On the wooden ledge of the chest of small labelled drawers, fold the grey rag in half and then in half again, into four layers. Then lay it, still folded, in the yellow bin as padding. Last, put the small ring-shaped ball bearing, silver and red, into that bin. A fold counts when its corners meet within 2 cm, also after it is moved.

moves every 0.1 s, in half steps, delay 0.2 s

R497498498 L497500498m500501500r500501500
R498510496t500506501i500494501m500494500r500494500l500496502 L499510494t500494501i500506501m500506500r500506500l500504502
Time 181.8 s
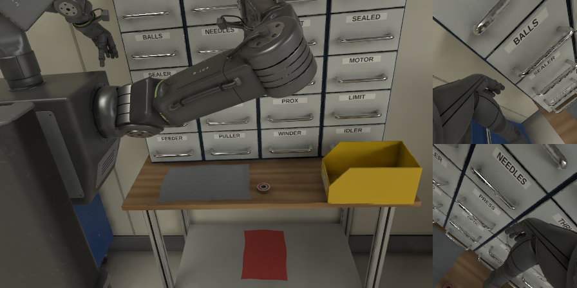C529 R516567469500600500510500599081t513490603i518589604m503590605r489590602l476588586e518538372 L412558492500600500490500401081t513510603i518411604m503410605r489410602l476412586e336500450

R500526493t500511501i500489501m500488500r500488500l500491504 L502528489t500489501i500511501m500512500r500512500l500509504
R502552489t500511501i500487501m500488500r500488500 L507552481t500488501i500513501m500512500r500512500
R504574486t500512500i500489500m500488500r500489500 L512574474t500488500i500511500m500512500r500512500
R505596482t500505500i500499500m500499500r500495500l501495502 L516594467t500495500i500502500m500501500r500505500l501505502e539510525
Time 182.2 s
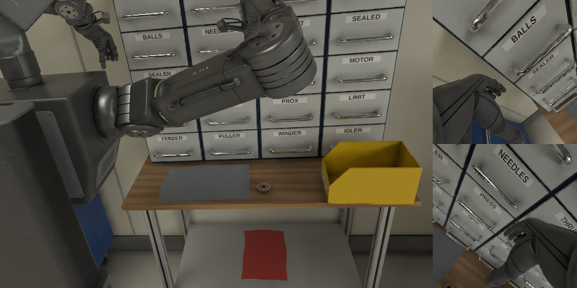C529 R516570469500600500510500599071t513497605i518580606m503581605r490581602l476582589e518539372 L412560491500600500490500401071t513503605i518420606m503419605r490419602l476418589e336500451

R507612478501498498500t501518500i500492500m500495500r500494500l501494502 L519612462501498498500t501482499i500508500m500505500r500505500l501507502e548522540
R508624477t500503500i500497500m500496500 L521624459t500497500i500503500e557538560
R506632475t500510500i500495500m500496500l500497501 L523628456t500488499i500506500m500505500l500503501e570540558
R507634474t500495500i500500499m500498500 L523630456501500498500t499505500i500499500m500502500
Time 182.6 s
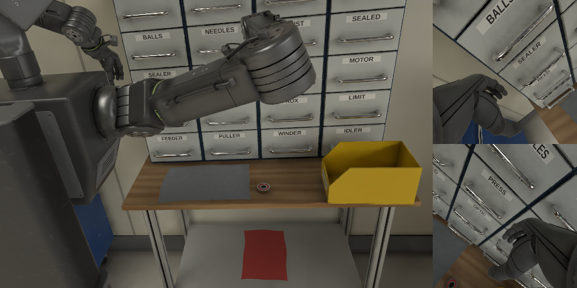C529 R518585466500600500510500600050t513511605i518572606m503574605r490573602l477575591e516540369 L415576486500600500490500400049t513489605i518429606m503426605r490427602l477426591e341501454

R507634474502500501500t500496500i500501500 L522632455i500499500
R503632476i500501500 L525632457e598560548
R496630483502498501500 L527630461502500501500t500503500e590590567
R485620493 L529622469e576616579
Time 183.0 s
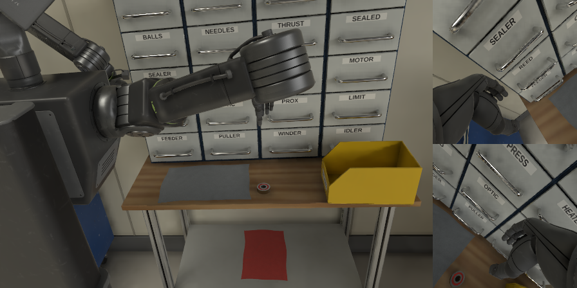C529 R520607463500600501510499600049t513509605i518571605m503571605r490571602l477573592e516540368 L419597480500600501491501400048t512490604i518430606m503429605r490429602l477427592e353508462

R476610504501498498500 L531610477501498498500e562628577
R468596513 L534600484e552632568
R462586519 L538592489e545632557
R456580524 L540588492e541628543
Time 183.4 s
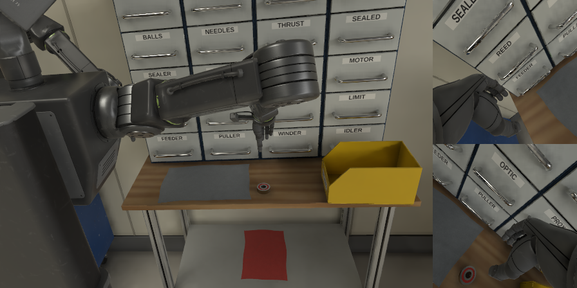C529 R518626462500600502509498600051t513508605i518571605m503571605r490571602l477573592e520545372 L424616476500600501491501400050t512492604i518429606m503429605r490429602l477427592e366523474

R450576530501498498500 L542586498e542616527
R448572533 L544586502503500499500e544600513
R448568533 L544586505e544594505
R455560530 L546584506e544588497
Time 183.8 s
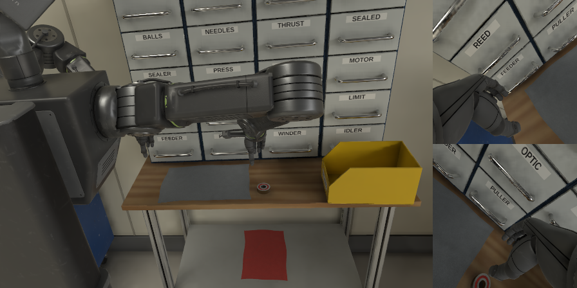C529 R511640466500600502508498600051t513508605i518571605m503571605r490571602l477573592e525556379 L431630475500600501492501400050t512492604i518429606m503429605r490429602l477427592e373543481

R461548525503500499500 L544582505e539586494
R470534517 L540572504501500498500e530576493
R482518510 L533560504e526568493
L522542502e516548494
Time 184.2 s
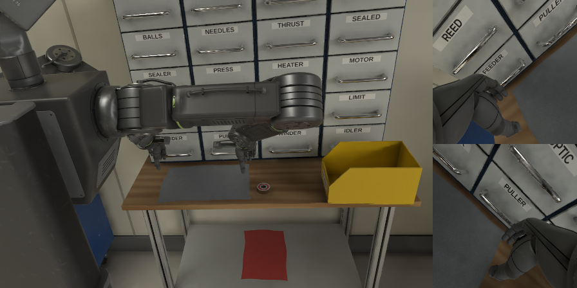C529 R504649471500600502508498600051t513508605i518571605m503571605r490571602l477573592e528564388 L439644476500600502492502400050t512492604i518429606m503429605r490429602l477427592e380558482

hold
hold
hold
hold
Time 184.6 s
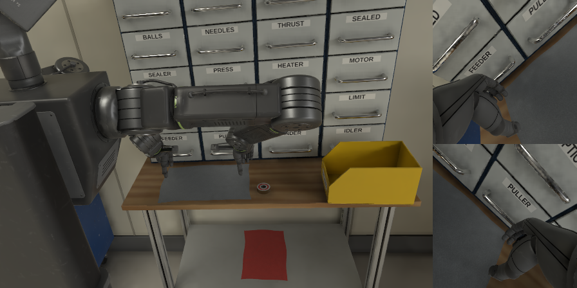C529 R503651472500600503508497600051t513508605i518571605m503571605r490571602l477573592e528566391 L442651476500600502492502400050t512492604i518429606m503429605r490429602l477427592e383566481

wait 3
R496496495 L497498498
hold
hold
R497498498
hold
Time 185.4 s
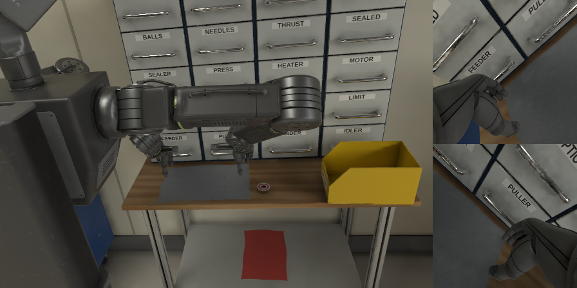C529 R503651472500600503508497600051t513508605i518571605m503571605r490571602l477573592e528566391 L442651476500600502492503400050t512492604i518429606m503429605r490429602l477427592e383567481

hold
R499516497500498500500 L498516496500498500500
R499534497 L498532496
R502546497 L499546494
R501550498500498500500 L502548494e507548493
R499544497 L500542496e504546493
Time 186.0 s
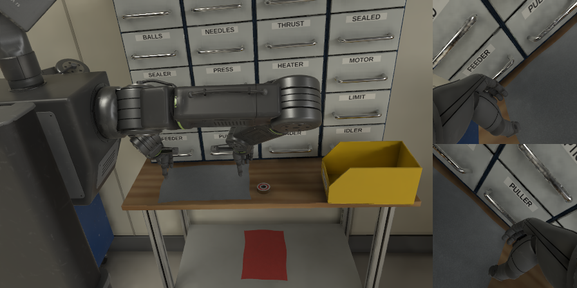C529 R503653472500600503507497600051t513508605i518571605m503571605r490571602l477573592e528566392 L442653476500600502493502400050t512492604i518429606m503429605r490429602l477427592e384568480

R498536496 L499534494e502542494
R498528496 L498530496
R497524498 L497526498
L497518498
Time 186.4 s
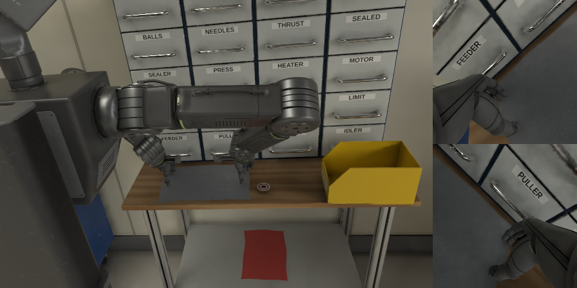C529 R503660472500600503507497600051t513508605i518571605m503571605r490571602l477573592e529569395 L443660476500600502493502400050t512492604i518429606m503429605r490429602l477427592e384575480

R498508499
hold
hold
Rt501500500
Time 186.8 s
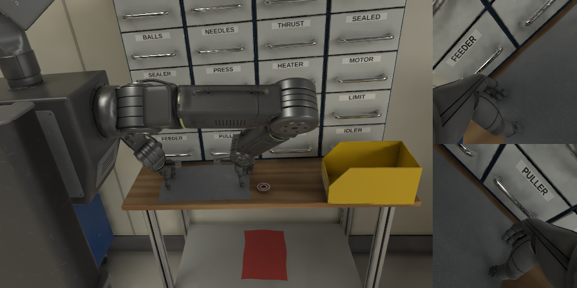C529 R503663471500600502506498600051t512508605i518571605m503571605r490571602l477573592e529570397 L442663476500600502493502400050t513491604i518429606m503429605r490429602l477427592e384578479

Lt500501500
Rt501502500i500498500m500497500r500497500l500498500 Lt500497500i500502500m500503500r500503500l500502500
Rt501505500i500495500m500495500r500495500l500496500 Lt500495500i500504500m500505500r500505500l500504500
Rm500495500r500495500l500496500 Li500504500m500505500r500505500l500504500
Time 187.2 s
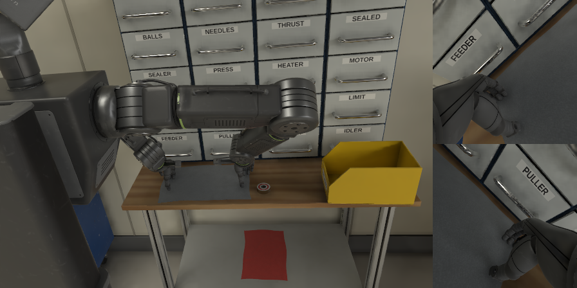C529 R503663471500600502507498600050t512508604i518571605m503571605r490571602l477573592e529570397 L442663476500600502493502400049t513491604i518429606m503429605r490429602l477427592e384578479

Ri500495500m500495500r500495500l500496500 Lt500495500i500505500m500505500r500505500l500504500
Rt501505500i500495500m500495500r500495500l500496500 Lt500495500i500505500m500505500r500505500l500504500
Ri500495500m500495500r500495500l500496500 Li500505500m500505500r500505500l500504500
Rt500505500i500495500m500495500r500495500l500496500 Lt500495500i500506500m500505500r500505500l500504500
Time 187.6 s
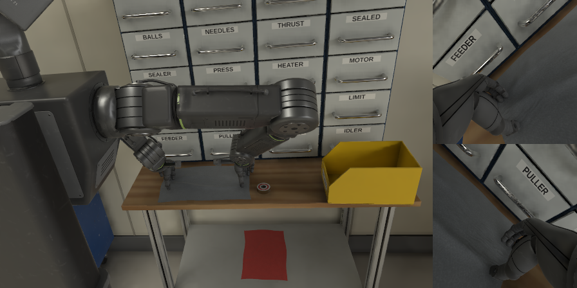C529 R503663471500600502507498600044t512509604i518565606m503565605r490565602l477568592e529570397 L442663475500600502493502400042t512489604i518435606m503435605r490435602l477432592e384578479

Rt500506500i500494500m500495500r500495500l500496500 Li500506500m500505500r500505500l500504500
Ri500494500m500495500r500495500l500496500 Lt500495500i500506500m500505500r500505500l500504500
Ri500494500m500495500r500495500l500496500 Li500506500m500505500r500505500l500504500
Rt501506500i500494500m500495500r500495500l500496500 Lt500496501i500507500m500505500r500505500l500504500
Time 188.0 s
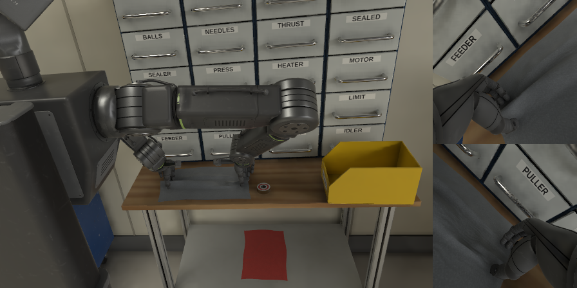C529 R503663471500600502507498600035t512511604i518559606m503559605r490558602l477563592e529570397 L442663475500600502493502400032t512486604i518441606m504441605r490441602l477438592e384578479

Ri500494500m500495500r500495500l500495500 Lt500496501i500507500m500505500r500505500l500505500
Rt501506500i500494500m500495500r500495500l500495500 Lt500495500i500507500m500505500r500505500l500505500
Rt500505500i500494500m500495500r500495500l500495500 Lt501493500i500507500m500505500r500505500l500505500
Rt500505500i500494500m500495500r500494500l500494500 Lt501492500i500507500m500505500r500505500l500506500
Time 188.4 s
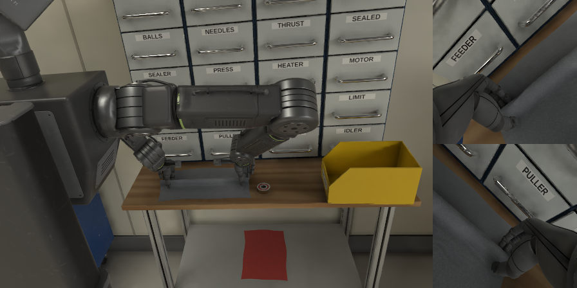C529 R503663471500600502507498600024t512516604i518552606m503553605r490552602l477557592e529570397 L442663475500600502493502400022t512483605i518449606m504447605r490447602l477443592e384578479

Rt500505500i500494500m500495500r500494500l500494500 Li500507499m500505500r500505500l500506500
Rt500505500i500494499m500495500r500494500l500494500 Lt500493500i500508498m500505500r500505500l500506500
Rt500505500i500494499m500495500r500494500l500494500 Lt500493500m500506500r500506500l500506500
Rt500506500i500495499m500495500r500494500l500494500 Lt500493500m500506500r500506500l500506500
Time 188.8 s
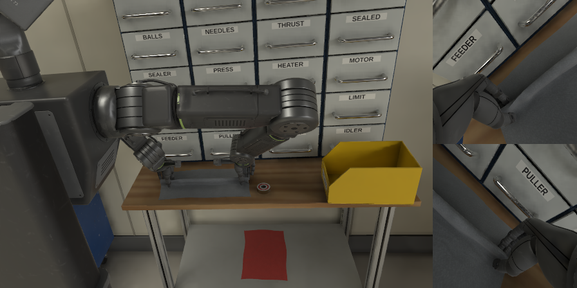C529 R503663471500600503506497600013t512521604i518545606m504547605r490545603l476550592e529570397 L442663475500600502493502400008t513476605i518457606m504453606r490453602l477450592e384578479

Rt500506500i500496499m500495500l501494500 Lt500493500m500506500r500506500l500506500
Rt500506500m500495500l501494500 Lt500492499l501506500
Rt500506500 Lt501492498i500503499m500502499
Rt501506500 Lt502484495i499508497m500504498
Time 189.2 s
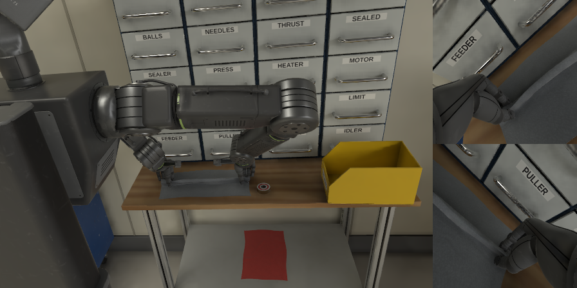C529 R503663471500600502507498600002t512525604i518539605m504540605r489539603l477543592e529570397 L442663475500600502493502400000t512472606i518460605m503460606r489460603l476457592e384578479

Rt501507500 Lt502477491i498512495m501506497
Rt501508498i499497499m500498499 Lt503474489i497513494m501507496
Rt502516495i499492497m500496498
Rt503523491i498488495m501494497
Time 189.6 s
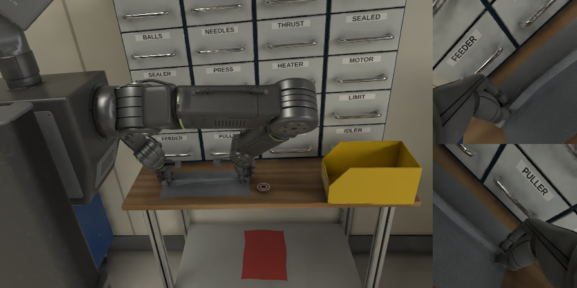C529 R503663471500600502507498600000t512527605i518540605m503539606r490539603l477540592e529570397 L442663475500600502493502400000t513470605i518460605m504461606r490462603l477460592e384578479

Rt503525490i498488494m501493496
hold
R500506500t503524490
hold
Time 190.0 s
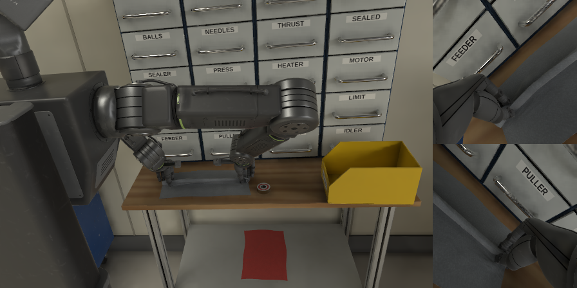C529 R503663471500600502507498600000t512528605i519539604m505539606r490539603l477540592e529570397 L442663475500600502493502400000t513470605i519460605m505461606r490462603l477460592e384578479

hold
R501488498496500500500 L498488499496498500500
R502472497488500500500 L498470496490498501500
R502450494483500501500 L497450493485500502500
R499436487480500502500 L493436489480500502500
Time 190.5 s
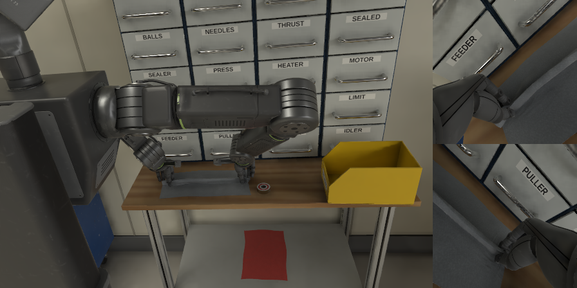C529 R503662471500600501507499600000t512528605i519539604m505539606r490539603l477540592e529570397 L442662475500600501493501400000t513470605i519460605m505461606r490462603l477460592e384578479

R498430477476500501500 L492432479476500501500
R497432467473500502500 L490432470473500502500
R497434453467500503500 L493436455467500503500
R495438440463498503500 L491438442463500503500
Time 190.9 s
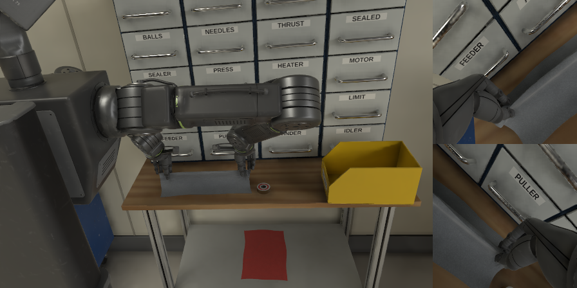C529 R504653469500600490507510599000t512528605i519539604m505539606r490539603l477540592e529567393 L442653473500599490494490401000t513470605i519460605m505461606r490462603l477460592e380573482

R494444435460498503500e494484465 L491446435460500503500
R494454439462498504500 L491456442460500503500
R496478469467500503500 L493480470465502504500
R501504503475500503500 L497504505470500502500e469536508
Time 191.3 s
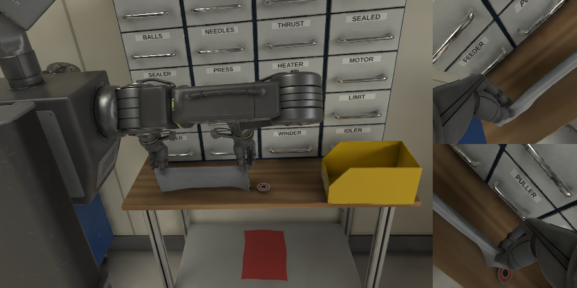C529 R503644460499596471507529596000t512528605i519539604m505539606r490539603l477540592e528562388 L441643464498596471494471404000t513470605i519460605m505461606r490462603l477460592e375570484

R503526533483500501500 L500528533478500501500e468552506
R504540550488500500500 L501542550486500500500e471566501
R502544553 L499548554490500501500e476566497
R502546549496500500500 L498550551493500500500
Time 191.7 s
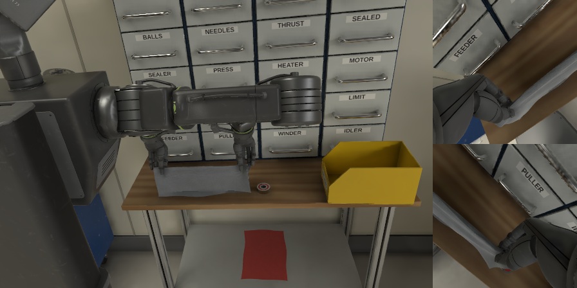C529 R503644460497591459506541591000t512528605i519539604m505539606r490539603l477540592e528564390 L441643464497590456494456410000t513469605i520460605m505461605r490462603l477460592e371573485

R503546544 L499550547493500500500
R504548543 L498550544e494546491
R502548542498500499500 L499550542494500501500e494554487
R502548542 L499550542494500501500
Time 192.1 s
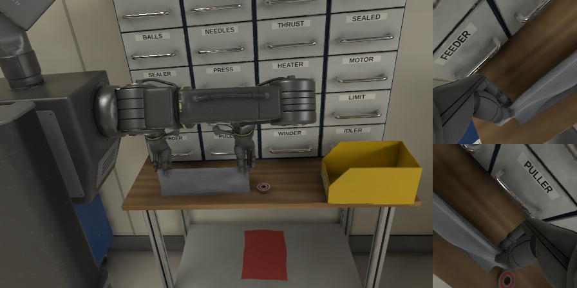C529 R504651468497590456506544590000t512528605i519539604m505539606r490539603l477540592e529569401 L442651472497588452494452413000t513469605i520460605m505461605r490462603l477460592e368582485

R503544537498500499500 L499546539
R503538533 L499540532497500501500
R502526520 L496528521498500499500
R501514510
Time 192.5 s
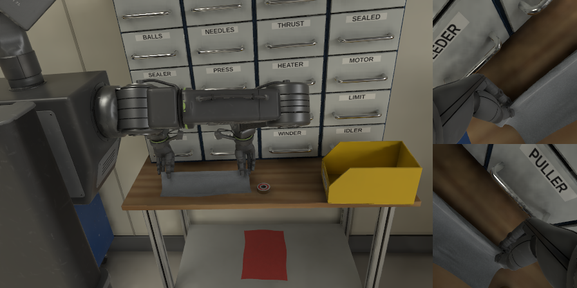C529 R504659474497589455506545589000t512528605i519539604m505539606r490539603l477540592e528574409 L442658479496586449494449414000t513469605i520460605m505461605r490462603l477460592e368589483

hold
hold
hold
R500498500t503523491m499493497 L497500501t502476490i496512494
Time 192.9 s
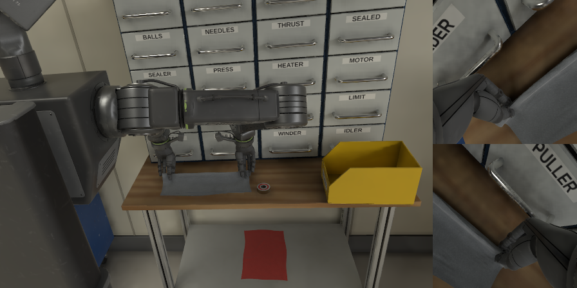C529 R504661476497589455506545589000t512528605i519539604m505539606r490539603l477540592e528576413 L442661481497586448494448415000t513469605i520460605m505461605r490462603l477460592e368591482

R500496500t501512496i499499500m498503500r499508502l497508502 L497498501t501486494i498504498m499498499r499493501l499496500
Rt500491500i500519503m499521502r498521502l496524502 Lt500506499i499488501m498484501r499481501l497480502
R500494500t500476500i500536502m499531501r498534501l498531500 L497496501t499520500i498475501m499476501r498471501l498474501
Rt500471500i499531500m499530499r501529498l502525498 Lt500524500i499477500m500475500r501480500l501476499
R498494499t500480499r502517497l503514498 L498494499i498482499m500485499r502491499
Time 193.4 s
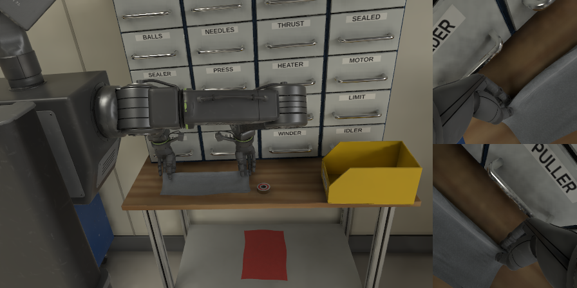C529 R504661476497589455506545589009t513527604i519547607m504550607r488552605l473554595e528576413 L442661481497586449494448415003t513469604i519454606m503452606r488450604l475450594e368591482

Rt500492499i499520495m499513498r501508498l502508498 Lt500507500i499491499m500492499r501495498l502493498
R500498500502500501500i500517496m500511499r501503499l501505498 L499496502503500499500i499493499m500495500r500496499
R501492506514500500500i500516496m500510499 L500490504514500500500i500494500
R499484509530500498500i500513497m500509499 L499484509530500498500e500490504
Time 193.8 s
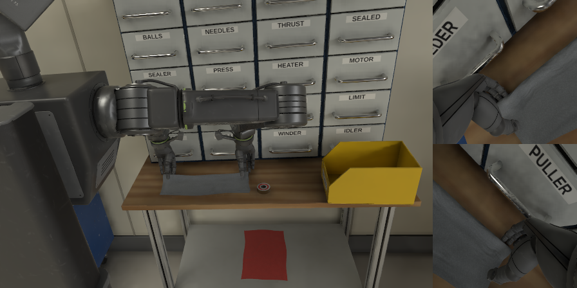C529 R504660477497589455506545589055t513503604i517569605m503572605r489575602l476575592e528576412 L442660481497586449494449414044t513490604i518434605m503433605r490434602l477431592e368591482

R499472509541500495500i500509498m500506500 L499476509542500498500e501490503
R497454505547500497500i500501501l500503499 L500466504547500497500i500502500m500501500e506474506
R494432498547496497500i500494503m500504500 L498448496548500495500e521434511
R489418488543492499500i500492503 L492436486545500496500e532396513
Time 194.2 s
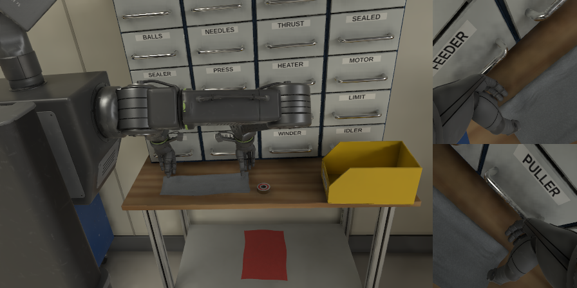C529 R505658477498595469507531595066t513503604i517584602m504577605r490576602l477575592e528574408 L442658483497593463494463407047t513490605i518429605m503431605r489431602l477430591e368590483

R478420482532478501500 L475428484538504493500e513384517
R469438474521466504500i500497501m500498500 L450430485527510491500i500501500e481398519
R463456472510456504500m500495500 L416442494511518490500e424418527
R458468476502452504500 L388456505495524490500e370440529
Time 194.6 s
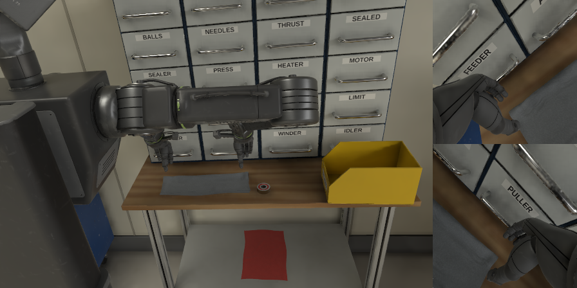C529 R503647477500599490500510599064t513503604i517577605m503581605r490576602l477577591e529568397 L441648482500599486492486401046t513490605i517431605m503432605r489431602l477430591e370577485

R456478479498450503500e497490493 L370468515481526488500e335454521
R454482483496450502500e500498500 L366474517477528488500e320462507
R457486482496448502500m500499501 L376478516476526489500e330470492
R459488483496448502500 L391480511479524492500e351470481
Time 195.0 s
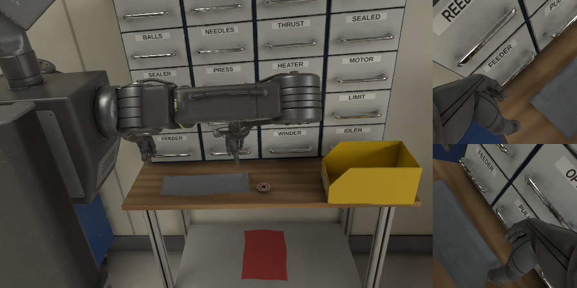C529 R497642473500600491475508596061t513503604i517576605m504576605r490576602l477577591e528564392 L424641483505599484479486403045t513490605i517432605m503432605r489431602l477430591e354566489

R460492484496448502500 L414484509483520494500
R461496487497448501500 L434488508486514496500
R461502490499448502500 L457492504
R463506491502448501500
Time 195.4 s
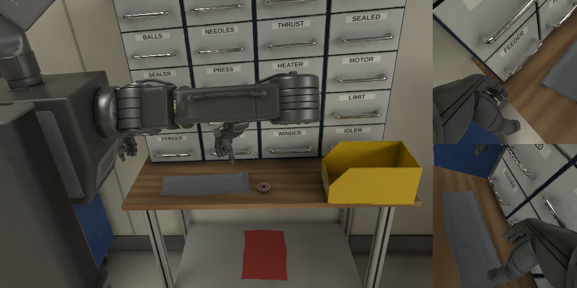C529 R491640471502599490449510585061t513503604i517576605m504575606r490576602l477577591e528565392 L408638485507596473466477409045t513490605i517432605m503432605r489431602l477430591e330561487

R462510493503448502500 L491498499498502499500
R464512494505448503500
R465516495506448506500
R466520497506448506500
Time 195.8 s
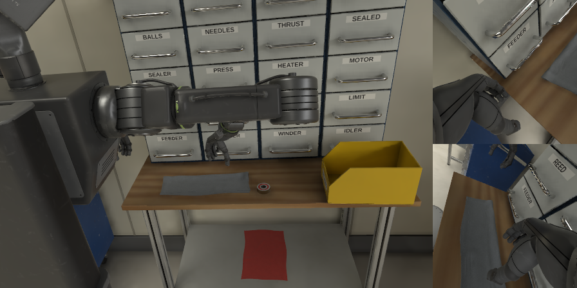C529 R485642469504600491427509567061t513503604i517576605m504575606r490576602l477577591e529567396 L404638485507595470464474410045t513490605i517432605m503432605r489431602l477430591e323560485

R468522499506450506500
R468522499507450507500
R468522499507450507500
R468524499506450509500
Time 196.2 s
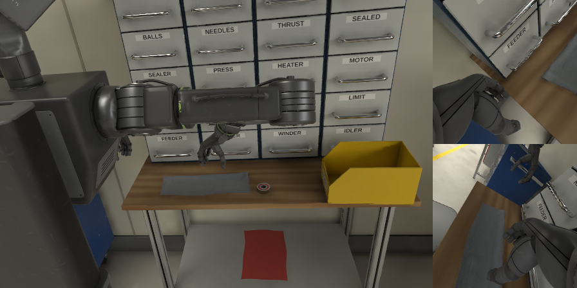C529 R480645469503600495411505544061t513503604i517576605m504575606r490576602l477577591e529570401 L404638485507595470464474410045t513490605i517432605m503432605r489431602l477430591e323560485

R469524500506450509500
R469522500505452508500
R478514501504466505500
R487506499
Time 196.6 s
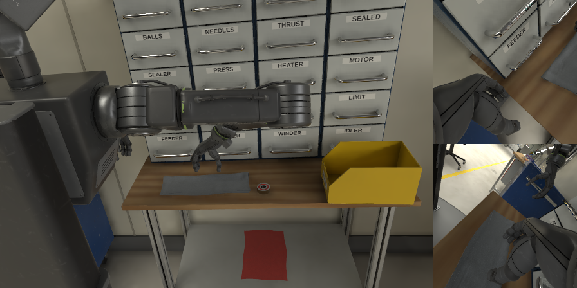C529 R475649469499600499402499518061t513503604i517576605m504575606r490576602l477577591e529574407 L404638485507595470464474410045t513490605i517432605m503432605r489431602l477430591e323560485

L497498498
hold
hold
hold
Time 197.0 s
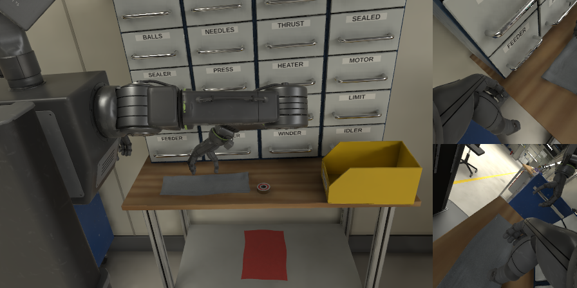C529 R474650470498600500400497507061t513503604i517576605m504575606r490576602l477577591e528576411 L404638485507595470464474410045t513490605i517432605m503432605r489431602l477430591e323560485

R498518499
R499536497
R499546497500502500500
R499548497
R499540497
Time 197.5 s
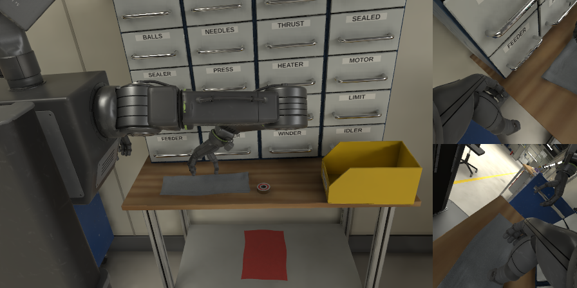C529 R473653470497600500400497507061t513503604i517576605m504575606r490576602l477577591e528577411 L404638485507595470464474410045t513490605i517432605m503432605r489431602l477430591e323560485

R499534497
R499528497
R498526499
R497518498500500500500
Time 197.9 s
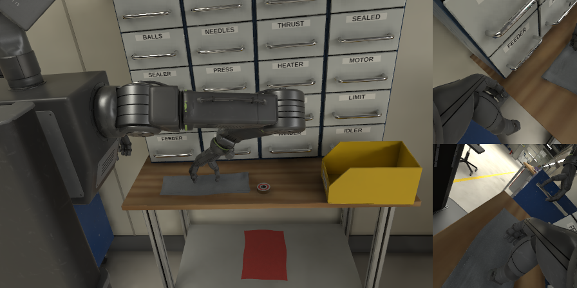C529 R474660469497600500400497508061t513503604i517576605m504575606r490576602l477577591e527580413 L404638485507595470464474410045t513490605i517432605m503432605r489431602l477430591e323560485

hold
hold
hold
Rt500505501i500497500m500497500r500497500l500497501
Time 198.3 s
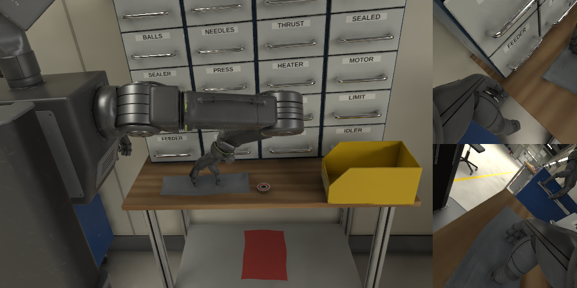C529 R474663469497600500400497508061t512502604i517576605m504575606r490576602l477577591e527581414 L404638485507595470464474410045t513490605i517432605m503432605r489431602l477430591e323560485

Rt500507501i500495500m500495500r500495500l500495501
Rr500495500
Rt500505500i500495500m500495500r500495500l500497500
Ri500495500m500495500r500495500l499500499
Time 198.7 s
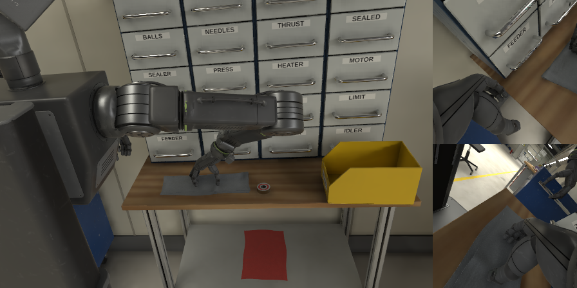C529 R474663469498600500400498508057t512503605i517573605m504572605r490573602l477572593e527581414 L404638485507595470464474410045t513490605i517432605m503432605r489431602l477430591e323560485

Ri500495500m500495500r500495500l499501499
Rt501505500i500495500m500495500r500495500l499503498
Rt501506500i500495500m500495500r500495500l499503498
Ri500495500m500495500r500495500l499505498
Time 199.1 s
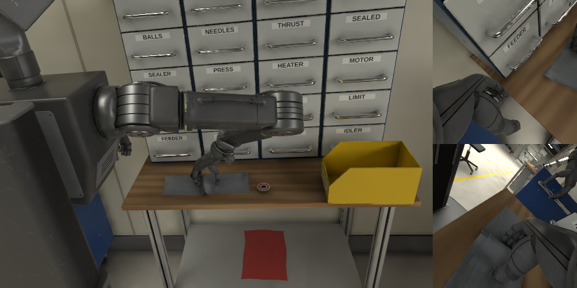C529 R474663469498600500400498508051t512504604i517567605m504567605r490567602l478568594e527581414 L404638485507595470464474410045t513490605i517432605m503432605r489431602l477430591e323560485

Rt500507500i500495500m500495500r500495500l499507498
Ri500495500m500495500r500495500
Rt500507500i500495500m500495500r500496500
Rt501506500i500495500m500495500r500496500
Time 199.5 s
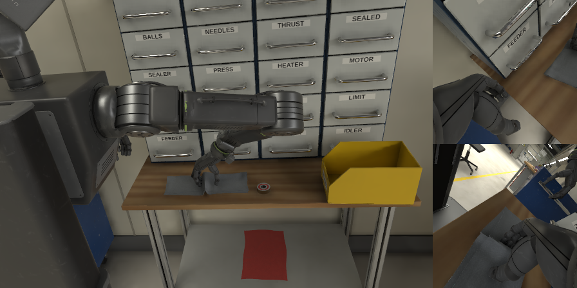C529 R474663469498600500400498508041t512507604i517561605m504561605r490561602l477570593e527581414 L404638485507595470464474410045t513490605i517432605m503432605r489431602l477430591e323560485

Rt501506500i500495500m500495500r500496500
Rt501506500i500495500m500495500r499496500
Rt500506500i500495500m500495500r499496500
Rt500506500i500495500m500495500r500496500
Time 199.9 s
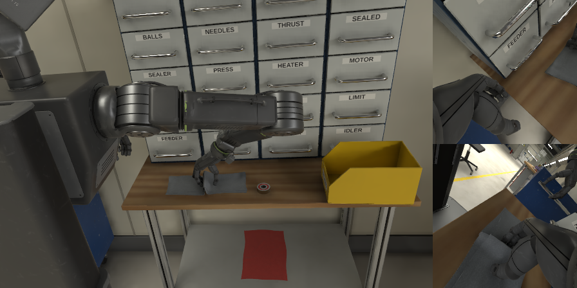C529 R474663469498600500400498508031t512512604i517555605m504555605r490556602l477572593e527581414 L404638485507595470464474410045t513490605i517432605m503432605r489431602l477430591e323560485

Ri500495500m500495500r500495500
Rt501505500i500495500m500495500r500495500
Rt501505500i500495500m500495500r500495500
Ri500494500m500495500r500495500l500503499
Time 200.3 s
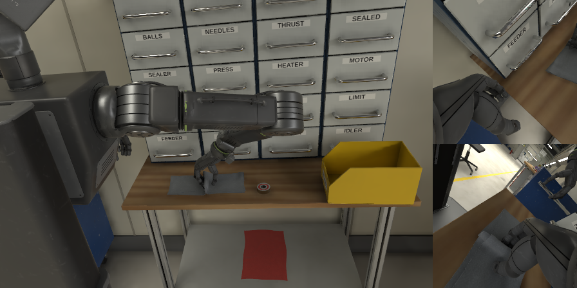C529 R473663469497600500400497508020t512517604i517549605m504549605r489550602l477572593e527581414 L404638485507595470464474410045t513490605i517432605m503432605r489431602l477430591e323560485

Rt500504500i500495500m500495500r500495500
Rt500504500i501494499m500495500r500495500
Rt500505500i501495498m500495500r500495500
Rt500505500m500496500r500495500
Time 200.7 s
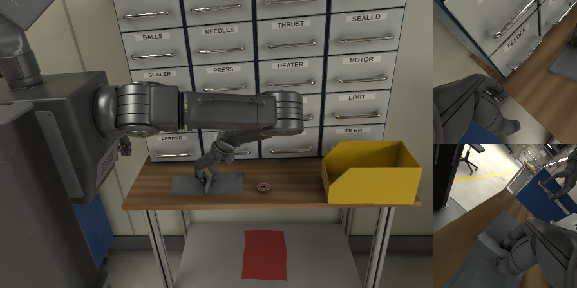C529 R473663469497600500400497508010t512521604i517543606m504543605r489545602l477573592e527581414 L404638485507595470464474410045t513490605i517432605m503432605r489431602l477430591e323560485

Rt500505500r500496500
Rt500505500
Rt500505500
Rt500501500
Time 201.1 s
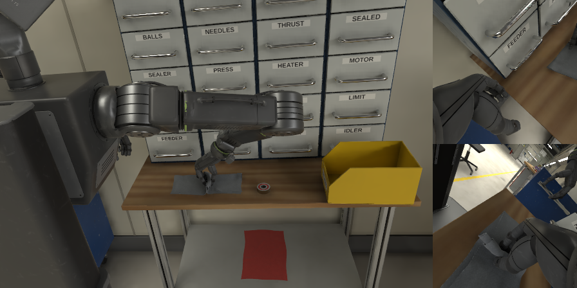C529 R474663469497600500400497508002t512524604i518539604m504538605r489539602l477573592e527581414 L404638485507595470464474410045t513490605i517432605m503432605r489431602l477430591e323560485

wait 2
Rt501510498i499500500m500498499
Rt502518495i499496498m500496498
Rt503524492i498493497m501495497l500501500
Ri499492496
Ri499491496m501494497
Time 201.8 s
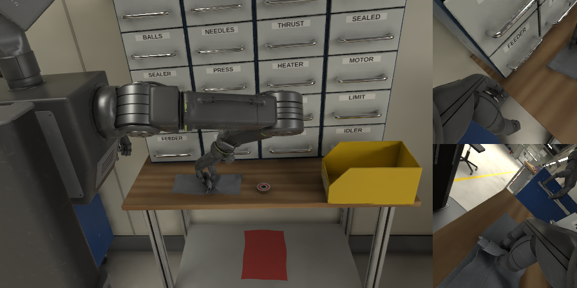C529 R474663469498600500400498508000t512527604i518540604m503538605r489538602l477574592e527581414 L404638485507595470464474410045t513490605i517432605m503432605r489431602l477430591e323560485

hold
hold
hold
hold
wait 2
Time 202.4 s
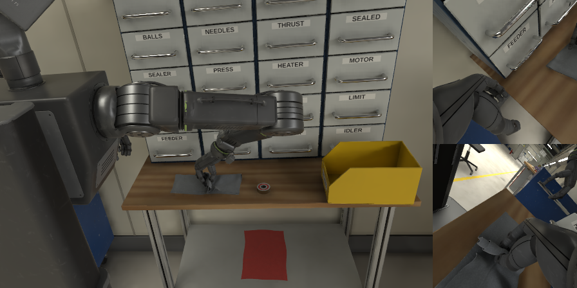C529 R473663470497600500400497508000t513528604i518541605m506539605r489538602l476575592e527581414 L404638485507595470464474410045t513490605i517432605m503432605r489431602l477430591e323560485

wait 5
R502486497499500497500
R504468498499500494500
R506444499500500493500
R506426499498500492500
R509418496499500490500
R511416498499500487500
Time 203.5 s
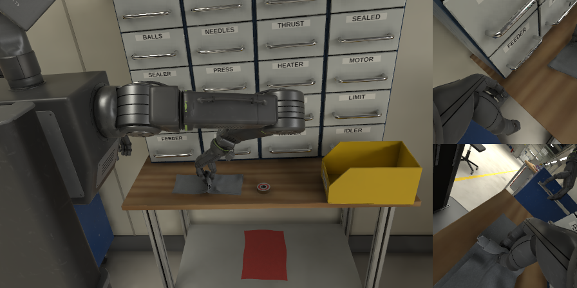C529 R474659469499600500400499508000t513528604i518541605m506539606r489538602l476575592e527579413 L404638485507595470464474411045t513490605i517432605m503432605r489431602l477430591e323560485

R518414497499500487500
R525412497498500485500
R536406495497500482500
R548406495498500477500
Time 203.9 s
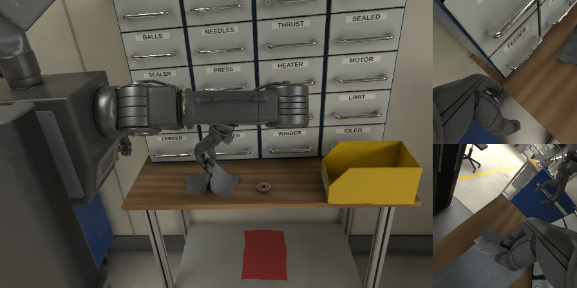C529 R476646469505600500400505508000t513528604i518541605m506539606r489538602l476575592e528574409 L404638485507595470464474410045t513490605i517432605m503432605r489431602l477430591e323560485

R566416492498500473500
R579436491498500470500
R584470491496500469500
R574500492497500472500
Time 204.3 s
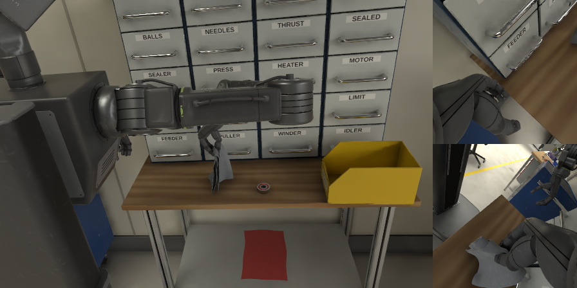C529 R484632469517599499402517508000t513528604i518541605m506539606r489538602l476575592e529569404 L404638485507595470464474410045t513490605i517432605m503432605r489431602l477430591e323560485

R531524496496500476500
R484536499498500480500
R438540504500500486500
R414542505500500488500e497528557
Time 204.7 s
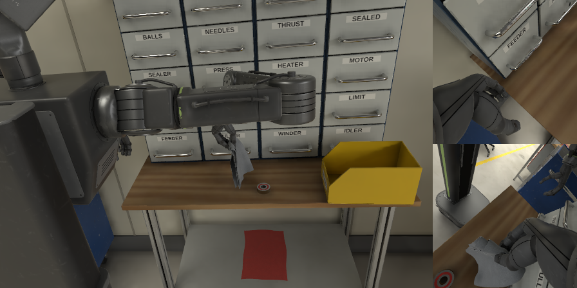C529 R496629468531595497405531507000t513528604i518541605m506539606r489538602l476575592e529568402 L404638485507595470464474410045t513490605i517432605m503432605r489431602l477430591e323560485

R407544505500500493500e492532566
R407546505500500493500e490534567
R417548504e486534567
R424548504
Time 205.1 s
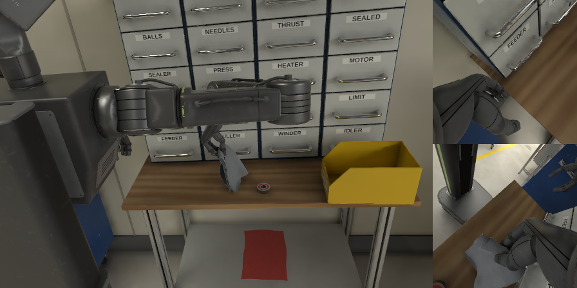C529 R486636469538592496408538507000t513528604i518541605m506539606r489538602l476575592e528572410 L404638485507595470464474410045t513490605i517432605m503432605r489431602l477430591e323560485

R432548502501500498500
R437550503501500498500
R441552503
R443554504501500498500
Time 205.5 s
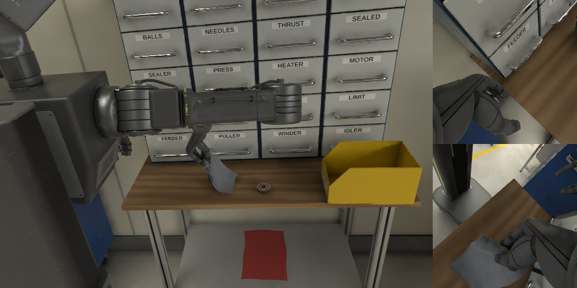C529 R474644470540591496409540507000t513528604i518541605m506539606r489538602l476575592e526577419 L404638485507595470464474410045t513490605i517432605m503432605r489431602l477430591e323560485

R444556502
R444554502501500498500
R450548501
R458540499
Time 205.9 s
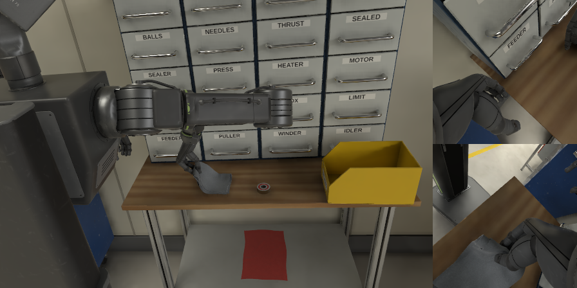C529 R465653470541591496409541507000t513528604i518541605m506539606r489538602l476575592e523583427 L404638485507595470464474410045t513490605i517432605m503432605r489431602l477430591e323560485

R471526498
hold
hold
hold
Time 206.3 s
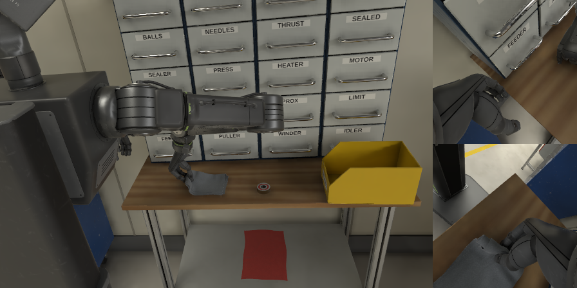C529 R458660471542591496410542507000t513528604i518541605m506539606r489538602l476575592e519589432 L404638485507595470464474410045t513490605i517432605m503432605r489431602l477430591e323560485

hold
R498498499
R498496499t501513495i499498498m497500498r500504500l500497501
Rt500500499i501512502m498511500r499516501l500492501
R498496499t500490500i500522502m498521500r499522501l501490500
R498496499t500486501i500518500m499518500r500518500l500494499
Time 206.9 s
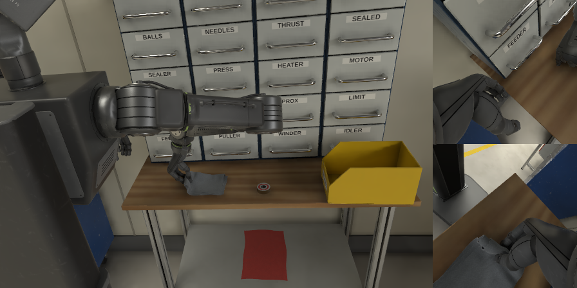C529 R457660471542591496409542507000t513528604i518541605m506540606r489539602l476574592e519589433 L404638485507595470464474410045t513490605i517432605m503432605r489431602l477430591e323560485

R497496498m499513500r500510500l500499499
R497496498t500495500r501504499l500499499
R496494500i500501500
R488488500501500510500
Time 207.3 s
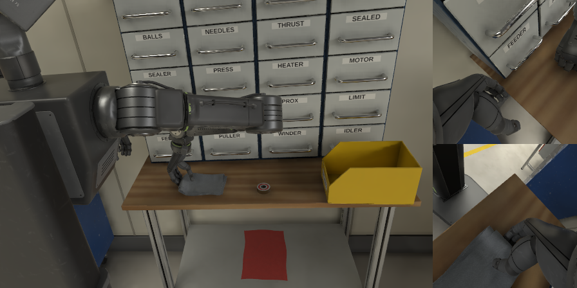C529 R457660471542591496409542507029t513518604i518561605m503560605r489560603l476565592e519589433 L404638485507595470464474410045t513490605i517432605m503432605r489431602l477430591e323560485

R481482500502500520500
R477476499502500530500
R478470501504500535500
R487464499504500538500
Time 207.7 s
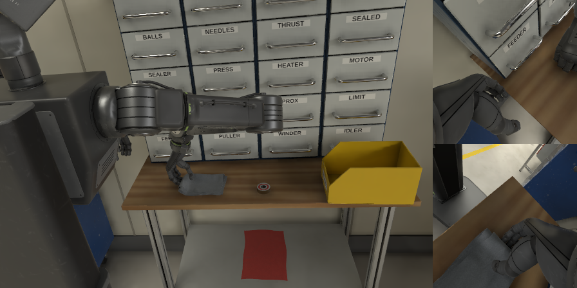C529 R456658471538592497408538508032t513517604i517562605m503562605r490562602l477564591e519589432 L404638485507595470464474410045t513490605i517432605m503432605r489431602l477430591e323560485

R497462498504500535500
R501470498502500527500
hold
hold
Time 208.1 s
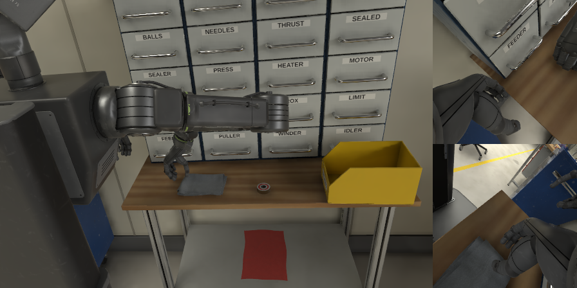C529 R453653471519598498402519508032t513517604i517562605m503562605r490562602l477564591e522586427 L404638485507595470464474410045t513490605i517432605m503432605r489431602l477430591e323560485

hold
hold
hold
Rt498491500i501496500m500495500r500495500l500498500
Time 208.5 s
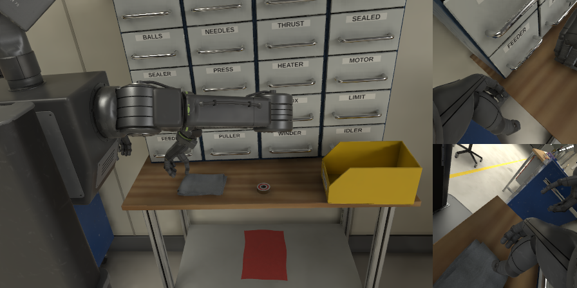C529 R453651471512599499401513508032t513517604i517562605m503562605r490562602l477564591e523585425 L404638485507595470464474410045t513490605i517432605m503432605r489431602l477430591e323560485

hold
Ri500496500m500495500r500494500
Ri500496500m500495500
Ri499496500m500495500
Rt500499500i500495500
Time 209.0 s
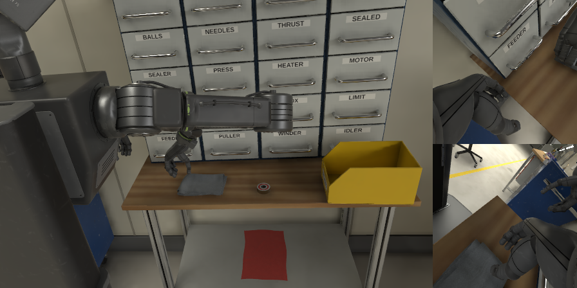C529 R453651471512599499401513508036t511509604i518558605m503557605r490557602l477562591e523585425 L404638485507595470464474410045t513490605i517432605m503432605r489431602l477430591e323560485

hold
Ri500498500
hold
hold
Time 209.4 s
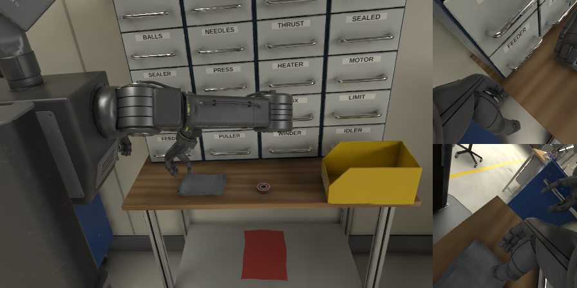C529 R453651471512599499401513508032t511508604i518553605m503552606r490555602l477562591e523585425 L404638485507595470464474410045t513490605i517432605m503432605r489431602l477430591e323560485

R496514500501508503500
R496528500502514504500
R493538500501518506500
R494538498501516506500
R496534500
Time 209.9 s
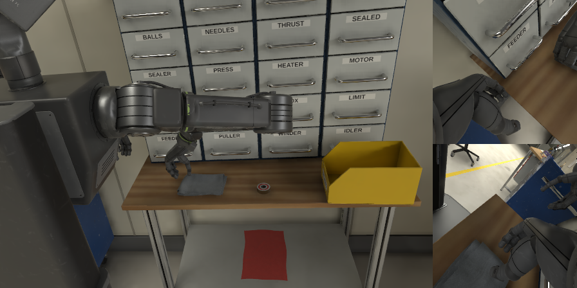C529 R452654471511599498401511512032t511508604i518552605m503552605r490555602l477562591e523586425 L404638485507595470464474410045t513490605i517432605m503432605r489431602l477430591e323560485

R497532498
R498528499
R499526497
R498518499
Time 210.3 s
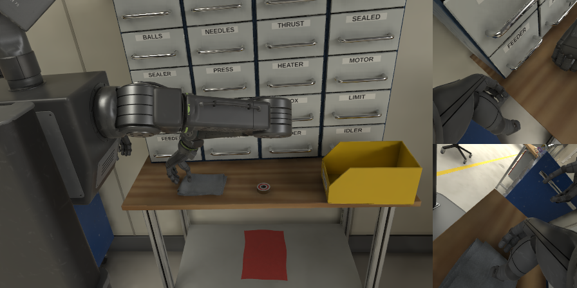C529 R452660471509600498402509518032t511508604i518552605m503552605r490555602l477562591e522588424 L404638485507595470464474410045t513490605i517432605m503432605r489431602l477430591e323560485

hold
hold
hold
Rt502513500m500498500r500498500
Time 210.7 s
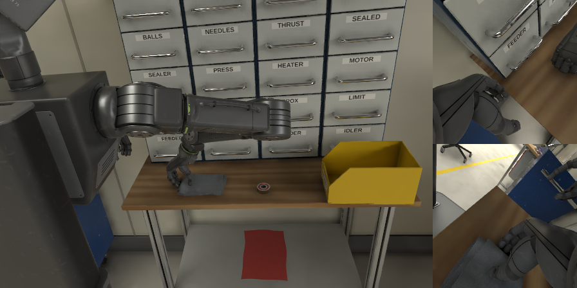C529 R452662471509600498402509518032t511508604i518552605m503552605r490555602l477562591e522590424 L404638485507595470464474410045t513490605i517432605m503432605r489431602l477430591e323560485

Rt500510501
Rt502518498
Rt502518497i500496500
Rt503518496
Rt502514497
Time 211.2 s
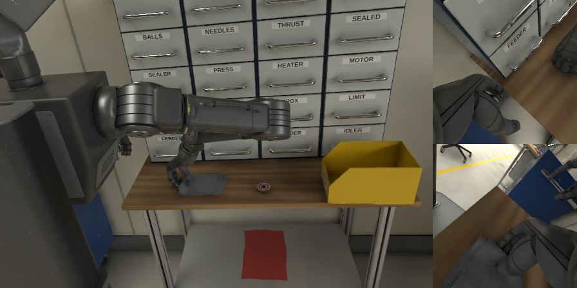C529 R452663471509600498402509518020t512519605i518552605m503550605r490553602l477562591e522590424 L404638485507595470464474410045t513490605i517432605m503432605r489431602l477430591e323560485

Rt502513497i500496500
Rt502512496
Rt502513495i500497499
Rt503514494i500499499
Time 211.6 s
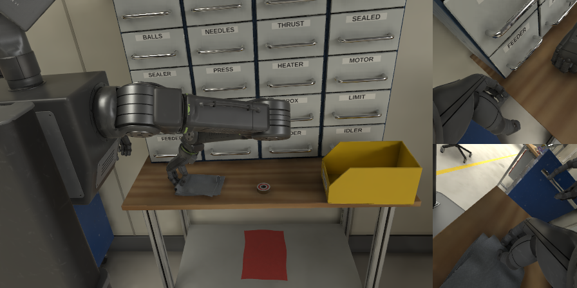C529 R452663472509600498402509518001t515536601i518549606m503550605r490553602l477562591e522590424 L404638485507595470464474410045t513490605i517432605m503432605r489431602l477430591e323560485

Ri500501500
Rt502513494i499500499
Ri499498499
hold
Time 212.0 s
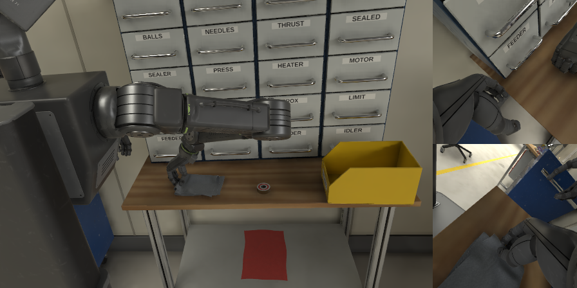C529 R452662471509600498402509518000t516540601i518551606m503551606r490553602l477562591e522589424 L404638485507595470464474410045t513490605i517432605m503432605r489431602l477430591e323560485

hold
Ri499497499
Rt498487504
Rt498485504
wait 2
R499500497
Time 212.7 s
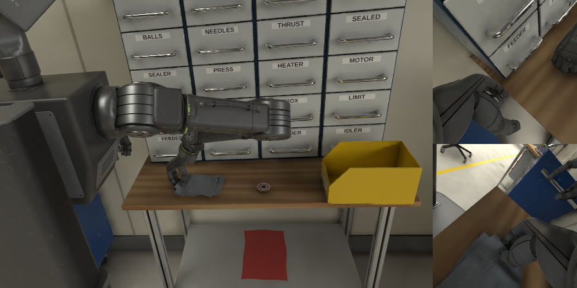C529 R452663471509600498402509518005t514534603i517551605m503550606r490553602l477562591e522590424 L404638485507595470464474410045t513490605i517432605m503432605r489431602l477430591e323560485

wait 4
Rm501500499
hold
hold
Rm499500500
Rm499500501
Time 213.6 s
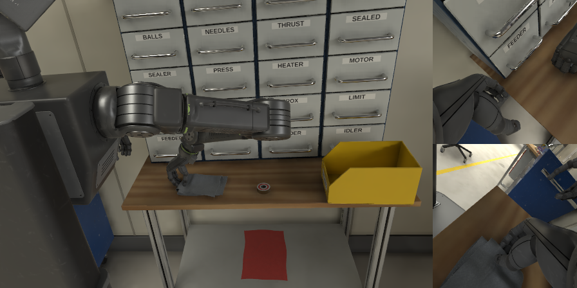C529 R452663471509600498402509518010t513527604i517550605m504550604r490553602l477562591e522590424 L404638485507595470464474410045t513490605i517432605m503432605r489431602l477430591e323560485

hold
Rt499488500
hold
Rt499487500
Rt499491500
Ri499499499
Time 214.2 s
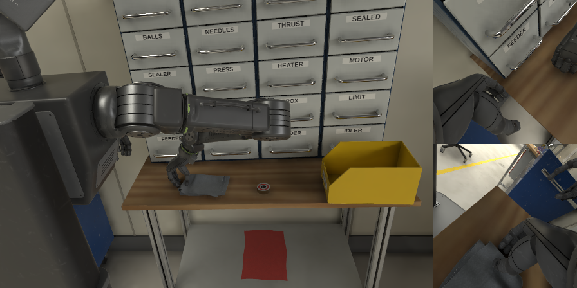C529 R452663471509600498402509518020t512518605i517550605m503550605r490553602l477562591e522590424 L404638485507595470464474410045t513490605i517432605m503432605r489431602l477430591e323560485

Rm501500500
hold
Rm501501500
Rm500501500
Rm499501500
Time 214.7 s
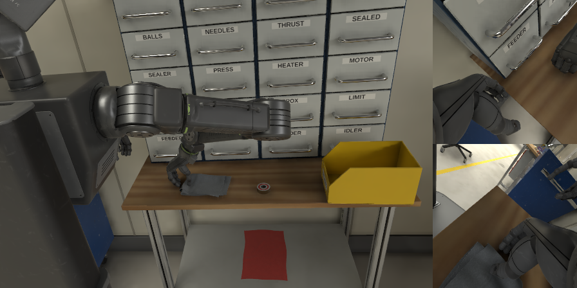C529 R452663471509600498402509518026t512511605i516549604m503550605r490553602l477562591e522590424 L404638485507595470464474410045t513490605i517432605m503432605r489431602l477430591e323560485

Rm498501501
Rm498501501
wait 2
R501488498502496501500m501502501
R505476496502492504500
R520470487501480506500m502501500
R537472476500468507500m501499500
R552478467500460507500m500499499
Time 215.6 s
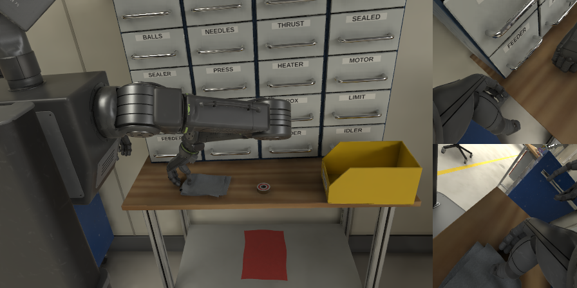C529 R452661471508600499402508516027t512511605i516549604m503551606r490553602l477562591e522589424 L404638485507595470464474410045t513490605i517432605m503432605r489431602l477430591e323560485

R560484462500456507500
R556486464500458507500
R548490469498464506500
R532492480500476504500
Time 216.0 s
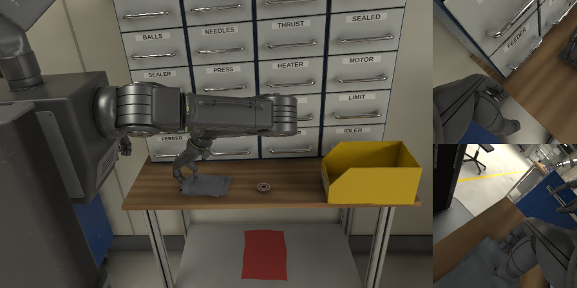C529 R459658467505600500400505497026t512511605i516549604m504551605r490553602l477562591e525585419 L404638485507595470464474410045t513490605i517432605m503432605r489431602l477430591e323560485

R515496488499486502500
R506498494
hold
hold
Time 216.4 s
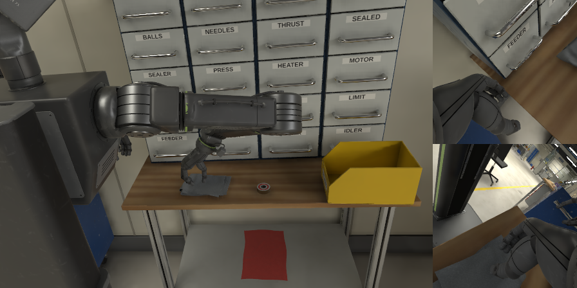C529 R465656464502600501402502482026t512511605i516549604m503551605r490553602l477562591e526582416 L404638485507595470464474410045t513490605i517432605m503432605r489431602l477430591e323560485

hold
Rt501505500i501504501m500495499r500496500l500495500
Ri501505501m500492496r500492497l500492499
Rt501505500i501509502m501492496r500492497l500492499
Ri501509502m501492496r500492496l500492499
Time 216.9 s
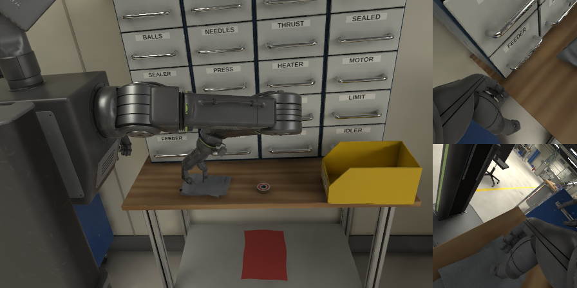C529 R466656463502600501402502481026t512512605i516550604m503550605r490552602l477561591e526582416 L404638485507595470464474410045t513490605i517432605m503432605r489431602l477430591e323560485

Ri500509501m501493495r501492496l501493498
Ri500509501m500493495r501493496l502493498
Ri500509501m500493495r501493495l502493498
Ri500509500m499493494r501493495l502494497
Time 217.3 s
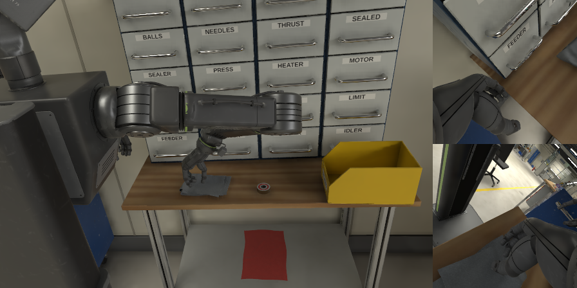C529 R466657463502600501402502481021t512516605i517560606m505539600r490542598l477550590e526582416 L404638485507595470464474410045t513490605i517432605m503432605r489431602l477430591e323560485

Ri500507500m500494494r501493495l503494497
Ri500506499m500494494r501494495l503494497
Ri501506499m501495495r501494494l503494497
Ri501506499m500497495r501494494l502494496
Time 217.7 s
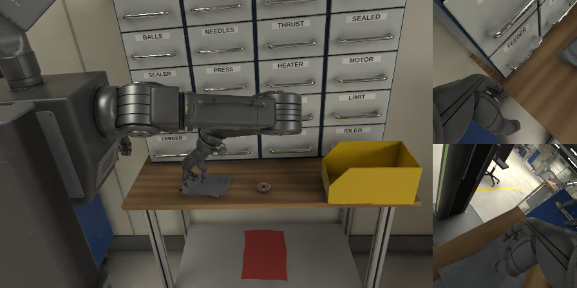C529 R466657463502600501402502481022t513517605i517571607m504531592r491533592l479542586e526582416 L404638485507595470464474410045t513490605i517432605m503432605r489431602l477430591e323560485

Ri500505499r501495494l502495496
Rm500499497r501496495l503495496
Rm500499497r500497496l503495496
R498506499i500501500r500498496l503496495
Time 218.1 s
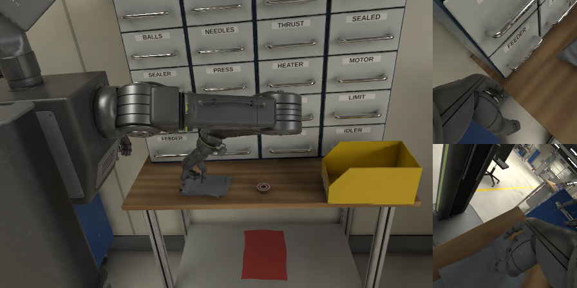C529 R466657463502600501402502481023t513517605i518578606m504526586r492526585l482535582e526582416 L404638485507595470464474410045t513490605i517432605m503432605r489431602l477430591e323560485

R497514498m500500497l503496495
R497522498r500500498l503496495
R498524496m500500498r500501498l503496495e495508511
R498524496m500500497e495506511
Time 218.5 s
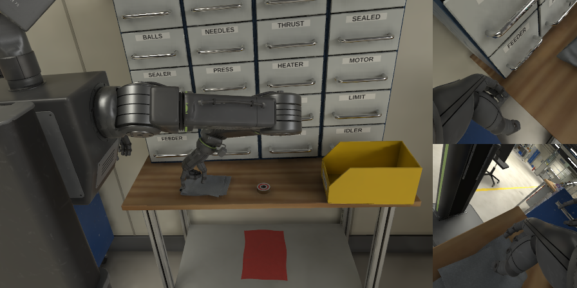C529 R466657463502600501402502481023t513517605i517580605m504525583r493522579l483530578e526583416 L404638485507595470464474410045t513490605i517432605m503432605r489431602l477430591e323560485

R498522499r500501498l502499497
R497516498m500500497r500500498l502499497
Rm500500497r500500498
R498504499r500500498l502500497
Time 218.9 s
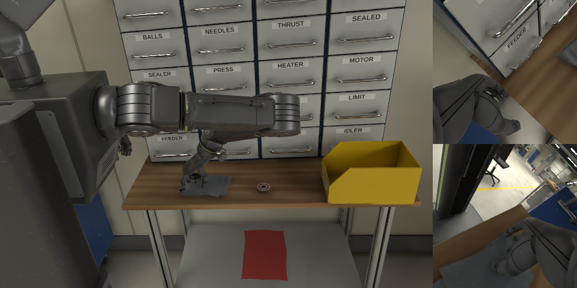C529 R465661463502600500402502481024t513517605i517580605m504525579r493523576l484527574e525584417 L404638485507595470464474410045t513490605i517432605m503432605r489431602l477430591e323560485

Rm500500497r500501498
Rr500501498l502500497
Rm500501498r499501498l502500497
Rt498487500m500501498r499501498
Rt498485500m500501498r499501498l502500497
Rm500500497r500501498l502500497
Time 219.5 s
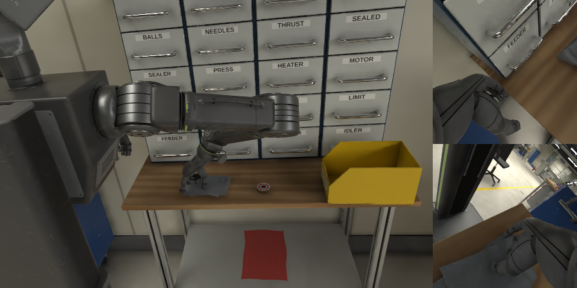C529 R465662463502600501402502481024t513516605i517580605m504525575r493523571l484526570e525584418 L404638485507595470464474410045t513490605i517432605m503432605r489431602l477430591e323560485

Rm500500497r500501498l502500497
Rr500501498l502500497
Rm500501498r500501498l502500497
Rm500501498r500501498l502500497
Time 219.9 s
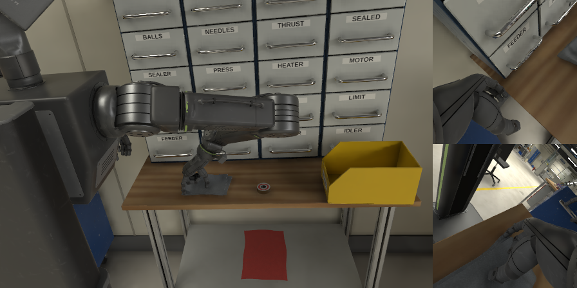C529 R465662463502600500402502480037t511503605i517579605m504526571r493524568l484526567e525584418 L404638485507595470464474410045t513490605i517432605m503432605r489431602l477430591e323560485

Rm500501498r499501498l502500497
Rm500501498r499501498l502500497
Rm500501498r499501498
Rm500501498r500501498l501500497
hold
Rl501501498
Rl501501498
Rl501501498
R499498497l501501497
R499490497
R498482499500502500500
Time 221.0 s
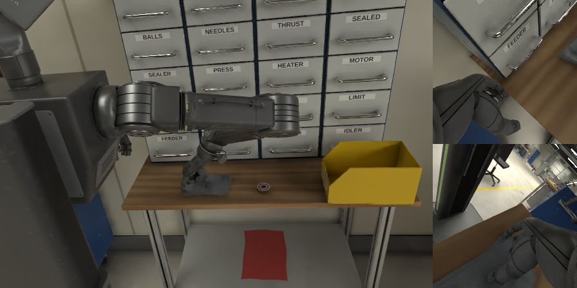C529 R465662463502600500402502480039t511502605i517580605m504528566r493526562l484527559e525584418 L404638485507595470464474410045t513490605i517432605m503432605r489431602l477430591e323560485

R495476504500508500500
R489474510500516500500
R482478517500526500500
R476484523500534500500
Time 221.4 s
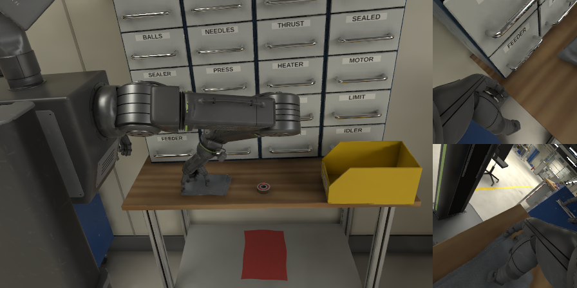C529 R465660464502600500402502483040t511502605i517580605m504528566r493526562l484528557e526583417 L404638485507595470464474410045t513490605i517432605m503432605r489431602l477430591e323560485

R474488526500540500500
R471490527500542500500
R474490526501542498500
R475490524501538498500
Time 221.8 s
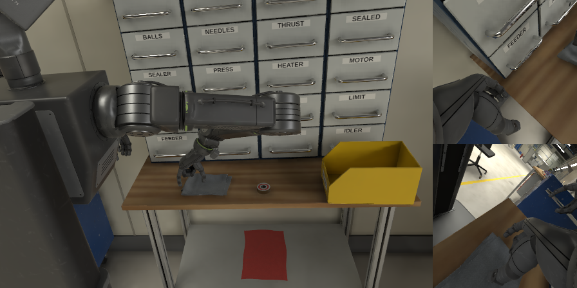C529 R462658467502600500400502501040t511502605i517580605m504528566r493526562l484528557e526583417 L404638485507595470464474410045t513490605i517432605m503432605r489431602l477430591e323560485

R480492516502528501500
R487496509
hold
hold
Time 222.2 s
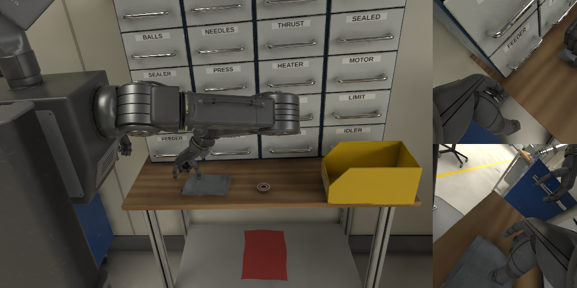C529 R458656471502600499402502520040t511502605i517580605m504528566r493526562l484528557e525583418 L404638485507595470464474410045t513490605i517432605m503432605r489431602l477430591e323560485

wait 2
Rt501509500i500492501m500502506r499502506l500502505
Rt502518501i501491501
Rt502517501i501491501m500502506r498502506l499502505
Rt502517500i500491500m500503506r499502506l499502505
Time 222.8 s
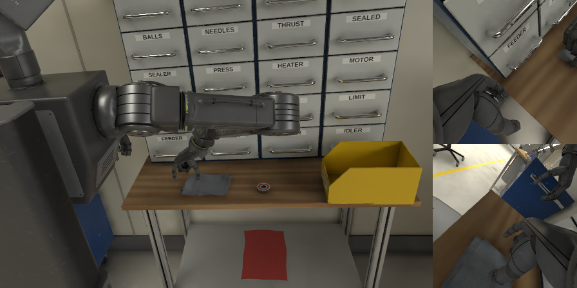C529 R458656471501600500402501522038t511503605i517578606m504529567r493526563l484528558e525583418 L404638485507595470464474410045t513490605i517432605m503432605r489431602l477430591e323560485

Rt501512499m500503506r499503506l499502505
R498498499t501508499m500503506r500503506l499503505
Ri500497499m500504505r500503506l499503505
Ri500497499m500504506r500504505l500503504
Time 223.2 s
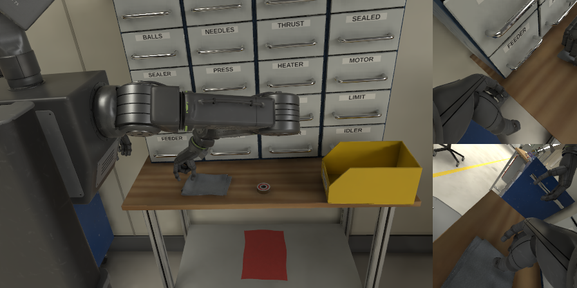C529 R458657471501600500402501522013t513524605i518566606m504532576r491529572l482530565e525583417 L404638485507595470464474410045t513490605i517432605m503432605r489431602l477430591e323560485

Rm500504505r500504505l500504504
Rm500505505r500504505l500504504
Rm500505505r500505505l500504504
Rm500505505r499505505l500504504
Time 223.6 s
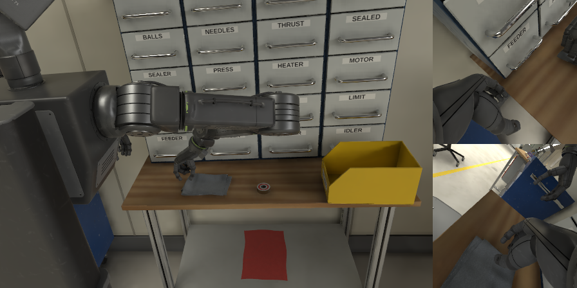C529 R458656471501600500402501522010t514527605i518563605m504536583r491534578l482534571e525583418 L404638485507595470464474410045t513490605i517432605m503432605r489431602l477430591e323560485

Rm500505505r500505505l500505504
Rm500506505r500505505l499505504
Rm500506505r500506504l499505503
R498502499m500506504r500506504l499505503
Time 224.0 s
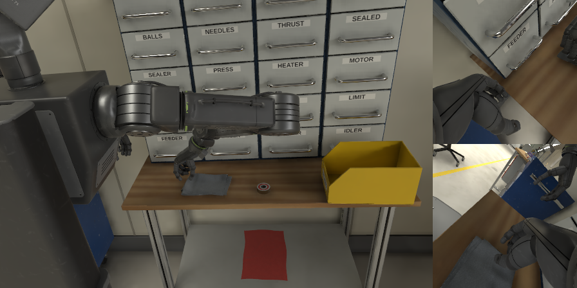C529 R458656471501600500402501522012t514528605i518562605m504543589r491539585l482539576e525583418 L404638485507595470464474410045t513490605i517432605m503432605r489431602l477430591e323560485

R497506501m499507504r500506504l499505503
R496508500501498498500m499506504r499506504l499505503
R494508501r499507503l500504502
R494508501m500503503r499507503l500503502
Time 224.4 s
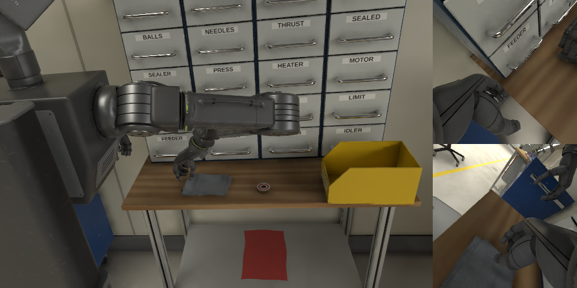C529 R458657471501600500402501522016t514528605i518562605m504550595r491546590l480546580e525583418 L404638485507595470464474410045t513490605i517432605m503432605r489431602l477430591e323560485

R494508501500498500500m500502502r500506503l500502502
R496508500m500502502r500504502l500502502
R496508500500498500500m500502502r500503502
Rm500502502r500503502l500502502
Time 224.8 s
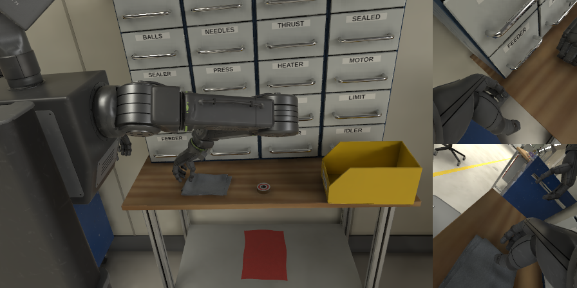C529 R458658472502600500402502521019t514528605i518562605m503555599r490555594l480550583e525584419 L404638485507595470464474410045t513490605i517432605m503432605r489431602l477430591e323560485

R497502501500498500500m500502502
R498500499m500502502r500502502l500502501
Rm500502502r500502502l500502501
Rm500502502r500502502l500502501
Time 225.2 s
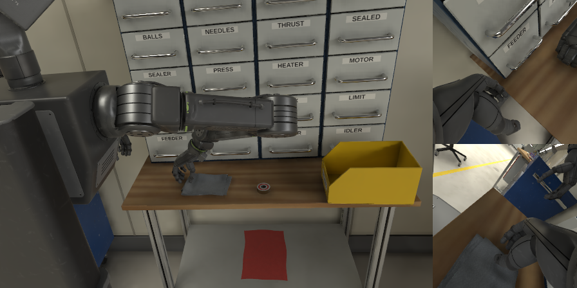C529 R457659472502600500402502520020t514527605i518562605m503557601r490558597l480552585e524585419 L404638485507595470464474410045t513490605i517432605m503432605r489431602l477430591e323560485

Rm500502502r500502502l500502501
R498500499m500502502r500503502l500502501
R498506499m500502502
R498512499r500503501l500501501
R499518497r500503501l500501501
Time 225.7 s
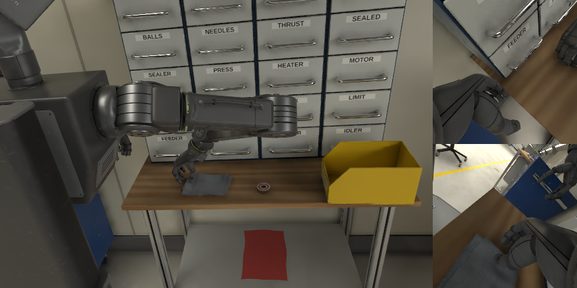C529 R457660472502600500402502519022t514527605i518562605m503561605r490562600l480556587e524585419 L404638485507595470464474410045t513490605i517432605m503432605r489431602l477430591e323560485

R499520497l500501501
Rl499502501
hold
Rl500502501
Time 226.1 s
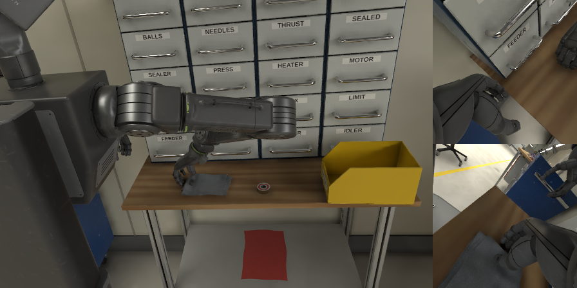C529 R457662472502600500402502519022t514528605i518562605m503562606r490566602l480557588e524586420 L404638485507595470464474410045t513490605i517432605m503432605r489431602l477430591e323560485

Rl500502501
hold
Rl500502501
Rl500502501
R497504498500500507500l500502501
R498504499501500513500l499502501
Rl499503501
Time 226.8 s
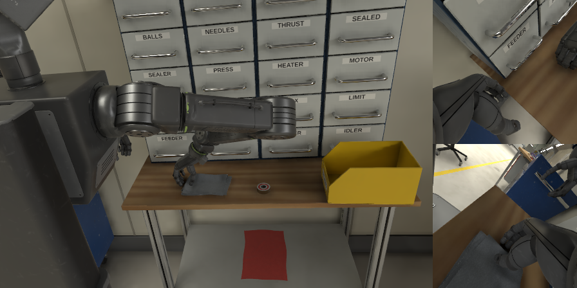C529 R457662472502600500402502519022t514528604i518562605m503562606r490566602l479561590e524587420 L404638485507595470464474410045t513490605i517432605m503432605r489431602l477430591e323560485

R501506498502500508500
Rl500503500
R498506499l500503500
hold
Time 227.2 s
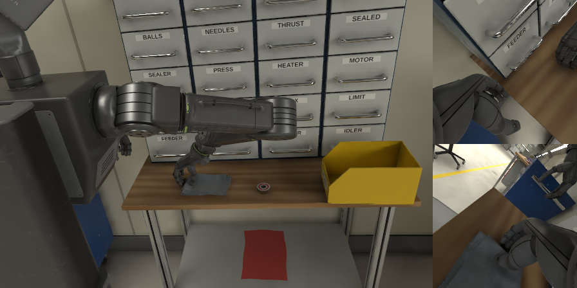C529 R457662472497600501402497519022t514528604i518562605m503562606r490566602l478565591e524587419 L404638485507595470464474410045t513490605i517432605m503432605r489431602l477430591e323560485

Rl499502500
Ri500495500m500495499l499502500
Ri501496500m499495500
Ri501491498m500492497
Ri501491498m500492497l500501500
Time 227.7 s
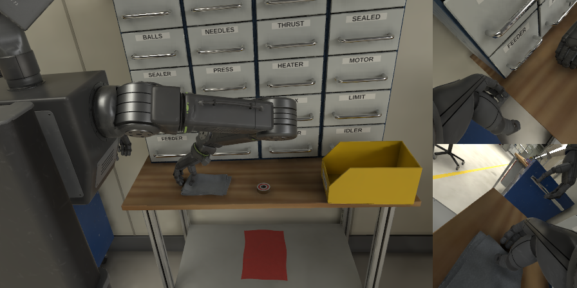C529 R457662472496600501402496519021t514528604i518561605m503561605r490566602l477568591e524587419 L404638485507595470464474410045t513490605i517432605m503432605r489431602l477430591e323560485

Ri500491498m501492497
Ri499492497m501492496
Ri499492497m500492496
Ri499492497m500493496
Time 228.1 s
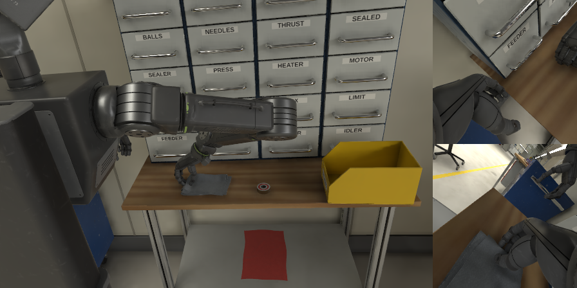C529 R457662472496600501402496519011t514528604i519551604m503551602r490566602l477569591e524587419 L404638485507595470464474410045t513490605i517432605m503432605r489431602l477430591e323560485

Ri499492496m500494496
Ri499492496m501494497
Ri499493495m501494497
Ri500493495m500495498
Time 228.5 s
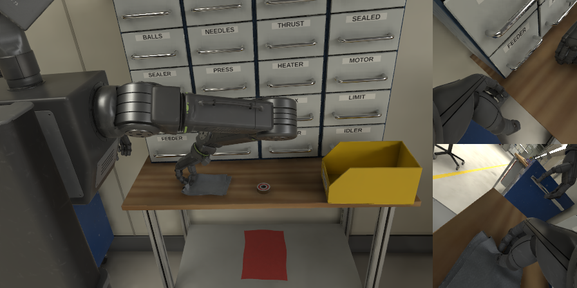C529 R457662472496600501402496519001t514528604i517541600m504542598r490566602l477569591e524587419 L404638485507595470464474410045t513490605i517432605m503432605r489431602l477430591e323560485

Ri500493495m500496498
Ri501494495
hold
Ri500494495
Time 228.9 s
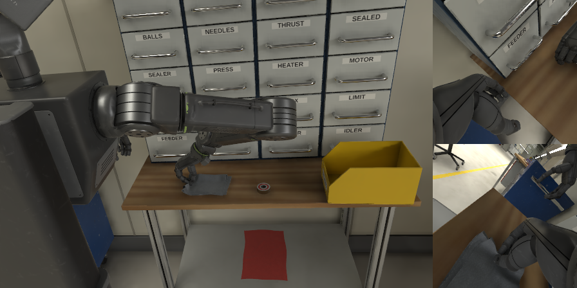C529 R457662472496600501402496519000t514527604i516537596m504537595r490566602l477569591e524587419 L404638485507595470464474410045t513490605i517432605m503432605r489431602l477430591e323560485

hold
hold
Ri500494495
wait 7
Ri500498500m499506504r499495501
hold
Ri500498500m499505504r500495501
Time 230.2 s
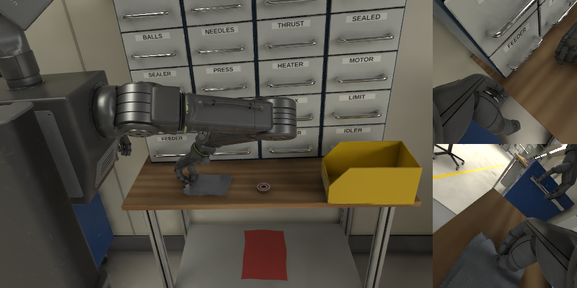C529 R457662472496600501402496519000t514527604i517535595m504536594r490566602l477569591e524587419 L404638485507595470464474410045t513490605i517432605m503432605r489431602l477430591e323560485

Ri500499501m500503503r500494500
Rr501494499
Rm501502502
Ri500500501m500502502
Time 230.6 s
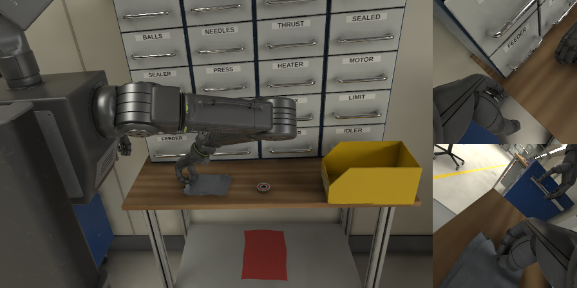C529 R457662472496600501402496519000t513526605i517535596m503542599r489558603l477569591e524587419 L404638485507595470464474410045t513490605i517432605m503432605r489431602l477430591e323560485

Rm500502502r500499500
R501506498m500501502
Ri500500501m500501502
Rm500501502
Rm500502502
Ri500500501
hold
Rt501508499
Rt503517494i500500501
Rt503518494
Rt503518493
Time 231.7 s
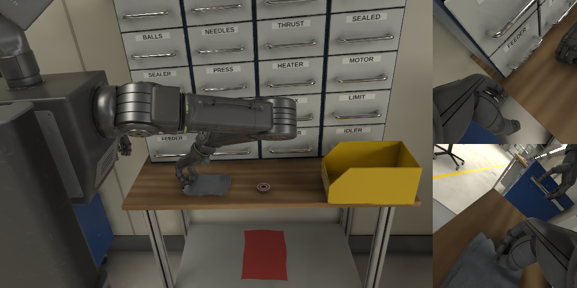C529 R457662472496600501402496519002t513527605i518537598m504546605r490555602l477569591e524587419 L404638485507595470464474410045t513490605i517432605m503432605r489431602l477430591e323560485

Ri499499501
hold
Rt504517494i499499501
Ri499499501
Ri500500501
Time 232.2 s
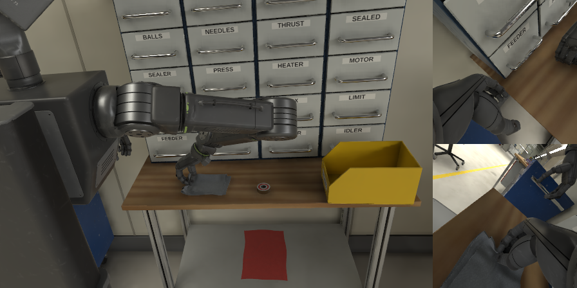C529 R457662472496600501402496519000t512531604i518540600m504547605r490555602l477569591e524587419 L404638485507595470464474410045t513490605i517432605m503432605r489431602l477430591e323560485

Rt505517494
Rt505517493i500500501
hold
Ri500499501
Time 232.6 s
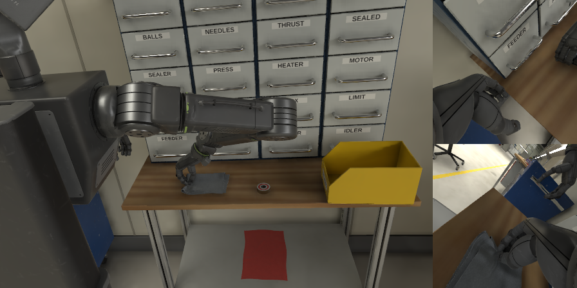C529 R457662472496600501402496519000t512534604i518542602m503548606r490555602l477569591e524587419 L404638485507595470464474410045t513490605i517432605m503432605r489431602l477430591e323560485

Rt505514494
Ri500499501
Ri500501501
R499496497
R499488497i500502501
R501478498
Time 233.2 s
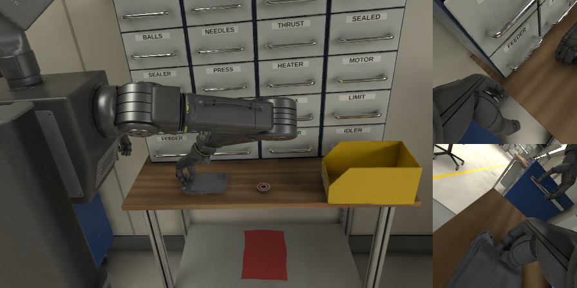C529 R457662472496600501402496519000t513536603i518544604m503548606r490555602l477569591e524587419 L404638485507595470464474410045t513490605i517432605m503432605r489431602l477430591e323560485

R501472498
R501470498
R499472497
R499480497
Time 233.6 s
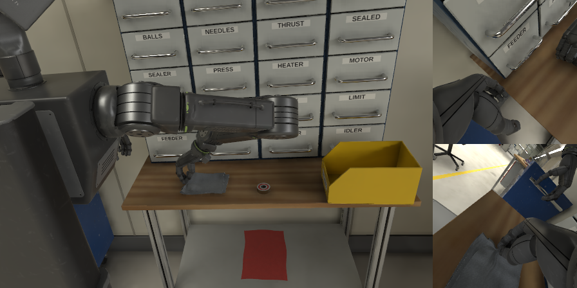C529 R458659472496600501402496519000t516544600i518550607m503548605r490555602l477569591e525585418 L404638485507595470464474410045t513490605i517432605m503432605r489431602l477430591e323560485

hold
hold
hold
R498498499
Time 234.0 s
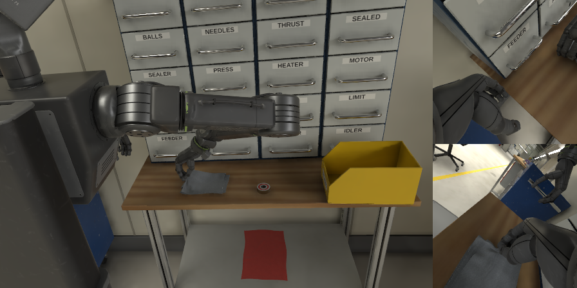C529 R458657472496600501402496519000t516545599i518551607m504547605r490555602l477569591e525584417 L404638485507595470464474410045t513490605i517432605m503432605r489431602l477430591e323560485

hold
Rt498489505i499502500m500503500
Rt499486504
hold
Rt499489501i500500499
Rt498488501i500499499
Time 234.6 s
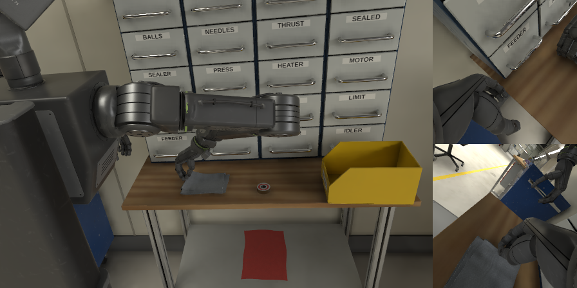C529 R458656472496600501402496519000t515538602i518552607m504549605r490555602l477569591e525584417 L404638485507595470464474410045t513490605i517432605m503432605r489431602l477430591e323560485

Rt498487501i500498499
Rt498489501
hold
Rt500497500
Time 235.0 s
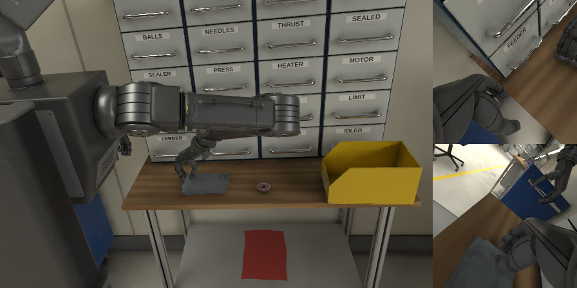C529 R458656472496600501402496519014t513524604i518551606m503550605r490555602l477569591e525584417 L404638485507595470464474410045t513490605i517432605m503432605r489431602l477430591e323560485

Rt500499500
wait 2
R488504500500496500500
R479510503500492500500
R476514504499492497500e492512528
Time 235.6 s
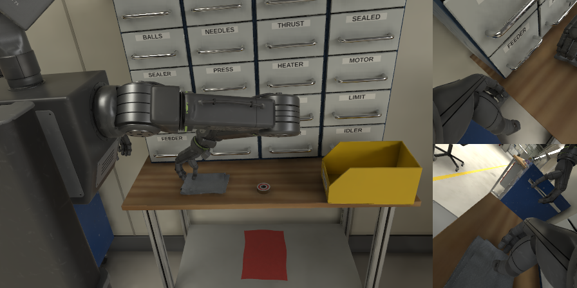C529 R458656472496600501402496519020t513518604i517551606m503550605r490555602l477569591e525584417 L404638485507595470464474410045t513490605i517432605m503432605r489431602l477430591e323560485

R480518502499494497500
R488518500
R494520498
R497520498
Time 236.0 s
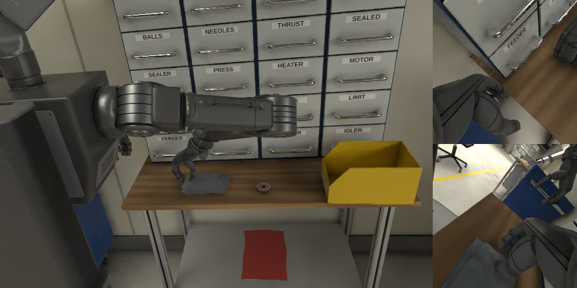C529 R455659473496600500401496516020t513518604i517551606m503550605r490555602l477569591e524586420 L404638485507595470464474410045t513490605i517432605m503432605r489431602l477430591e323560485

R497520498
R498514499
hold
hold
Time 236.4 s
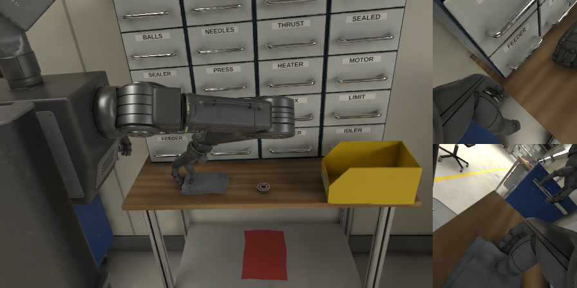C529 R454662473497600500401497515020t513518604i517551606m503550605r490555602l477569591e523587422 L404638485507595470464474410045t513490605i517432605m503432605r489431602l477430591e323560485

hold
Rt501508501
Rt501514499
Rt501515498
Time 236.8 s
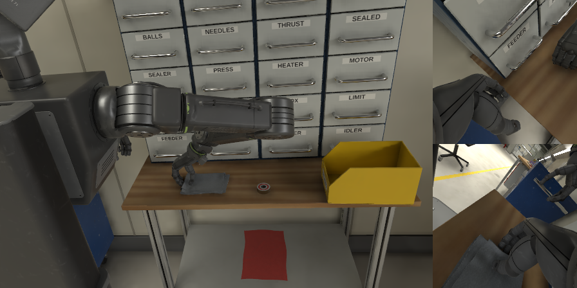C529 R454662473497600500401497515020t513518604i517551606m503550605r490555602l477569591e523587422 L404638485507595470464474410045t513490605i517432605m503432605r489431602l477430591e323560485

Rt502517496
Rt503515496
Rt503514496
Rt502513496
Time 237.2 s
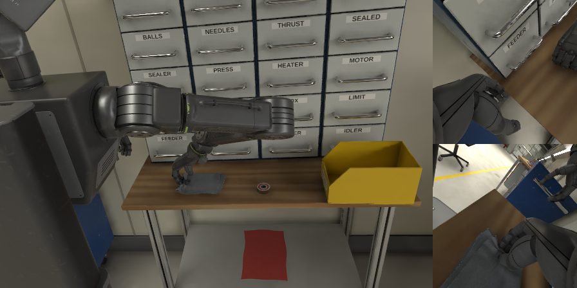C529 R455663473497600500401497515004t514534602i518551606m503550605r490555602l477569591e523588422 L404638485507595470464474410045t513490605i517432605m503432605r489431602l477430591e323560485

hold
Rt502509496
Ri500496499
Ri500494499
Ri500491497
hold
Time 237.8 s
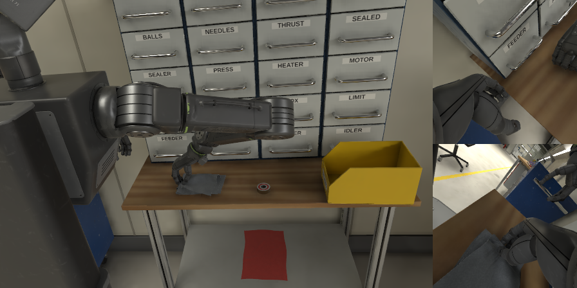C529 R454663473497600500401497515000t516541602i518553606m503552606r490555602l477569591e523588422 L404638485507595470464474410045t513490605i517432605m503432605r489431602l477430591e323560485

hold
R498498496t499497500i499497499m500499499r500496500l500491501
R498496496t496477503i499503499m500505499r500502500l500490500
R498494499t495468502i499510499m500512499r500508500l500496500
R498492499t496466501i500513500m500512500r500510500l500503500
R498494499t498474499i500508500m500507500r500508500
R498492499t499484498
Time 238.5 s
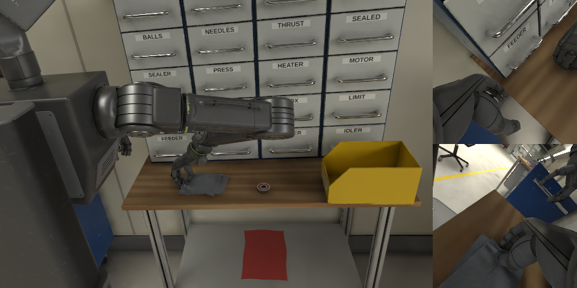C529 R454662473497600500401497515019t513525604i517556605m503557605r490556602l477561592e523587422 L404638485507595470464474410045t513490605i517432605m503432605r489431602l477430591e323560485

R499486497500496500500t500502500
R499478494500492500500t501512501
R498474492500486500500t502514502
R500474488500480500500
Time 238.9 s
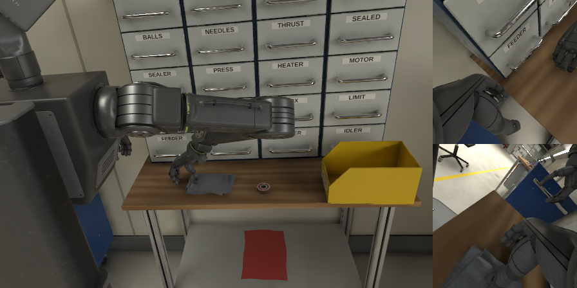C529 R454661473497600500401497515051t511501603i517564605m503564605r490564602l476565592e524587421 L404638485507595470464474410045t513490605i517432605m503432605r489431602l477430591e323560485

R502478482501472498500
R504484474500466496500t500502500
R504490472500462496500
R504492472500464496500
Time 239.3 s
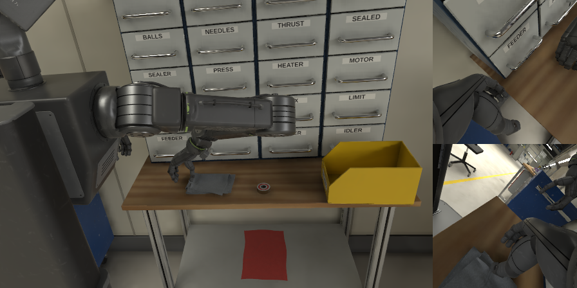C529 R455657471497600500400497505037t513514605i517564605m503564605r490564602l476565592e524586421 L404638485507595470464474410045t513490605i517432605m503432605r489431602l477430591e323560485

R502496478499474497500
hold
hold
hold
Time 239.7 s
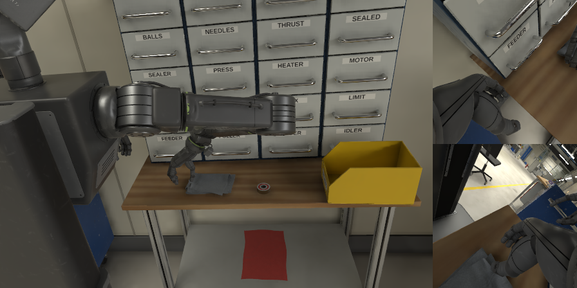C529 R456656467499600500401499486036t513515605i517564605m503564605r490564602l476565592e524585422 L404638485507595470464474410045t513490605i517432605m503432605r489431602l477430591e323560485

R498498499
hold
R501498498
R512500496501500498500
R527502491
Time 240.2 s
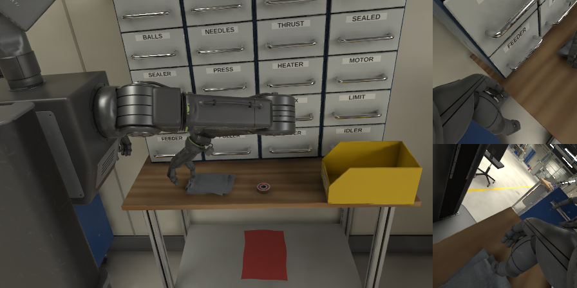C529 R456656466499600500401499484036t513515605i517564605m503564605r490564602l476565592e524585422 L404638485507595470464474410045t513490605i517432605m503432605r489431602l477430591e323560485

R538502489
R544504487499500497500
R538508489
R527514491
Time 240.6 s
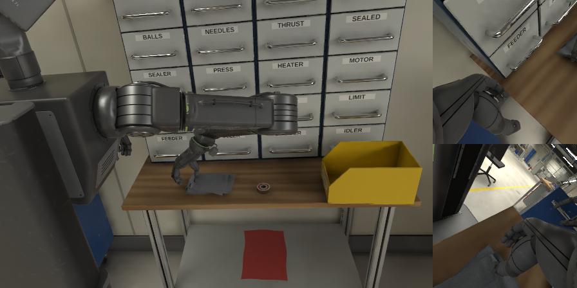C529 R460656465500600500401500484036t513515605i517564605m503564605r490564602l476565592e525584420 L404638485507595470464474410045t513490605i517432605m503432605r489431602l477430591e323560485

R513520494
R504522498
R499524497
R498522499
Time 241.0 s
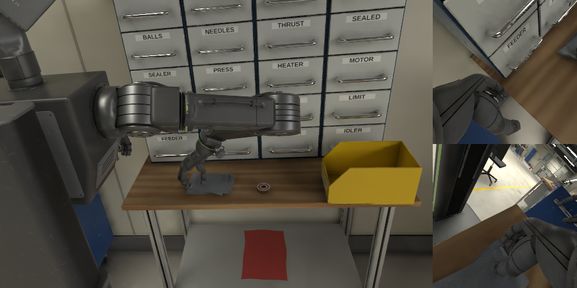C529 R464659464501600500401501484036t513515605i517564605m503564605r490564602l476565592e526583417 L404638485507595470464474410045t513490605i517432605m503432605r489431602l477430591e323560485

R499516497
R498510499
hold
R498502499m500500501
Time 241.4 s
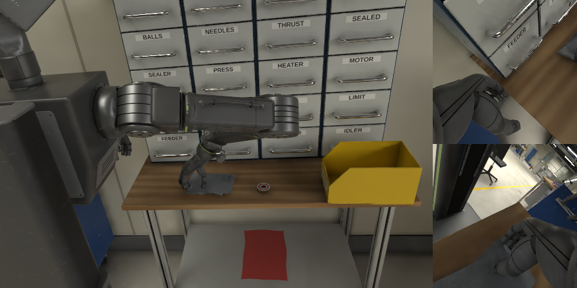C529 R465662464501600500401501483036t513515605i517564605m503563605r490564602l476565592e525585418 L404638485507595470464474410045t513490605i517432605m503432605r489431602l477430591e323560485

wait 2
Rt498487500
Rt498486500
Rt498487500
Rt499491499
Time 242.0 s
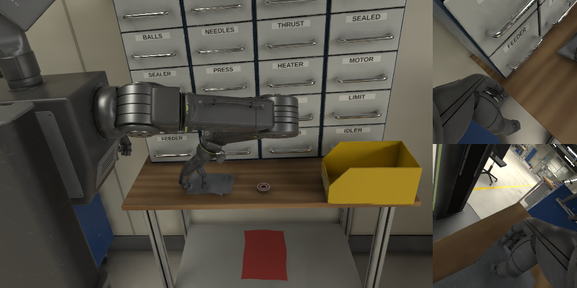C529 R464662464501600500401501483041t512510605i517564605m503563605r490564602l476565592e525585418 L404638485507595470464474410045t513490605i517432605m503432605r489431602l477430591e323560485

R499502497501500498500
hold
hold
hold
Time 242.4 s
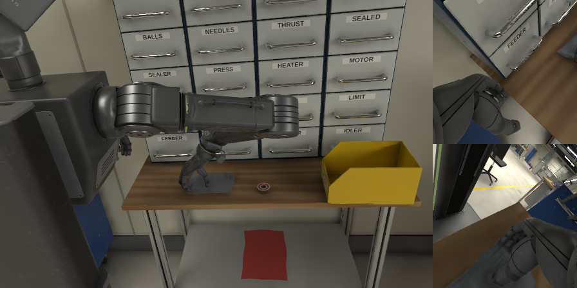C529 R464662464501600500401501483052t510499604i517564605m503563605r490564602l476565592e525585418 L404638485507595470464474410045t513490605i517432605m503432605r489431602l477430591e323560485

hold
R500492500
R500482500500502500500
R498474506500508500500
R496472514499518502500
R494474525499528502500
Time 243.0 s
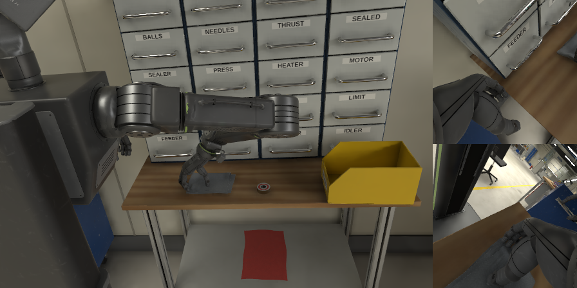C529 R464662464501600500401501484053t510498604i517564605m503563605r490564602l476565592e525584418 L404638485507595470464474410045t513490605i517432605m503432605r489431602l477430591e323560485

R492478531501538503500
R493482533501540503500
R494486532501540503500
R496490521501528503500
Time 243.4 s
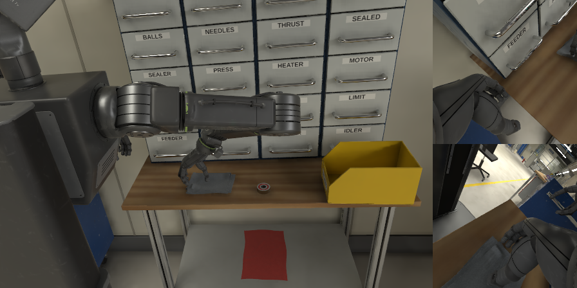C529 R464658468500600500400500496053t510498604i517564605m503563606r490564602l476565592e526583417 L404638485507595470464474410045t513490605i517432605m503432605r489431602l477430591e323560485

R497492512
hold
hold
hold
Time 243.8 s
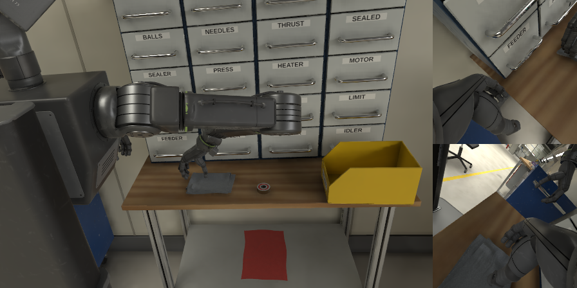C529 R463656472499600500401499514053t510498604i517564605m503563606r490564602l476565592e526582416 L404638485507595470464474410045t513490605i517432605m503432605r489431602l477430591e323560485

hold
Rt502516501i500509501m500506500r500508500l502500500
Rt502518501i500509500
Rt501517501m500506500r500508500
Rt501514500m500505499
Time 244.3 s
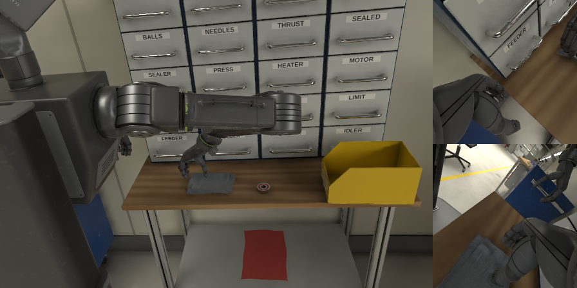C529 R463656472498600500401498515052t511501604i517566605m503565606r490566602l477566592e526582416 L404638485507595470464474410045t513490605i517432605m503432605r489431602l477430591e323560485

Rt501513500
Rt502513499m500503500
Rt502513498
Rt502512498
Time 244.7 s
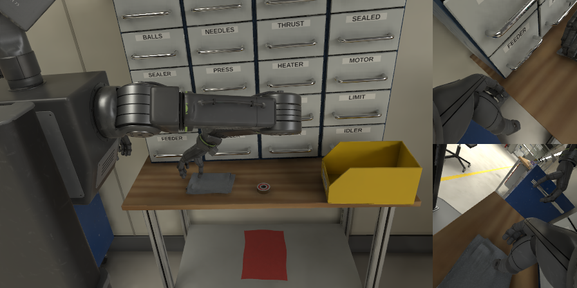C529 R463656472498600500401498514038t512522605i517573605m503572605r490574602l478565592e526582416 L404638485507595470464474410045t513490605i517432605m503432605r489431602l477430591e323560485

hold
hold
hold
hold
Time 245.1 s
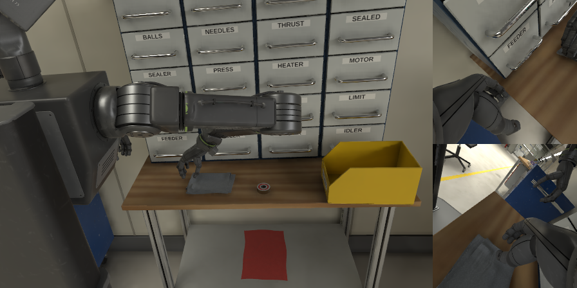C529 R463656472498600500401498514025t515536603i517573605m503573605r490574602l478565592e526582416 L404638485507595470464474410045t513490605i517432605m503432605r489431602l477430591e323560485

R499508497502500508500
R502518497503502514500
R502524497503502514500
R501524498e498506503
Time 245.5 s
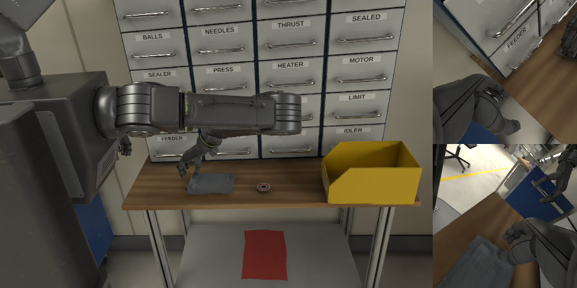C529 R463656472496600500401496514023t515537603i517573605m503573605r490574602l478565592e526582416 L404638485507595470464474410045t513490605i517432605m503432605r489431602l477430591e323560485

R499522497501500506500e497504508
R498522499
R498522499501500503500
R498520499
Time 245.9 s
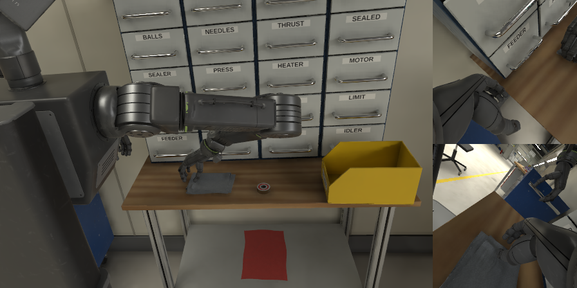C529 R464660472491600501402491515023t515537603i517573605m503573605r490574602l478565592e526583416 L404638485507595470464474410045t513490605i517432605m503432605r489431602l477430591e323560485

R499514497
hold
hold
hold
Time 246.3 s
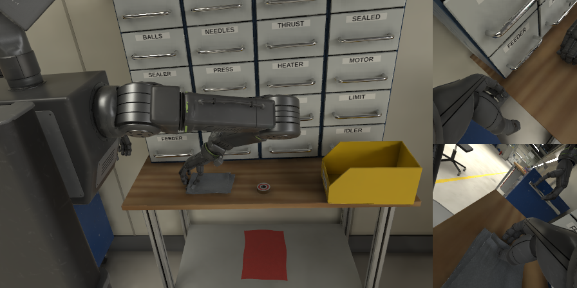C529 R464663472490599502402490515022t515539602i517573605m503573605r490574602l478565592e525585416 L404638485507595470464474410045t513490605i517432605m503432605r489431602l477430591e323560485

Ri500494500m500494500
Ri501495501m500494501
Ri502496501m499496502
Ri502496501m499496501
Ri501496501m499496501
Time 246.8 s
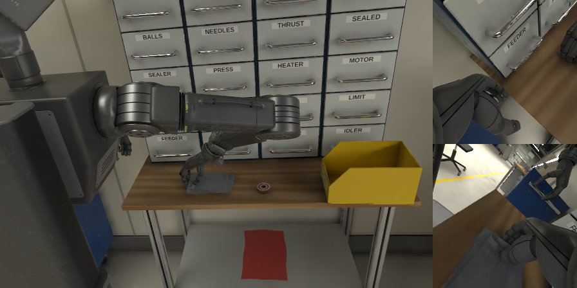C529 R464663472490599502402490515016t515540602i518569605m503569606r490574602l478565592e525585416 L404638485507595470464474410045t513490605i517432605m503432605r489431602l477430591e323560485

Ri500495501m500496501
Ri500495500m500496501
Ri500493500m500496501
Ri499493499m500496501
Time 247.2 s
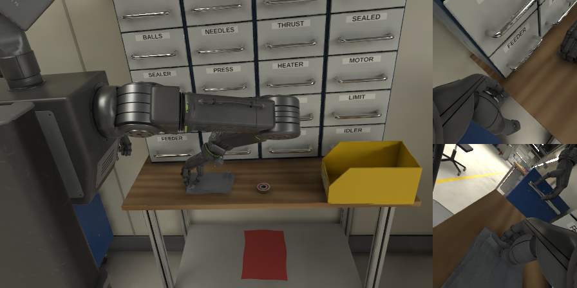C529 R464663472490599502402490515013t515540602i519566607m502565607r490574602l478565592e525585416 L404638485507595470464474410045t513490605i517432605m503432605r489431602l477430591e323560485

Ri499493500m500496501
Ri499493500m500496501
Ri500494499m500497500
Ri500492498
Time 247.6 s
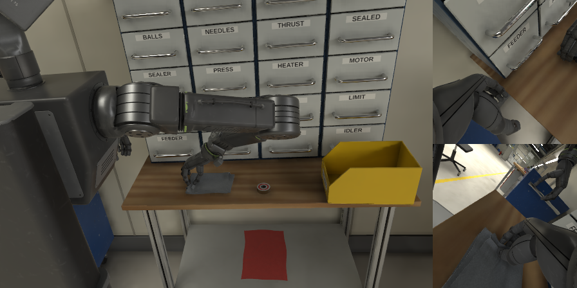C529 R463663472490599502402489515009t515539603i519558606m502563609r490574602l478565592e525585416 L404638485507595470464474410045t513490605i517432605m503432605r489431602l477430591e323560485

Ri499491498
R501506498i499493498
Ri499493498
R501502498i500492498
R501500498
hold
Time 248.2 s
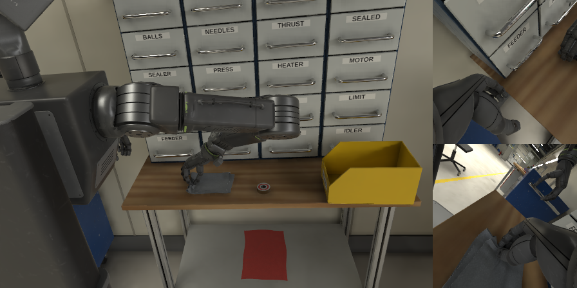C529 R463663472489599502402489515008t515538603i518552606m502563609r490574602l478565592e525585416 L404638485507595470464474410045t513490605i517432605m503432605r489431602l477430591e323560485

R499498497i499492498
R499496497500500500500
Ri499492497
R498494499
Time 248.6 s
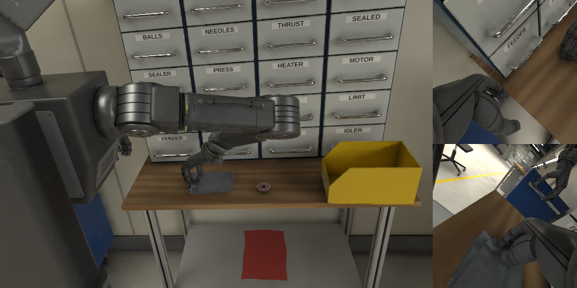C529 R464662472490599502402490515006t515536603i519550606m502561609r490574602l478565592e525585416 L404638485507595470464474410045t513490605i517432605m503432605r489431602l477430591e323560485

R498492499
R498488499
R499484497
R501480498
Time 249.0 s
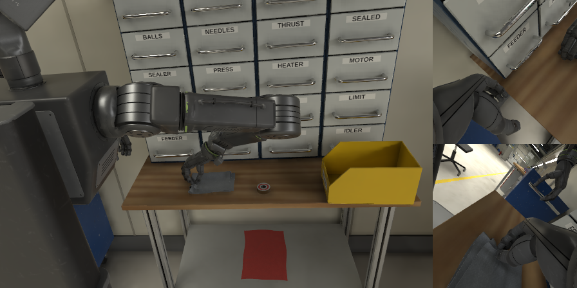C529 R464662472490599502402489515006t514535604i518546605m502561609r490574602l478565592e526584416 L404638485507595470464474410045t513490605i517432605m503432605r489431602l477430591e323560485

R504476498
R504474498
R504472498
R504474498
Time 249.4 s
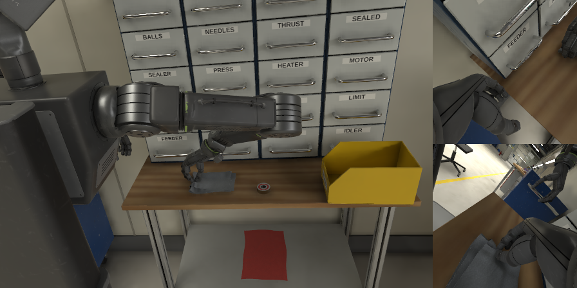C529 R464659472490599502402490515006t514535604i518546605m502561609r490574602l478565592e526583415 L404638485507595470464474410045t513490605i517432605m503432605r489431602l477430591e323560485

R504478498
hold
hold
R498496499
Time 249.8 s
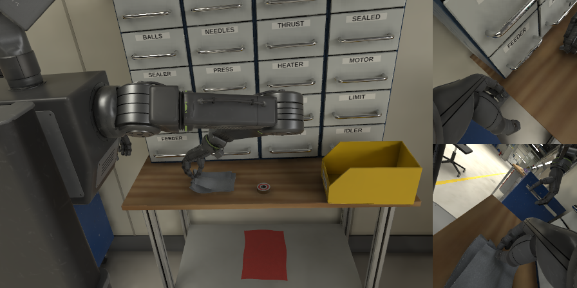C529 R465655472490599502402490515006t514535604i518546605m502561609r490574602l478565592e527581414 L404638485507595470464474410045t513490605i517432605m503432605r489431602l477430591e323560485

hold
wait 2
Rm501491497r500492500l498495500
Rm501492498r499493501
Rm501493498r499494501
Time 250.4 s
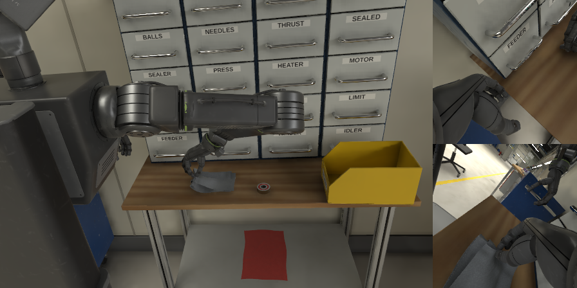C529 R465654472490599502402489515006t514535604i518546605m502560609r490574602l478565592e527580413 L404638485507595470464474410045t513490605i517432605m503432605r489431602l477430591e323560485

Rm500494499r499494500l500497500
Rm500494499r500493500
Rr500493500
Rr501494500
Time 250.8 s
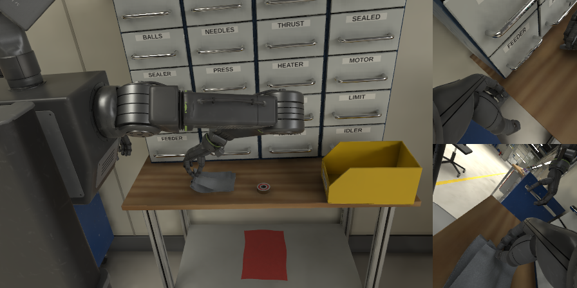C529 R465654472490599502402489515001t514535604i518546605m503550606r489564603l476560592e527581413 L404638485507595470464474410045t513490605i517432605m503432605r489431602l477430591e323560485

Rr501494499
Rr501495499
hold
hold
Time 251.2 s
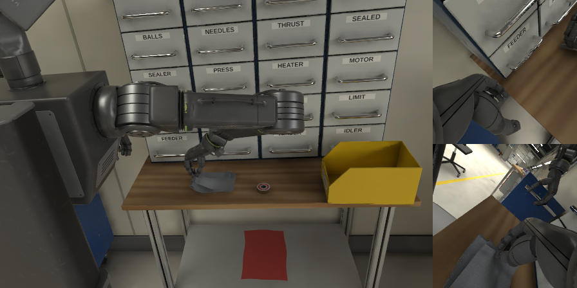C529 R465654472490599502402489515000t514535604i518546605m503547605r489556602l477559592e527581413 L404638485507595470464474410045t513490605i517432605m503432605r489431602l477430591e323560485

R504484498499500497500
R511466498499500494500
R519446496499500490500
R522434495499502487500
R528426494499506487500
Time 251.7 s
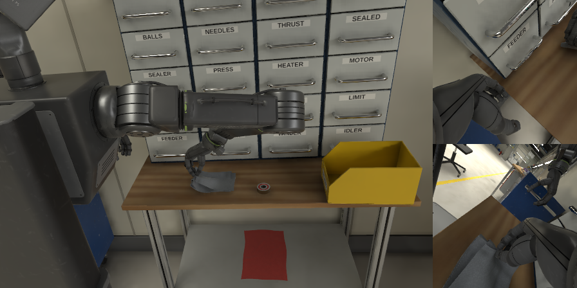C529 R466653472491600501402491515000t514535604i518546605m503547605r490554602l477559592e527580413 L404638485507595470464474410045t513490605i517432605m503432605r489431602l477430591e323560485

R529422492498508489500
R530420493498512492500
R530420493498512492500
R530420493497514493500
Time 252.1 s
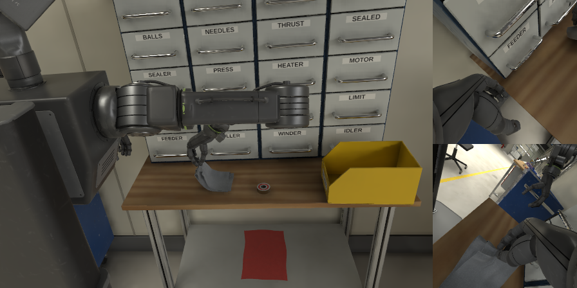C529 R470642471497600501402497517000t514535604i518546605m503547605r490554602l477559592e528574408 L404638485507595470464474410045t513490605i517432605m503432605r489431602l477430591e323560485

R528424494497514493500
R525434494497512493500
R518446495499510494500
R512464496
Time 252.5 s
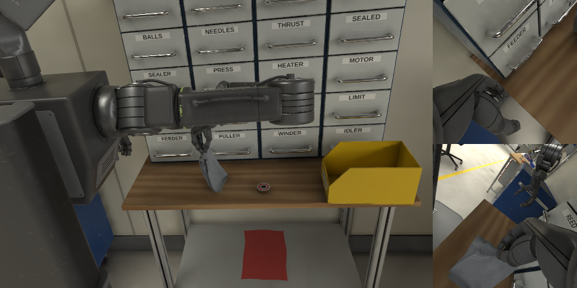C529 R476629470501600500403501524000t514535604i518546605m503547605r490554602l477559592e529569402 L404638485507595470464474410045t513490605i517432605m503432605r489431602l477430591e323560485

hold
hold
hold
hold
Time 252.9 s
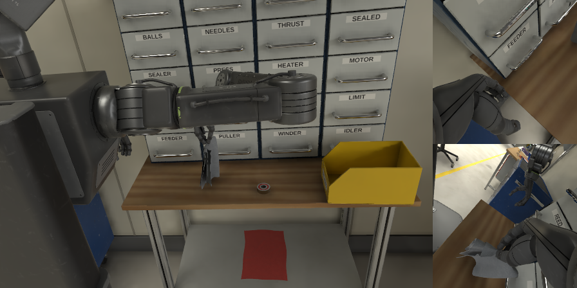C529 R478623470503600499404503529000t514535604i518546605m503547605r490554602l477559592e529566399 L404638485507595470464474410045t513490605i517432605m503432605r489431602l477430591e323560485

hold
hold
hold
hold
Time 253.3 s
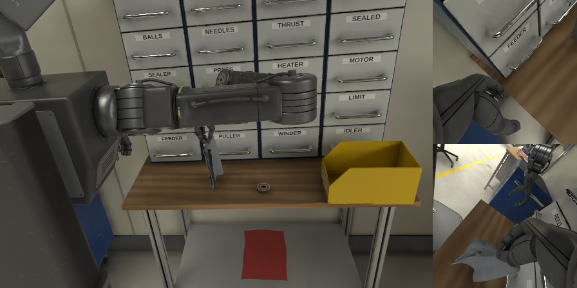C529 R479622470503600499404503529000t514535604i518546605m503547605r490554602l477559592e529566399 L404638485507595470464474410045t513490605i517432605m503432605r489431602l477430591e323560485

hold
hold
hold
hold
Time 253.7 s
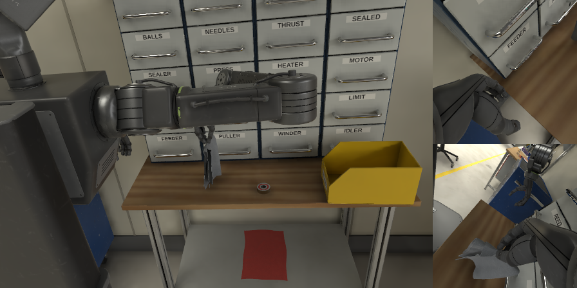C529 R479622470503600499404503529000t514535604i518546605m503547605r490554602l477559592e529566399 L404638485507595470464474410045t513490605i517432605m503432605r489431602l477430591e323560485

hold
hold
hold
hold
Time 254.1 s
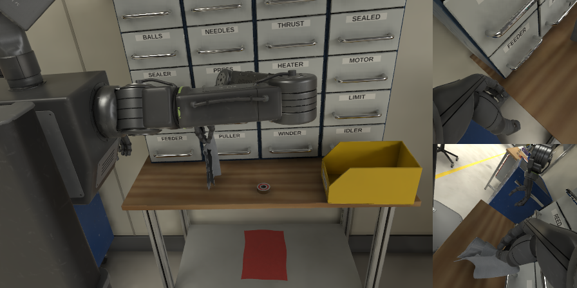C529 R479622470503600499404503529000t514535604i518546605m503547605r490554602l477559592e529566399 L404638485507595470464474410045t513490605i517432605m503432605r489431602l477430591e323560485

hold
hold
hold
hold
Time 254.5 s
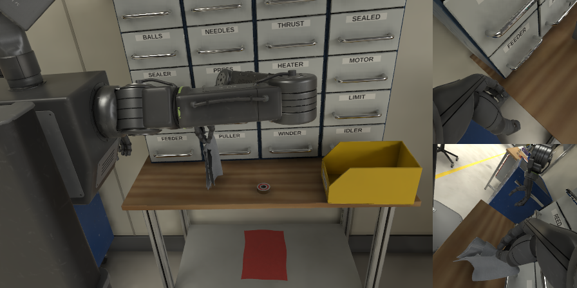C529 R479622470503600499404503529000t514535604i518546605m503547605r490554602l477559592e529566399 L404638485507595470464474410045t513490605i517432605m503432605r489431602l477430591e323560485

hold
hold
hold
hold
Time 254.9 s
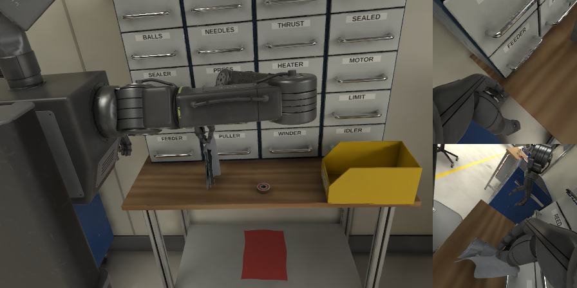C529 R479622470503600499404503529000t514535604i518546605m503547605r490554602l477559592e529566399 L404638485507595470464474410045t513490605i517432605m503432605r489431602l477430591e323560485

hold
hold
hold
hold
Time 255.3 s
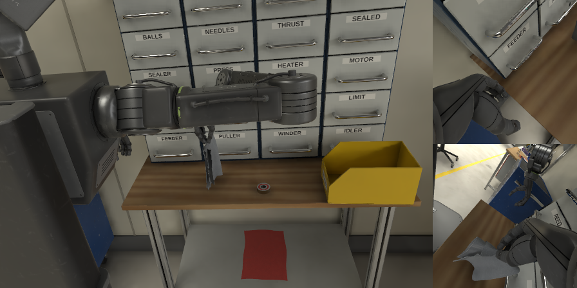C529 R479622470503600499404503529000t514535604i518546605m503547605r490554602l477559592e529566399 L404638485507595470464474410045t513490605i517432605m503432605r489431602l477430591e323560485

hold
hold
hold
hold
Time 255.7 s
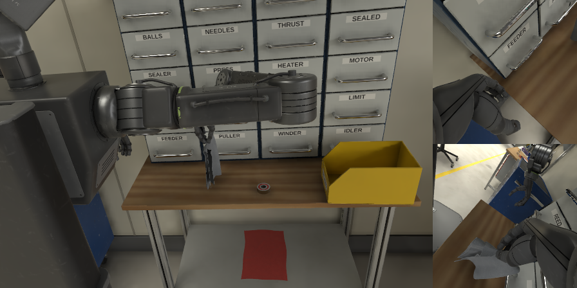C529 R479622470503600499404503529000t514535604i518546605m503547605r490554602l477559592e529566399 L404638485507595470464474410045t513490605i517432605m503432605r489431602l477430591e323560485

hold
hold
hold
hold
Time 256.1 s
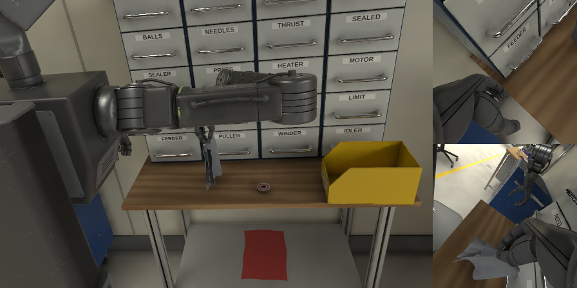C529 R479622470503600499404503529000t514535604i518546605m503547605r490554602l477559592e529566399 L404638485507595470464474410045t513490605i517432605m503432605r489431602l477430591e323560485

R514494492498512499500
R532490487497524501500
R551486480496538500500
R563484476496544500500
R569484473496548500500
R571484474494550501500e486474432
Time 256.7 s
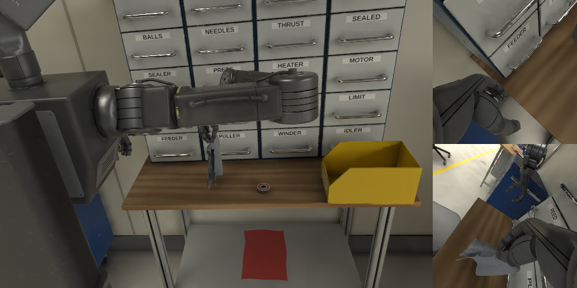C529 R483621469503600498408504538000t514535604i518546605m503547605r490554602l477559592e529564395 L404638485507595470464474411045t513490605i517432605m503432605r489431602l477430591e323560485

R571484474494550501500
R571484474494552501500
R572484472494552501500
R572482472494552501500
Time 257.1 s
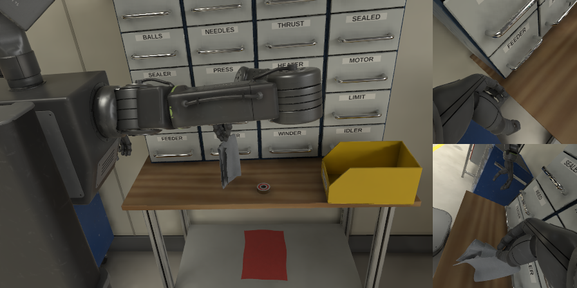C529 R494619465501600494421505561000t514535604i518546605m503547605r490554602l477559592e527559384 L404638485507595470464474410045t513490605i517432605m503432605r489431602l477430591e323560485

R571482474496550502500
R568484475496550502500
R566486478497550501500
R563486479497550501500
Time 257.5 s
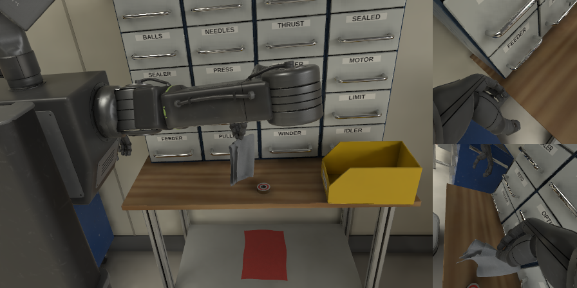C529 R506617461498600491441506581000t514535604i518546604m503547605r490554602l477559592e523555375 L404638485507595470464474410045t513490605i517432605m503432605r489431602l477430591e323560485

R562486480500550500500
R561488482500552500500
R557490484500552500500
R556490486501552498500
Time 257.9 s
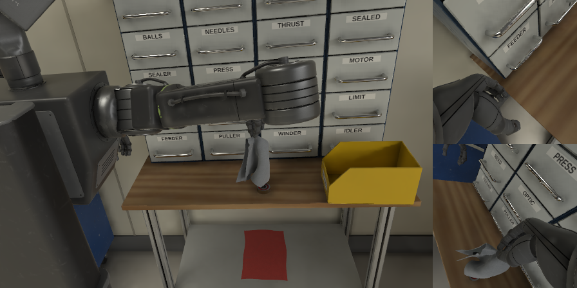C529 R516615458494599491465507594000t514535604i518546604m503547605r490554602l477559592e520551369 L404638485507595470464474410045t513490605i517432605m503432605r489431602l477430591e323560485

R555490488501550498500
R552492488502550497500
R551492490502550497500
R549492491502550497500
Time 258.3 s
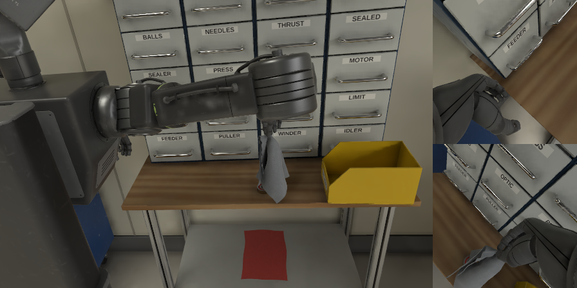C529 R526613456492599493493507600000t514535604i518546604m503547605r490554602l477559592e518547366 L404638485507595470464474410045t513490605i517432605m503432605r489431602l477430591e323560485

R549492491500552496500
R548492492500552496500
R548492492500550496500
R548492492500550496500
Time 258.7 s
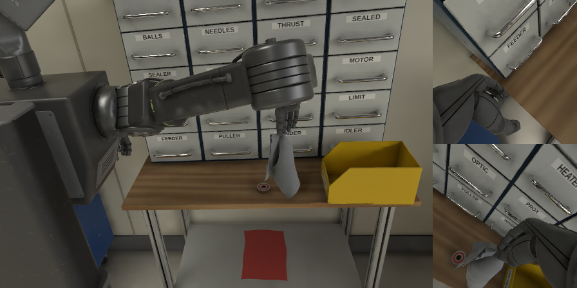C529 R534612454492600496521506598000t514535604i518546604m503547605r490554602l477559592e516542366 L404638485507595470464474410045t513490605i517432605m503432605r489431602l477430591e323560485

R548494492500550496500
R548494492502552494500e500486514
R548494492502552494500
R549492493500552496500
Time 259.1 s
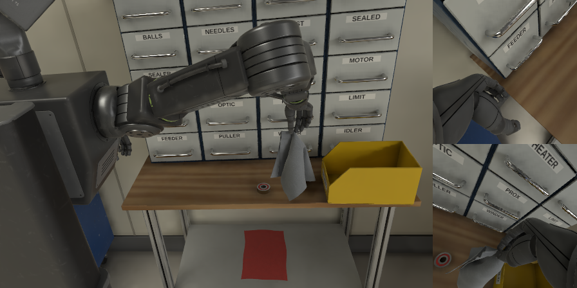C529 R542612454493600498547505588000t514534604i518546604m503547605r490554602l477559592e515537368 L404638485507595470464474410045t513490605i517432605m503432605r489431602l477430591e323560485

R549492493500552496500
R548492492500552496500
R546492494499552494500
R548492492499550494500
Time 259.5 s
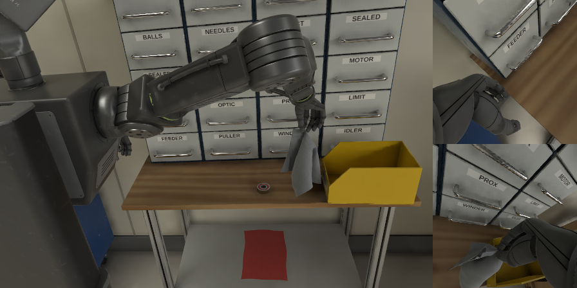C529 R550611453494600499570504571000t514534604i518546604m503547605r490554602l477559592e515536370 L404638485507595470464474410045t513490605i517432605m503432605r489431602l477430591e323560485

R546494494498550496500
R548494492498550496500
R546494494498550496500
R542494493498546496500
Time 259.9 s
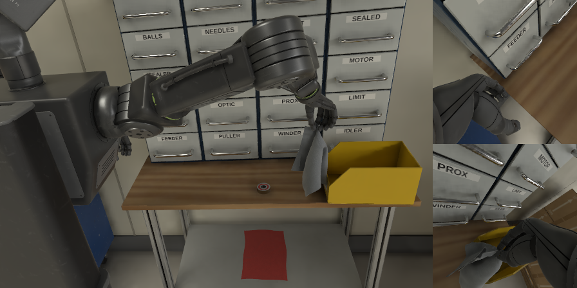C529 R558610452496600500587503549000t514534604i518546604m503547605r490554602l477559592e517537373 L404638485507595470464474410045t513490605i517432605m503432605r489431602l477430591e323560485

R529494495499532497500
R515496495499518497500
hold
hold
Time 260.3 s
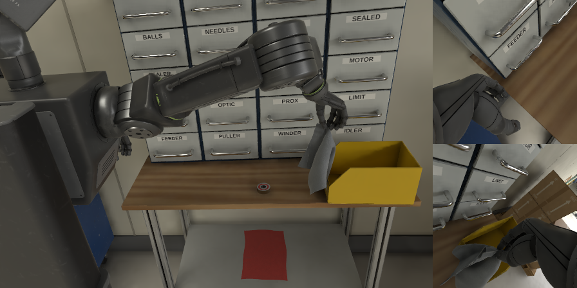C529 R565610451498600500597502526000t514534604i518546604m503547605r490554602l477559592e520540377 L404638485507595470464474410045t513490605i517432605m503432605r489431602l477430591e323560485

hold
hold
hold
hold
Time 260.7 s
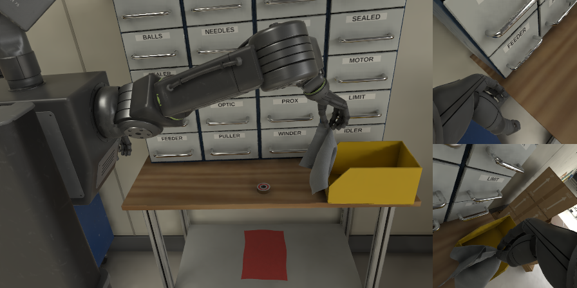C529 R566609451498600500597502523000t514534604i518546604m503547605r490554602l477559592e520540378 L404638485507595470464474410045t513490605i517432605m503432605r489431602l477430591e323560485

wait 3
R483486504501496503500
R469476508498490506500
R452464512498486511500
R440458516497482512500
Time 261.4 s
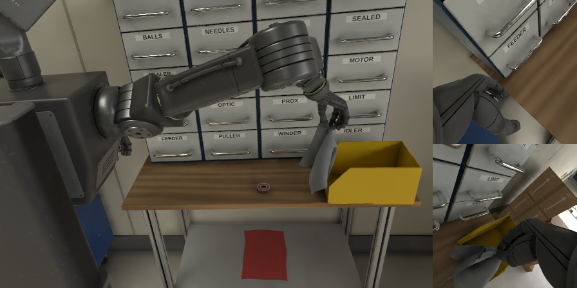C529 R566609451498600499597502523000t514534604i518546604m503547605r490554602l477559592e520540378 L404638485507595470464474410045t513490605i517432605m503432605r489431602l477430591e323560485

R427458522495478516500
R415464529494476517500
R403476538493472519500
R390484546492470521500
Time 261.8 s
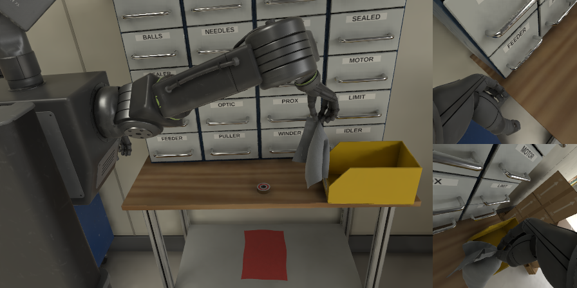C529 R557604454492600497594508532000t514534604i518546604m503547605r490554602l477559592e519538376 L404638485507595470464474410045t513490605i517432605m503432605r489431602l477430591e323560485

R381490550491468522500e515504540
R377494552488468523500e512486552
R372496552488468523500e508474562
R368498547487468520500e505472567
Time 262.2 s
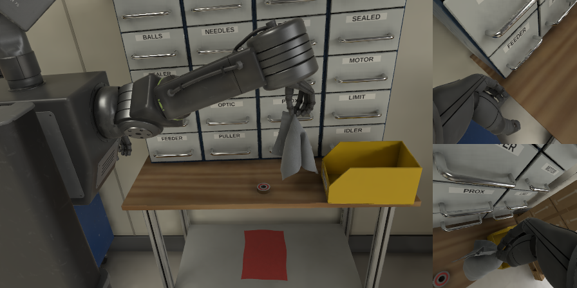C529 R541600461483598491587519545000t514534604i518546604m503547605r490554602l477559592e520539379 L404638485507595470464474410045t513490605i517432605m503432605r489431602l477430591e323560485

R367502541488468519500e502476568
R364504535489468517500e497470569
R363506529490470515500e497474569
R361506525490470512500
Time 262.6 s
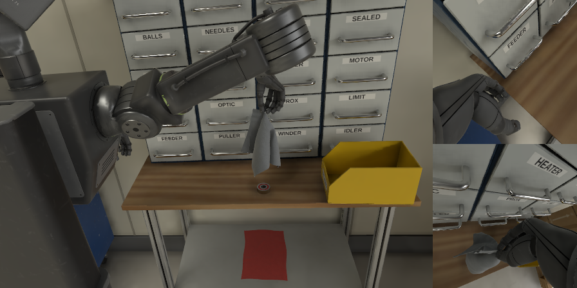C529 R521600468475595480575532558000t514534604i518546604m503547605r490554602l477559592e521534389 L404638485507595470464474410045t513490605i517432605m503432605r489431602l477430591e323560485

R360508523491472511500
R360508520491472511500
R362508519491472511500
R365508519491472511500
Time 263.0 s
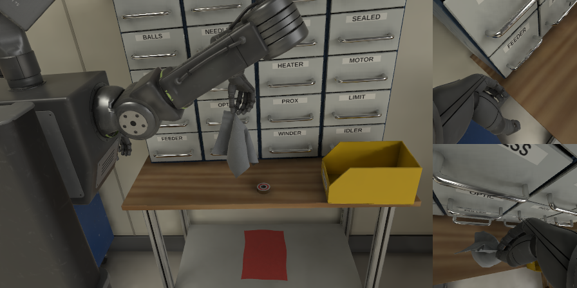C529 R499601472474592470562540567000t514534604i518546604m503547605r490554602l477559592e520531400 L404638485507595470464474410045t513490605i517432605m503432605r489431602l477430591e323560485

R375508518492474509500
R389506515493478507500e463472585
R410506512496482507500
R431504508496488507500
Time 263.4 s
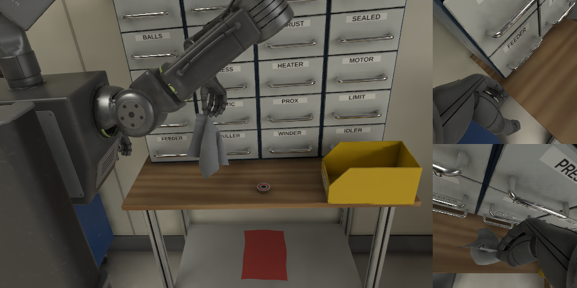C529 R479602475475589461550546573000t514534604i518546604m503547605r490554602l477559592e516525415 L404638485507595470464474410045t513490605i517432605m503432605r489431602l477430591e323560485

R456502505497492505500
hold
hold
R497498498502500501500
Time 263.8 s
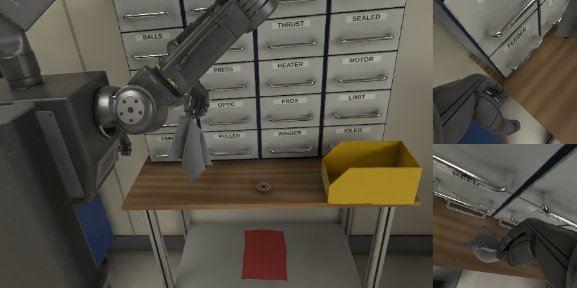C529 R467603477476587456543550576000t514534604i518546604m503547605r490554602l477559592e511522424 L404638485507595470464474410045t513490605i517432605m503432605r489431602l477430591e323560485

hold
hold
hold
R498500499
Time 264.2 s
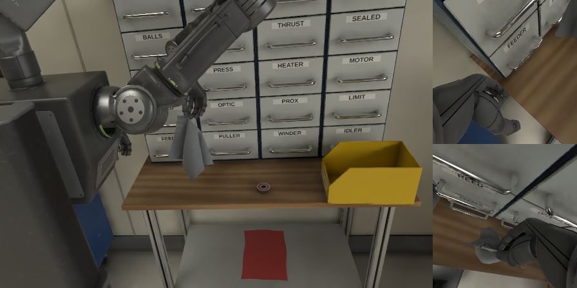C529 R466603477476587456542550576000t514534604i518546604m503547605r490554602l477559592e511522424 L404638485507595470464474410045t513490605i517432605m503432605r489431602l477430591e323560485

hold
hold
hold
hold
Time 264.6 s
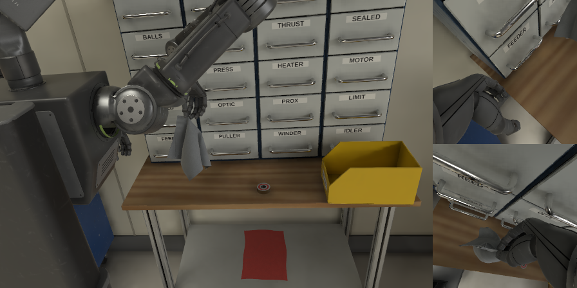C529 R466603477476587456542550576000t514534604i518546604m503547605r490554602l477559592e511522424 L404638485507595470464474410045t513490605i517432605m503432605r489431602l477430591e323560485

hold
hold
hold
hold
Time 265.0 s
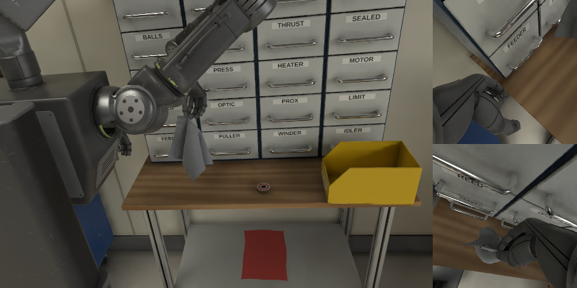C529 R466603477476587456542550576000t514534604i518546604m503547605r490554602l477559592e511522424 L404638485507595470464474410045t513490605i517432605m503432605r489431602l477430591e323560485

hold
hold
hold
hold
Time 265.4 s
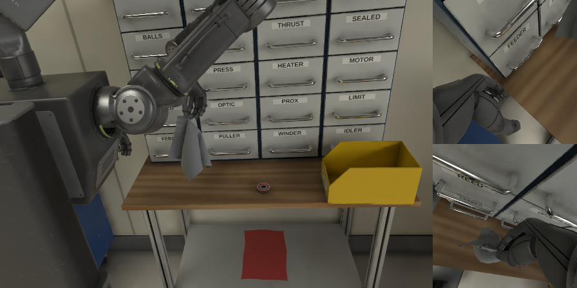C529 R466603477476587456542550576000t514534604i518546604m503547605r490554602l477559592e511522424 L404638485507595470464474410045t513490605i517432605m503432605r489431602l477430591e323560485

hold
hold
hold
hold
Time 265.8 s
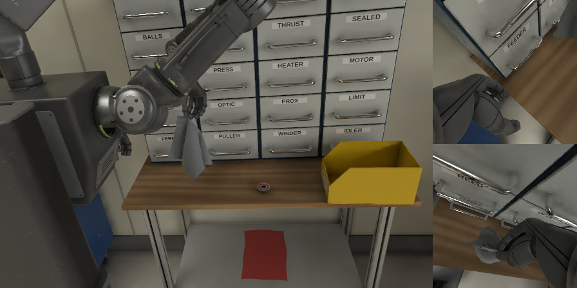C529 R466603477476587456542550576000t514534604i518546604m503547605r490554602l477559592e511522424 L404638485507595470464474410045t513490605i517432605m503432605r489431602l477430591e323560485

hold
hold
hold
hold
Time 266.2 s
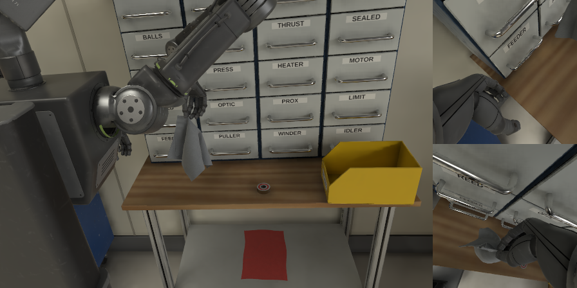C529 R466603477476587456542550576000t514534604i518546604m503547605r490554602l477559592e511522424 L404638485507595470464474410045t513490605i517432605m503432605r489431602l477430591e323560485

hold
hold
hold
L509496494499492487500t500499500i500502500m500502500r500502500l500503500
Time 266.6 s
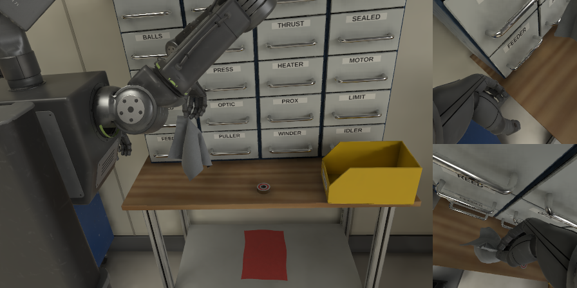C529 R466603477476587456542550576000t514534604i518546604m503547605r490554602l477559592e511522424 L404638485507595470464474410045t513490605i517432605m503432605r489431602l477430591e323560485

L522492488497484475500t500497500m500501500
L530488483497478463500t500490499i500505500m500503500r500502500l500502500
L533488481498476458500t500498500i500501500m500501500
L536488480499476457500m500501500
L537488479500476455500
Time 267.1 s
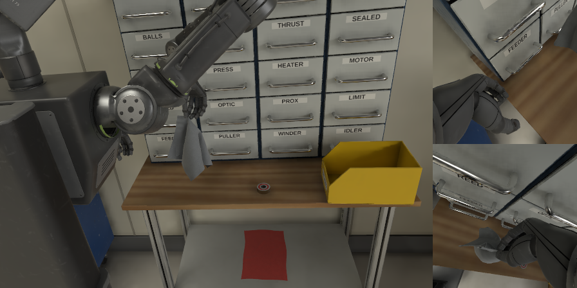C529 R466603477476587456542550576000t514534604i518546604m503547605r490554602l477559592e511522424 L407637484518594470467477408040t513486605i517434605m503433605r489433602l477432591e321563485

L537488479501478453500e481568485
L537488479501478453500
L538490477501478453500
L538488477503478454500
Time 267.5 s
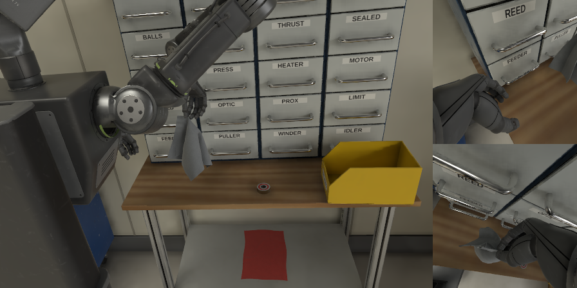C529 R466603477476587456542550576000t514534604i518546604m503547605r490554602l477559592e511522424 L414635481543586474474484405040t513486605i517434605m504434605r489433602l477432591e317573483

L540490478504480453500
L541490476507480452500
L543492477507480452500e510596466
L547492478507482452500e518596464
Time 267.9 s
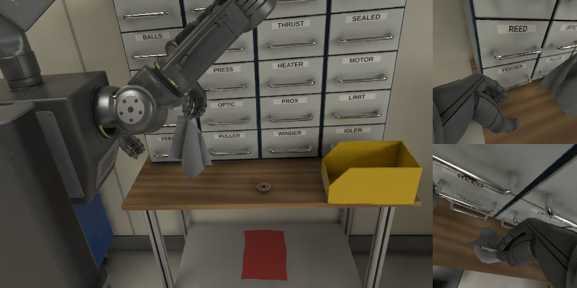C529 R466603477476587456542550576000t514534604i518546604m503547605r490554602l477559592e511522424 L421633478566573481482491402040t513487605i517434605m504434605r489433602l477432591e316586480

L552498481508484453500e527594461
L555502485509486456500e531600451
L555506488510490461500e534600443
L556510490510492466500e535598437
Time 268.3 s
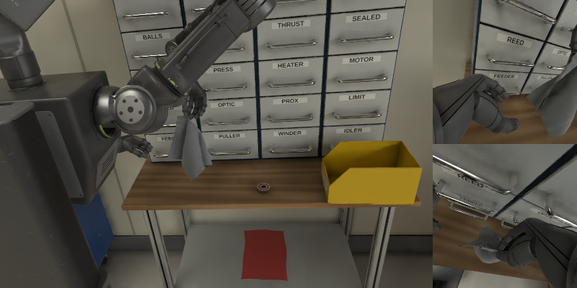C529 R466603477476587456542550576000t514534604i518546604m503547605r490554602l477559592e511522425 L429631476584554491491498400040t513487605i517434605m504434605r489433602l477432591e318601474

L555514492509494470500e537592434
L555516495508494472500e541584431
L552516497508496477500e541576429
L546514498507496478500e538566432
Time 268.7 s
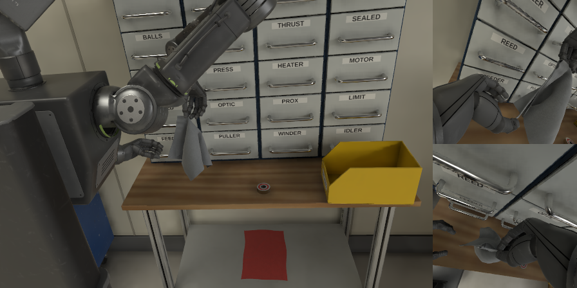C529 R466603477476587456542550576000t514534604i518546604m503547605r490554602l477559592e511522425 L439632474593537497496504400040t513487605i517434605m504434605r489434602l477432591e324617465

L532510499e527546451
hold
R497498498
hold
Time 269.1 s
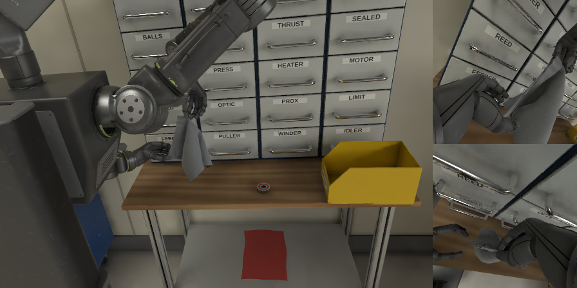C529 R466603477476587456542550576000t514534604i518546604m503547605r490554602l477559592e511522425 L447634474597526500498508400040t513487605i517434605m504434605r489434602l477432591e330628455

hold
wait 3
L496498495t500496500i500504500m500504500r500504500l500505500
L494496494t500495500i500505500m500505500r500505500l500506500e496508488
Lt500495500m500505500r500505500l500506500e495508485
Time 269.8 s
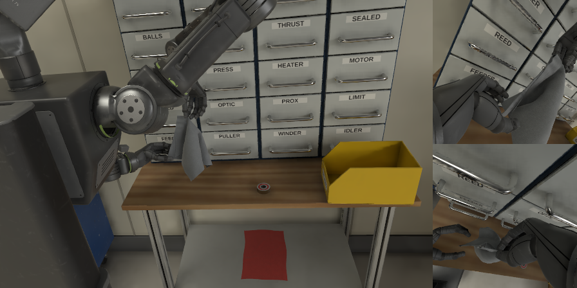C529 R466603477476587456542550576000t514534604i518546604m503547605r490554602l477559592e511522425 L448634474597525501499508400040t513487605i517434605m504434605r489434602l477432591e331629454

Lt500495500i500504500m500505500r500506500l500505500
Lt500495500i500504500m500505500r500506500l500505500
L497500498t500495500i500504500m500505500r500506500l500505500
Lt500495500i500504500m500505500r500506500l500505500
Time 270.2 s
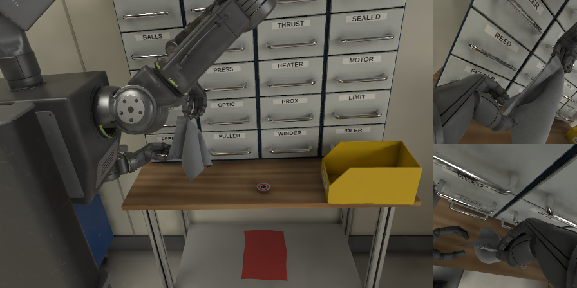C529 R466603477476587456542550576000t514534604i518546604m503547605r490554602l477559592e511522425 L447634474597525501499508400029t513481605i517440605m504440605r489439602l477439592e330630452

Lt500495500i500504500m500505500r500506500l500505500
Lt500494500i500504500m500505500r500506500l500505500
Lt500494500i500504500m500505500r500506500l500505500
Lt499494500i500504500m500505500r500506500l500505500
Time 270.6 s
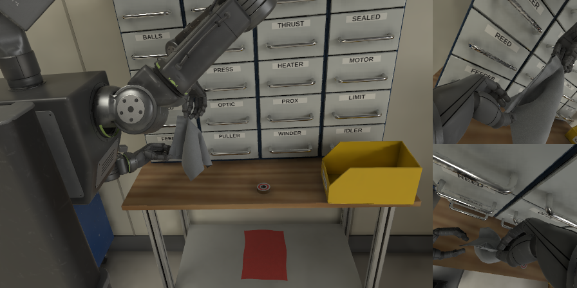C529 R466603477476587456542550576000t514534604i518546604m503547605r490554602l477559592e511522425 L447634474597525501499508400018t513475605i517445605m504446605r489447603l477445592e330630452

Lt499494500i500504500m500505500r500506500l500505500
Lt500494500i500505500m500505500r500505500l500505500
Lt500494499i500505500m500505499l500505500
Lt500495500i500505500m500506500r500503499l501504500
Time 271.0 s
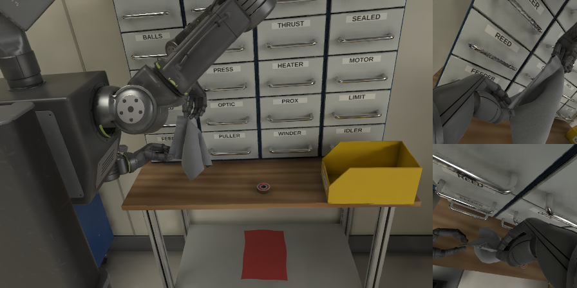C529 R466603477476587456542550576000t514534604i518546604m503547605r490554602l477559592e511522425 L447634474597525501499508400005t512469605i517449605m504452606r489454603l476452592e330630452

Lt500494499i500505500m500505500r500505499l501505500
Li500506500m500506500
Li500507499m500506499l500503500
Li500508498
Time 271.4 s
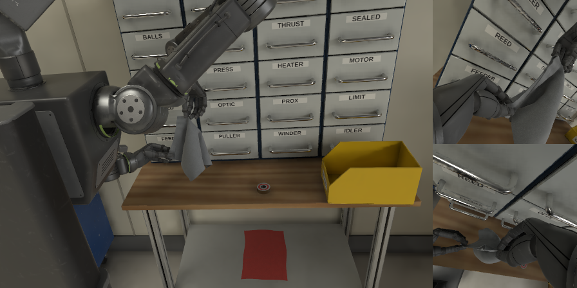C529 R466603477476587456542550576000t514534604i518546604m503547605r490554602l477559592e511522425 L447634474597525501499508400000t512466606i518453606m503456607r489459602l477457592e330630452

Lt501486496m500504497
Lt502479493i499509496m501505496
Lt503474490i498511495m501507495
Li498512495
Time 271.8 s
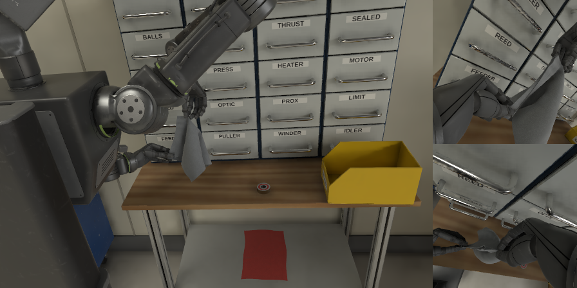C529 R466603477476587456542550576000t514534604i518546604m503547605r490554602l477559592e511522425 L447634474597525501499508400000t512466606i518457606m503459607r489462602l477460592e330630452

hold
hold
hold
hold
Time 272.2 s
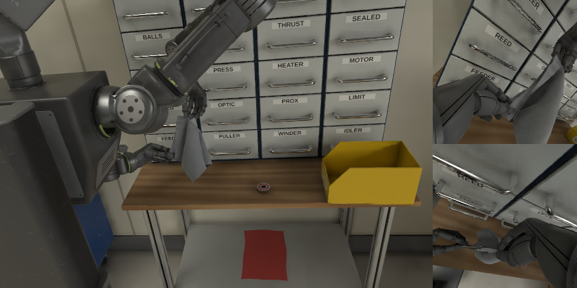C529 R466603477476587456542550576000t514534604i518546604m503547605r490554602l477559592e511522425 L447634474597525501499508400000t511463605i518456606m503457606r489462602l477460592e330630452

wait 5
R498502496502500501500 L488484500498500506500
R498506496502500504500 L476468504496500514500
R498510496505500508500 L464450505495502523500e475452558
R498512496505500510500 L454440506493504529500e472436570
R495516497507500511500 L451432507492504535500e475426577
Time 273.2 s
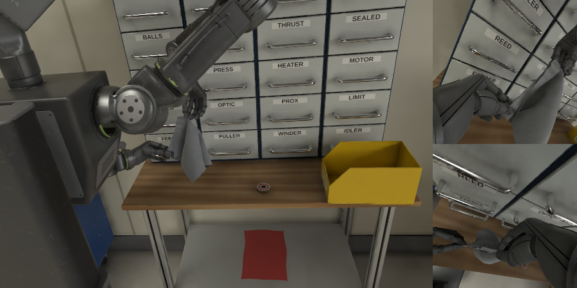C529 R466604477475587457541550576000t514534604i518546604m503547605r490554602l477559592e511522424 L445632474596529501499507400000t511463605i518456606m503457606r489462602l477460592e329629453

R495516497508500514500 L451428507490506539500e483416579
R493520496509500515500 L459422505490506541500e498410582
R492520495510502518500 L467422503488508545500e514404582
R489522495512502519500 L477420502488508545500e531398581
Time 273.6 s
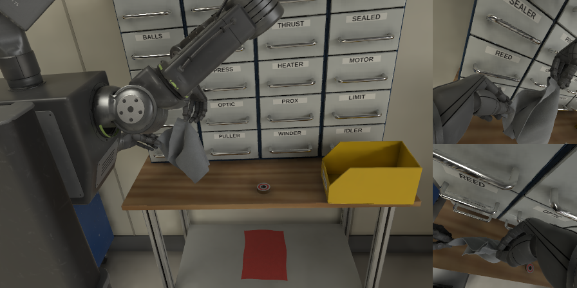C529 R465606477469586460538550578000t514534604i518546604m503547605r490554602l477559592e514526423 L438622476589545497496502400000t511463605i518456606m503458606r489462602l477460592e325618465

R486522496510502521500 L488422500487510546500e544370587
R483522497512502522500 L496422500487510546500e549324590
R482522495512502522500 L502424501487510546500e552300578
R482522495512504522500 L503426502489508547500e552300557
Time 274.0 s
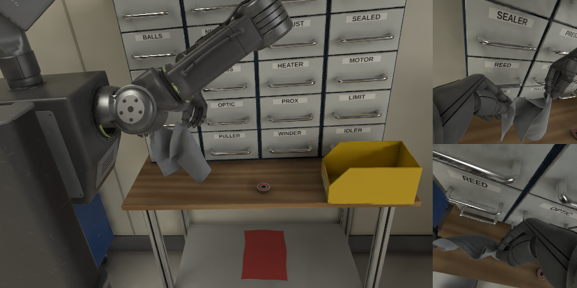C529 R463610477459584465533549581000t514534604i518546604m503547605r490554602l477559592e518531420 L434610476575565490492493401000t511463605i518456606m503458606r489462602l477460592e328602478

R483522497512504522500e514524490 L503428502487508546500e548320533
R483520497510502521500e520544484 L504432500488510542500e541346514
R486518496510502518500 L504442498489510536500e535370501
L501460498
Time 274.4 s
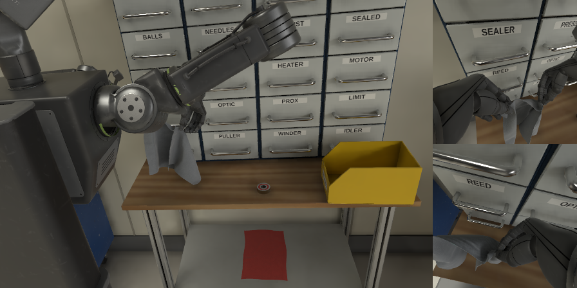C529 R460614477449581471528548583000t514534604i518546604m503547605r490554602l477559592e522537417 L434600477556581482490485402000t511463605i518456606m503458606r489462602l477460592e336573488

R494504498 L499476497497504512500
R495500497501500503500
hold
R497500498
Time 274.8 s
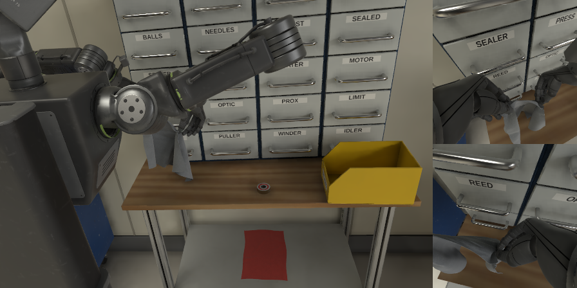C529 R459615477444578474526547585000t514534604i518546604m503547605r490554602l477559592e524543415 L435594477545586477489480403000t511463605i518456606m503458606r489462602l477460592e340556489

hold
hold
hold
hold
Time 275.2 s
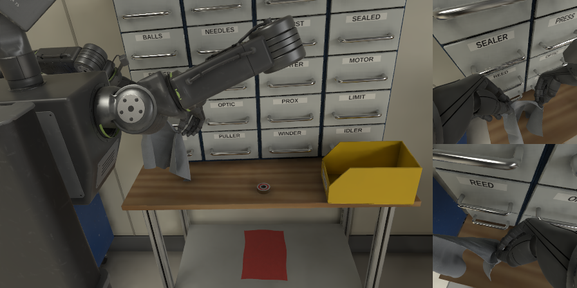C529 R459615477443578474525547585000t514534604i518546604m503547605r490554602l477559592e524543415 L435593477544586477489479403000t511463605i518456606m503458606r489462602l477460592e341556488

hold
hold
hold
hold
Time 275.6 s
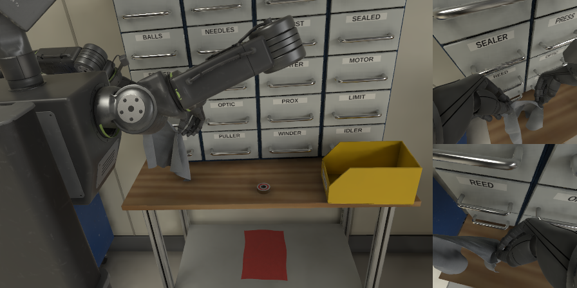C529 R459616477443578474525547585000t514534604i518546604m503547605r490554602l477559592e524543415 L435594477544586477489479403000t511463605i518456606m503458606r489462602l477460592e341556488

hold
hold
hold
hold
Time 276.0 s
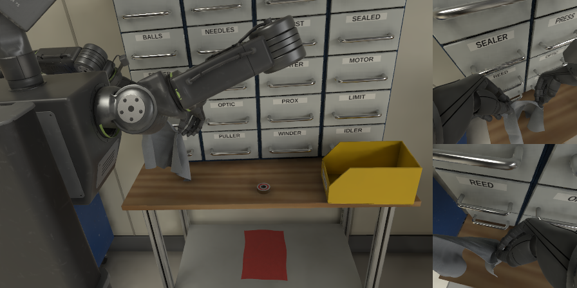C529 R459616477443578474525547585000t514534604i518546604m503547605r490554602l477559592e524543415 L435594477544586477489479403000t511463605i518456606m503458606r489462602l477460592e341556488

hold
hold
hold
hold
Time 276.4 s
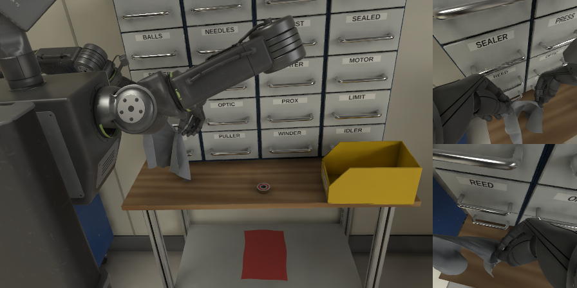C529 R459616477443578474525547585000t514534604i518546604m503547605r490554602l477559592e524543415 L435594477544586477489479403000t511463605i518456606m503458606r489462602l477460592e341556488

hold
hold
hold
hold
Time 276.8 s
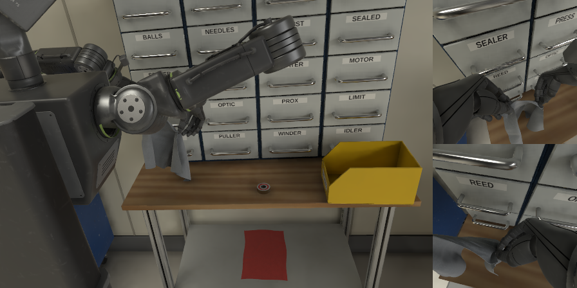C529 R459616477443578474525547585000t514534604i518546604m503547605r490554602l477559592e524543415 L435594477544586477489479403000t511463605i518456606m503458606r489462602l477460592e341556488

hold
hold
hold
hold
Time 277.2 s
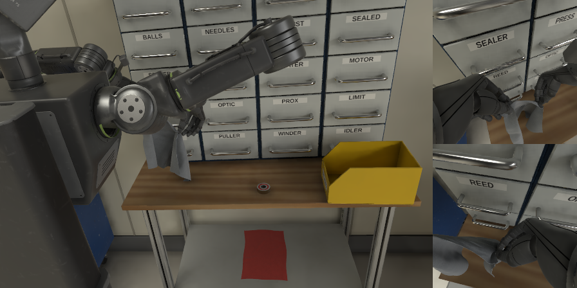C529 R459616477443578474525547585000t514534604i518546604m503547605r490554602l477559592e524543415 L435594477544586477489479403000t511463605i518456606m503458606r489462602l477460592e341556488

hold
hold
hold
hold
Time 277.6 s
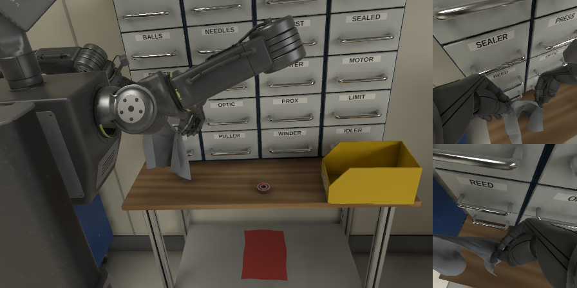C529 R459616477443578474525547585000t514534604i518546604m503547605r490554602l477559592e524543415 L435594477544586477489479403000t511463605i518456606m503458606r489462602l477460592e341556488

hold
hold
hold
hold
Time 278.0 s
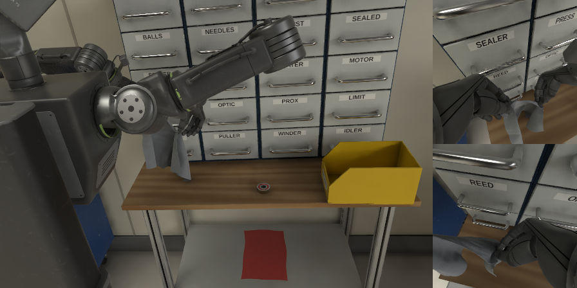C529 R459616477443578474525547585000t514534604i518546604m503547605r490554602l477559592e524543415 L435594477544586477489479403000t511463605i518456606m503458606r489462602l477460592e341556488

hold
hold
hold
hold
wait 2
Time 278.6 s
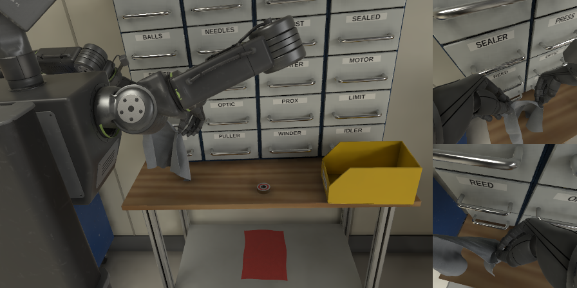C529 R459616477443578474525547585000t514534604i518546604m503547605r490554602l477559592e524543415 L435594477544586477489479403000t511463605i518456606m503458606r489462602l477460592e341556488

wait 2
R497500498t498494500i499504501m500503500r500496500l500493500
R494500498t498487500i499512501m500508500r500501500l500499500
R493500500t498479500i499519501m500512500r500508500l500506499
R491500499t499481500i500518500m500513500r500512500l501511500
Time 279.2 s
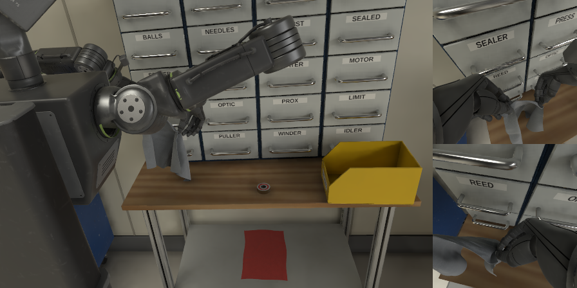C529 R459616477443578474525547585000t514534604i518546604m503547605r490554602l476558592e524543415 L435594477544586477489479403000t511463605i518456606m503458606r489462602l477460592e341556488

R494500498i500512500m500514500r500510500l501511500
R497500498r500508500 L498496499499500502500
R509498496503496502500l500504500 L501484498496502510500e509468496
R522500495506494506500 L503468499491504518500e518438490
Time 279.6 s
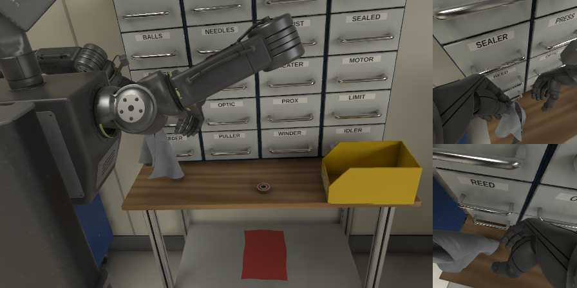C529 R458616477443578474525547585039t512513604i517566605m503562605r490563602l477566592e524542416 L435594477545586477489479403000t511463605i518456606m503458606r489462602l477460592e341556488

R530502493509490508500 L506454499489506524500e525416483
R531510492511486512500 L507446500487506527500e531410477
R531520489515482517500 L510444499489508529500e533414474
R529530488521478523500e509704411 L509446501490508527500e534422472
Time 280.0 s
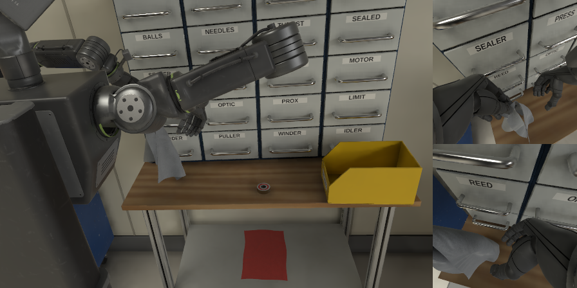C529 R460616477442577474522546586045t512511604i517568605m503568605r490568602l477570592e526547412 L435590477537589473489475404000t512463605i518456606m503458606r489462602l477460592e343548487

R529540485524474529500 L509452501492508521500e533436474
R531546482525474532500 L509456501493506519500e529446476
R531548482522474536500 L508460503495506516500e529452476
R530548483521474534500 L506462502495506516500e529452473
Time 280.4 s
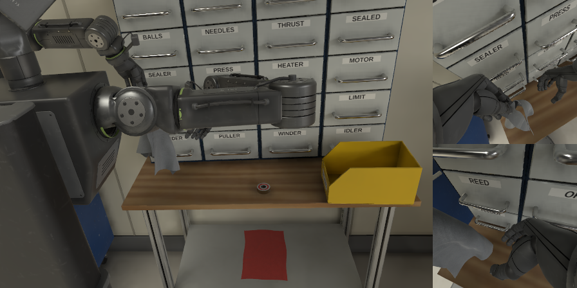C529 R466620475436573475507538592045t512511604i517568605m503568605r490568602l477570592e529574399 L436582477523591466489468406000t512463605i518455606m503458606r489462602l477460592e348536483

R529546485518474535500 L506466502496506514500e530452472
R525540487516476531500 L506470502497504512500e527456472
R518528490511482524500 L504478500e520470480
L501488498500502504500
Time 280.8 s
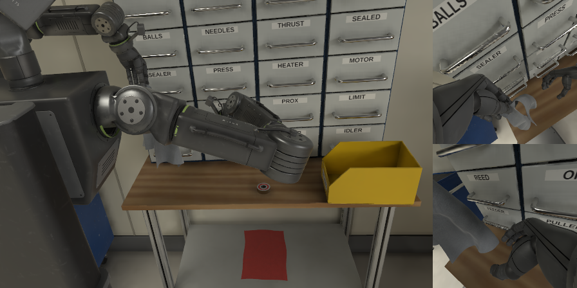C529 R471627473427562473487527595045t512511604i517568605m503568605r490568602l477570592e523594389 L437576478513592463489464407000t512462605i518455606m503458606r489462602l477460592e352528479

hold
hold
hold
hold
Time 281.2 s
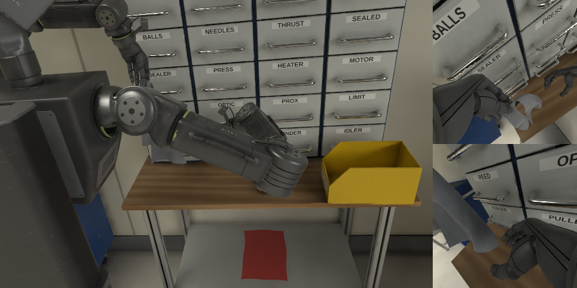C529 R473631472423556470478521595045t512511604i517568605m503568605r490568602l477570592e520600389 L438574478510592462489463408000t512462605i518455606m503458606r489462602l477460592e355524477

hold
hold
hold
hold
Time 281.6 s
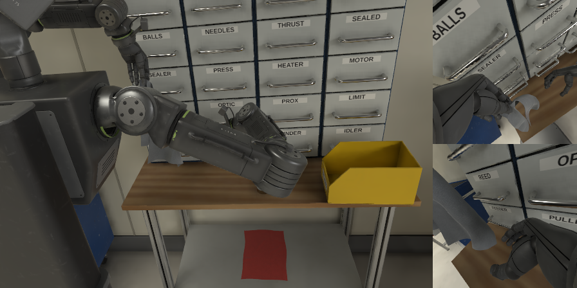C529 R473631472423556469477521595045t512511604i517568605m503568605r490568602l477570592e520600389 L438574478509592462489463408000t512462605i518455606m503458606r489462602l477460592e355524477

hold
hold
hold
hold
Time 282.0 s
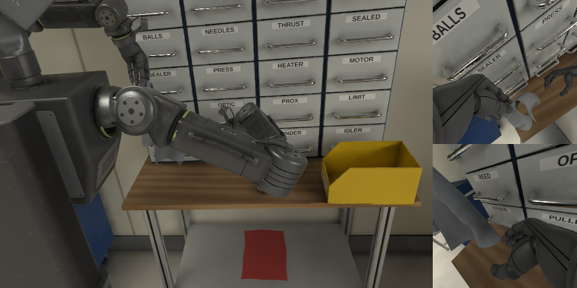C529 R473631472423556469477521595045t512511604i517568605m503568605r490568602l477570592e520600389 L438574478509592462489463408000t512462605i518455606m503458606r489462602l477460592e355524477

hold
hold
hold
hold
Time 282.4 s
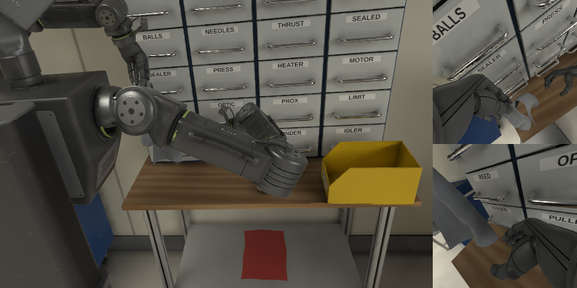C529 R473631472423556469477521595045t512511604i517568605m503568605r490568602l477570592e520600389 L438574478509592462489463408000t512462605i518455606m503458606r489462602l477460592e355524477

hold
hold
hold
hold
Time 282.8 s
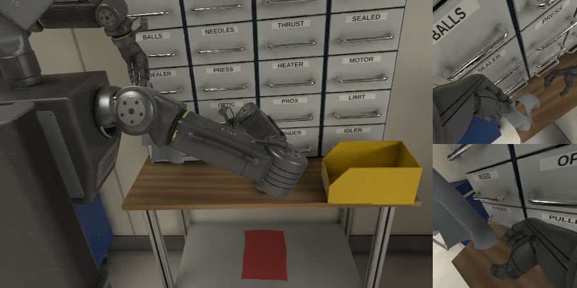C529 R473631472423556469477521595045t512511604i517568605m503568605r490568602l477570592e520600389 L438574478509592462489463408000t512462605i518455606m503458606r489462602l477460592e355524477

hold
hold
hold
hold
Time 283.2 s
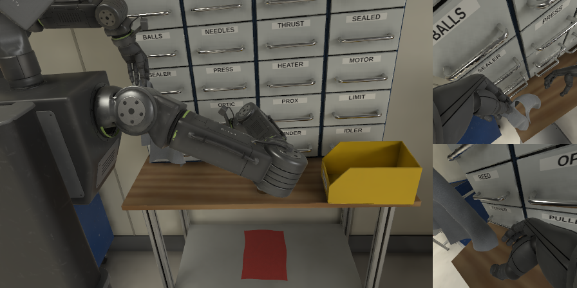C529 R473631472423556469477521595045t512511604i517568605m503568605r490568602l477570592e520600389 L438574478509592462489463408000t512462605i518455606m503458606r489462602l477460592e355524477

hold
hold
hold
hold
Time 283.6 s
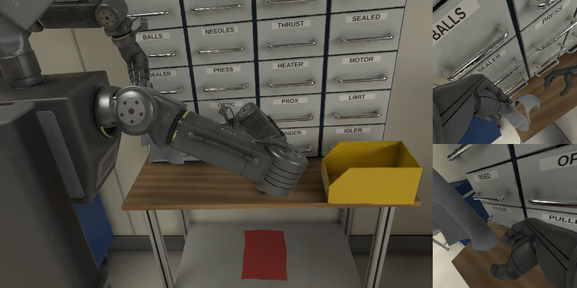C529 R473631472423556469477521595045t512511604i517568605m503568605r490568602l477570592e520600389 L438574478509592462489463408000t512462605i518455606m503458606r489462602l477460592e355524477

hold
hold
hold
hold
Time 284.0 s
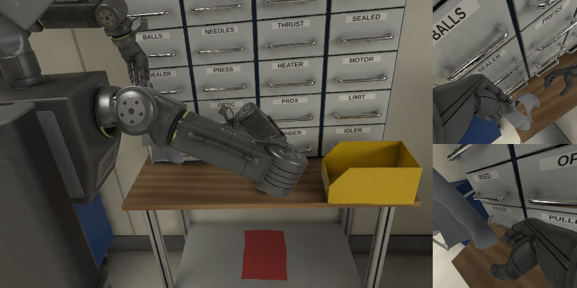C529 R473631472423556469477521595045t512511604i517568605m503568605r490568602l477570592e520600389 L438574478509592462489463408000t512462605i518455606m503458606r489462602l477460592e355524477

hold
hold
hold
hold
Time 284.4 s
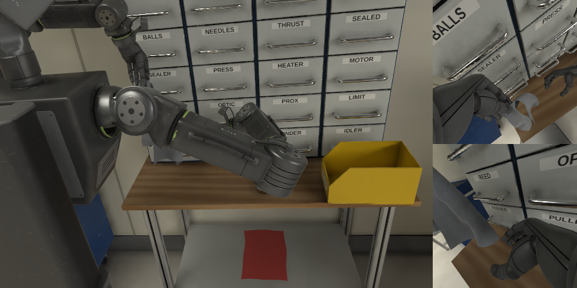C529 R473631472423556469477521595045t512511604i517568605m503568605r490568602l477570592e520600389 L438574478509592462489463408000t512462605i518455606m503458606r489462602l477460592e355524477

R495498497504504505500 L493500500497486498500e498488492
R492500495506510509500 L489500502493474496500e495474482
R490500494510514514500 L486500503492464495500e492464476
R488502493509514515500 L486500503490460494500e491462473
R488502493511514516500 L486500503490458494500e493462470
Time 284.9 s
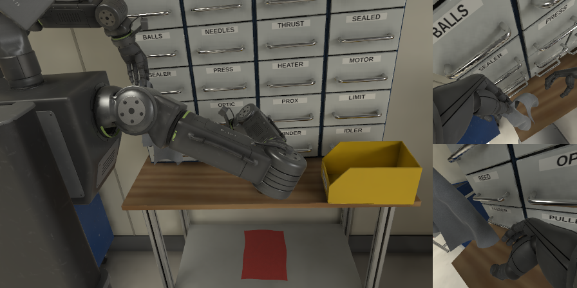C529 R473631472421555472479519596045t512511604i517568605m503568605r490568602l477570592e519601388 L438574478512591461494461408000t512462605i518455606m503458606r489462602l477460592e354522476

R490502494511514516500 L485500505491458492500e492462469
R490502494512516515500 L485500505491458492500e490470475
R490500494512516515500 L483500504494456491500
R488502493512516515500 L485500502493456493500
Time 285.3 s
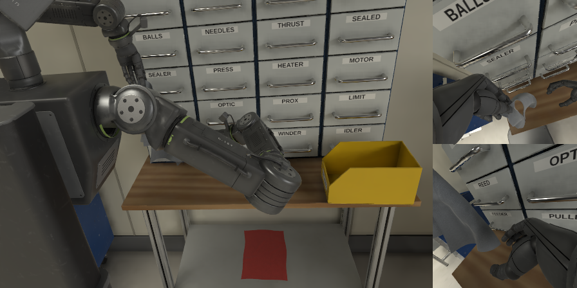C529 R471631471415549481485512598045t512511604i517568605m503568605r490568602l477570592e515606382 L436574479524588460513456411000t512462605i518455606m503458606r489462602l477460592e353516471

R488500493512514515500 L485502502493456493500
R488502493510514514500 L486502503493458493500
R487502494510514514500 L486502503494458494500
R487502494513516513500 L485502502494458494500
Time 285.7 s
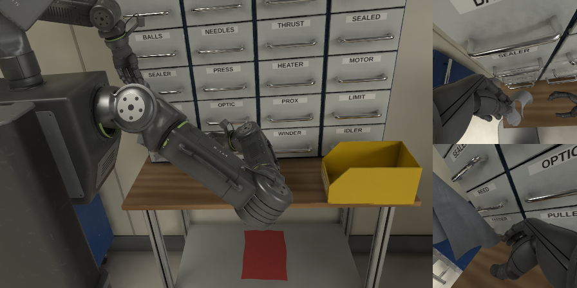C529 R469631471410543492493505600045t512511604i517568605m503568605r490568602l477570592e509611377 L435574480537585464531452418000t511462605i518455606m503458606r489462602l477460592e351513468

R485502493513516513500 L485502502494458494500
R485502493513516513500 L485500502494456494500m501509496
R485500493512516510500 L485500502496456495500e499484483
R485500493512516510500 L486500500495456497500e502484482
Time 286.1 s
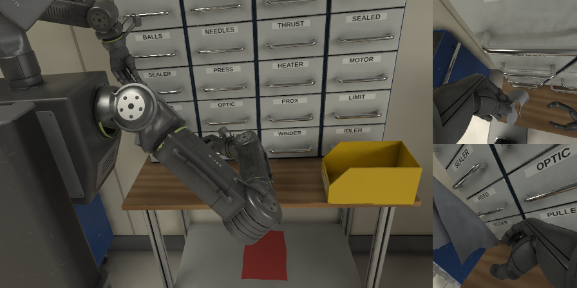C529 R468631470407536502501498600045t512511604i517568605m503568605r490568602l477570592e503616372 L433575481548583471547447429000t511462605i518455606m503457606r489462602l477460592e349512467

R485502493514514511500 L487502501496458495500e501484484
R485502493514514511500 L487502501496458495500e500486486
R487502494512514510500 L487502501496460495500
R489500495510510506500 L490500501498470496500
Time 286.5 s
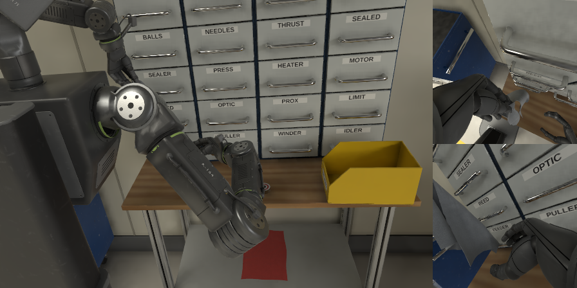C529 R466632470405530512510492599045t512511604i517568605m503568605r490568602l477570592e496620368 L432575481556581481561444444000t511462605i518455606m502458607r489462602l477460592e349509465

hold
L496500500498492499500
L497500498
hold
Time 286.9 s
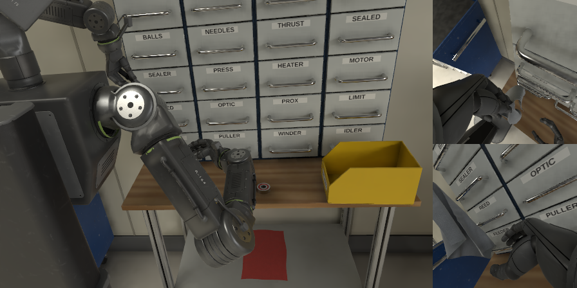C529 R464632470405524519516486598045t512511604i517568605m503568605r490568602l477570592e489623366 L430575482561579490569442457000t511461605i518455606m502458607r489462602l477460592e349508463

hold
hold
hold
hold
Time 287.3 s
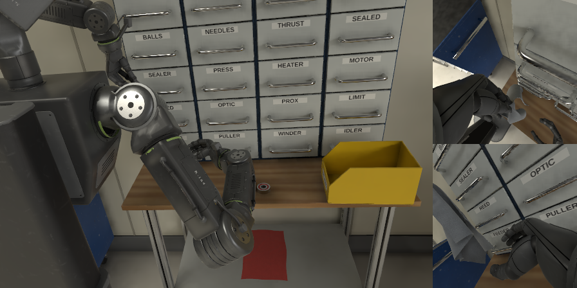C529 R464632470405524520517486598045t512511604i517568605m503568605r490568602l477570592e489623366 L430575482561579491569442458000t511461605i518455606m502458607r489462602l477460592e349508463

hold
hold
hold
hold
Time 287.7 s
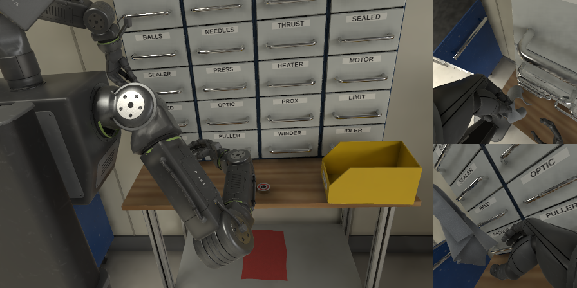C529 R464632470405524520517486598045t512511604i517568605m503568605r490568602l477570592e489623366 L430575482561579491569442458000t511461605i518455606m502458607r489462602l477460592e349508463

hold
hold
hold
hold
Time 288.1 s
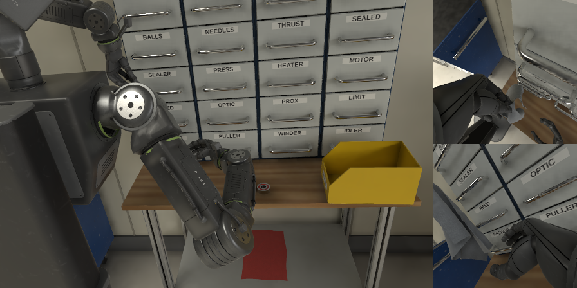C529 R464632470405524520517486598045t512511604i517568605m503568605r490568602l477570592e489623366 L430575482561579491569442458000t511461605i518455606m502458607r489462602l477460592e349508463

hold
hold
hold
hold
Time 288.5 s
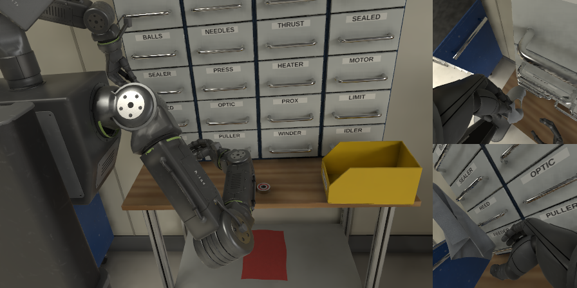C529 R464632470405524520517486598045t512511604i517568605m503568605r490568602l477570592e489623366 L430575482561579491569442458000t511461605i518455606m502458607r489462602l477460592e349508463

hold
hold
hold
hold
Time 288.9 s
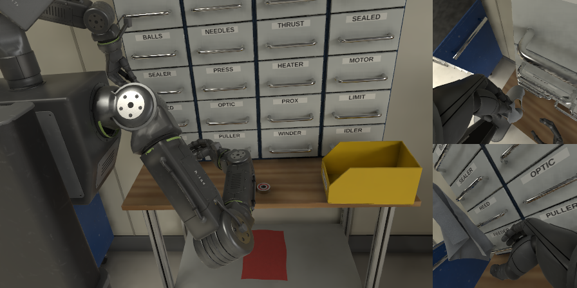C529 R464632470405524520517486598045t512511604i517568605m503568605r490568602l477570592e489623366 L430575482561579491569442458000t511461605i518455606m502458607r489462602l477460592e349508463

hold
hold
hold
hold
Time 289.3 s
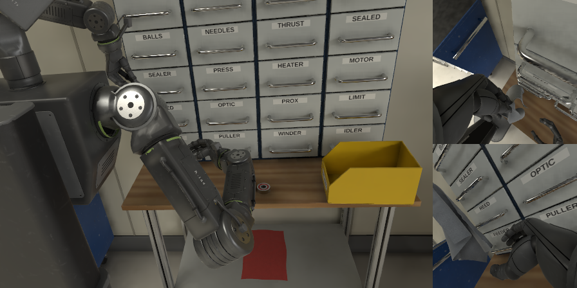C529 R464632470405524520517486598045t512511604i517568605m503568605r490568602l477570592e489623366 L430575482561579491569442458000t511461605i518455606m502458607r489462602l477460592e349508463

hold
hold
hold
hold
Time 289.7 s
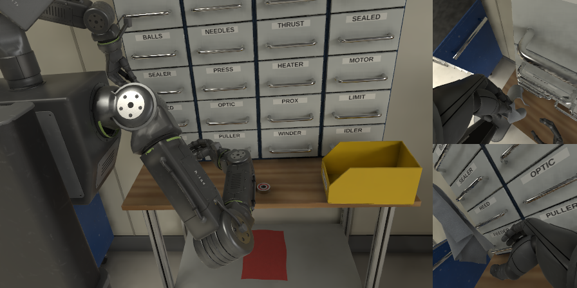C529 R464632470405524520517486598045t512511604i517568605m503568605r490568602l477570592e489623366 L430575482561579491569442458000t511461605i518455606m502458607r489462602l477460592e349508463

hold
hold
hold
hold
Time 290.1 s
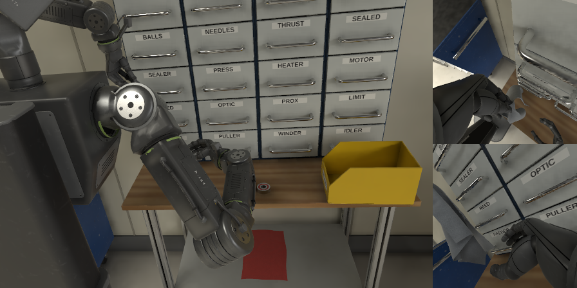C529 R464632470405524520517486598045t512511604i517568605m503568605r490568602l477570592e489623366 L430575482561579491569442458000t511461605i518455606m502458607r489462602l477460592e349508463

hold
hold
hold
hold
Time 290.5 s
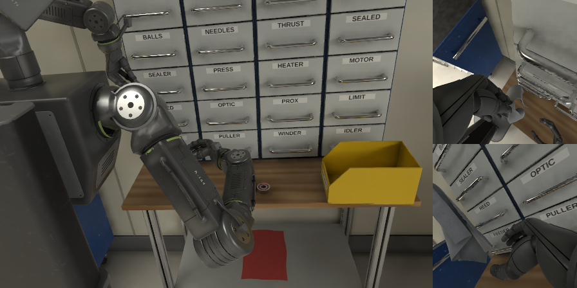C529 R464632470405524520517486598045t512511604i517568605m503568605r490568602l477570592e489623366 L430575482561579491569442458000t511461605i518455606m502458607r489462602l477460592e349508463

hold
hold
hold
hold
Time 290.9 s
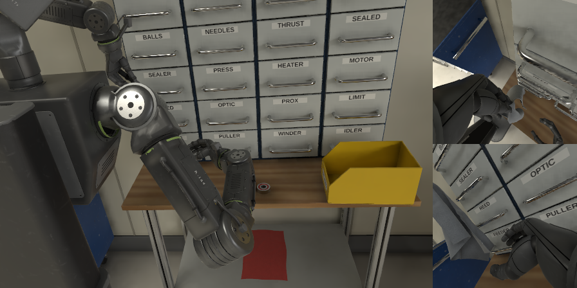C529 R464632470405524520517486598045t512511604i517568605m503568605r490568602l477570592e489623366 L430575482561579491569442458000t511461605i518455606m502458607r489462602l477460592e349508463

hold
hold
hold
hold
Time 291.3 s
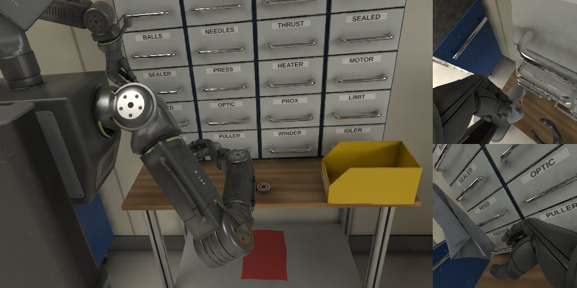C529 R464632470405524520517486598045t512511604i517568605m503568605r490568602l477570592e489623366 L430575482561579491569442458000t511461605i518455606m502458607r489462602l477460592e349508463

hold
hold
hold
hold
hold
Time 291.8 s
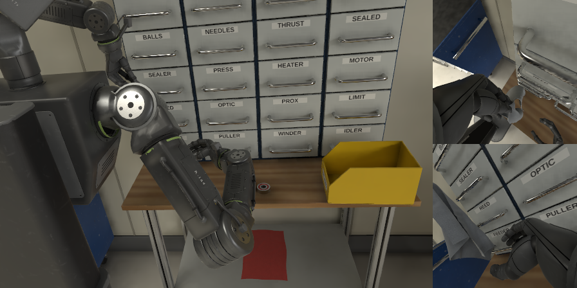C529 R464632470405524520517486598045t512511604i517568605m503568605r490568602l477570592e489623366 L430575482561579491569442458000t511461605i518455606m502458607r489462602l477460592e349508463

hold
hold
hold
hold
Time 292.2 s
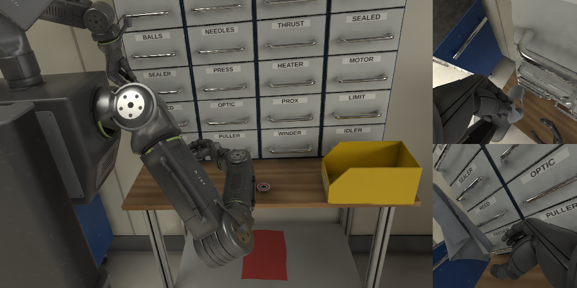C529 R464632470405524520517486598045t512511604i517568605m503568605r490568602l477570592e489623366 L430575482561579491569442458000t511461605i518455606m502458607r489462602l477460592e349508463

hold
hold
hold
hold
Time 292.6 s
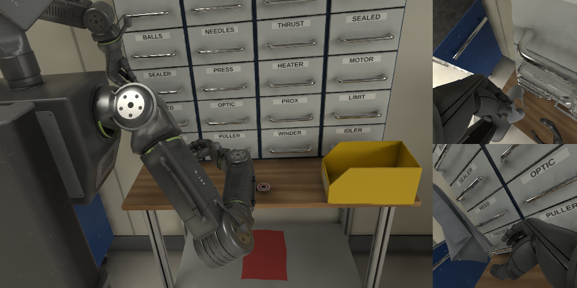C529 R464632470405524520517486598045t512511604i517568605m503568605r490568602l477570592e489623366 L430575482561579491569442458000t511461605i518455606m502458607r489462602l477460592e349508463

hold
hold
hold
hold
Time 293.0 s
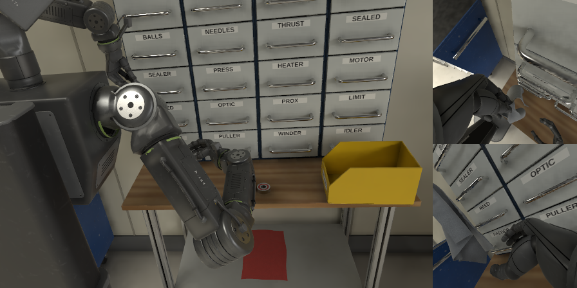C529 R464632470405524520517486598045t512511604i517568605m503568605r490568602l477570592e489623366 L430575482561579491569442458000t511461605i518455606m502458607r489462602l477460592e349508463

hold
R489500514500500504500t501505501i500496500m500495500r500496500l500497500
R481502530499498509500i500495500r500495500
R468502546498496515500t500505500i500495500m500495500r500495500
R461504554497496517500t500501500i500499500m500499500r500496500l500496500
R455504549498496515500t500507499i500497500m500498500
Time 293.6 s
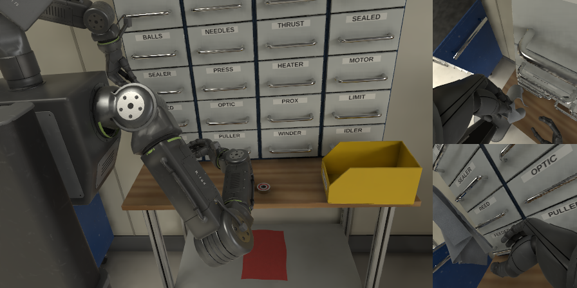C529 R462632472404521519516487598037t513515605i517564605m503564605r490564602l477567592e489624367 L430575482561579491569442458000t511461605i518455606m502458607r489462602l477460592e349508463

R452504538497498512500t500502500m500498500l500500499
R448504526497498508500t500506499i500496499l500499500
R446504518498500506500t500499500i500499500l500499500
R448504512500500504500
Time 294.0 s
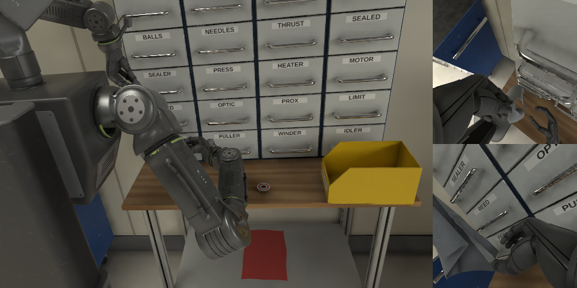C529 R455633480402514516515490598030t513519604i517561605m503561605r490561602l477565592e488629375 L430575482561579491569442458000t511461605i518455606m502458607r489462602l477460592e349508463

R454502509500500504500
R468502506
R480500502
hold
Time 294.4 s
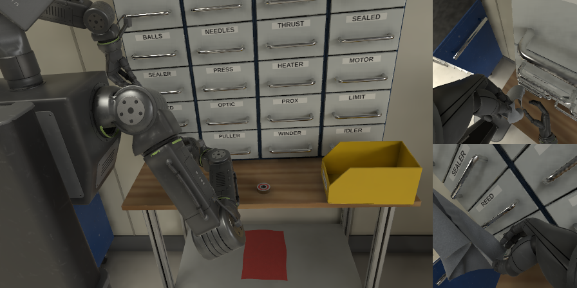C529 R448633482402511516515491598030t513518604i517560605m503561605r490561602l477563592e486631378 L430575482561579491569442458000t511461605i518455606m502458607r489462602l477460592e349508463

hold
hold
hold
hold
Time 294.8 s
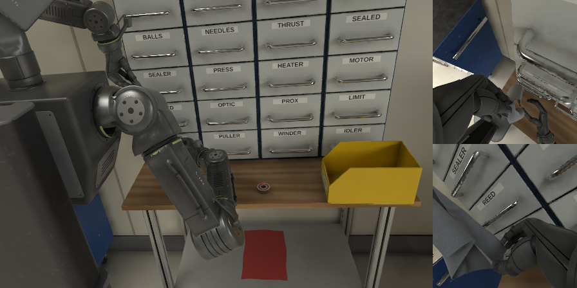C529 R446633482402510516515491598030t513518604i517560605m503561605r490561602l477563592e485631378 L430575482561579491569442458000t511461605i518455606m502458607r489462602l477460592e349508463

hold
hold
hold
hold
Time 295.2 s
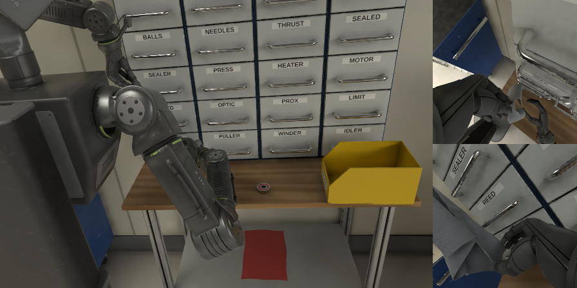C529 R446633482402510516515491598030t513518604i517560605m503561605r490561602l477563592e485631378 L430575482561579491569442458000t511461605i518455606m502458607r489462602l477460592e349508463

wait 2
R512498496t500496500i500504500m500503500r500504500l500503500
R525496494t500491500i500509500m500509500r500509500l500507500
R535496489500502500500t500490500i500510500m500510500r500510500l500509500
R535496482500506500500t500493500m500507500
R521496471500514500500
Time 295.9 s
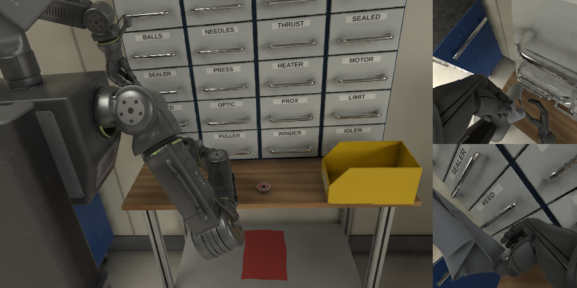C529 R448633482402511516515491598037t513515604i517564606m503564605r490565602l477566592e485631378 L430575482561579491569442458000t511461605i518455606m502458607r489462602l477460592e349508463

R502496463500518500500
R482498469500516500500
R466500483500510500500
R460500496
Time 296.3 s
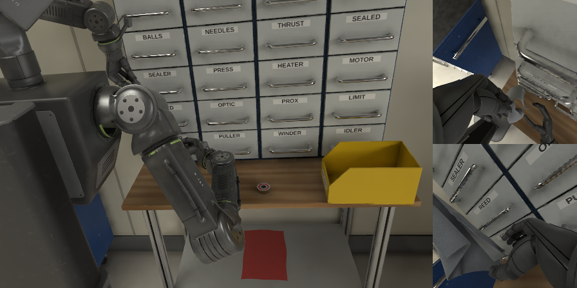C529 R452633479403510522521491597050t512508604i517571605m503571605r490571602l477573592e484630373 L431575482561579491569442458000t511461605i518455606m502458607r489462602l477460592e349508463

R460500503
R470500502
hold
hold
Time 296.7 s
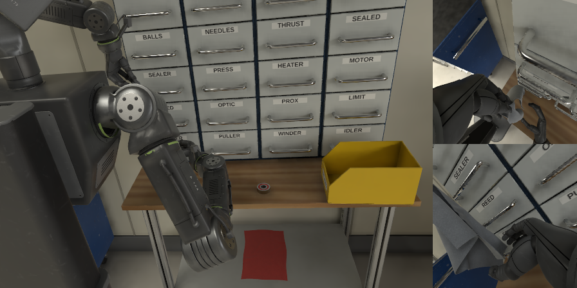C529 R447633477404510526525491596050t512508604i517571605m503571605r490571602l477573592e481630369 L430575482561579491569442458000t511461605i518455606m502458607r489462602l477460592e349508463

hold
hold
hold
hold
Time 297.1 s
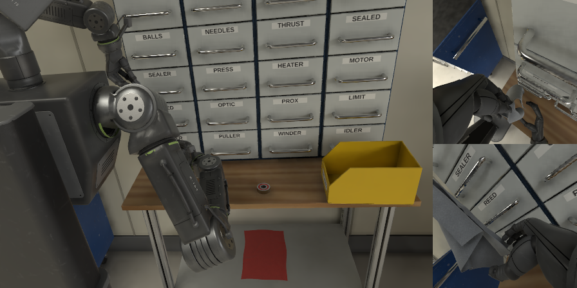C529 R445633477404510526525491596050t513508604i517571605m503571605r490571602l477573592e480630370 L430575482561579491569442458000t511461605i518455606m502458607r489462602l477460592e349508463

hold
hold
hold
hold
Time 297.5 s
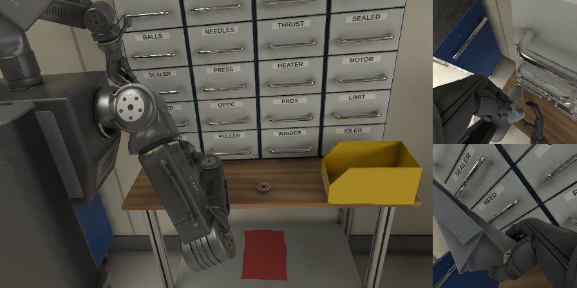C529 R445633478404510526525491596050t513508604i517571605m503571605r490571602l477573592e480630370 L430575482561579491569442458000t511461605i518455606m502458607r489462602l477460592e349508463

hold
hold
hold
hold
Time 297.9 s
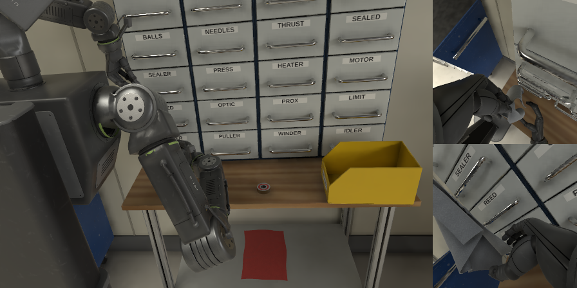C529 R445633477404510526525491596050t513508604i517571605m503571605r490571602l477573592e480630370 L430575482561579491569442458000t511461605i518455606m502458607r489462602l477460592e349508463

hold
hold
hold
hold
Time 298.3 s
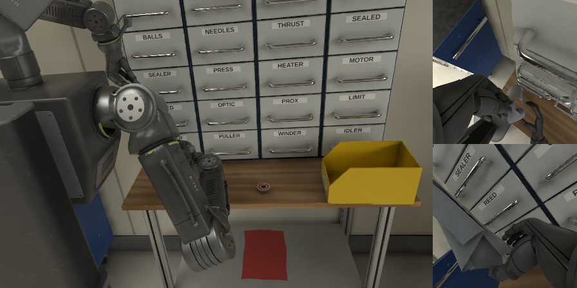C529 R445633477404510526525491596050t513508604i517571605m503571605r490571602l477573592e480630370 L430575482561579491569442458000t511461605i518455606m502458607r489462602l477460592e349508463

hold
hold
hold
hold
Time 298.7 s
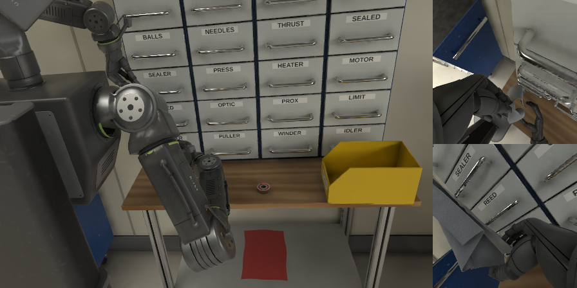C529 R445633477404510526525491596050t513508604i517571605m503571605r490571602l477573592e480630370 L430575482561579491569442458000t511461605i518455606m502458607r489462602l477460592e349508463

hold
hold
hold
hold
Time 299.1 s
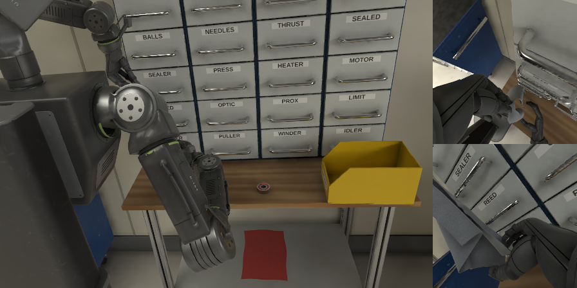C529 R445633477404510526525491596050t513508604i517571605m503571605r490571602l477573592e480630370 L430575482561579491569442458000t511461605i518455606m502458607r489462602l477460592e349508463

hold
hold
R496496502t500503500i500499500m500498500r500498500
R496494507t500506500i500495500m500495500r500495500l500496500
Rm500495500
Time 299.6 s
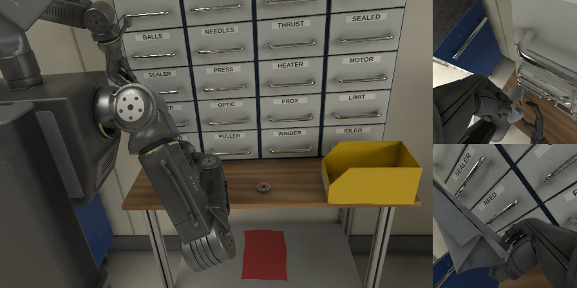C529 R445633477404510526525491596050t512508604i517571605m503571605r490571602l477573592e480630370 L430575482561579491569442458000t511461605i518455606m502458607r489462602l477460592e349508463

Rt500505500i500495500m500495500r500495500
R497498501t500504500i500495500m500495500r500495500l500497500
Rt500504500i500495500m500495500r500495500l500497500
Rt500504500i500495500m500495500r500495500l500496500
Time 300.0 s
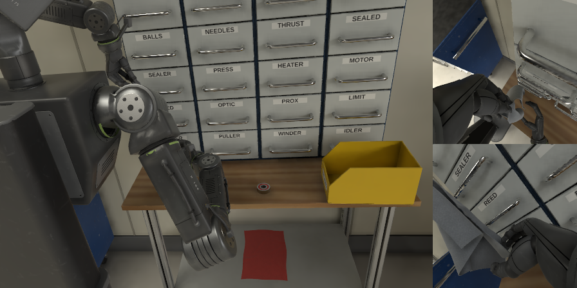C529 R445633479404510526525491596039t513514604i517565606m503565605r490566602l477569592e481630371 L430575482561579491569442458000t511461605i518455606m502458607r489462602l477460592e349508463

Rt500504500i500494500m500495500r500495500l500497500
Rt500504500i500494500m500495500r500495500l500496500
Rt500504500i500494500m500494500r500495500
Rt500504500i500494500m500494500r500495500l500496500
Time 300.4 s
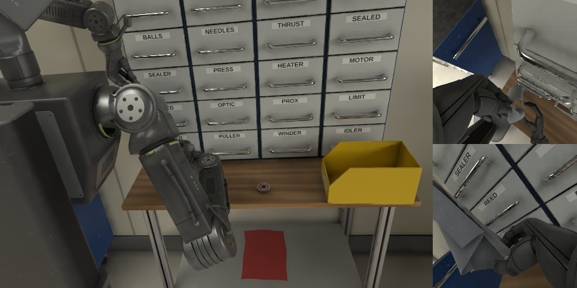C529 R445633479404510526525491596028t513519604i517559606m503559605r490559602l477564592e481630371 L430575482561579491569442458000t511461605i518455606m502458607r489462602l477460592e349508463

Rt500504500i500494500m500494500r500495500l500496500
Rt500504500i500494500m500494500r500495500l500496500
Rt500504500i500494500m500494500r500495500l500495500
Rt500504500i500494500m500494500r500495500l500495500
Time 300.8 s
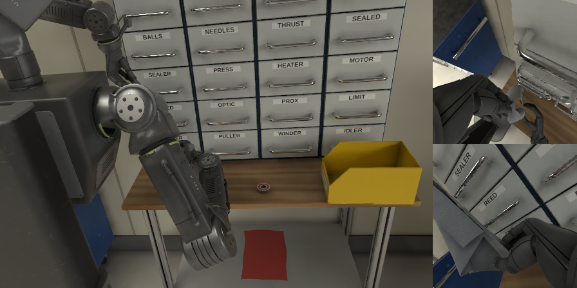C529 R445633479404510526525491596016t513523605i517551606m503552606r490553602l477559592e481630371 L430575482561579491569442458000t511461605i518455606m502458607r489462602l477460592e349508463

Rt500505500i500493500m500494500r500495500l500494500
Rt500505500m500495499r500495500l500494500
Rt500505500r500495500l500494500
Rt500505500i500496499m500495500r500495500l501494500
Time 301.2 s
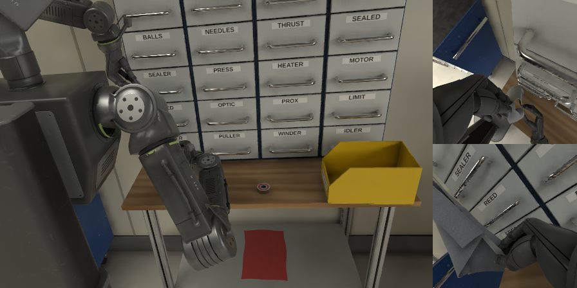C529 R445633479404510526525491596004t513528605i517544606m503544606r490547602l476553592e481630371 L430575482561579491569442458000t511461605i518455606m502458607r489462602l477460592e349508463

Rt500505500i500495498m500495500r500495500l501494500
Rt500506500r500495500l500494500
Rt500508499l500494499
Rt500509497m501497498l500495499
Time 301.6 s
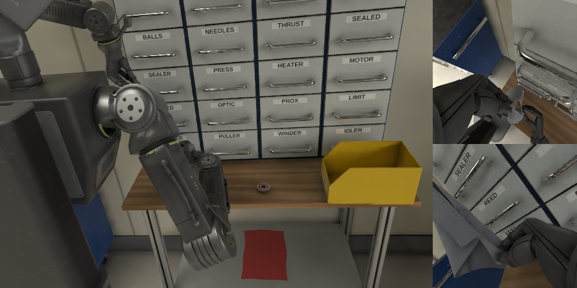C529 R445633479404510526525491596000t513530606i518542605m503540606r490541602l477546592e481630371 L430575482561579491569442458000t511461605i518455606m502458607r489462602l477460592e349508463

Rt501515494i499492497m501495497
Rt502520492i499489496m501494497
hold
Rt502519493
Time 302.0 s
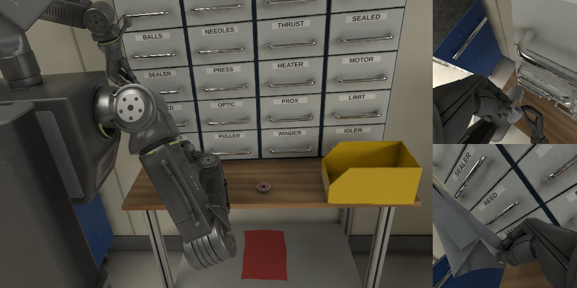C529 R445633479404510526525491596000t513532605i518542605m504540606r490539602l477540591e481630371 L430575482561579491569442458000t511461605i518455606m502458607r489462602l477460592e349508463

hold
hold
hold
hold
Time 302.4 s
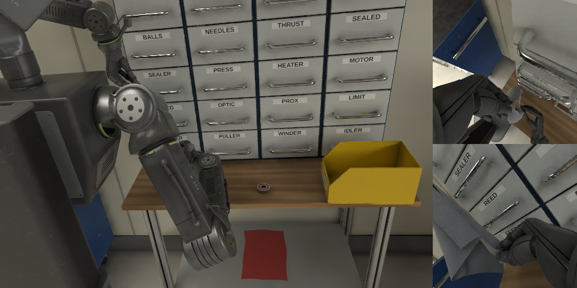C529 R445633479404510526525491596000t513532605i519542605m504540606r490539602l477540591e481630371 L430575482561579491569442458000t511461605i518455606m502458607r489462602l477460592e349508463

hold
hold
hold
hold
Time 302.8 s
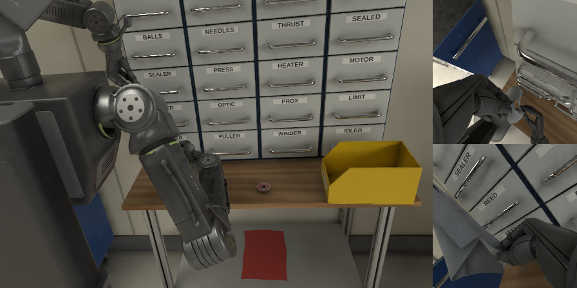C529 R445633479404510526525491596000t513533605i519542605m504540606r490539602l477540591e481630371 L430575482561579491569442458000t511461605i518455606m502458607r489462602l477460592e349508463

hold
hold
hold
hold
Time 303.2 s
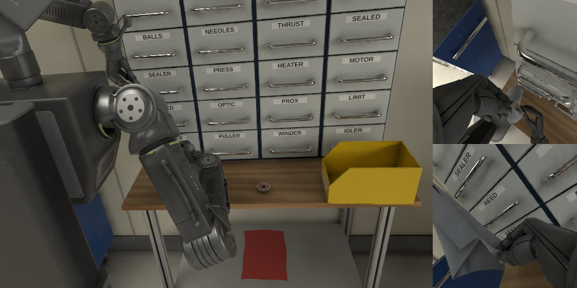C529 R445633479404510526525491596000t513533605i519542605m504540606r490539602l477540591e481630371 L430575482561579491569442458000t511461605i518455606m502458607r489462602l477460592e349508463

hold
R514490497495496492500 L497500498502508501500
R529480495489492484500e578462507 L497504498503516502500
R548468492483488475500 L495508497505526503500
R559460490478484467500 L495510497505532503500
R563454490478482464500 L495512497507536504500
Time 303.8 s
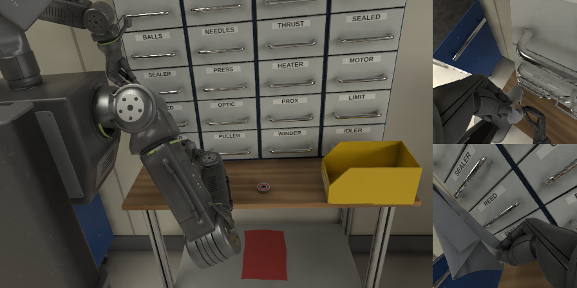C529 R446632478404514524523493597000t513533605i519542605m504540606r490539602l477540591e485628371 L430575482560579489568442455000t511461605i518455606m502458607r489462602l477460592e349508463

R563454490479480463500 L495512497507536504500
R563454490480480461500 L494514494508538503500
R562456487480478461500 L494518494508538503500
R561458486480478461500 L494524491508542503500e494510510
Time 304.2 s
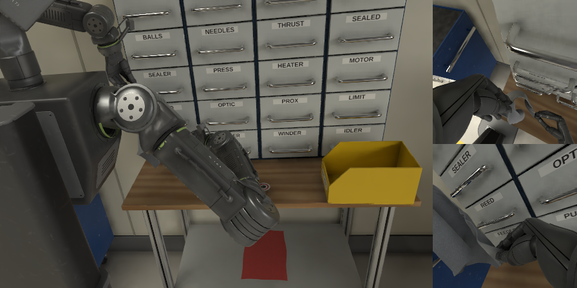C529 R457626477407534512514501599000t513533605i519542605m504540606r490539602l477540591e505615374 L430577482555581481560445442000t511461605i518455606m502458607r489462602l477460592e347510465

R559460485482478460500 L495528490510544504500e497512512
R556464486484480462500 L496534488511546502500e496514514
R551468483487480461500 L497538486511546502500
R547472482488480464500 L498544485512548500500
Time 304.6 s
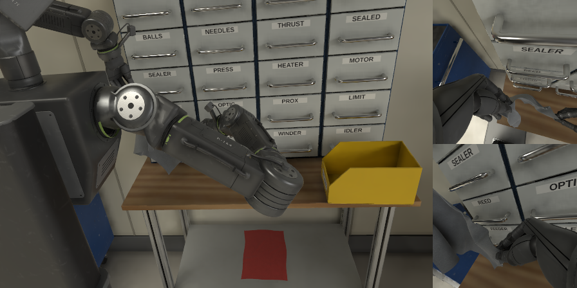C529 R467620474415553497503510599000t513533605i519542605m504540606r490539602l477540591e516602379 L429581481549583473546449428000t511461605i518455606m502458607r489462602l477460592e346512467

R544476483489480465500 L498546485512548500500
R541480481491482466500 L497550482513548499500
R538482481493482467500 L497552482511546498500
R536484480492482469500 L498554480511546498500
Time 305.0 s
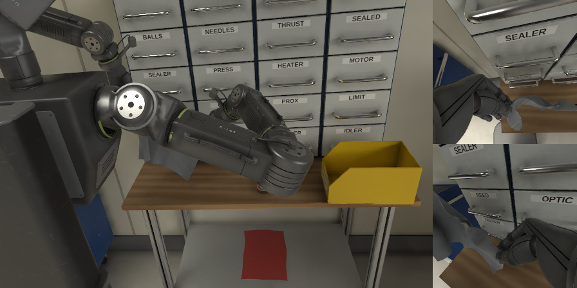C529 R476616472429569485495517598000t513533605i519542605m504540606r490539602l477540591e521593382 L429588479540585466526454415000t511461605i518455606m501458607r489462602l477460592e345515470

R534484479493484470500e514462511 L498554480511548498500e504524519
R534486479493484470500e514458509 L498554480511548498500e505524518
R533488478495484471500e512460507 L498556480510548495500e504526519
R532488480495482471500e511464509 L499554478510548495500
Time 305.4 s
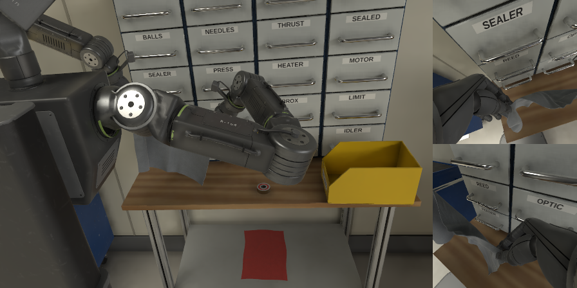C529 R483614469444579475489522597000t513533605i519542605m504540606r490539602l477540591e524588384 L429596476532587462503460409000t511461605i518455606m501458607r489462602l477460592e345519473

R532488480495482471500e509468508 L498554480509546494500
R528488482495482473500e508470505 L498552480509544494500
R525490483496484476500e506480506 L499546483507538493500e497542527
R516492486497490482500 L499530487506526494500e493536522
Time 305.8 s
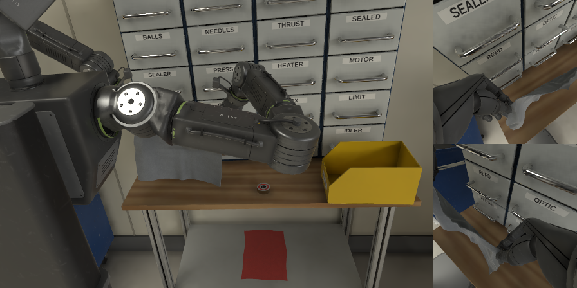C529 R489613465460586469485527595000t513533605i519542605m504540606r490539602l477540591e525583385 L429605473523589460478465409000t511461605i518455606m501458607r489462602l477460592e346523476

hold
L496506495501506498500
R499498497
hold
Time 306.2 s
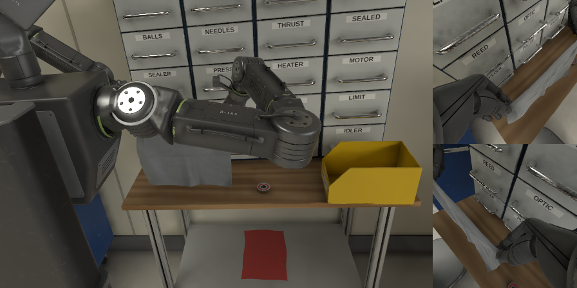C529 R492612463471589465482530593000t513533605i519542605m504540606r490539602l477540591e526580385 L429611471519589459462469413000t511461605i518455606m501458607r489462602l477460592e346528480

hold
hold
hold
hold
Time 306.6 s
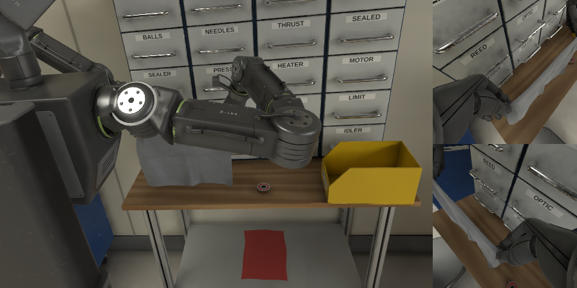C529 R493612463472589465482531593000t513533605i519542605m504540606r490539602l477540591e526580385 L429612471519589459461469414000t511461605i518455606m501458607r489462602l477460592e345529480

hold
hold
hold
hold
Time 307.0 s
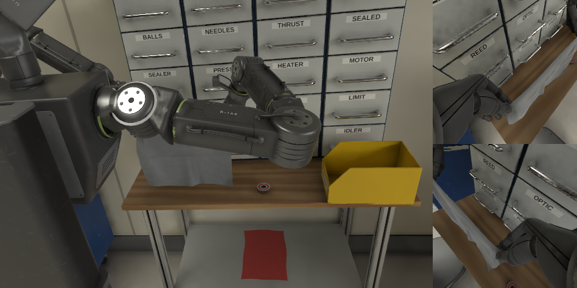C529 R493612463472589465482531593000t513533605i519542605m504540606r490539602l477540591e526580385 L429612471519589459461469413000t511461605i518455606m501458607r489462602l477460592e345529480

hold
hold
hold
hold
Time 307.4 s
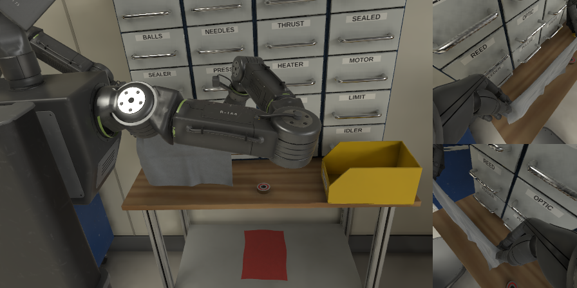C529 R493612463472589465482531593000t513533605i519542605m504540606r490539602l477540591e526580385 L429612471519589459461469413000t511461605i518455606m501458607r489462602l477460592e345529480

hold
hold
hold
hold
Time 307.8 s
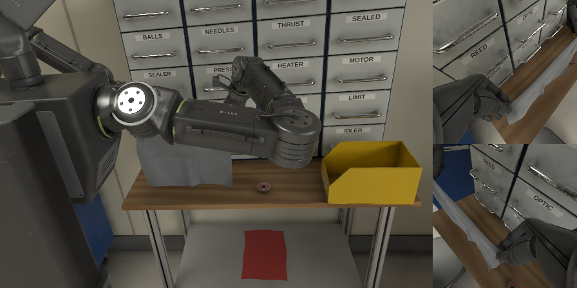C529 R493612463472589465482531593000t513533605i519542605m504540606r490539602l477540591e526580385 L429612471519589459461469413000t511461605i518455606m501458607r489462602l477460592e345529480

hold
hold
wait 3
R498500489 L497500482
R496500481 L495502464499500502500
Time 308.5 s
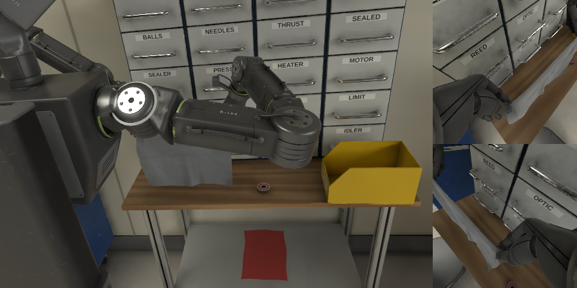C529 R493612463472589465482531593000t513533605i519542605m504540606r490539602l477540591e526580385 L429612471519589459461469413000t511461605i518455606m501458607r489462602l477460592e345529480

R495502471e492506476 L494504446496500502500
R494504468e491504473 L493506441
R495510473e493500474 L494512449
R496516483 L494518468
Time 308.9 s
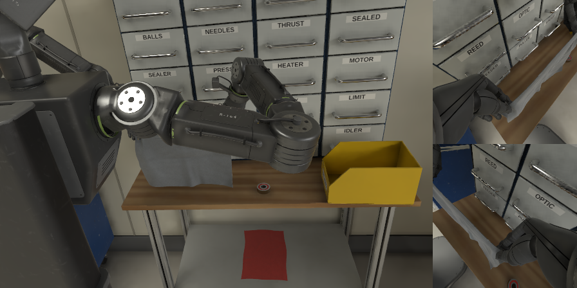C529 R492612460472589465482531593000t513533605i519542605m504540606r490539602l477540591e525582383 L428612465518589458461468414000t511461605i518455606m501458607r489462602l477460592e347529480

R498524499 L497526498503500499500
R500530514502498501500 L498532525507500497500e498534518
R502530527508500503500 L500530545510500495500e488548523
R504528535515500502500 L502528556517502492500e481552523
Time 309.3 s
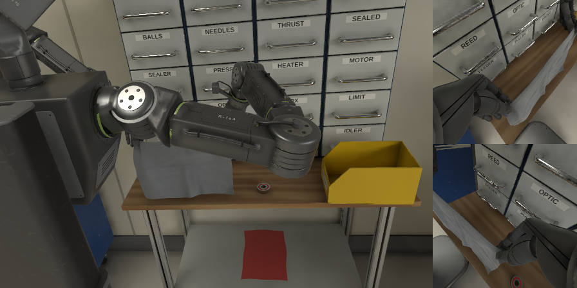C529 R492615458472589465482531593000t513533605i519542605m504540606r490539602l477540591e524582380 L428615461518589458461468414000t511461605i518455606m501458607r489462602l477460592e349530480

R503526540519500503500 L502524560520500491500e476556523
R504526543525500502500 L501526562524500489500e476564523
R505536544529500502500e494522501 L503534559528500489500e483566523
R504546545535500501500 L502546556532500490500
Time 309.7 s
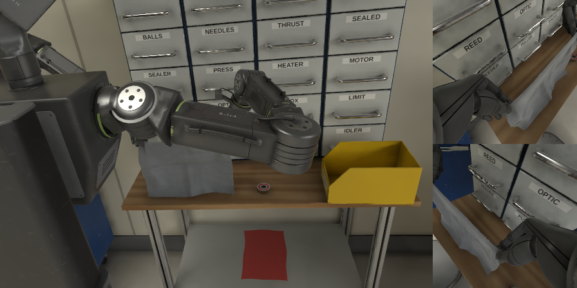C529 R493620465471591471481524595000t513533605i519542605m504540606r490539602l477540591e525581382 L429620471522591466460476412000t511461605i518455606m501458607r489462602l477460592e347537484

R504556545538500500500 L503558552537500490500
R504562545540500500500 L503562547539500491500e497596519
R504564545542500498500 L503564544541500491500
R505564544542500498500 L503564544540500490500
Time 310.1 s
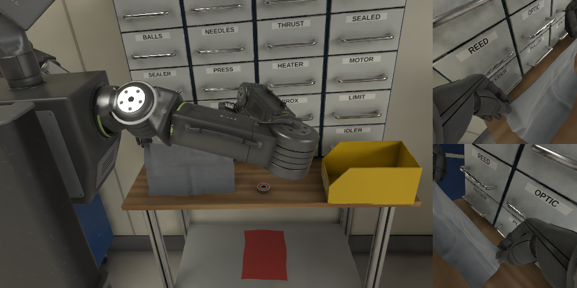C529 R494628473470595488480506598000t513533605i519542605m504540606r490539602l477540591e524585382 L430628480526595482459494409000t511461605i518455606m501458607r489462602l477460592e345548487

R504556538537502497500e494520501 L501558539536500492500e498592506
R504546531530502498500e495520504 L501548532529498492500e494586501
R502530520520502498500e497514505 L500532519519498496500e493564500
Re498508503
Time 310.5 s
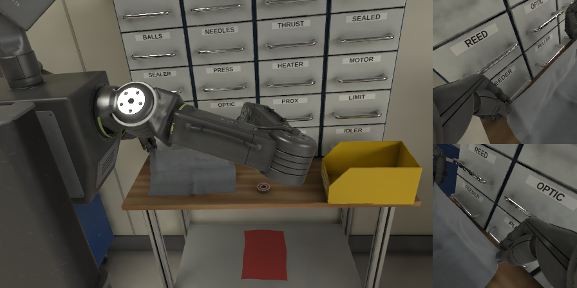C529 R495638480470595508480486597000t513533605i519542605m504539606r490539602l477540591e523588382 L431637488530595501458514410000t511461605i518455606m501458607r489462602l477460592e344562489

L498504503506500499500
hold
hold
hold
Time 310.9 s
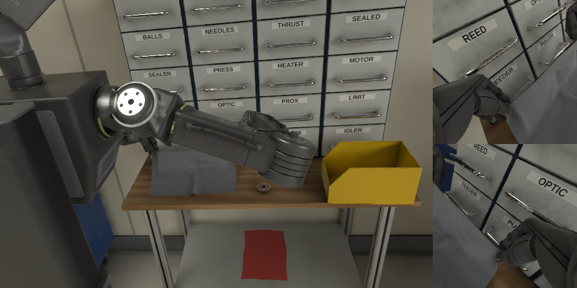C529 R495640483471595514481480596000t513533605i519542605m504539606r490539602l477540591e522590382 L431640490531595507459520411000t511461605i518455606m501458607r489462602l477460592e344570489

R497508486503500499500 L496508483501502498500
R495518471504500500500 L494520468501504498500
R494530454506500502500 L494532449501508498500
R493538444506500502500 L495540437503510499500
R493544441508500503500 L494542435503510499500e499568490
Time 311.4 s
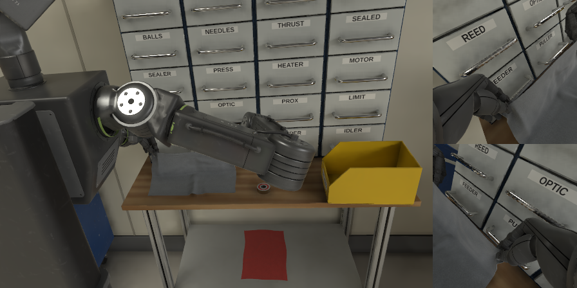C529 R495642481471594515481479596000t513533605i519542605m504539606r490539602l477540591e521591380 L431642489532595507459521411000t511461605i518455606m501458607r489462602l477460592e343572489

R493544444509500501500 L493544436504510498500e499570487
R493544448 L494544442
R493544451506500502500 L495544445504508498500e499566483
R494544454504500500500 L497544448e495572478
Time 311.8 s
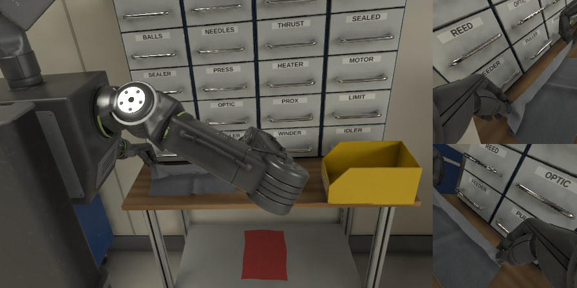C529 R494648473470593519481474595000t513533605i519542605m504539606r490539602l477540591e515597371 L430648479532594507454522414000t511461605i518455606m501458607r489462602l477460592e344581488

R495544456506500502500 L497544453504506498500e493570477
R496540462 L496542457502506497500e490566475
R495536466504500500500 L496536462502506497500e486562474
R496524476 L495524473e488546478
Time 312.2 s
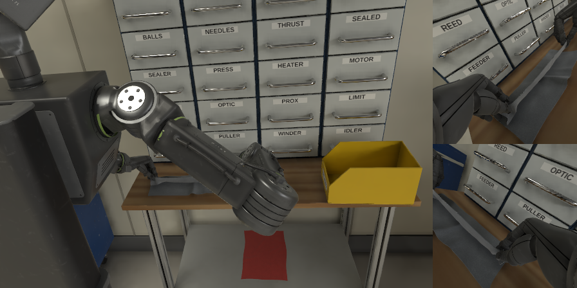C529 R493655466469592522482471594000t513533605i519542605m504539606r490539602l477540591e509601364 L430655471534594508451524416000t511461605i518455606m501458607r489462602l477460592e344592485

hold
hold
hold
hold
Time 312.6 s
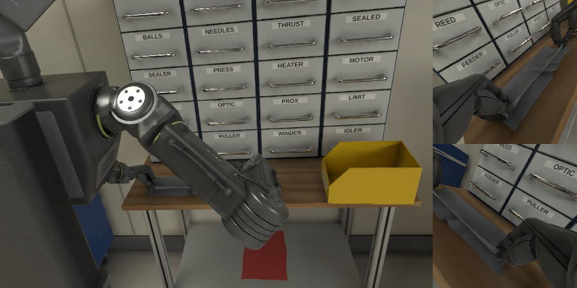C529 R493660461469592524482469593000t513533605i519542605m504539606r490539602l477540591e504604360 L430660466535593508450525417000t511461605i518455606m501458607r489462602l477460592e342600482

hold
Rt501514495i498494498m500498498r499503501l499503501 L499498494t504483493i499510496m502505496r500497501l499498501e498508496
Rt500497499i500510502m499513501r498513502l496514503 L498498492t502501499i500496500m501493499r499489502l497489502e494516491
R498496496t500477500i501527501m499532502r498529502l498530502 L496498491t502521501i500483500m501480499r499478502l499476501e490518489
R499494494t501470500i500529501m500532501r498533500l502528500 L496496491t501530500i499480499m500480499r499475501l501475499e489518488
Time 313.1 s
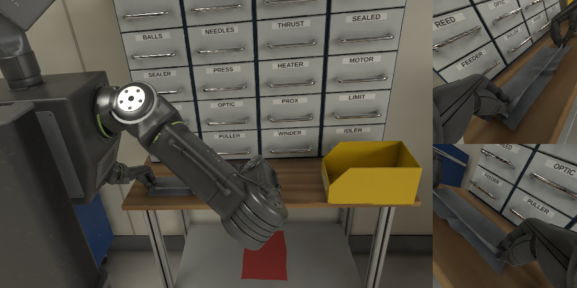C529 R493660461469592524482469593000t513533605i519542605m504540606r490539603l477540592e504605360 L430660466535593508450526418000t511461605i518455606m502457607r489461602l476460592e341600481

R499492494i499523498m500520498r501523498l503522497 L497494493499500502500t501527500m501485499r501484499e493512493
R498492496498500499500i498514498m500510497r502510498l502511497 L499492494t500514499i500490499m501490499r502492498l501492499
R498492496496500500500t500495499m500505498r502505498l501506498 L498492496496500502500r501495499l501495499
R499490494494498498500i500503499 L495492492493500503500
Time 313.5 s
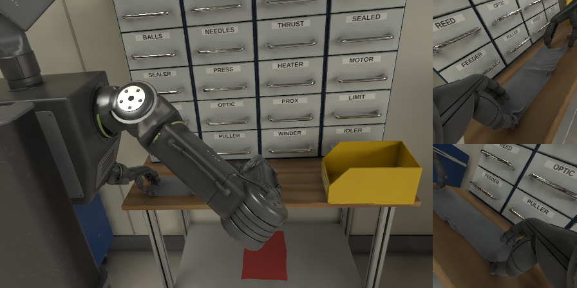C529 R493660461469592524482470593050t513508605i519569607m503571607r487571604l476571593e504604360 L429660465535593507450525417036t513485605i518437606m502437606r488437604l476434592e340603480

R500484486490496496500e509482496 L491486487490500505500i500499500m500499500r500497500
R499476478487494494500e501486491 L485478483486500510500
R495466478485486490500e502488494 L477466488483498513500
R487458483485478486500e506492502 L467458496480498516500e489444524
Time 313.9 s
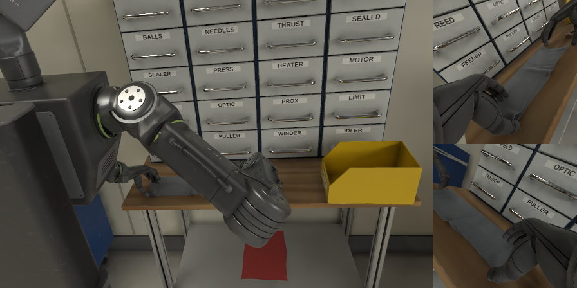C529 R493659460469593521481473594060t513503604i518575605m503576605r489576602l477576591e506602359 L429659464533594504449522417045t513490605i518432605m503432605r489432602l477430592e339603480

R479452492487468483500e514496516 L455446512477496518500e475422529
R473446502490462482500e522498526 L442436527473494521500e458406528
R470444507493458481500e531492536 L430432543472490522500e439400521
R469446508493456481500 L421434554472488522500e425400510
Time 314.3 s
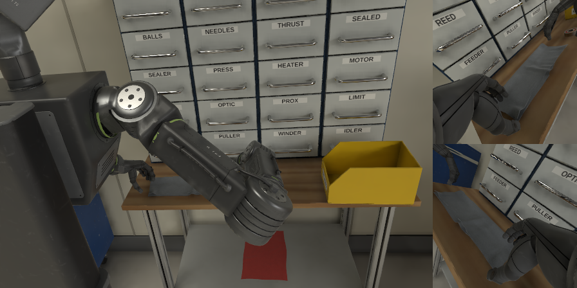C529 R492653457474596511470481593060t513503604i518575605m503576605r489576602l477576591e506600359 L425653463526597495449509415046t513490605i518432605m503432605r490431602l477429591e338595483

R468452510495456482500 L413442563474488522500e414404498
R464462512496454483500 L410452571477488521500e413412488
R457478515500454486500 L413462570479488518500e416426480
R453494518500452488500 L422470567483488515500e431442478
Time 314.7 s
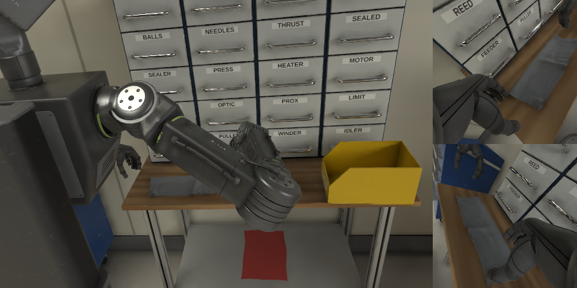C529 R488645458483598502447489584060t513503604i518575605m503576605r489576602l477576591e512598365 L413643470515597481454490412046t513490605i518432605m503432605r490431602l477429591e326580485

R452506519503452492500 L436476552486490510500e447456478
R450512518503452495500 L451482540490494508500
R449516520503452495500 L468488525
R449518520503452495500
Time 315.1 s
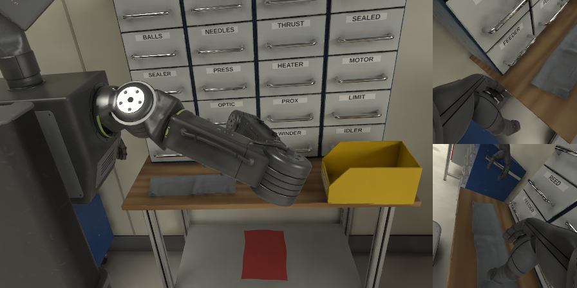C529 R481643461490599498427494568060t513503604i518575605m503576605r489576602l477576591e519593376 L400638481508596472461477411046t513490605i518432605m503432605r490431602l477429591e314570482

R452520519506454494500
R455520519506454494500
R453518518505454496500 L498500499500498500500
R452518519505452496500
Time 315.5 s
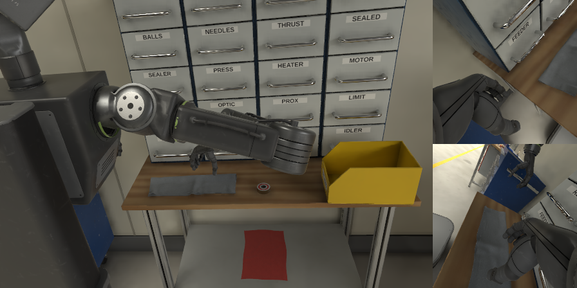C529 R473646464493600497411495546060t513503604i518575605m503576605r489576602l477576591e525587390 L396636484506595470463474411046t513490605i518432605m503432605r490431602l477429591e311567480

R450516518505454496500e474574557
R455514519507458497500e473562554
R468508513504472498500
R481504507503484499500
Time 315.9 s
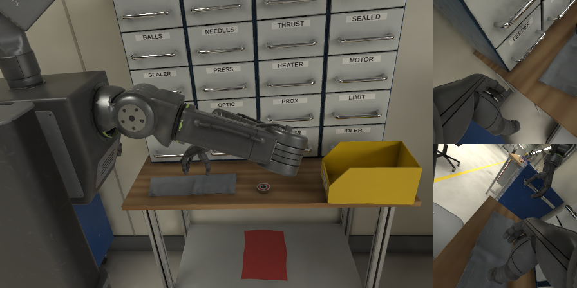C529 R466649467496600499402497522060t513503604i518575605m503576605r489576602l477576591e523597399 L396637484506595470463474411046t513490605i518432605m503432605r490431602l477429591e311567481

hold
hold
hold
hold
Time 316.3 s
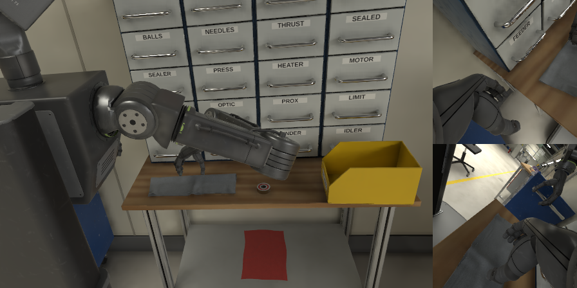C529 R462650469497600500400497509060t513503604i518575605m503576605r489576602l477576591e520601404 L396637484506595470463474411046t513490605i518432605m503432605r490431602l477429591e311567481

R500516500
R501534498
R501546498
R501548498
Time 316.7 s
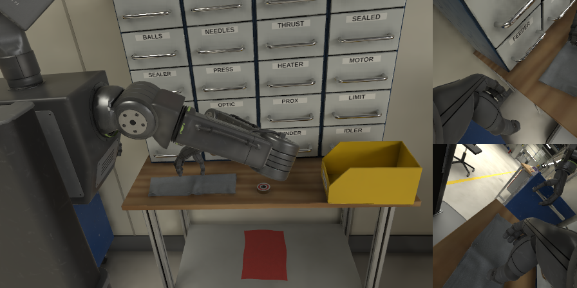C529 R462652469497600500400497509060t513503604i518575605m503576605r489576602l477576591e520602404 L396637484506595470463474411046t513490605i518432605m503432605r490431602l477429591e311567481

R499542497
R499534497
R498530499
R498526499
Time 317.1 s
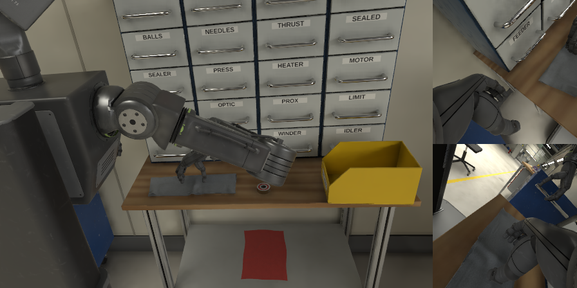C529 R463659469497600500400497509060t513503604i518575605m503576605r489576602l477576591e518605404 L396637484506595470463474411046t513490605i518432605m503432605r490431602l477429591e311567481

R498518499
hold
hold
hold
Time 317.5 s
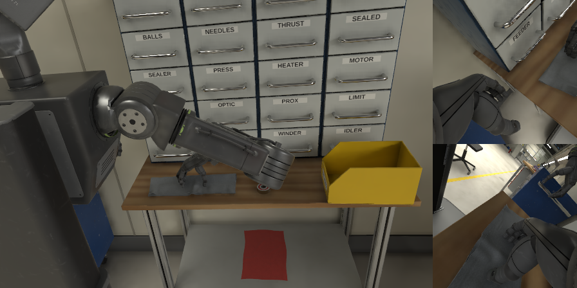C529 R463663469497600500400497509060t513503604i518575605m503576605r489576602l477576591e517607404 L396637484506595470463474411046t513490605i518432605m503432605r490431602l477429591e311567481

Rt500504500i500496500m500497500r500497500l500497500
Rt500506500i500494500m500495500r500494500l500495500
Ri500494500m500495500l500496500
Rt500507500i500494500m500495500r500495500l499499499
Ri500494500m500495500r500495500l499502498
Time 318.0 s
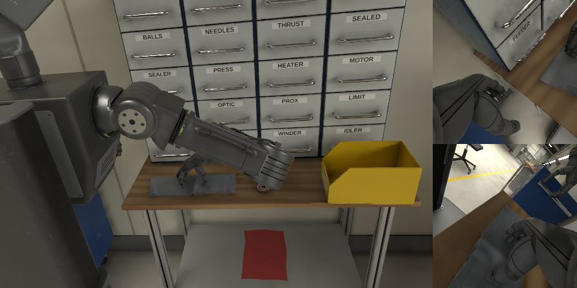C529 R463663469498600500400498509057t513503604i518572605m503574605r489574602l477571593e517607404 L396637484506595470463474411046t513490605i518432605m503432605r490431602l477429591e311567481

Rt500507500i500495500m500495500r500495500
Ri500495500m500495500r500495500l500507498
Rt500507500i500495500m500495500r500495500l500506499
Rm500495500r500495500
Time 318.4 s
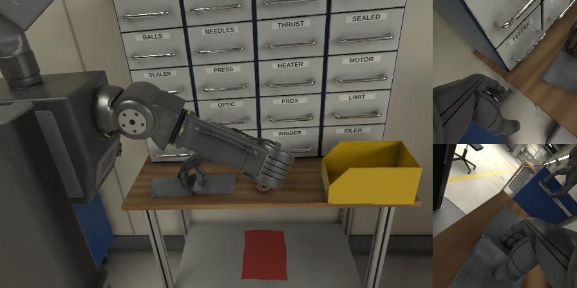C529 R463663469498600500400498509048t513506604i518565605m503568605r489567602l477569592e517607404 L396637484506595470463474411046t513490605i518432605m503432605r490431602l477429591e311567481

Rt500506500i500496500m500495500r500495500
Rt500506500i500496500m500496500r500495500
Ri500496500m500495500r500495500
Ri500496500m500496500r500495500
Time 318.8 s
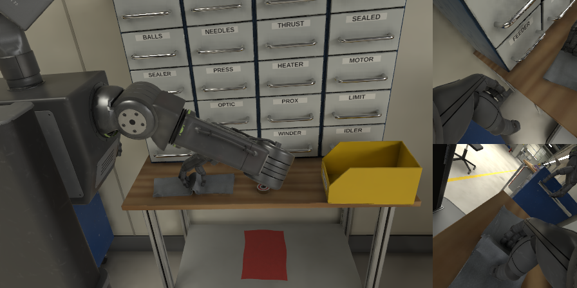C529 R463663469498600500400498509038t512510604i518560605m503562605r489561602l477575591e517607404 L396637484506595470463474411046t513490605i518432605m503432605r490431602l477429591e311567481

Rt501505500i500496500m500495500r500495500
Ri500496500m500495500r500495500
Ri500496500r500495500
Rt500504501i500496500m500495500r500495500
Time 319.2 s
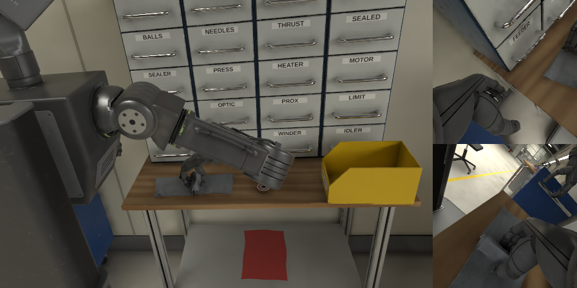C529 R463663469498600500400498509030t512513604i518555605m503557605r489555602l477575591e517607404 L396637484506595470463474411046t513490605i518432605m503432605r490431602l477429591e311567481

Rt500504501i500496500m500495500r500495500
Rt500505500i500496500r500495500
Rt500506500i500496500m500495500r500495500
Rt501506500i500496500m500495500r500495500
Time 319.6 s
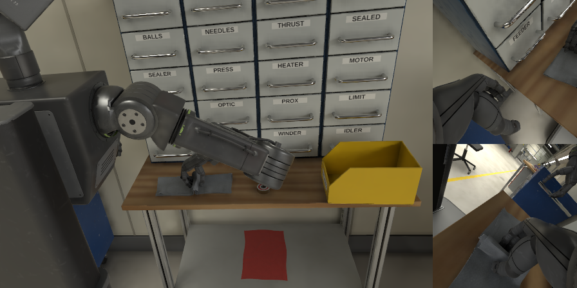C529 R463663469498600500400498509022t512516604i518550605m503551605r489549602l477575591e517607404 L396637484506595470463474411046t513490605i518432605m503432605r490431602l477429591e311567481

Ri500495500m500495500r500495500
Rt501505500i500495500m500495500r500495500
Rt500505500i500495500m500495500r500495500
Rt500505500i500495499m500495500
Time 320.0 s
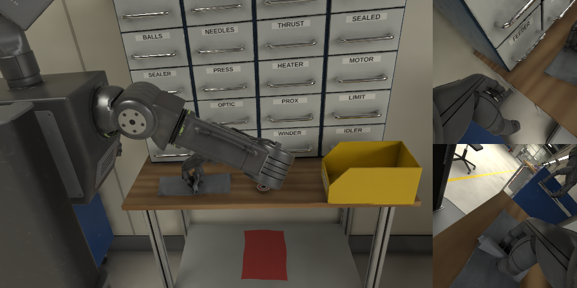C529 R463663469498600500400498509012t512521604i518545605m503545605r489543602l477575591e517607404 L396637484506595470463474411046t513490605i518432605m503432605r490431602l477429591e311567481

Rt500505500i500496499m500495500
Rt500505500
Rt500506500
Rt501506499i499496499m500498499l500499500
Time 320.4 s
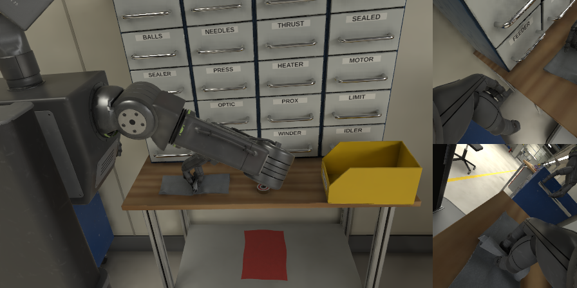C529 R463662469498600500400498509003t512524605i518540605m503539605r489538602l477575591e517607404 L396637484506595470463474411046t513490605i518432605m503432605r490431602l477429591e311567481

Rt502515496i499492497m501496498
Rt503522492i498489495m501494497l500498501
Rt503524491i498488494m501494496
hold
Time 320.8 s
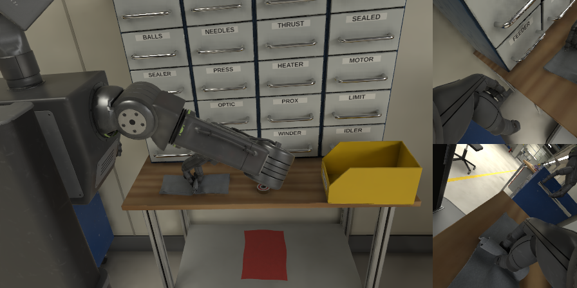C529 R463662469498600500400498509000t512526605i519539604m503538606r489538602l477574591e517607404 L396637484506595470463474411046t513490605i518432605m503432605r490431602l477429591e311567481

Rl500501500
hold
hold
R501486498499500497500
R504468498499500494500
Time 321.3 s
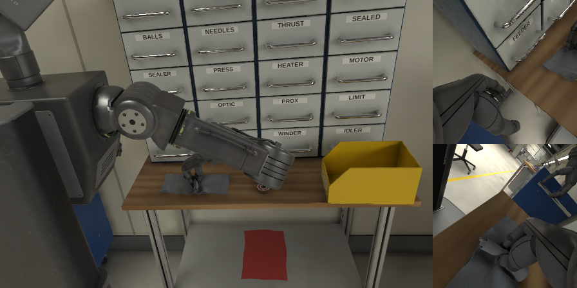C529 R463662469498600500400498509000t512527605i518539604m503539605r490538602l477575592e517607404 L396637484506595470463474411046t513490605i518432605m503432605r490431602l477429591e311567481

R506444499500500493500
R507426497499500490500
R508418495499500490500
R512416496498500489500e528442515
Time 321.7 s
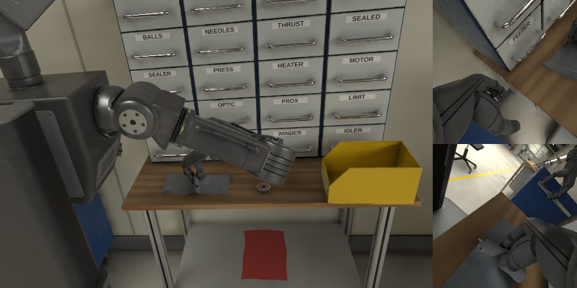C529 R464657470500600500400500509000t513527605i518539604m503539605r490538602l477575592e518605404 L396637484506595470463474411046t513490605i518432605m503432605r490431602l477429591e311567481

R518414497499500487500e530436512
R525412497498500485500e531424515
R535408494497500482500e529416511
R548406492497500479500e527408505
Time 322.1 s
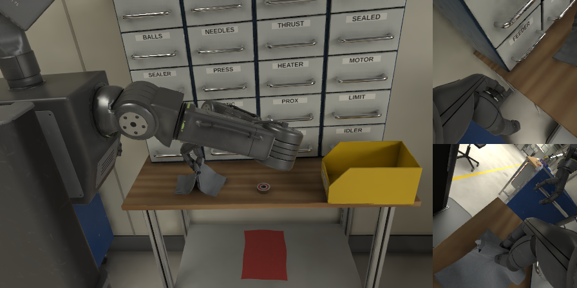C529 R466644469507600500401507509000t513527605i518539604m503539605r490538602l477575592e523596406 L396637484506595470463474411046t513490605i518432605m503432605r490431602l477429591e311567481

R566416490497502475500
R581436488497502472500
R586470488498500470500
R575500490497500472500
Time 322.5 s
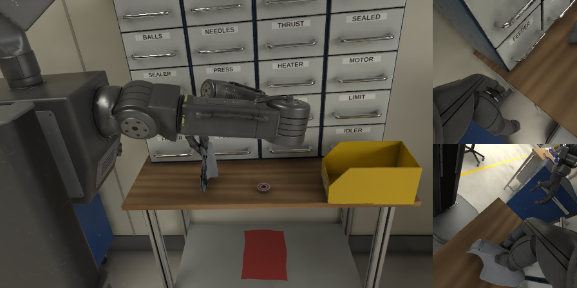C529 R475630468519598498402519509000t513527605i518539604m503539605r490538602l477575592e527582407 L396637484506595470463474411046t513490605i518432605m503432605r490431602l477429591e311567481

R531524496497500475500
R484536499497500482500e492544528
R440540505500500486500e485562550
R415542508500500488500e479570563
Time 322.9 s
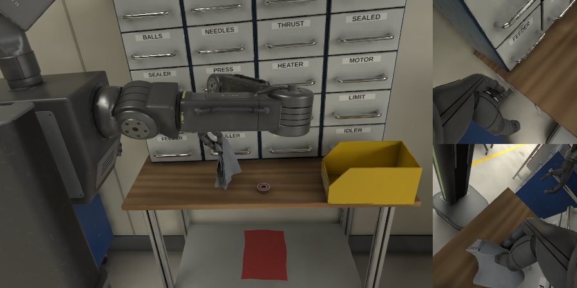C529 R485630467533594497406533509000t513527605i518539604m503538605r490538602l477575592e528575405 L396637484506595470463474411046t513490605i518432605m503432605r490431602l477429591e311567481

R406544507499500490500e476564572
R406546507e473556573
R416546506500500496500e474540567
R426546505e472530563
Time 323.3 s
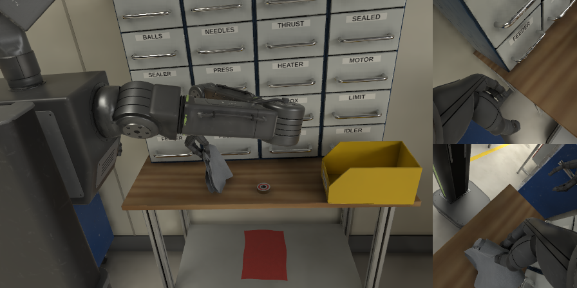C529 R473637468539592496408539509000t513527605i518539604m503538605r490538602l477575592e526585413 L396637484506595470463474411046t513490605i518432605m503432605r490431602l477429591e311567481

R433548505501500498500e475522558
R438552504501500498500e474518557
R441554503501498498500e475514555
R444554502e473512554
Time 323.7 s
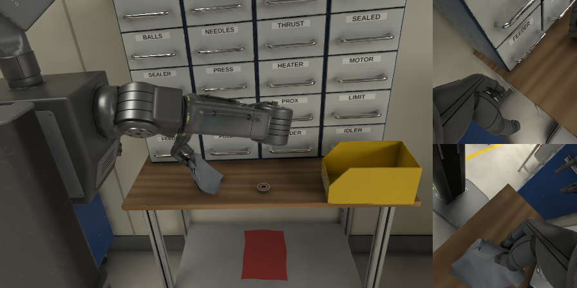C529 R462645470541591496409541509000t513527605i518539604m503538605r490538602l477575592e522591423 L396637484506595470463474411046t513490605i518432605m503432605r490431602l477429591e311567481

R446554503501500498500e470512555
R446554503e469514553
R451548502501500498500e469512549
R458540502
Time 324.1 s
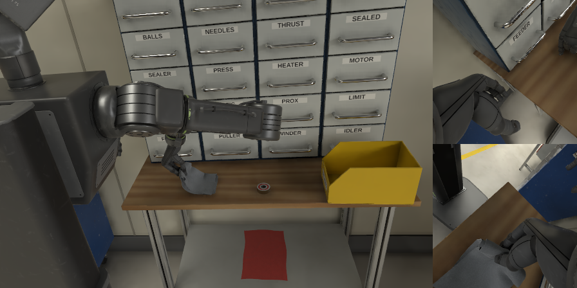C529 R453654470542591496410542509000t513527605i518539604m503538605r490538602l477575592e518593432 L396637484506595470463474411046t513490605i518432605m503432605r490431602l477429591e311567481

R473526502
hold
hold
hold
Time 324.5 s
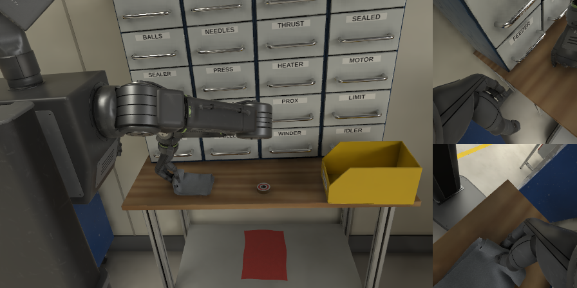C529 R447660471542591496410543509000t513527605i518539604m503538605r490538602l477575592e513596438 L396637484506595470463474411046t513490605i518432605m503432605r490431602l477429591e311567481

hold
R511482498500500504500
R524466496501500510500
R539446494502500515500
R549434491502502520500
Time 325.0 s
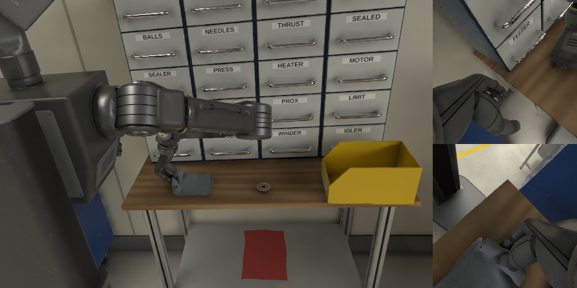C529 R447660471542591496410542509000t513527605i518539604m503538605r490538602l477575592e513596438 L396637484506595470463474411046t513490605i518432605m503432605r490431602l477429591e311567481

R556428490503504521500
R560424491503506521500
R566420490503508521500
R573416489502512520500
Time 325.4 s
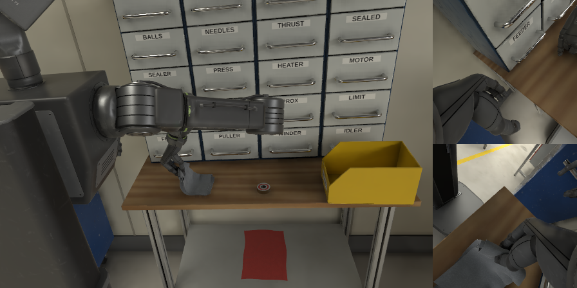C529 R453651470533594497406533510000t513527605i518539604m503538605r490538602l477575592e520588430 L396637484506595470463474411046t513490605i518432605m503432605r490431602l477429591e311567480

R582416486502520520500
R588416485503528518500
R593426483502536515500
R592438482501542513500
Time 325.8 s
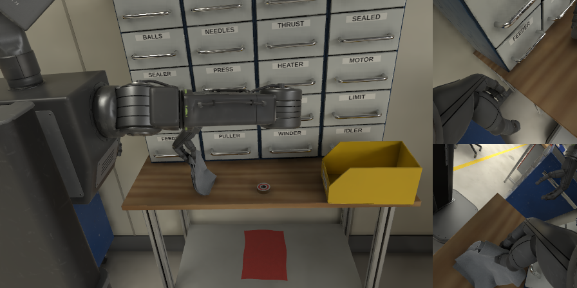C529 R464638469522598497404522516000t513528605i518539605m503538605r490538602l477575592e527577416 L396637484506595470463474411046t513490605i518432605m503432605r490431602l477429591e311567480

R587452482501548510500
R580464482500550507500
R576474482498552506500
R573480482497552505500e489468431
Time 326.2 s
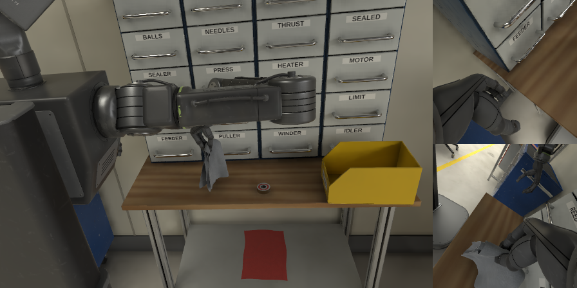C529 R479628466512599494408514536000t512528605i518539605m503538605r490538602l477575592e529566399 L396637484506595470463474411046t513490605i518432605m503432605r490431602l477429591e311567480

R570484483498552503500e487470435
R570484483500552504500
R568484482500552504500
R568484482500552504500
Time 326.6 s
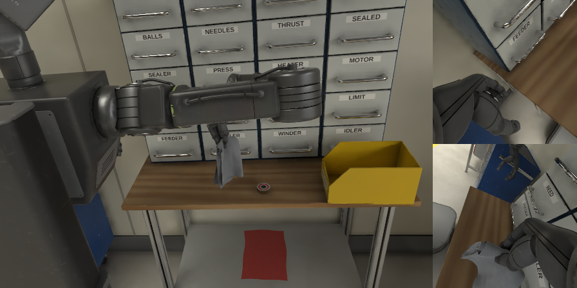C529 R491624464507599491421511561000t512528604i518539605m503538605r490538602l477575592e527560387 L396637484506595470463474411046t513490605i518432605m503432605r490431602l477429591e311567481

R568484482501550503500
R568484482501550503500
R567484481501552503500
R566484482501552503500
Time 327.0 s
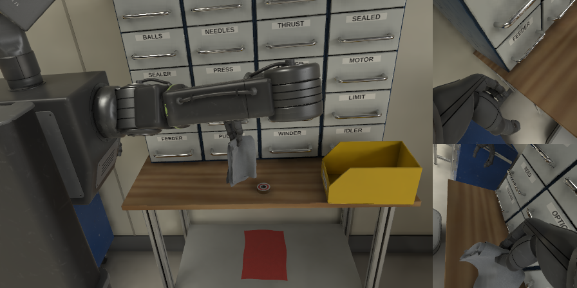C529 R502622461501599489442510581000t512528604i518539605m503538605r490538602l477575592e524555378 L396637484506595470463474411046t513490605i518432605m503432605r490431602l477429591e311567481

R563486483502552504500
R562486485503552502500
R559488485503552499500
R556488486503552499500
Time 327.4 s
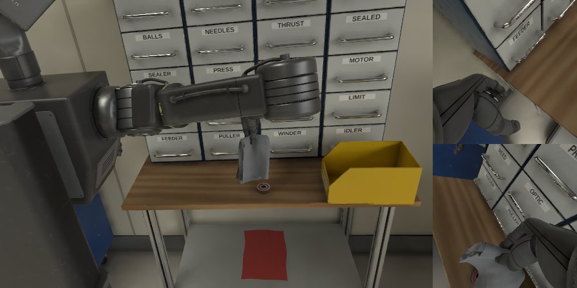C529 R512620459496599490466508594000t512528604i518539605m503538605r490538602l477575592e521551372 L396637484506595470463474411046t513490605i518432605m503432605r490431602l477429591e311567481

R554490487503552499500
R552490488504552498500
R551492490502552497500e489478491
R550492489502552497500e490476496
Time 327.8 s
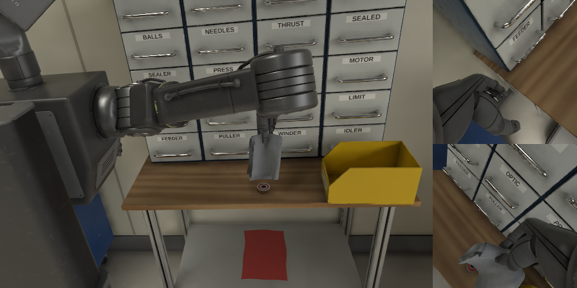C529 R522618457493599493494507600000t512528604i518539605m503538605r490538602l477575592e519547368 L396637484506595470463474411046t513490605i518432605m503432605r490431602l477429591e311567480

R549492491502552497500
R547492489500552496500
R547492489500552496500
R546490491500552496500
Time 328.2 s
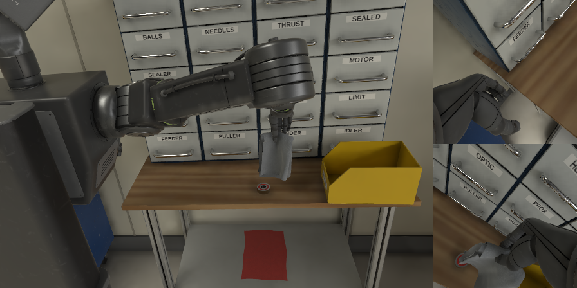C529 R530617456492600496523506597000t512528604i518539605m503538605r490538602l477575592e517543367 L396637484506595470463474411046t513490605i518432605m503432605r490431602l477429591e311567481

R546492491500552496500
R548492492500552496500
R548492492500552496500
R548492492500552496500
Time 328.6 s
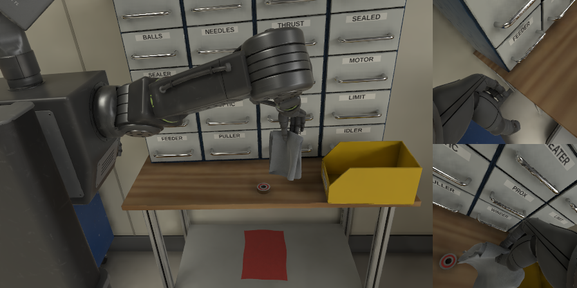C529 R538616455493600498549505587000t512528604i518539605m503538605r490538602l477575592e516540368 L396637484506595470463474411046t513490605i518432605m503432605r490431602l477429591e311567481

R546492491500552496500
R546492491500552496500
R546490491500552496500
R546490491499552494500
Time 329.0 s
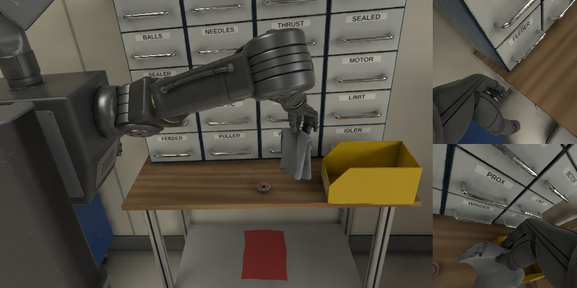C529 R546615454495600499572504570000t512528604i518539605m503538605r490538602l477575592e517541369 L396637484506595470463474411046t513490605i518432605m503432605r490431602l477429591e311567481

R546492491499552494500
R546492491498552496500
R545492493498550496500
R540494492498546496500
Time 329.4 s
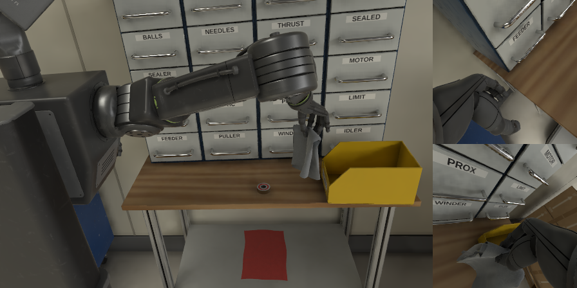C529 R554614453497600500588503547000t512528604i518539605m503538605r490538602l477575592e519543372 L396637484506595470463474411046t513490605i518432605m503432605r490431602l477429591e311567481

R528496494499534497500
hold
hold
R499496497
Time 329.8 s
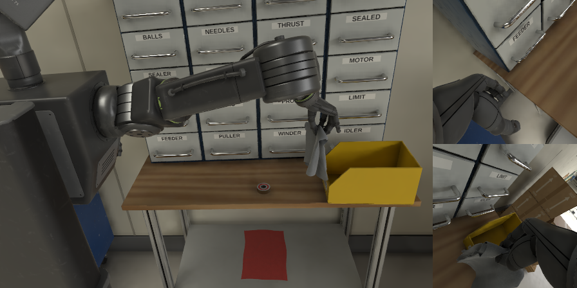C529 R560614452498600500597502523000t512528604i518539605m503538605r490538602l477575592e521545376 L396637484506595470463474411046t513490605i518432605m503432605r490431602l477429591e311567480

hold
hold
hold
hold
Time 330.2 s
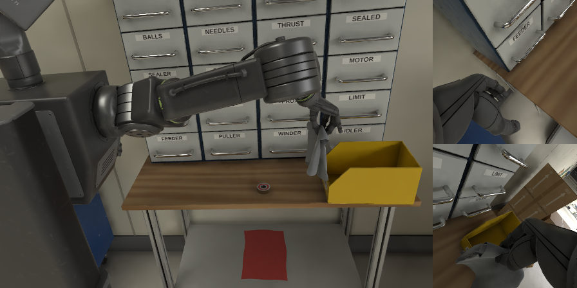C529 R561614452498600500598502519000t512528604i518539605m503538605r490538602l477575592e522545376 L396637484506595470463474411046t513490605i518432605m503432605r490431602l477429591e311567480

hold
hold
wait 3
R517500496500508500500
R538502493499516497500
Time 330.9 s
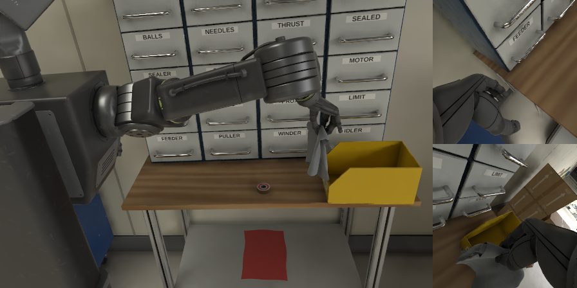C529 R561614452498600500598501519000t512528604i518539605m503538605r490538602l477575592e522545376 L396637484506595470463474411046t513490605i518432605m503432605r490431602l477429591e311567480

R563504490500526496500
R579508488500534496500
R581518488500536496500
R572532487499534497500
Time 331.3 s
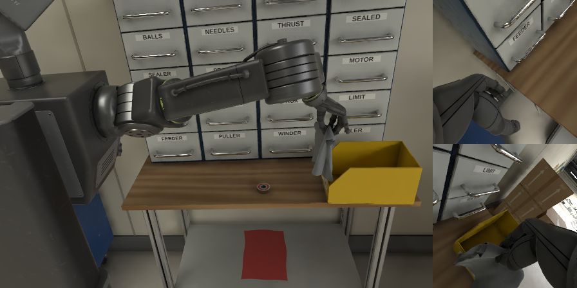C529 R568614451499600500599501510000t512528604i518539605m503538605r490538602l477575592e523546378 L396637484506595470463474411046t513490605i518432605m503432605r490431602l477429591e311567480

R547550489499526497500
R520562494500518500500
R498566496
R488564497
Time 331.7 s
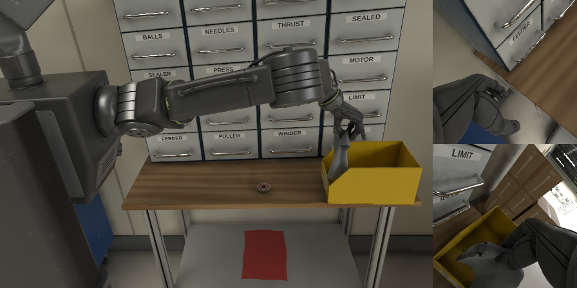C529 R579620449500600500600500493000t512529604i518539605m503538605r490538602l477575592e525551384 L396637484506595470463474411046t513490605i518432605m503432605r490431602l477429591e311567480

R499558497
R518552495
R540546492
R554540489499498502500
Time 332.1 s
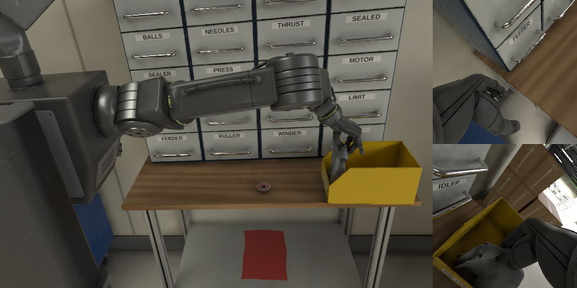C529 R578630449500600500600500490000t512529604i518539605m503538605r490538602l477575592e527554387 L396637484506595470463474411046t513490605i518432605m503432605r490431602l477429591e311567480

R561538486501498503500
R561536486
R557540489502498501500
R551542490500498500500
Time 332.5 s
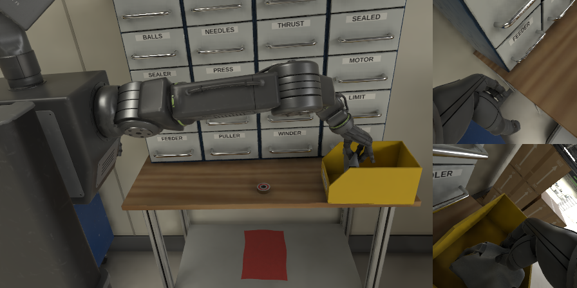C529 R587637448498600500600502491000t512529604i518539605m503538605r490538602l477575592e528559391 L396637484506595470463474411046t513490605i518432605m503432605r490431602l477429591e311567480

R546546491500498500500
R543548492
R541548491500498500500
R541548491
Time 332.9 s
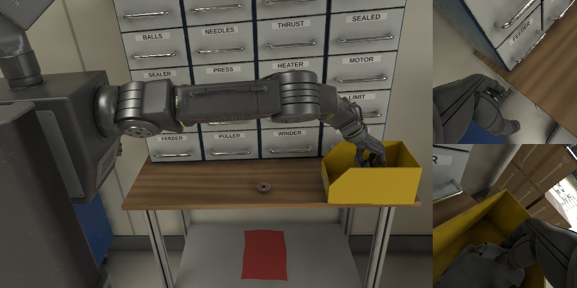C529 R595644447497600500600503492000t512529604i518539605m503538605r490538602l477575592e529565396 L396637484506595470463474411046t513490605i518432605m503432605r490431602l477429591e311567480

R541548491
R541548491
R539544491500498500500
R533538493
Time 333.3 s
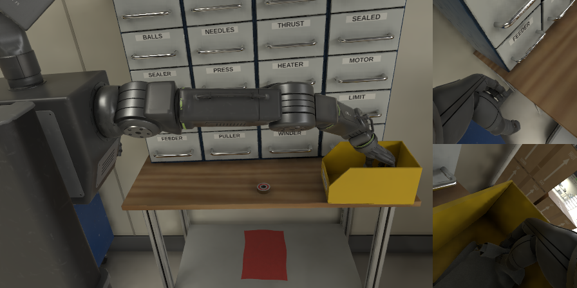C529 R603653446497600500600503493000t512529604i518539605m503538605r490538602l477575592e529573402 L396637484506595470463474411046t513490605i518432605m503432605r490431602l477429591e311567480

R522526495
hold
hold
hold
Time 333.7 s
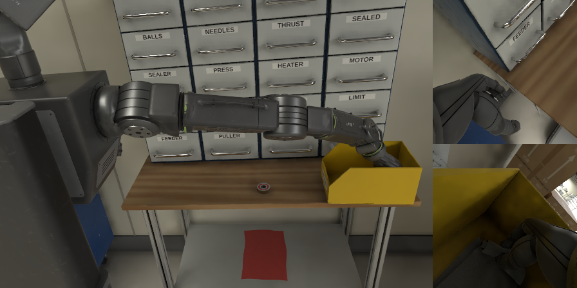C529 R608659445496600500600504494000t512529604i518539605m503538605r490538602l477575592e527582410 L396637484506595470463474411046t513490605i518432605m503432605r490431602l477429591e311567480

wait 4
R497496498
hold
hold
hold
R486486500501500506500
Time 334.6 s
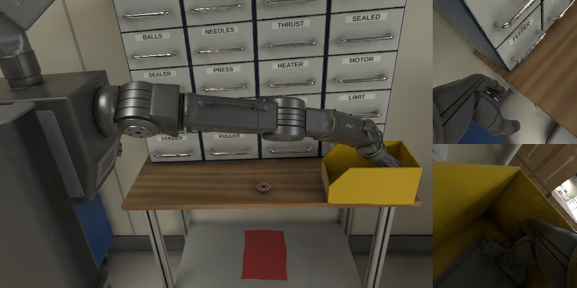C529 R608659445497600500600503494000t512529604i518539605m503538605r490538602l477575592e526583411 L396637484506595470463474411046t513490605i518432605m503432605r490431602l477429591e311567480

R477476502501500513500
R470464502503500518500
R466460502502500523500
R466460502502500523500
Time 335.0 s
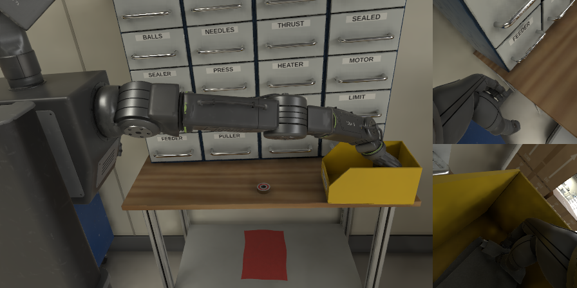C529 R606657445493600500600507494000t512529604i518539605m503538605r490538602l477575592e527582410 L396637484506595470463474411046t513490605i518432605m503432605r490431602l477429591e311567480

R469466504502500520500
R477474502500500514500
hold
R494492498
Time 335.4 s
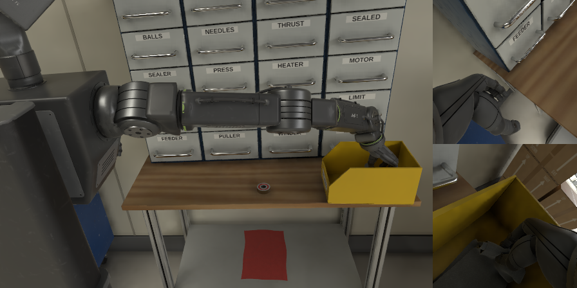C529 R601652446482598501598518494000t512529604i518539605m503538605r490538602l477575592e528576406 L396637484506595470463474411046t513490605i518432605m503432605r490431602l477429591e311567480

hold
R498498499502500501500
hold
hold
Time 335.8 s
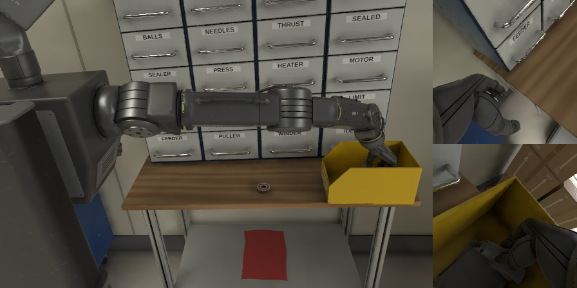C529 R600650446479598501598521494000t512529604i518539605m503538605r490538602l477575592e528576406 L396637484506595470463474411046t513490605i518432605m503432605r490431602l477429591e311567480

hold
R505508496499500494500
R515518495500500488500
R523528493499500483500
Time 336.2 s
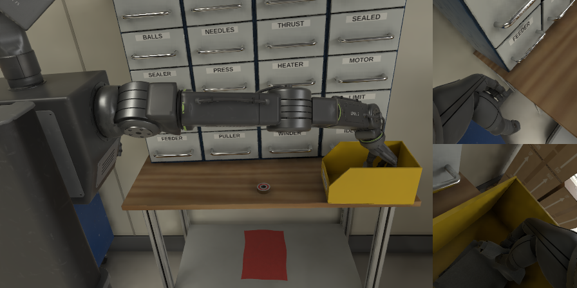C529 R600651446479598501598521494000t512529604i518539605m503538605r490538602l477575592e528576406 L396637484506595470463474411046t513490605i518432605m503432605r490431602l477429591e311567480

R529534492498500480500
R526534493497500482500
R522530495498500485500
R515518495
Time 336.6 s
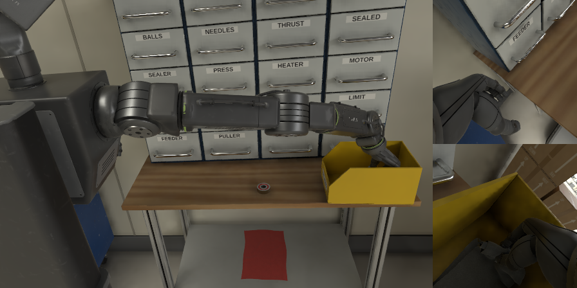C529 R605655445487599501599513494000t512529604i518539605m503538605r490538602l477575592e528579408 L396637484506595470463474411046t513490605i518432605m503432605r490431602l477429591e311567480

R508508495
hold
hold
R497498498501500498500
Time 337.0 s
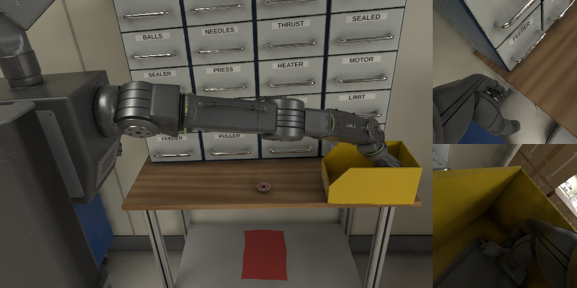C529 R608659445492600500600508494000t512529604i518539605m503538605r490538602l477575592e526584412 L396637484506595470463474411046t513490605i518432605m503432605r490431602l477429591e311567480

hold
hold
hold
Rt503520492i498488494
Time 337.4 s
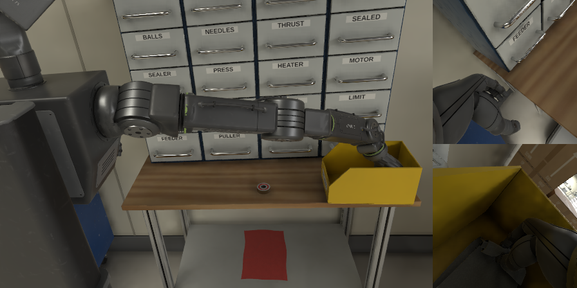C529 R608659445493600500600507494000t512529604i518539605m503538605r490538602l477575592e526584412 L396637484506595470463474411046t513490605i518432605m503432605r490431602l477429591e311567480

R498496499t502513495i499496498m501501499r500504500l500498500
R498494499t501499499i500513502m500513501r498517502l500493501
R498494499t501489500i500519501m500521500r499519501l500492500
R499492497t501486501i500520500m500518500r500519500l501493499
R499492497499500497500i500514499m501513499r501508499l501496499
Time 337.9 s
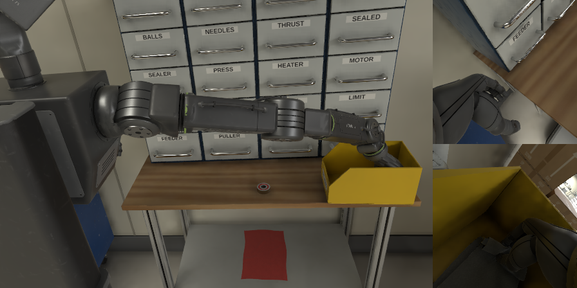C529 R608659445493600500600507494003t512530603i518545606m503545605r489547603l476569593e526584412 L396637484506595470463474411046t513490605i518432605m503432605r490431602l477429591e311567480

R500490496i500506500r501506499l500499499
R502490497500500496500t500499500m500502500
R507482497500500493500
R512474496499500490500
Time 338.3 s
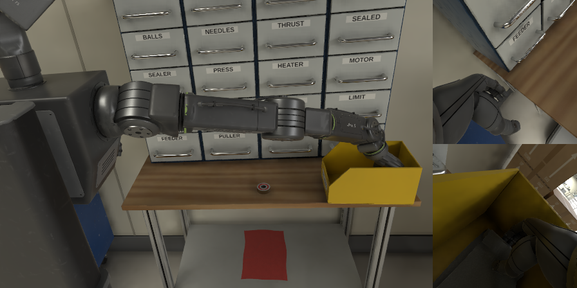C529 R608658445494600500600506494033t513517604i518562605m504562605r489560602l477564592e526583411 L396637484506595470463474411046t513490605i518432605m503432605r490431602l477429591e311567480

R511460498499500487500
R506450499500498486500
R494436498500498486500
R480426502501496487500m500501500
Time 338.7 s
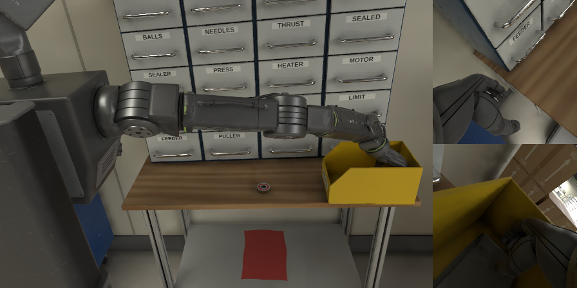C529 R610654445499600500600501494032t513517604i518562606m503561605r490562602l477564592e527581410 L396637484506595470463474411046t513490605i518432605m503432605r490431602l477429591e311567480

R455420504500494488500
R431420508501492491500
R406420509500490496500e495420421
R391424511501486498500
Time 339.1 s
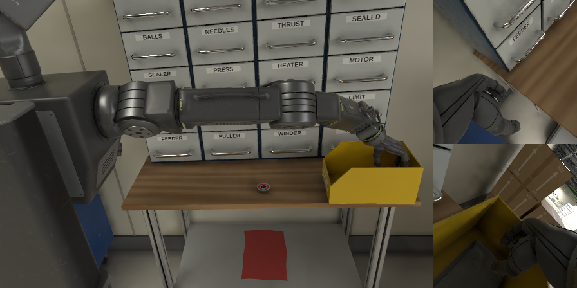C529 R607643445507600500600493496032t513517604i518562606m503562605r490562602l477564592e529571401 L396637484506595470463474411046t513490605i518432605m503432605r490431602l477429591e311567480

R378440513501476503500
R374458512498466506500
R373476514499458509500
R374490515498452511500
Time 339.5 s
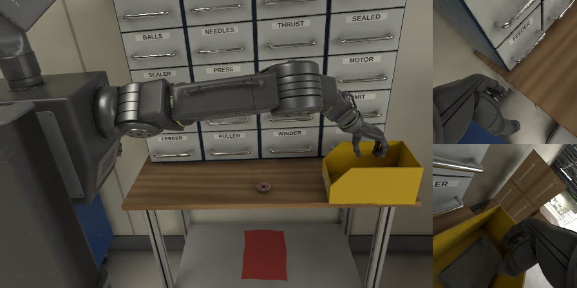C529 R591632448509600501600491505032t513517604i518562606m503562605r490562602l477564592e528558389 L396637484506595470463474411046t513490605i518432605m503432605r490431602l477429591e311567480

R377498515497450512500
R377504515497452512500
R381512512496456510500
R385520513498460506500
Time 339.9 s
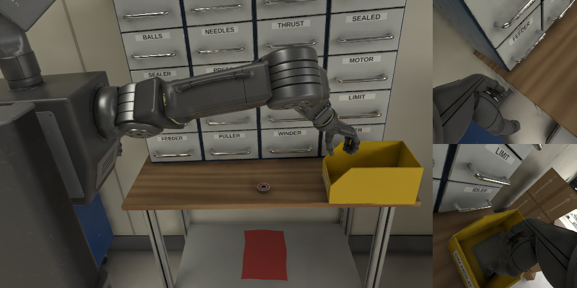C529 R572630450504600501595496530032t513517604i518562606m503562605r490562602l477564592e524550381 L396637484506595470463474411046t513490605i518432605m503432605r490431602l477429591e311567480

R390528513500464504500
R393532512500468504500
R395534512501470503500
R394534511499472502500
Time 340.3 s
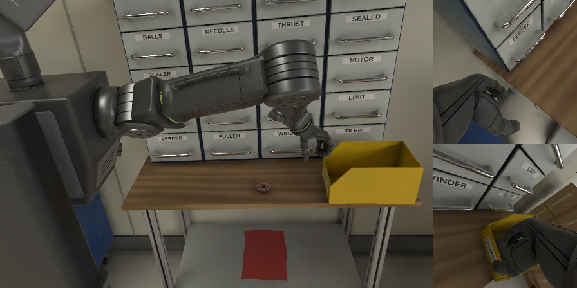C529 R554633452501600500587499549032t513517604i518562606m503562605r490562602l477564592e523547378 L396637484506595470463474411046t513490605i518432605m503432605r490431602l477429591e311567480

R395534512500472500500
R395534512500472500500
R398534511502472501500
R404532510501474503500
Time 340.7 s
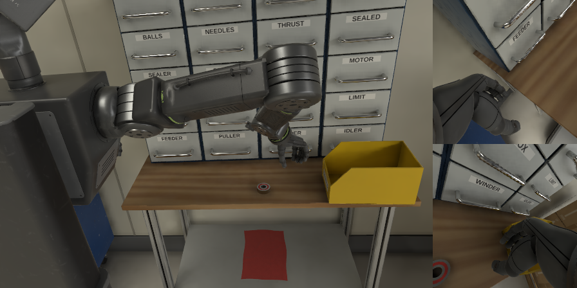C529 R537639454501600500578499562032t513517604i518562606m503562605r490562602l477564592e523549379 L396637484506595470463474411046t513490605i518432605m503432605r490431602l477429591e311567480

R418528510501478503500
R435520506499484502500
R457512504500490500500
hold
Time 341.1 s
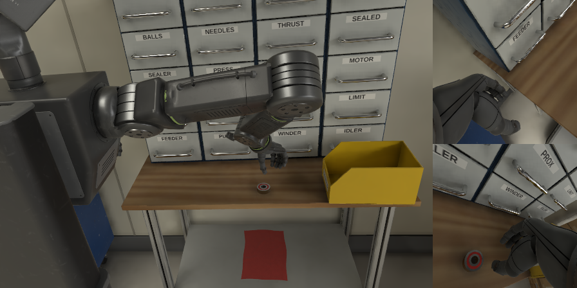C529 R523644456500600500569500572032t513517604i518562606m503562605r490562602l477564592e525553382 L396637484506595470463474411046t513490605i518432605m503432605r490431602l477429591e311567481

hold
hold
hold
hold
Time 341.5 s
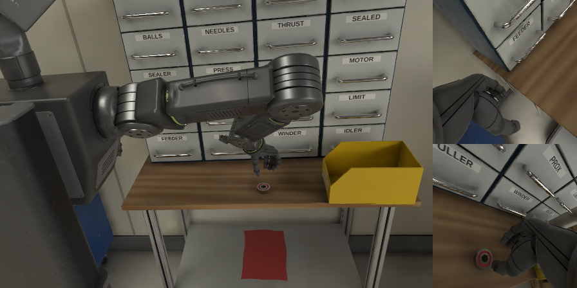C529 R519645456500600500567500575032t513517604i518562606m503562605r490562602l477564592e526555383 L396637484506595470463474411046t513490605i518432605m503432605r490431602l477429591e311567481

hold
R499500497
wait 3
R498498499
Rt500497501i500504501m500501501r500499500
Rt500489501i501513501m501508501r500490496l501494499
Rt500480500i501519500m501518501r501475480l503481492
Rt500477499i502522498m502524500r502473463l506469474
Rt500482498m501520499r501484461l504476462
Ri501508498r500497475l503489470
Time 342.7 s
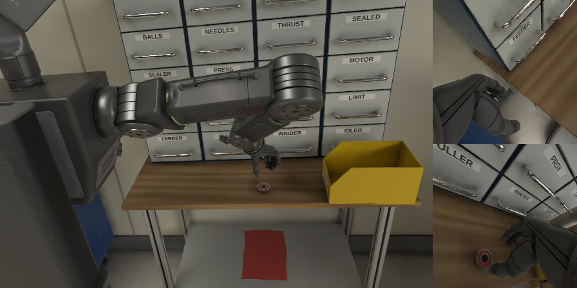C529 R519645456500600500567500575052t513507605i519573607m504570606r491550596l478556590e526555383 L396637484506595470463474411046t513490605i518432605m503432605r490431602l477429591e311567481

Rr501500492l500499483
Rr500500498
R498502499t500507501i500498500m500498500r500500497
R498516499t500512501i500492500m500492500r500500497
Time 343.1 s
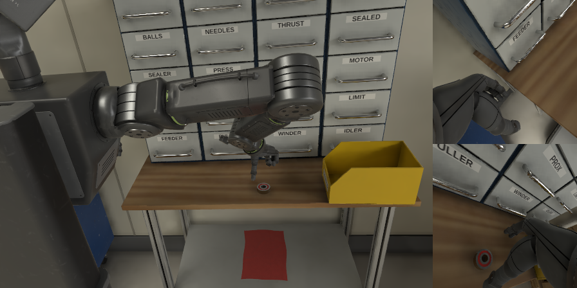C529 R519645456500600500567500575081t513490603i520587605m505589605r491534558l482532553e526555383 L396637484506595470463474411046t513490605i518432605m503432605r490431602l477429591e311567481

R498534499t500508501i500490500m500488500
R497550501500498500500t500505500i500492499m500488500l500501499
R497558501t500505500i500499499m500495500
R497554501t500501500i500501500m501500500
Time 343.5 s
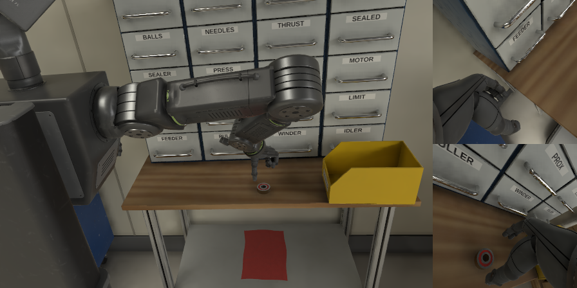C529 R520648456500600500567500574069t513499604i520578606m505582605r491534556l482532551e526556384 L396637484506595470463474411046t513490605i518432605m503432605r490431602l477429591e311567481

R498544499t500508500i500497500m500497499r500500499
R497536498t500502500i500498500m500498500r500501500
R497530498t500507500i500497500m500497500
R497528498t500499500i501500500m500499500r500500501
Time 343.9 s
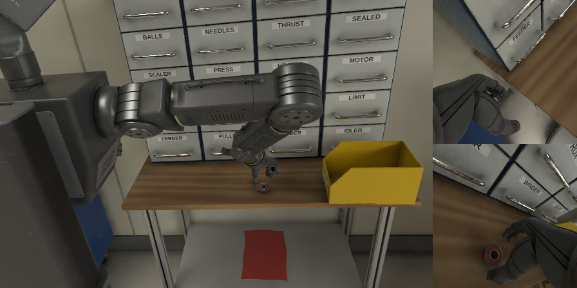C529 R520656457500600500566500575062t513503605i520576605m505577605r492534555l482533550e528561389 L396637484506595470463474411046t513490605i518432605m503432605r490431602l477429591e311567481

R498526499t500498500
R498520499i500501500
Rm500501500
hold
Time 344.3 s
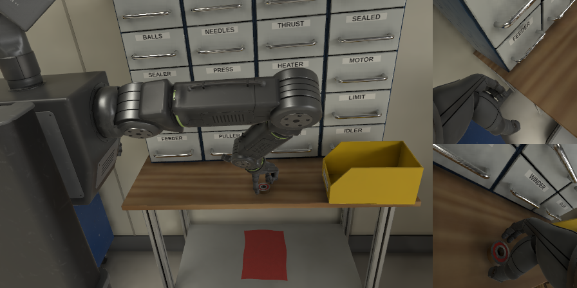C529 R519661457500600500566500575056t513506605i520574605m505574605r492534556l482533550e528564391 L396637484506595470463474411046t513490605i518432605m503432605r490431602l477429591e311567480

hold
hold
Rt500505500i500495500m500495500
hold
Ri500495500
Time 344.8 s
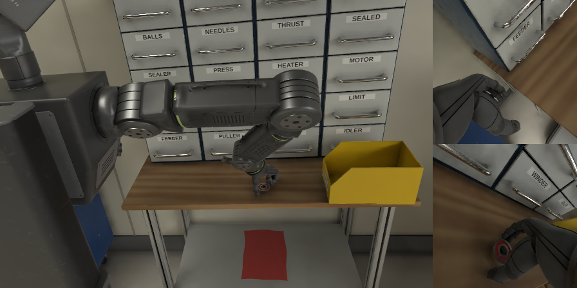C529 R519663457500600500566500575058t513504605i520575605m505575605r492534556l482533550e528565392 L396637484506595470463474411046t513490605i518432605m503432605r490431602l477429591e311567480

Rt500504500i500495500m500495500
Rt500504500i500495500m500495500
Rt500504500i500495500
Rt500504500i500495500m500495500
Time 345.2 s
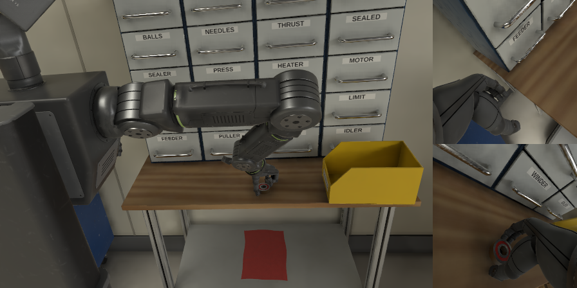C529 R519663457500600500566500575047t513509605i520569605m505568605r492534556l482533550e528565392 L396637484506595470463474411046t513490605i518432605m503432605r490431602l477429591e311567481

Rt500504500i500495500m500495500
Rt500504500i500495500
Rt500504500i500495500m500495500
Rt500499500i500495500m500501500
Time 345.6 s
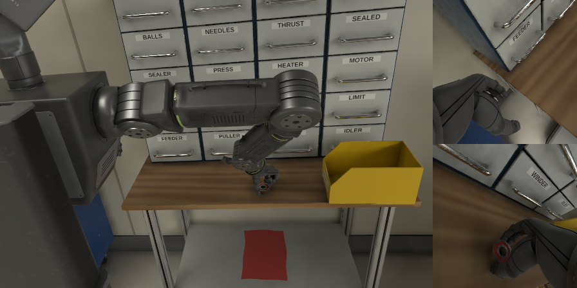C529 R519663457500600500566500575038t513513605i520563605m505563605r492534556l482533550e528565392 L396637484506595470463474411046t513490605i518432605m503432605r490431602l477429591e311567481

Rt500503500i500498500m500499500r500500499
Rt501510499i499496499m500497499r500500498l501500499
Rt501516497i499494498m500493498r500500497l501500498
Rt501516497i499493498
Rt501517497i499491498m500492498r500500498l501500498
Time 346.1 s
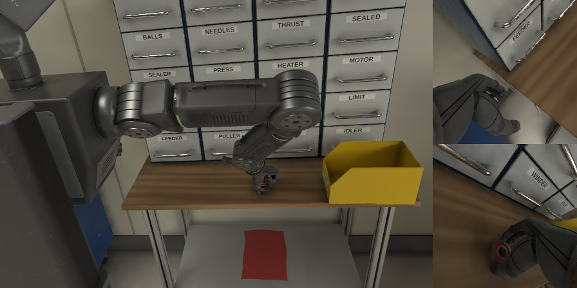C529 R519663457500600500566500575036t513513605i520561606m505562605r492534555l482533550e528565392 L396637484506595470463474411046t513490605i518432605m503432605r490431602l477429591e311567481

Rt501516497r500500498l500500498
Rr500500498
Rr500500498l500500498
hold
Rr500500498l500501498
R498492499
R498480499
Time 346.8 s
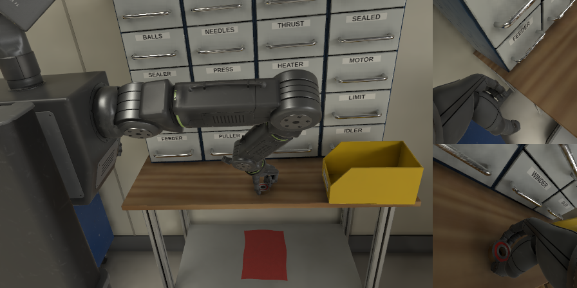C529 R519663457500600500566500575034t513515605i520561605m505561605r492533551l482533545e528565392 L396637484506595470463474411046t513490605i518432605m503432605r490431602l477429591e311567481

R498464499500502500500r500501498l500501499
R501454498500504500500
R507440497500508500500
R514424497500512500500
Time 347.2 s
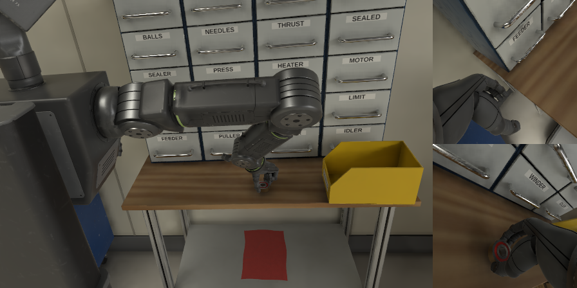C529 R520660457500600500566500575034t513515605i520561605m505561605r492534548l482535544e528564391 L396637484506595470463474411046t513490605i518432605m503432605r490431602l477429591e311567481

R525410494500518500500e486456455
R540402492500526500500r500501499l500500499e483454449
R563410490500530500500e482460450
R591430487500534500500
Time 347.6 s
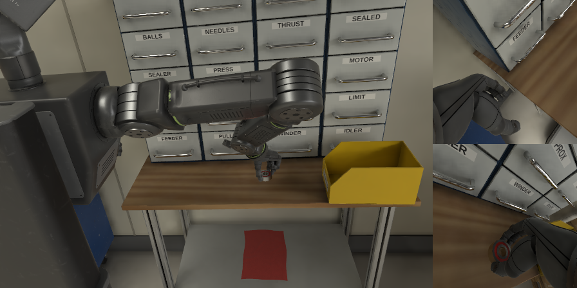C529 R522648457500600500572500570034t513515605i520561605m505561605r492534548l482535543e527558386 L396637484506595470463474411046t513490605i518432605m503432605r490431602l477429591e311567480

R614454485500536500500
R631474484500536500500
R638486481501536498500
R640490480501536498500
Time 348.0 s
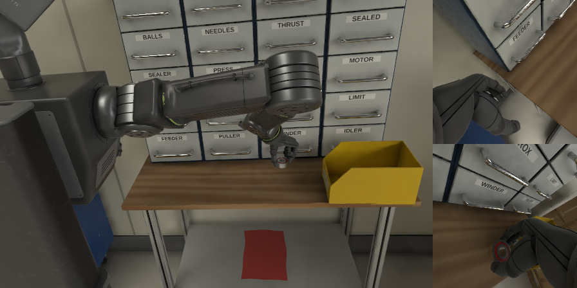C529 R537638455499600500583501555034t513515605i520561605m505561605r492535547l482535542e524552379 L396637484506595470463474411046t513490605i518432605m503432605r490431602l477429591e311567481

R640492480501536498500
R640494480501536498500
R640494480501534498500
R640494480499534497500
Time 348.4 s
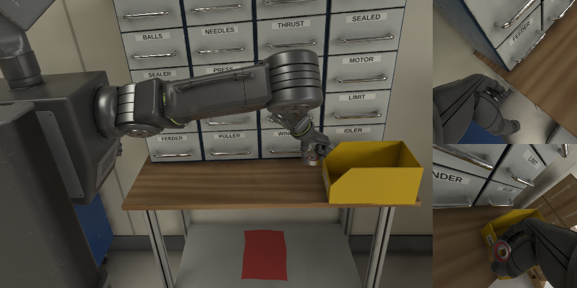C529 R559637452499600500592501538034t513515605i520561605m505561605r492535547l482535542e524552380 L396637484506595470463474411046t513490605i518432605m503432605r490431602l477429591e311567480

R635500481499534497500
R625510482499532497500
R607528485499526497500
R584548487499518497500
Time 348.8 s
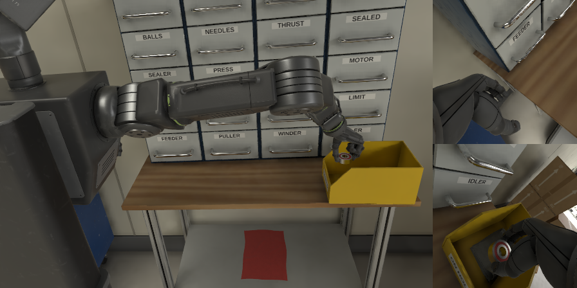C529 R582636450499600500598501520034t513515605i520561605m505561605r492535547l482535542e526555385 L396637484506595470463474411046t513490605i518432605m503432605r490431602l477429591e311567480

R559564490
R540576492
R526574493
R516566494
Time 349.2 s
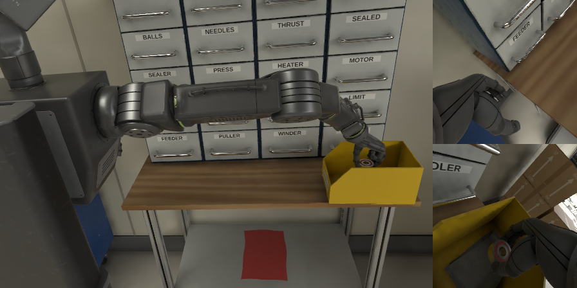C529 R595644448499600500599501510034t513515605i520561605m505561605r492535547l482535542e529563393 L396637484506595470463474411046t513490605i518432605m503432605r490431602l477429591e311567480

R508554495
R504542498
R501534498
R498530499
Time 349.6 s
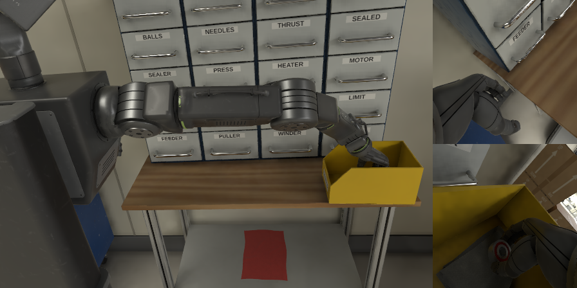C529 R598654447500600500599500510034t513515605i520561605m505561605r492535547l482535542e529570399 L396637484506595470463474411046t513490605i518432605m503432605r490431602l477429591e311567480

R498524499
R497514498
hold
hold
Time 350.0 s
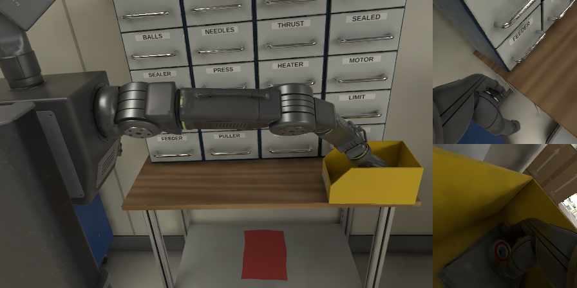C529 R599659448500600500599500510034t513515605i520561605m505561605r492535547l482535542e529574402 L396637484506595470463474411046t513490605i518432605m503432605r490431602l477429591e311567480

hold
Rt500512498i499494499m500494499r500501500
R498500499t500504500i500498500m500498500
Rt500499500i500501500m500501500r500499500
Rt500499500i500501500r500499500
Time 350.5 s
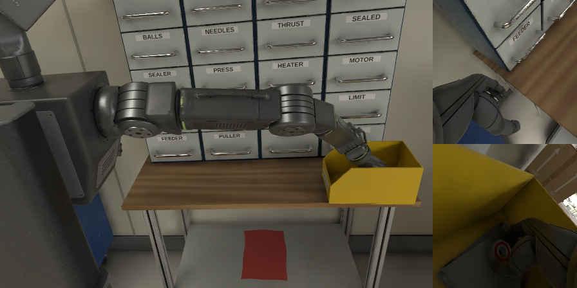C529 R599660447500600500599500510034t513515605i520561605m505561605r492535547l482535542e529574402 L396637484506595470463474411046t513490605i518432605m503432605r490431602l477429591e311567480

Rt500499500i500502500m500502500
Rt500498500i500502500m500502500
Rt500495500i500506500m500507500r500500501l500500501
Rt500493500i500509500m500509500r500499503l500499503
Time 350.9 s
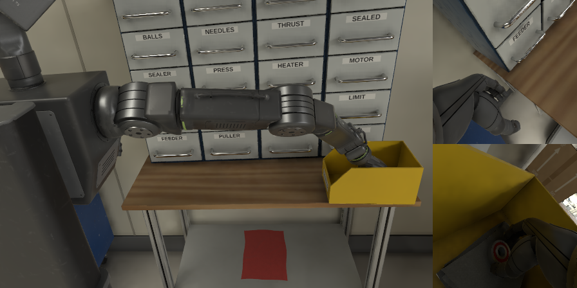C529 R599660447500600500599500510038t512513605i520563605m505562605r492535547l482535542e529575402 L396637484506595470463474411046t513490605i518432605m503432605r490431602l477429591e311567480

Rt500495500m500508500r500499506l501498504
Rl500499503
hold
Rr500500502l500500501
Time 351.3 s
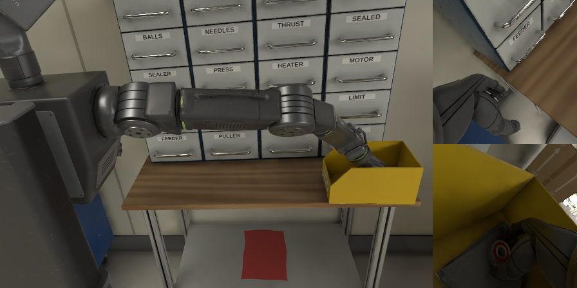C529 R599660447500600500599500510052t512507605i520571605m505571606r492534550l482534545e529575402 L396637484506595470463474411046t513490605i518432605m503432605r490431602l477429591e311567480

Rr500500503l501499504
hold
hold
hold
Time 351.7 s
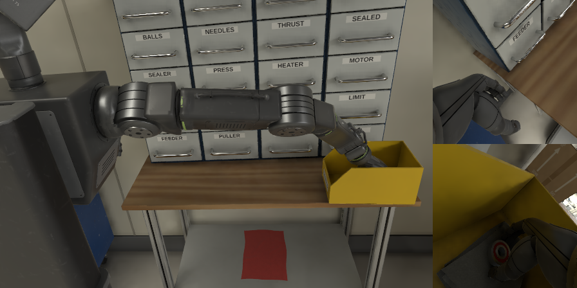C529 R599660447500600500599500510054t512506605i520572605m505572606r492534555l482533549e529575402 L396637484506595470463474411046t513490605i518432605m503432605r490431602l477429591e311567480

R497494498
R497478498
R497462498
R497446498
R496434500
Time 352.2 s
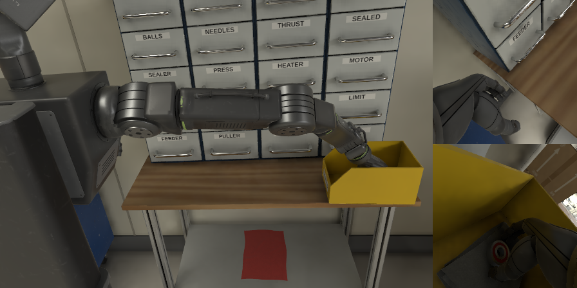C529 R599659448500600500599500510054t512506605i520572605m505572606r492534556l482532550e529574402 L396637484506595470463474411046t513490605i518432605m503432605r490431602l477429591e311567480

R490420501
R486408500
R477394499
R468382499501498503500e492448445
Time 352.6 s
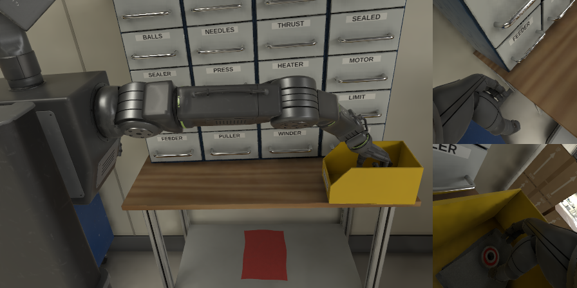C529 R598649448500600500599500510054t512506605i520572605m505572606r492534556l482532550e529568398 L396637484506595470463474411046t513490605i518432605m503432605r490431602l477429591e311567480

R448382496500494504500
R428390494500490507500
R408406492499484509500
R396422489500482512500
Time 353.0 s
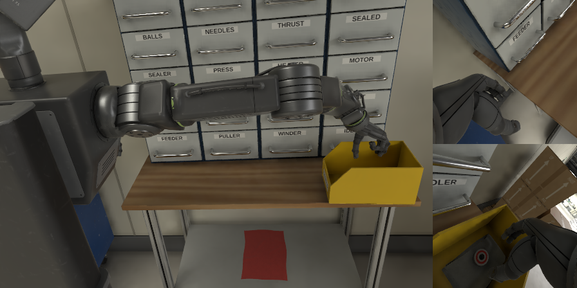C529 R593631448499600500599501512054t512506605i520572605m505572606r492534556l482532550e528560389 L396637484506595470463474411046t513490605i518432605m503432605r490431602l477429591e311567480

R396436489499482513500
R405448489497482512500
R423460491498484511500
R440470493499488509500
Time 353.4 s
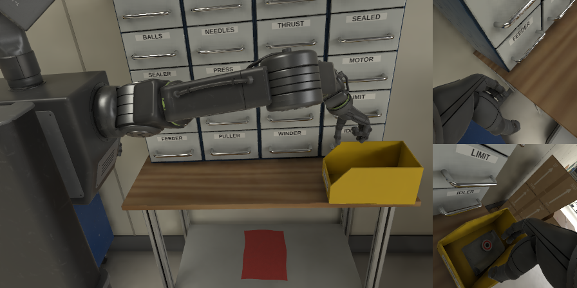C529 R577619446494600499598506520054t512506605i520572605m505572606r492534556l482532550e524550378 L396637484506595470463474411046t513490605i518432605m503432605r490431602l477429591e311567480

R461482494
hold
R489494498
R494496498499500502500
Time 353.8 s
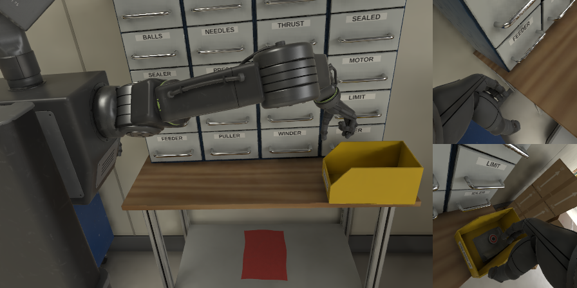C529 R568614445491600498596510526054t512506605i520572605m505572606r492534556l482532550e521546373 L396637484506595470463474411046t513490605i518432605m503432605r490431602l477429591e311567480

hold
hold
hold
R504514500493504496500t500502500i500497500m500497500
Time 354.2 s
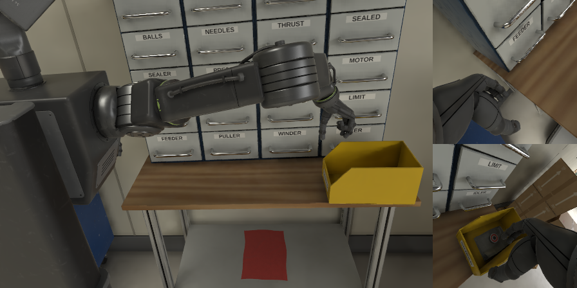C529 R568614445490599497596511527054t512506605i520572605m505572606r492534556l482532550e521546373 L396637484506595470463474411046t513490605i518432605m503432605r490431602l477429591e311567480

R512530503484508492500t500507500i500492500m500492500
R522550507474514488500t500511500i500488500m500488500
R528562508466518486500t500511500i500488500m500488500
R531570508462520485500t500510500i500488500m500487500
R531574508459520486500t500511500i500494500m500494500
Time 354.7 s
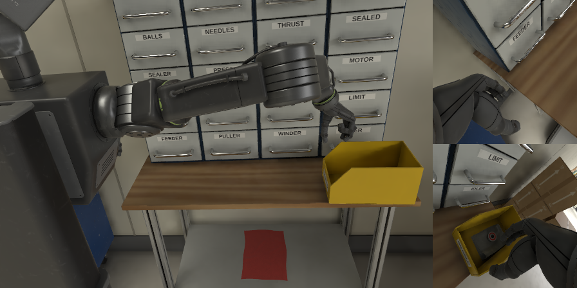C529 R569618445492599491597510522041t512511605i520565605m505565606r492534556l482532550e523548377 L396637484506595470463474411046t513490605i518432605m503432605r490431602l477429591e311567480

R530576505461520487500t500509500i500494500m500494500
R528578504464520489500t501508498i499494499m500495498r500500499l500500499
R521582497474514493500t500502500i500497500m500497500r499500500l500501500
R514584490483510494500t501508498i499496499m500496499r500500499l500500499
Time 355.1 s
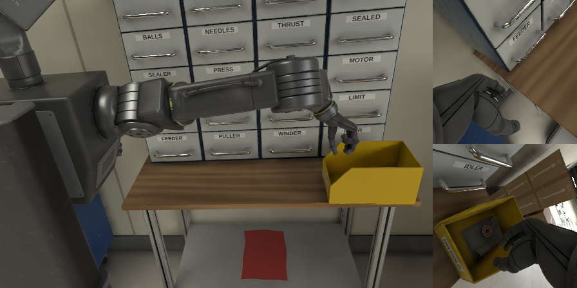C529 R575629446497596471599506510018t512524605i520554606m505554606r492534556l482532550e528558390 L396637484506595470463474411046t513490605i518432605m503432605r490431602l477429591e311567480

R508584484t501516494i499493497m500493497r500500498l500500498
R506580480497502498500t500499500i500501500m500501500r500500501l500500501
R505572482r500500501l500500501
R502562482
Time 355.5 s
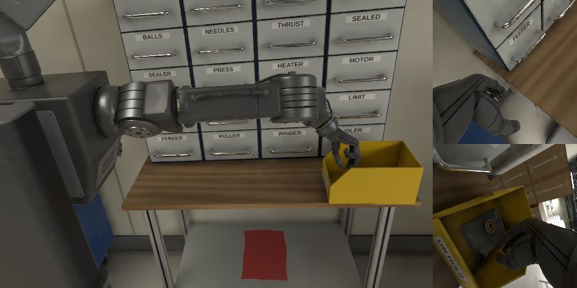C529 R578643445498591460600504503003t513533603i519548604m505548604r492534555l482533549e529567399 L396637484506595470463474411046t513490605i518432605m503432605r490431602l477429591e311567480

R501550484
R500540486
R497532486
R496528488
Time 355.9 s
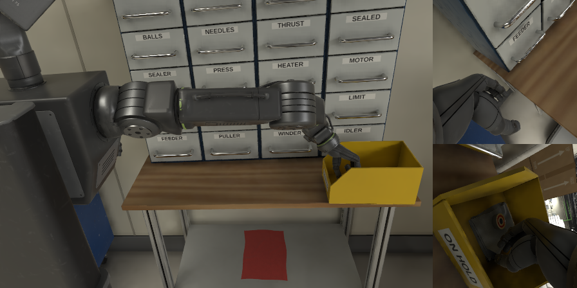C529 R579654443498591459600504502011t513528604i520551605m505551605r492534556l482533550e529572401 L396637484506595470463474411046t513490605i518432605m503432605r490431602l477429591e311567480

R498526489
R496524491
R498516492
hold
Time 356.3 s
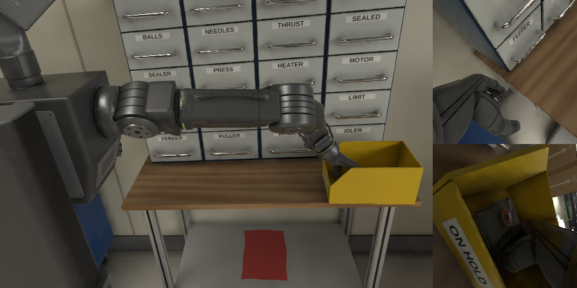C529 R579659441498591459600504502012t513527604i520551605m505552605r492534556l482533550e529574402 L396637484506595470463474411046t513490605i518432605m503432605r490431602l477429591e311567480

R498504496
hold
Ri501502501
hold
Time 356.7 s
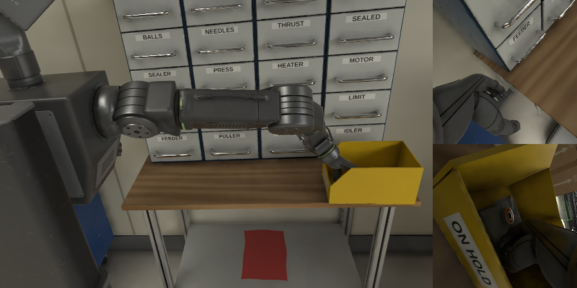C529 R579661440498591459600503502012t513527604i520550605m505552605r492534556l482533550e529574402 L396637484506595470463474411046t513490605i518432605m503432605r490431602l477429591e311567480

R497500498
R496486500
R497468501i501503501
R496448502502498501500i500503501
R497432505503498499500i500501500
R494412510507496500500i499499499
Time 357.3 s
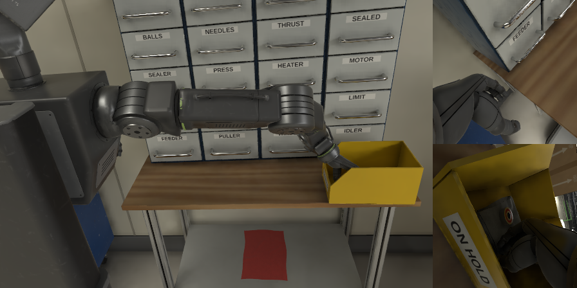C529 R579659440498591459600503503012t513527604i520552606m505552605r492534556l482533550e529573402 L396637484506595470463474411046t513490605i518432605m503432605r490431602l477429591e311567481

R491398514509496501500
R487384513515492502500i500499500
R480380513523488505500e489432439
R471384508531484508500
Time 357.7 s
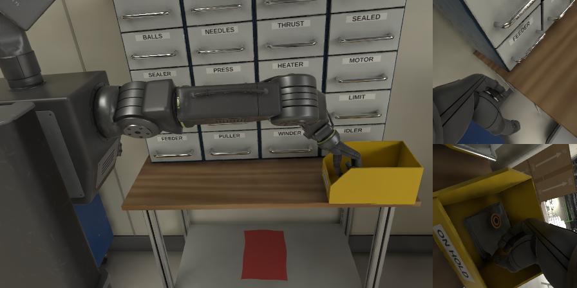C529 R579647442499592462600503504012t513527604i520552605m505552605r492534556l482533550e529566397 L396637484506595470463474411046t513490605i518432605m503432605r490431602l477429591e311567480

R463392503537480512500
R456402498538480515500
R456410498538480515500
R462422500534482514500
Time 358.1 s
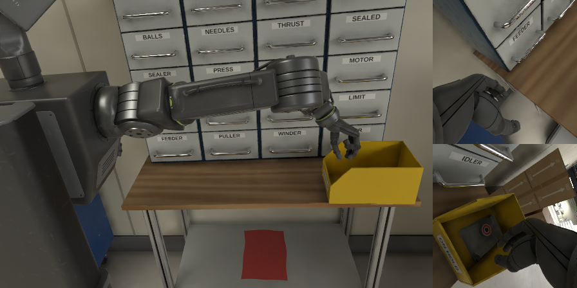C529 R575629444498597475599505513012t513527604i520552606m505552605r492534556l482533550e527554387 L396637484506595470463474411046t513490605i518432605m503432605r490431602l477429591e311567480

R469438500527486513500
R479460499518490509500
hold
hold
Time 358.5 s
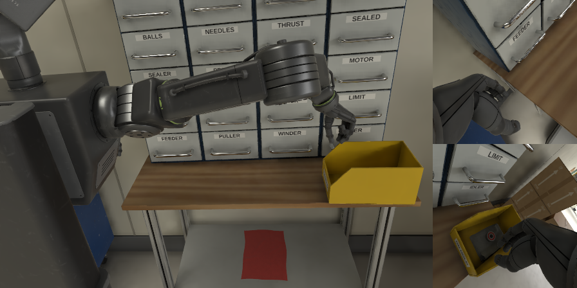C529 R569617445492599493597509524012t513527604i520552606m505552605r492534556l482533550e522546376 L396637484506595470463474411046t513490605i518432605m503432605r490431602l477429591e311567480

hold
hold
Rt500497500i500503500m500503500
Rt500491500i500509500m500509500
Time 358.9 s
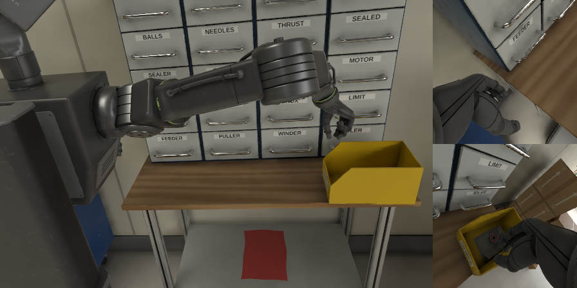C529 R568614445490599497596510527012t513527604i520552606m505552605r492534556l482533550e520545373 L396637484506595470463474411046t513490605i518432605m503432605r490431602l477429591e311567480

Rt500486500i500514500m500514500
Rt500483500i500517500m500517500
Rt500482500i500518500m500518500
Rt500484500i500515500m500516500
Rt500489500m500510500
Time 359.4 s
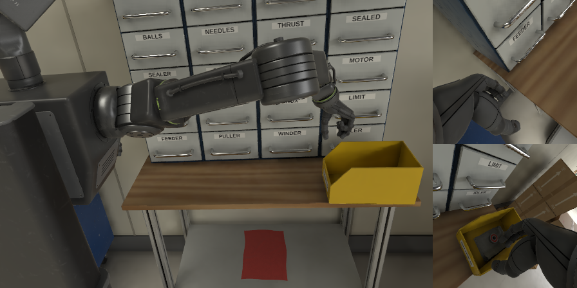C529 R568614445490599497596510527038t513514604i520565606m505565605r492534556l482533550e520545373 L396637484506595470463474411046t513490605i518432605m503432605r490431602l477429591e311567480

hold
hold
hold
hold
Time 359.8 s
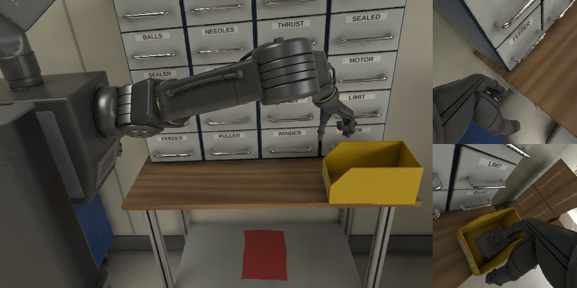C529 R568614445490599497596510527069t513498604i520580606m505580605r492534556l482533550e520545373 L396637484506595470463474411046t513490605i518432605m503432605r490431602l477429591e311567480

hold
hold
hold
hold
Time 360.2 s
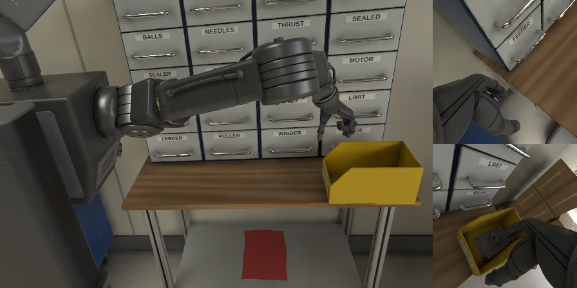C529 R568614445490599497596510527070t513498604i520580606m505580605r492534556l482533550e520545373 L396637484506595470463474411046t513490605i518432605m503432605r490431602l477429591e311567480

hold
hold
hold
hold
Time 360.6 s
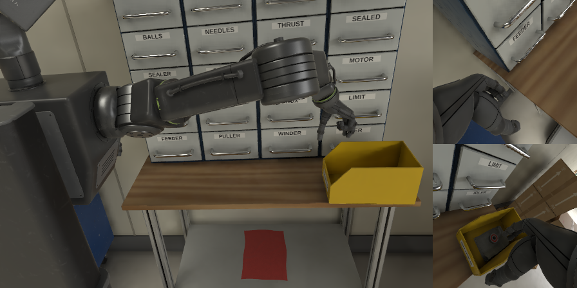C529 R568614445490599497596510527070t513498604i520580606m505580605r492534556l482533550e520545373 L396637484506595470463474411046t513490605i518432605m503432605r490431602l477429591e311567480

done
